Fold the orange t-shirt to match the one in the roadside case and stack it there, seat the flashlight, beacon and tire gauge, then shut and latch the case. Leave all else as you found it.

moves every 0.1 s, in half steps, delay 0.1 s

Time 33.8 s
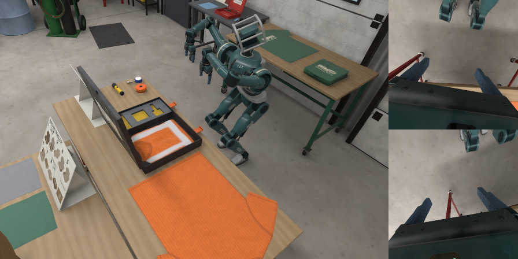C544 R503764734500600501546500411110e541713798 L533765662500600500547500412110e570720597

hold
E509502
E533506
E566513
E600519
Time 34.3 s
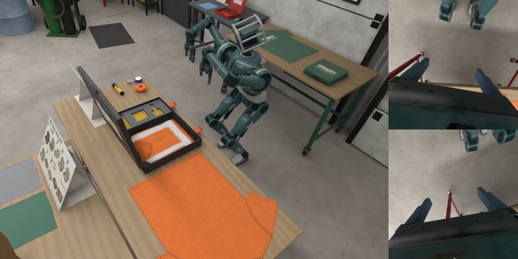C544 R503764734500600501546500411110e541713798 L533765662500600500547500412110e570720597

E625524
E638527
E635526
E617523
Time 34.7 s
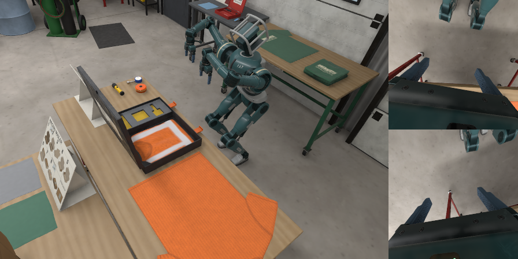C544 R503764734500600501546500411110e541713798 L533765662500600500547500412110e570720597

E585516
hold
hold
hold
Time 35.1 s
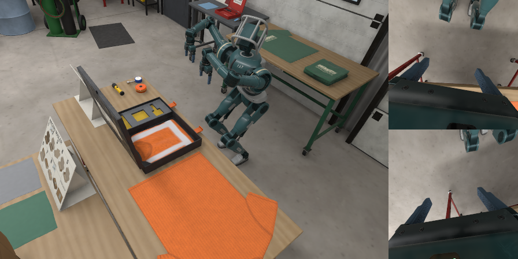C544 R503764734500600501546500411110e541713798 L533765662500600500547500412110e570720597

hold
hold
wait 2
L524500466
L548500431
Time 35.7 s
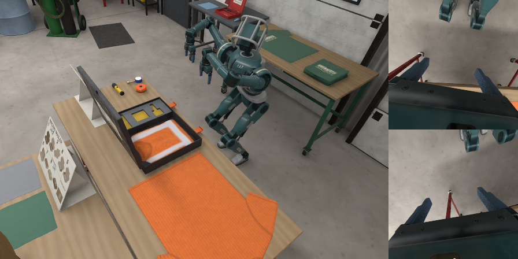C544 R503764734500600501546500411110e541713798 L533765662500600500546500411110e571720595

L562498412
L561500412
L562500414
L562500414e585514435
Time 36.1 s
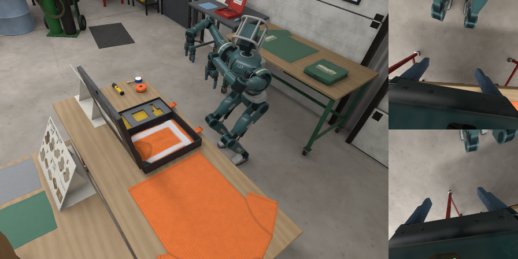C544 R503764734501600501546500411110e541713798 L544764646499600500547500412110e582723582

L561498413e591516441
L561498413e595520448
L562500414e598526453
L562500414e600528461
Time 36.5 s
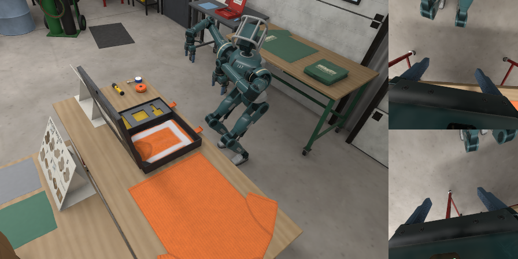C544 R503764734501600501546500411110e541713798 L556764628499600500547500412110e601727569

L560500415e601528470
L559500413e603530478
L561498413e603530487
L561498413e603530494
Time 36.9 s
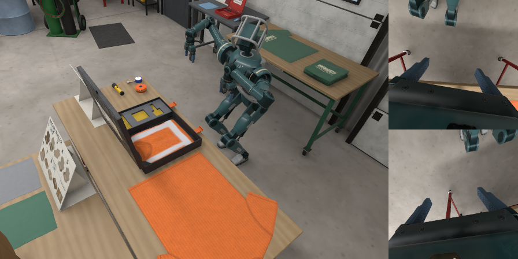C544 R503764734501600501546500411110e541713798 L570764607500600500547500412110e628734561

L559498413
L559500414
L561500413
L557500419500500500500
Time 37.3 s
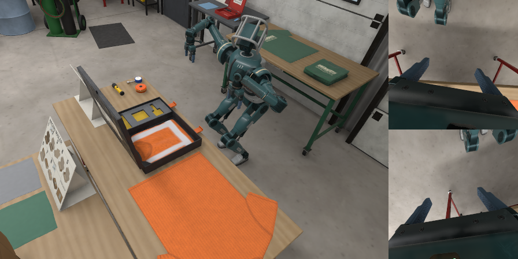C544 R503764734501600501546500411110e541713798 L580764591500600500547500411110e643739562

L541500442
L522500467e529502511
L511500480e517496509
L511500482e514496508
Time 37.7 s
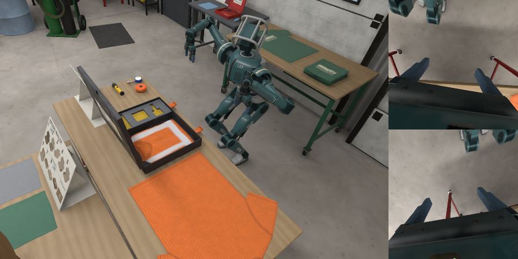C544 R503764734500600501546500411110e541713798 L589764578500600500546501411110e655743564

L511500482e513500506
L511498482e511500507
Re502500499 L512500484500502500500e513498506
Re503500498 L510500485e513498506
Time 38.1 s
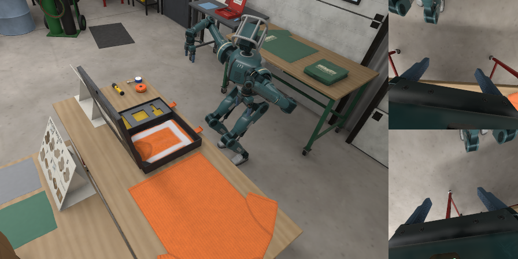C544 R503764734500600501546500411110e541712798 L591764575500600500547500412110e658743565

Re503498498 L511500482e513498506
L511500482e511498507
L506500487
hold
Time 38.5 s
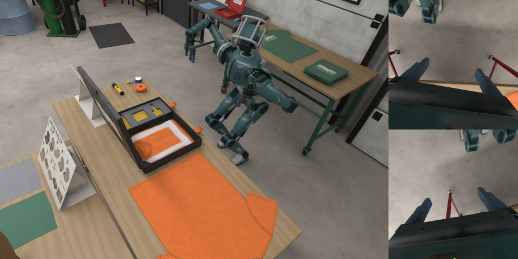C544 R503764734500600501546500411110e542712798 L593764571500600500546500411110e661743567

hold
hold
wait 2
R500496500 L500498500
R500488500e498494501 L500490500e500488500
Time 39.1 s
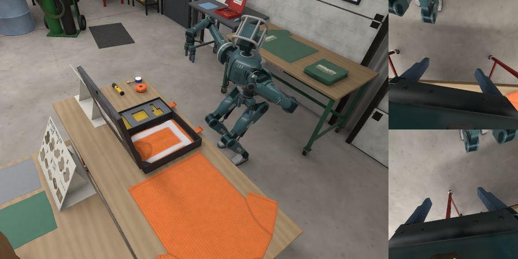C544 R503764734501600501546500411110e542712798 L594764571500600500546500411110e661743567

R500478500e497482502 L500478500e500476500
R500468500e498468501 L500466500e500466500
R500458500e500458500 L500456500e500458500
R500448500e502452499 L500448500e498450501
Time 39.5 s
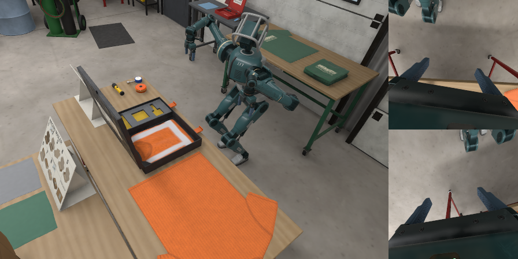C544 R503759734501600501546500411110e541709798 L594758571500600500546500411110e661738567

R500446500e502450499 L500446500e498448501
R500448500e502452499 L500448500e498450501
R500454500e500456500 L500454500e500454500
R500456500e500456500 L500456500e500456500
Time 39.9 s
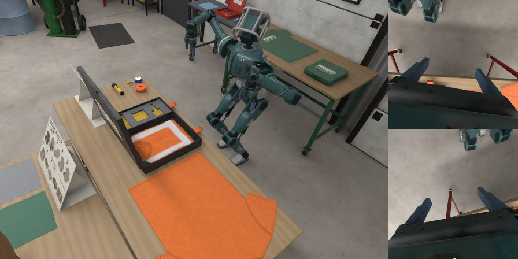C544 R503748734500600501546500411110e542698798 L593747571500600500546500411110e661728567

R500456500e500456500 L500456500e500456500
R500458500e500458500 L500458500e500458500
R500458500e500458500 L500458500e500458500
R500460500e500458500 L500460500e500460500
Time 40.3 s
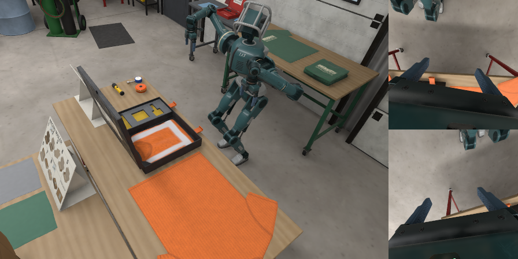C544 R503739734500600501546500411110e542689798 L594738571500600500546500411110e661719567

R500460500e500458500 L500460500e500458500
R500458500e500458500 L500460500e500458500
R500458500e500458500 L500458500e500458500
R500460500e500458500 L500458500e500458500
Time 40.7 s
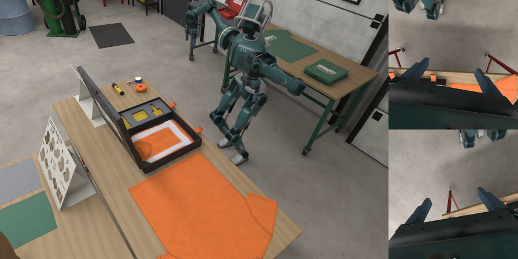C544 R503730734500600501546500411110e542680798 L593729571500600500546500411110e661710567

R500460500e500458500 L500458500e500458500
R500460500e498460501 L500460500e500460500
R500458500e498458501 L500458500e500458500
R500458500e498456501 L500458500e500458500
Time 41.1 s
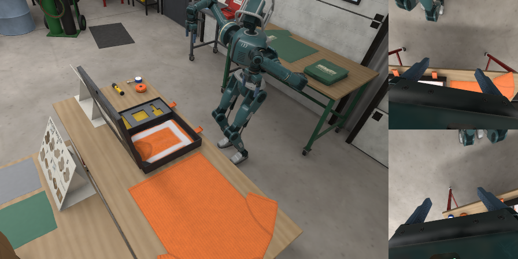C544 R503721734500600501546500411110e542672798 L593721571500600500546500411110e661701567

R500464500e498458501 L500464500e500460500
R500474500e498468501 L500476500e502472499
R500486500 L500486500
hold
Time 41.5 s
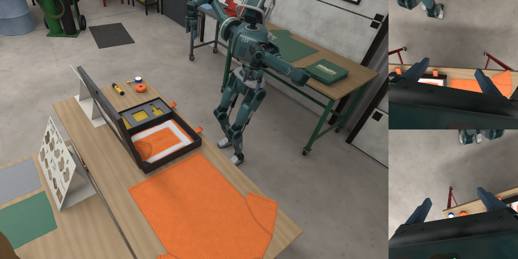C544 R503715734500600501546500411110e541663798 L593714571500600500546500411110e661693567

hold
hold
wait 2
E492502
E468506
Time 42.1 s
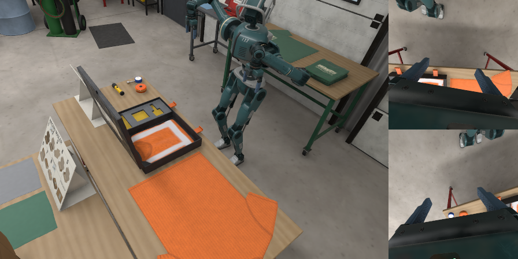C544 R503714734500600501546500411110e541663798 L594714571500600500546500411110e661693567

E438510
E414514
E412514
E432511
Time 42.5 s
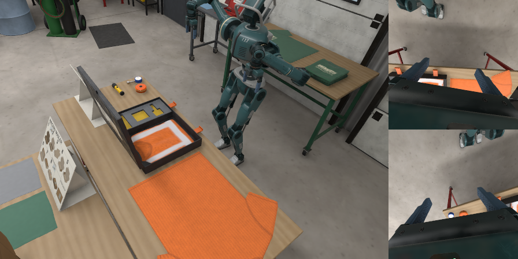C544 R503714734500600501546500411110e541663798 L594714571500600500546500411110e661693567

hold
hold
hold
hold
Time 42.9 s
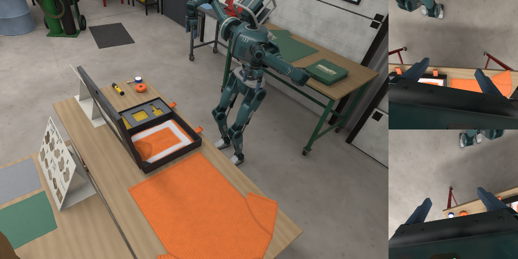C544 R503714734500600501546500411110e541663798 L594714571500600500546500411110e661693567

hold
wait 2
E496510
E487533
E477558
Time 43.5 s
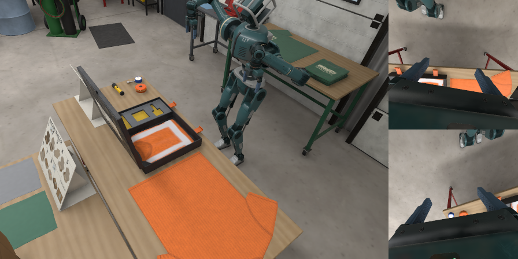C544 R503714734500600501546500411110e541663798 L594714571500600500546500411110e661693567

E472571
E476561
hold
hold
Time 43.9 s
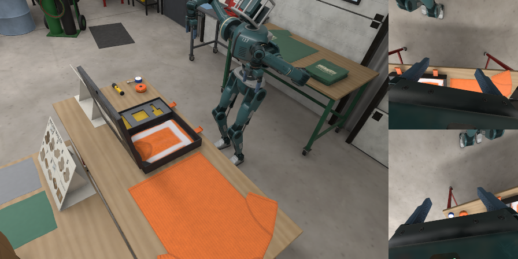C544 R503714734500600501546500411110e541663798 L594714571500600500546500411110e661693567

hold
hold
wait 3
E500492
E500474
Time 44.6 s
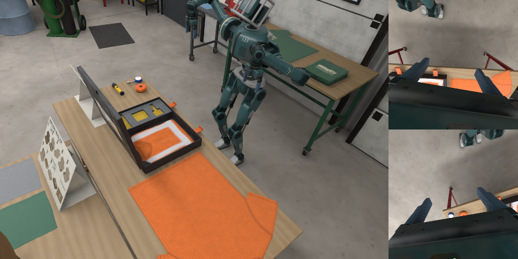C544 R503714734500600501546500411110e541663798 L594714571500600500546500411110e661693567

E500455
E500450
E500463
hold
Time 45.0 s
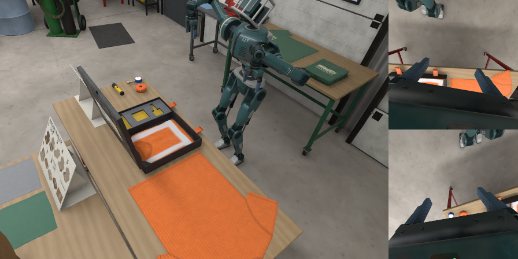C544 R503714734500600501546500411110e541663798 L594714571500600500546500411110e661693567

hold
hold
hold
hold
hold
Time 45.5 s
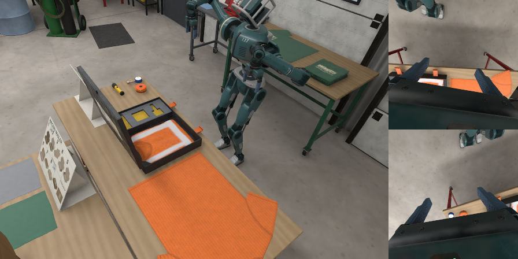C544 R503714734500600501546500411110e541663798 L594714571500600500546500411110e661693567

hold
B500501500
B501503500
B501506501
B501508502
B502511502
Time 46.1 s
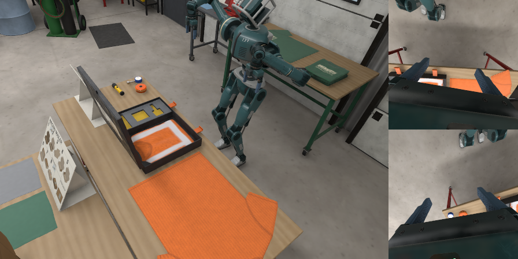C544 R503714732501600501547500412110e542663797 L594714569500600500546500411110e661693566

B502513502
B503515502
B503517502
B503519502
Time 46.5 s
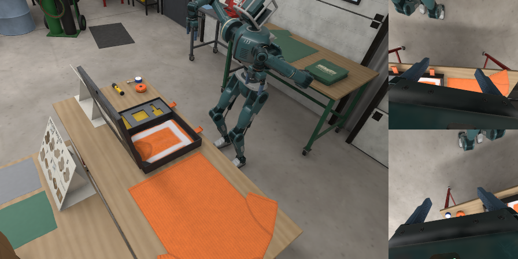C544 R505714726500600501547500412110e543663792 L597714564500600500547500412110e664693561

B503521503
B504523504
B505525504
B505527504
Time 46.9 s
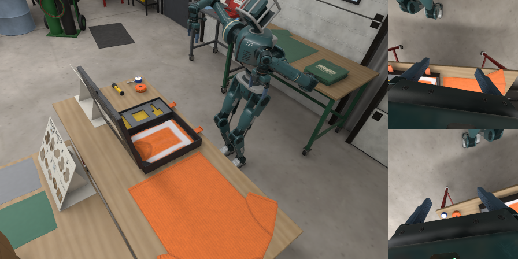C544 R508714717500600501548500412110e545663783 L601714555500600500548500412110e668693553

B505528504
B505530504
B505532505
B506534505
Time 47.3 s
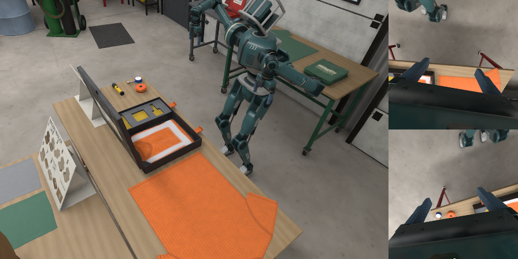C544 R511714704500600501549500413110e547663771 L606714543500600500549500413110e673693542

B506535505
B506536505
B506537505
B507538506
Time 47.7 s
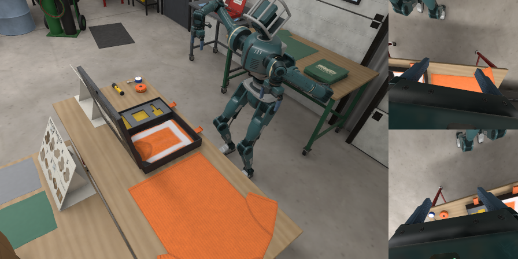C544 R515714688500600501550500414110e551663756 L613714528500600500550500413110e680693529

B507539506
B507540506
B507541506
B507541506
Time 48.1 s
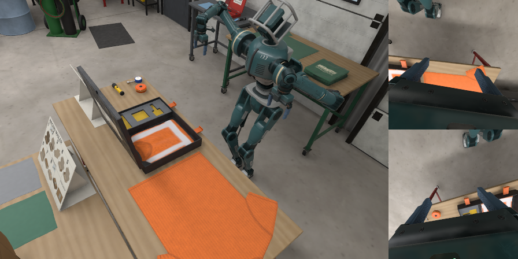C544 R521714670500600501552500414110e555663739 L621714512500600500552500414110e687693515

B507542506
B507542506
B507542506
B507542506
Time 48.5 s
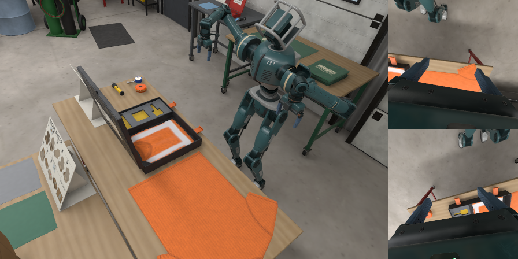C544 R527714651500600501553500415110e559663721 L630714496500600500553500415110e696693499

B507542506
B507542506
B507542506
B507541506
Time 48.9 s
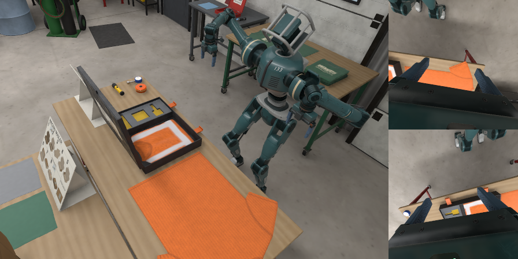C544 R533714633500600501555500416110e564663703 L639714479500600500555500416110e705693484

B507541506
B507540506
B506539506
B506538506
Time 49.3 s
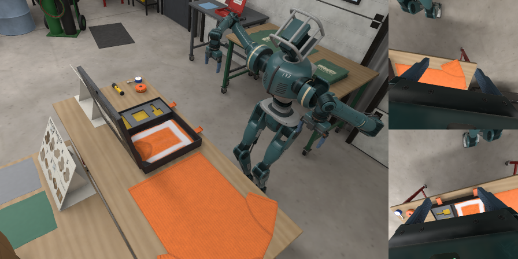C544 R539714615500600501556500417110e570663685 L648714463500600500556500417110e714693469

B506537505
B506536505
B506534505
B506533505
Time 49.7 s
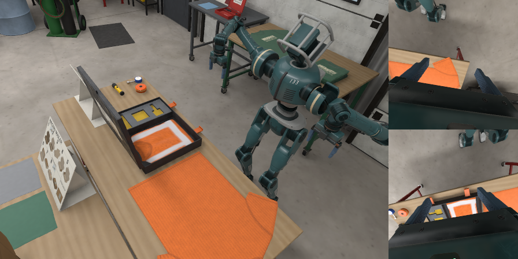C544 R546714599500600501557500418110e575663670 L656714449500600500557500418110e723693455

B506531505
B505530504
B505528504
B504527504
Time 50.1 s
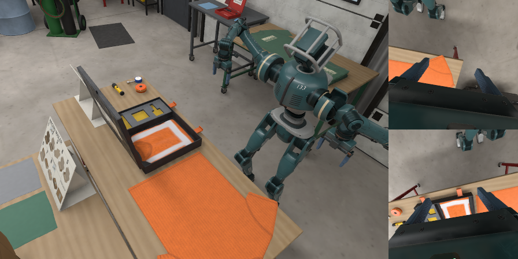C544 R551714586500600501559500419110e579663656 L664714437500600500558500419110e730693444

B504525504
B504523503
B504521503
B503518503
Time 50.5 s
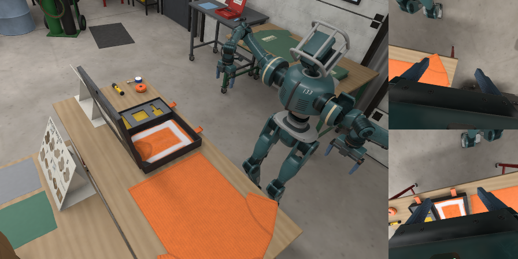C544 R555714575500600501559501420110e583663646 L670714428500600500559500419110e736693435

B503516503
B502514502
B502512501
B502510501
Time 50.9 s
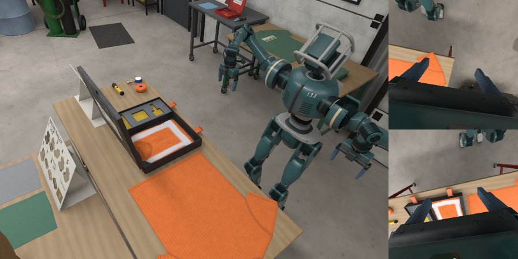C544 R558714568500600501560500420110e585663639 L673714422500600500560500420110e740693429

B502508501
B501506501
hold
hold
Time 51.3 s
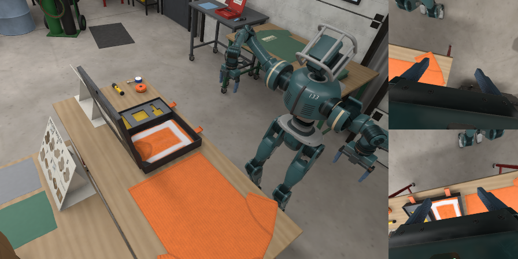C544 R559714565500600501560500420110e587663635 L675714419500600500560500420110e742693426

hold
hold
hold
hold
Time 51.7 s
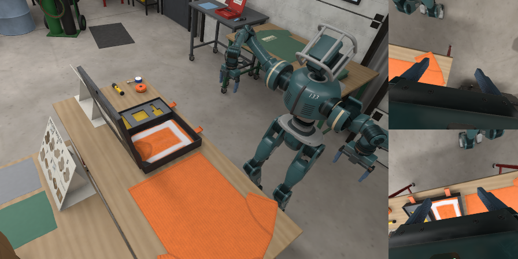C544 R559714566500600501560500420110e587663635 L675714419500600500560500420110e742693426

R500508500e500508500 L500508500e500508500
R500524500e500524500 L500524500e500524500
R500542500e500540500 L500542500e500540500
R500552500e499548502 L500552500e500550500
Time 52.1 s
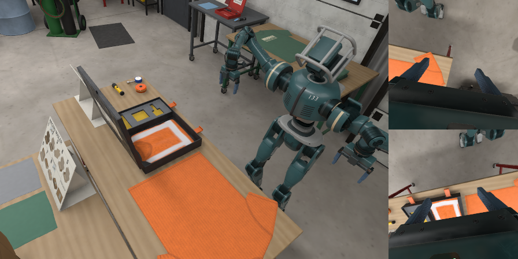C544 R559718565500600501560500420110e587665635 L675717419500600500560500420110e742695426

R500554500e499548502 L500554500e500552500
R500548500e500546500 L500546500e500546500
R500544500e500546500 L500544500e500544500
R500538500e500542500 L500538500e500540500
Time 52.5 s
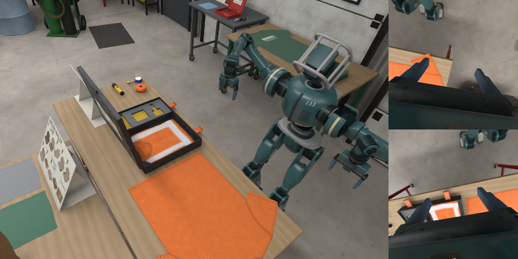C544 R559729565500600501560500420110e587675635 L675728419500600500560500420110e742706426

R500526500e501534498 L500528500e498530499
hold
hold
hold
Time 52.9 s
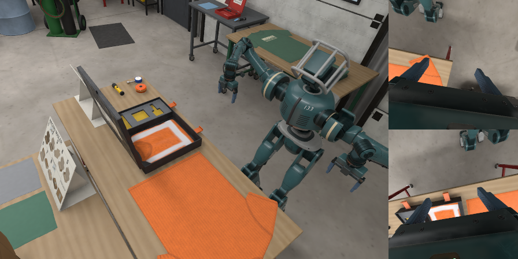C544 R559733565500600501560500420110e587682635 L675732419500600500560500420110e742712426

hold
hold
hold
R496502502
R491502505496500499500
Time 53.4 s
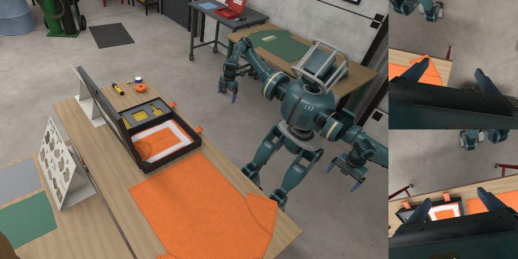C544 R559733565500600501560500420110e587682635 L675732419500600500560500420110e742711426

R483504509491500498500e503520512
R476506512490498497500e504526518
R469510514487498497500e501534518
R464516517485496496500e500544526
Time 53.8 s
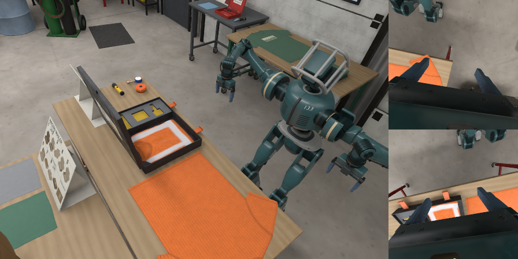C544 R555734568502600495561495421110e587685638 L675733419500600500560500420110e742712426

R460524519482494497500e497554523
R455532519481492495500e494562521
R455540513478490496500e491568515
R454550507480486497500e485574509
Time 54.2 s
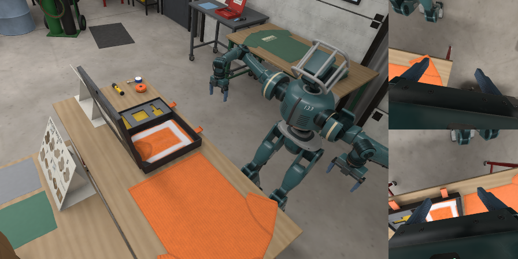C544 R547740572506598481564482425110e586697642 L675733419500600500560500420110e742712426

R455558496480480497500e479584501
R458568483480476497500e470582490
R462574471481472498500e467582477
R466576456483466499500e461582465
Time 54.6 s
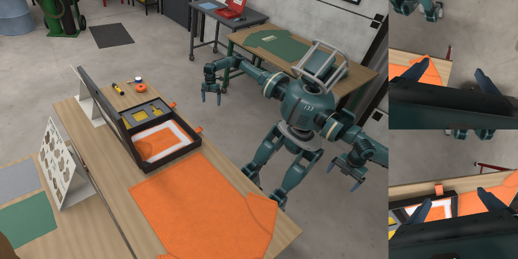C544 R538752570512594468573470439110e582713642 L675732419500600500560500420110e742712426

R471576440484462501500e455570450
R476572423488456506500e451560436
R483568414491454508500e451546429
R488562407494450511500e452532422
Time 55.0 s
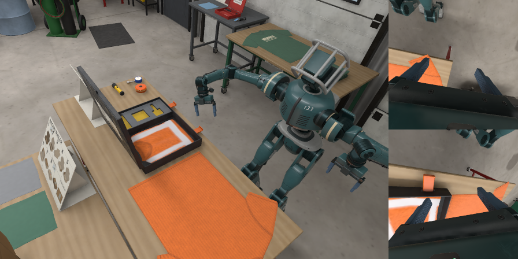C544 R532770554523590463589466471110e570731629 L675732419500600500560500420110e742712426

R489552406499448514500e452518415
R491542407502448517500e456510410
R493530411504448521500e458498407
R491522417507448523500e464486409
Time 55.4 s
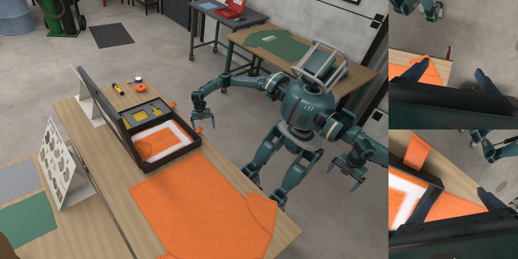C544 R530778537525592472597474503110e562733615 L675732419500600500560500420110e742712426

R489512426509450525500e471474417
R485504435512454524500e479470423
R482496445512460524500e484468429
R481490455512464524500e488466437
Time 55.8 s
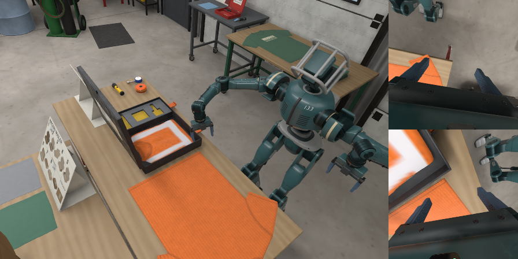C544 R527781522517598486593489536110e556729597 L675733419500600500560500420110e742712426

R481488463511468521500e492462445
R482486471511474519500e496468456
R484486478508480516500e497478465
R488488483506484512500e500482477
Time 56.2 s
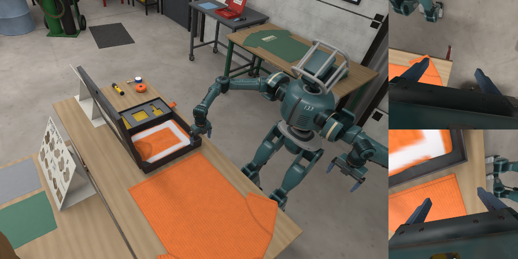C544 R523778515505600497584498555110e554722585 L675732419500600500560500420110e742712426

R493492489504490508500e499486484
R495496496
R498498499502500501500
hold
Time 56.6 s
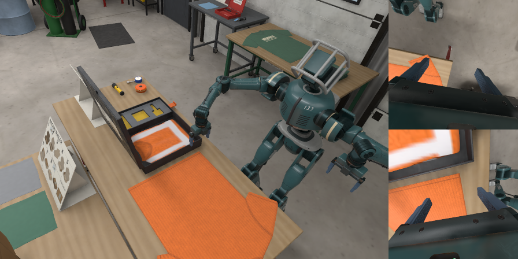C544 R521776513500600500580500560110e554719581 L675733419500600500560500420110e742712426

hold
hold
hold
L497500498500496500500
L494502495498488499500
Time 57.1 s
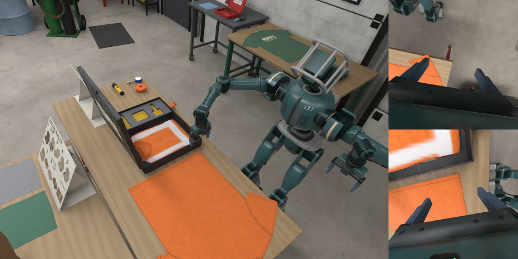C544 R521776513500600500580500560110e554719581 L675732419500600500560500420110e742712426

L489504491497480498500
L484506488495472496500
L479508484495466496500e485476493
L473510482494460498500e481474493
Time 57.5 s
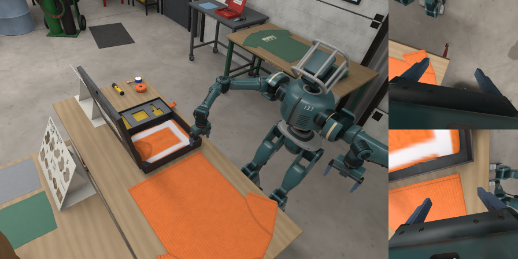C544 R521776513500600500580500560110e554719581 L672733417502600497572497431110e741708426

L467514480491456498500e475472490
L460518479490452497500e467470487
L452524481491450498500e459474484
L444530484490448500500e453478482
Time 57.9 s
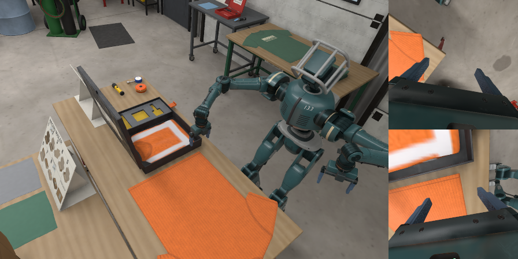C544 R521776513500600500580500560110e554719581 L665737413506600493590492458110e736702424

L437536487490448503500e445482480
L432544493491450505500e442486480
L427552499492450507500e437496480
R500502500 L425560508494452508500e433506479
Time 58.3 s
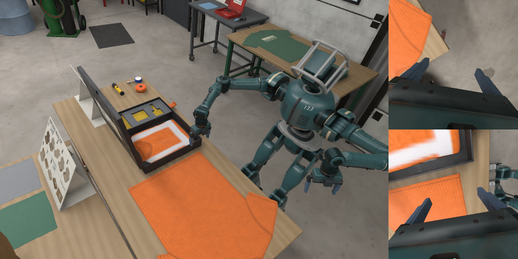C544 R521776513500600500580500560110e554719581 L651745411507599489600492494110e724698420

L425564515497454508500e430516479
L426568524501456508500e433522481
L430570529503458510500e435526485
L435568535504462511500e443530489
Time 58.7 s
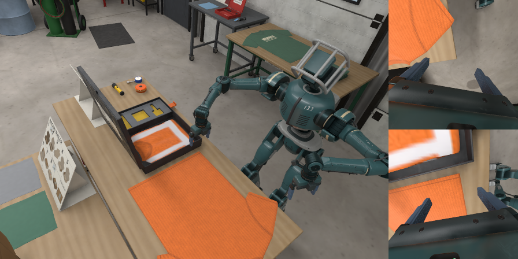C544 R521777513500600500580500560110e554719581 L635759415506599490596497527110e709700416

L441564538505466509500e449536491
L449560539507468508500e455536493
L459554537508472506500e460532497
L466544534508478506500e471528498
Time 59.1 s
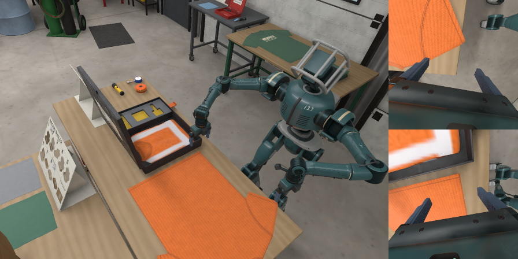C544 R521776513500600500580500560110e554719581 L624772424502600495586500550110e698707414

L474534528506484505500e478526498
L483524519503488502500e486518499
L491514511502494501500
hold
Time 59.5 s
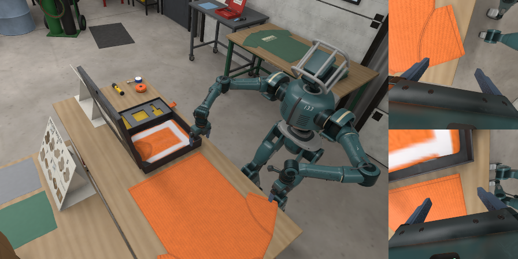C544 R521776513500600500580500560110e554719581 L619779429500600499580500560110e692712414

hold
hold
R500524500500500500460 L501522498500500500460
R500550500500500500460 L501546498500500500460
R500566500500500500460 L502558501500500500460
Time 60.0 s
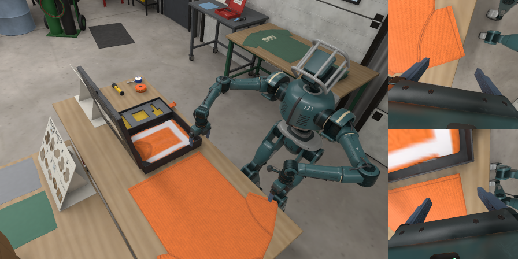C544 R521778513500600500580500560108e554720581 L619780429500600500580500560110e692713414

R498564499500500500460 L502556501500500500460
R499562502500500500460 L502556501500500500460
R499562502500500500467 L500556500
R500562500 L500556500
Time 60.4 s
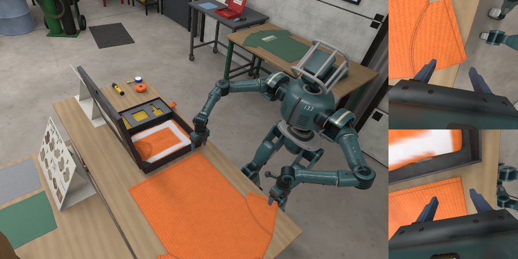C544 R521791513500600500580500560071e554726580 L619792429500600500580500560074e691718414

R498558499 L500552500
R498536499e502510491 L500534500
R500514500
R500500500499500502500 L500500500
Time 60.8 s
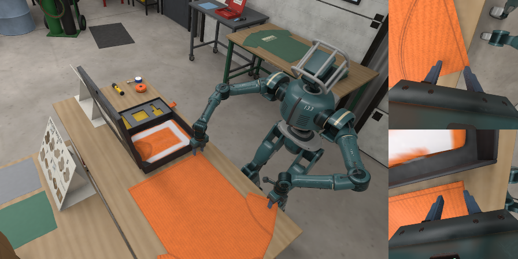C544 R521803513500600500580499560047e555731578 L619803429500600500580500560052e689723414

hold
hold
R494514501 L490514490
R490526500 L482528481
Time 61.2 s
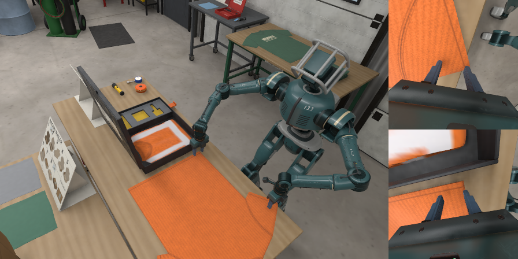C544 R521803513500600500580500560047e555731578 L619803429500600500580500560052e689723414

R493526499 L484528485
R497518500 L494518495
R500512500 L500512500
R500512500 L500512500
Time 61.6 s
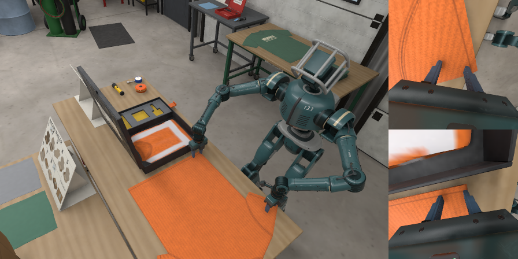C544 R520807513500600500580500560047e555733577 L616807427500600500580500560052e686725415

L501512498
hold
hold
hold
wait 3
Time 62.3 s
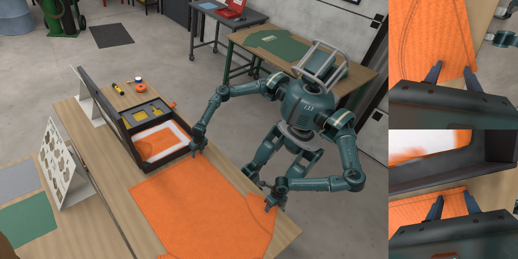C544 R520809513500600500580500560047e556734577 L616808427500600500580500560052e686725415

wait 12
R498504499 L503510500
L503508500
hold
hold
hold
R500502500
hold
hold
R501504498
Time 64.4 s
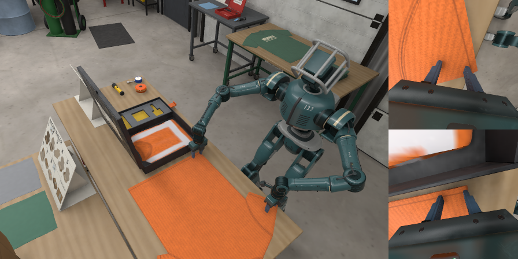C544 R520809513500600500580500560047e556734576 L616808427500600500580500560052e686725415

R500506500
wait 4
R500506500501500498497 L500506500500500500497
hold
R500506500500500500497
L503508500500500500497
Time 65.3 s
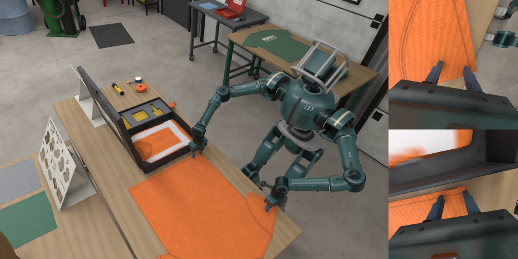C544 R520809513500600500580500560045e556734576 L616808427499600500580501560049e686725415

R500506500500500500497
L503506500500500500497
R500506500501500498497
L503508500501500498497
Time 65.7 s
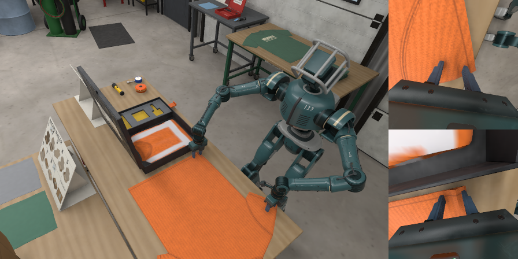C544 R520809513500600500580501560040e556734576 L616807427499600500580501560044e686725415

R500506500500500500497
L503506500498500499497
R502506501501500498497
L502508501500500500497
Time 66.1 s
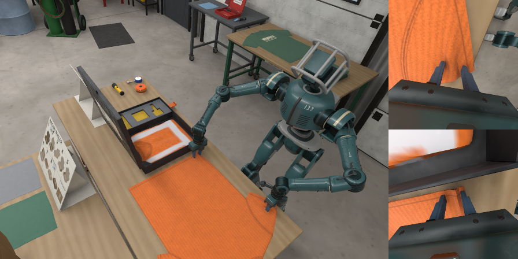C544 R520809513500600500580500560032e556734576 L616807427499600500580501560039e686725415

R500506500500500500497 L502508501501500498500
L503508500501500498497
R502506501500500500497
L503506500500500500497
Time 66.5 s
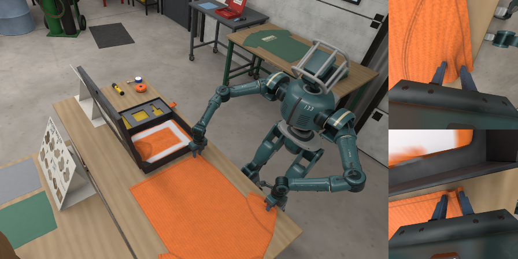C544 R520809513500600500580500560029e556734576 L616808427499600500580501560034e686725415

R500506500501500498497
L503508500500500500497
R500506500501500498497
L502508501500500497497
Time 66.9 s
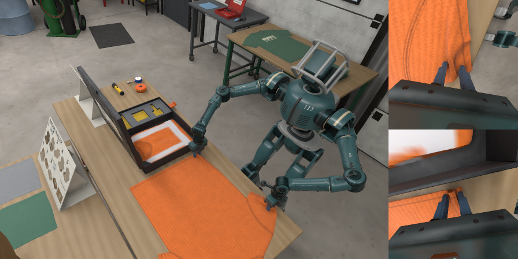C544 R520809513500600500580500560021e556734576 L616808427499600500580501560029e686725415

R502506501500500500497
L503506500501500498497
R502506501500500500497
L503508500500500500497
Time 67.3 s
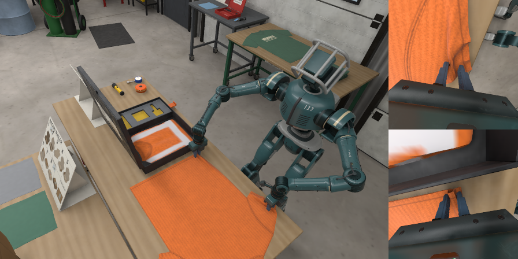C544 R520809513500600500580500560018e556734576 L616807427500600500580500560023e686725415

R499506502501500498497
L502508501500500500497
R500506500501500498497
L503506500501500498497
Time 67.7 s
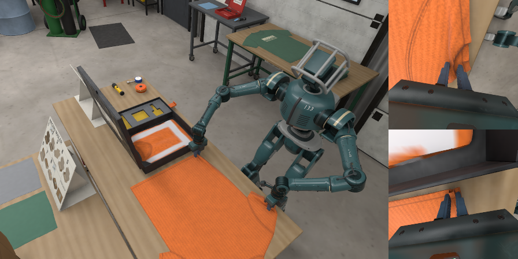C544 R520809513500600500580500560013e556734576 L616808427499600500580501560018e686725415

R500506500500500500497
L503508500501500498497
R500506503500500500497
L502508501498500499497
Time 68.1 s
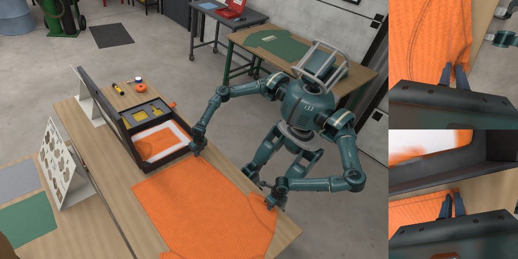C544 R520809513500600500580500560008e556734576 L616808427499600500580501560013e686726415

R500506500
L503506500501500498497
hold
R500506500501500498507 L503508500501500498497
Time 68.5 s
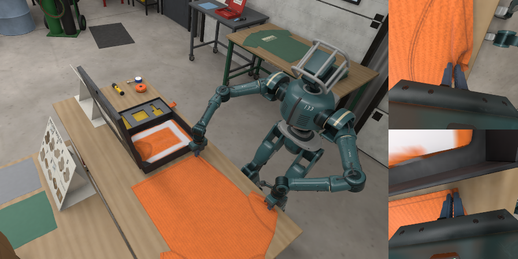C544 R520809513500600500580500560004e556734576 L616807427499600500580501559007e686725415

hold
hold
hold
hold
R500506500500500500490 L504508501500500500490
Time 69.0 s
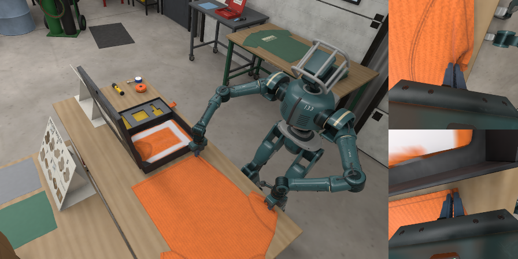C544 R520809513500600500580500560005e556734576 L616807427499600500580501559003e686726415

hold
hold
hold
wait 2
R500496500 L502496501e496488499
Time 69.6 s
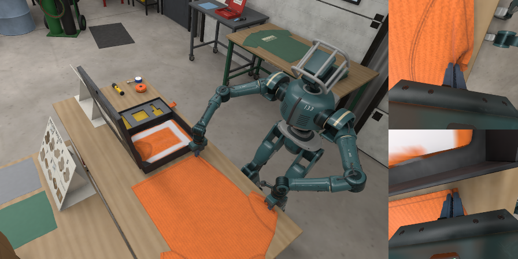C544 R520809513500600500580500560004e556734576 L616807427498600500580501559003e686726415

R500486503 L504486501e498486499
R508486509 L511484506
R516490515 L520490513
R527496521 L525496520
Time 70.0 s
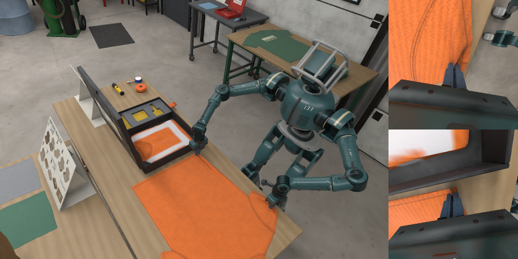C544 R521807514500600500580500560003e555733578 L617805428499600500580501559003e687723414

R529498525 L528498522
R533498526 L533498526
R536498528e499490537 L538496529501500498500
R541498532 L541496532
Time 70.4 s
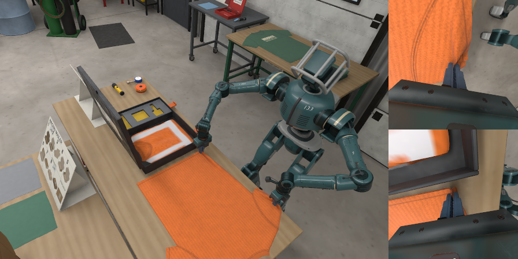C544 R527807519500600500580500560003e555732586 L624805432499600500580501559003e692723414

R541498532 L541498532
R543500533 L542500535
R544500534 L543500536
R546500535 L544500534
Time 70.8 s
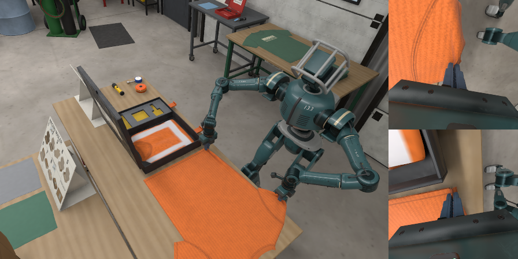C544 R536806526500600500580500560003e556731595 L633804439499600500580500559003e698723413

R544500534 L544500534
R543502533 L544500534
R541502532 L543502533
R538500532 L541502532
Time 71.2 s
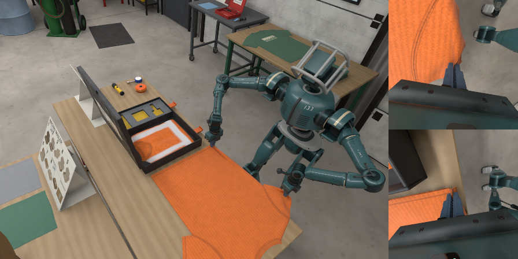C544 R546806533500600500580500560003e558730603 L642804446499600500580501559003e705723413

R538500529 L538500529e522494502
R536502528 L535500527
R533502526 L530500526
R528500522 L528502522
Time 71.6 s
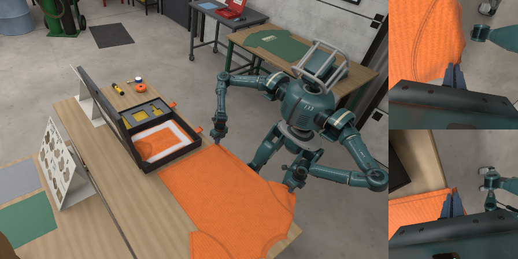C544 R553806539500600500580500560003e560730610 L650804451499600500580500560003e710723414

R522500517 L524500518
R513500510
L505500504
R500500500
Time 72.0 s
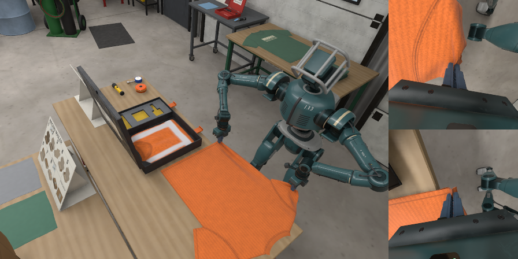C544 R557806542500600500580500560003e561729614 L654804454500600500580500560003e713723414

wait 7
L500498500
R500496500 L500488500
R499492502 L500474497
R497488500 L498466496
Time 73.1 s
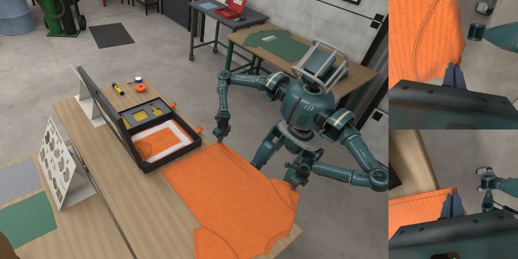C544 R557806542500600500580500560003e561729614 L654803454500600500580500559003e713723414

R497488500e497486498 L494462495
R497486498e497488498 L491460493
R495486496 L487458490
R495486496 L484456488
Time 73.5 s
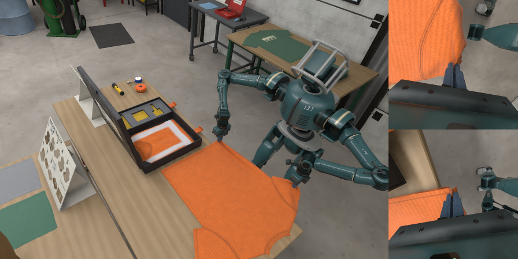C544 R557802541500600500580500560003e561727614 L652793453500600500580500559003e715719415

R492486494 L478454483
R491484493 L473454479
R489484491 L468454476
R487486490 L462456471
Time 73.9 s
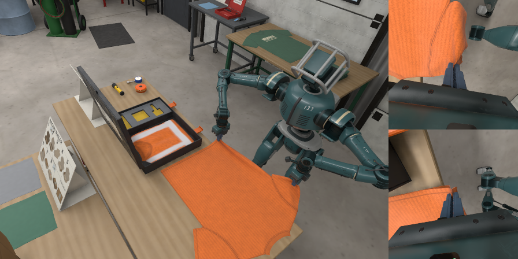C544 R555800540500600500580500560003e561727613 L648785450500600500580500559003e714717414

R486488489 L457460467e475478496
R484488488504498495500 L453464463e470478497
R483488487506500492500 L449468461e464482497
R481490485507500491500 L446472456
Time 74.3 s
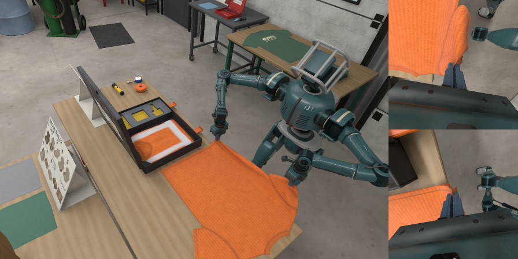C544 R552797538502600501580497560003e559726611 L639777443500600500580500559003e709713414

R479492484507500491500 L441476452
R479496484509500489500 L439486451
R478498483510500490500 L437492451
R478500483509500492500 L438500450
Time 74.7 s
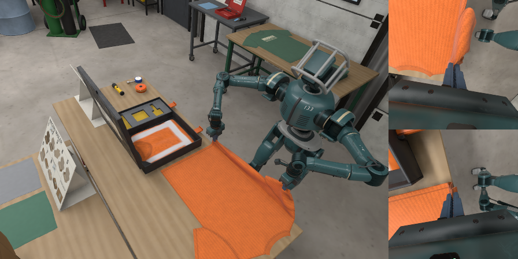C544 R548796535510599507580488559003e557726604 L626772433500600500580500559003e700711413

R478500483507500491500 L438506450
R478502483507500491500 L440514451
R479506484509500489500 L438520452e447504507
R481510485509500489500 L444526454e445508508
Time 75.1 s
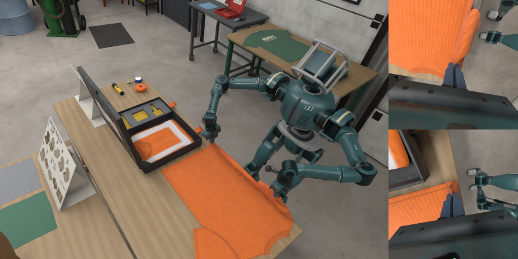C544 R543796531517598513578479559003e555727596 L613774423500600501581499559003e689712414

R481512485507500491500 L447530457e447514510
R483512487507500491500 L452536461e453516512
R484512488507500491500 L454540465
R486514492507500491500e501506463 L462544468497500500500
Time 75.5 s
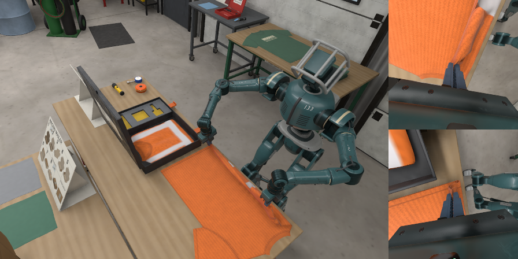C544 R539799528525595518576469557003e555729587 L602781415500600501580499559003e678714416

R487514490506500492500 L465544473
R491516493508500493500 L473548476
R492516494508500493500 L476548482
R494514495506500492500 L481546485
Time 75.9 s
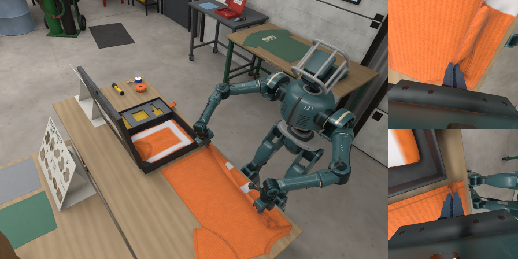C544 R537802526530592523574462555003e555731579 L595791410500600500580500559003e668719420

R495514496505500494500 L486544489
R497514498505500494500 L492542491499500502500
R497512498505500494500 L495538494
R498512499505500494500 L495534496
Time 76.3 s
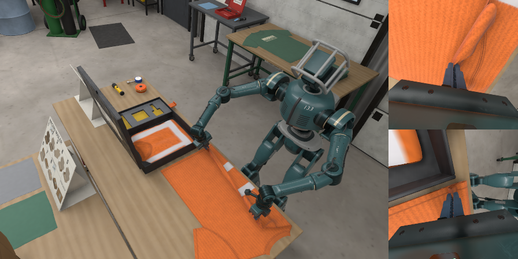C544 R536804526535590526572456554003e556733572 L592800408500600500580500560003e664725422

R498510499504500495500 L497532498
R500506500 L498520499
hold
hold
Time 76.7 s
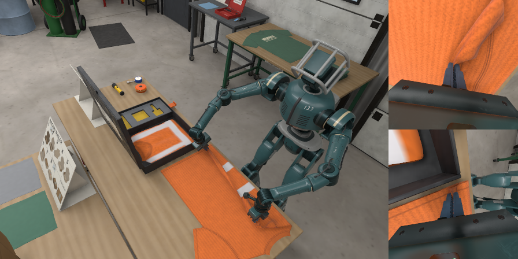C544 R536806525538588528571453553003e557735568 L591805407499600500580500560003e662728424

hold
hold
R500500500500500500526 L500498500500500500531
R498498499
R498496499 L498496499
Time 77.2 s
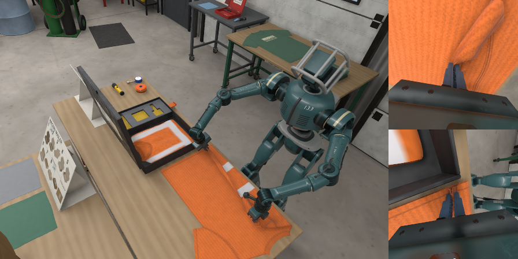C544 R536806526538588528571453553011e557735569 L591805408499600500580501559008e662728424

R495494496499500502500 L495496496
R491494493495500506500 L491494493
R483494487488500516500 L483494487495500506500
R476494482483500522500 L475494480490500513500
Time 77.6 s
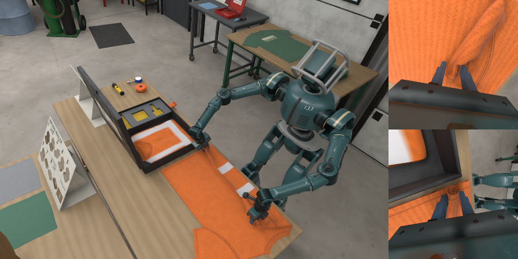C544 R534805524535590526572457554029e557734569 L590804406499600500580501559034e661728424

R471490475480500525500 L468490476489500514500
R466486472479500527500 L465484470489500514500
R463468466479500527500 L462470471488500516500
R464446462479500527500 L464452472488500516500
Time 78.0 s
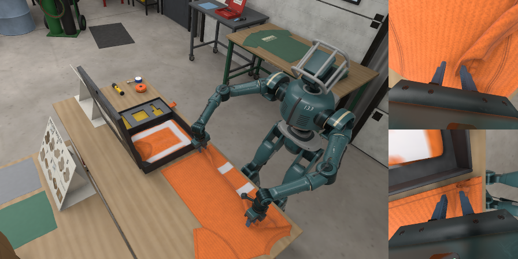C544 R528803519517598513578479559029e555731575 L583801401489599492580514559034e660727425

R471422462482500524500e492456514 L473430479490500513500
R480414467485500519500 L481420485493500509500
R489440481491500511500 L492444494
R495478494496500505500
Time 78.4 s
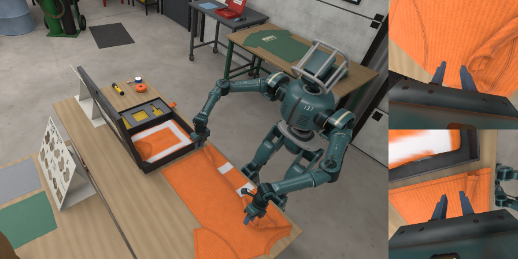C544 R522787512501600501580499560029e554724579 L577787397480597486578524558034e660722424

L500500500
R500502500
L500500500
B506500500
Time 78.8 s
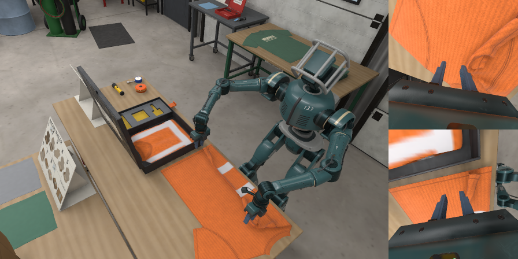C544 R522786512500600500580500560029e554722579 L578786397480597486578524558034e661720424

B518500500
B532500500
B544500500
B553500500
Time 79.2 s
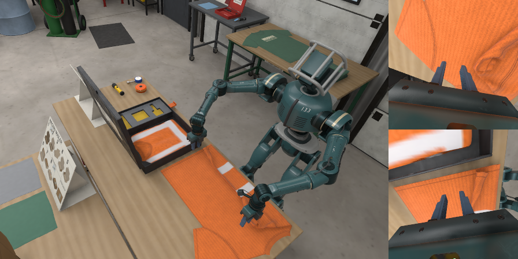C544 R512786505500600500580500560029e545722572 L568786391480597486578524558034e651720417

B560500500
B564500500
B566500500
B565500501
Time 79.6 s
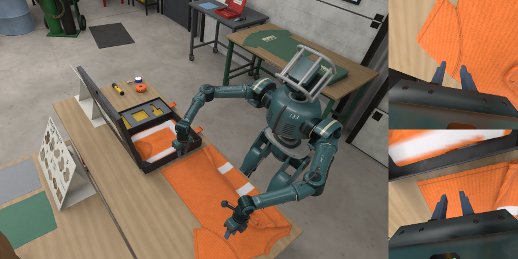C544 R494786491500600500580500560029e529722561 L550786377480597486578524558034e636720405

B561500501
B554500500
B545500500
B534500500
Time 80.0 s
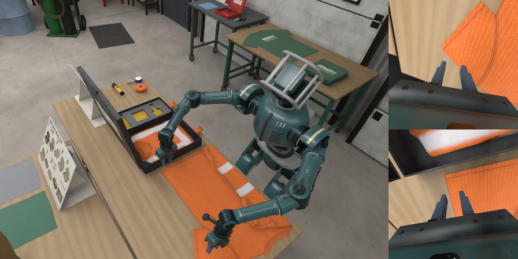C544 R474786476500600500580500560029e509722545 L530786362480597486578524558034e616720390

B522500500
hold
hold
hold
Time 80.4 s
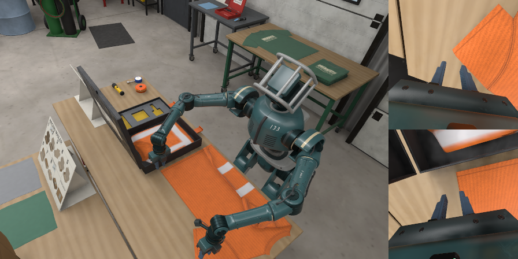C544 R468786471500600500580500560029e500722539 L524786357481597486578524558034e607720384

hold
hold
hold
hold
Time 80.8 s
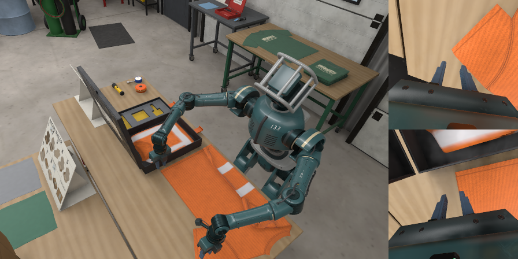C544 R468786472500600500580500560029e501722539 L525786357480597486578524558034e608720384

R507522513500500500511 L504520511505500494510
R516544525 L508540522511500486500
R520558533 L510550530515500481500
R520556533 L510546530513500483500
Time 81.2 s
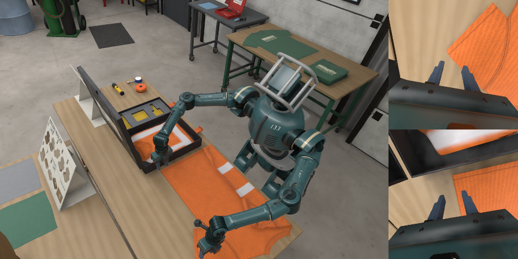C544 R471792475500600500580500560040e501724542 L526791360487599491579516559044e605722385

R521554532 L511548529512500481500
R518552529 L512548524511500483500
R511552519 L506548515509500489500
R504548508 L504546505
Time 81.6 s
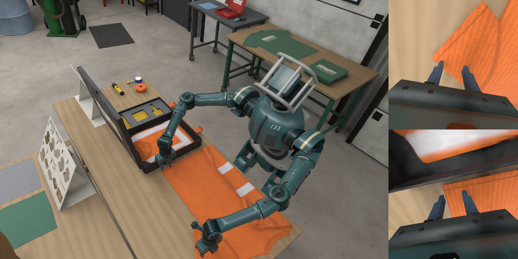C544 R475803481500600500580500560040e501729549 L528801366499600499580501560044e598728392

R501532498 L500532500
R500518500 L498518499
R500508500 L500510500
R500508500 L500508500
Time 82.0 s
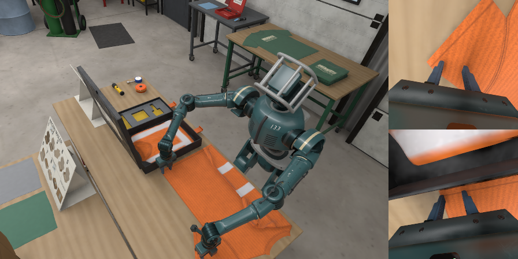C544 R475809482500600500580500560040e502732548 L528807366500600501580500560044e595733395

hold
L500504500
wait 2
R500506500500500500497 L500506500498500499497
hold
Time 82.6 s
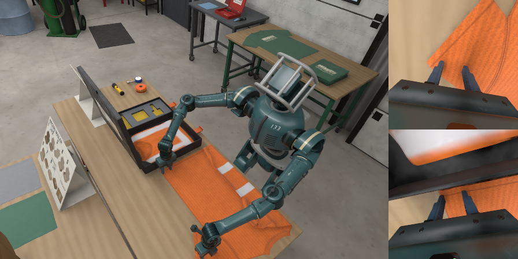C544 R475809482500600500580500560040e502733548 L528808366500600500580500560044e594733396

hold
R500506500500500500497 L500506500500500500497
hold
R498506499500500500497 L498506499500500500497
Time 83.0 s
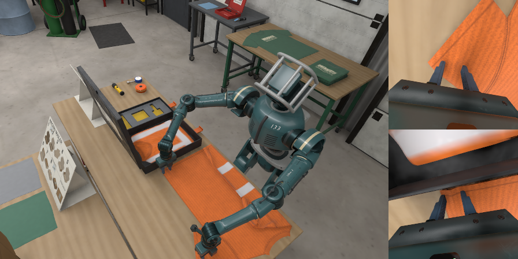C544 R475809482500600500580500560035e502733548 L528808366500600500580500560039e594733396

hold
R498506499500500500497 L500506500500500500497
hold
R500506500499500502497 L500506500500500500497
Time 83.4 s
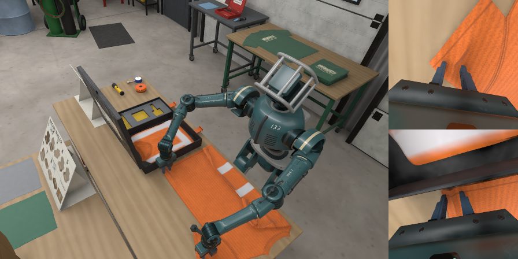C544 R475809482500600500580499560030e502733548 L528808366500600500580500560033e594733396

hold
R499506502500500500497 L498506499500500500497
hold
R497506500500500500497 L500506500500500500497
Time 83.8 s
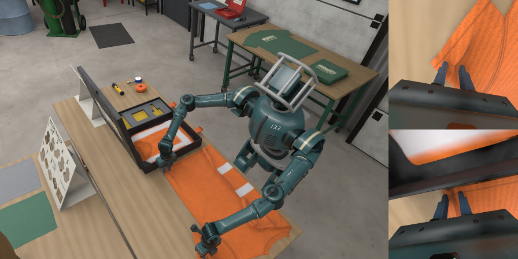C544 R475809482500600500580500560024e502733548 L528808366500600500580500560028e594733396

hold
R500506500500500500497 L500506500500500500497
hold
R500506500500500500497 L500506500500500500497
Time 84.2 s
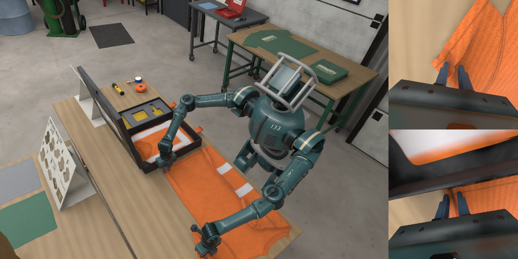C544 R475809482500600500580500560019e502733548 L528808366500600500580500560023e595733396

R500506500500500500491 L500506500500500500490
R497506500500500500492 L498506499500500500490
R497506500500500500495 L498506499500500500493
L500506500501500498495
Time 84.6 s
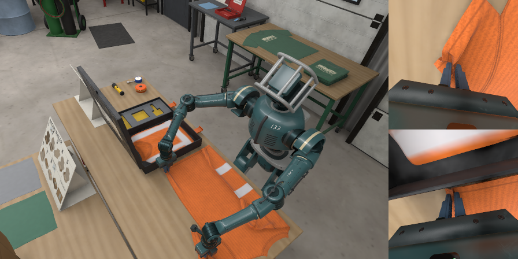C544 R475809482500600500580500560008e502733548 L528808366499600500580500560011e595733396

hold
hold
hold
R500506500500500500490
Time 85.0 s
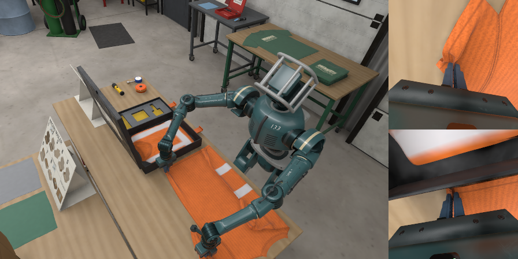C544 R475809481500600500580500560005e502733548 L528808366500600500580500560004e594734396

Re498494499
hold
hold
R499498502 L500496500
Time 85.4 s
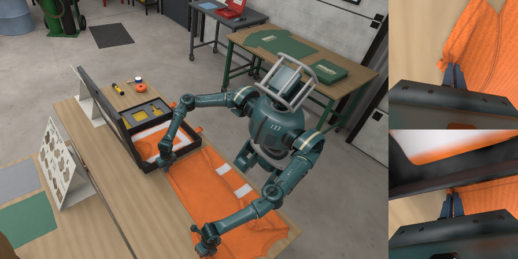C544 R475809481500600500580500560004e502732548 L528808366500600500580500560004e594734396

R499490502 L500484500
R499486502 L501474498
R500484503 L503470500
R502486501 L506468502
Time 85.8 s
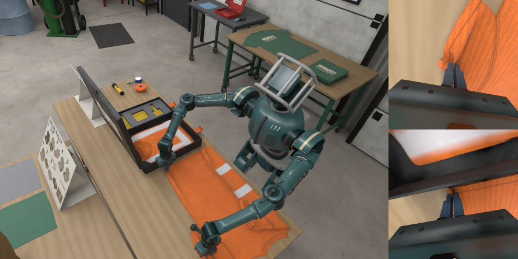C544 R475808482500600500580500560004e502731549 L528805366500600500580500560004e595732394

R502488501 L506464505
R503486502 L509460505499500502500
R505486504 L513458510498500503500
R506484505 L517458513496500505500
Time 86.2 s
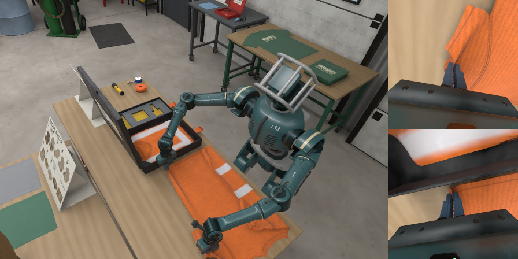C544 R475805482500600500580500560004e502730550 L529797367500600500580500560004e600727390

R506484505 L521456516496500505500
R508484506498500503500 L526456522495500506500
R511486509495500506500 L532458527497500508500
R513488510493500509500 L537460531497500508500
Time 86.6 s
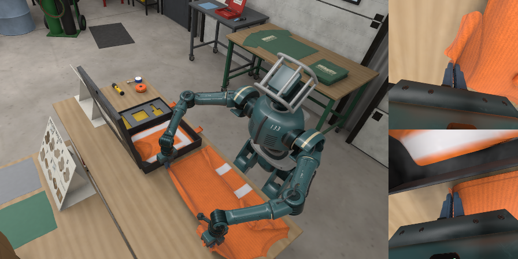C544 R477802483499600499580501560004e502728552 L534788370496600496580506559004e610720383

R514488511491500511500 L540462533497498508500
R515488514491500511500 L545468537495500506500
R517490513491500511500 L551472539495500506500
R517492513490500513500 L554476544495500506500e562480485
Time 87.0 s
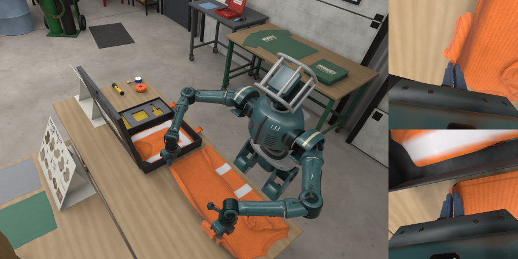C544 R479799485492599494580510560004e503727560 L542780376490599493579512559004e623715377

R519494515490500513500 L557482547495500506500e563482488
R521498516490500513500 L557490547495500506500e560488491
R521502516491500511500 L560498547495500506500e558494494
R518502516491500511500 L557504547494500508500
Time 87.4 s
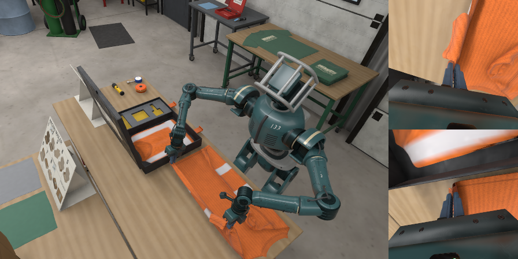C544 R483797488482598487578522559004e505726568 L555776386485598488579519559004e636712374

R519502515491500511500 L557510547494500508500
R519506515490500513500 L556516546495500506500
R517508513490500513500 L554522542495500506500
R516510515491500511500 L549528538495500506500
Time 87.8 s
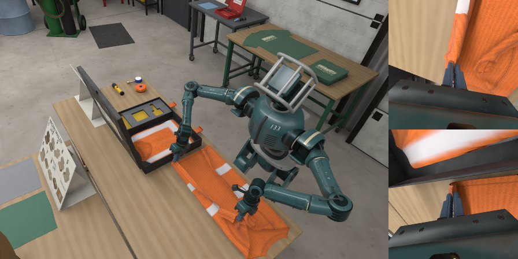C544 R487798491474595481576532557004e508727574 L567778395479596484577527558004e647712373

R514510511491500511500 L544534534495500506500
R513512510491500511500 L540536531495500506500
R511514509491500511500 L536540528496500505500
R509514507491500511500 L530540523
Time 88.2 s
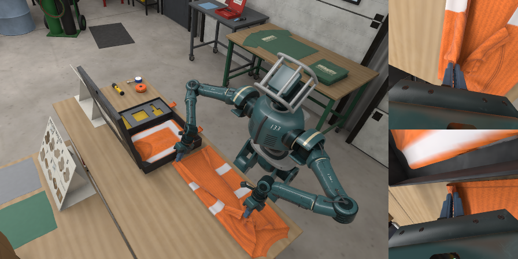C544 R491800494466591475573542555004e510728579 L576785402474594480576533557004e653716374

R508514506493500509500 L524540518
R506514505493500509500 L519540515
R505512504493500509500 L516540512e498510499
R503512502494500508500 L513538510
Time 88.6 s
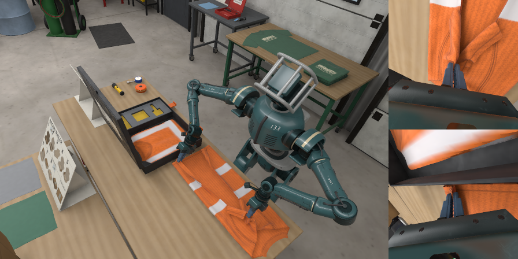C544 R492803495460587470569550552004e512729582 L582793406473594480575534557004e655721374

R503512502494500508500 L506534505
R502512501495500506500 L505532504
R502510501495500506500 L503528502
L502518501
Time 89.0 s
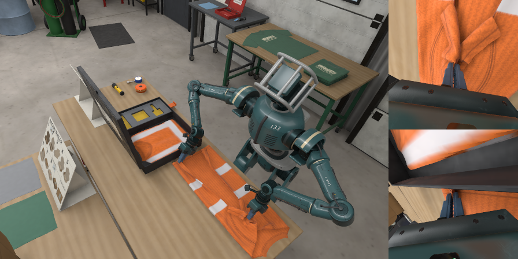C544 R493805496455583467566556550004e513731583 L584800407473594480575534557004e654723374

hold
hold
hold
hold
R503502502507500491500 L502500501502500497500
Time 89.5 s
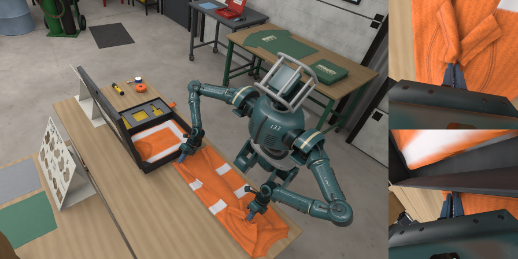C544 R493806496454582466565557549004e513731583 L584803407473594480575534557004e654724374

R506502505516500479500 L505500504506500492500
R506500505520500475500 L505500504509500489500
R508500506518500476500 L505500504509500489500
R506500505511500486500 L503500502506500492500
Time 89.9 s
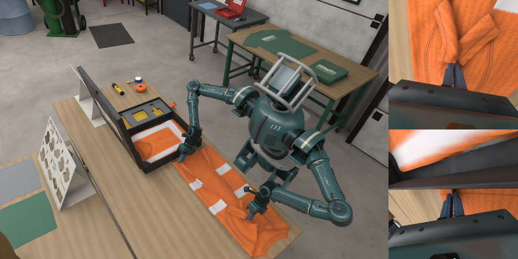C544 R494806497466590474572543554004e512730581 L585803408478596484577527558004e653724374

L502500501
R500502500501500498500
hold
hold
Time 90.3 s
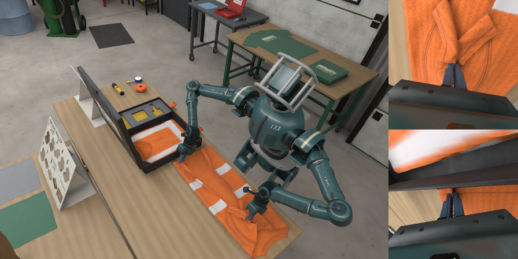C544 R495806497470593478574537556004e511729580 L585803408481597486578524558004e652723374

hold
hold
R502498501509500489524e491490485 L502500501505500494528
R502496501517500478500 L502500501510500487500
R503498500521500473500 L503498502512500484500
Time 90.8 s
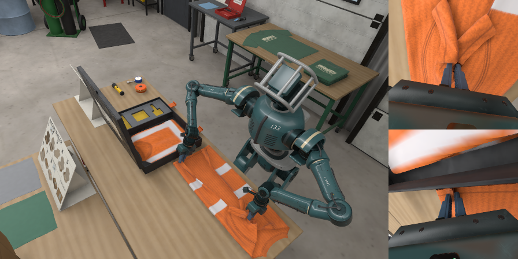C544 R495806497475595481576532557013e510729579 L585803408484598488578520559013e652723374

R509502505521500473500 L510498510513500483500
R520504510520500475500 L522500520515500481500
R528504516517500478500 L534502529515500481500
R531504522512500484500 L541502535513500483500
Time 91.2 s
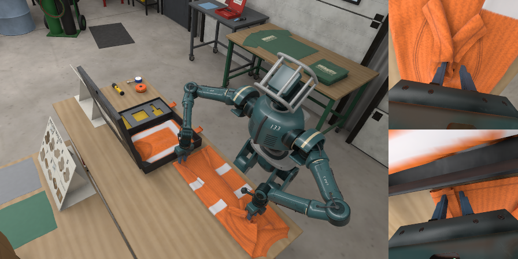C544 R498807498493600495580508560028e507728573 L588803411497600497580504560032e650722373

R533504523507500491500 L545502540512500484500e503498500
R536502525505500494500 L545502543512500484500e501496498
R536500525 L541502542511500486500
R536498525 L538500539510500487500
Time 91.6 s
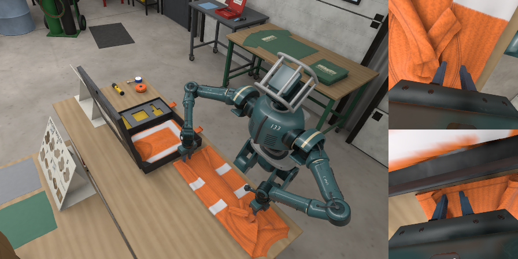C544 R505807503500600500580500560028e508728574 L598803419508599506580490560032e650722373

R537490524 L532494537507500491500
R539468518 L517472531
R541446512 L499452527
R539442505 L481448521499500502500
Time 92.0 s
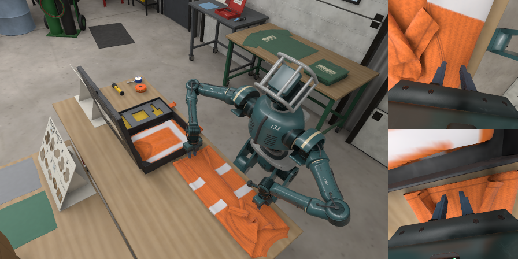C544 R513802507500600500580500560028e510727579 L603799426514599510579483559032e650722373

R533450503 L468454515496500505500
R530456500 L463458512497500508500
R527458501 L464460510494500508500
R518474499 L478476508
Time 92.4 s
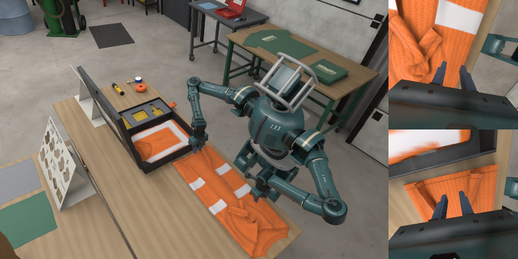C544 R520792508500600500580500560028e511724581 L597790429510599508580488559032e644719373

hold
R500500500 L500500500
hold
R501500498500502500522 L496500499502502501518
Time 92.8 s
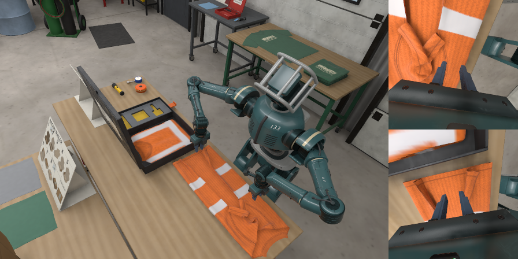C544 R522789508500600500580500560028e511723581 L595787430509599506580490560032e641717373

R510500487500514500500e491496485 L472502501502514501500e471492505
R520502478500528500500 L446504504500528503500
R524504473500536500500 L432504506500536503500
R526504472500536500500 L431504507500536503500
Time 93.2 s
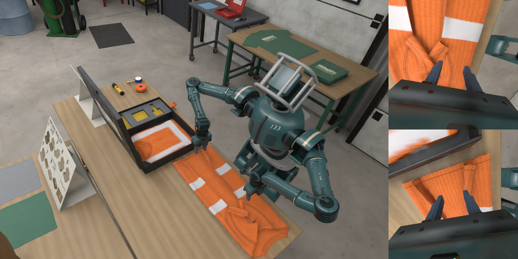C544 R524790505500600500587500549050e509723578 L588788431508600505587490548050e636716374

R526504472500536500500 L432502506500536503500
R526504472498536499500 L432502506499536504500
R526504472498536499500 L432504506500536503500
R526504472500536500500 L432504506500536503500
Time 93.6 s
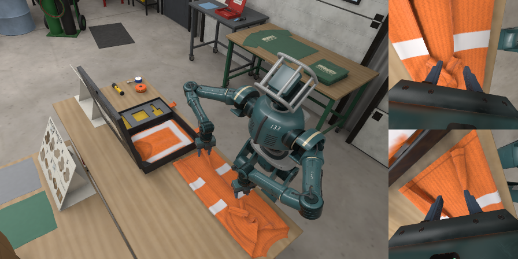C544 R529790499500600500597500524050e506725571 L574788433508600503597492524050e622716377

R525504471500536500500 L432504506500536503500
R524504473500536500500 L432504506499534504500
R525504474500536500500e490504457 L432504506499534504500
R526504472500536500500 L432502506502536504500
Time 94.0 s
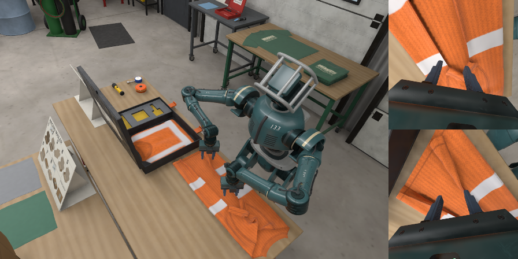C544 R535791493500600500600500498050e503728562 L559789434507600502600493499050e611717382

R525502471498536499500 L432502506502536504500
R525504474498536499500 L432504506500536503500
R525504474500536500500 L432504506499536504500
R526504472500536500500 L432504506499536504500
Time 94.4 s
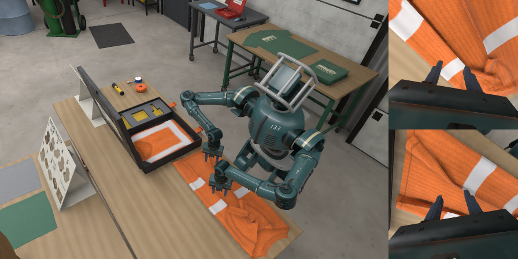C544 R540792487500600500596500472050e502729553 L545790436505600501596495473050e601719388

R525502471500536500500 L432504506499536504500
R525502471500536500500 L432502506500536503500
R526504472498536499500 L432502506500536503500
R526504472498534499500 L432504506500536503500
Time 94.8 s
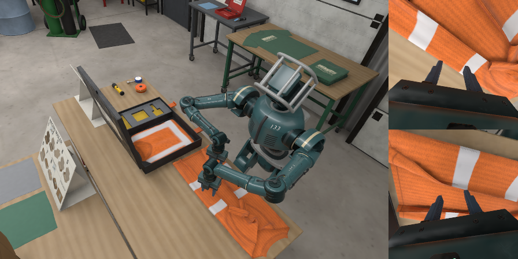C544 R545792481500600500586500448050e502733543 L531791438504600500586497449050e592720396

R525504474500534500500 L432504506499536504500
R525504471500536500500 L432502506499536504500
R526504472500536500500 L432502506499536504500
R524502476498534499500 L435504505500534503500
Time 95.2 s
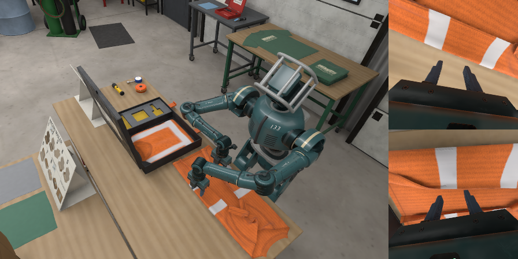C544 R551793475500600500569500428050e503736535 L517791439502600500570499428050e584722405

R515502484498522499500 L459502504500522503500
R505500494500508500500
R501500498 L497500500
hold
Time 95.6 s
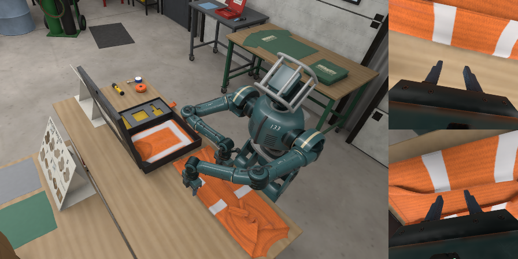C544 R553794472500600500560500420050e504738530 L510792440500600500560500420050e579724413

L500500500
hold
B498497500
B496492500
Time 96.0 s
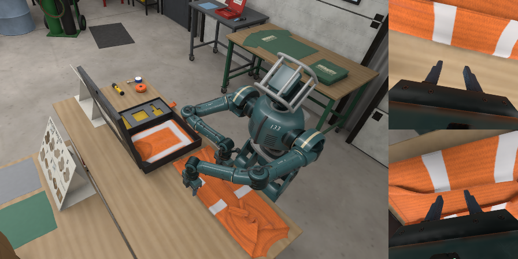C544 R553794472500600500560500420050e504738530 L510792440500600500560500420050e579724413

B494485500
B492479500
B490474499
B488470499
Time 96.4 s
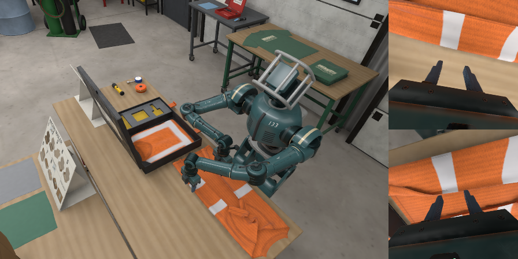C544 R551794479500600500560500420050e503738535 L508792447500600500560500420050e578724418

B487467500
B486464500
B485463499
B485463499
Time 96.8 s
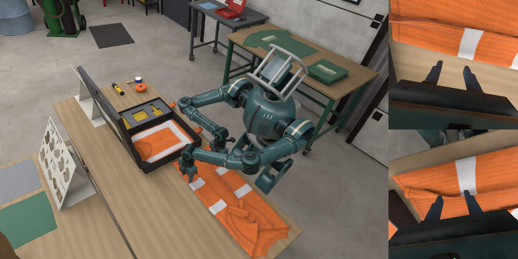C544 R547794494500600500560500420050e499738549 L504792462500600500560500420050e574724433

B486464500
B487466500
B488470500
B489474499
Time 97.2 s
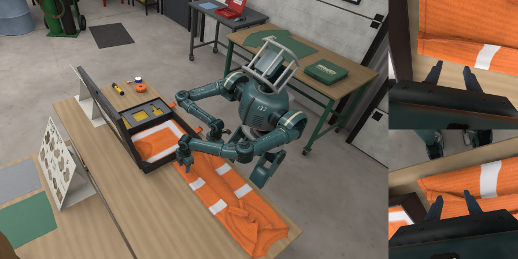C544 R543794510500600500560500420050e495738565 L500792478500600500560500420050e569724448

B491478499
B493483500
B496490500
hold
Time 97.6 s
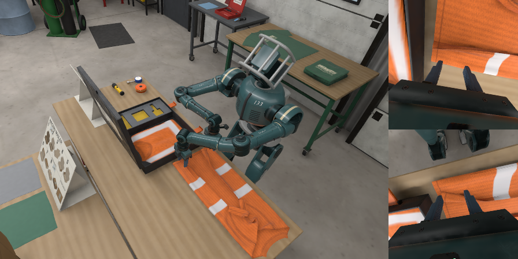C544 R541794519500600500560500420050e492738576 L497792487500600500559500420050e567724459

hold
hold
hold
hold
R496516512 L489518511
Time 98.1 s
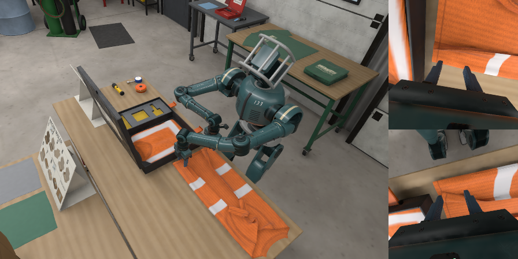C544 R541794519500600500559500420050e492738576 L497792487500600500559500420050e567724459

R493532522 L479536521
R490542530 L472544529
R491542525 L475544526
R495544516500498500500 L485546516
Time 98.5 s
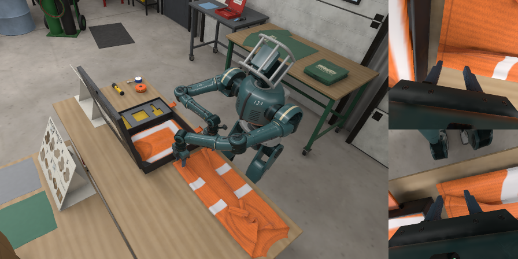C544 R539799523500600500559500420050e492741581 L494797491500600500560500420050e564728466

R498544506 L494544505
R500532500 L498532499
R498518499 L500518500
R500512500 L500512500
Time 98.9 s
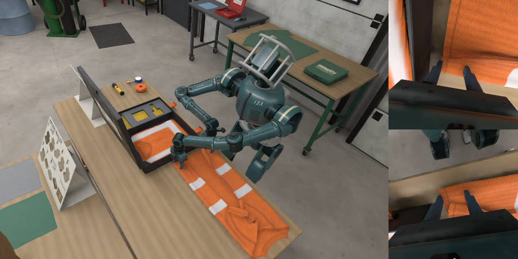C544 R539807525500600500560500420050e493744584 L492806493500600500560500420050e562733473

R500510500 L500510500
R500510500 L500510500
hold
hold
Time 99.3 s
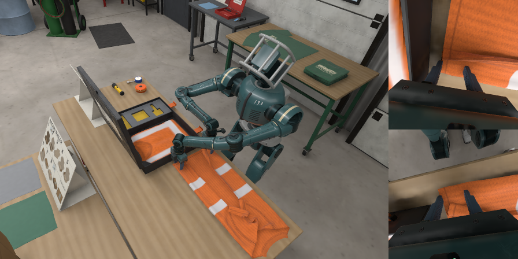C544 R539808525499600500560500420050e493745584 L492807493500600500560500420050e562734473

R500510500500500500497 L501508498498498499497
hold
L501508498500500500497
R500510500500500497497
L501508498500500497497
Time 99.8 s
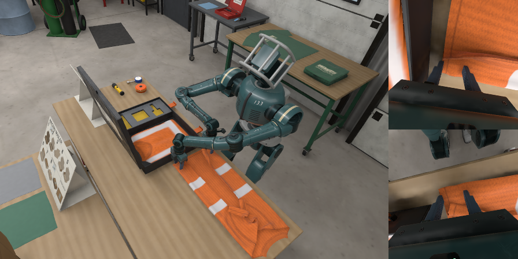C544 R539808525499600500560500420046e493745584 L492807493499600500560501420045e562733472

R500510500501500498497
L500508500498500499497
R500510500500500500497 L501508498500500500500
L501508498500500500497
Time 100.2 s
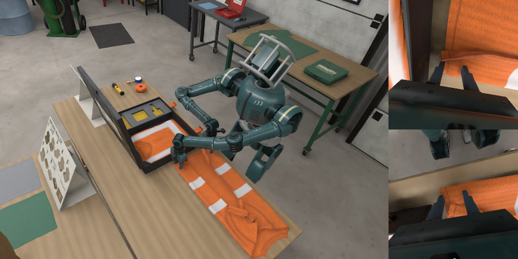C544 R539808525499600500560500420043e493745584 L492807493500600500560500420040e562734473

R499510502501500498497
L501508498500500497497
R499510502501502498497
L501508498498500499497
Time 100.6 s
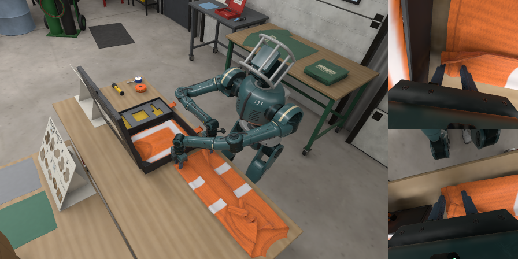C544 R539808525500600500560500420037e493745584 L492807493500600500560500420035e562734473

R499510502500500500497 L501508498500500500500
L501508498500500500497
R500510500500500500497
L501508498500500497497
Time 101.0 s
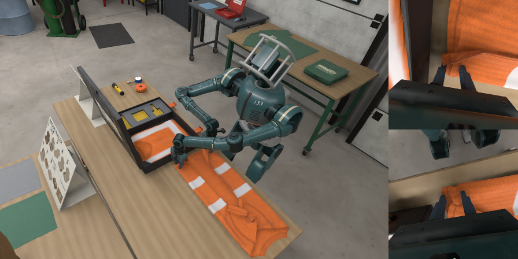C544 R539808525499600500560500420035e493745584 L492807493499600500560501420030e562733473

R499510502501500498497
L501508498500500497497
R499510502501500498497
L501508498500500500497
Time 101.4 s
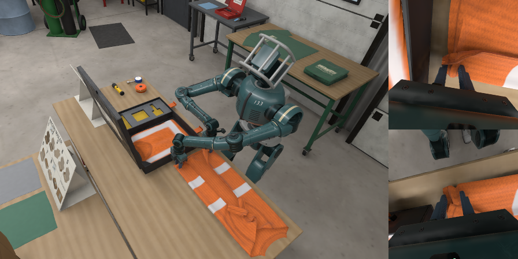C544 R539808525500600500560500420031e493745584 L492807493500600500560500420026e562734473

R500510500500500500497
L501508498498500499497
R499510502501500498497
L501508498501500498497
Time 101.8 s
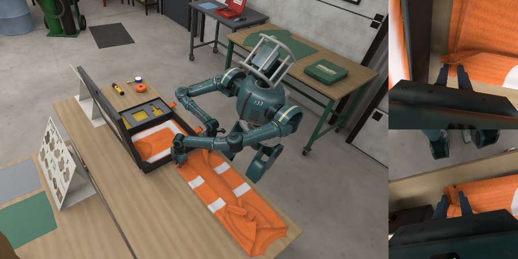C544 R539808525499600500560500420027e493745584 L492807493499600500560500420022e562733473

R499510502501500498497
L501508498500500500497
R500510500500500500497 L503508500498500499500
L501508498498500499497
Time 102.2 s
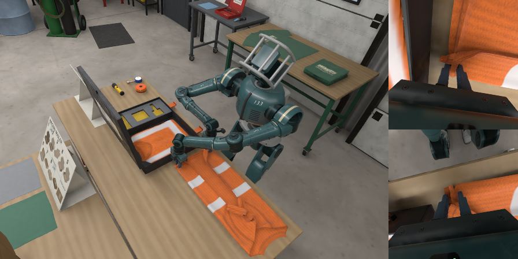C544 R539808525500600500560500420023e493745584 L492807493499600500560501420017e562733473

R499510502500502500497
L501508498501500498497
R499510502501500498497
L501508498500498497497
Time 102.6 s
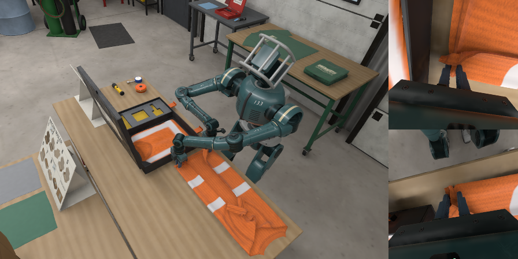C544 R539808525499600499560500420017e493745584 L492807493499600500560501420014e562734473

R500510500501500498497
L501508498500500500500
R499510502500500500497
hold
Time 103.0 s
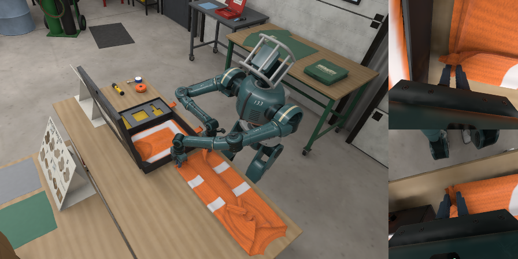C544 R539808525500600500560500420014e493745584 L492807493499600500560500420013e562733473

R500510503500500500497
L500508500498500499497
hold
R499508502
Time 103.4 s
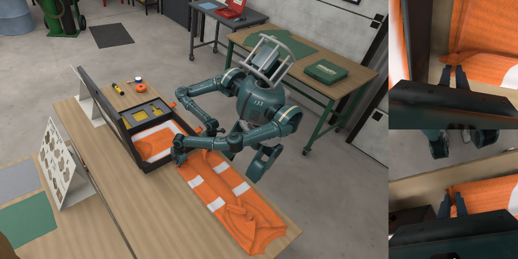C544 R539808525499600499560499420013e493745585 L492807493499600500560500420012e562733473

L501508498501500498500
R499508502503500500497
hold
hold
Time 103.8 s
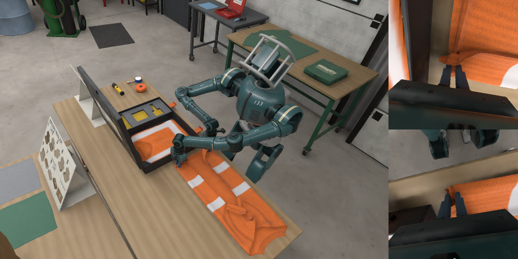C544 R539808525500600499560500420012e493745584 L492807493500600500560500420012e562733473

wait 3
R499508502501500498494 L500506500500500500494
R499508502501500498494 L500506500500500500494
R499508502500502500495 L501508498498500499495
hold
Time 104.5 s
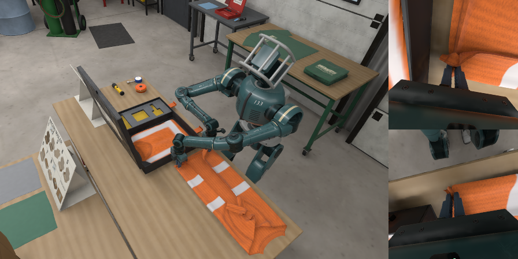C544 R539808524500600500560500420006e493745584 L492807493499600500560501420008e562733473

hold
hold
hold
R500486503 L500484500
R503462502e492478494 L500460497
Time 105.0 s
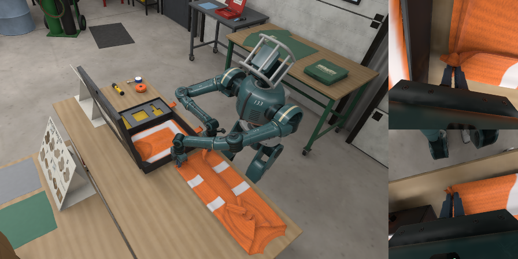C544 R539808524500600499560499420005e493745584 L492807493500600500560500420008e562733473

R504446498 L502444494
R508440493 L506440492
R510436490 L507436490
R511432486 L511432486
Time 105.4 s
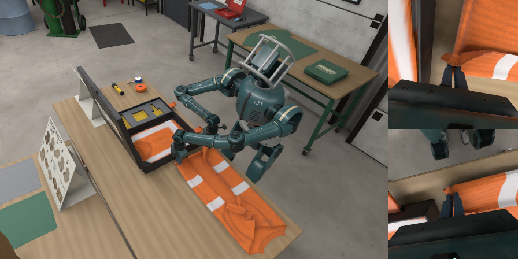C544 R540798524500600499560500420005e492740582 L492797492500600499560500420008e563728469

R515430481 L515428481
R519430479 L517428478503498500500
R521432476 L519432475
R522434471e506462449 L522434471
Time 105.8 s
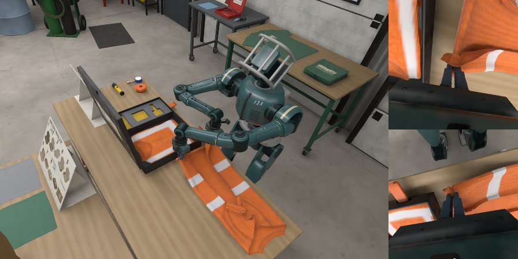C544 R543784520500600499560500420005e491734575 L495782488500600500560500420008e565719461

R524438468e507460448 L523438470
R527444468e513466447 L524444468
R527454468e511458453 L527454468
R526460467e515448454 L526460467
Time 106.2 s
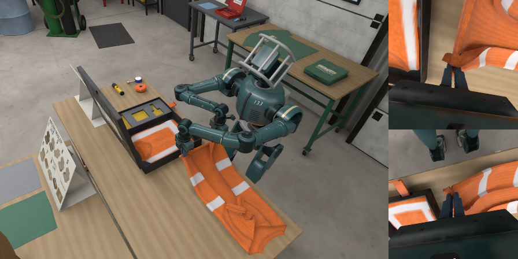C544 R547771514500600500560500420005e493727564 L500769482500600500560500420008e570712454

R526468467e513456460 L526468467
R524474468e518472461 L524474468
R523484470e518490463 L525484471
R521486473 L522486471
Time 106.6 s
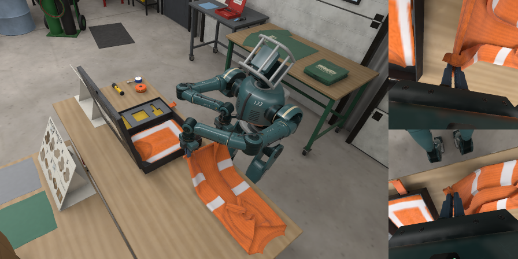C544 R553764507500600500560500420005e496718555 L505762475500600500560500420008e576709447

R520494477 L518494476
R515496481 L515498481
R509500489 L509500489
L504500495
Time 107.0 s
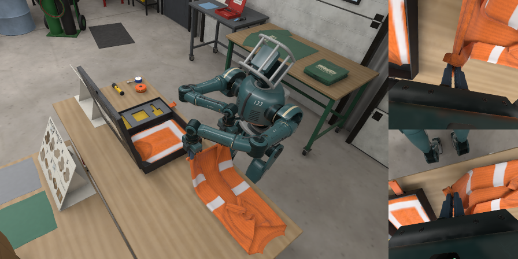C544 R556762502500600500560500420005e499717549 L509760470500600500560500420008e580707443

hold
R500500500
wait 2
B500501500
B500504500
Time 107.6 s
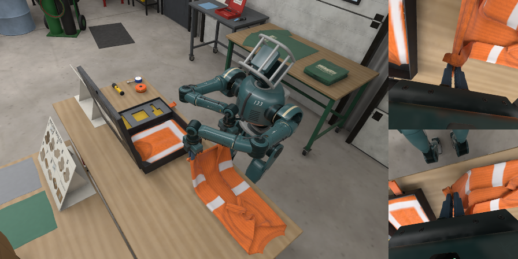C544 R557762501500600500560500420005e499717549 L509760469500600500560500420008e580707442

B500508500
B500512500
B500516500
B500519500
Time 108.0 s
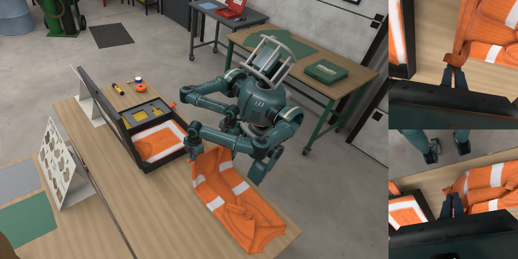C544 R558762499500600499560500420005e501717547 L511760467500600500560500420008e582707440

B500523500
B500526500
B500529501
B500531501
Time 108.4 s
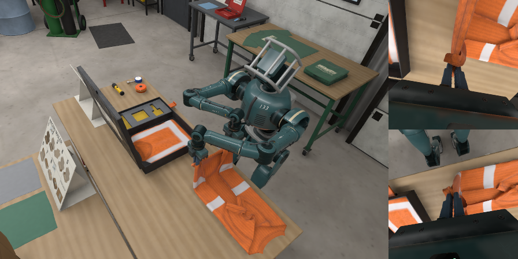C544 R564762492500600499560500420005e507717539 L516760460500600500560500420008e587707433

B500534500
B500536500
B500538500
B500539500
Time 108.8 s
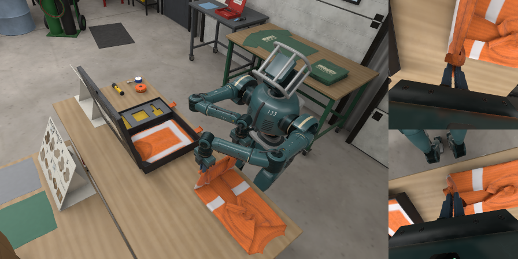C544 R572762480500600500560500420005e515717528 L525760448500600500560500420008e596707421

B500539500
B500540501
B500540501
B500540500
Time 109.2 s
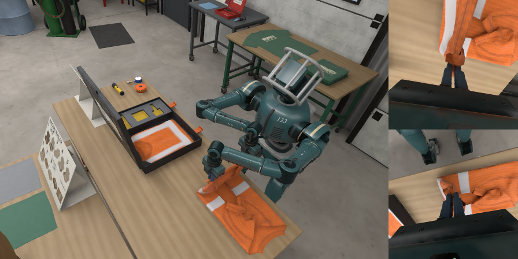C544 R582762467500600500560500420005e525717514 L535760435500600500560500420008e606707408

B500539500
B500538500
B500536500
B500534500
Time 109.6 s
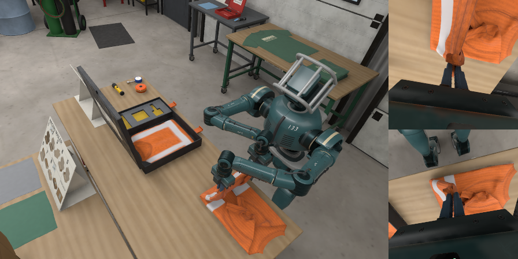C544 R592762454500600500560500420005e535717501 L545760422500600500560500420008e616707395

B500532501
B500530501
B500527500
B500524500
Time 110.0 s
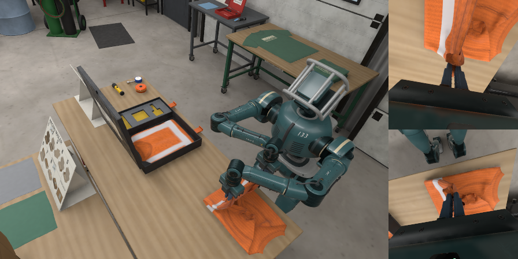C544 R600762443500600500560500420005e543717490 L553760410500600500561500420008e624707384

B500520500
B500516500
B500513500
B500509500
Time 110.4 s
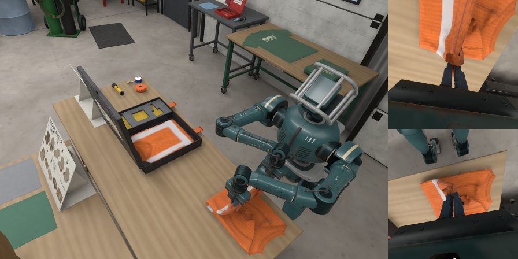C544 R606762436500600500560500420005e548717483 L558760403500600500560500420008e629707377

B500505500
hold
hold
hold
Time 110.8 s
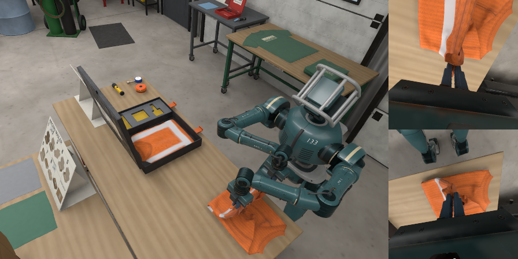C544 R607762434500600500560500420005e550717481 L560760401500600500560500420008e631707375

hold
hold
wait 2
R506504492502500501500 L506504492502500501500
R511510483503500502500 L512510484505502504500
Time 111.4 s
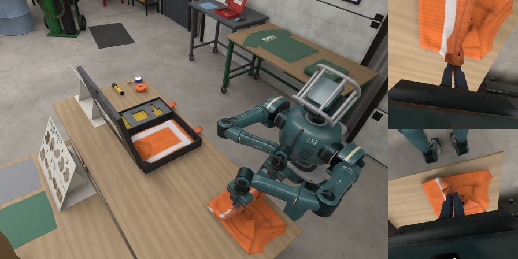C544 R607762434500600500560500420005e550717481 L560760401500600500560500420008e631707375

R516516477505500504500 L517516475506502505500
R518520473505500504500 L518520473506500505500
R519524472505500504500 L519524472508500506500
R520528470506500505500 L522528472508500506500
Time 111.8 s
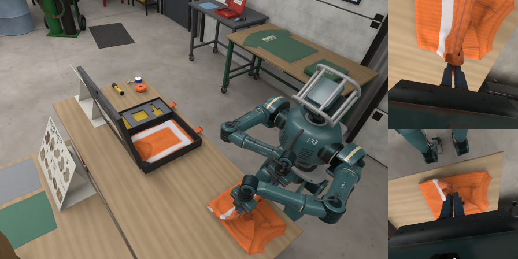C544 R610765429497600503560504420005e553718475 L563764397497600505560506420008e636710370

R521532466506500505500 L524534468509500507500
R521538466506500505500 L523538467509500507500
R521544466506500505500 L523544467509500507500
R522548469506500505500 L523548467509500507500
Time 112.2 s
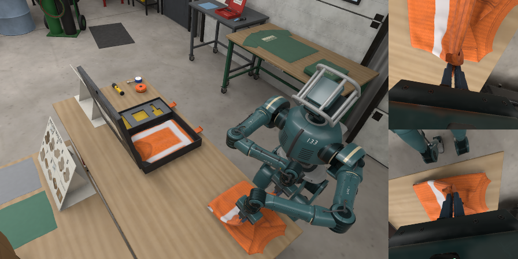C544 R615773422494599509560511420005e560720467 L568771390491599511559514421008e644715364

R520550470506500505500 L522552469511500509500
R519554469505500506500 L522556472511500509500
R516556472506500505500 L520558475509500507500
R515558474506500505500 L517558475509500507500
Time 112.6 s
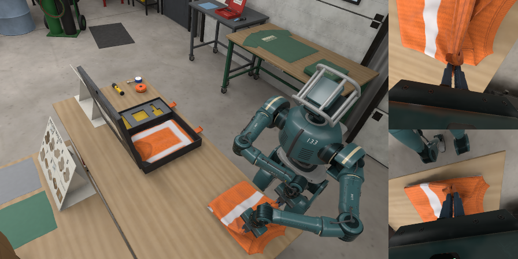C544 R619784416490598514559517421005e569725460 L572782383486597519558524422008e653722359

R512556479506500505500 L514556478509500507500
R512554481505500506500 L513554483509500507500
R509550485505500506500 L511550486508500506500
R507548488505500504500 L507548488508498506500
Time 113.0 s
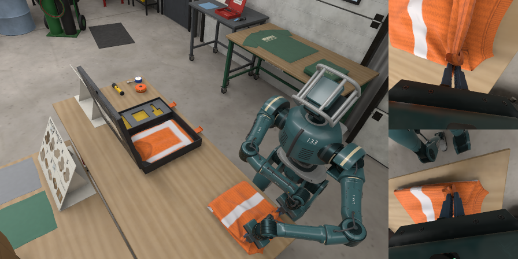C544 R622795411486597519558524422005e577730456 L575794379481595526556532424008e659729358

R504542488503500502500 L506542489506498505500
R503534492503500502500 L505534494505500504500
R502520497 L502520497
Re506512499 L501508498
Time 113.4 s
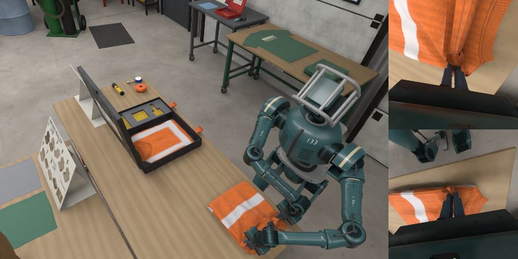C544 R623803409484596522558527423005e583735453 L576802377478593530556537426008e662734358

R500502500
hold
hold
R500500500495500496525 L501498498492500494524
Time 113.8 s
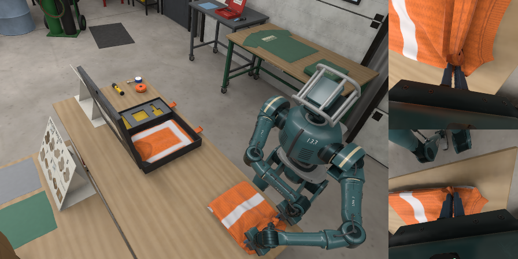C544 R623804409484596522558527423005e583736454 L576802377478593530556537426008e662735358

R501498498489500491500 L501496498483500487500
R502498494484500488500 L501498496479500484500
R509500489484500488500 L507500491479500484500
R515502481484500488500 L516502479479500484500
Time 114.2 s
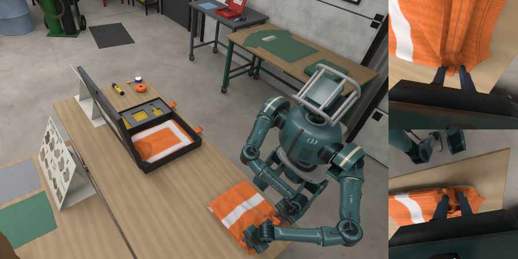C544 R623804408490599514559517421030e580737456 L576802376486597519558524422032e658733358

R522502472483500487500 L522504472478500483500
R526502467481500485500 L527504465478500483500e489480501
R528502464481500485500 L528502464479500484500e493478499
R527496465481500485500 L527494465483500487500
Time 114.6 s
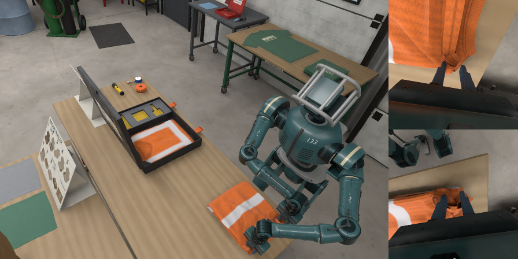C544 R628804402499600501560501420030e578738457 L581803370497600503560504420032e655729359

R523486470484500488500 L523486470485500486500
R513462483487500490500 L515462481486500489500
R504442498491500493500 L501440498487500490500
R484428521494500495500e455466519 L483426522491500493500
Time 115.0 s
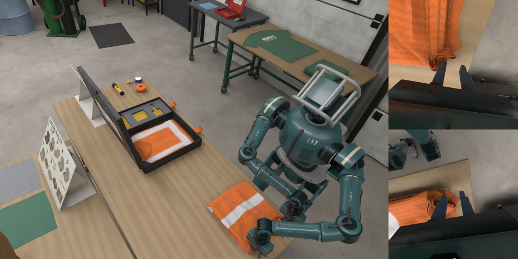C544 R632799397507599490559488420030e577739458 L585797365506600492560490420032e654725359

R471430538495500496500e446466527 L469430540492500494500
R476454532e460476522 L476456532
L489482511
hold
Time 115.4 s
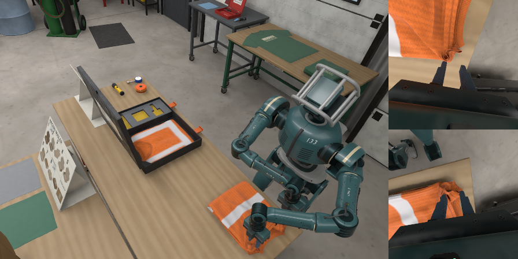C544 R627787403510599487559484421030e568733462 L581786371509599487559484421032e649718361

hold
R474504528500500500510 L479506534498500499508
R447510555498500499500 L457512565
R431512570497500498500 L445514581497500498500
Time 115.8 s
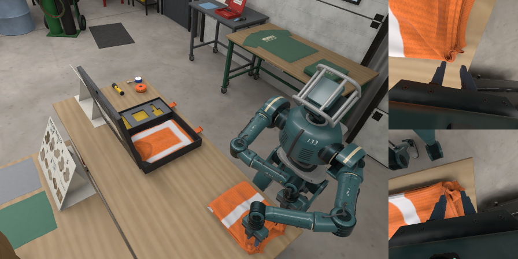C544 R624788406509599487559484421039e566733464 L578786375509599487559484421038e646718362

R433512570497500498500 L444512578497500498500
R437512568497500498500 L447512578497500498500
R437514568e444502586 L447512578
R435514568500500497500e450500590 L447512578497500498500
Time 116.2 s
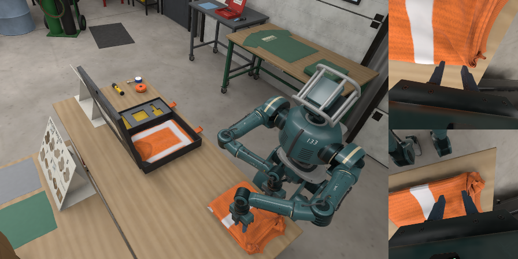C544 R609791423511598484559480421040e550736485 L566789394512598485559481422040e629721376

R438510563500500497500e459500589 L451510573
R463506542e475498559 L469506547
R488504516 L489502517
L498500499
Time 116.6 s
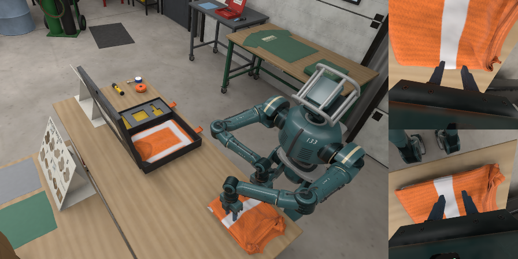C544 R601792432513598483558479422040e544736498 L559791404513598483559479422040e621723385

hold
hold
hold
hold
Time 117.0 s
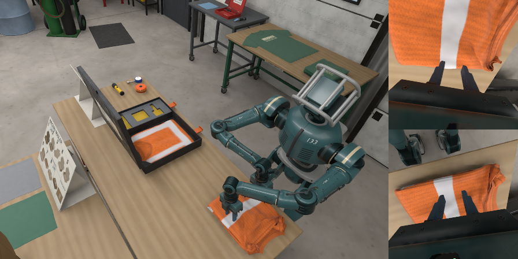C544 R601792432513598484558480421040e544735497 L559791404512598484559479422040e621723385

B500498500
B500493500
B500486500
B500479499
B500473499
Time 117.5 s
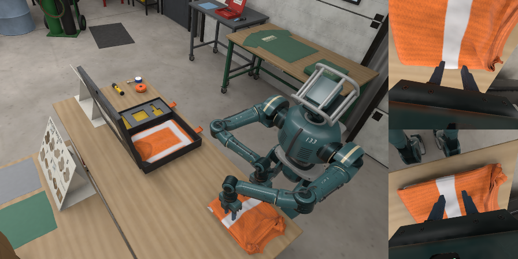C544 R599792434512598484558480421040e543735499 L558791406512598484559480422040e620723387

B500469499
B500466500
B500465500
B500466499
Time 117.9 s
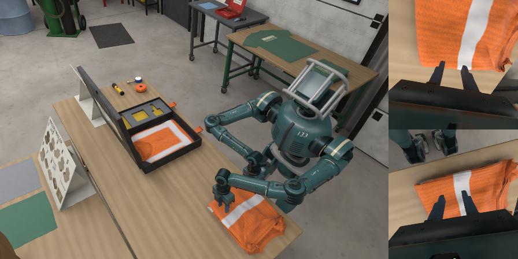C544 R592792444512598484558480421040e535735510 L550791416512598484559480422040e612723397

B500469499
B500473499
B500478500
B500484500
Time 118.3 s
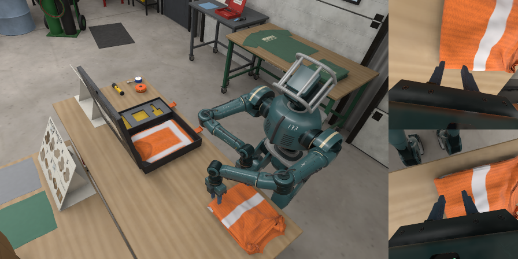C544 R584792455512598484558479421040e527735521 L542791427512598484558479421040e604723408

B500491500
hold
hold
hold
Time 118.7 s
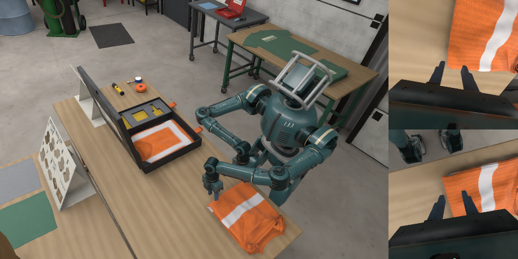C544 R581792459513598484558479421040e525735524 L539791431512598484558479422040e601723412

hold
hold
R498516499503500502500 L503516500503500502500
R497532500508500506500 L505534496508500506500
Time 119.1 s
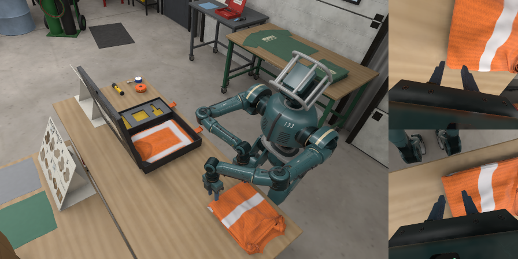C544 R581793458512598484558480421040e525735524 L539791431512598484558480421040e601723412

R497540500510498507500 L506544495510500507500
R497540500508498506500 L505542494508500506500
R497544500504500505500 L503546500505500504500
R497546500 L501548498
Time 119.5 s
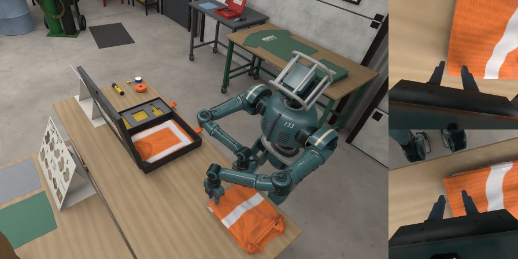C544 R580801459508599490560487421040e527738521 L540799430508599490559487420040e604727409

R500536500 L502536501
R500522500 L500520500
R500514500 L500514500
R500512500 L500514500
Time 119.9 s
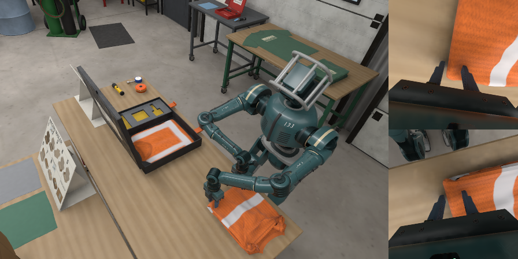C544 R580807459507599490559487421040e528742521 L540806430508599490559487421040e604731409

hold
hold
hold
R500504500503500500497 L500506500502500501497
hold
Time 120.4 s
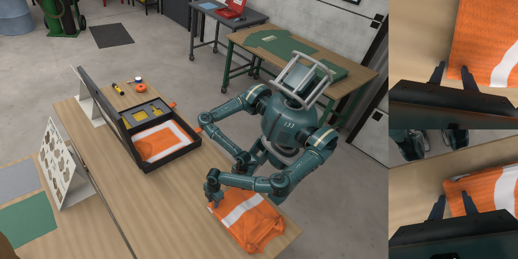C544 R580808459507599489559487421040e528743521 L540807430508599490559487421040e604732410

R500506500502500501497 L500506500502500501497
hold
R499506502500500500497 L499508502500500500497
hold
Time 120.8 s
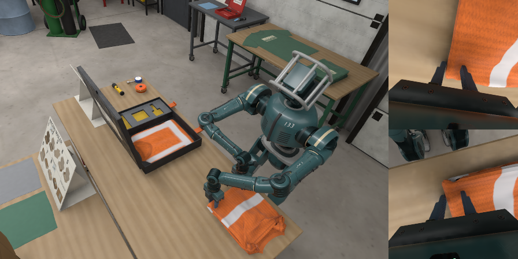C544 R581808458507599489559487421033e528743521 L540807430507599489560487421033e604732410

R498506503503500500497 L499506502503500500497
hold
R498506503502500501497 L500508503502500501497
R498506503502500501500
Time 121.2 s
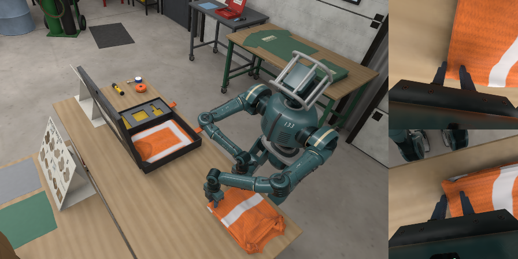C544 R581808458508599489559487421029e528743521 L540807430508599490560487421028e604732410

R498506503502500501497 L499508502502502501497
hold
R498506503503500500497 L499508502503500500497
hold
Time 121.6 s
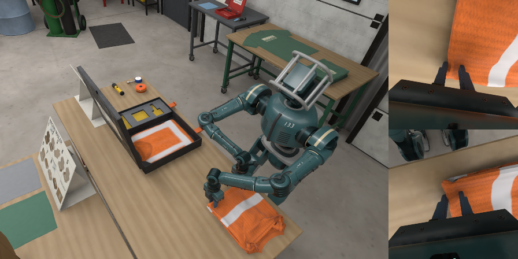C544 R581808458508599489560487421025e528743521 L540807430507599489559487420025e604732410

R497506500502500501497 L500508503502500501497
hold
R499506502502500501497 L499508502
hold
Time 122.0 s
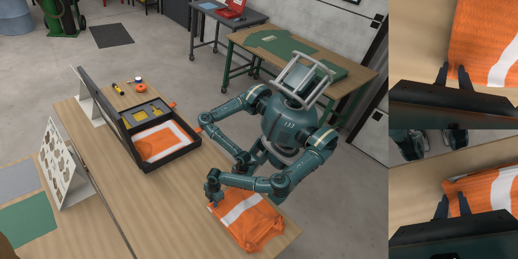C544 R580808458507599489560487421021e528743521 L540807430507599489559487421024e604732410

R498508503503500500497
hold
R498508503502502501497
hold
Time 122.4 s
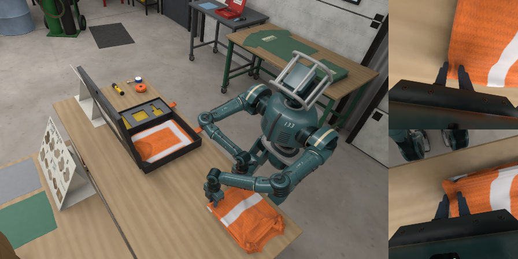C544 R581808458508599489560487421018e528743521 L540807430507599489559487421024e604732410

R498508503503500500497
hold
R498508503502500501497
hold
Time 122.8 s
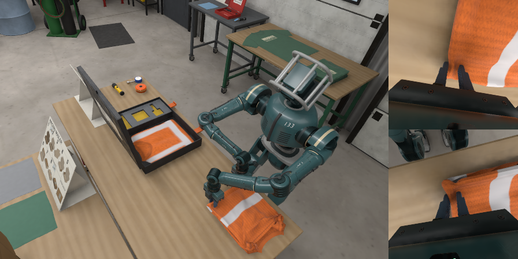C544 R581808458508599489560487421015e528743521 L540807430507599489559487421024e604732410

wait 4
R498510503
hold
hold
L500508503503500500497
hold
hold
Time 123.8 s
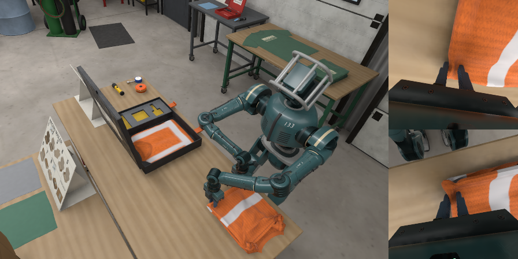C544 R581808458507599489560487421015e528743521 L540806430507599490559487421023e604732410

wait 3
R498510503503500500492 L499510502500500500490
R498510503503500500492 L499510502500500500490
R498510503503500500492 L499508502503500500490
L501510498503500500492
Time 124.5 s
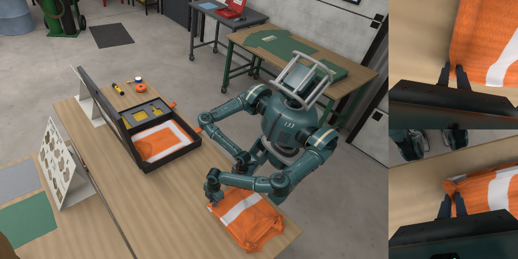C544 R580808458508599489560487421009e528743521 L540806430507599489559487421016e604732410

L501510498501500498493
L501510498500500500495
L500512497
hold
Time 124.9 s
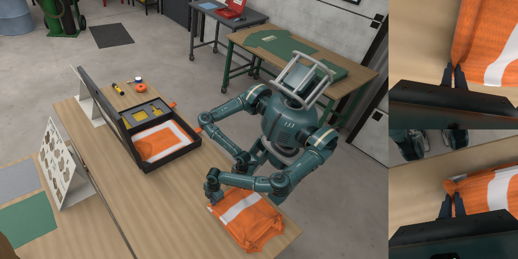C544 R580808458508599489560487421009e528743521 L540806431507599490559487421007e604732410

hold
hold
R500500500 L501502498
R500490500 L501492498
R501478498503500502500e498478486 L501480496502500501500
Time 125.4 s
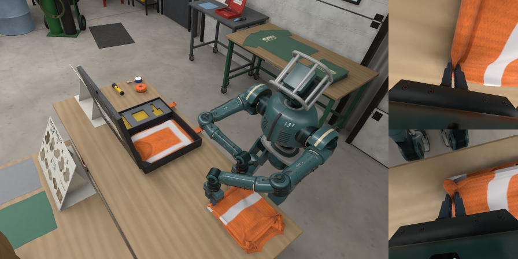C544 R580808458508599489560487421008e528742521 L540806430507599490559487420007e604731410

R504468498505500504500e499474482 L501470496503500502500
R505464496505500504500 L501464496505500504500
R504466498 L501466496505500504500
R503478500502500501500 L501478498
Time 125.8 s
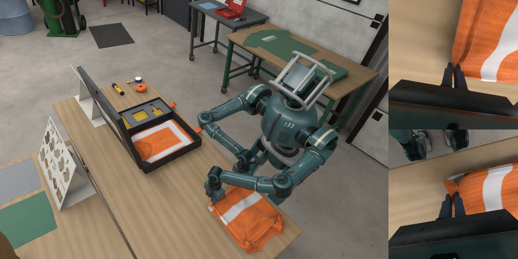C544 R581802458506599492560490421008e528738518 L541800430506599492559490420006e606728407

L500492500
hold
hold
hold
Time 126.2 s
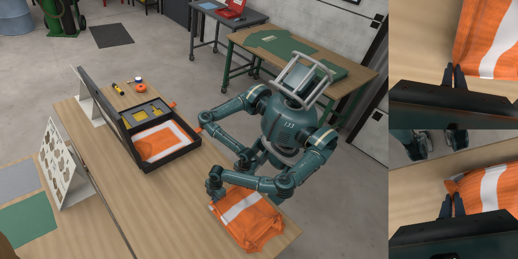C544 R581799458505600493560491420008e528737517 L541797429505600493559491420006e607727406

R500500500 L500500500
R500492500e501492498 L500492500e500492500
R500480500e501478498 L500478500e500478500
R500464500e501462498 L500462500e500462500
R500452500e500454500 L500452500e500454500
R500442500e498448499 L500442500e500448500
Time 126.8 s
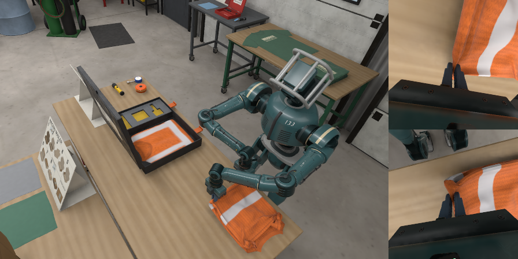C544 R581795458505600493560491420008e528733517 L541793429505600493559491420006e607723405

R500448500e498452499 L498448499e500452500
R500460500e500460500 L498460499e500458500
R500462500e500462500 L501462498e500462500
R500460500e500460500 L500460500e500460500
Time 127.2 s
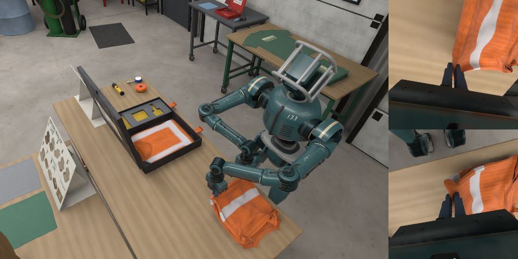C544 R581784457505600493560491420008e528723517 L541783429505600493559491420006e607713405

R502460501e500460500 L500460500e500460500
R502462501e500462500 L500462500e499460502
R500462500e500462500 L500462500e500462500
R500468500e503466500 L500470500e499466502
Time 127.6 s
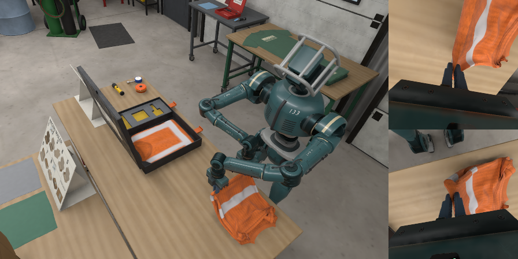C544 R581776458505600493560491420008e528714517 L541774429505600493559491420006e607704405

R500482500e503476500 L500484500e499476502
hold
L500500500
hold
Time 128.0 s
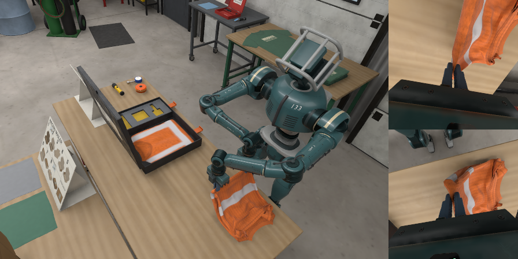C544 R581772458505600493560491420008e528709517 L541770429505600493560491420006e606699406

hold
hold
hold
hold
R500486500503502500500 L498484499
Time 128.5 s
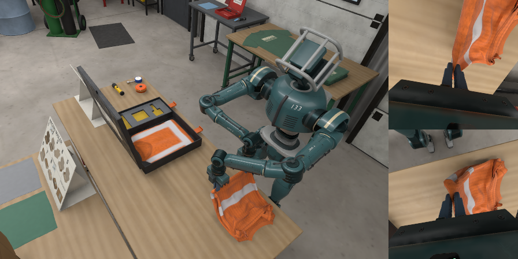C544 R581771457505600493560491420008e528710517 L541770429505600493559491420006e607699405

R500470497 L497470498
R498458496502500501500 L498456496502500501500
R500452497 L498452496
R500446497502500501500 L496446495502498501500
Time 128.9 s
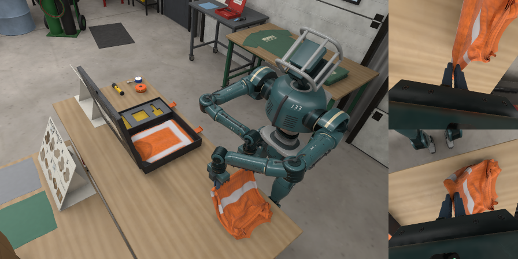C544 R581765457505600494559492420008e528707516 L540764429505600494560492420006e607697405

R498442496503500502500 L498442496502500501500
R498438496 L496436495502500501500
R498434493502500501500 L496434495502500501500
R499432494503500502500 L496432495503500502500
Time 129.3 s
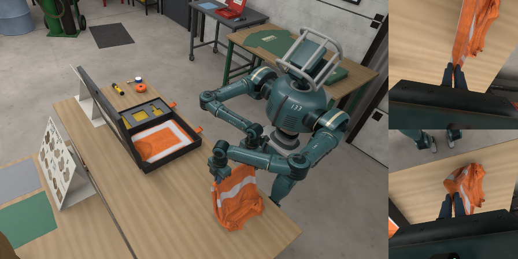C544 R580753456504600495560494420008e527701514 L540751428504600495560493420006e608691403

R498430496e504454488 L498432493
R496430495504500501500 L498430493502500501500e507468498
R498430493e504456491 L495430494502498501500e502484501
R499434494502500501500 L496434495502500501500e503476502
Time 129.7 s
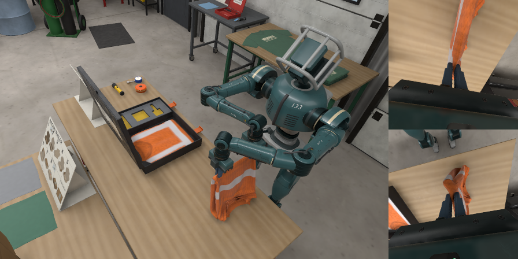C544 R580738455503600498560496420008e528692512 L539737427502600496560496420006e609683402

R498430493503500502500 L495430494503500502500
R498436496 L498436496
R498440496502500501500e508452496 L498440496502500501500
R498444496502500501500e509440502 L495444496
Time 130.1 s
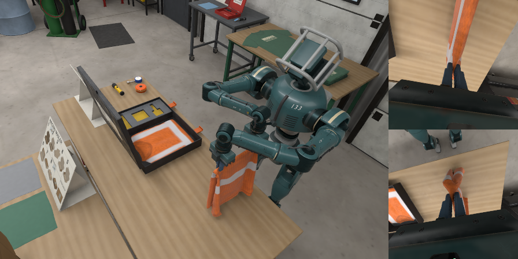C544 R579724454501600499560498420008e529684510 L539723425501600498560498420006e609678403

R500448497502500501500 L498448496502500501500
R500456497502500501500 L498454496
R498464496e507468500 L498462496502500501500
R498478499e506472502 L498480499
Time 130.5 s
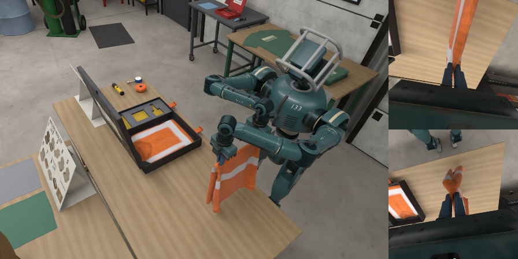C544 R579714453500600500560500420008e531674510 L538713425500600499560499420006e609673405

hold
hold
L498500499
hold
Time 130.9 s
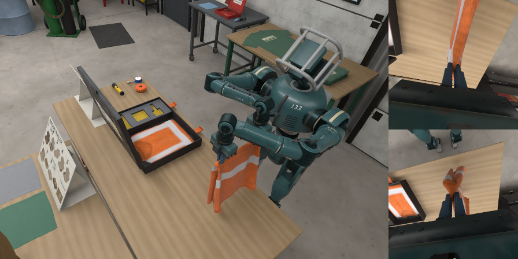C544 R578712453500600500560500420008e532671510 L538711425500600500560500420006e609672405

hold
hold
hold
hold
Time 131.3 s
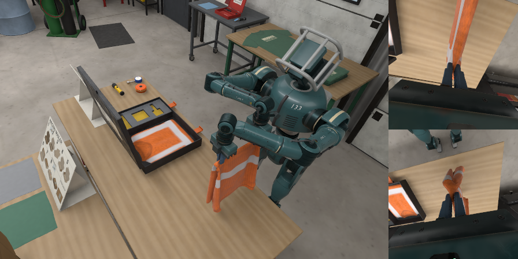C544 R578712453500600500560500420008e532671510 L538711424500600500560500420006e609672405

hold
hold
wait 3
L501498498500498500500
R495498504500494500500 L501496496500492500500
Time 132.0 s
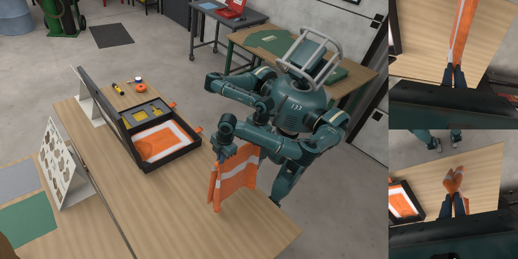C544 R578712453500600500560500420008e532671510 L538711425500600500560500420006e609672405

R490496507500488500500 L502496491499486502500
R484494511500482500500 L503494487499482502500
R480492513502480501500 L504494485500480500500
R477492513502478501500e491488521 L505492484500478500500
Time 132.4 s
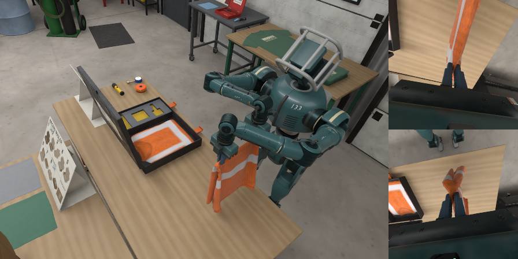C544 R576712454500600500566500424008e530671512 L538710423500600499566500425006e610671404

R477492513500476500500e491480528 L505492484499478502500
R475492513500474500500e491484528 L508490483499476502500
R472492514500474500500 L508492483499474502500
R470490512499472502500 L509490482499472502500
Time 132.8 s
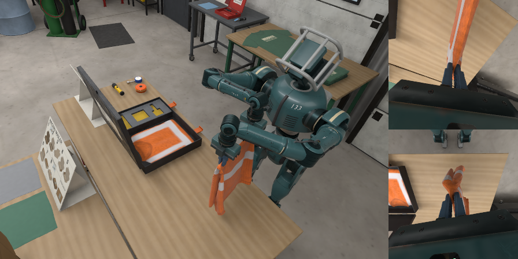C544 R571710457500600500578500437008e529669517 L540709420499600499577500437006e612670403

R469490511499470502500 L511490483499470502500
R466490512500470503500e492490527 L514490485499468502500
R464490510500470503500e494480531 L514490485500468503500
R463488509499468504500e492488530 L513490487500468503500
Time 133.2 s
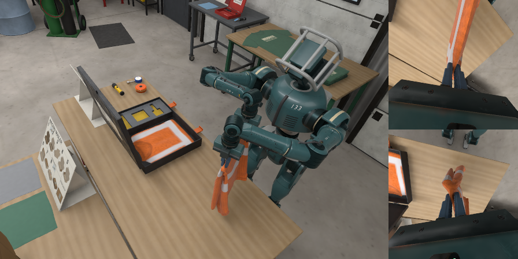C544 R565708459499600499589501454008e526669522 L542707416499600498589500455006e614669401

R461490508498466503500e492500524 L514488488498468503500
R460490507499466504500e493500522 L516488489498466503500
R459490504499468504500e496492522 L514488491499466504500
R459488501499468504500e499484524 L516490492499466504500
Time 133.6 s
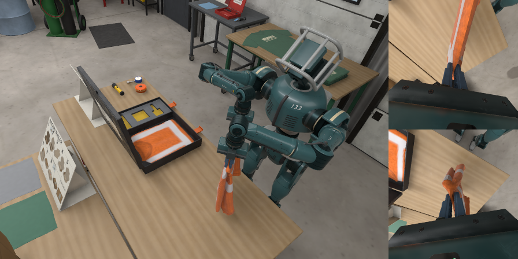C544 R556706461496600498598503480008e525667529 L545704413496600497598503480006e619668398

R460488500499466504500e499488522 L516490495499468504500
R460488500499466504500 L517490498498468506500
R458488498500468507500 L516488499498466506500
R458490496500468507500 L516488499498466506500
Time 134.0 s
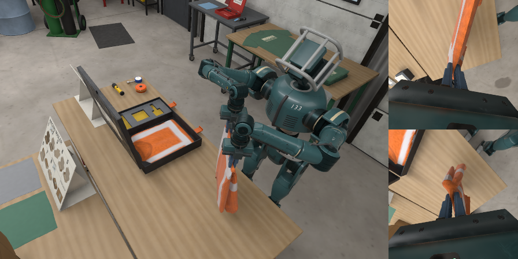C544 R548704461495600496600505501008e525666532 L548703412494600495600506501006e622667396

R460490492500468507500 L514490501498468506500
R463490492500468507500 L516490502500470507500
R463490492498470509500 L515490504500470507500
R466490492498472509500 L514490505500472507500
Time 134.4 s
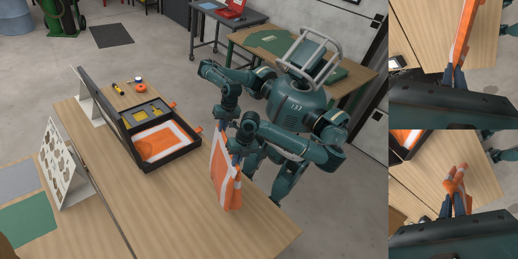C544 R540702460491599494597510524008e524667533 L551700413490599492596511524006e626665394

R467490490500474507500 L512490507501474506500
R470492490500474507500 L511492509501474506500e514486498
R471492488500476507500 L510492507500476507500
R476492489500478507500 L508492509500478507500
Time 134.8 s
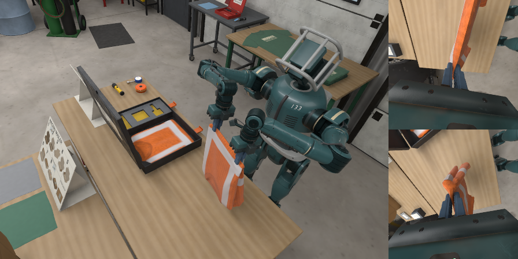C544 R533700458487599491589515542007e524667533 L554699414487599490589516542006e629663393

R479494489500480507500 L508492509501480506500
R480494490500482507500 L507494508501482506500
R482494491501484506500 L505494506499484504500
R489496494500490503500 L502496504500490503500
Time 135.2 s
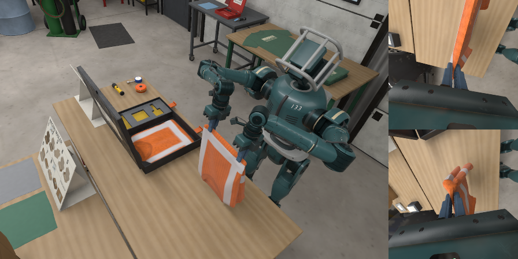C544 R528699456484598489581519555007e524667533 L555697416484598488581520555006e631662392

hold
hold
hold
hold
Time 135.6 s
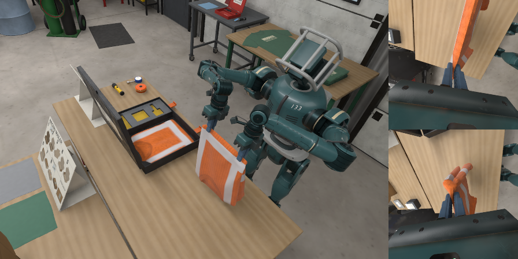C544 R527699455484598488579520559007e524667532 L556697416483598488578521559006e632661392

hold
hold
hold
hold
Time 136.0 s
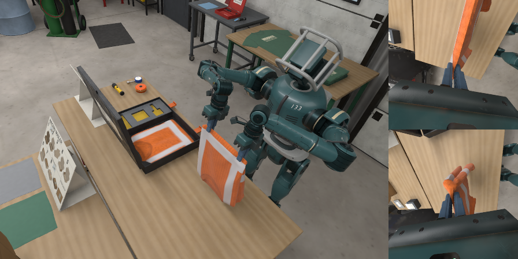C544 R527699455484598488579520558007e524667532 L556697416483598488578521558006e631661392

hold
hold
hold
hold
hold
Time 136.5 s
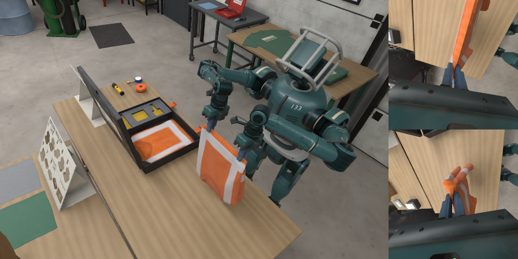C544 R527699455484598488579520558007e524667532 L556697416483598488578521558006e631661392

hold
hold
hold
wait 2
B500499500
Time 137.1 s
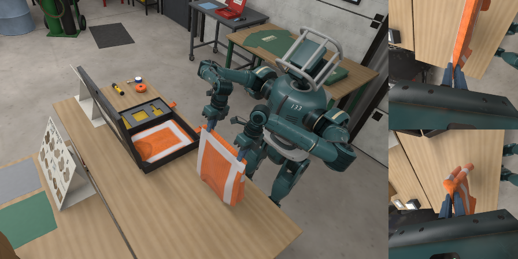C544 R527699455484598488579520558007e524667532 L556697416483598488578521558006e631661392

B500496500
B500493500
B501490500
B501488500
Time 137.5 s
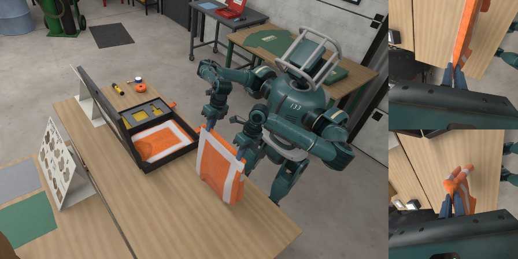C544 R525699456484598488579520558007e523667533 L555697418483598488578521558006e631661393

B501485500
B501482500
B501480500
B501478500
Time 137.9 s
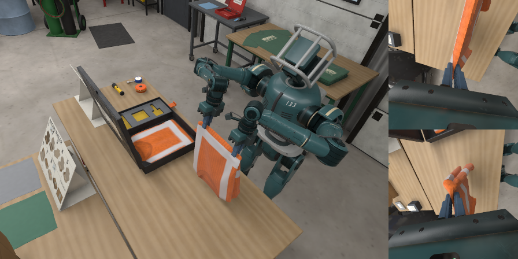C544 R521698461484598488579520558007e519667538 L550697422483598488578521558006e627661398

B501475500
B502473500
B502471500
B502469500
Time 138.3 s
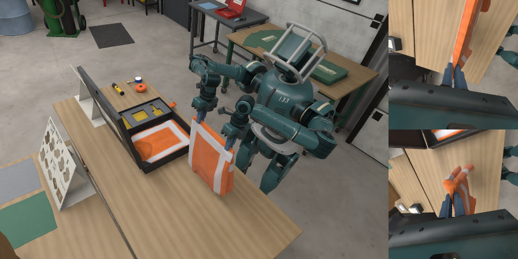C544 R514698470484598488579520558007e513667546 L543697431483598488578521558006e620661406

B501467500
L502500501 B502466500
B502464500
B502463500
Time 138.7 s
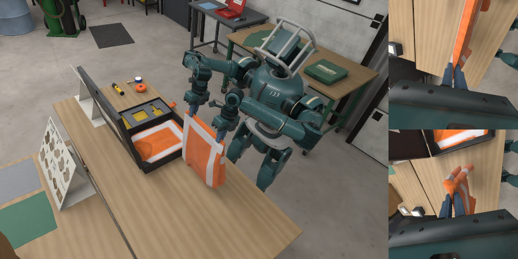C544 R506698480484598488579520558007e504667556 L535697442483598488579521558006e612661416

B502461500
B502460500
B502460500
B502459500
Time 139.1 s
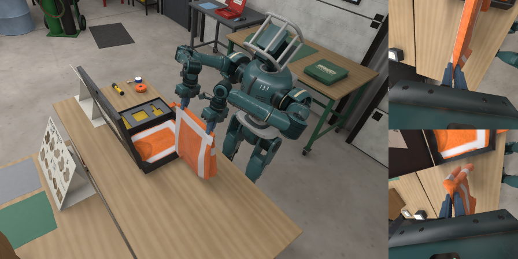C544 R495699493484598488579520558007e494667569 L524697454483598488579521558006e601662428

B503459501
B503458501
B502458500
B502458500
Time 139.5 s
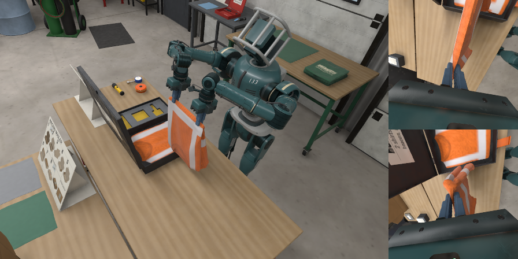C544 R484699506484598488579520558007e483667582 L513697467483598488578521559006e590662442

B502459500
B502460500
B502460500
B502461500
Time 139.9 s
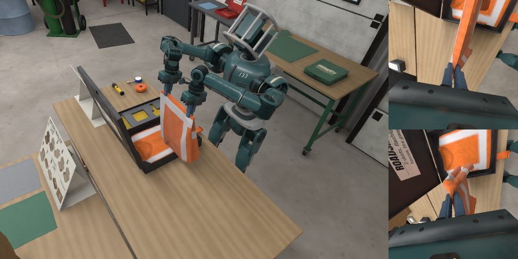C544 R473699519484598488579520558007e472667595 L502697481483598488578521559006e579662455

B502462500
B502463500
B502464500
B502466500
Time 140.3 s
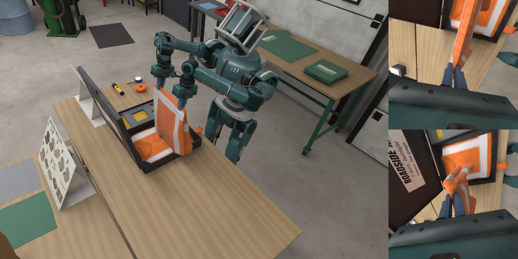C544 R463699532484598488579520558007e461667607 L492697493483598488578521559006e569662467

B502468500
B502470500
B502472500
B501474500
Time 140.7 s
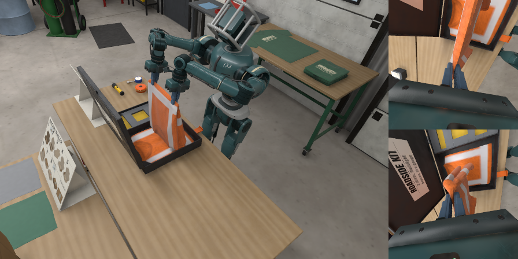C544 R454699542484598488579520558007e452667618 L483697503483598488578521559006e560662478

B501476500
B501478500
B501480500
B501483500
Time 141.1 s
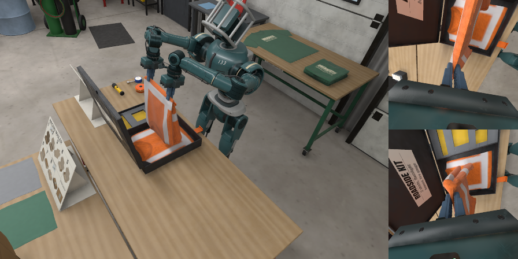C544 R447699550484598488579520558007e445667627 L477697511483598488578521559006e552662487

B501486500
B501489500
B500491500
B500494500
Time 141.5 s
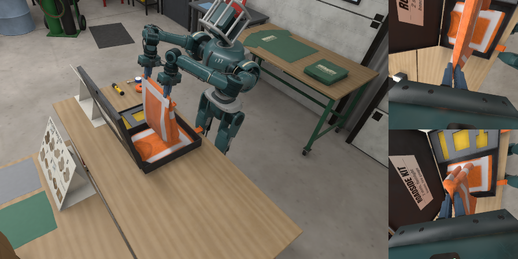C544 R444699554484598488579520558007e441667631 L473697515484598488578521559006e549662491

B500497500
hold
hold
hold
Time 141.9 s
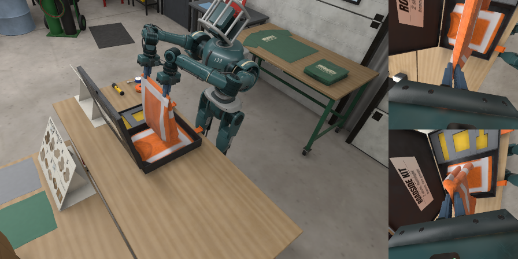C544 R444699555484598488579520558007e441667632 L473697516483598488578521559006e549662492

hold
hold
hold
hold
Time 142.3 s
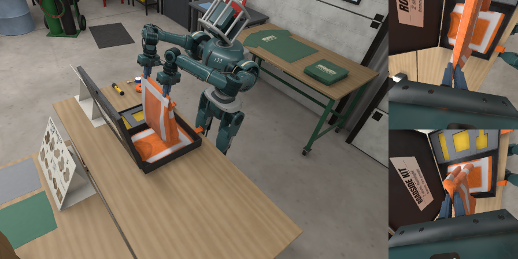C544 R444699555484598488579520558007e441667632 L473697516483598488578521559006e549662492

hold
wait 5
R490500493499500502500 L490500493
R479500484 L479500484499500502500
R471500478499498502500 L473502479
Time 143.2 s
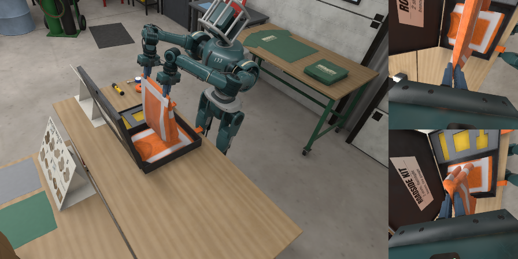C544 R443698554483598488579521558007e441667632 L472697515483598488578521559006e548662492

R470500477 L470502477499500502500
R468502476498500503500 L467502474499500502500
R467502474 L465502473498500503500
R462504474498500503500 L465504473
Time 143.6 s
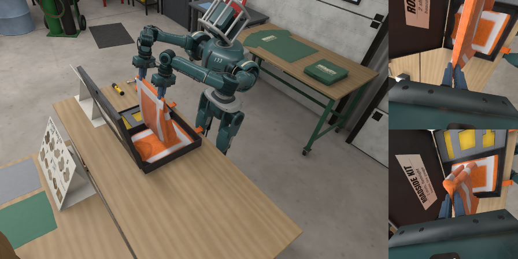C544 R437699549483598487578522559007e442668628 L466697511483598487578522558006e545662494

R462506474498500503500 L466506472498498503500
R464508475498500503500 L466508472
R465508473498500503500 L465510473498500503500
R467510474498500503500 L467512474498500503500
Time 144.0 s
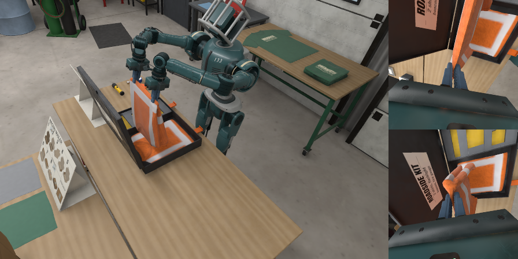C544 R429700544481597486578524558007e443669624 L458698505481597486578524558006e540664496

R468514476498500503500 L470514474498500503500
R471516478498500503500 L471516478498500503500
R472516481498500503500 L473518479498500503500
R476518482498500503500e505502486 L476518482496500502500
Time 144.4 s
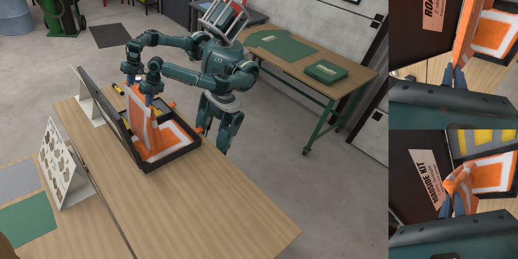C544 R422703539479597484577526558007e444670619 L452702500479597485577526558006e536666498

R478522483498500503500 L478520483496500502500
R481522485 L483522487498500503500
R483524489498500503500 L484524488
R486524492 L489526489498498503500
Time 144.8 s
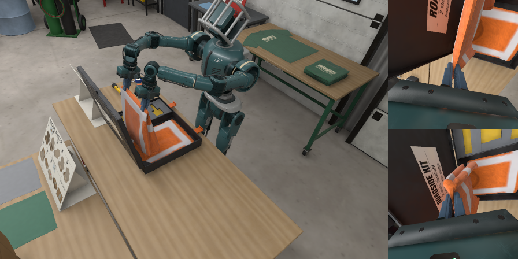C544 R418708536478596483577528558007e445672616 L447706497478596483577528557006e533668500

R489524494 L490526493
R492524494499500502500 L494524495498500503500
R494522495 L495522496
R497520498499500502500 L497520498
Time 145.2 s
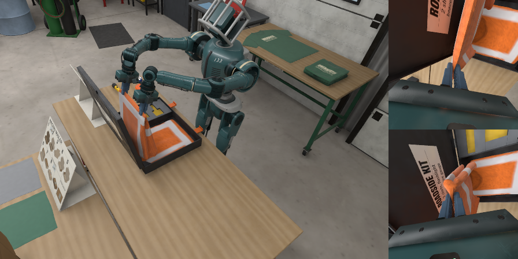C544 R415713534477596482577529557007e444675616 L444711495476595482576530557006e532671500

R497518500499500502500 L498516499
R499512502 L500510500
hold
hold
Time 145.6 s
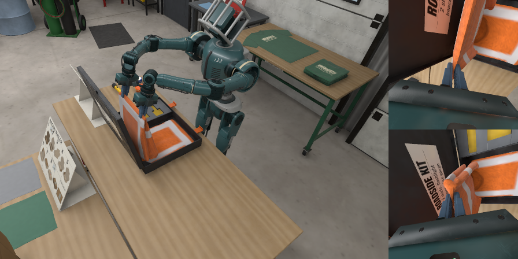C544 R415717534476595482576530557007e444677616 L444715495476595482576530557006e532673499

hold
R500498500
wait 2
R500498500
hold
R500498500
hold
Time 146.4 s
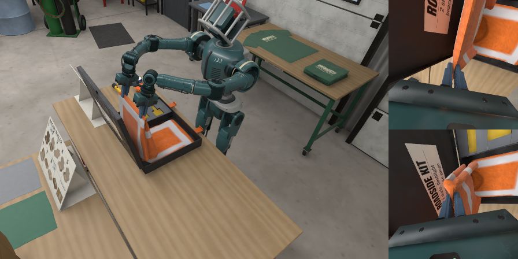C544 R415716534476595482576530557007e444677616 L444715495476595482576530557006e532673499

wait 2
R498500499 L498502499499500502500
R492508494499500502500 L490508493
R486516489 L484516485
R485524491 L484524488
R489528494500500503500 L490530493499500502500
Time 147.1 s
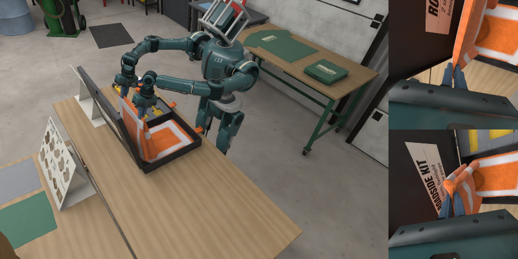C544 R413718532475595481576531557007e444678615 L442716494475595482576531557006e531674500

R500534500 L500532500
R509534505499500502500 L509534505
R519532515499500502500 L519532515499500502500
R526530522499500502500e483510535 L527528521
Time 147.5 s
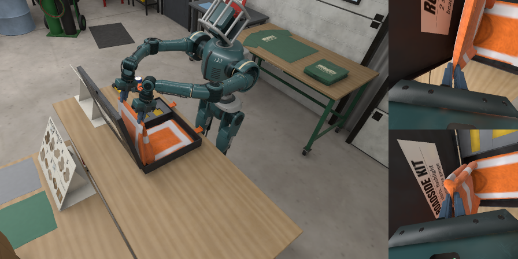C544 R413724532474595481576532557007e443681615 L442723493474595481576532557006e531677499

R532528527499500502500e484504538 L533526526499500502500
R535528527499500502500 L536528528499500502500
R535530527499500502500 L536532528
R535532527 L536532528499498502500
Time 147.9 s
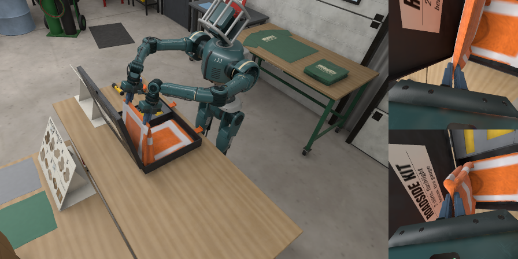C544 R419731537473594480575534556007e440683623 L448729498473594480576534556006e537679493

R535534530 L536532528
R537534531499500502500 L535532530e524504485
R536534528 L536534528500500500500e523502487
R536538528 L537536531
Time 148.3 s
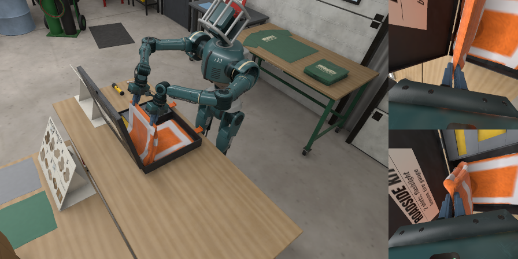C544 R428738543472593479575536556007e438687631 L457737504472594479575535556006e543680489

R536540528 L538540529499500502500
R535540530 L536542528
R538542529 L536542528
R536542528 L536542528
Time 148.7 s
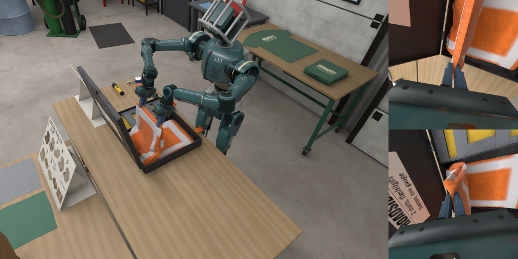C544 R435745548472593479575536556007e437690634 L464744510471593478574536556006e546682487

R536546528 L538544529
R535546530 L538546529
R538546529e500518510 L536544528501500498500
R536544528e500516510 L536544528
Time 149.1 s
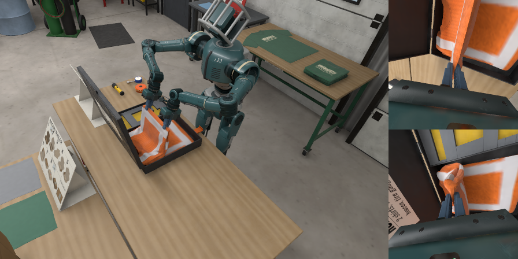C544 R443755554472593479575536556007e436694638 L472753515471593478575536556006e549686486

R536544528e500518510 L536544528
R534544528 L535544530
R534544528501500498500 L535544530501500498500
R535544527 L536544528
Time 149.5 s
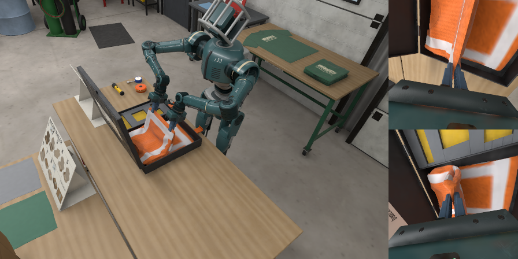C544 R450764560472593478575536556007e436698640 L479763521472593479575536556006e550691485

R535544527502500497500 L535544527501500498500
R533544526 L533544526502500497500
R530544526 L533542526
R532542524501500498500 L533542526502500497500
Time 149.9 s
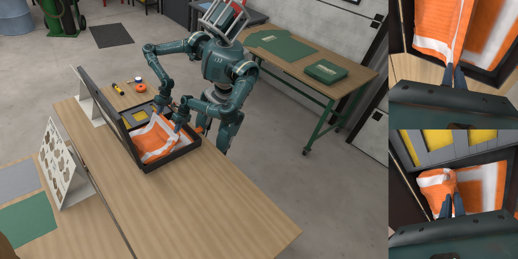C544 R457773565473594480576534556007e437704641 L486772527473594480575534556006e550696485

R532540524504500498500 L532540524
R530540523 L530540523501500498500e496520505
R529540522502500497500 L530540523501500498500
R527538521 L527538521502500497500
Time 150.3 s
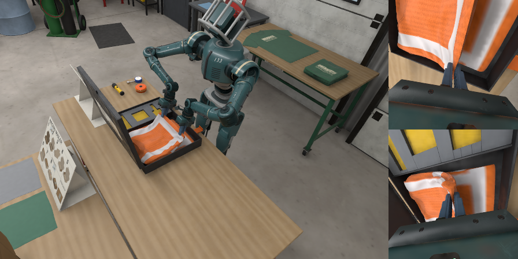C544 R464782570474595481576532557007e438709641 L493780532474595481576532557006e550702486

R527536521501500498500 L527536521
R527534521501500498500 L525534520501500498500
R525532519502500497500e504514498 L525530519501500498500
R524530518 L525528520502500497500
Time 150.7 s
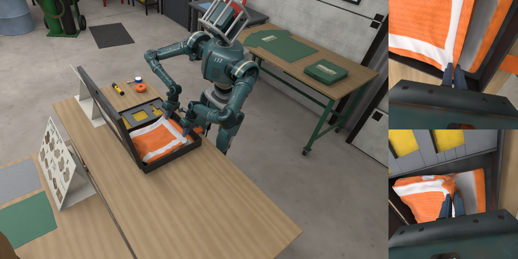C544 R470789575476595482576531557007e440714642 L499788536476595482576530557006e550707487

R521526516501498498500 L524526518
R521524519 L522526517501500498500
R519522517501500498500 L521522516501500498500
R517520513 L517518513
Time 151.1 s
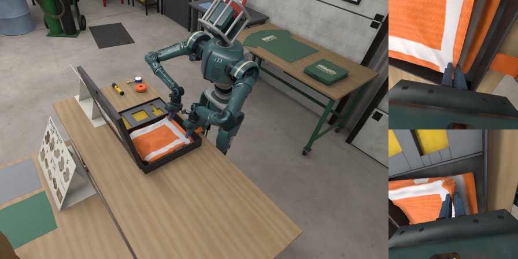C544 R475795578477596482576529558007e441718642 L504794539477596483577529557006e550712488

R510512507501500498500 L512512507501500498500
hold
hold
R500500500
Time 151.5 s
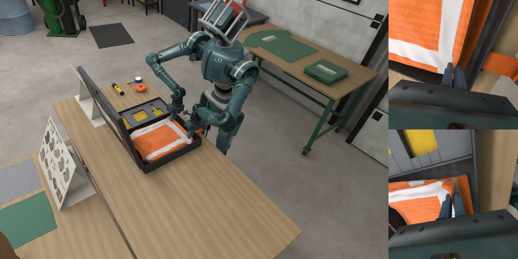C544 R477798580478596483577528558007e442720642 L506796541478596483577528557006e551714489

L500500500
hold
R500502500
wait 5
R503504502504500495500 L503504502504500495500
R505506504506500492500 L505508504506500492500
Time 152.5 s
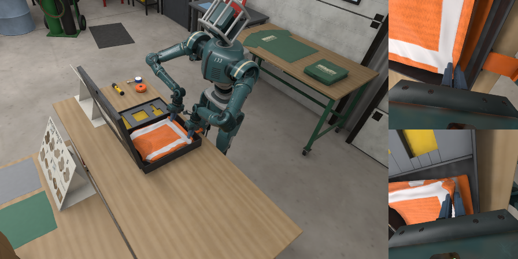C544 R477798580478596483577528558007e442720642 L506796541478596483577528557006e551714489

R504508505507500490500 L505510504507500490500
R504508505509500492500 L506510505507500490500
R505508506507500490500 L506510505507500490500
R506508505506500492500 L506510505507500490500
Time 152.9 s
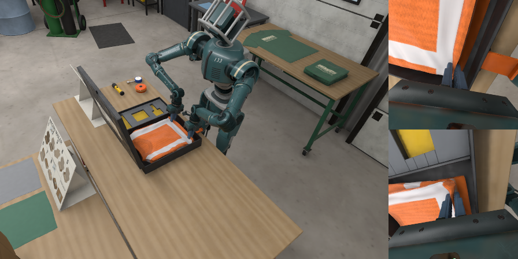C544 R478799581484598488578521559008e442719642 L507798542483598487578521558007e551714489

L505508504
R503506502502500497500
hold
hold
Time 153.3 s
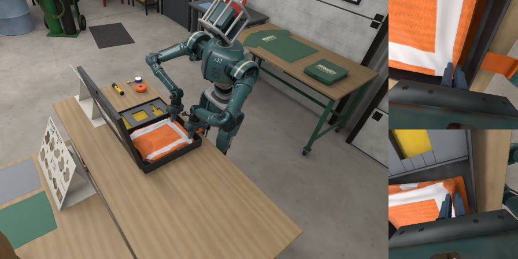C544 R479800581487599490579517559008e441719642 L507798542487599490579517559007e550713489

R499504502503500500515 L502504501501500498515
R499502502
R500496500 L500498500
R502484501 L500486500501500498500
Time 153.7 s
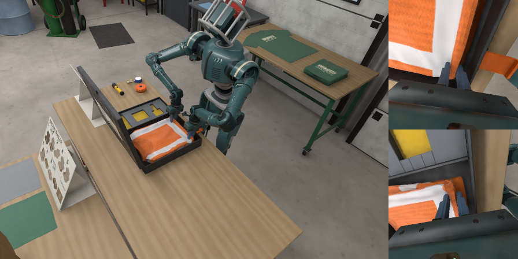C544 R478800582487599491579515559023e441719642 L508799543487599490579516559022e550714489

R505468504504500495500 L503468502504500495500e498474493
R508454506506500492500 L506454505506500492500
R505440509507500490500 L510438503507500490500
R501432516506500492500 L514432498507498490500
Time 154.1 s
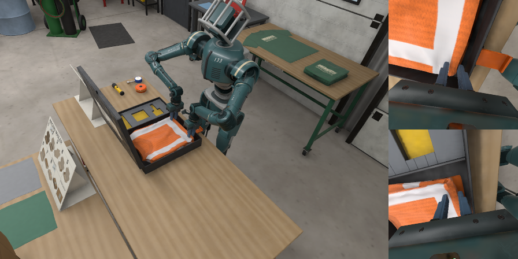C544 R480793582491599494579511560023e440715643 L509791543491599493580511559022e551707487

R491438521505500494500 L517438488
R484450528504500495500 L520450477504500495500
R478458529504500495500 L522458471504500495500
R477460530504500495500e493464542 L523460470504500495500
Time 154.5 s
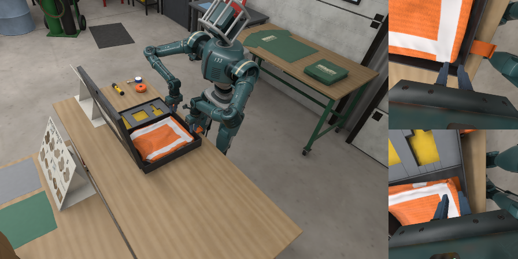C544 R478782586495600496580506560023e438709648 L512780541495600496580506560022e556702484

R476464532504500495500e496468545 L526464467504500495500
R473468535e499470550 L528468464
R472470536502500497500 L528470464502500497500
R473474535502500497500 L528472466504500495500
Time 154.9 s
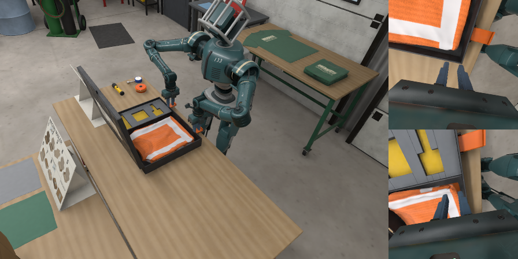C544 R472773594498600498580502560023e438701661 L518772533498600499580502560022e569694479

R483484522502500497500 L517484478
R493494510 L506494492
hold
hold
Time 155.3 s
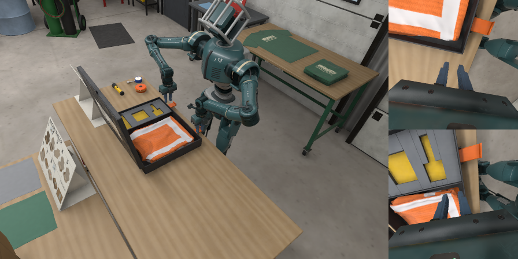C544 R469770598500600499580500560023e438699665 L521769529500600500580500560022e574693479

R485506486502500501522 L484506485500514500528
R471510472 L468512473500528500500
R462514464500500500500 L460514467500536500500
R462514464 L462514468500536500500e482492501
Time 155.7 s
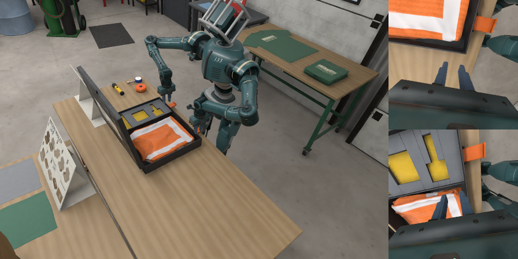C544 R466771596500600500580500560033e438699663 L518770526500600500586500552031e573693479

R464512465 L462514468499536502500
R464512465 L461514465499536502500
R463512466 L461514465500536500500
R463512466 L462512468500536500500
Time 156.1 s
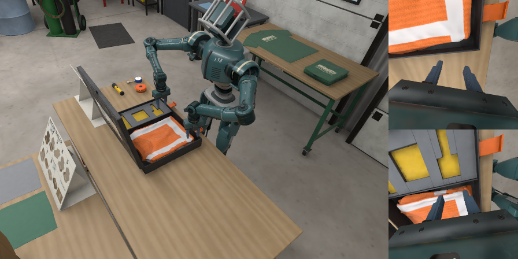C544 R458774588500600500580500560045e437701658 L509773520500600500596500528050e568692480

R463512466 L462512468500536500500
R464514465 L462514468500536500500
R464514465e499502469 L462514468499536502500
R464512465e499502472 L462514468499536502500
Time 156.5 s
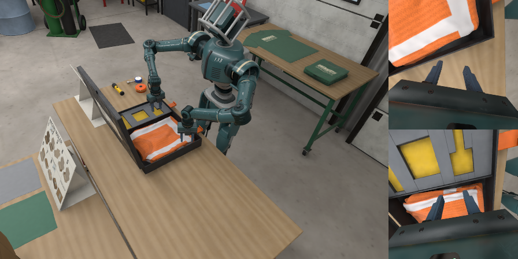C544 R450777581500600500580500560045e437702653 L501775513500600500600500502050e564693481

R463512466e500502470 L463514466500536500500
R464512468 L462514468500536500500
R463512466 L462514468500536500500
R464512465 L462512468499536502500
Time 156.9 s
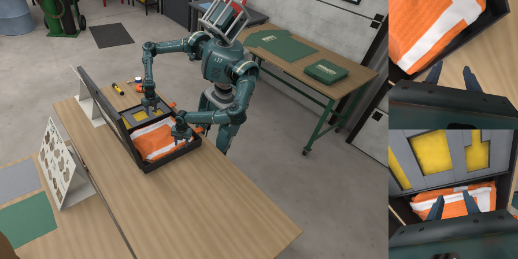C544 R442780574500600500580500560045e437703644 L492779506500600500596500473050e557695483

R464514465 L462512468499536502500
R463514466 L462514468500536500500
R463512466 L462514468500536500500
R464512465 L463514466498536499500
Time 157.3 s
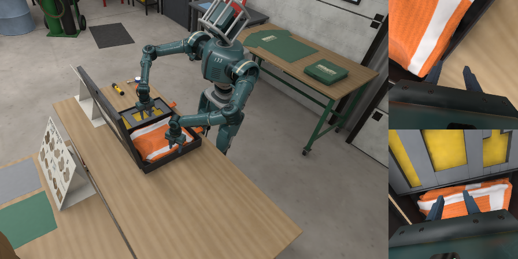C544 R435782567500600500580500560045e438705639 L485781500500600501588500452050e553697484

R466512466 L463514466498536499500
R464512468 L462512468499536502500
R463512466 L462512468499536502500
R466512469 L463512469500534500500
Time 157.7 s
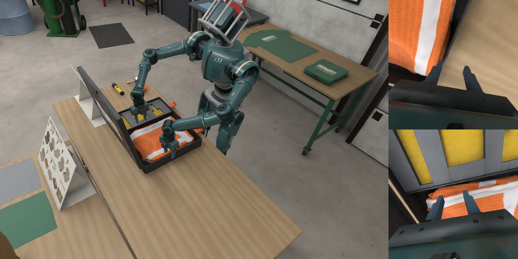C544 R426785560500600500580500560045e440708629 L475784493500600500570500428050e544701489

R479508479 L477508480500522500500
hold
L500500500
hold
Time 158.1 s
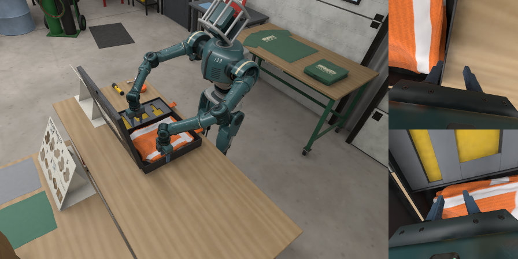C544 R423787556500600500580499560045e442709625 L471786490500600500560500420050e542703491

R504500505500500500471 L503500502
R527502524e488490529 L523500520
R554504544 L546500538e535482477
R569504555 L559500548
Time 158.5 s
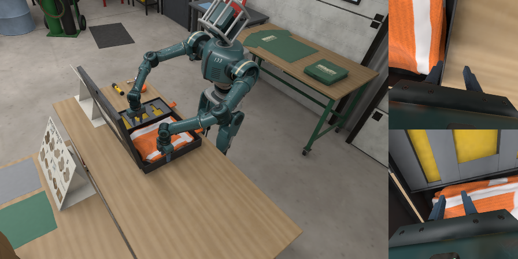C544 R425787558500600500580500560033e441708627 L473786491500600500560500420050e543702490

R572502558 L559500551
R572504558 L559502551
R570504556 L561502549
R569504558 L561500549
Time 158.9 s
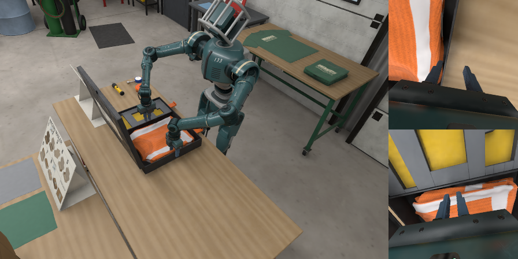C544 R440787569500600500580500560016e438707640 L486786501500600500560500420050e552699485

R569504558e497498543 L559502551
R570506556e498498542 L559502551
R565506553e501502531 L556504545
R544514534 L535510530
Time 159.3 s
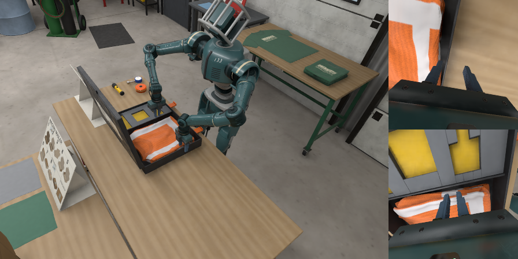C544 R454788581500600500580501560016e437707650 L499786511500600499560500420050e560698482

R517522513 L516520512
R503528502 L503526502
R500528500 L500528500
R502526501 L502526501
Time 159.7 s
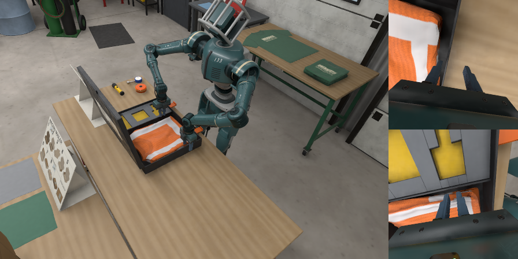C544 R460792585500600500580500560016e438709652 L503790515500600500560500420050e562699482

R502524501 L503524502
R502516501 L502514501
hold
hold
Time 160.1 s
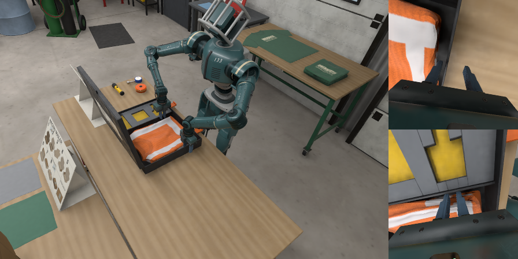C544 R461797586500600500580500560016e439711651 L504794515500600500560500420050e561702482

R500512500 L500514500
R498524499 L501528498
R500530500 L501534498
R500528500 L500532500
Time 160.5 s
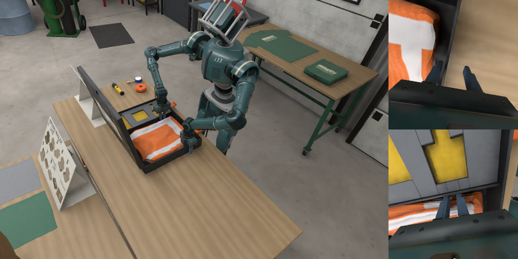C544 R460800585500600500580500560016e439713651 L504798515500600500560500420050e560704483

R500528500 L500534500
R498526499 L498532499
R489516491 L489520494
R476506482 L479506489
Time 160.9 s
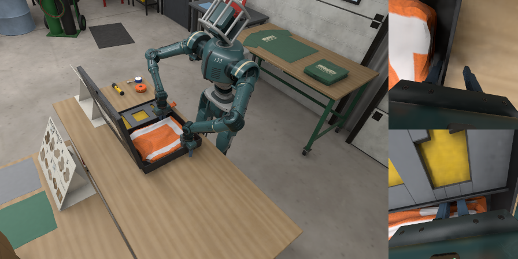C544 R460806585500600500580500560016e440716649 L504805515500600500560500420050e559707484

R470500477 L474500485
R471498478 L475500483
R473498476 L475500483
R471500478e499494482 L475500483e481496505
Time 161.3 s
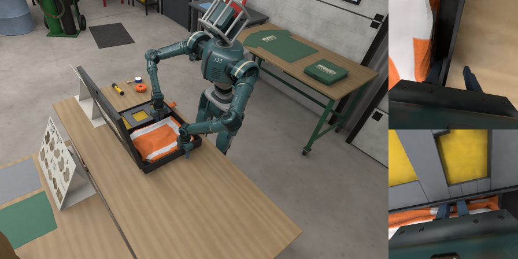C544 R455806581500600500580500560016e440716647 L498805512500600500560500420050e556708485

R471500478e499494482 L474500485
R471500478e501496483 L472498484
R471500478 L472498481
R471498478 L473500479
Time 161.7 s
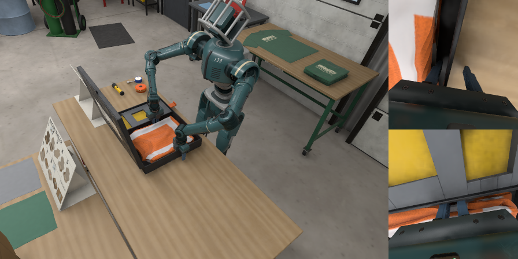C544 R448806577500600500580500560016e440715643 L493805508500600500560500420050e552708486

R473498476 L470500480
R471498478 L470500480
R471500478 L470500480
R471500478 L471500478
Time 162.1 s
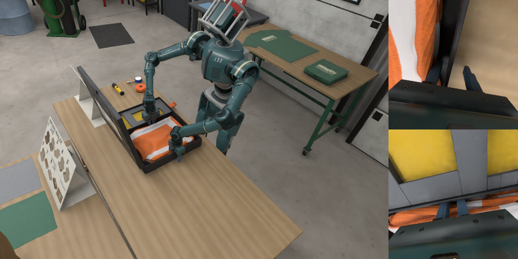C544 R442806571500600500580500560016e441716638 L486805504500600500560500420050e548709489

R473500476 L471500478
R473500479 L473500479
R483500489 L484500488
R495500496 L494500495
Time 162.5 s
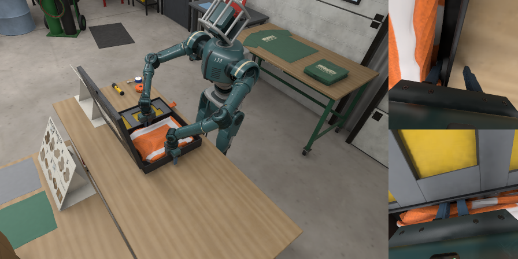C544 R437806568500600500580500560016e441716635 L481805500500600500560500420050e545710491

hold
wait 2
R486500489 L487500490
R471500478 L475500480
R465500473 L465500476
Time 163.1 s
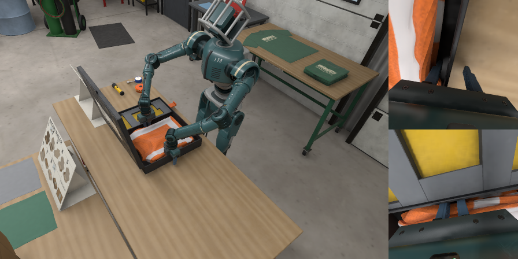C544 R436806567500600500580500560016e442716633 L480805499500600500560500420050e544711491

R467500474 L467500477
R467500474 L467500477
R467500474 L467500477
R468500473 L468500476
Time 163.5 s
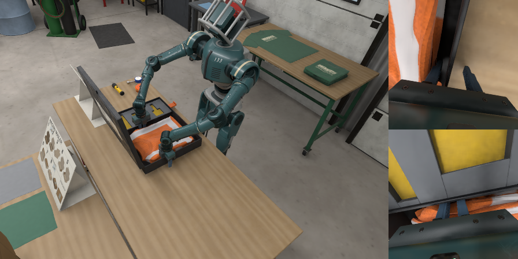C544 R428806562500600500580499560016e444718627 L473805495500600500560500420050e539713496

R470500474 L470500477
R471498475 L470500477
R468498476499500502500 L468498476497502500500
R468500476 L467498474
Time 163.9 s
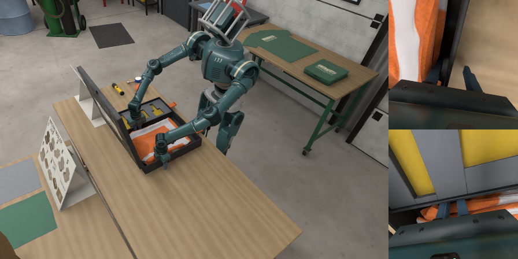C544 R422806557500600501580499560016e447719619 L466805490500600501560500420050e532716502

R470498477 L471498478
R482482484 L484484485
R493466492 L496468489500498500500
R496456499e477470517 L501458488
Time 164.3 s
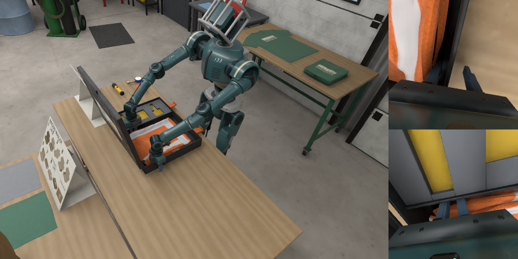C544 R416805552500600500580500560016e451719611 L461804486500600500559500420050e525718511

R498456503 L505458494
R504450508 L513452500
R512444514 L524446508
R515440519 L529442512
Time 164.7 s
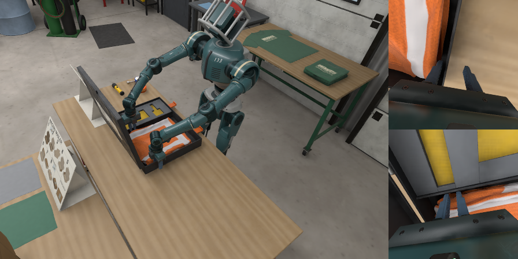C544 R416795552500600500580500560016e446713616 L462795485500600500560500420050e530711503

R515442524 L533442513
R510446546 L551446509
R506450568e469460580 L572450505
R503450581 L583452503
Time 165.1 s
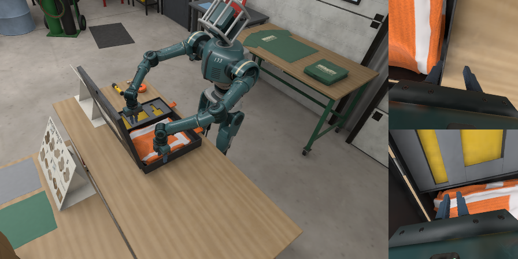C544 R419782560499600500580501560016e439704632 L472781487500600499560499420050e545699488

R504450584 L585452505503500500500e589456460
R502452582 L583454503
R501456577 L579456503
R502472550 L550474503
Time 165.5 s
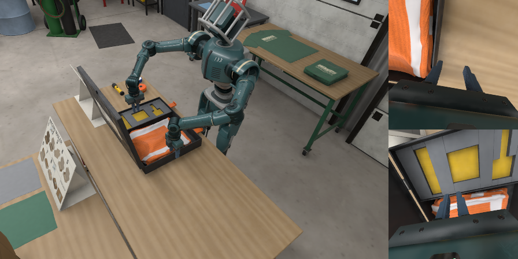C544 R420772575499600500580501560016e436698646 L487772487499600500560500420050e559693482

R500490520 L519490502
hold
hold
hold
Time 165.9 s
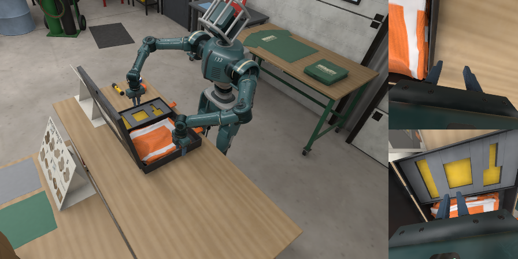C544 R420769582500600500580501560016e436696653 L493769487500600500560500420050e565691480

L500500500
L482506501500500500466
L451518505
R500500500 L426526511
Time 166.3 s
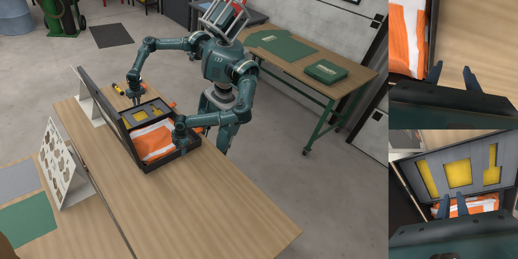C544 R420769582500600500580500560016e436696653 L492769487500600500560500420046e564691480

L417528512
L416528511
L417528509
L417528509
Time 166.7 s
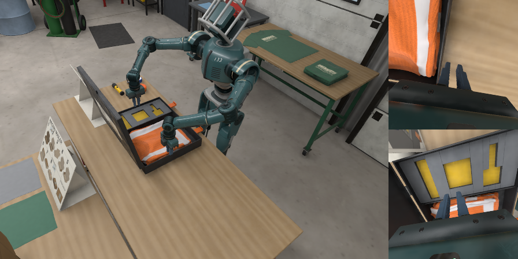C544 R420769582500600500580500560016e436696653 L476775490501600500560500420016e548696487

L417530509
L421528510
L427524510
L435522508
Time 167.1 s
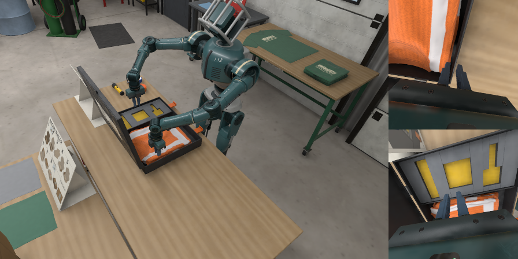C544 R420769582500600500580500560016e436696653 L459781493501600501560500420016e531703499

L458528506
L479534501
L491536498496500502500e473532552
L494528501e468532564
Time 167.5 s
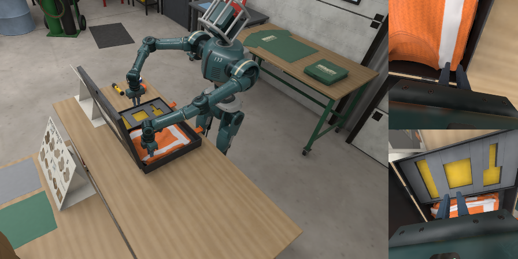C544 R420769582500600500580500560016e436696653 L450787494500600501560501420016e518710516

L497516500e475520552
hold
hold
L501500498500500500500
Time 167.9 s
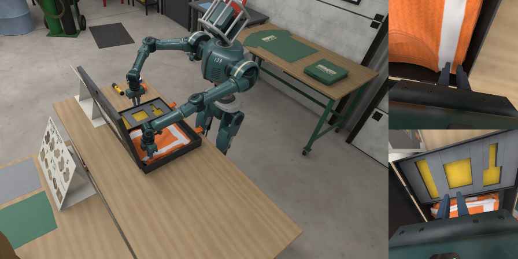C544 R420769582500600500580500560016e436697653 L449791495500600500560500420016e514714526

hold
hold
L498486499e518484453
L502472501e533470422
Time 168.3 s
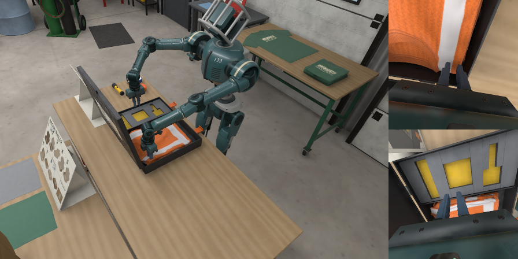C544 R420769582500600500580500560016e436697653 L449791494500600500560500420016e514714525

L504462501e531468430
L502454504
L505448504
L526446500
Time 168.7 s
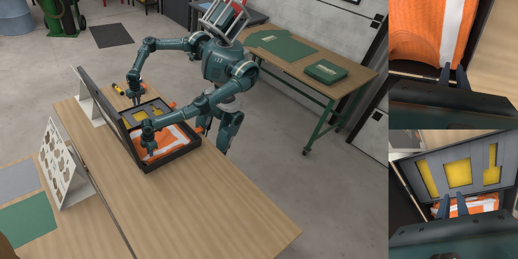C544 R420769582500600500580500560016e436697653 L450784495500600499560500420016e520708512

L551450496503500500500
L568448494
L576442496
L568448497
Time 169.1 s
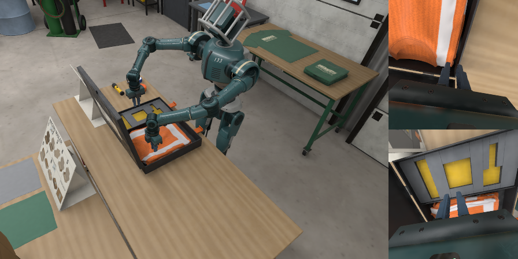C544 R420769582500600500580500560016e436697653 L458772494500600500560500420016e532699497

L538470499
hold
hold
hold
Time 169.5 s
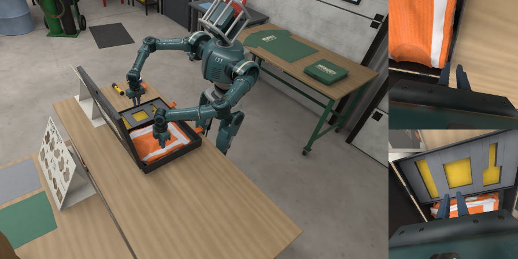C544 R420769582500600500580500560016e436697653 L467765493500600500560500420016e541693490

hold
L480526500494500508500
L460550500489500514500
L449564501487500517500
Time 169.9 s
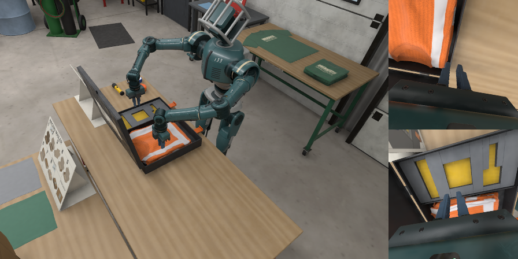C544 R420769582500600500580500560016e436697653 L466767493498600499560500420016e540694490

L447560500487500517500
L450560499484500518500
L452558501485500516500
L466550502490500513500
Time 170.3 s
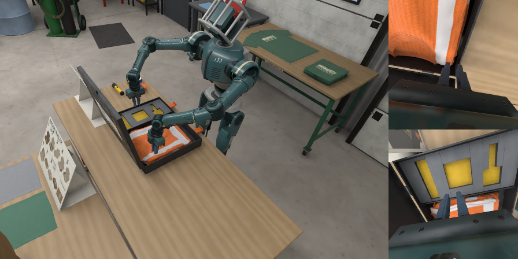C544 R420769582500600500580500560016e436697653 L455780494486598489560500420016e534701495

L482540501
L491536498
L491534498
L492530501
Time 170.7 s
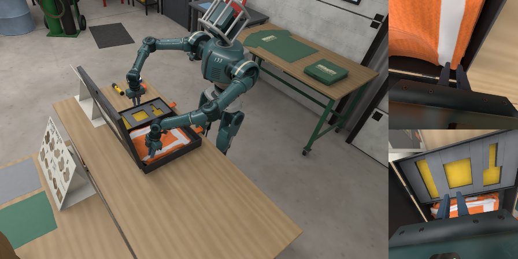C544 R420769582500600500580500560016e436697653 L450789494481597485560500420016e531707500

L495526504
L496524505
L496526502
L495524504
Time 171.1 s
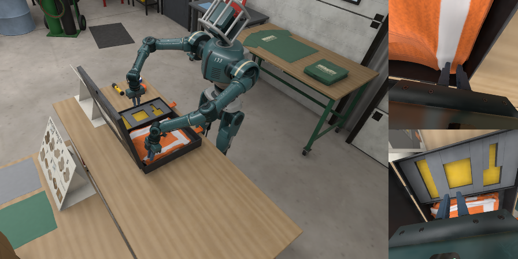C544 R420769582500600500580500560016e436697653 L449795494480597485560500420016e529711503

L495524504
L499518502
hold
L500508500
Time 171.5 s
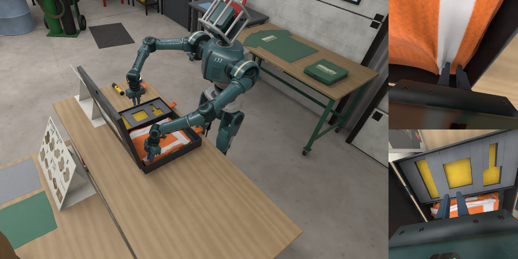C544 R420769582500600500580500560016e436697653 L448799495480597485560500420016e527714506

L500510500
hold
hold
hold
L505488504
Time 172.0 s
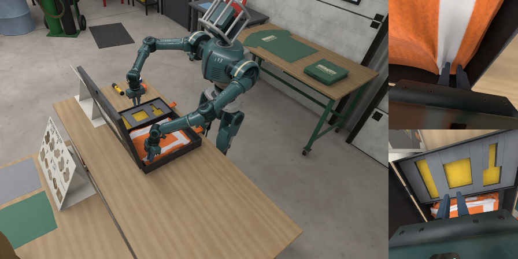C544 R420769582500600500580500560016e436697653 L448799495480597485560500420016e527714506

L506466505
L506450505
L511442506501500498500
L530436508504500495500
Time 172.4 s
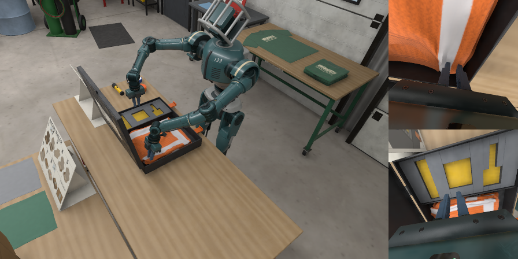C544 R420769582500600500580500560016e436697653 L449792496480597485560500420016e530708501

L548432507506500492500
L561430506507500490500
L564428506509500492500
L562428508510500490500e551448463
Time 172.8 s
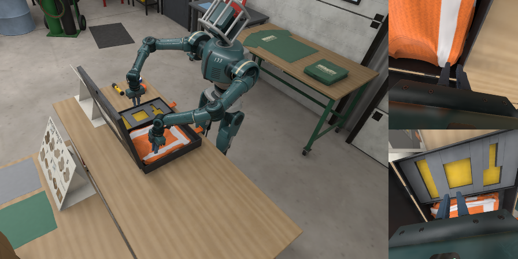C544 R420769582500600500580500560016e436697653 L458779497485598488560500420016e537700493

L564428506509500489500
L562430508509500489500
L558434507509500489500
L538458504
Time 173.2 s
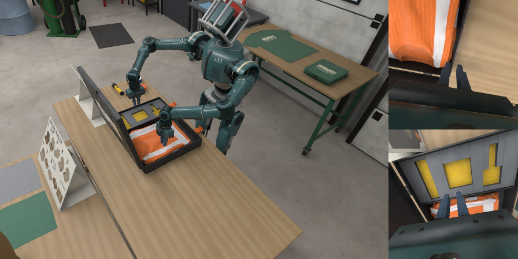C544 R420769582500600500580500560016e436697653 L471764498491599493560500420016e547690486

L514484501
hold
hold
hold
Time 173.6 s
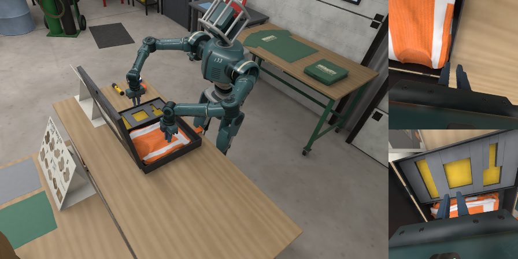C544 R420769582500600500580500560016e436697653 L476759498494600496560500420016e551688485

B500498500
L500500500 B500493500
B500487500
B501481500
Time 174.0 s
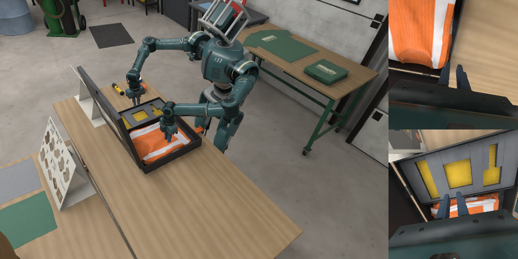C544 R419769582500600500580500560016e435697654 L475759499494600496560500420016e550688486

B501476500
B501472500
B501469501
B501467501
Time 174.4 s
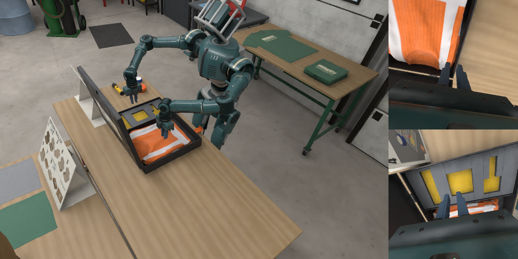C544 R413769590500600500580500560016e430697661 L469759506494600496560500420016e544688493

B501464500
B501462500
B501462500
B501462501
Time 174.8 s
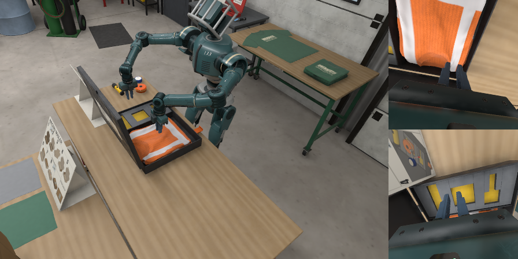C544 R404769601500600500580500560016e420697673 L460759518494600496560500420016e535688505

B502463501
B502465500
B501468500
B500471500
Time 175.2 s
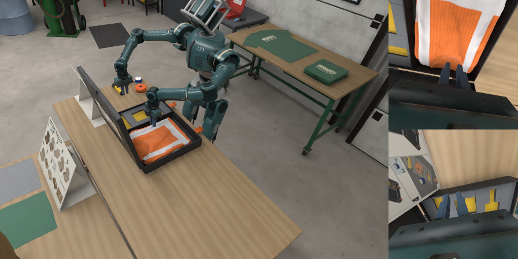C544 R394769613500600500580500560016e410697685 L450759530494600496560500420016e526688517

B501475501
B501480500
B501485500
B500490500
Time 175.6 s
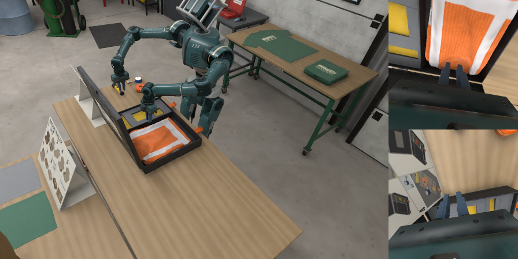C544 R388769621500600500580500560016e404697693 L444759538494600496560500420016e519688525

B500495500
hold
hold
hold
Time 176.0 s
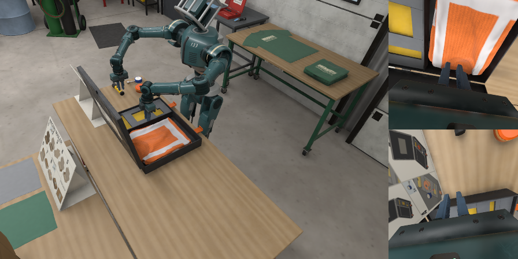C544 R386769624500600500580500560016e402697695 L442759540494600496560500420016e517688527

R500506500e500506500 L500506500e500506500
R500520500e500520500 L500518500e500520500
R500536500e500536500 L500536500e500536500
R500548500e500546500 L500548500e500546500
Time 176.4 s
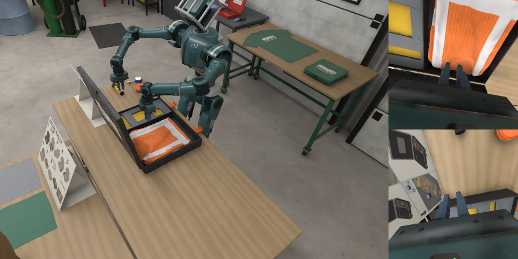C544 R386771623500600500580500560016e402699695 L442761540494600496560500420016e518689527

R500556500e500552500 L500558500e499552502
R500558500e501552498 L500558500e499552502
R500544500e500542500 L500544500e500542500
R500538500e500538500 L500538500e500538500
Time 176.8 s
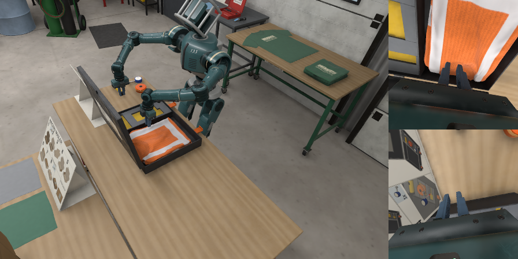C544 R386782623500600500580500560016e402709695 L442772540494600496560500420016e517700527

R500536500e500538500 L500536500e500538500
R499538502e500538500 L500538500e500538500
R500538500e500536500 L500536500e500538500
R500536500e500536500 L500536500e500536500
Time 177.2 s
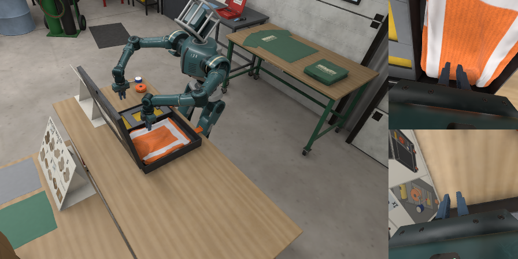C544 R386790623500600500580500560016e402717695 L442780540494600496560500420016e517708527

R500524500e499532502 L500526500e500530500
R500512500e501520506 Le502518501
hold
hold
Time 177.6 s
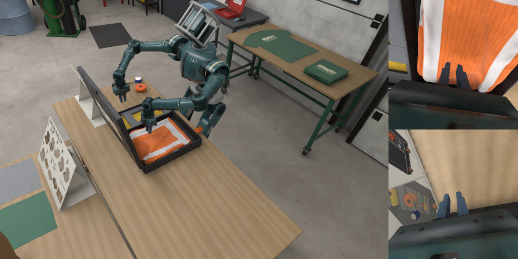C544 R386795624500600500580500560016e402723695 L442786540494600496560500420016e517714527

hold
hold
R486498532500500500540 L534484486496500505500
R473494565500498500540 L569468470491500511500
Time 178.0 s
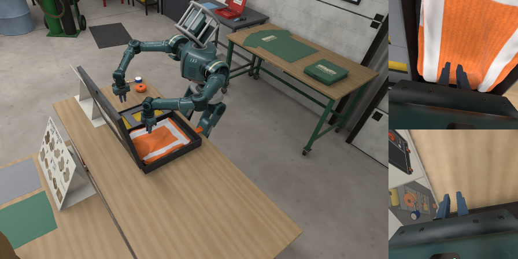C544 R386795623500600500580500560016e402723695 L442785540494600496560500420016e517714527

R466492583500498500537 L586458461489500514500
R466494580500498500500 L584458464490500513500
R464496579 L582460462491500511500
R464494579500498500500 L582460462490500513500
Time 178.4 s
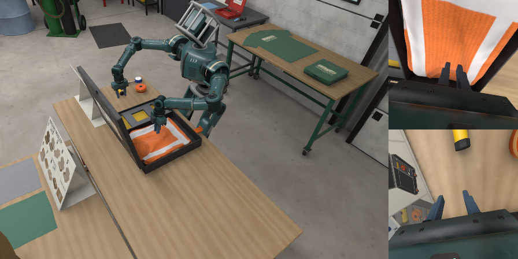C544 R380794638500600500579500561049e404722708 L457777533485598489560500420016e538710522

R466492580e517490556 L584458464490500513500
R466494580500498500500e518490552 L584458464490500513500
R464494579500498500500e517490546 L582460462490500513500
R464494579 L583460461490500513500
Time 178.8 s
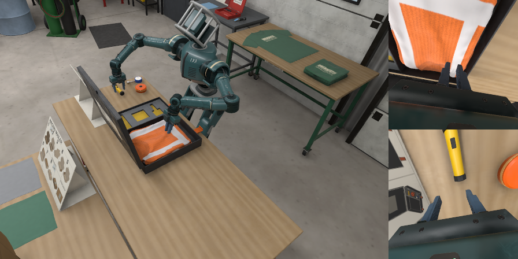C544 R373792655500600500578500562059e408721720 L475769525476595482560500420016e563710522

R464492579500498500500 L583460461490500510500
R468494574 L578460464490500510500
R479498547 L549476480
R492500517 L519492492498500503500
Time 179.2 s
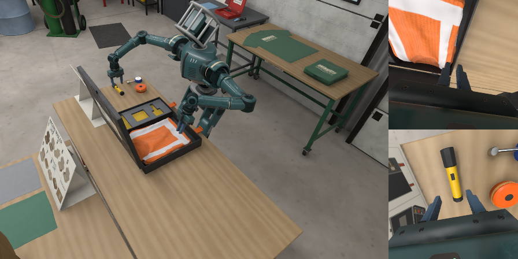C544 R366791671500600499577500563059e412720729 L492760516467591475560500420016e585714530

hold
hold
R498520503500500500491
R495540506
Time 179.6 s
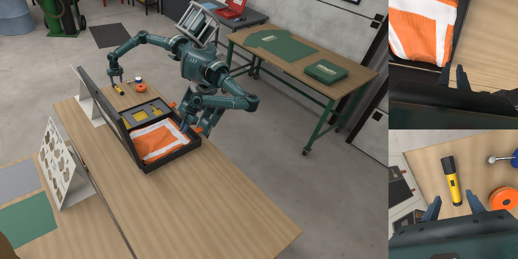C544 R365791674500600500577500563059e413720730 L494759515466590474560500420016e588715532

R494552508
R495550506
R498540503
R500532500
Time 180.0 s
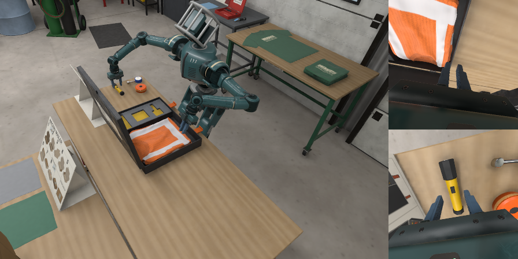C544 R364800675500600500577500563050e412722728 L494759515466590474560500420016e588715532

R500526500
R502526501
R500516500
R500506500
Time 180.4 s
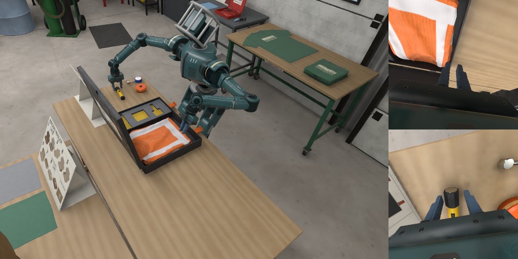C544 R364806675500600500577500564050e412724727 L494759515466590474560500420016e588715532

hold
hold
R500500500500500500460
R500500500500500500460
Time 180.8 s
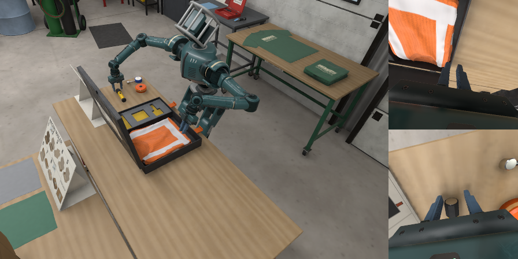C544 R364807675500600500577500564050e411725727 L494759515466590474560500420016e588715532

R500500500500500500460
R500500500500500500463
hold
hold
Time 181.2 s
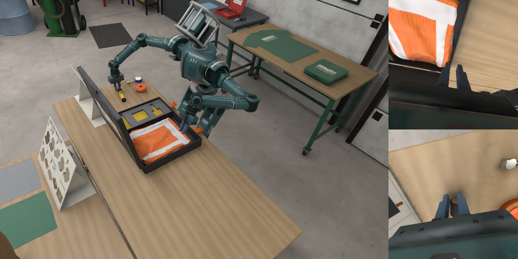C544 R364807675500600500577500564010e411725727 L494759515466590474560500420016e588715532

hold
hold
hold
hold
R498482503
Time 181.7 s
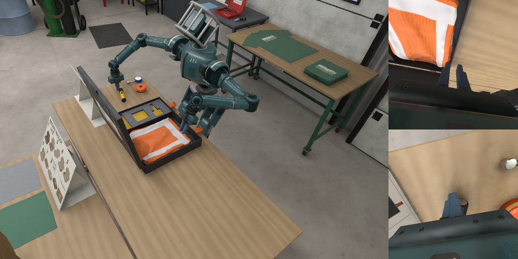C544 R364807675500600500577500564000e411725727 L494759515466590474560500420016e588715532

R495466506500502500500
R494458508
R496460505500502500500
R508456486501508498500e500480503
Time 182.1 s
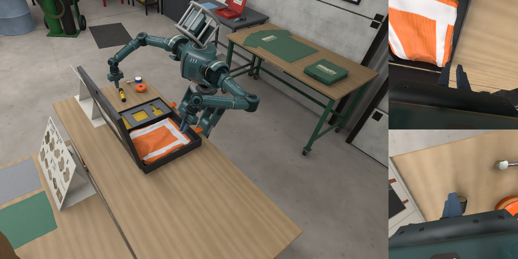C544 R363801676500600500578500563000e412723729 L494759515466590474560500420016e588715532

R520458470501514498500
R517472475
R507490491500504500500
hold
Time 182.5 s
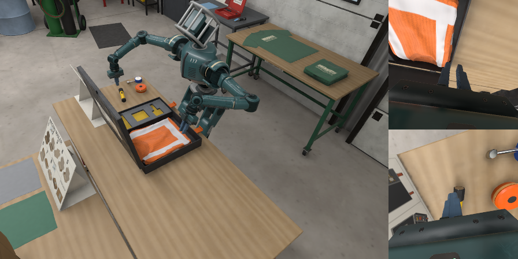C544 R366793672500600500582500558000e412720729 L494759515466590474560500420016e588715532

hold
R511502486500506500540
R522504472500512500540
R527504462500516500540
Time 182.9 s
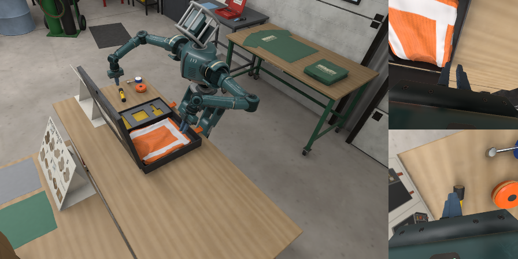C544 R366793671500600500583500556000e412720728 L494759515466590474560500420016e588715532

R525504464500516500540
R525504464500514500540
R525504464500514500500
R525502464500516500500
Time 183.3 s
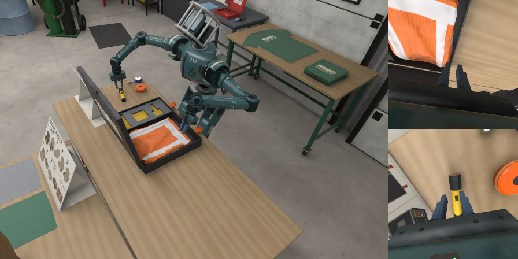C544 R372794664500600500589500546033e410721726 L494759515466590474560500420016e588715532

R523502467501514498500
R514502478501508498500
hold
hold
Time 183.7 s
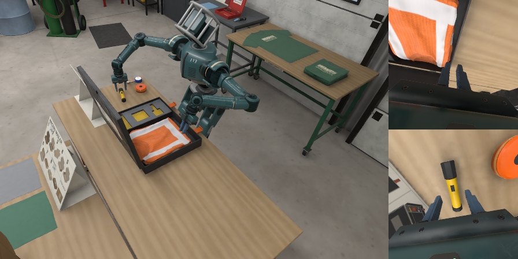C544 R376795657500600501592500538055e409722722 L494759515466590474560500420016e588715532

hold
hold
hold
R499500502
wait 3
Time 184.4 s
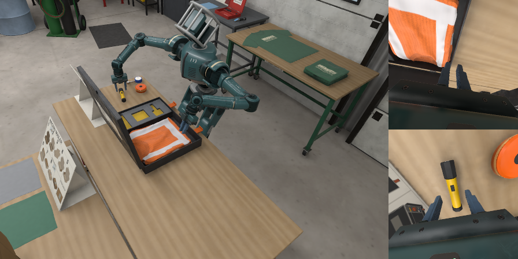C544 R376795657500600500592499538055e409722722 L494759515466590474560500420016e588715532

R500530500500502500488
R498558499500504500500
R498556499
R498534499499502502500
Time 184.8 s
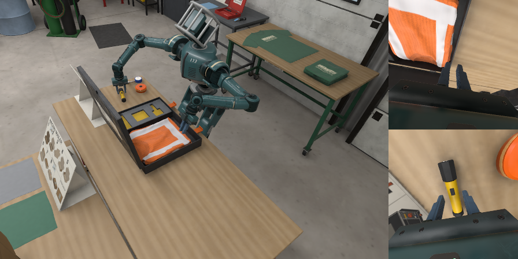C544 R376802657501600501593499536043e408724721 L494759515466590474560500420016e588715532

R500524500e498502496 L500500500
R500522500
R498512499
hold
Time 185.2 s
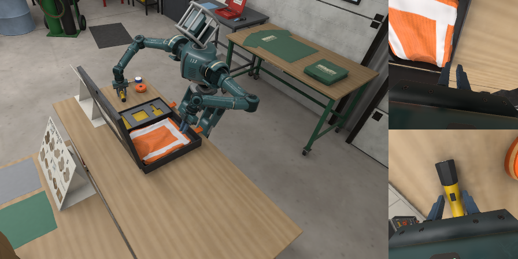C544 R376807657500600500593500536043e408725720 L494759515466590474560500420016e588716532

R502500501
hold
R500502500500500500495
hold
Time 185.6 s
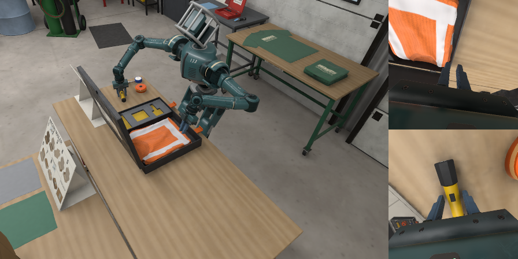C544 R376807657500600500593500536042e408725720 L494759515466590474560500420016e588715532

R500500500500500500495
hold
R500498500500500500495
hold
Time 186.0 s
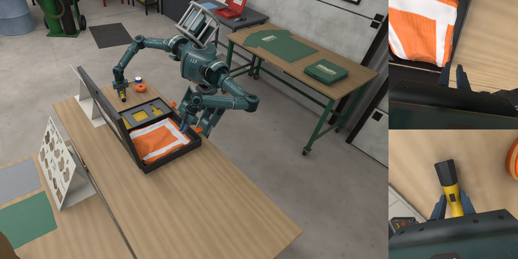C544 R376808657500600500593500536029e408725719 L494759515466590474560500420016e588715532

R500500500500500500495
hold
R500500500500500500495
R500500500500500500504
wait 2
R500486500
R500472497
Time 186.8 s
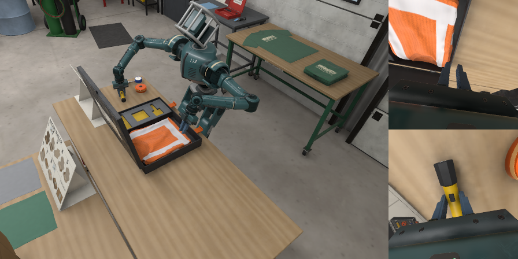C544 R376807657500600500593500536028e408725720 L494759515466590474560500420016e588715532

R500462497
R501458493
R506450476500498500500
R509440459500494500500
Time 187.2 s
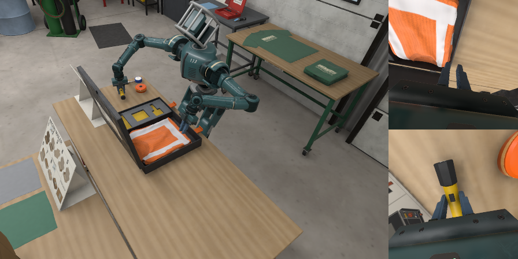C544 R376800656500600500593500536028e408723721 L494759515466590474560500420016e588715532

R512434449500492500500
R513440447500494500500
R517462435500494500500e484484449
R520482422500492500500
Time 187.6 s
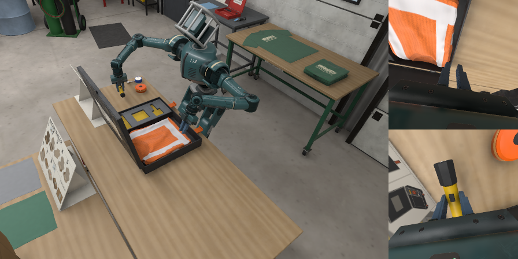C544 R378787645500600500592500540028e406720715 L494759515466590474560500420016e588715532

R523494414500492500500
R523496414500492500500
R523496414500492500500
R523496414500492500500
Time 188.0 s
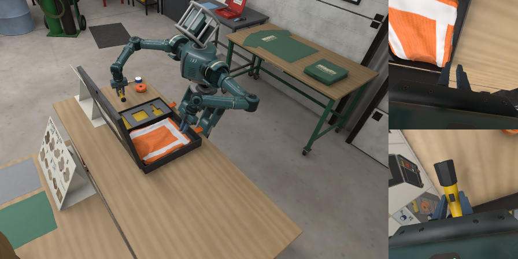C544 R383786628500600500589500546028e403720701 L494759515466591474560500420016e588715532

R523496414498492499500e498496420
R523496414498492499500
R522494416499492502500
R523496414499492502500
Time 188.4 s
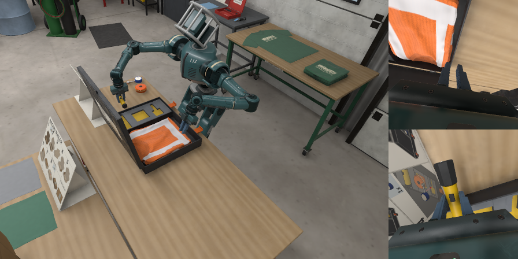C544 R388785607501600500586499551028e402720680 L494759515466590474560500420016e588715532

R523496414499492502500
R524496417500492500500
R523500424500492500500
R521508433
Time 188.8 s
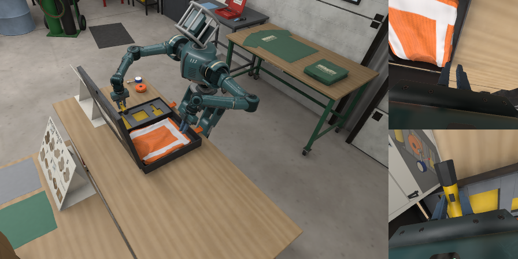C544 R392785592501600500583499556028e405721667 L494759515466590474560500420016e588715532

R521512438499496502500
R519510439499494502500e532502436
R519510436e539502437
R518508441499496502500e541504438
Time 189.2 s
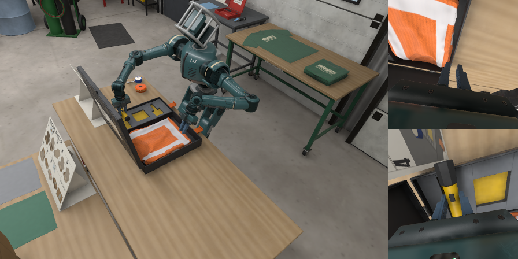C544 R396788579500600500581500559028e411722653 L494759515466591474560500420016e588715532

R514506463
hold
hold
hold
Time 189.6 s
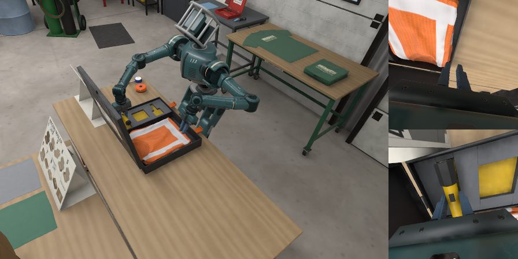C544 R398789572500600500580500560028e417723644 L494759515466590474560500420016e588715532

R498506499
R498516499
R500522500
R500520500
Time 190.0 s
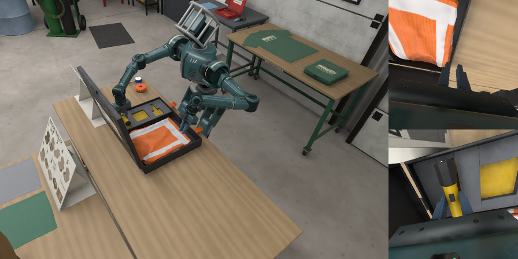C544 R398791572500600500580500560028e417724644 L494759515466590474560500420016e588715532

R500516500
R498512499
R500510500
R500508500
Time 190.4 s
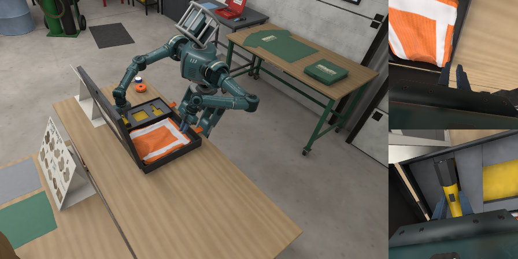C544 R397794572500600500580500560028e418726643 L494759515466590474560500420016e588715532

R500510500
R500510500
hold
hold
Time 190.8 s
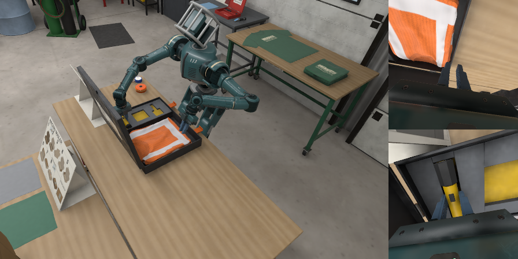C544 R398797572500600500580500560028e418728643 L494759515466590474560500420016e588715532

hold
R500500500
R500502500
R500504500
R500506500
R500508500
R500510500
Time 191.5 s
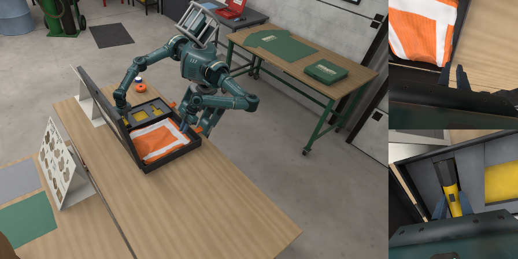C544 R398797572500600500580500560028e419728643 L494759515466590474560500420016e588715532

hold
hold
R500504500500500500500
R500498500
hold
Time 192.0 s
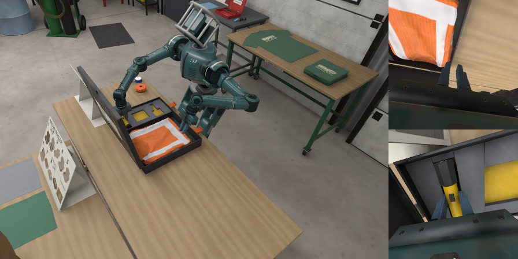C544 R398797572500600500580500560028e419728642 L494759515466590474560500420016e588715532

hold
hold
R500498500500500500510
hold
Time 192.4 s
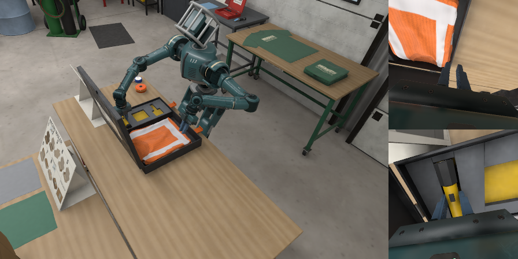C544 R398797572500600500580500560028e419728643 L494759515466590474560500420016e588715532

hold
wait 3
R502488497
R505476494
R506468492
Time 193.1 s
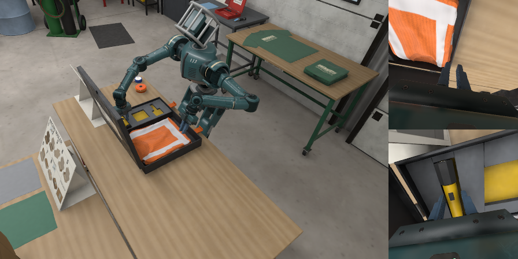C544 R398796572500600500580500560038e419727643 L494759515466590474560500420016e588715532

R508472493
R504482495
hold
R500500500
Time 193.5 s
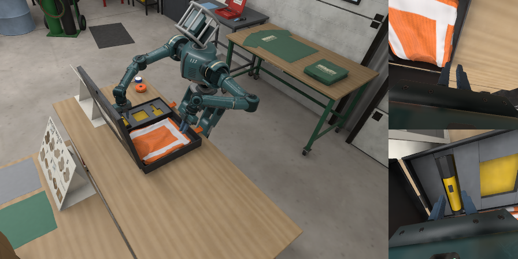C544 R399790570500600500580500560038e419725642 L494759515466590474560500420016e588715532

hold
R501500498500500500495
R504500495
R507500491
R509500489500500500495
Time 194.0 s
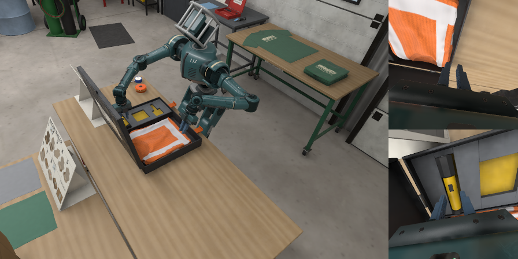C544 R399790570500600500580500560033e419725642 L494759515466590474560500420016e588715532

R509502489
R505506494500500500495
R501510498
R500512500500500500495
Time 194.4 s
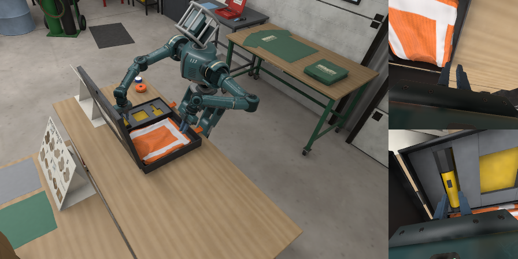C544 R401791568500600500580500560023e421725639 L494759515466590474560500420016e588715532

R500512500
R500512500500500500495
R500510500
R500510500500500500496
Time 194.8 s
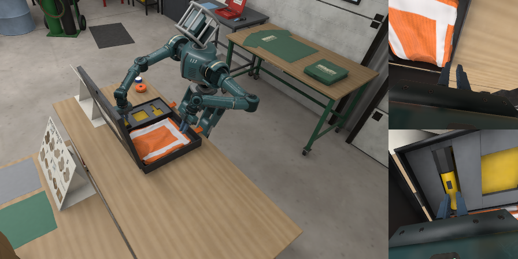C544 R400793568500600500580500560013e421726639 L494759515466590474560500420016e588715532

hold
R502510501501500498497
hold
hold
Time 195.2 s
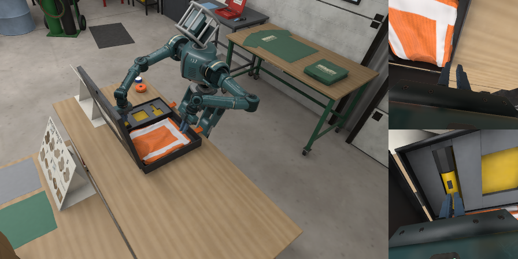C544 R400792568500600500580500560005e422726639 L494759515466590474560500420016e588715532

R500498503
R499486504
R498484503
hold
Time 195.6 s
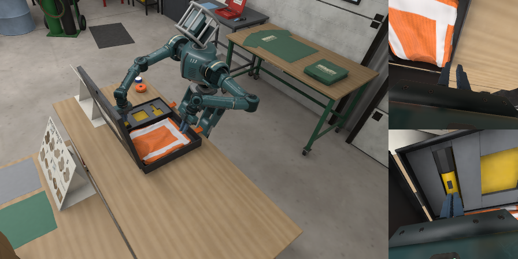C544 R400792568500600501580500560004e421726640 L494759515466591475560500420016e588715532

hold
hold
R495500506500500500538
R490500513e489492514
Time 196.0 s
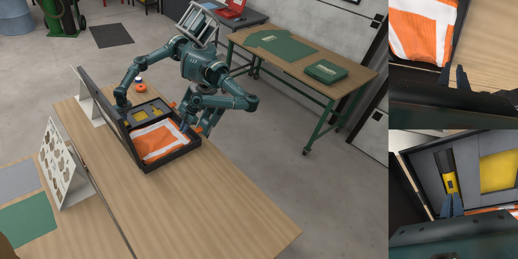C544 R400790568500600500580499560004e421725640 L494759515466590474560500420016e588715532

R488500516
R489502514
R493510509
R496516505
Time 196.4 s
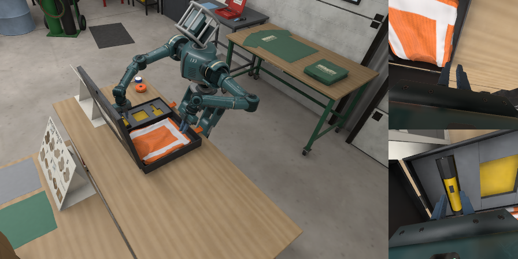C544 R398790571500600500580500560036e418724642 L494759515466590474560500420016e588715532

R499520502
R499520502
R499520502
R499518502
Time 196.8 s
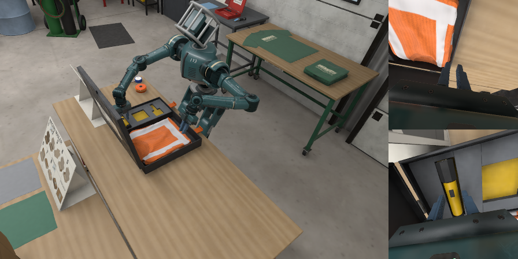C544 R398794572500600500580499560042e419726643 L494759515466590474560500420016e588715532

R499512502
hold
hold
hold
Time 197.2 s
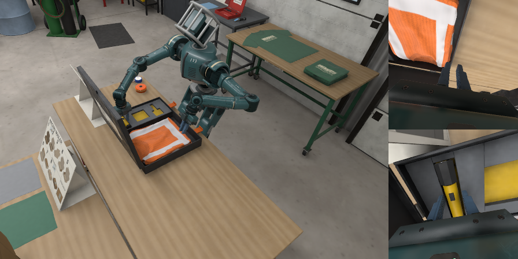C544 R398797572500600500580500560042e419728643 L494759515466590474560500420016e588715532

R500500500500500500497
hold
R500500500500500500497
hold
R501500498500500500497
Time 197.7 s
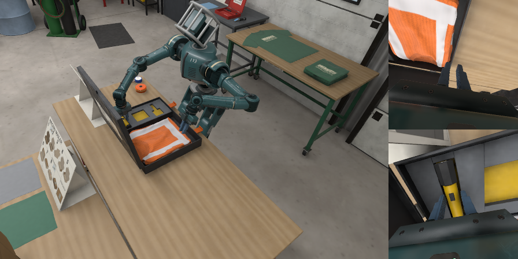C544 R398797572500600500580500560036e419728643 L494759515466590474560500420016e588715532

hold
R500500500500500500497
hold
R500500500500500500497
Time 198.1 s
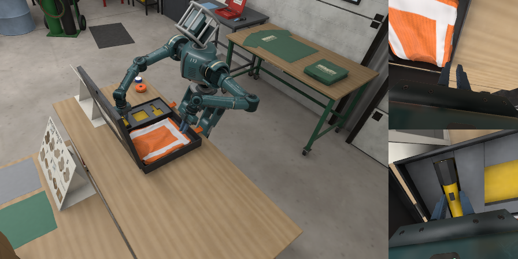C544 R398797572500600500580500560030e419728642 L494759515466590474560500420016e588715532

hold
R500500500500500500497
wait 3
R500498500
R500496500
R500494500
hold
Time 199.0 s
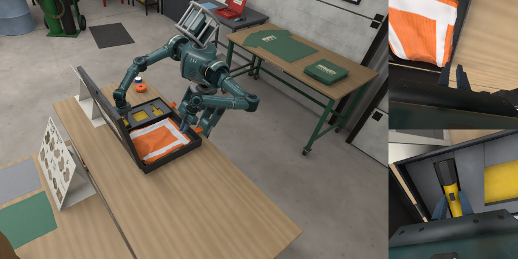C544 R398797572500600501580499560028e419728643 L494759515466590474560500420016e588715532

R500496500
hold
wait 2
R500490500
R500482500
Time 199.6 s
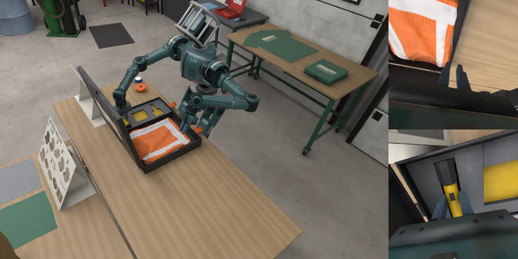C544 R398796572500600501580499560028e419727643 L494759515466590474560500420016e588715532

R500478500
R500478500
R500478500
R500482500
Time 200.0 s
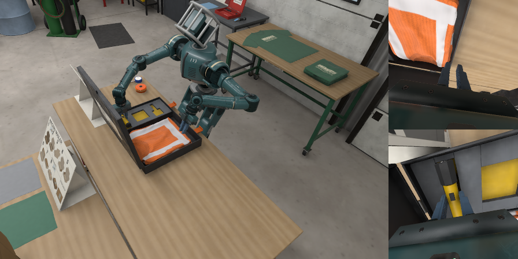C544 R397792572500600500580500560028e418726643 L494759515466590474560500420016e588715532

R500502500
R500522500
R501526498
R501516498
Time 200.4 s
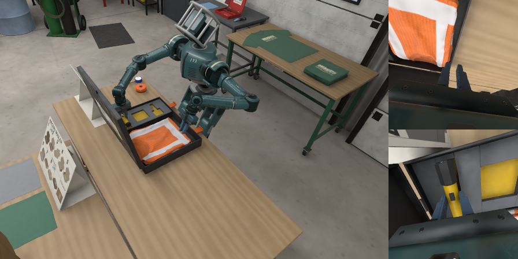C544 R397792572500600500580500560028e418726643 L494759515466590474560500420016e588715532

R500510500
R499508502
R500508500
R500508500
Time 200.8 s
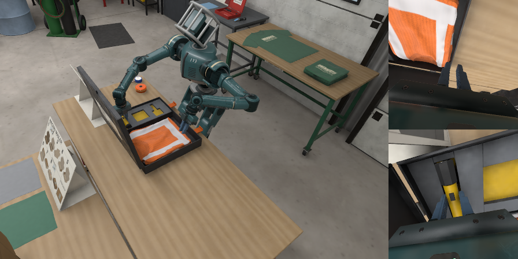C544 R398795572500600501580499560028e419727643 L494759515466590474560500420016e588715532

hold
hold
hold
R500498500500500500509
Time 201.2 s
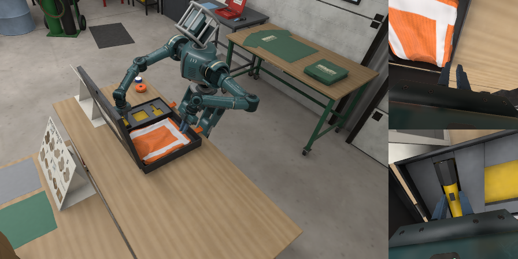C544 R397797572500600500580500560028e419728643 L494759515466590474560500420016e588715532

R500496500
R501488498
R502478497
R504470495
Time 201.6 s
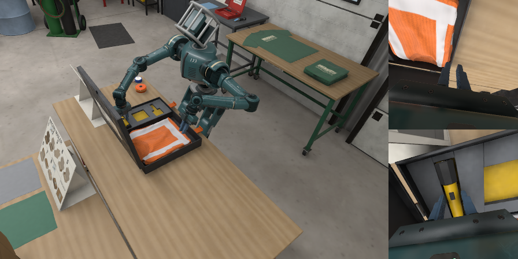C544 R398795572500600501580499560037e419727643 L494759515466590474560500420016e588715532

R502470497e497478500
R503482500
hold
hold
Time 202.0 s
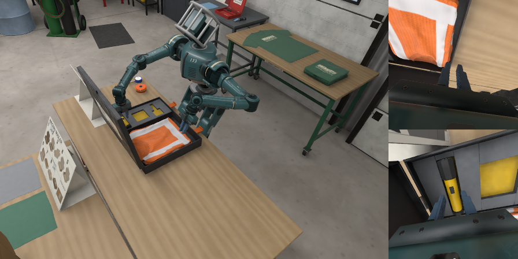C544 R398790571500600500580500560037e418724643 L494759515466590474560500420016e588715532

hold
R504500495500500500497
R506500492
R509500489500500500497
R507502491500500500497
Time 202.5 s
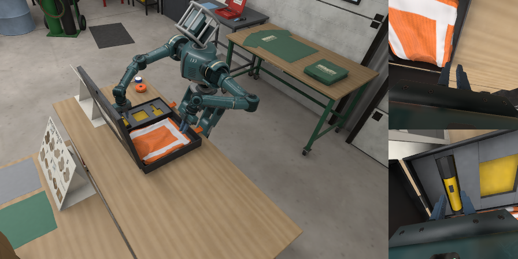C544 R399790570500600500580500560034e419724642 L494759515466590474560500420016e588715532

R506506492
R502510497500500500497
R500512500
R497512500500500500497
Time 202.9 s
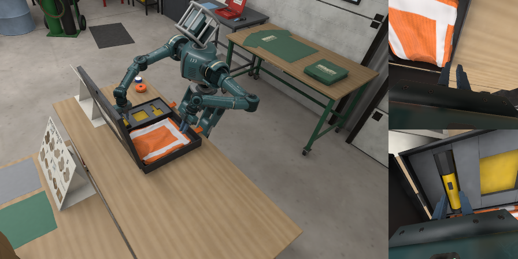C544 R400791569500600501580499560028e420725640 L494759515466590474560500420016e588715532

R498512499
R501512498499500502497
R500512500
R499512502500500500497
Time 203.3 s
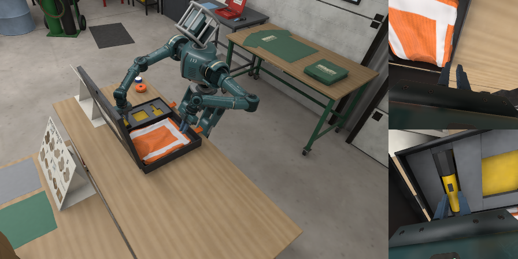C544 R400794569500600500580500560022e421726640 L494759515466590474560500420016e588715532

R499512502
hold
hold
hold
hold
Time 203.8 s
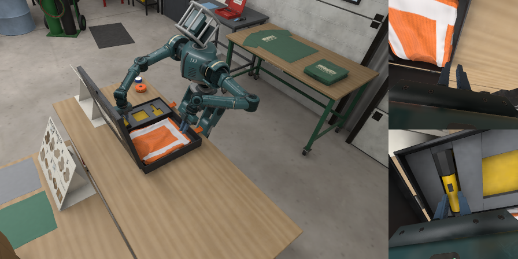C544 R400794569500600500580500560022e421726640 L494759515466590474560500420016e588715532

R499496502
R499480502
R500480500500500500497
R502488501500500500497
hold
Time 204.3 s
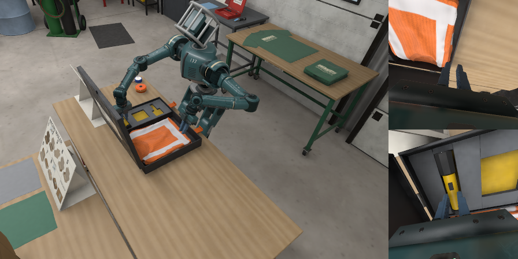C544 R400791569500600500580500560019e420725640 L494759515466591474560500420016e588715532

R499500502500500500497
R500500500
R500500500500500500497
hold
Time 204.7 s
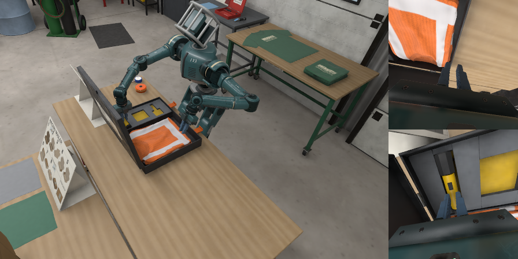C544 R400791569500600500580500560013e420725641 L494759515466590474560500420016e588715532

R500500500500500500497
hold
R500500500500500500495
hold
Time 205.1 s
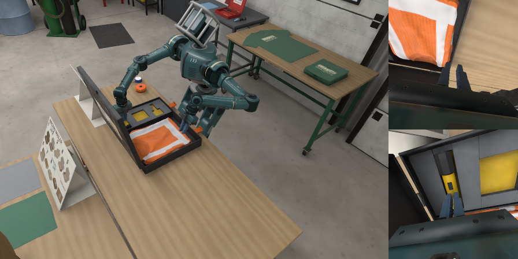C544 R400791569500600500580500560005e420725641 L494759515466590474560500420016e588715532

hold
hold
R500504500
R500508500
R500512500
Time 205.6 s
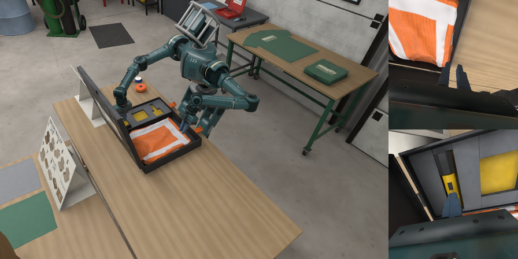C544 R400791569500600500580500560000e420725641 L494759515466590474560500420016e588715532

R498512499
R500512497
R501516498
R501520498
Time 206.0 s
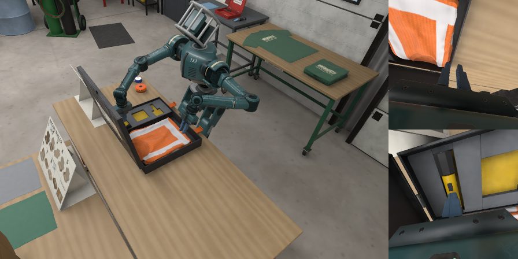C544 R400792569500600500580500560000e421726640 L494759515466590474560500420016e588715532

R501524498
hold
hold
R500514500
R500506500
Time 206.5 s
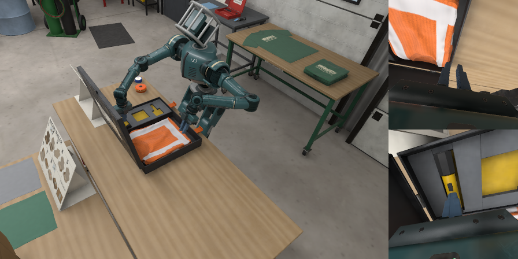C544 R400792569499600500580501560000e421726640 L494759516466590474560500420016e588715532

R500496500
R500488500
R500486500
hold
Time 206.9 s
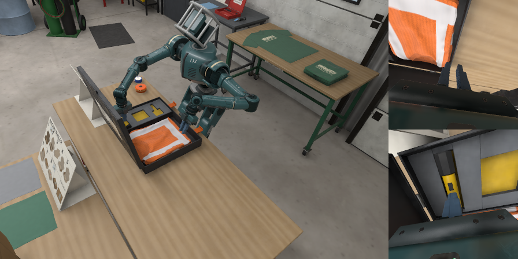C544 R400791569500600500580500560000e420726640 L494759515466591474560500420016e588715532

hold
hold
R498500503500500500540
R495500506500500500540
R494500508500500500540
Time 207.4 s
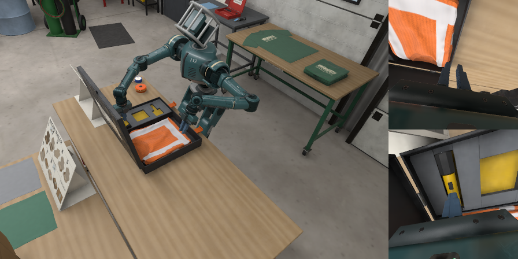C544 R400790569500600500580500560000e420725641 L494759515466590474560500420016e588715532

R494500508500500500534
R494500508
R495502506
R496508505
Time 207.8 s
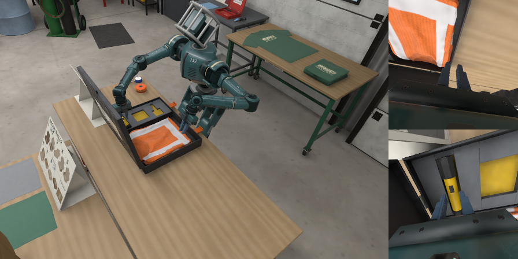C544 R398790571500600500580500560034e419725642 L494759515466590474560500420016e588715532

R498516503
R499520502
R499520502
R499520502
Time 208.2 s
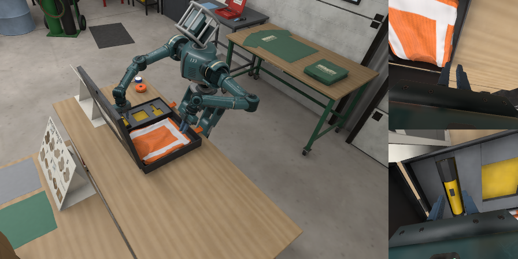C544 R398793572500600500580500560041e418726643 L494759515466590474560500420016e588715532

R499518502
R500512500
hold
hold
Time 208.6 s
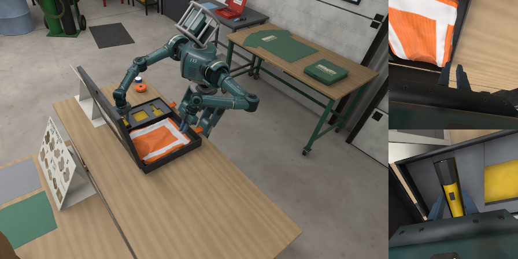C544 R398797572500600500580500560041e419728643 L494759515466590474560500420016e588715532

hold
R500500500500500500497
hold
hold
R500500500500500500497
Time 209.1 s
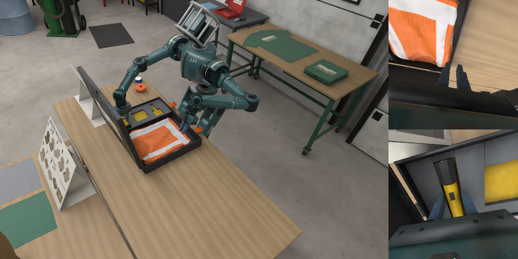C544 R398797572500600500580500560038e419728643 L494759515466590474560500420016e588715532

hold
R500500500500500500497
hold
R500500500500500500497
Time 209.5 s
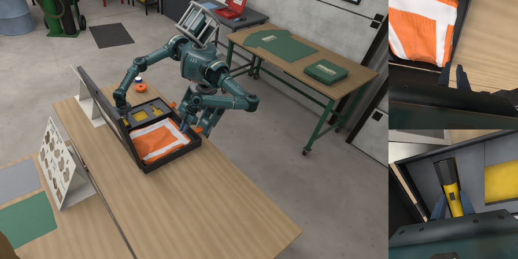C544 R398797572500600500580500560032e419728643 L494759515466590474560500420016e588715532

hold
R500500500500500500497
hold
R500500500500500500497
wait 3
R500498500
R500496500
R500494500
hold
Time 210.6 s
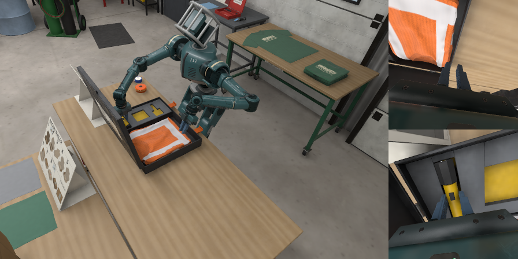C544 R398796572500600500580500560028e419728643 L494759515466590474560500420016e588715532

hold
hold
R500502500
R500504500
hold
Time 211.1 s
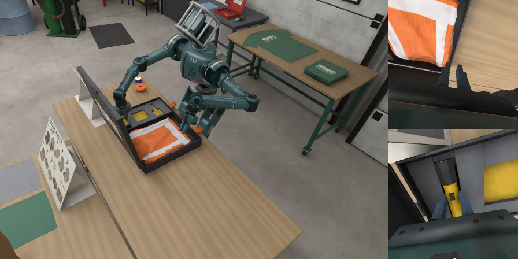C544 R398796572500600500580500560028e419728643 L494759515466590474560500420016e588715532

hold
R500498500500500500514
R500496500
R500492500
R500484503
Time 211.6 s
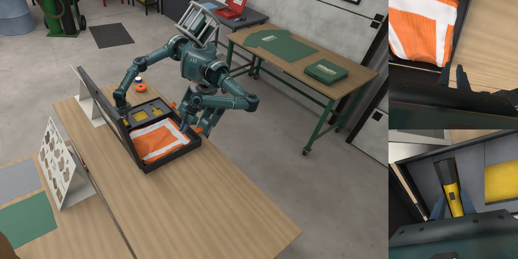C544 R398796572500600500580500560042e419728643 L494759515466590474560500420016e588715532

R500458510
R499438517e475464526
R499452514e482468524
hold
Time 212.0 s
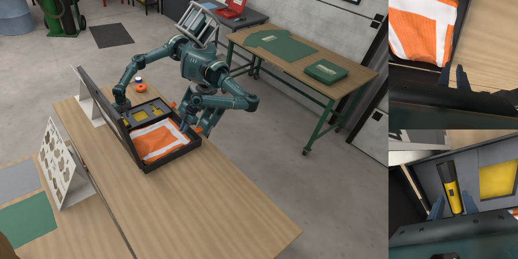C544 R397788573500600500580500560042e416724646 L494759515466590474560500420016e588715532

hold
hold
hold
hold
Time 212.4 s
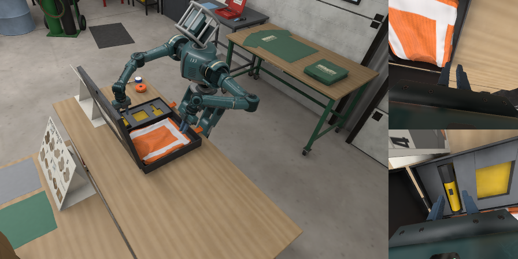C544 R397786574500600500580500560042e415722647 L494759515466590474560500420016e588715532

R498496539500500500540
R496490578500500500540
R491486599498500499540
R494488599500500497540
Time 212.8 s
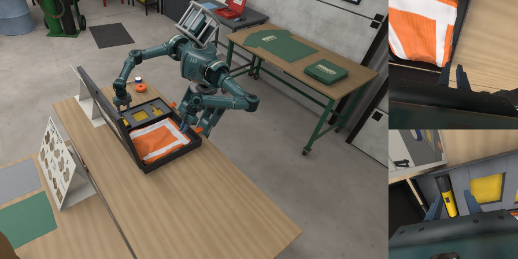C544 R397785584499600500580501560055e410722656 L494759515466590474560500420016e588715532

R495488598501500498540e467486598
R497490599501500498540e475484594
R503496601500500500532
R508504605
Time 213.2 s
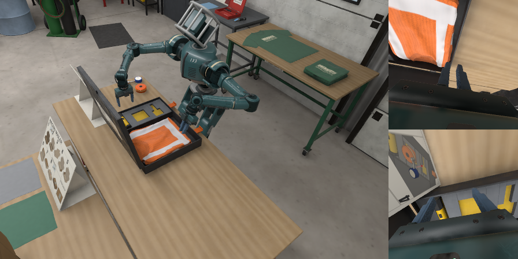C544 R396783604500600499580500560091e403719677 L494759515466590475560500420016e588715532

R511508607
R511508607
R512508605
R510508604
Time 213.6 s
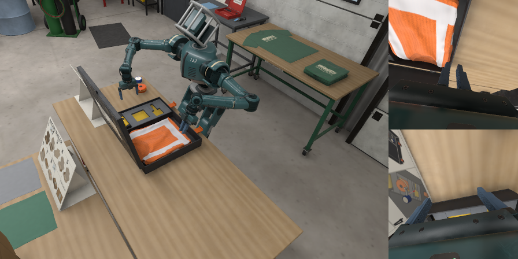C544 R399784626499600499580501560110e402719699 L494759515466590475560500420016e588715532

R510506604
R510506604
R510508604
R510508604
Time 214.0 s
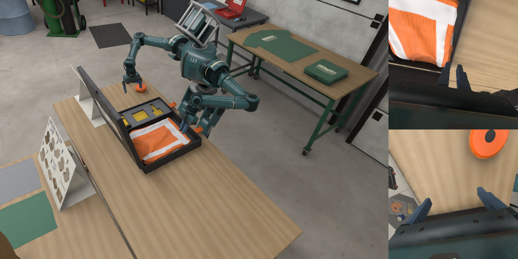C544 R401785648499600499580501560110e408720720 L494759515466590475560500420016e588715532

R510508604
R511508600
R512518585
R513530571
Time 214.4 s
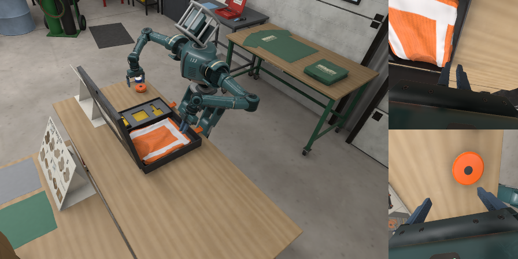C544 R404787669500600499580501560110e420718740 L494759515466590475560500420016e588715532

R512536563
R513534558
R509522537
hold
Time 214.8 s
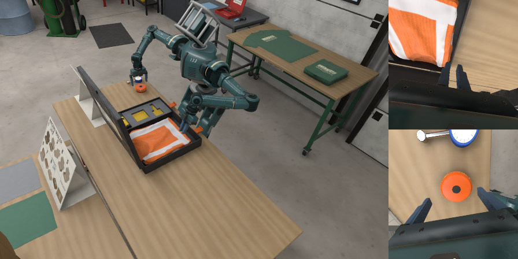C544 R407793682500600500580500560110e430717750 L494759515466590474560500420016e588715532

hold
hold
hold
hold
R503524500500500500494
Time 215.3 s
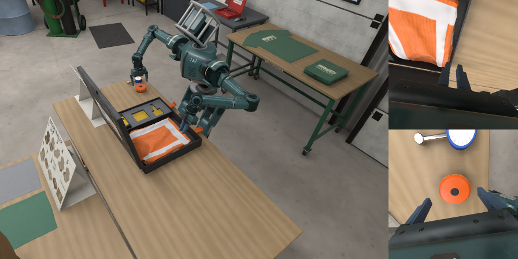C544 R407794682500600500580500560110e431717751 L494759515466590474560500420016e588715532

R506546499
R506546499
R503532500
R500524500
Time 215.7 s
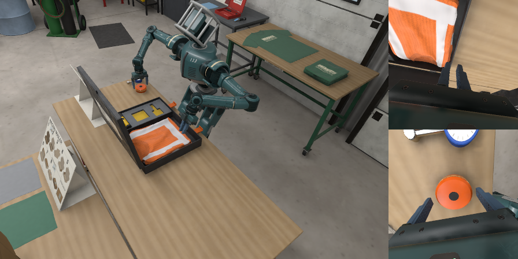C544 R408801682500600500580500560104e429718749 L494759515466590474560500420016e588715532

R500522500
R500514500
hold
hold
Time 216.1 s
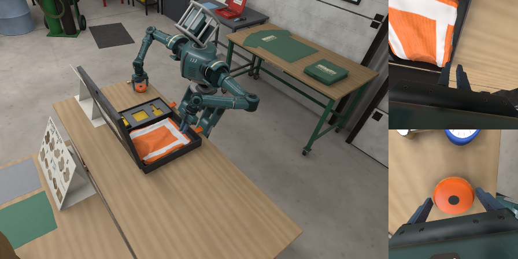C544 R408805682500600500580500560104e428719748 L494759515466590474560500420016e588715532

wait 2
R500500500500500500494
hold
R500500500500500500494
hold
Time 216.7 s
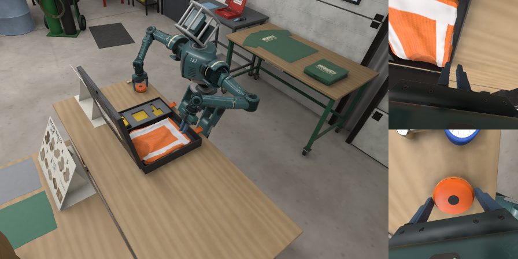C544 R408805682500600500580500560098e428719748 L494759515466590474560500420016e588715532

R500500500500500500494
hold
R500500500500500500494
hold
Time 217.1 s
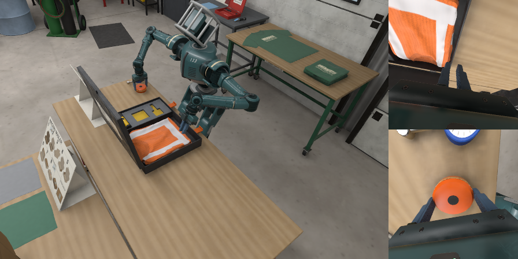C544 R408805682500600500580500560088e428719748 L494759515466590474560500420016e588715532

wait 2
R500486500
R500470497
R499462494
R500458490
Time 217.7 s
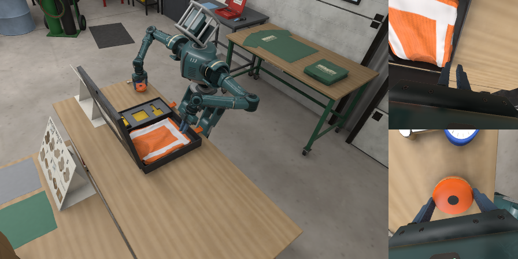C544 R408801682500600500580500560087e429718749 L494759515466590474560500420016e588715532

R506450466
R509438439
R513432421
R514434420e445498440
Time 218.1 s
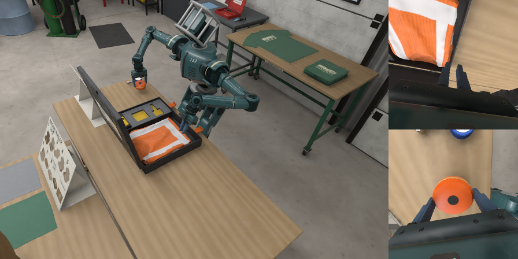C544 R409792675500600499580501560087e426718746 L494759515466590474560500420016e588715532

R515458415501500498500e441494429
R514482410
R515498405
R515498403
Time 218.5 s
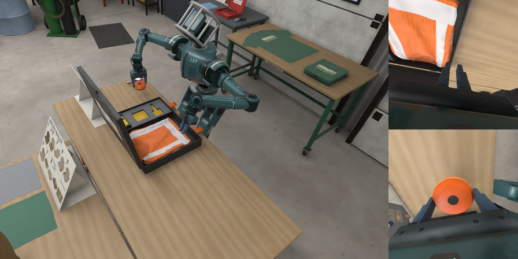C544 R411783657500600500580500560087e414718732 L494759515466590474560500420016e588715532

R516498404
R518498405
R518498405e475498402
R516496404
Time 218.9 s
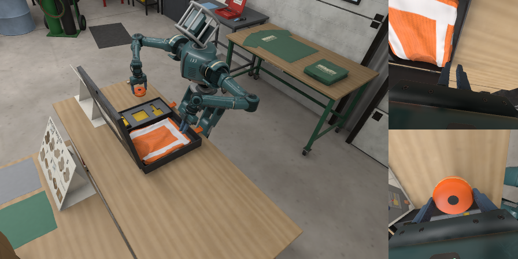C544 R414783637500600500580499560087e405720711 L494759515466590474560500420016e588715532

R515496403
R515496405
R515498405
R515498408
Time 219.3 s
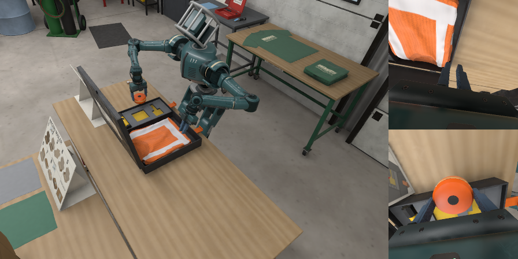C544 R417783617500600501580499560087e402720690 L494759515466590474560500420016e588715532

R514506423
R510514442
R507518452
R507518452e513502454
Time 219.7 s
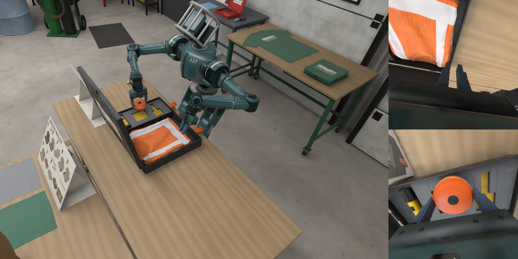C544 R420784601500600500580499560087e404721674 L494759515466590474560500420016e588715532

R508518451
R507516455
R505510474
R502504491
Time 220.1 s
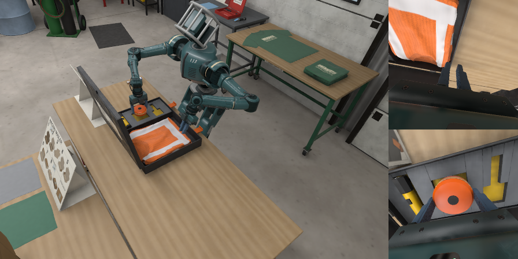C544 R421788591500600500580499560087e406723664 L494759515466590474560500420016e588715532

hold
R500498500
hold
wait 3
R500498497
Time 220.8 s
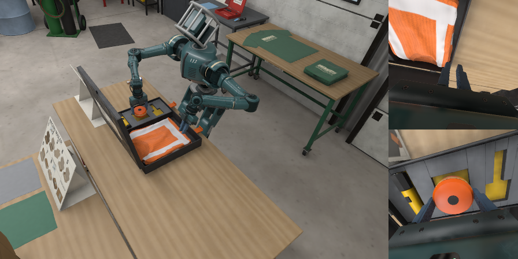C544 R422789590500600500580500560087e407723663 L494759515466590474560500420016e588715532

hold
R500498500
hold
R499504502
R499516502
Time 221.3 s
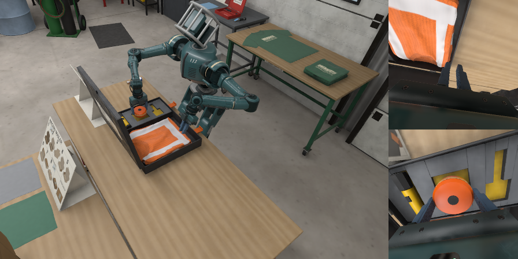C544 R422788589500600500580500560087e407723663 L494759515466590474560500420016e588715532

R500524503
R502522501
R500516500
R500514500
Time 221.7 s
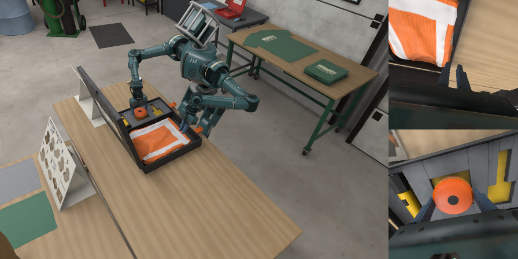C544 R422792590500600500580500560087e407725663 L494759515466590474560500420016e588715532

R500512500
R500512500
R500510500
R500510500
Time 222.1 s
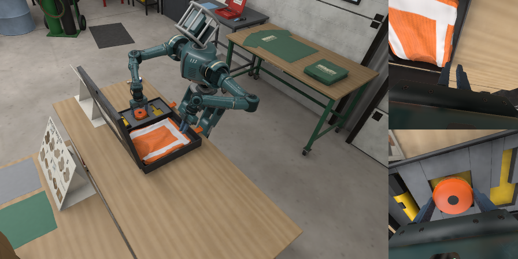C544 R421795590500600500580500560087e407727662 L494759515466590474560500420016e588715532

hold
hold
R500504500
R500500500
R500496500
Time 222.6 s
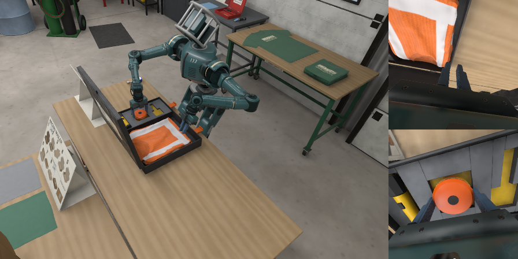C544 R421796589500600499580500560087e407727662 L494759515466590474560500420016e588715532

R502492501
R500490500
hold
hold
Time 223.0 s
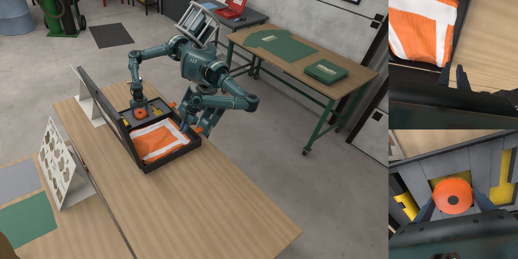C544 R422795590500600500580500560087e407727662 L494759515466590474560500420016e588715532

hold
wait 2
R502500501
hold
hold
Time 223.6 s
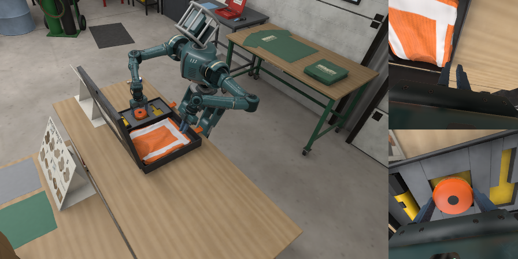C544 R422795590500600500580500560087e407727663 L494759515466590474560500420016e588715532

R500500500
hold
R500500500
R500504500
R500508500
hold
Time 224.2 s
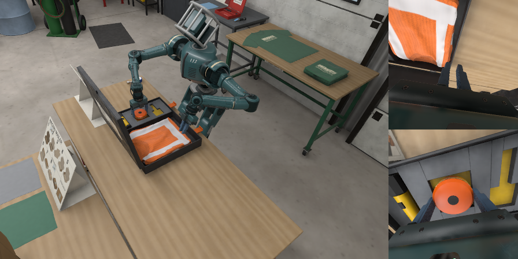C544 R422795590500600500580500560087e407727663 L494759515466590474560500420016e588715532

hold
R500500500500500500514
hold
R500494500
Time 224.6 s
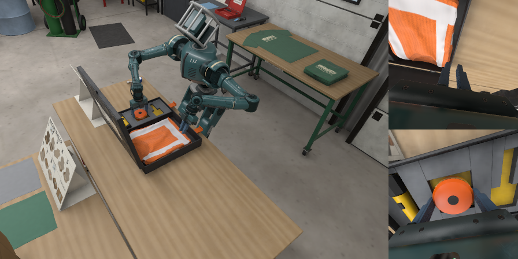C544 R422796590500600499580500560098e407727663 L494759515466590474560500420016e588715532

R500484503
R499456507
R500434513
R500448510
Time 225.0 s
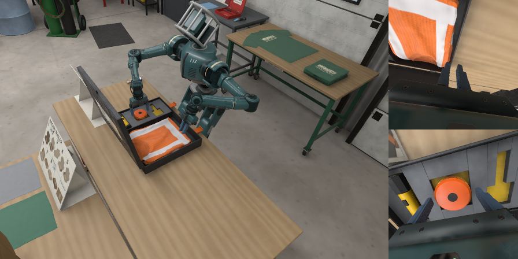C544 R421789590500600499580500560101e407725664 L494759515466590474560500420016e588715532

R499480504
hold
hold
R491496541500492500482e487490540
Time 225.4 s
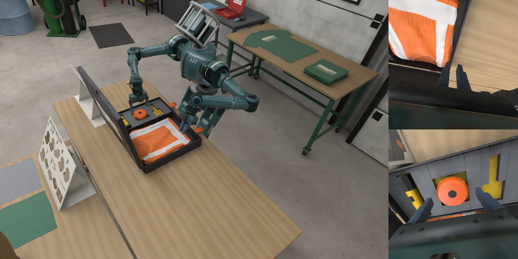C544 R421785591500600500580500560101e406722665 L494759515466590474560500420016e588715532

R481492584500486500500e476482580
R474490606500484500500
R476492606501482498500
R475490604500482500500
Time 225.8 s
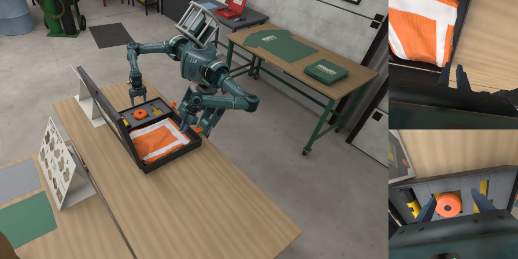C544 R417783611500600499573500568083e402720684 L494759515466590475560500420016e588716532

R476492606502482501500
R478498604503484500500
R477504601501484498500
R478506600501484498500e522494606
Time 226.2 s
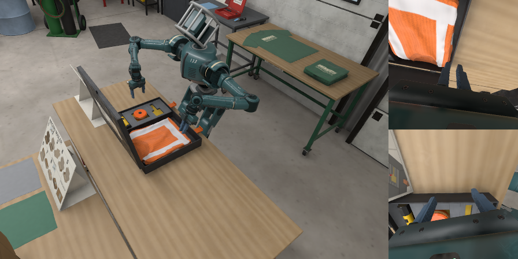C544 R413782630500600500565500576083e402719701 L494759515466590475560500420016e588716532

R478506600502484501500e529490603
R478506600502484501500
R478508600500484500500
R478508600500484500500
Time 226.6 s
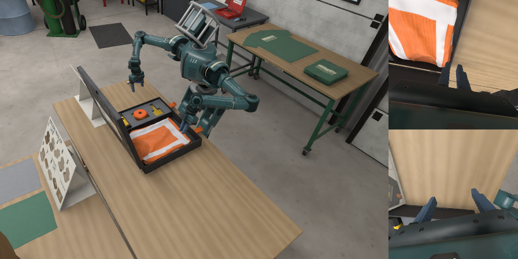C544 R409783651500600500556501583083e409718723 L494759515466591475560500420016e588715532

R480508601500484500500
R480506598503484500500
R477506598503486500500
R478508600500486500500
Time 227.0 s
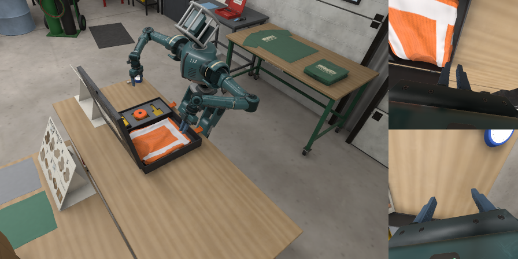C544 R405785671500600500546500589083e422718742 L494759515466590475560500420016e588715532

R478508600500484500500
R478506600502484501500
R478508597502484501500
R483520588500486500500
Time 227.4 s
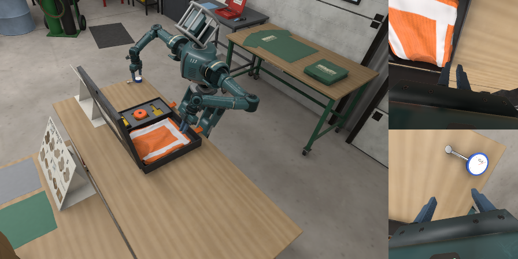C544 R401786693500600500536500593083e437717755 L494759515466590475560500420016e588715532

R487532579500486500500
R488538574500488500500e540500521 Le500498500
R489536567502488501500
R493522542
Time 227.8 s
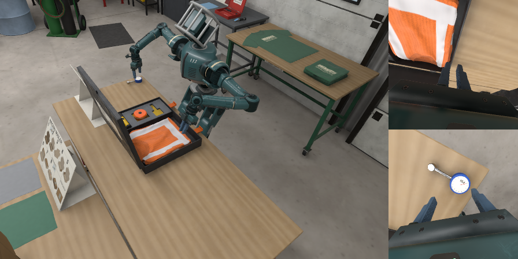C544 R398792709501600499527500596083e447715761 L494759515466591475560500420016e588715532

hold
hold
hold
R500500500
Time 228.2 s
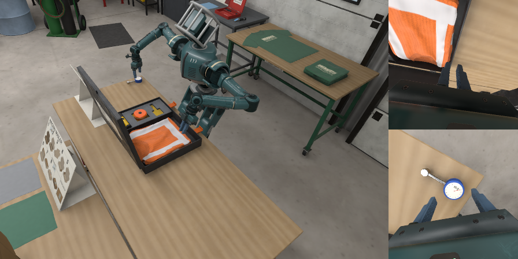C544 R398794713500600500524500597083e450715762 L494759515466590474560500420016e588715532

hold
R500514500500500500490
R503538500
R503548500
R502538501
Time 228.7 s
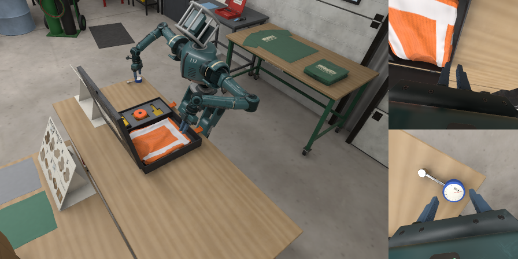C544 R398799713500600500524500597073e448715761 L494759515466590474560500420016e588715532

R500524500
R500520500
R500516500
hold
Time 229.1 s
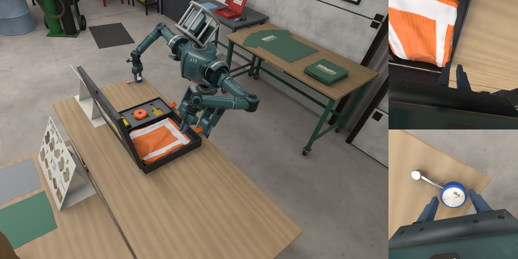C544 R398805713500600500524500597073e445715760 L494759515466590474560500420016e588715532

R500502500
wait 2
R500500500500500500494
hold
R500500500500500500494
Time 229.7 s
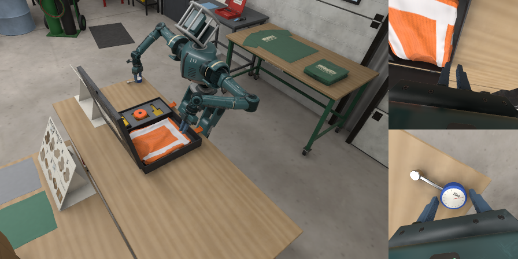C544 R398805713500600500524500597070e445715760 L494759515466590474560500420016e588715532

R500500500500500500494
R500500500500500500494
R500500500500500500494
hold
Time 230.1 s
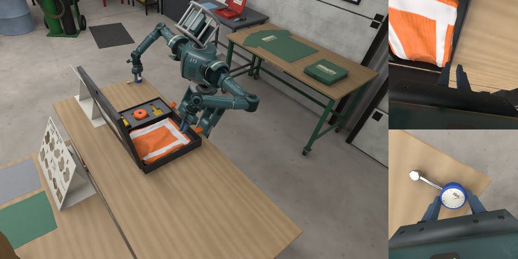C544 R398805713500600500524500597059e445715760 L494759515466590474560500420016e588715532

R500500500500500500494
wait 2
R500486500
R500472497
R501464496
R503464490
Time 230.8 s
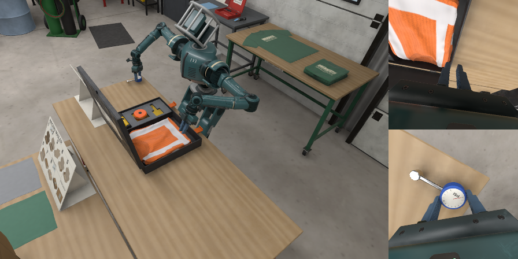C544 R398802713500600500524500597059e446715760 L494759515466590474560500420016e588715532

R509460472500508500500
R518456451498518499500
R523454437498522499500e485508496
R525456436500522500500e480512490
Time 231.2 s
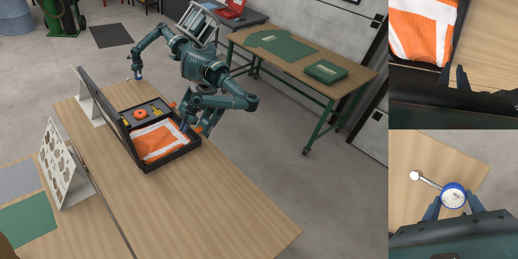C544 R401792704500600500534500594059e446716760 L494759515466590474560500420016e588715532

R523456437500522500500
R525458438500524500500
R532470429500528500500
R540488419498532499500
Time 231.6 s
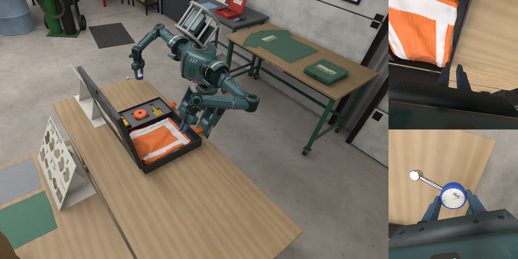C544 R406785692499600500548500588059e442717758 L494759515466590474560500420016e588715532

R542498416500532497500
R542498416500534497500
R544498417500534500500
R545498416500534500500
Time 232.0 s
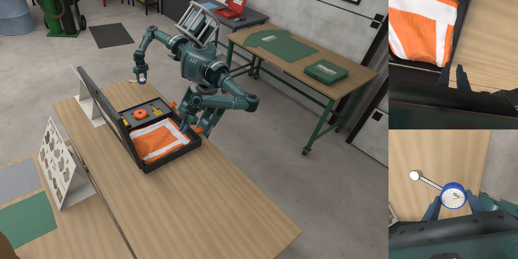C544 R414784674500600500567500574059e429718749 L494759515466590474560500420016e588715532

R544498417500534500500e431500419
R542496416498534499500
R542496416498534499500
R544498417498534499500
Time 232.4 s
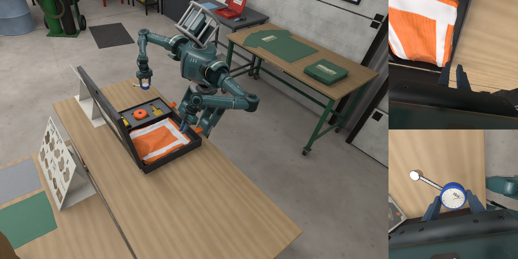C544 R423784657500600500583500556059e415718733 L494759515466590474560500420016e588715532

R542498416500534500500
R543496415500534500500
R543496415500534500500
R544496417500534500500e482504390
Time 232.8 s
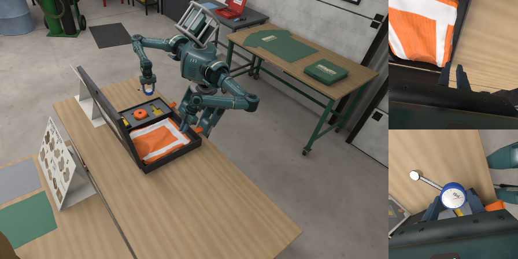C544 R432783639500600500594500534059e405720711 L494759515466591474560500420016e588715532

R544498417498534499500e490502396
R542496416497534500500e499500393
R542498416500534500500
R542498419500532500500
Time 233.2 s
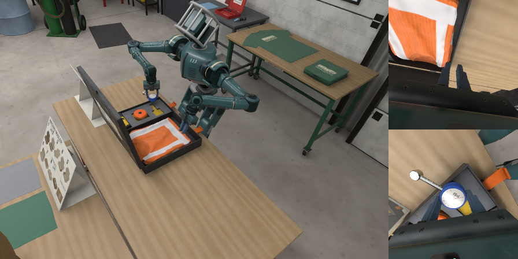C544 R440783621500600500600500510059e402721688 L494759515466591474560500420016e588715532

R533506434498524499500
R525514451497516500500
R519518462500512500500
R518518463500510500500
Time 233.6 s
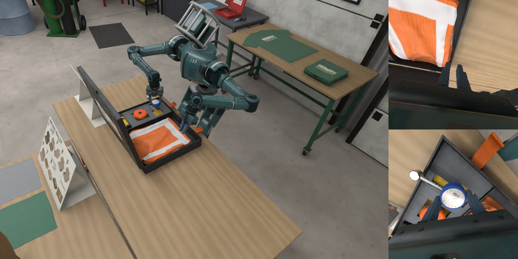C544 R447785608500600500600500494059e404723671 L494759515466590474560500420016e588716532

R519518462500510500500
R517518465499510502500
R510510477
R503504492498502499500
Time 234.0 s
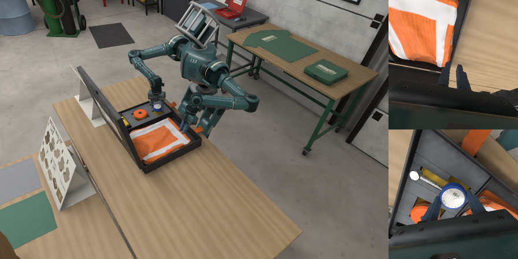C544 R450789601499600500599501486059e407726663 L494759515466590474560500420016e588716532

hold
hold
R503510500
R503522500
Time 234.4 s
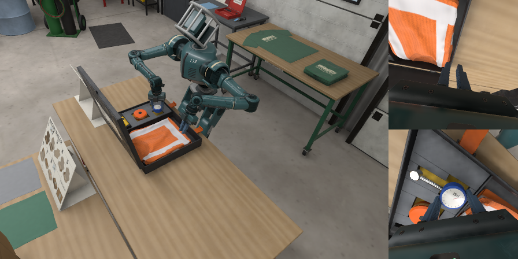C544 R451789600500600500599500486059e407727662 L494759515466590474560500420016e588716532

R503524500
R500518500
R500514500
R500512500
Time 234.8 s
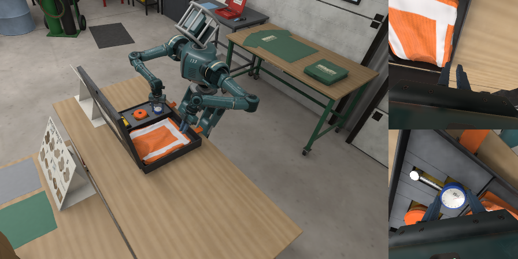C544 R451794600500600500599500486059e408729662 L494759515466590474560500420016e588716532

R500510500
R498510499
R498508499
R500510500
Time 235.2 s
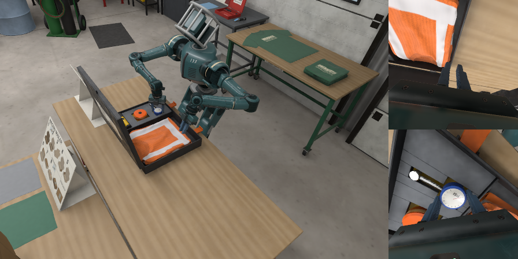C544 R451796600500600500599500486059e408730662 L494759515466590474560500420016e588716532

hold
hold
R500504500
R500500500
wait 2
R500500500500500500515
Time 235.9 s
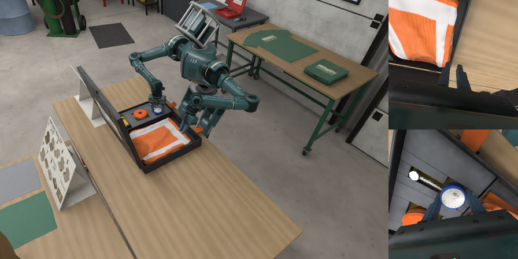C544 R451796600500600500599500486059e408730662 L494759515466591474560500420016e588716532

R500498500
R502494501
R500484503
R495456506e494468505
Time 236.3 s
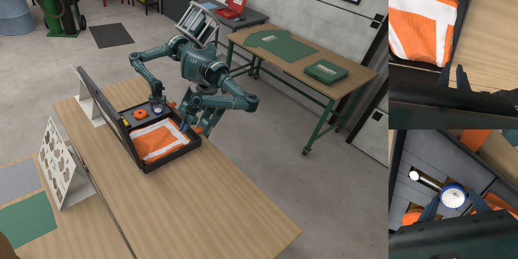C544 R451795600500600500599500486074e408730662 L494759515466590474560500420016e588716532

R488432516500502500500
R472436536499508502500
R456456554496514505500
R447468562495516506500
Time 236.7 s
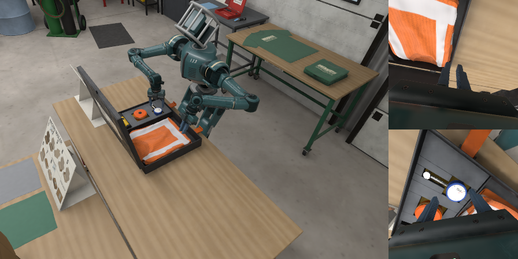C544 R448784604499600499599500484074e406723666 L494759515466590474560500420016e588715532

R447470565495518506500
R447468565496518505500
R446470567495518506500
R445478568492522507500
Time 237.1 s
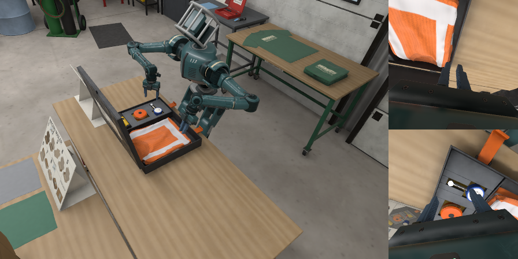C544 R436776619494600495595504470074e402719690 L494759515466590475560500420016e588715532

R442488572491526505500
R441492573489528504500e518494617
R441492576491528505500e526490616
R441492576489528507500
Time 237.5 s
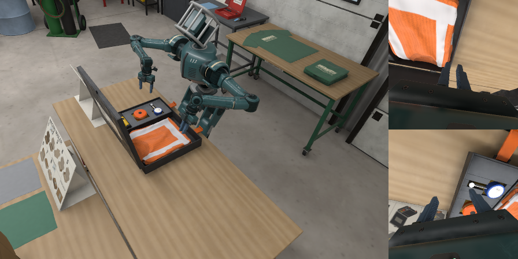C544 R425774633490599490589505455074e404718708 L494759515466590475560500420016e588715532

R441492573489528507500
R441490573489528507500
R445492571491528505500
R464496546493518502500
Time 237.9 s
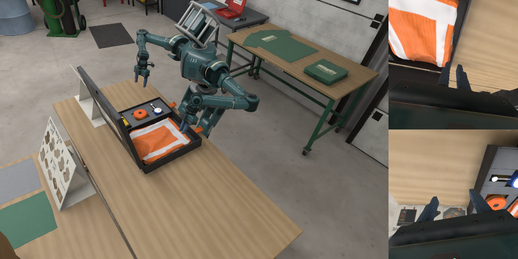C544 R412772650481597485576505435074e416717736 L494759515466590475560500420016e588715532

hold
hold
R500500497502500501500
hold
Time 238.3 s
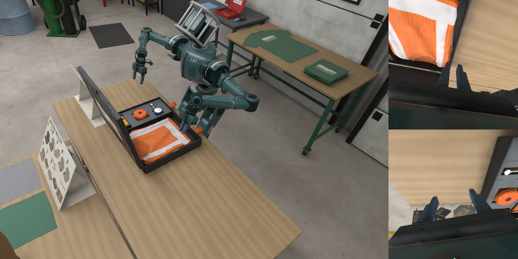C544 R409771654480597484572504431074e418717738 L494759515466590474560500420016e588715532

hold
hold
R500498500 L500498500
Re502506501 Le498510499
Re502512501 Le498518499
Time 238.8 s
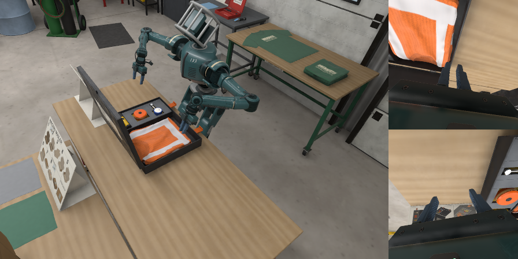C544 R409771654479597485572504431074e418717738 L494759515466590474560500420016e588715532

Re502520501 Le498524499
Re500522500 Le497524498
R500498500e500528500 Le495528496
Re498530499 Le495532496
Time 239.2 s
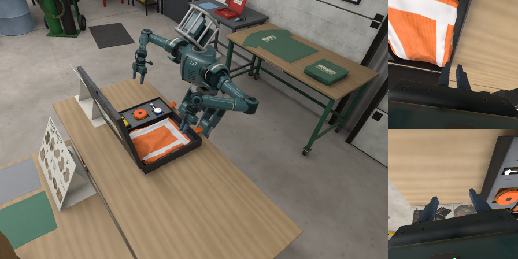C544 R409771654479597484572504431074e418720738 L494759515466590474560500420016e588719532

Re498532499 Le492534497
Re498532496 L498498499e491534495
R500500500e498534496 Le491534495
Re498534496 Le491534495
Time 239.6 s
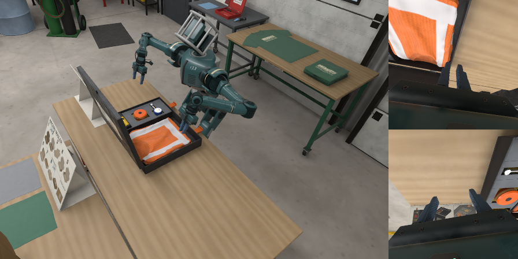C544 R409771654479597484572504431074e418727737 L494759515466590474560500420016e586726531

Re496532495 Le491532495
Re496528495 Le492528494
R500500500e496524495 L500500500e492524497
R502502501e498520496 L500504500e494520495
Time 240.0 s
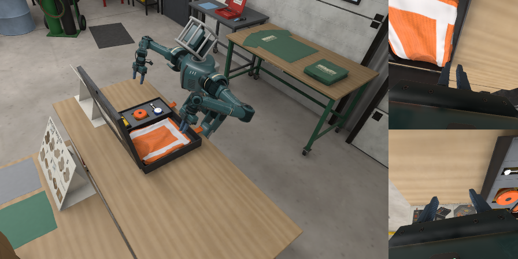C544 R409771654479597485572504431074e417734736 L494758515466590474560500420016e584733530

Re498516499 Le497514498
R500502500
hold
hold
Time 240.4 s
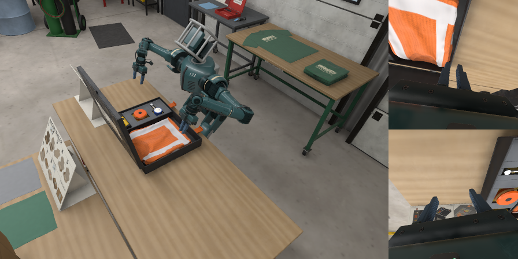C544 R409771654479597485572504431074e417737736 L494759515466590474560500420016e584736530

hold
L472476501494500508540
L442448503488500516540
L426434504485500519540
L429436503485500519540
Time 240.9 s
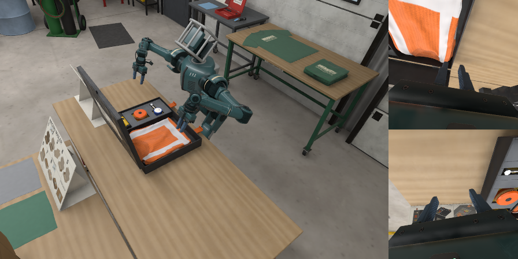C544 R409771654479597485572504431074e417737736 L488754516461587471560500420030e580733528

L430436502485500519540
L429434503485500519540
L429434503485500519540
L429436503484500521534
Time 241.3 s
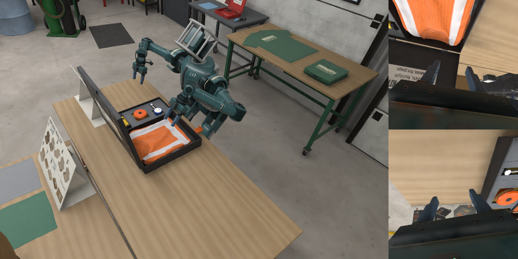C544 R409771654479597485572505431074e417737736 L472739517449577461560500420070e567726525

L431436505484500521500
L431434505484500521500
L432434503485500519500e452466503
L430434502485500519500
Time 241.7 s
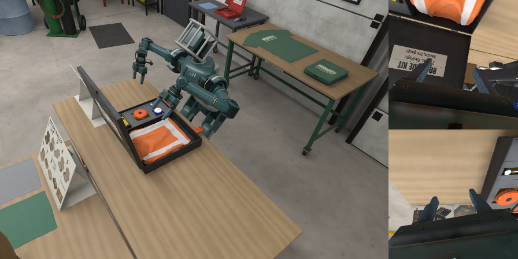C544 R409771654479597485572505431074e417737736 L459727518440566455560500420100e559721524

L431434505485500519500
L431436505485500519500
L433446501485500519500
L436458498487500517500
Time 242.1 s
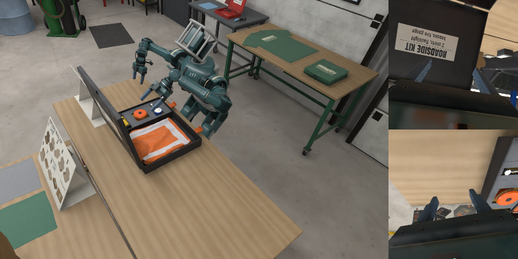C544 R409771654479597485572504431074e417737735 L444713519432552449560500420100e548715526

L437466497488500516500
L437468497489500514500
L437466499489500514500
L437466499488500516500
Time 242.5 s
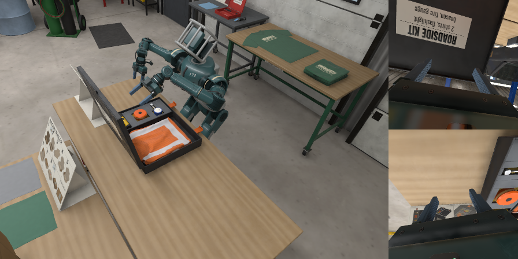C544 R409771654479597485572505431074e417737735 L429704519426538445560500420100e535712528

L437464499488500516500
L437466497488500516500
L437466497486500515500
L438466498486500515500
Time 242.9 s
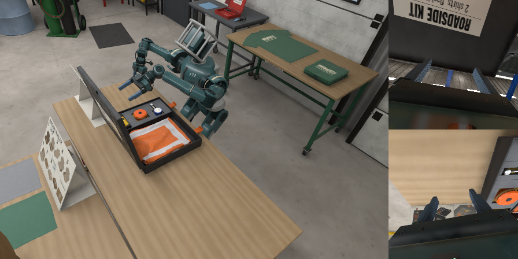C544 R409771654479597485572505431074e417737735 L417697519423527442560501420100e527710531

L437464499488500516500
L437464499488500516500
L437466499489500514500
L444468500489500514500
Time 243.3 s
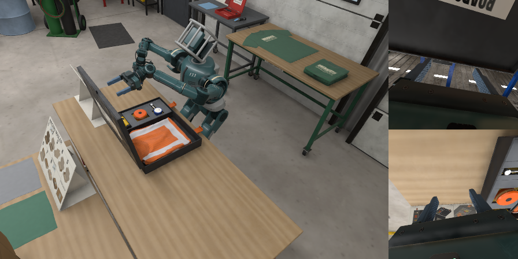C544 R409771654479597485572505431074e417737735 L404690519421513440560500420100e517710536

L464478500
hold
hold
hold
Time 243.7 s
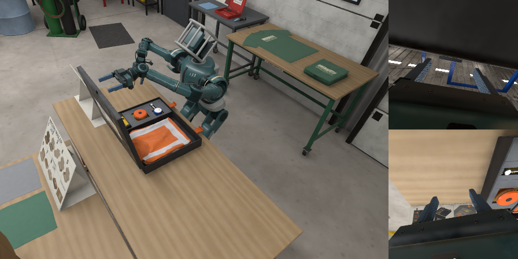C544 R409771654479597485572504431074e417737735 L396686519420506440560500420100e510709540

L486498495504500495492
L473496489509500489500
L467496490511500486500
L470496490511500486500
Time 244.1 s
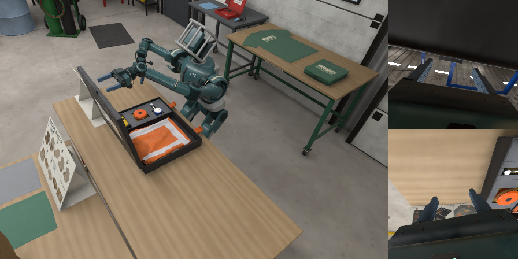C544 R409771654479597485572504431074e417737736 L393685518421510440560500420092e507708542

L474500488507500491500
L478504486
L479508484
L481506483
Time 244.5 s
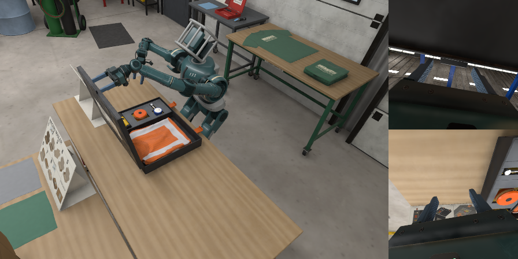C544 R409771654479597485572504431074e417737736 L388685515422519441560500420092e499707550

L479504484
L481504485
L489504491
hold
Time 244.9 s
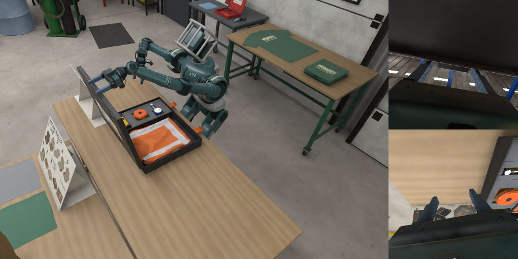C544 R409771654479597485572504431074e417737736 L383686512422519441560500420092e494708554

L500500500
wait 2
L498502499
L497504498
hold
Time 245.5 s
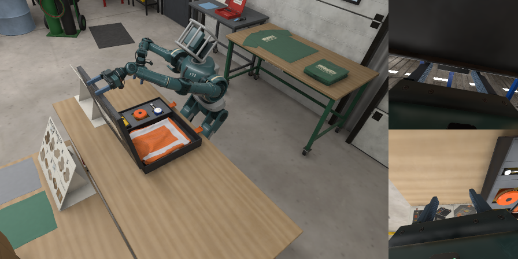C544 R409771654479597485572504431074e417737736 L383687512422519441560500420092e493709555

hold
hold
L501500498500500500495
hold
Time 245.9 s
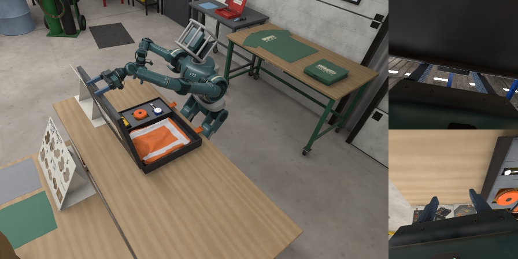C544 R409771654479597485572504431074e417737736 L382687512422519441560500420092e493709555

L500500500500500500495
hold
L500500500500500500495
hold
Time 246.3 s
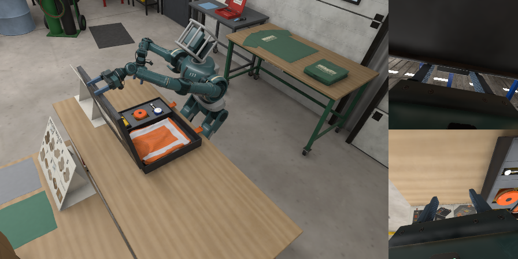C544 R409771654479597485572504431074e417737736 L382687511422519441560500420079e493709555

L500500500500500500495
hold
L500500500500500500495
hold
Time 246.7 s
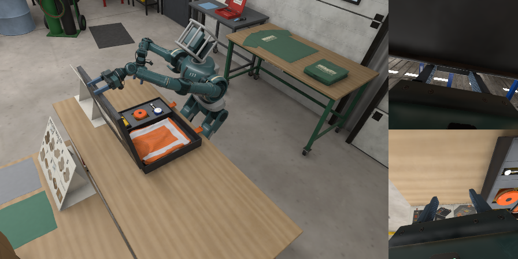C544 R409771654479597485572504431074e417737736 L383687511422519441560500420070e493709555

L499500502500500500495
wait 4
L510496510
L521494519
L532492527499502502500
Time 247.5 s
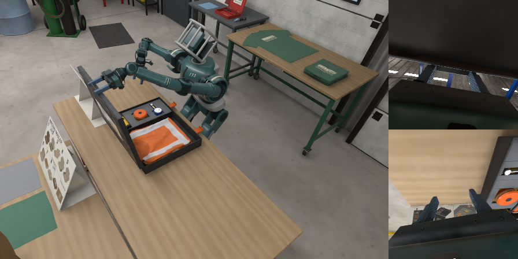C544 R409771654479597485572504431074e417737736 L384687512422519441561501421070e494709554

L538492532
L542492537
L545494540497502500500
L547494541
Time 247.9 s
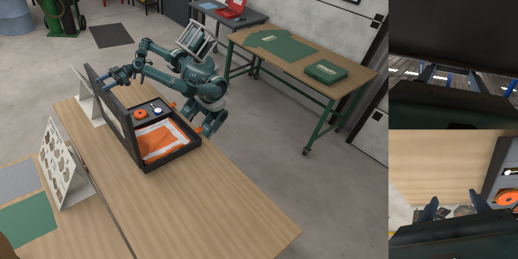C544 R409771654479597485572504431074e417737736 L392685518422517440561501421070e503707546

L548496542
L547498541498504499500
L545500543497504500500
L542502540
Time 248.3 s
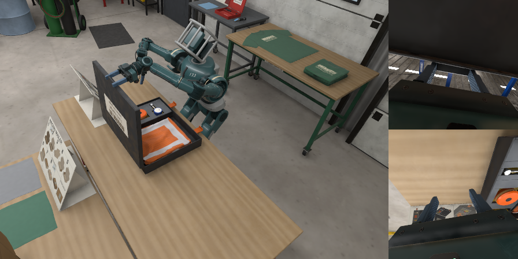C544 R409771654479597485572504431074e417737736 L404684527421515440561502421070e515705539

L537504537496502499500
L531504532
L525504527
L514502518
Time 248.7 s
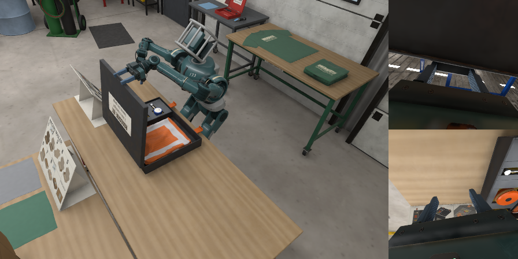C544 R409771654479597485572504431074e417737736 L412685532421513440561502421070e519704537

hold
hold
hold
L510502510
L522504517
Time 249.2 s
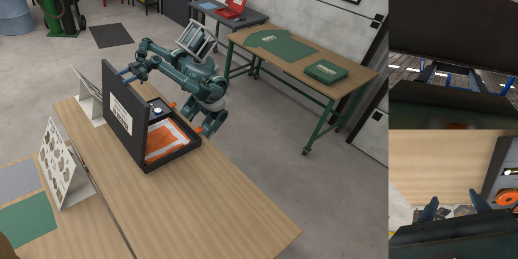C544 R409771654479597485572505431074e417737736 L413685533421513440561502421070e521704537

L533506523
L538508527
L541510532
L544512534
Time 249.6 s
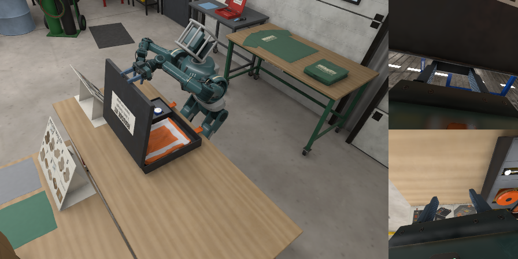C544 R409771654479597485572504431074e417737736 L419687538421513440561501420070e525704535

L546516535
L547518537e531494496
L547520534500502497500e531494496
L546520533
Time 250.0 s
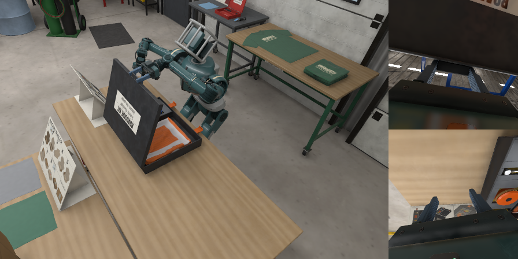C544 R409771654479597485572504431074e417737736 L429690545421513440560501420070e531703534

L542520530
L539520528
L532518524
L525514520
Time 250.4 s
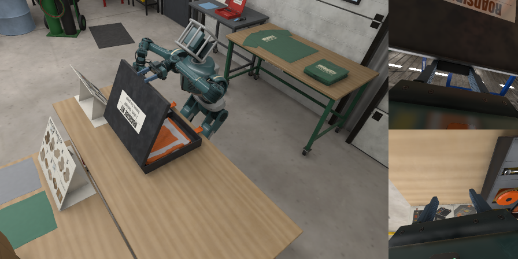C544 R409771654479597485572504431074e417737736 L438694551421513441560502420070e535703533

L514508511
hold
hold
hold
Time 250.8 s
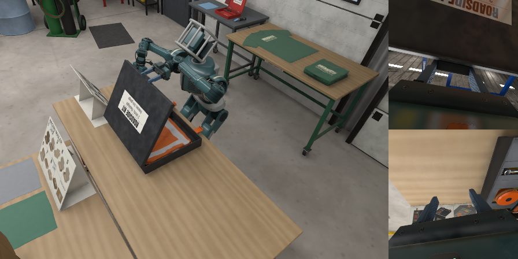C544 R409771654479597485572504431074e417737736 L442696554421514441560501420070e537703532

hold
B499500500
L497500498 B498500500
L495500496 B497501500
L492500497 B496501500
L491500495 B495501500
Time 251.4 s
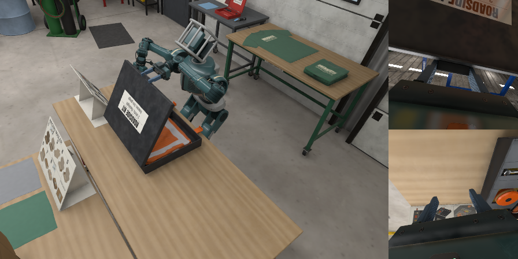C544 R410771655479597485572504431074e418737736 L442696554421514441560501420070e537703533

L489500494 B495501500
L488500493497500498500 B494501500
L486500492 B493502500
L486500492 B491502500
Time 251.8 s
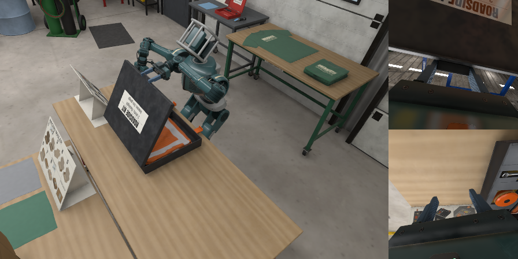C544 R412771656479597485572504431074e420737737 L442696554420514441560501420070e538704534

L485500491 B490502500
L483500489 B490502500
L480500490 B489502500
L479500488 B488502500
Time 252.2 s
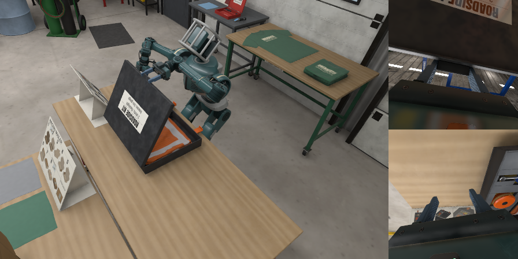C544 R415771657479597485572504431074e423737738 L442696554420514441560501420070e539704536

L477500487 B488503500
L477500487 B487503500
L475500486 B487503500
L475500486 B486503500
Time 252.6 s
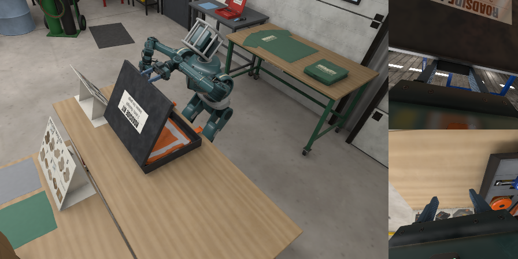C544 R420771659479597485572504431074e428737741 L441696554420514441560501420070e541705538

L474500485 B485503500
L472500484 B484503500
L472500484 B484503500
L472500484 B484504500
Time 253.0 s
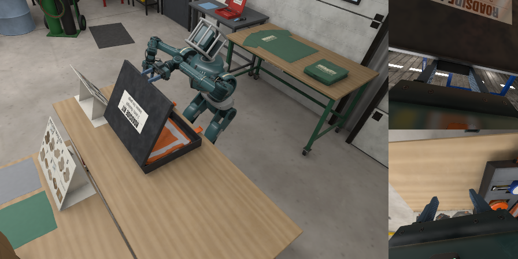C544 R425771662479597485572504431074e433737743 L441696554420514441560501420070e544705541

L471500482 B484504500
L471502482 B483504500
L472502481 B483503500
L470502480497498498500 B482503500
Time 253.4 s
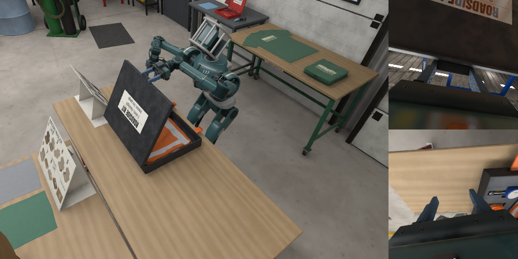C544 R432771665479597485572504431074e440737746 L441696554420514441560501420070e546706545

L467500480 B482503500
L469500481 B482504500
L469500481 B483504500
L469500481 B483504500
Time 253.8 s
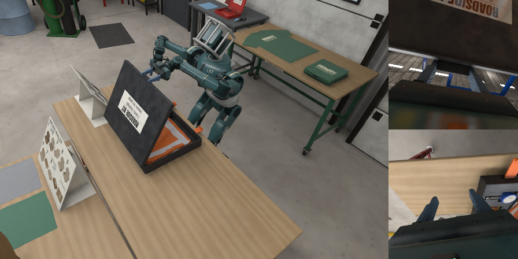C544 R439771669479597485572504431074e448737750 L441696554420514441560501420070e550707551

L470500480 B483504500
L470502480 B482504500
L470502480 B482504499
L472502481 B483503500
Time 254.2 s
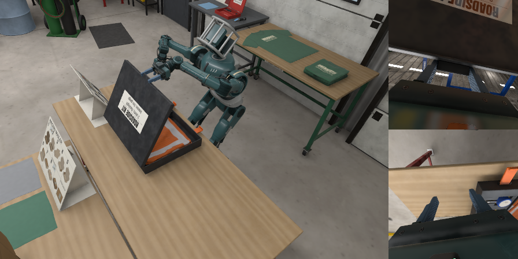C544 R445771671479597485572504431074e453737753 L441696554420514441559501420070e551707555

L472500481 B484503500
L472500481 B484503500
L472502481 B484504500
L473502482 B484503500
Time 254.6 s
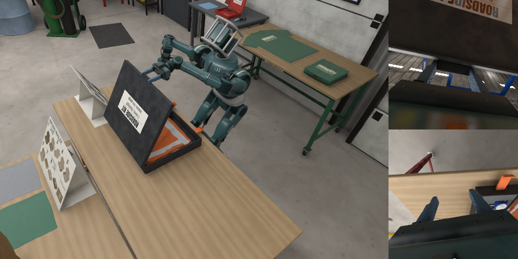C544 R452771675479597485572504431074e460737756 L441696554420514441559501420070e553708560

L475502480 B485503500
L476500482 B485503500
L476500482 B486503500
L478500483 B487503500
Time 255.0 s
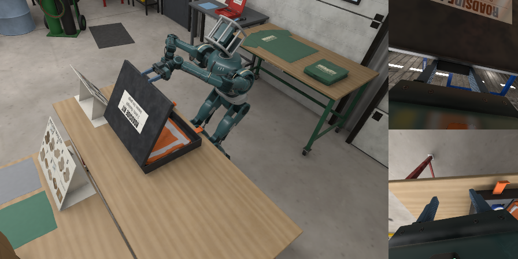C544 R458771678479597485572504431074e466737759 L441696554420514441559501420070e555709565

L479500484 B488503500
L481502485 B488503500
L484502485 B489502500
L484500485 B489502500
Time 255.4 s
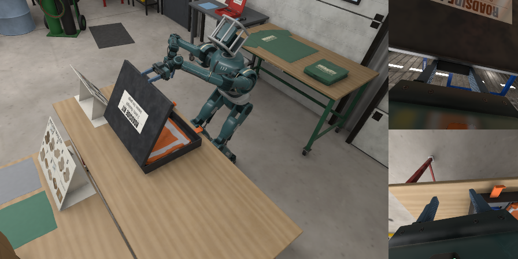C544 R463771680479597485572504431074e472737761 L441696554420514441559501420070e556710571

L484500485 B490502500
L488500486 B491502500
L490500487 B492502500
L490500487 B493501500
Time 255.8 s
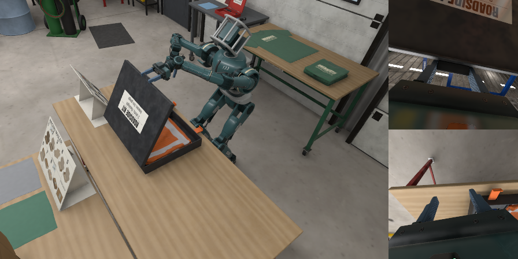C544 R467771682479597485572504431074e475737763 L441696555420514441559501420070e557711575

L494500488 B494501500
L496500489 B495501500
L496500492 B496501500
L497500490 B497501500
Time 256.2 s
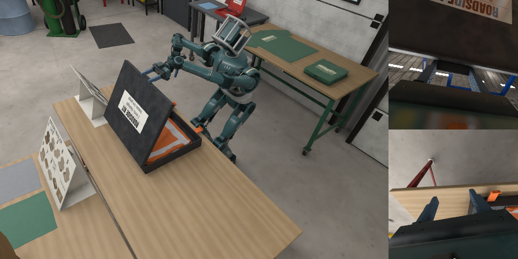C544 R469771683479597485572504431074e477737764 L441696555420514441559501420070e557711577

hold
L500500493 B499500500
hold
hold
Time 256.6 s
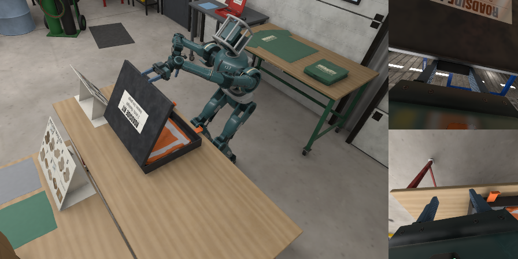C544 R470771683479597485572504431074e478737764 L441696555420514441559501420070e557711579

hold
L511508506
L522514514
L530522520
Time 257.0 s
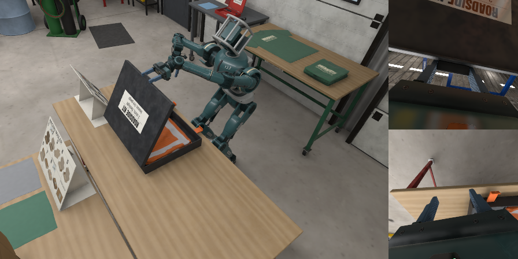C544 R470771683479597485572504431074e478737764 L443697556420513441560501420070e558711578

L533524523498500496500
L535528527
L538532529
L540538531
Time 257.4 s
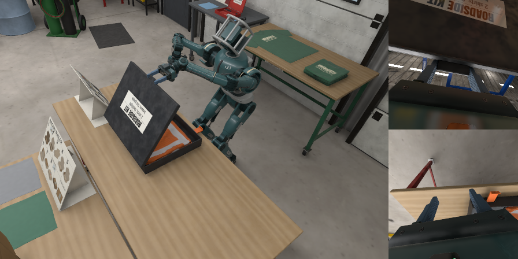C544 R470771683479597485572504431074e478737764 L450702561421513441560501420070e563711573

L541540532499500494500
L541544532
L540546533500500493500
L540550533500500493500
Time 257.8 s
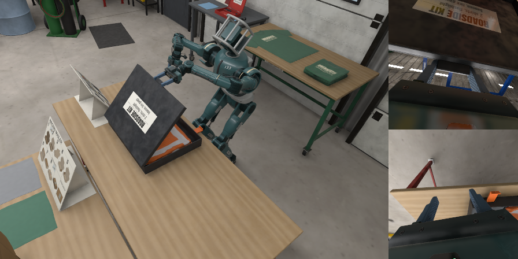C544 R470771683479597485572504431074e478737764 L458710567421514441560501420070e569713567

L538552532502500491500
L537554531
L535554530502502491500
L534556528502502491500
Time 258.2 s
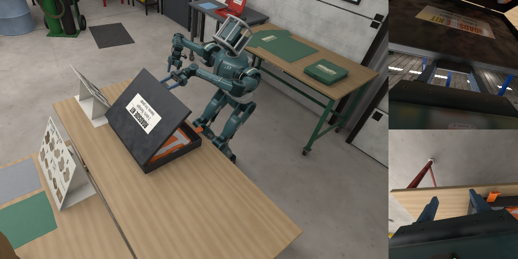C544 R470771683479597485572504431074e478737764 L467720573421517441560502420070e573715564

L532556527502500491500
L529554525502500491500
L524550521500500493500
L521546519
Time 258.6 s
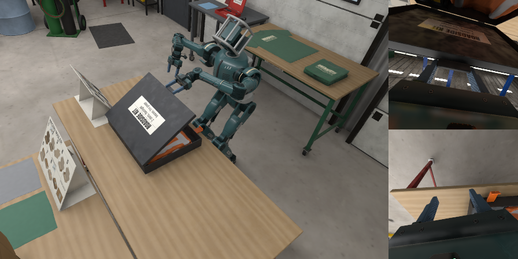C544 R470771683479597485572504431074e478737764 L474731578421521442560501420070e575718562

L519544517501500496500
L516538515
L512532514499498494500
L505518509
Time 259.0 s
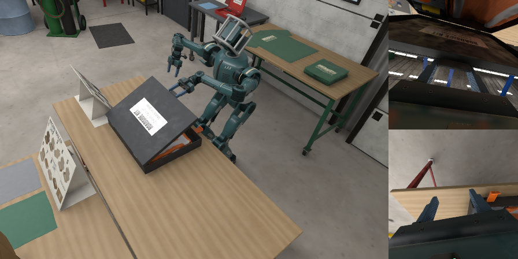C544 R470771683479597485572504431074e478737764 L478740581421523442559502420070e575722560

L501506506
hold
hold
L504508505497500500492
L505518509495500504500
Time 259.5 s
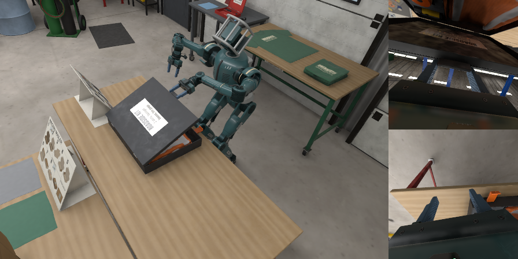C544 R470771683479597485572505431074e478737764 L478742581422524442560501420070e575722560

L509526512494500505500
L510530513492500507500
L510534513491500505500e488514503
L511536516492500507500e483476515
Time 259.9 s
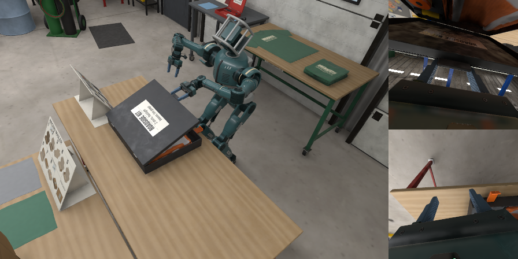C544 R470771683479597485572504431074e478737764 L481748583421518441560501420070e574726560

L511538516492500507500e475430536
L509538515490500507500e463410555
L507538513491500505500e458422561
L509538512495500504500e456444560
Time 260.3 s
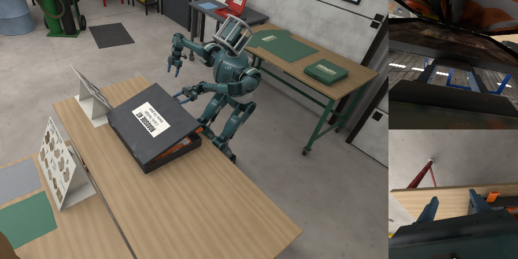C544 R470771683479597485572505431074e478737764 L484757585420508441560501420070e568713568

L507538510497500500500e461464551
L507540510e464484540
L505542509e465496536
L505544509e467502530
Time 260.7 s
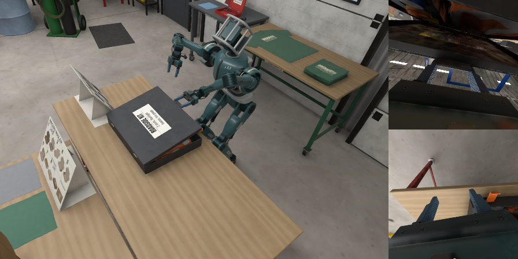C544 R470771683479597485572505431074e478737764 L485765587420506441559502420070e562709575

L504542508e467506530
L504544508e467510530
L502540507498498496500e468510528
L502538507e473512525
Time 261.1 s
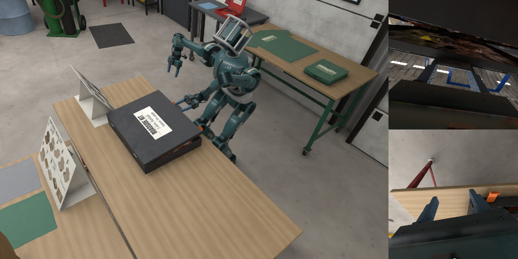C544 R470771683479597485572505431074e478737764 L487774588420506441559502420070e556710580

L501534506e479510517
L501530506500500493500e485510513
L502522501502500497492e490508507
L503514500
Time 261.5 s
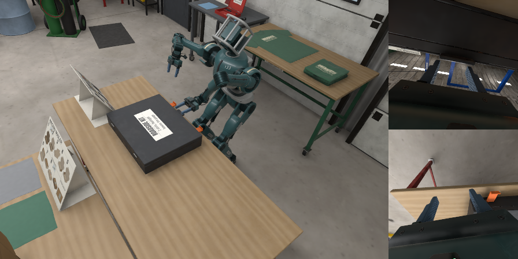C544 R470771683479597485572504431074e478737764 L487781588420508441560500420060e551713585

hold
L500500500500500500492
hold
L500500500500500500492
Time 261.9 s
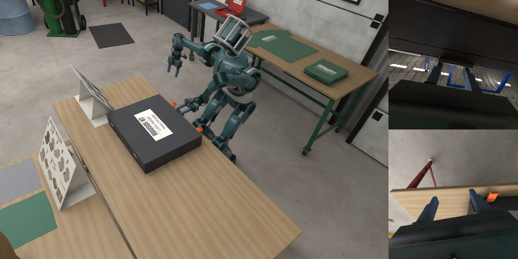C544 R470771683479597485572504431074e478737764 L487781588420508440560500420046e551714585

hold
L500500500500500500492
hold
L500500500500500500492
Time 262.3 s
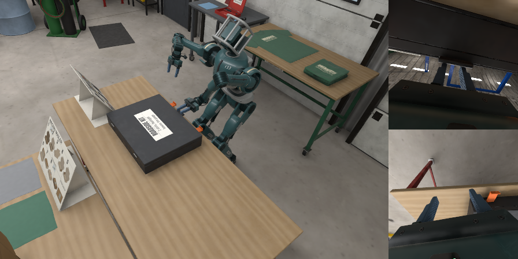C544 R470771683479597485572504431074e478737764 L487781588420508440560500420030e551714585

hold
L500500500500500500492
hold
L500500500500500500494
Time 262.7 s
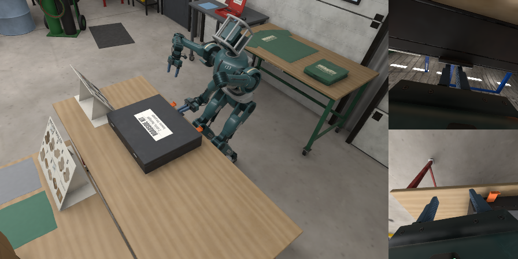C544 R470771683479597485572504431074e478737764 L487781588420508440560500420014e551714585

hold
L500500500500500500497
hold
B492500500
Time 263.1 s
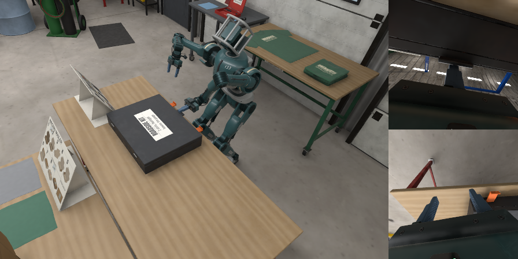C544 R470771683479597485572504431074e478737764 L487781588420508440560500420000e551714585

B477500500
B460500500
B450500500
B447500500
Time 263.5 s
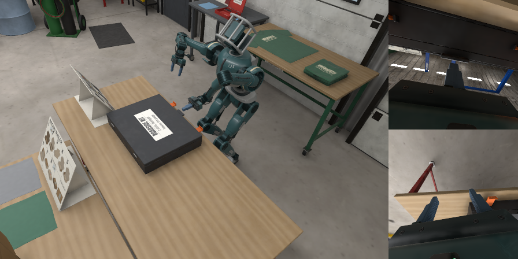C544 R479771690480597485572504431074e485737769 L496781595420508440560500420000e557714590

B453500500
B465500500
B483500500
hold
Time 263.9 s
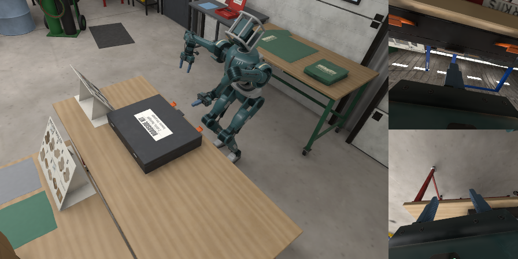C544 R493771701479597484572505431074e500737781 L511781606420508440560500420000e573714601

hold
hold
hold
hold
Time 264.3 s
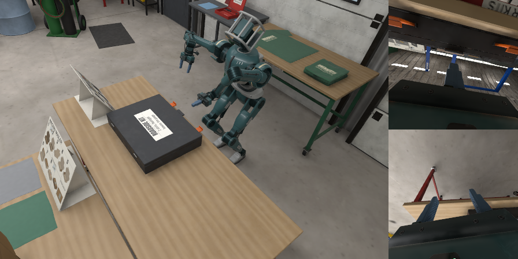C544 R493771700479597485572504431074e501737781 L510781605420508440560500420000e574714602

hold
R495520461491502508460 L512508481509500489500
R490540421485506516460 L524514463516500479500
R490550401481508518460 L529518452520500475500
R487548402480508520460 L531520453521500473500e568474451
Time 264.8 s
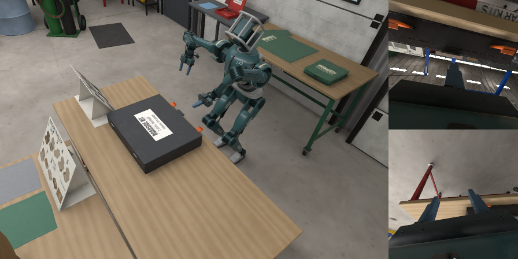C544 R492775693474594480571505429064e498737777 L512783602421517441560500420000e578711598

R486548403479508521460 L531518456521500473500e577486443
R487546402479506521460 L533518457521500473500e581494441
R490546401480506520463 L531518456520500475500e580498448
R488546405480506520500 L531520456520500475500e578504454
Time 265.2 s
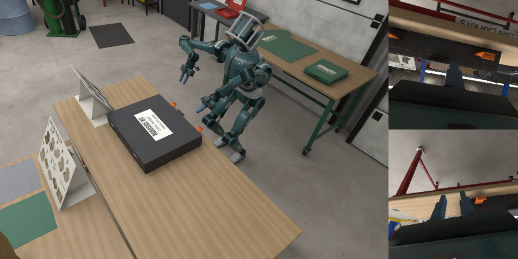C544 R489785673459586469566504425028e490741762 L519787592427540445560500420000e593707587

R488544407482506517500 L531526453516500479500e573522455
R486538413485506513500 L528534451512500484500e567540453
R486536416486504512500 L528542448511500486500e565552454
R485536415486502512500 L528540448510500487500e562552462
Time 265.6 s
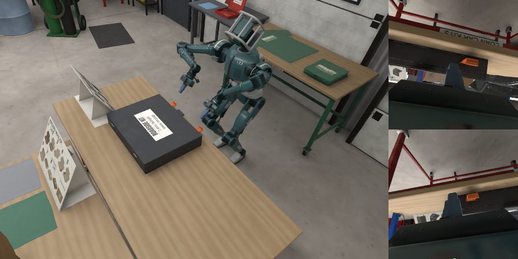C544 R486794654448577462562503422000e487748744 L525792582434557451560500420000e608711577

R486536416486504512500 L526540450510500487500e560552468
R487532422487504510500 L524538453509500489500e551546476
R492520451492502507500 L517524468e533526487
R496506479 L507508488501500498500e511508496
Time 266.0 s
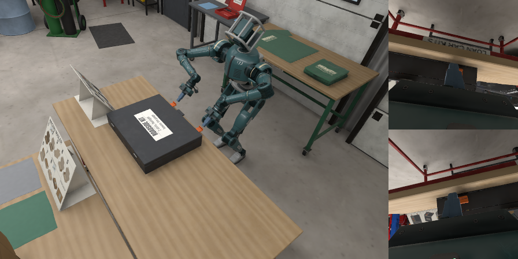C544 R483802637441569457560500420000e487754730 L530800572440566455560500420000e620722570

R500500497
hold
hold
hold
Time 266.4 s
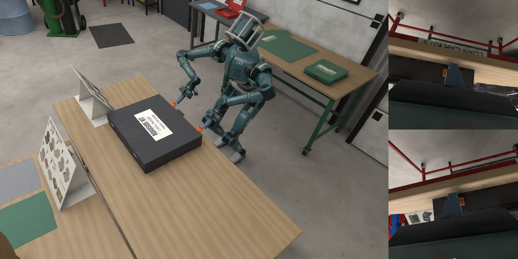C544 R483803634440567456560500420000e487755728 L531801570440567455560500420000e621723570

hold
R497500500
hold
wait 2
R493510492 L492510494e501518496
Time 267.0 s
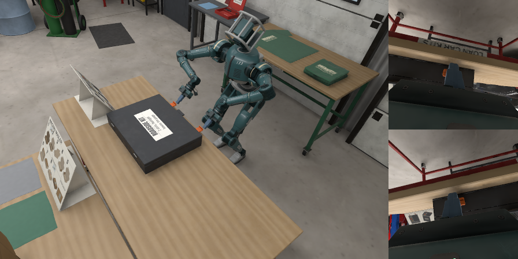C544 R482803634441567456560500420000e487755728 L531801570440567455560500420000e621723570

R487520485 L486520489e498532493
R484518485 L485518486e496530495
R486506489 L486506489e494518498
R489500491 L487500490e500512497
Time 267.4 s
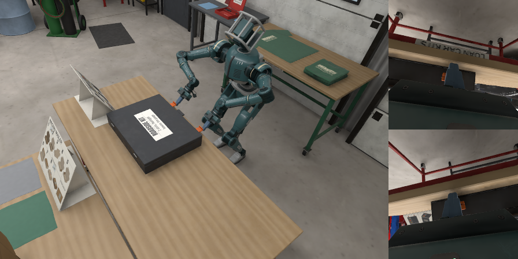C544 R480806632441567456560500420000e488756726 L528804568440567455560500420000e620728569

R490498490 L489500491e500514497
R492490491 L492492491e504510498
R494480495 L495482496e508502499
R494474495 L495476496500500500500e511500499
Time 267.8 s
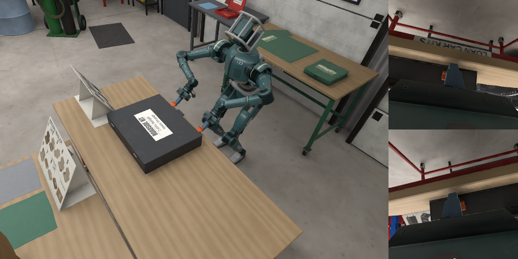C544 R478804630441567456560500420000e488756725 L526803567440567455560500420000e621730568

R495474496 L494474495e508500499
R494472495 L492472494e508502499
R492470494 L492470494e508504499
R490470493 L490470493e506502499
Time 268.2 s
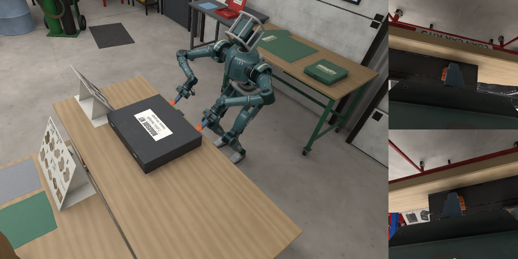C544 R477799629441567456560500420000e487753725 L525797566440567455560500420000e623730568

R487470490 L487472490
R484472488 L484474488
R483476487 L483476487
R481480485 L481480485
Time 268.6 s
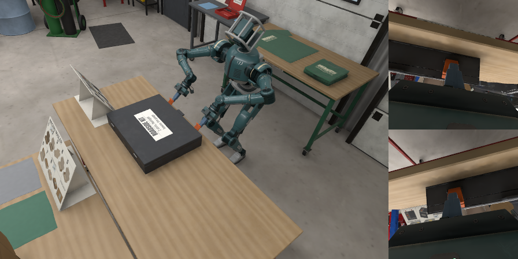C544 R474793627441567456560500420000e487750724 L522792564440567455560500420000e623729568

R481484485 L481484485
R483488487 L481486485
R483492487 L483490487
R484494488 L484494488
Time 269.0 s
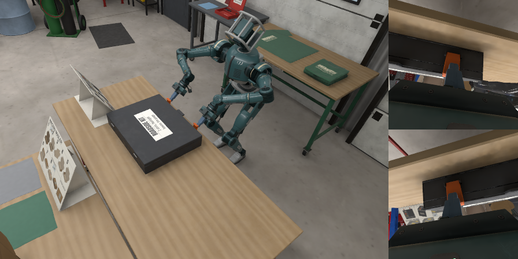C544 R470790624441567456560500420000e487749722 L518788561440567456560500420000e621728569

R486496489e500490493 L486496489
R489498491 L489498491
R491498495 L490498493
R495498496
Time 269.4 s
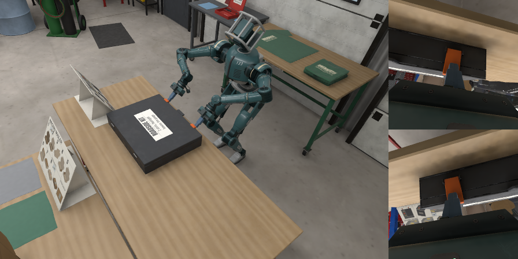C544 R467789622441567456560500420000e488747721 L515788559440567455560500420000e619727569

hold
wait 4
L500502497
hold
L498502499
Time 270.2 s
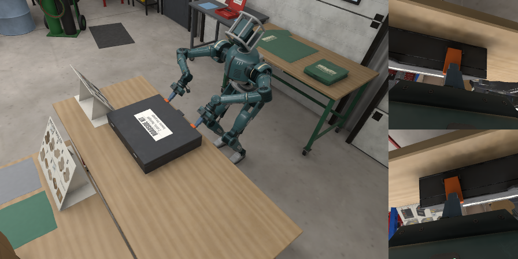C544 R468789622441568456560500420000e488747721 L515788559440567455560500420000e618727569

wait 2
L497500498
R492500497 L495500496
R491500495
L494500495
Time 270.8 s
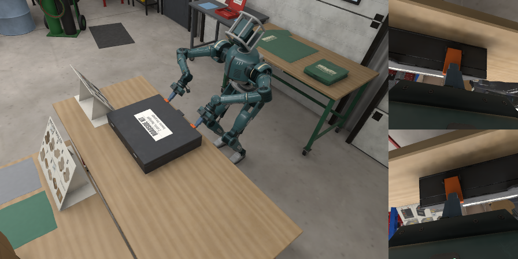C544 R467789622441567456560500420000e488747721 L515788558440567456560500420000e618728569

R494500495
R494502495 L495500496
hold
L497502498
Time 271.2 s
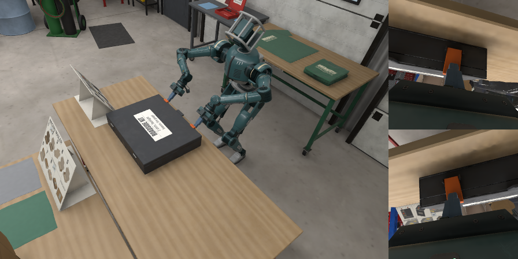C544 R467789622441567456560500420000e488747720 L514788558440567456560500420000e617727569

hold
hold
R521492519499500502540 L525494520500500500540
R545484540500500500540 L552484538500500500540
R543476559502500497540 L564476532502500497540e555482497
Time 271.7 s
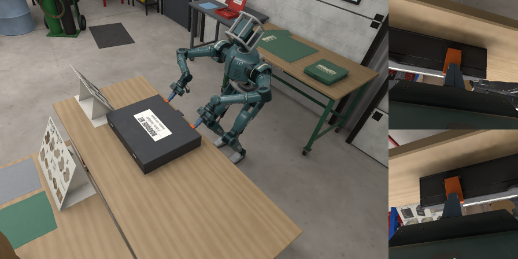C544 R468789623441567456560500420000e487747721 L515788559441567456560500420004e619727569

R518472565506500492540 L559474512506500492540
R503472568509500489540 L554476502509500489540
R503472568509500489540 L556476500510500490540
R506470568509500489540 L557474498509500489540
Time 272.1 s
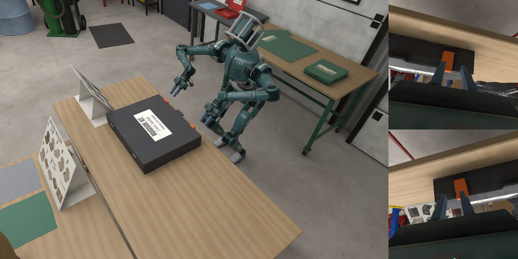C544 R473783635444571458560500420035e486744732 L528782563443571458560500420040e630724569

R503470568509500489540 L557474498509498489540
R496474565509500489540 L552476495509500489540
R488476564507500490540e507476556 L547476488509500489540
R486476565507500490539 L544476486509500489534
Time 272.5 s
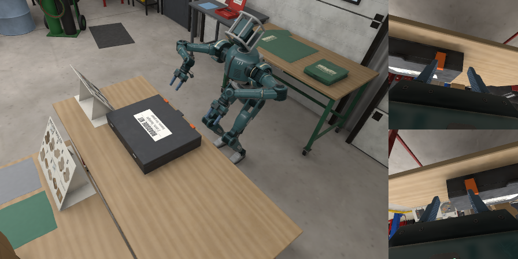C544 R474777649450577462560500420071e486741744 L540777562449577462560500420076e641723570

R486476565509500489500 L545476487507500490500e535500507
R486476565509502489500 L545476487507500490500e537494508
R488478559507500490500 L544480486507500490500e532500507
R491488538505500494500 L527488491
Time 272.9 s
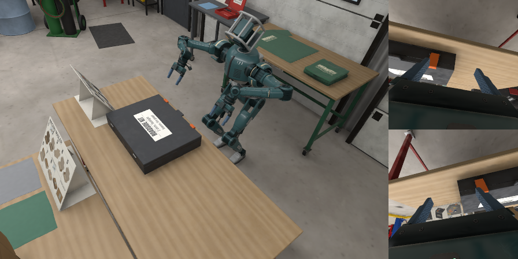C544 R471772663455583466560500420107e489737756 L549772559455583467559500420110e649723571

R496496515 L510496497502500497500
hold
hold
L500500500
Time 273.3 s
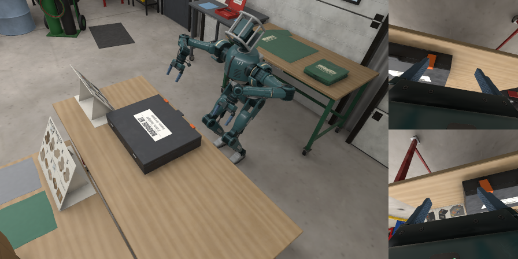C544 R470770668458585468560499420110e490736760 L553770558457585469559500420110e652724571

hold
hold
hold
hold
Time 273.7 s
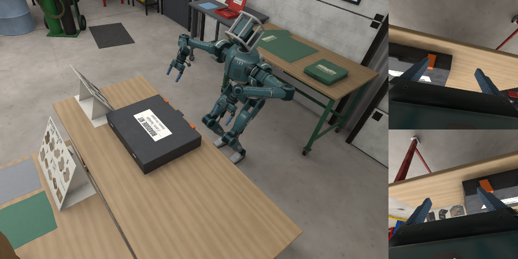C544 R470770668458585468560500420110e490736760 L553770558457585468559500420110e652724571

hold
hold
hold
hold
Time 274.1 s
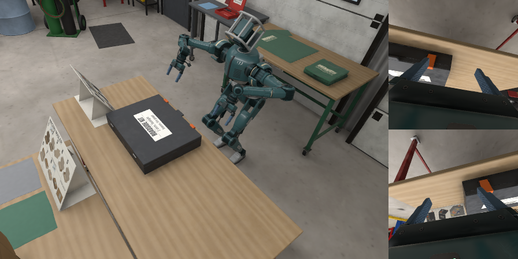C544 R470770668458585468560500420110e490736759 L553770558457585468559500420110e652724571

done
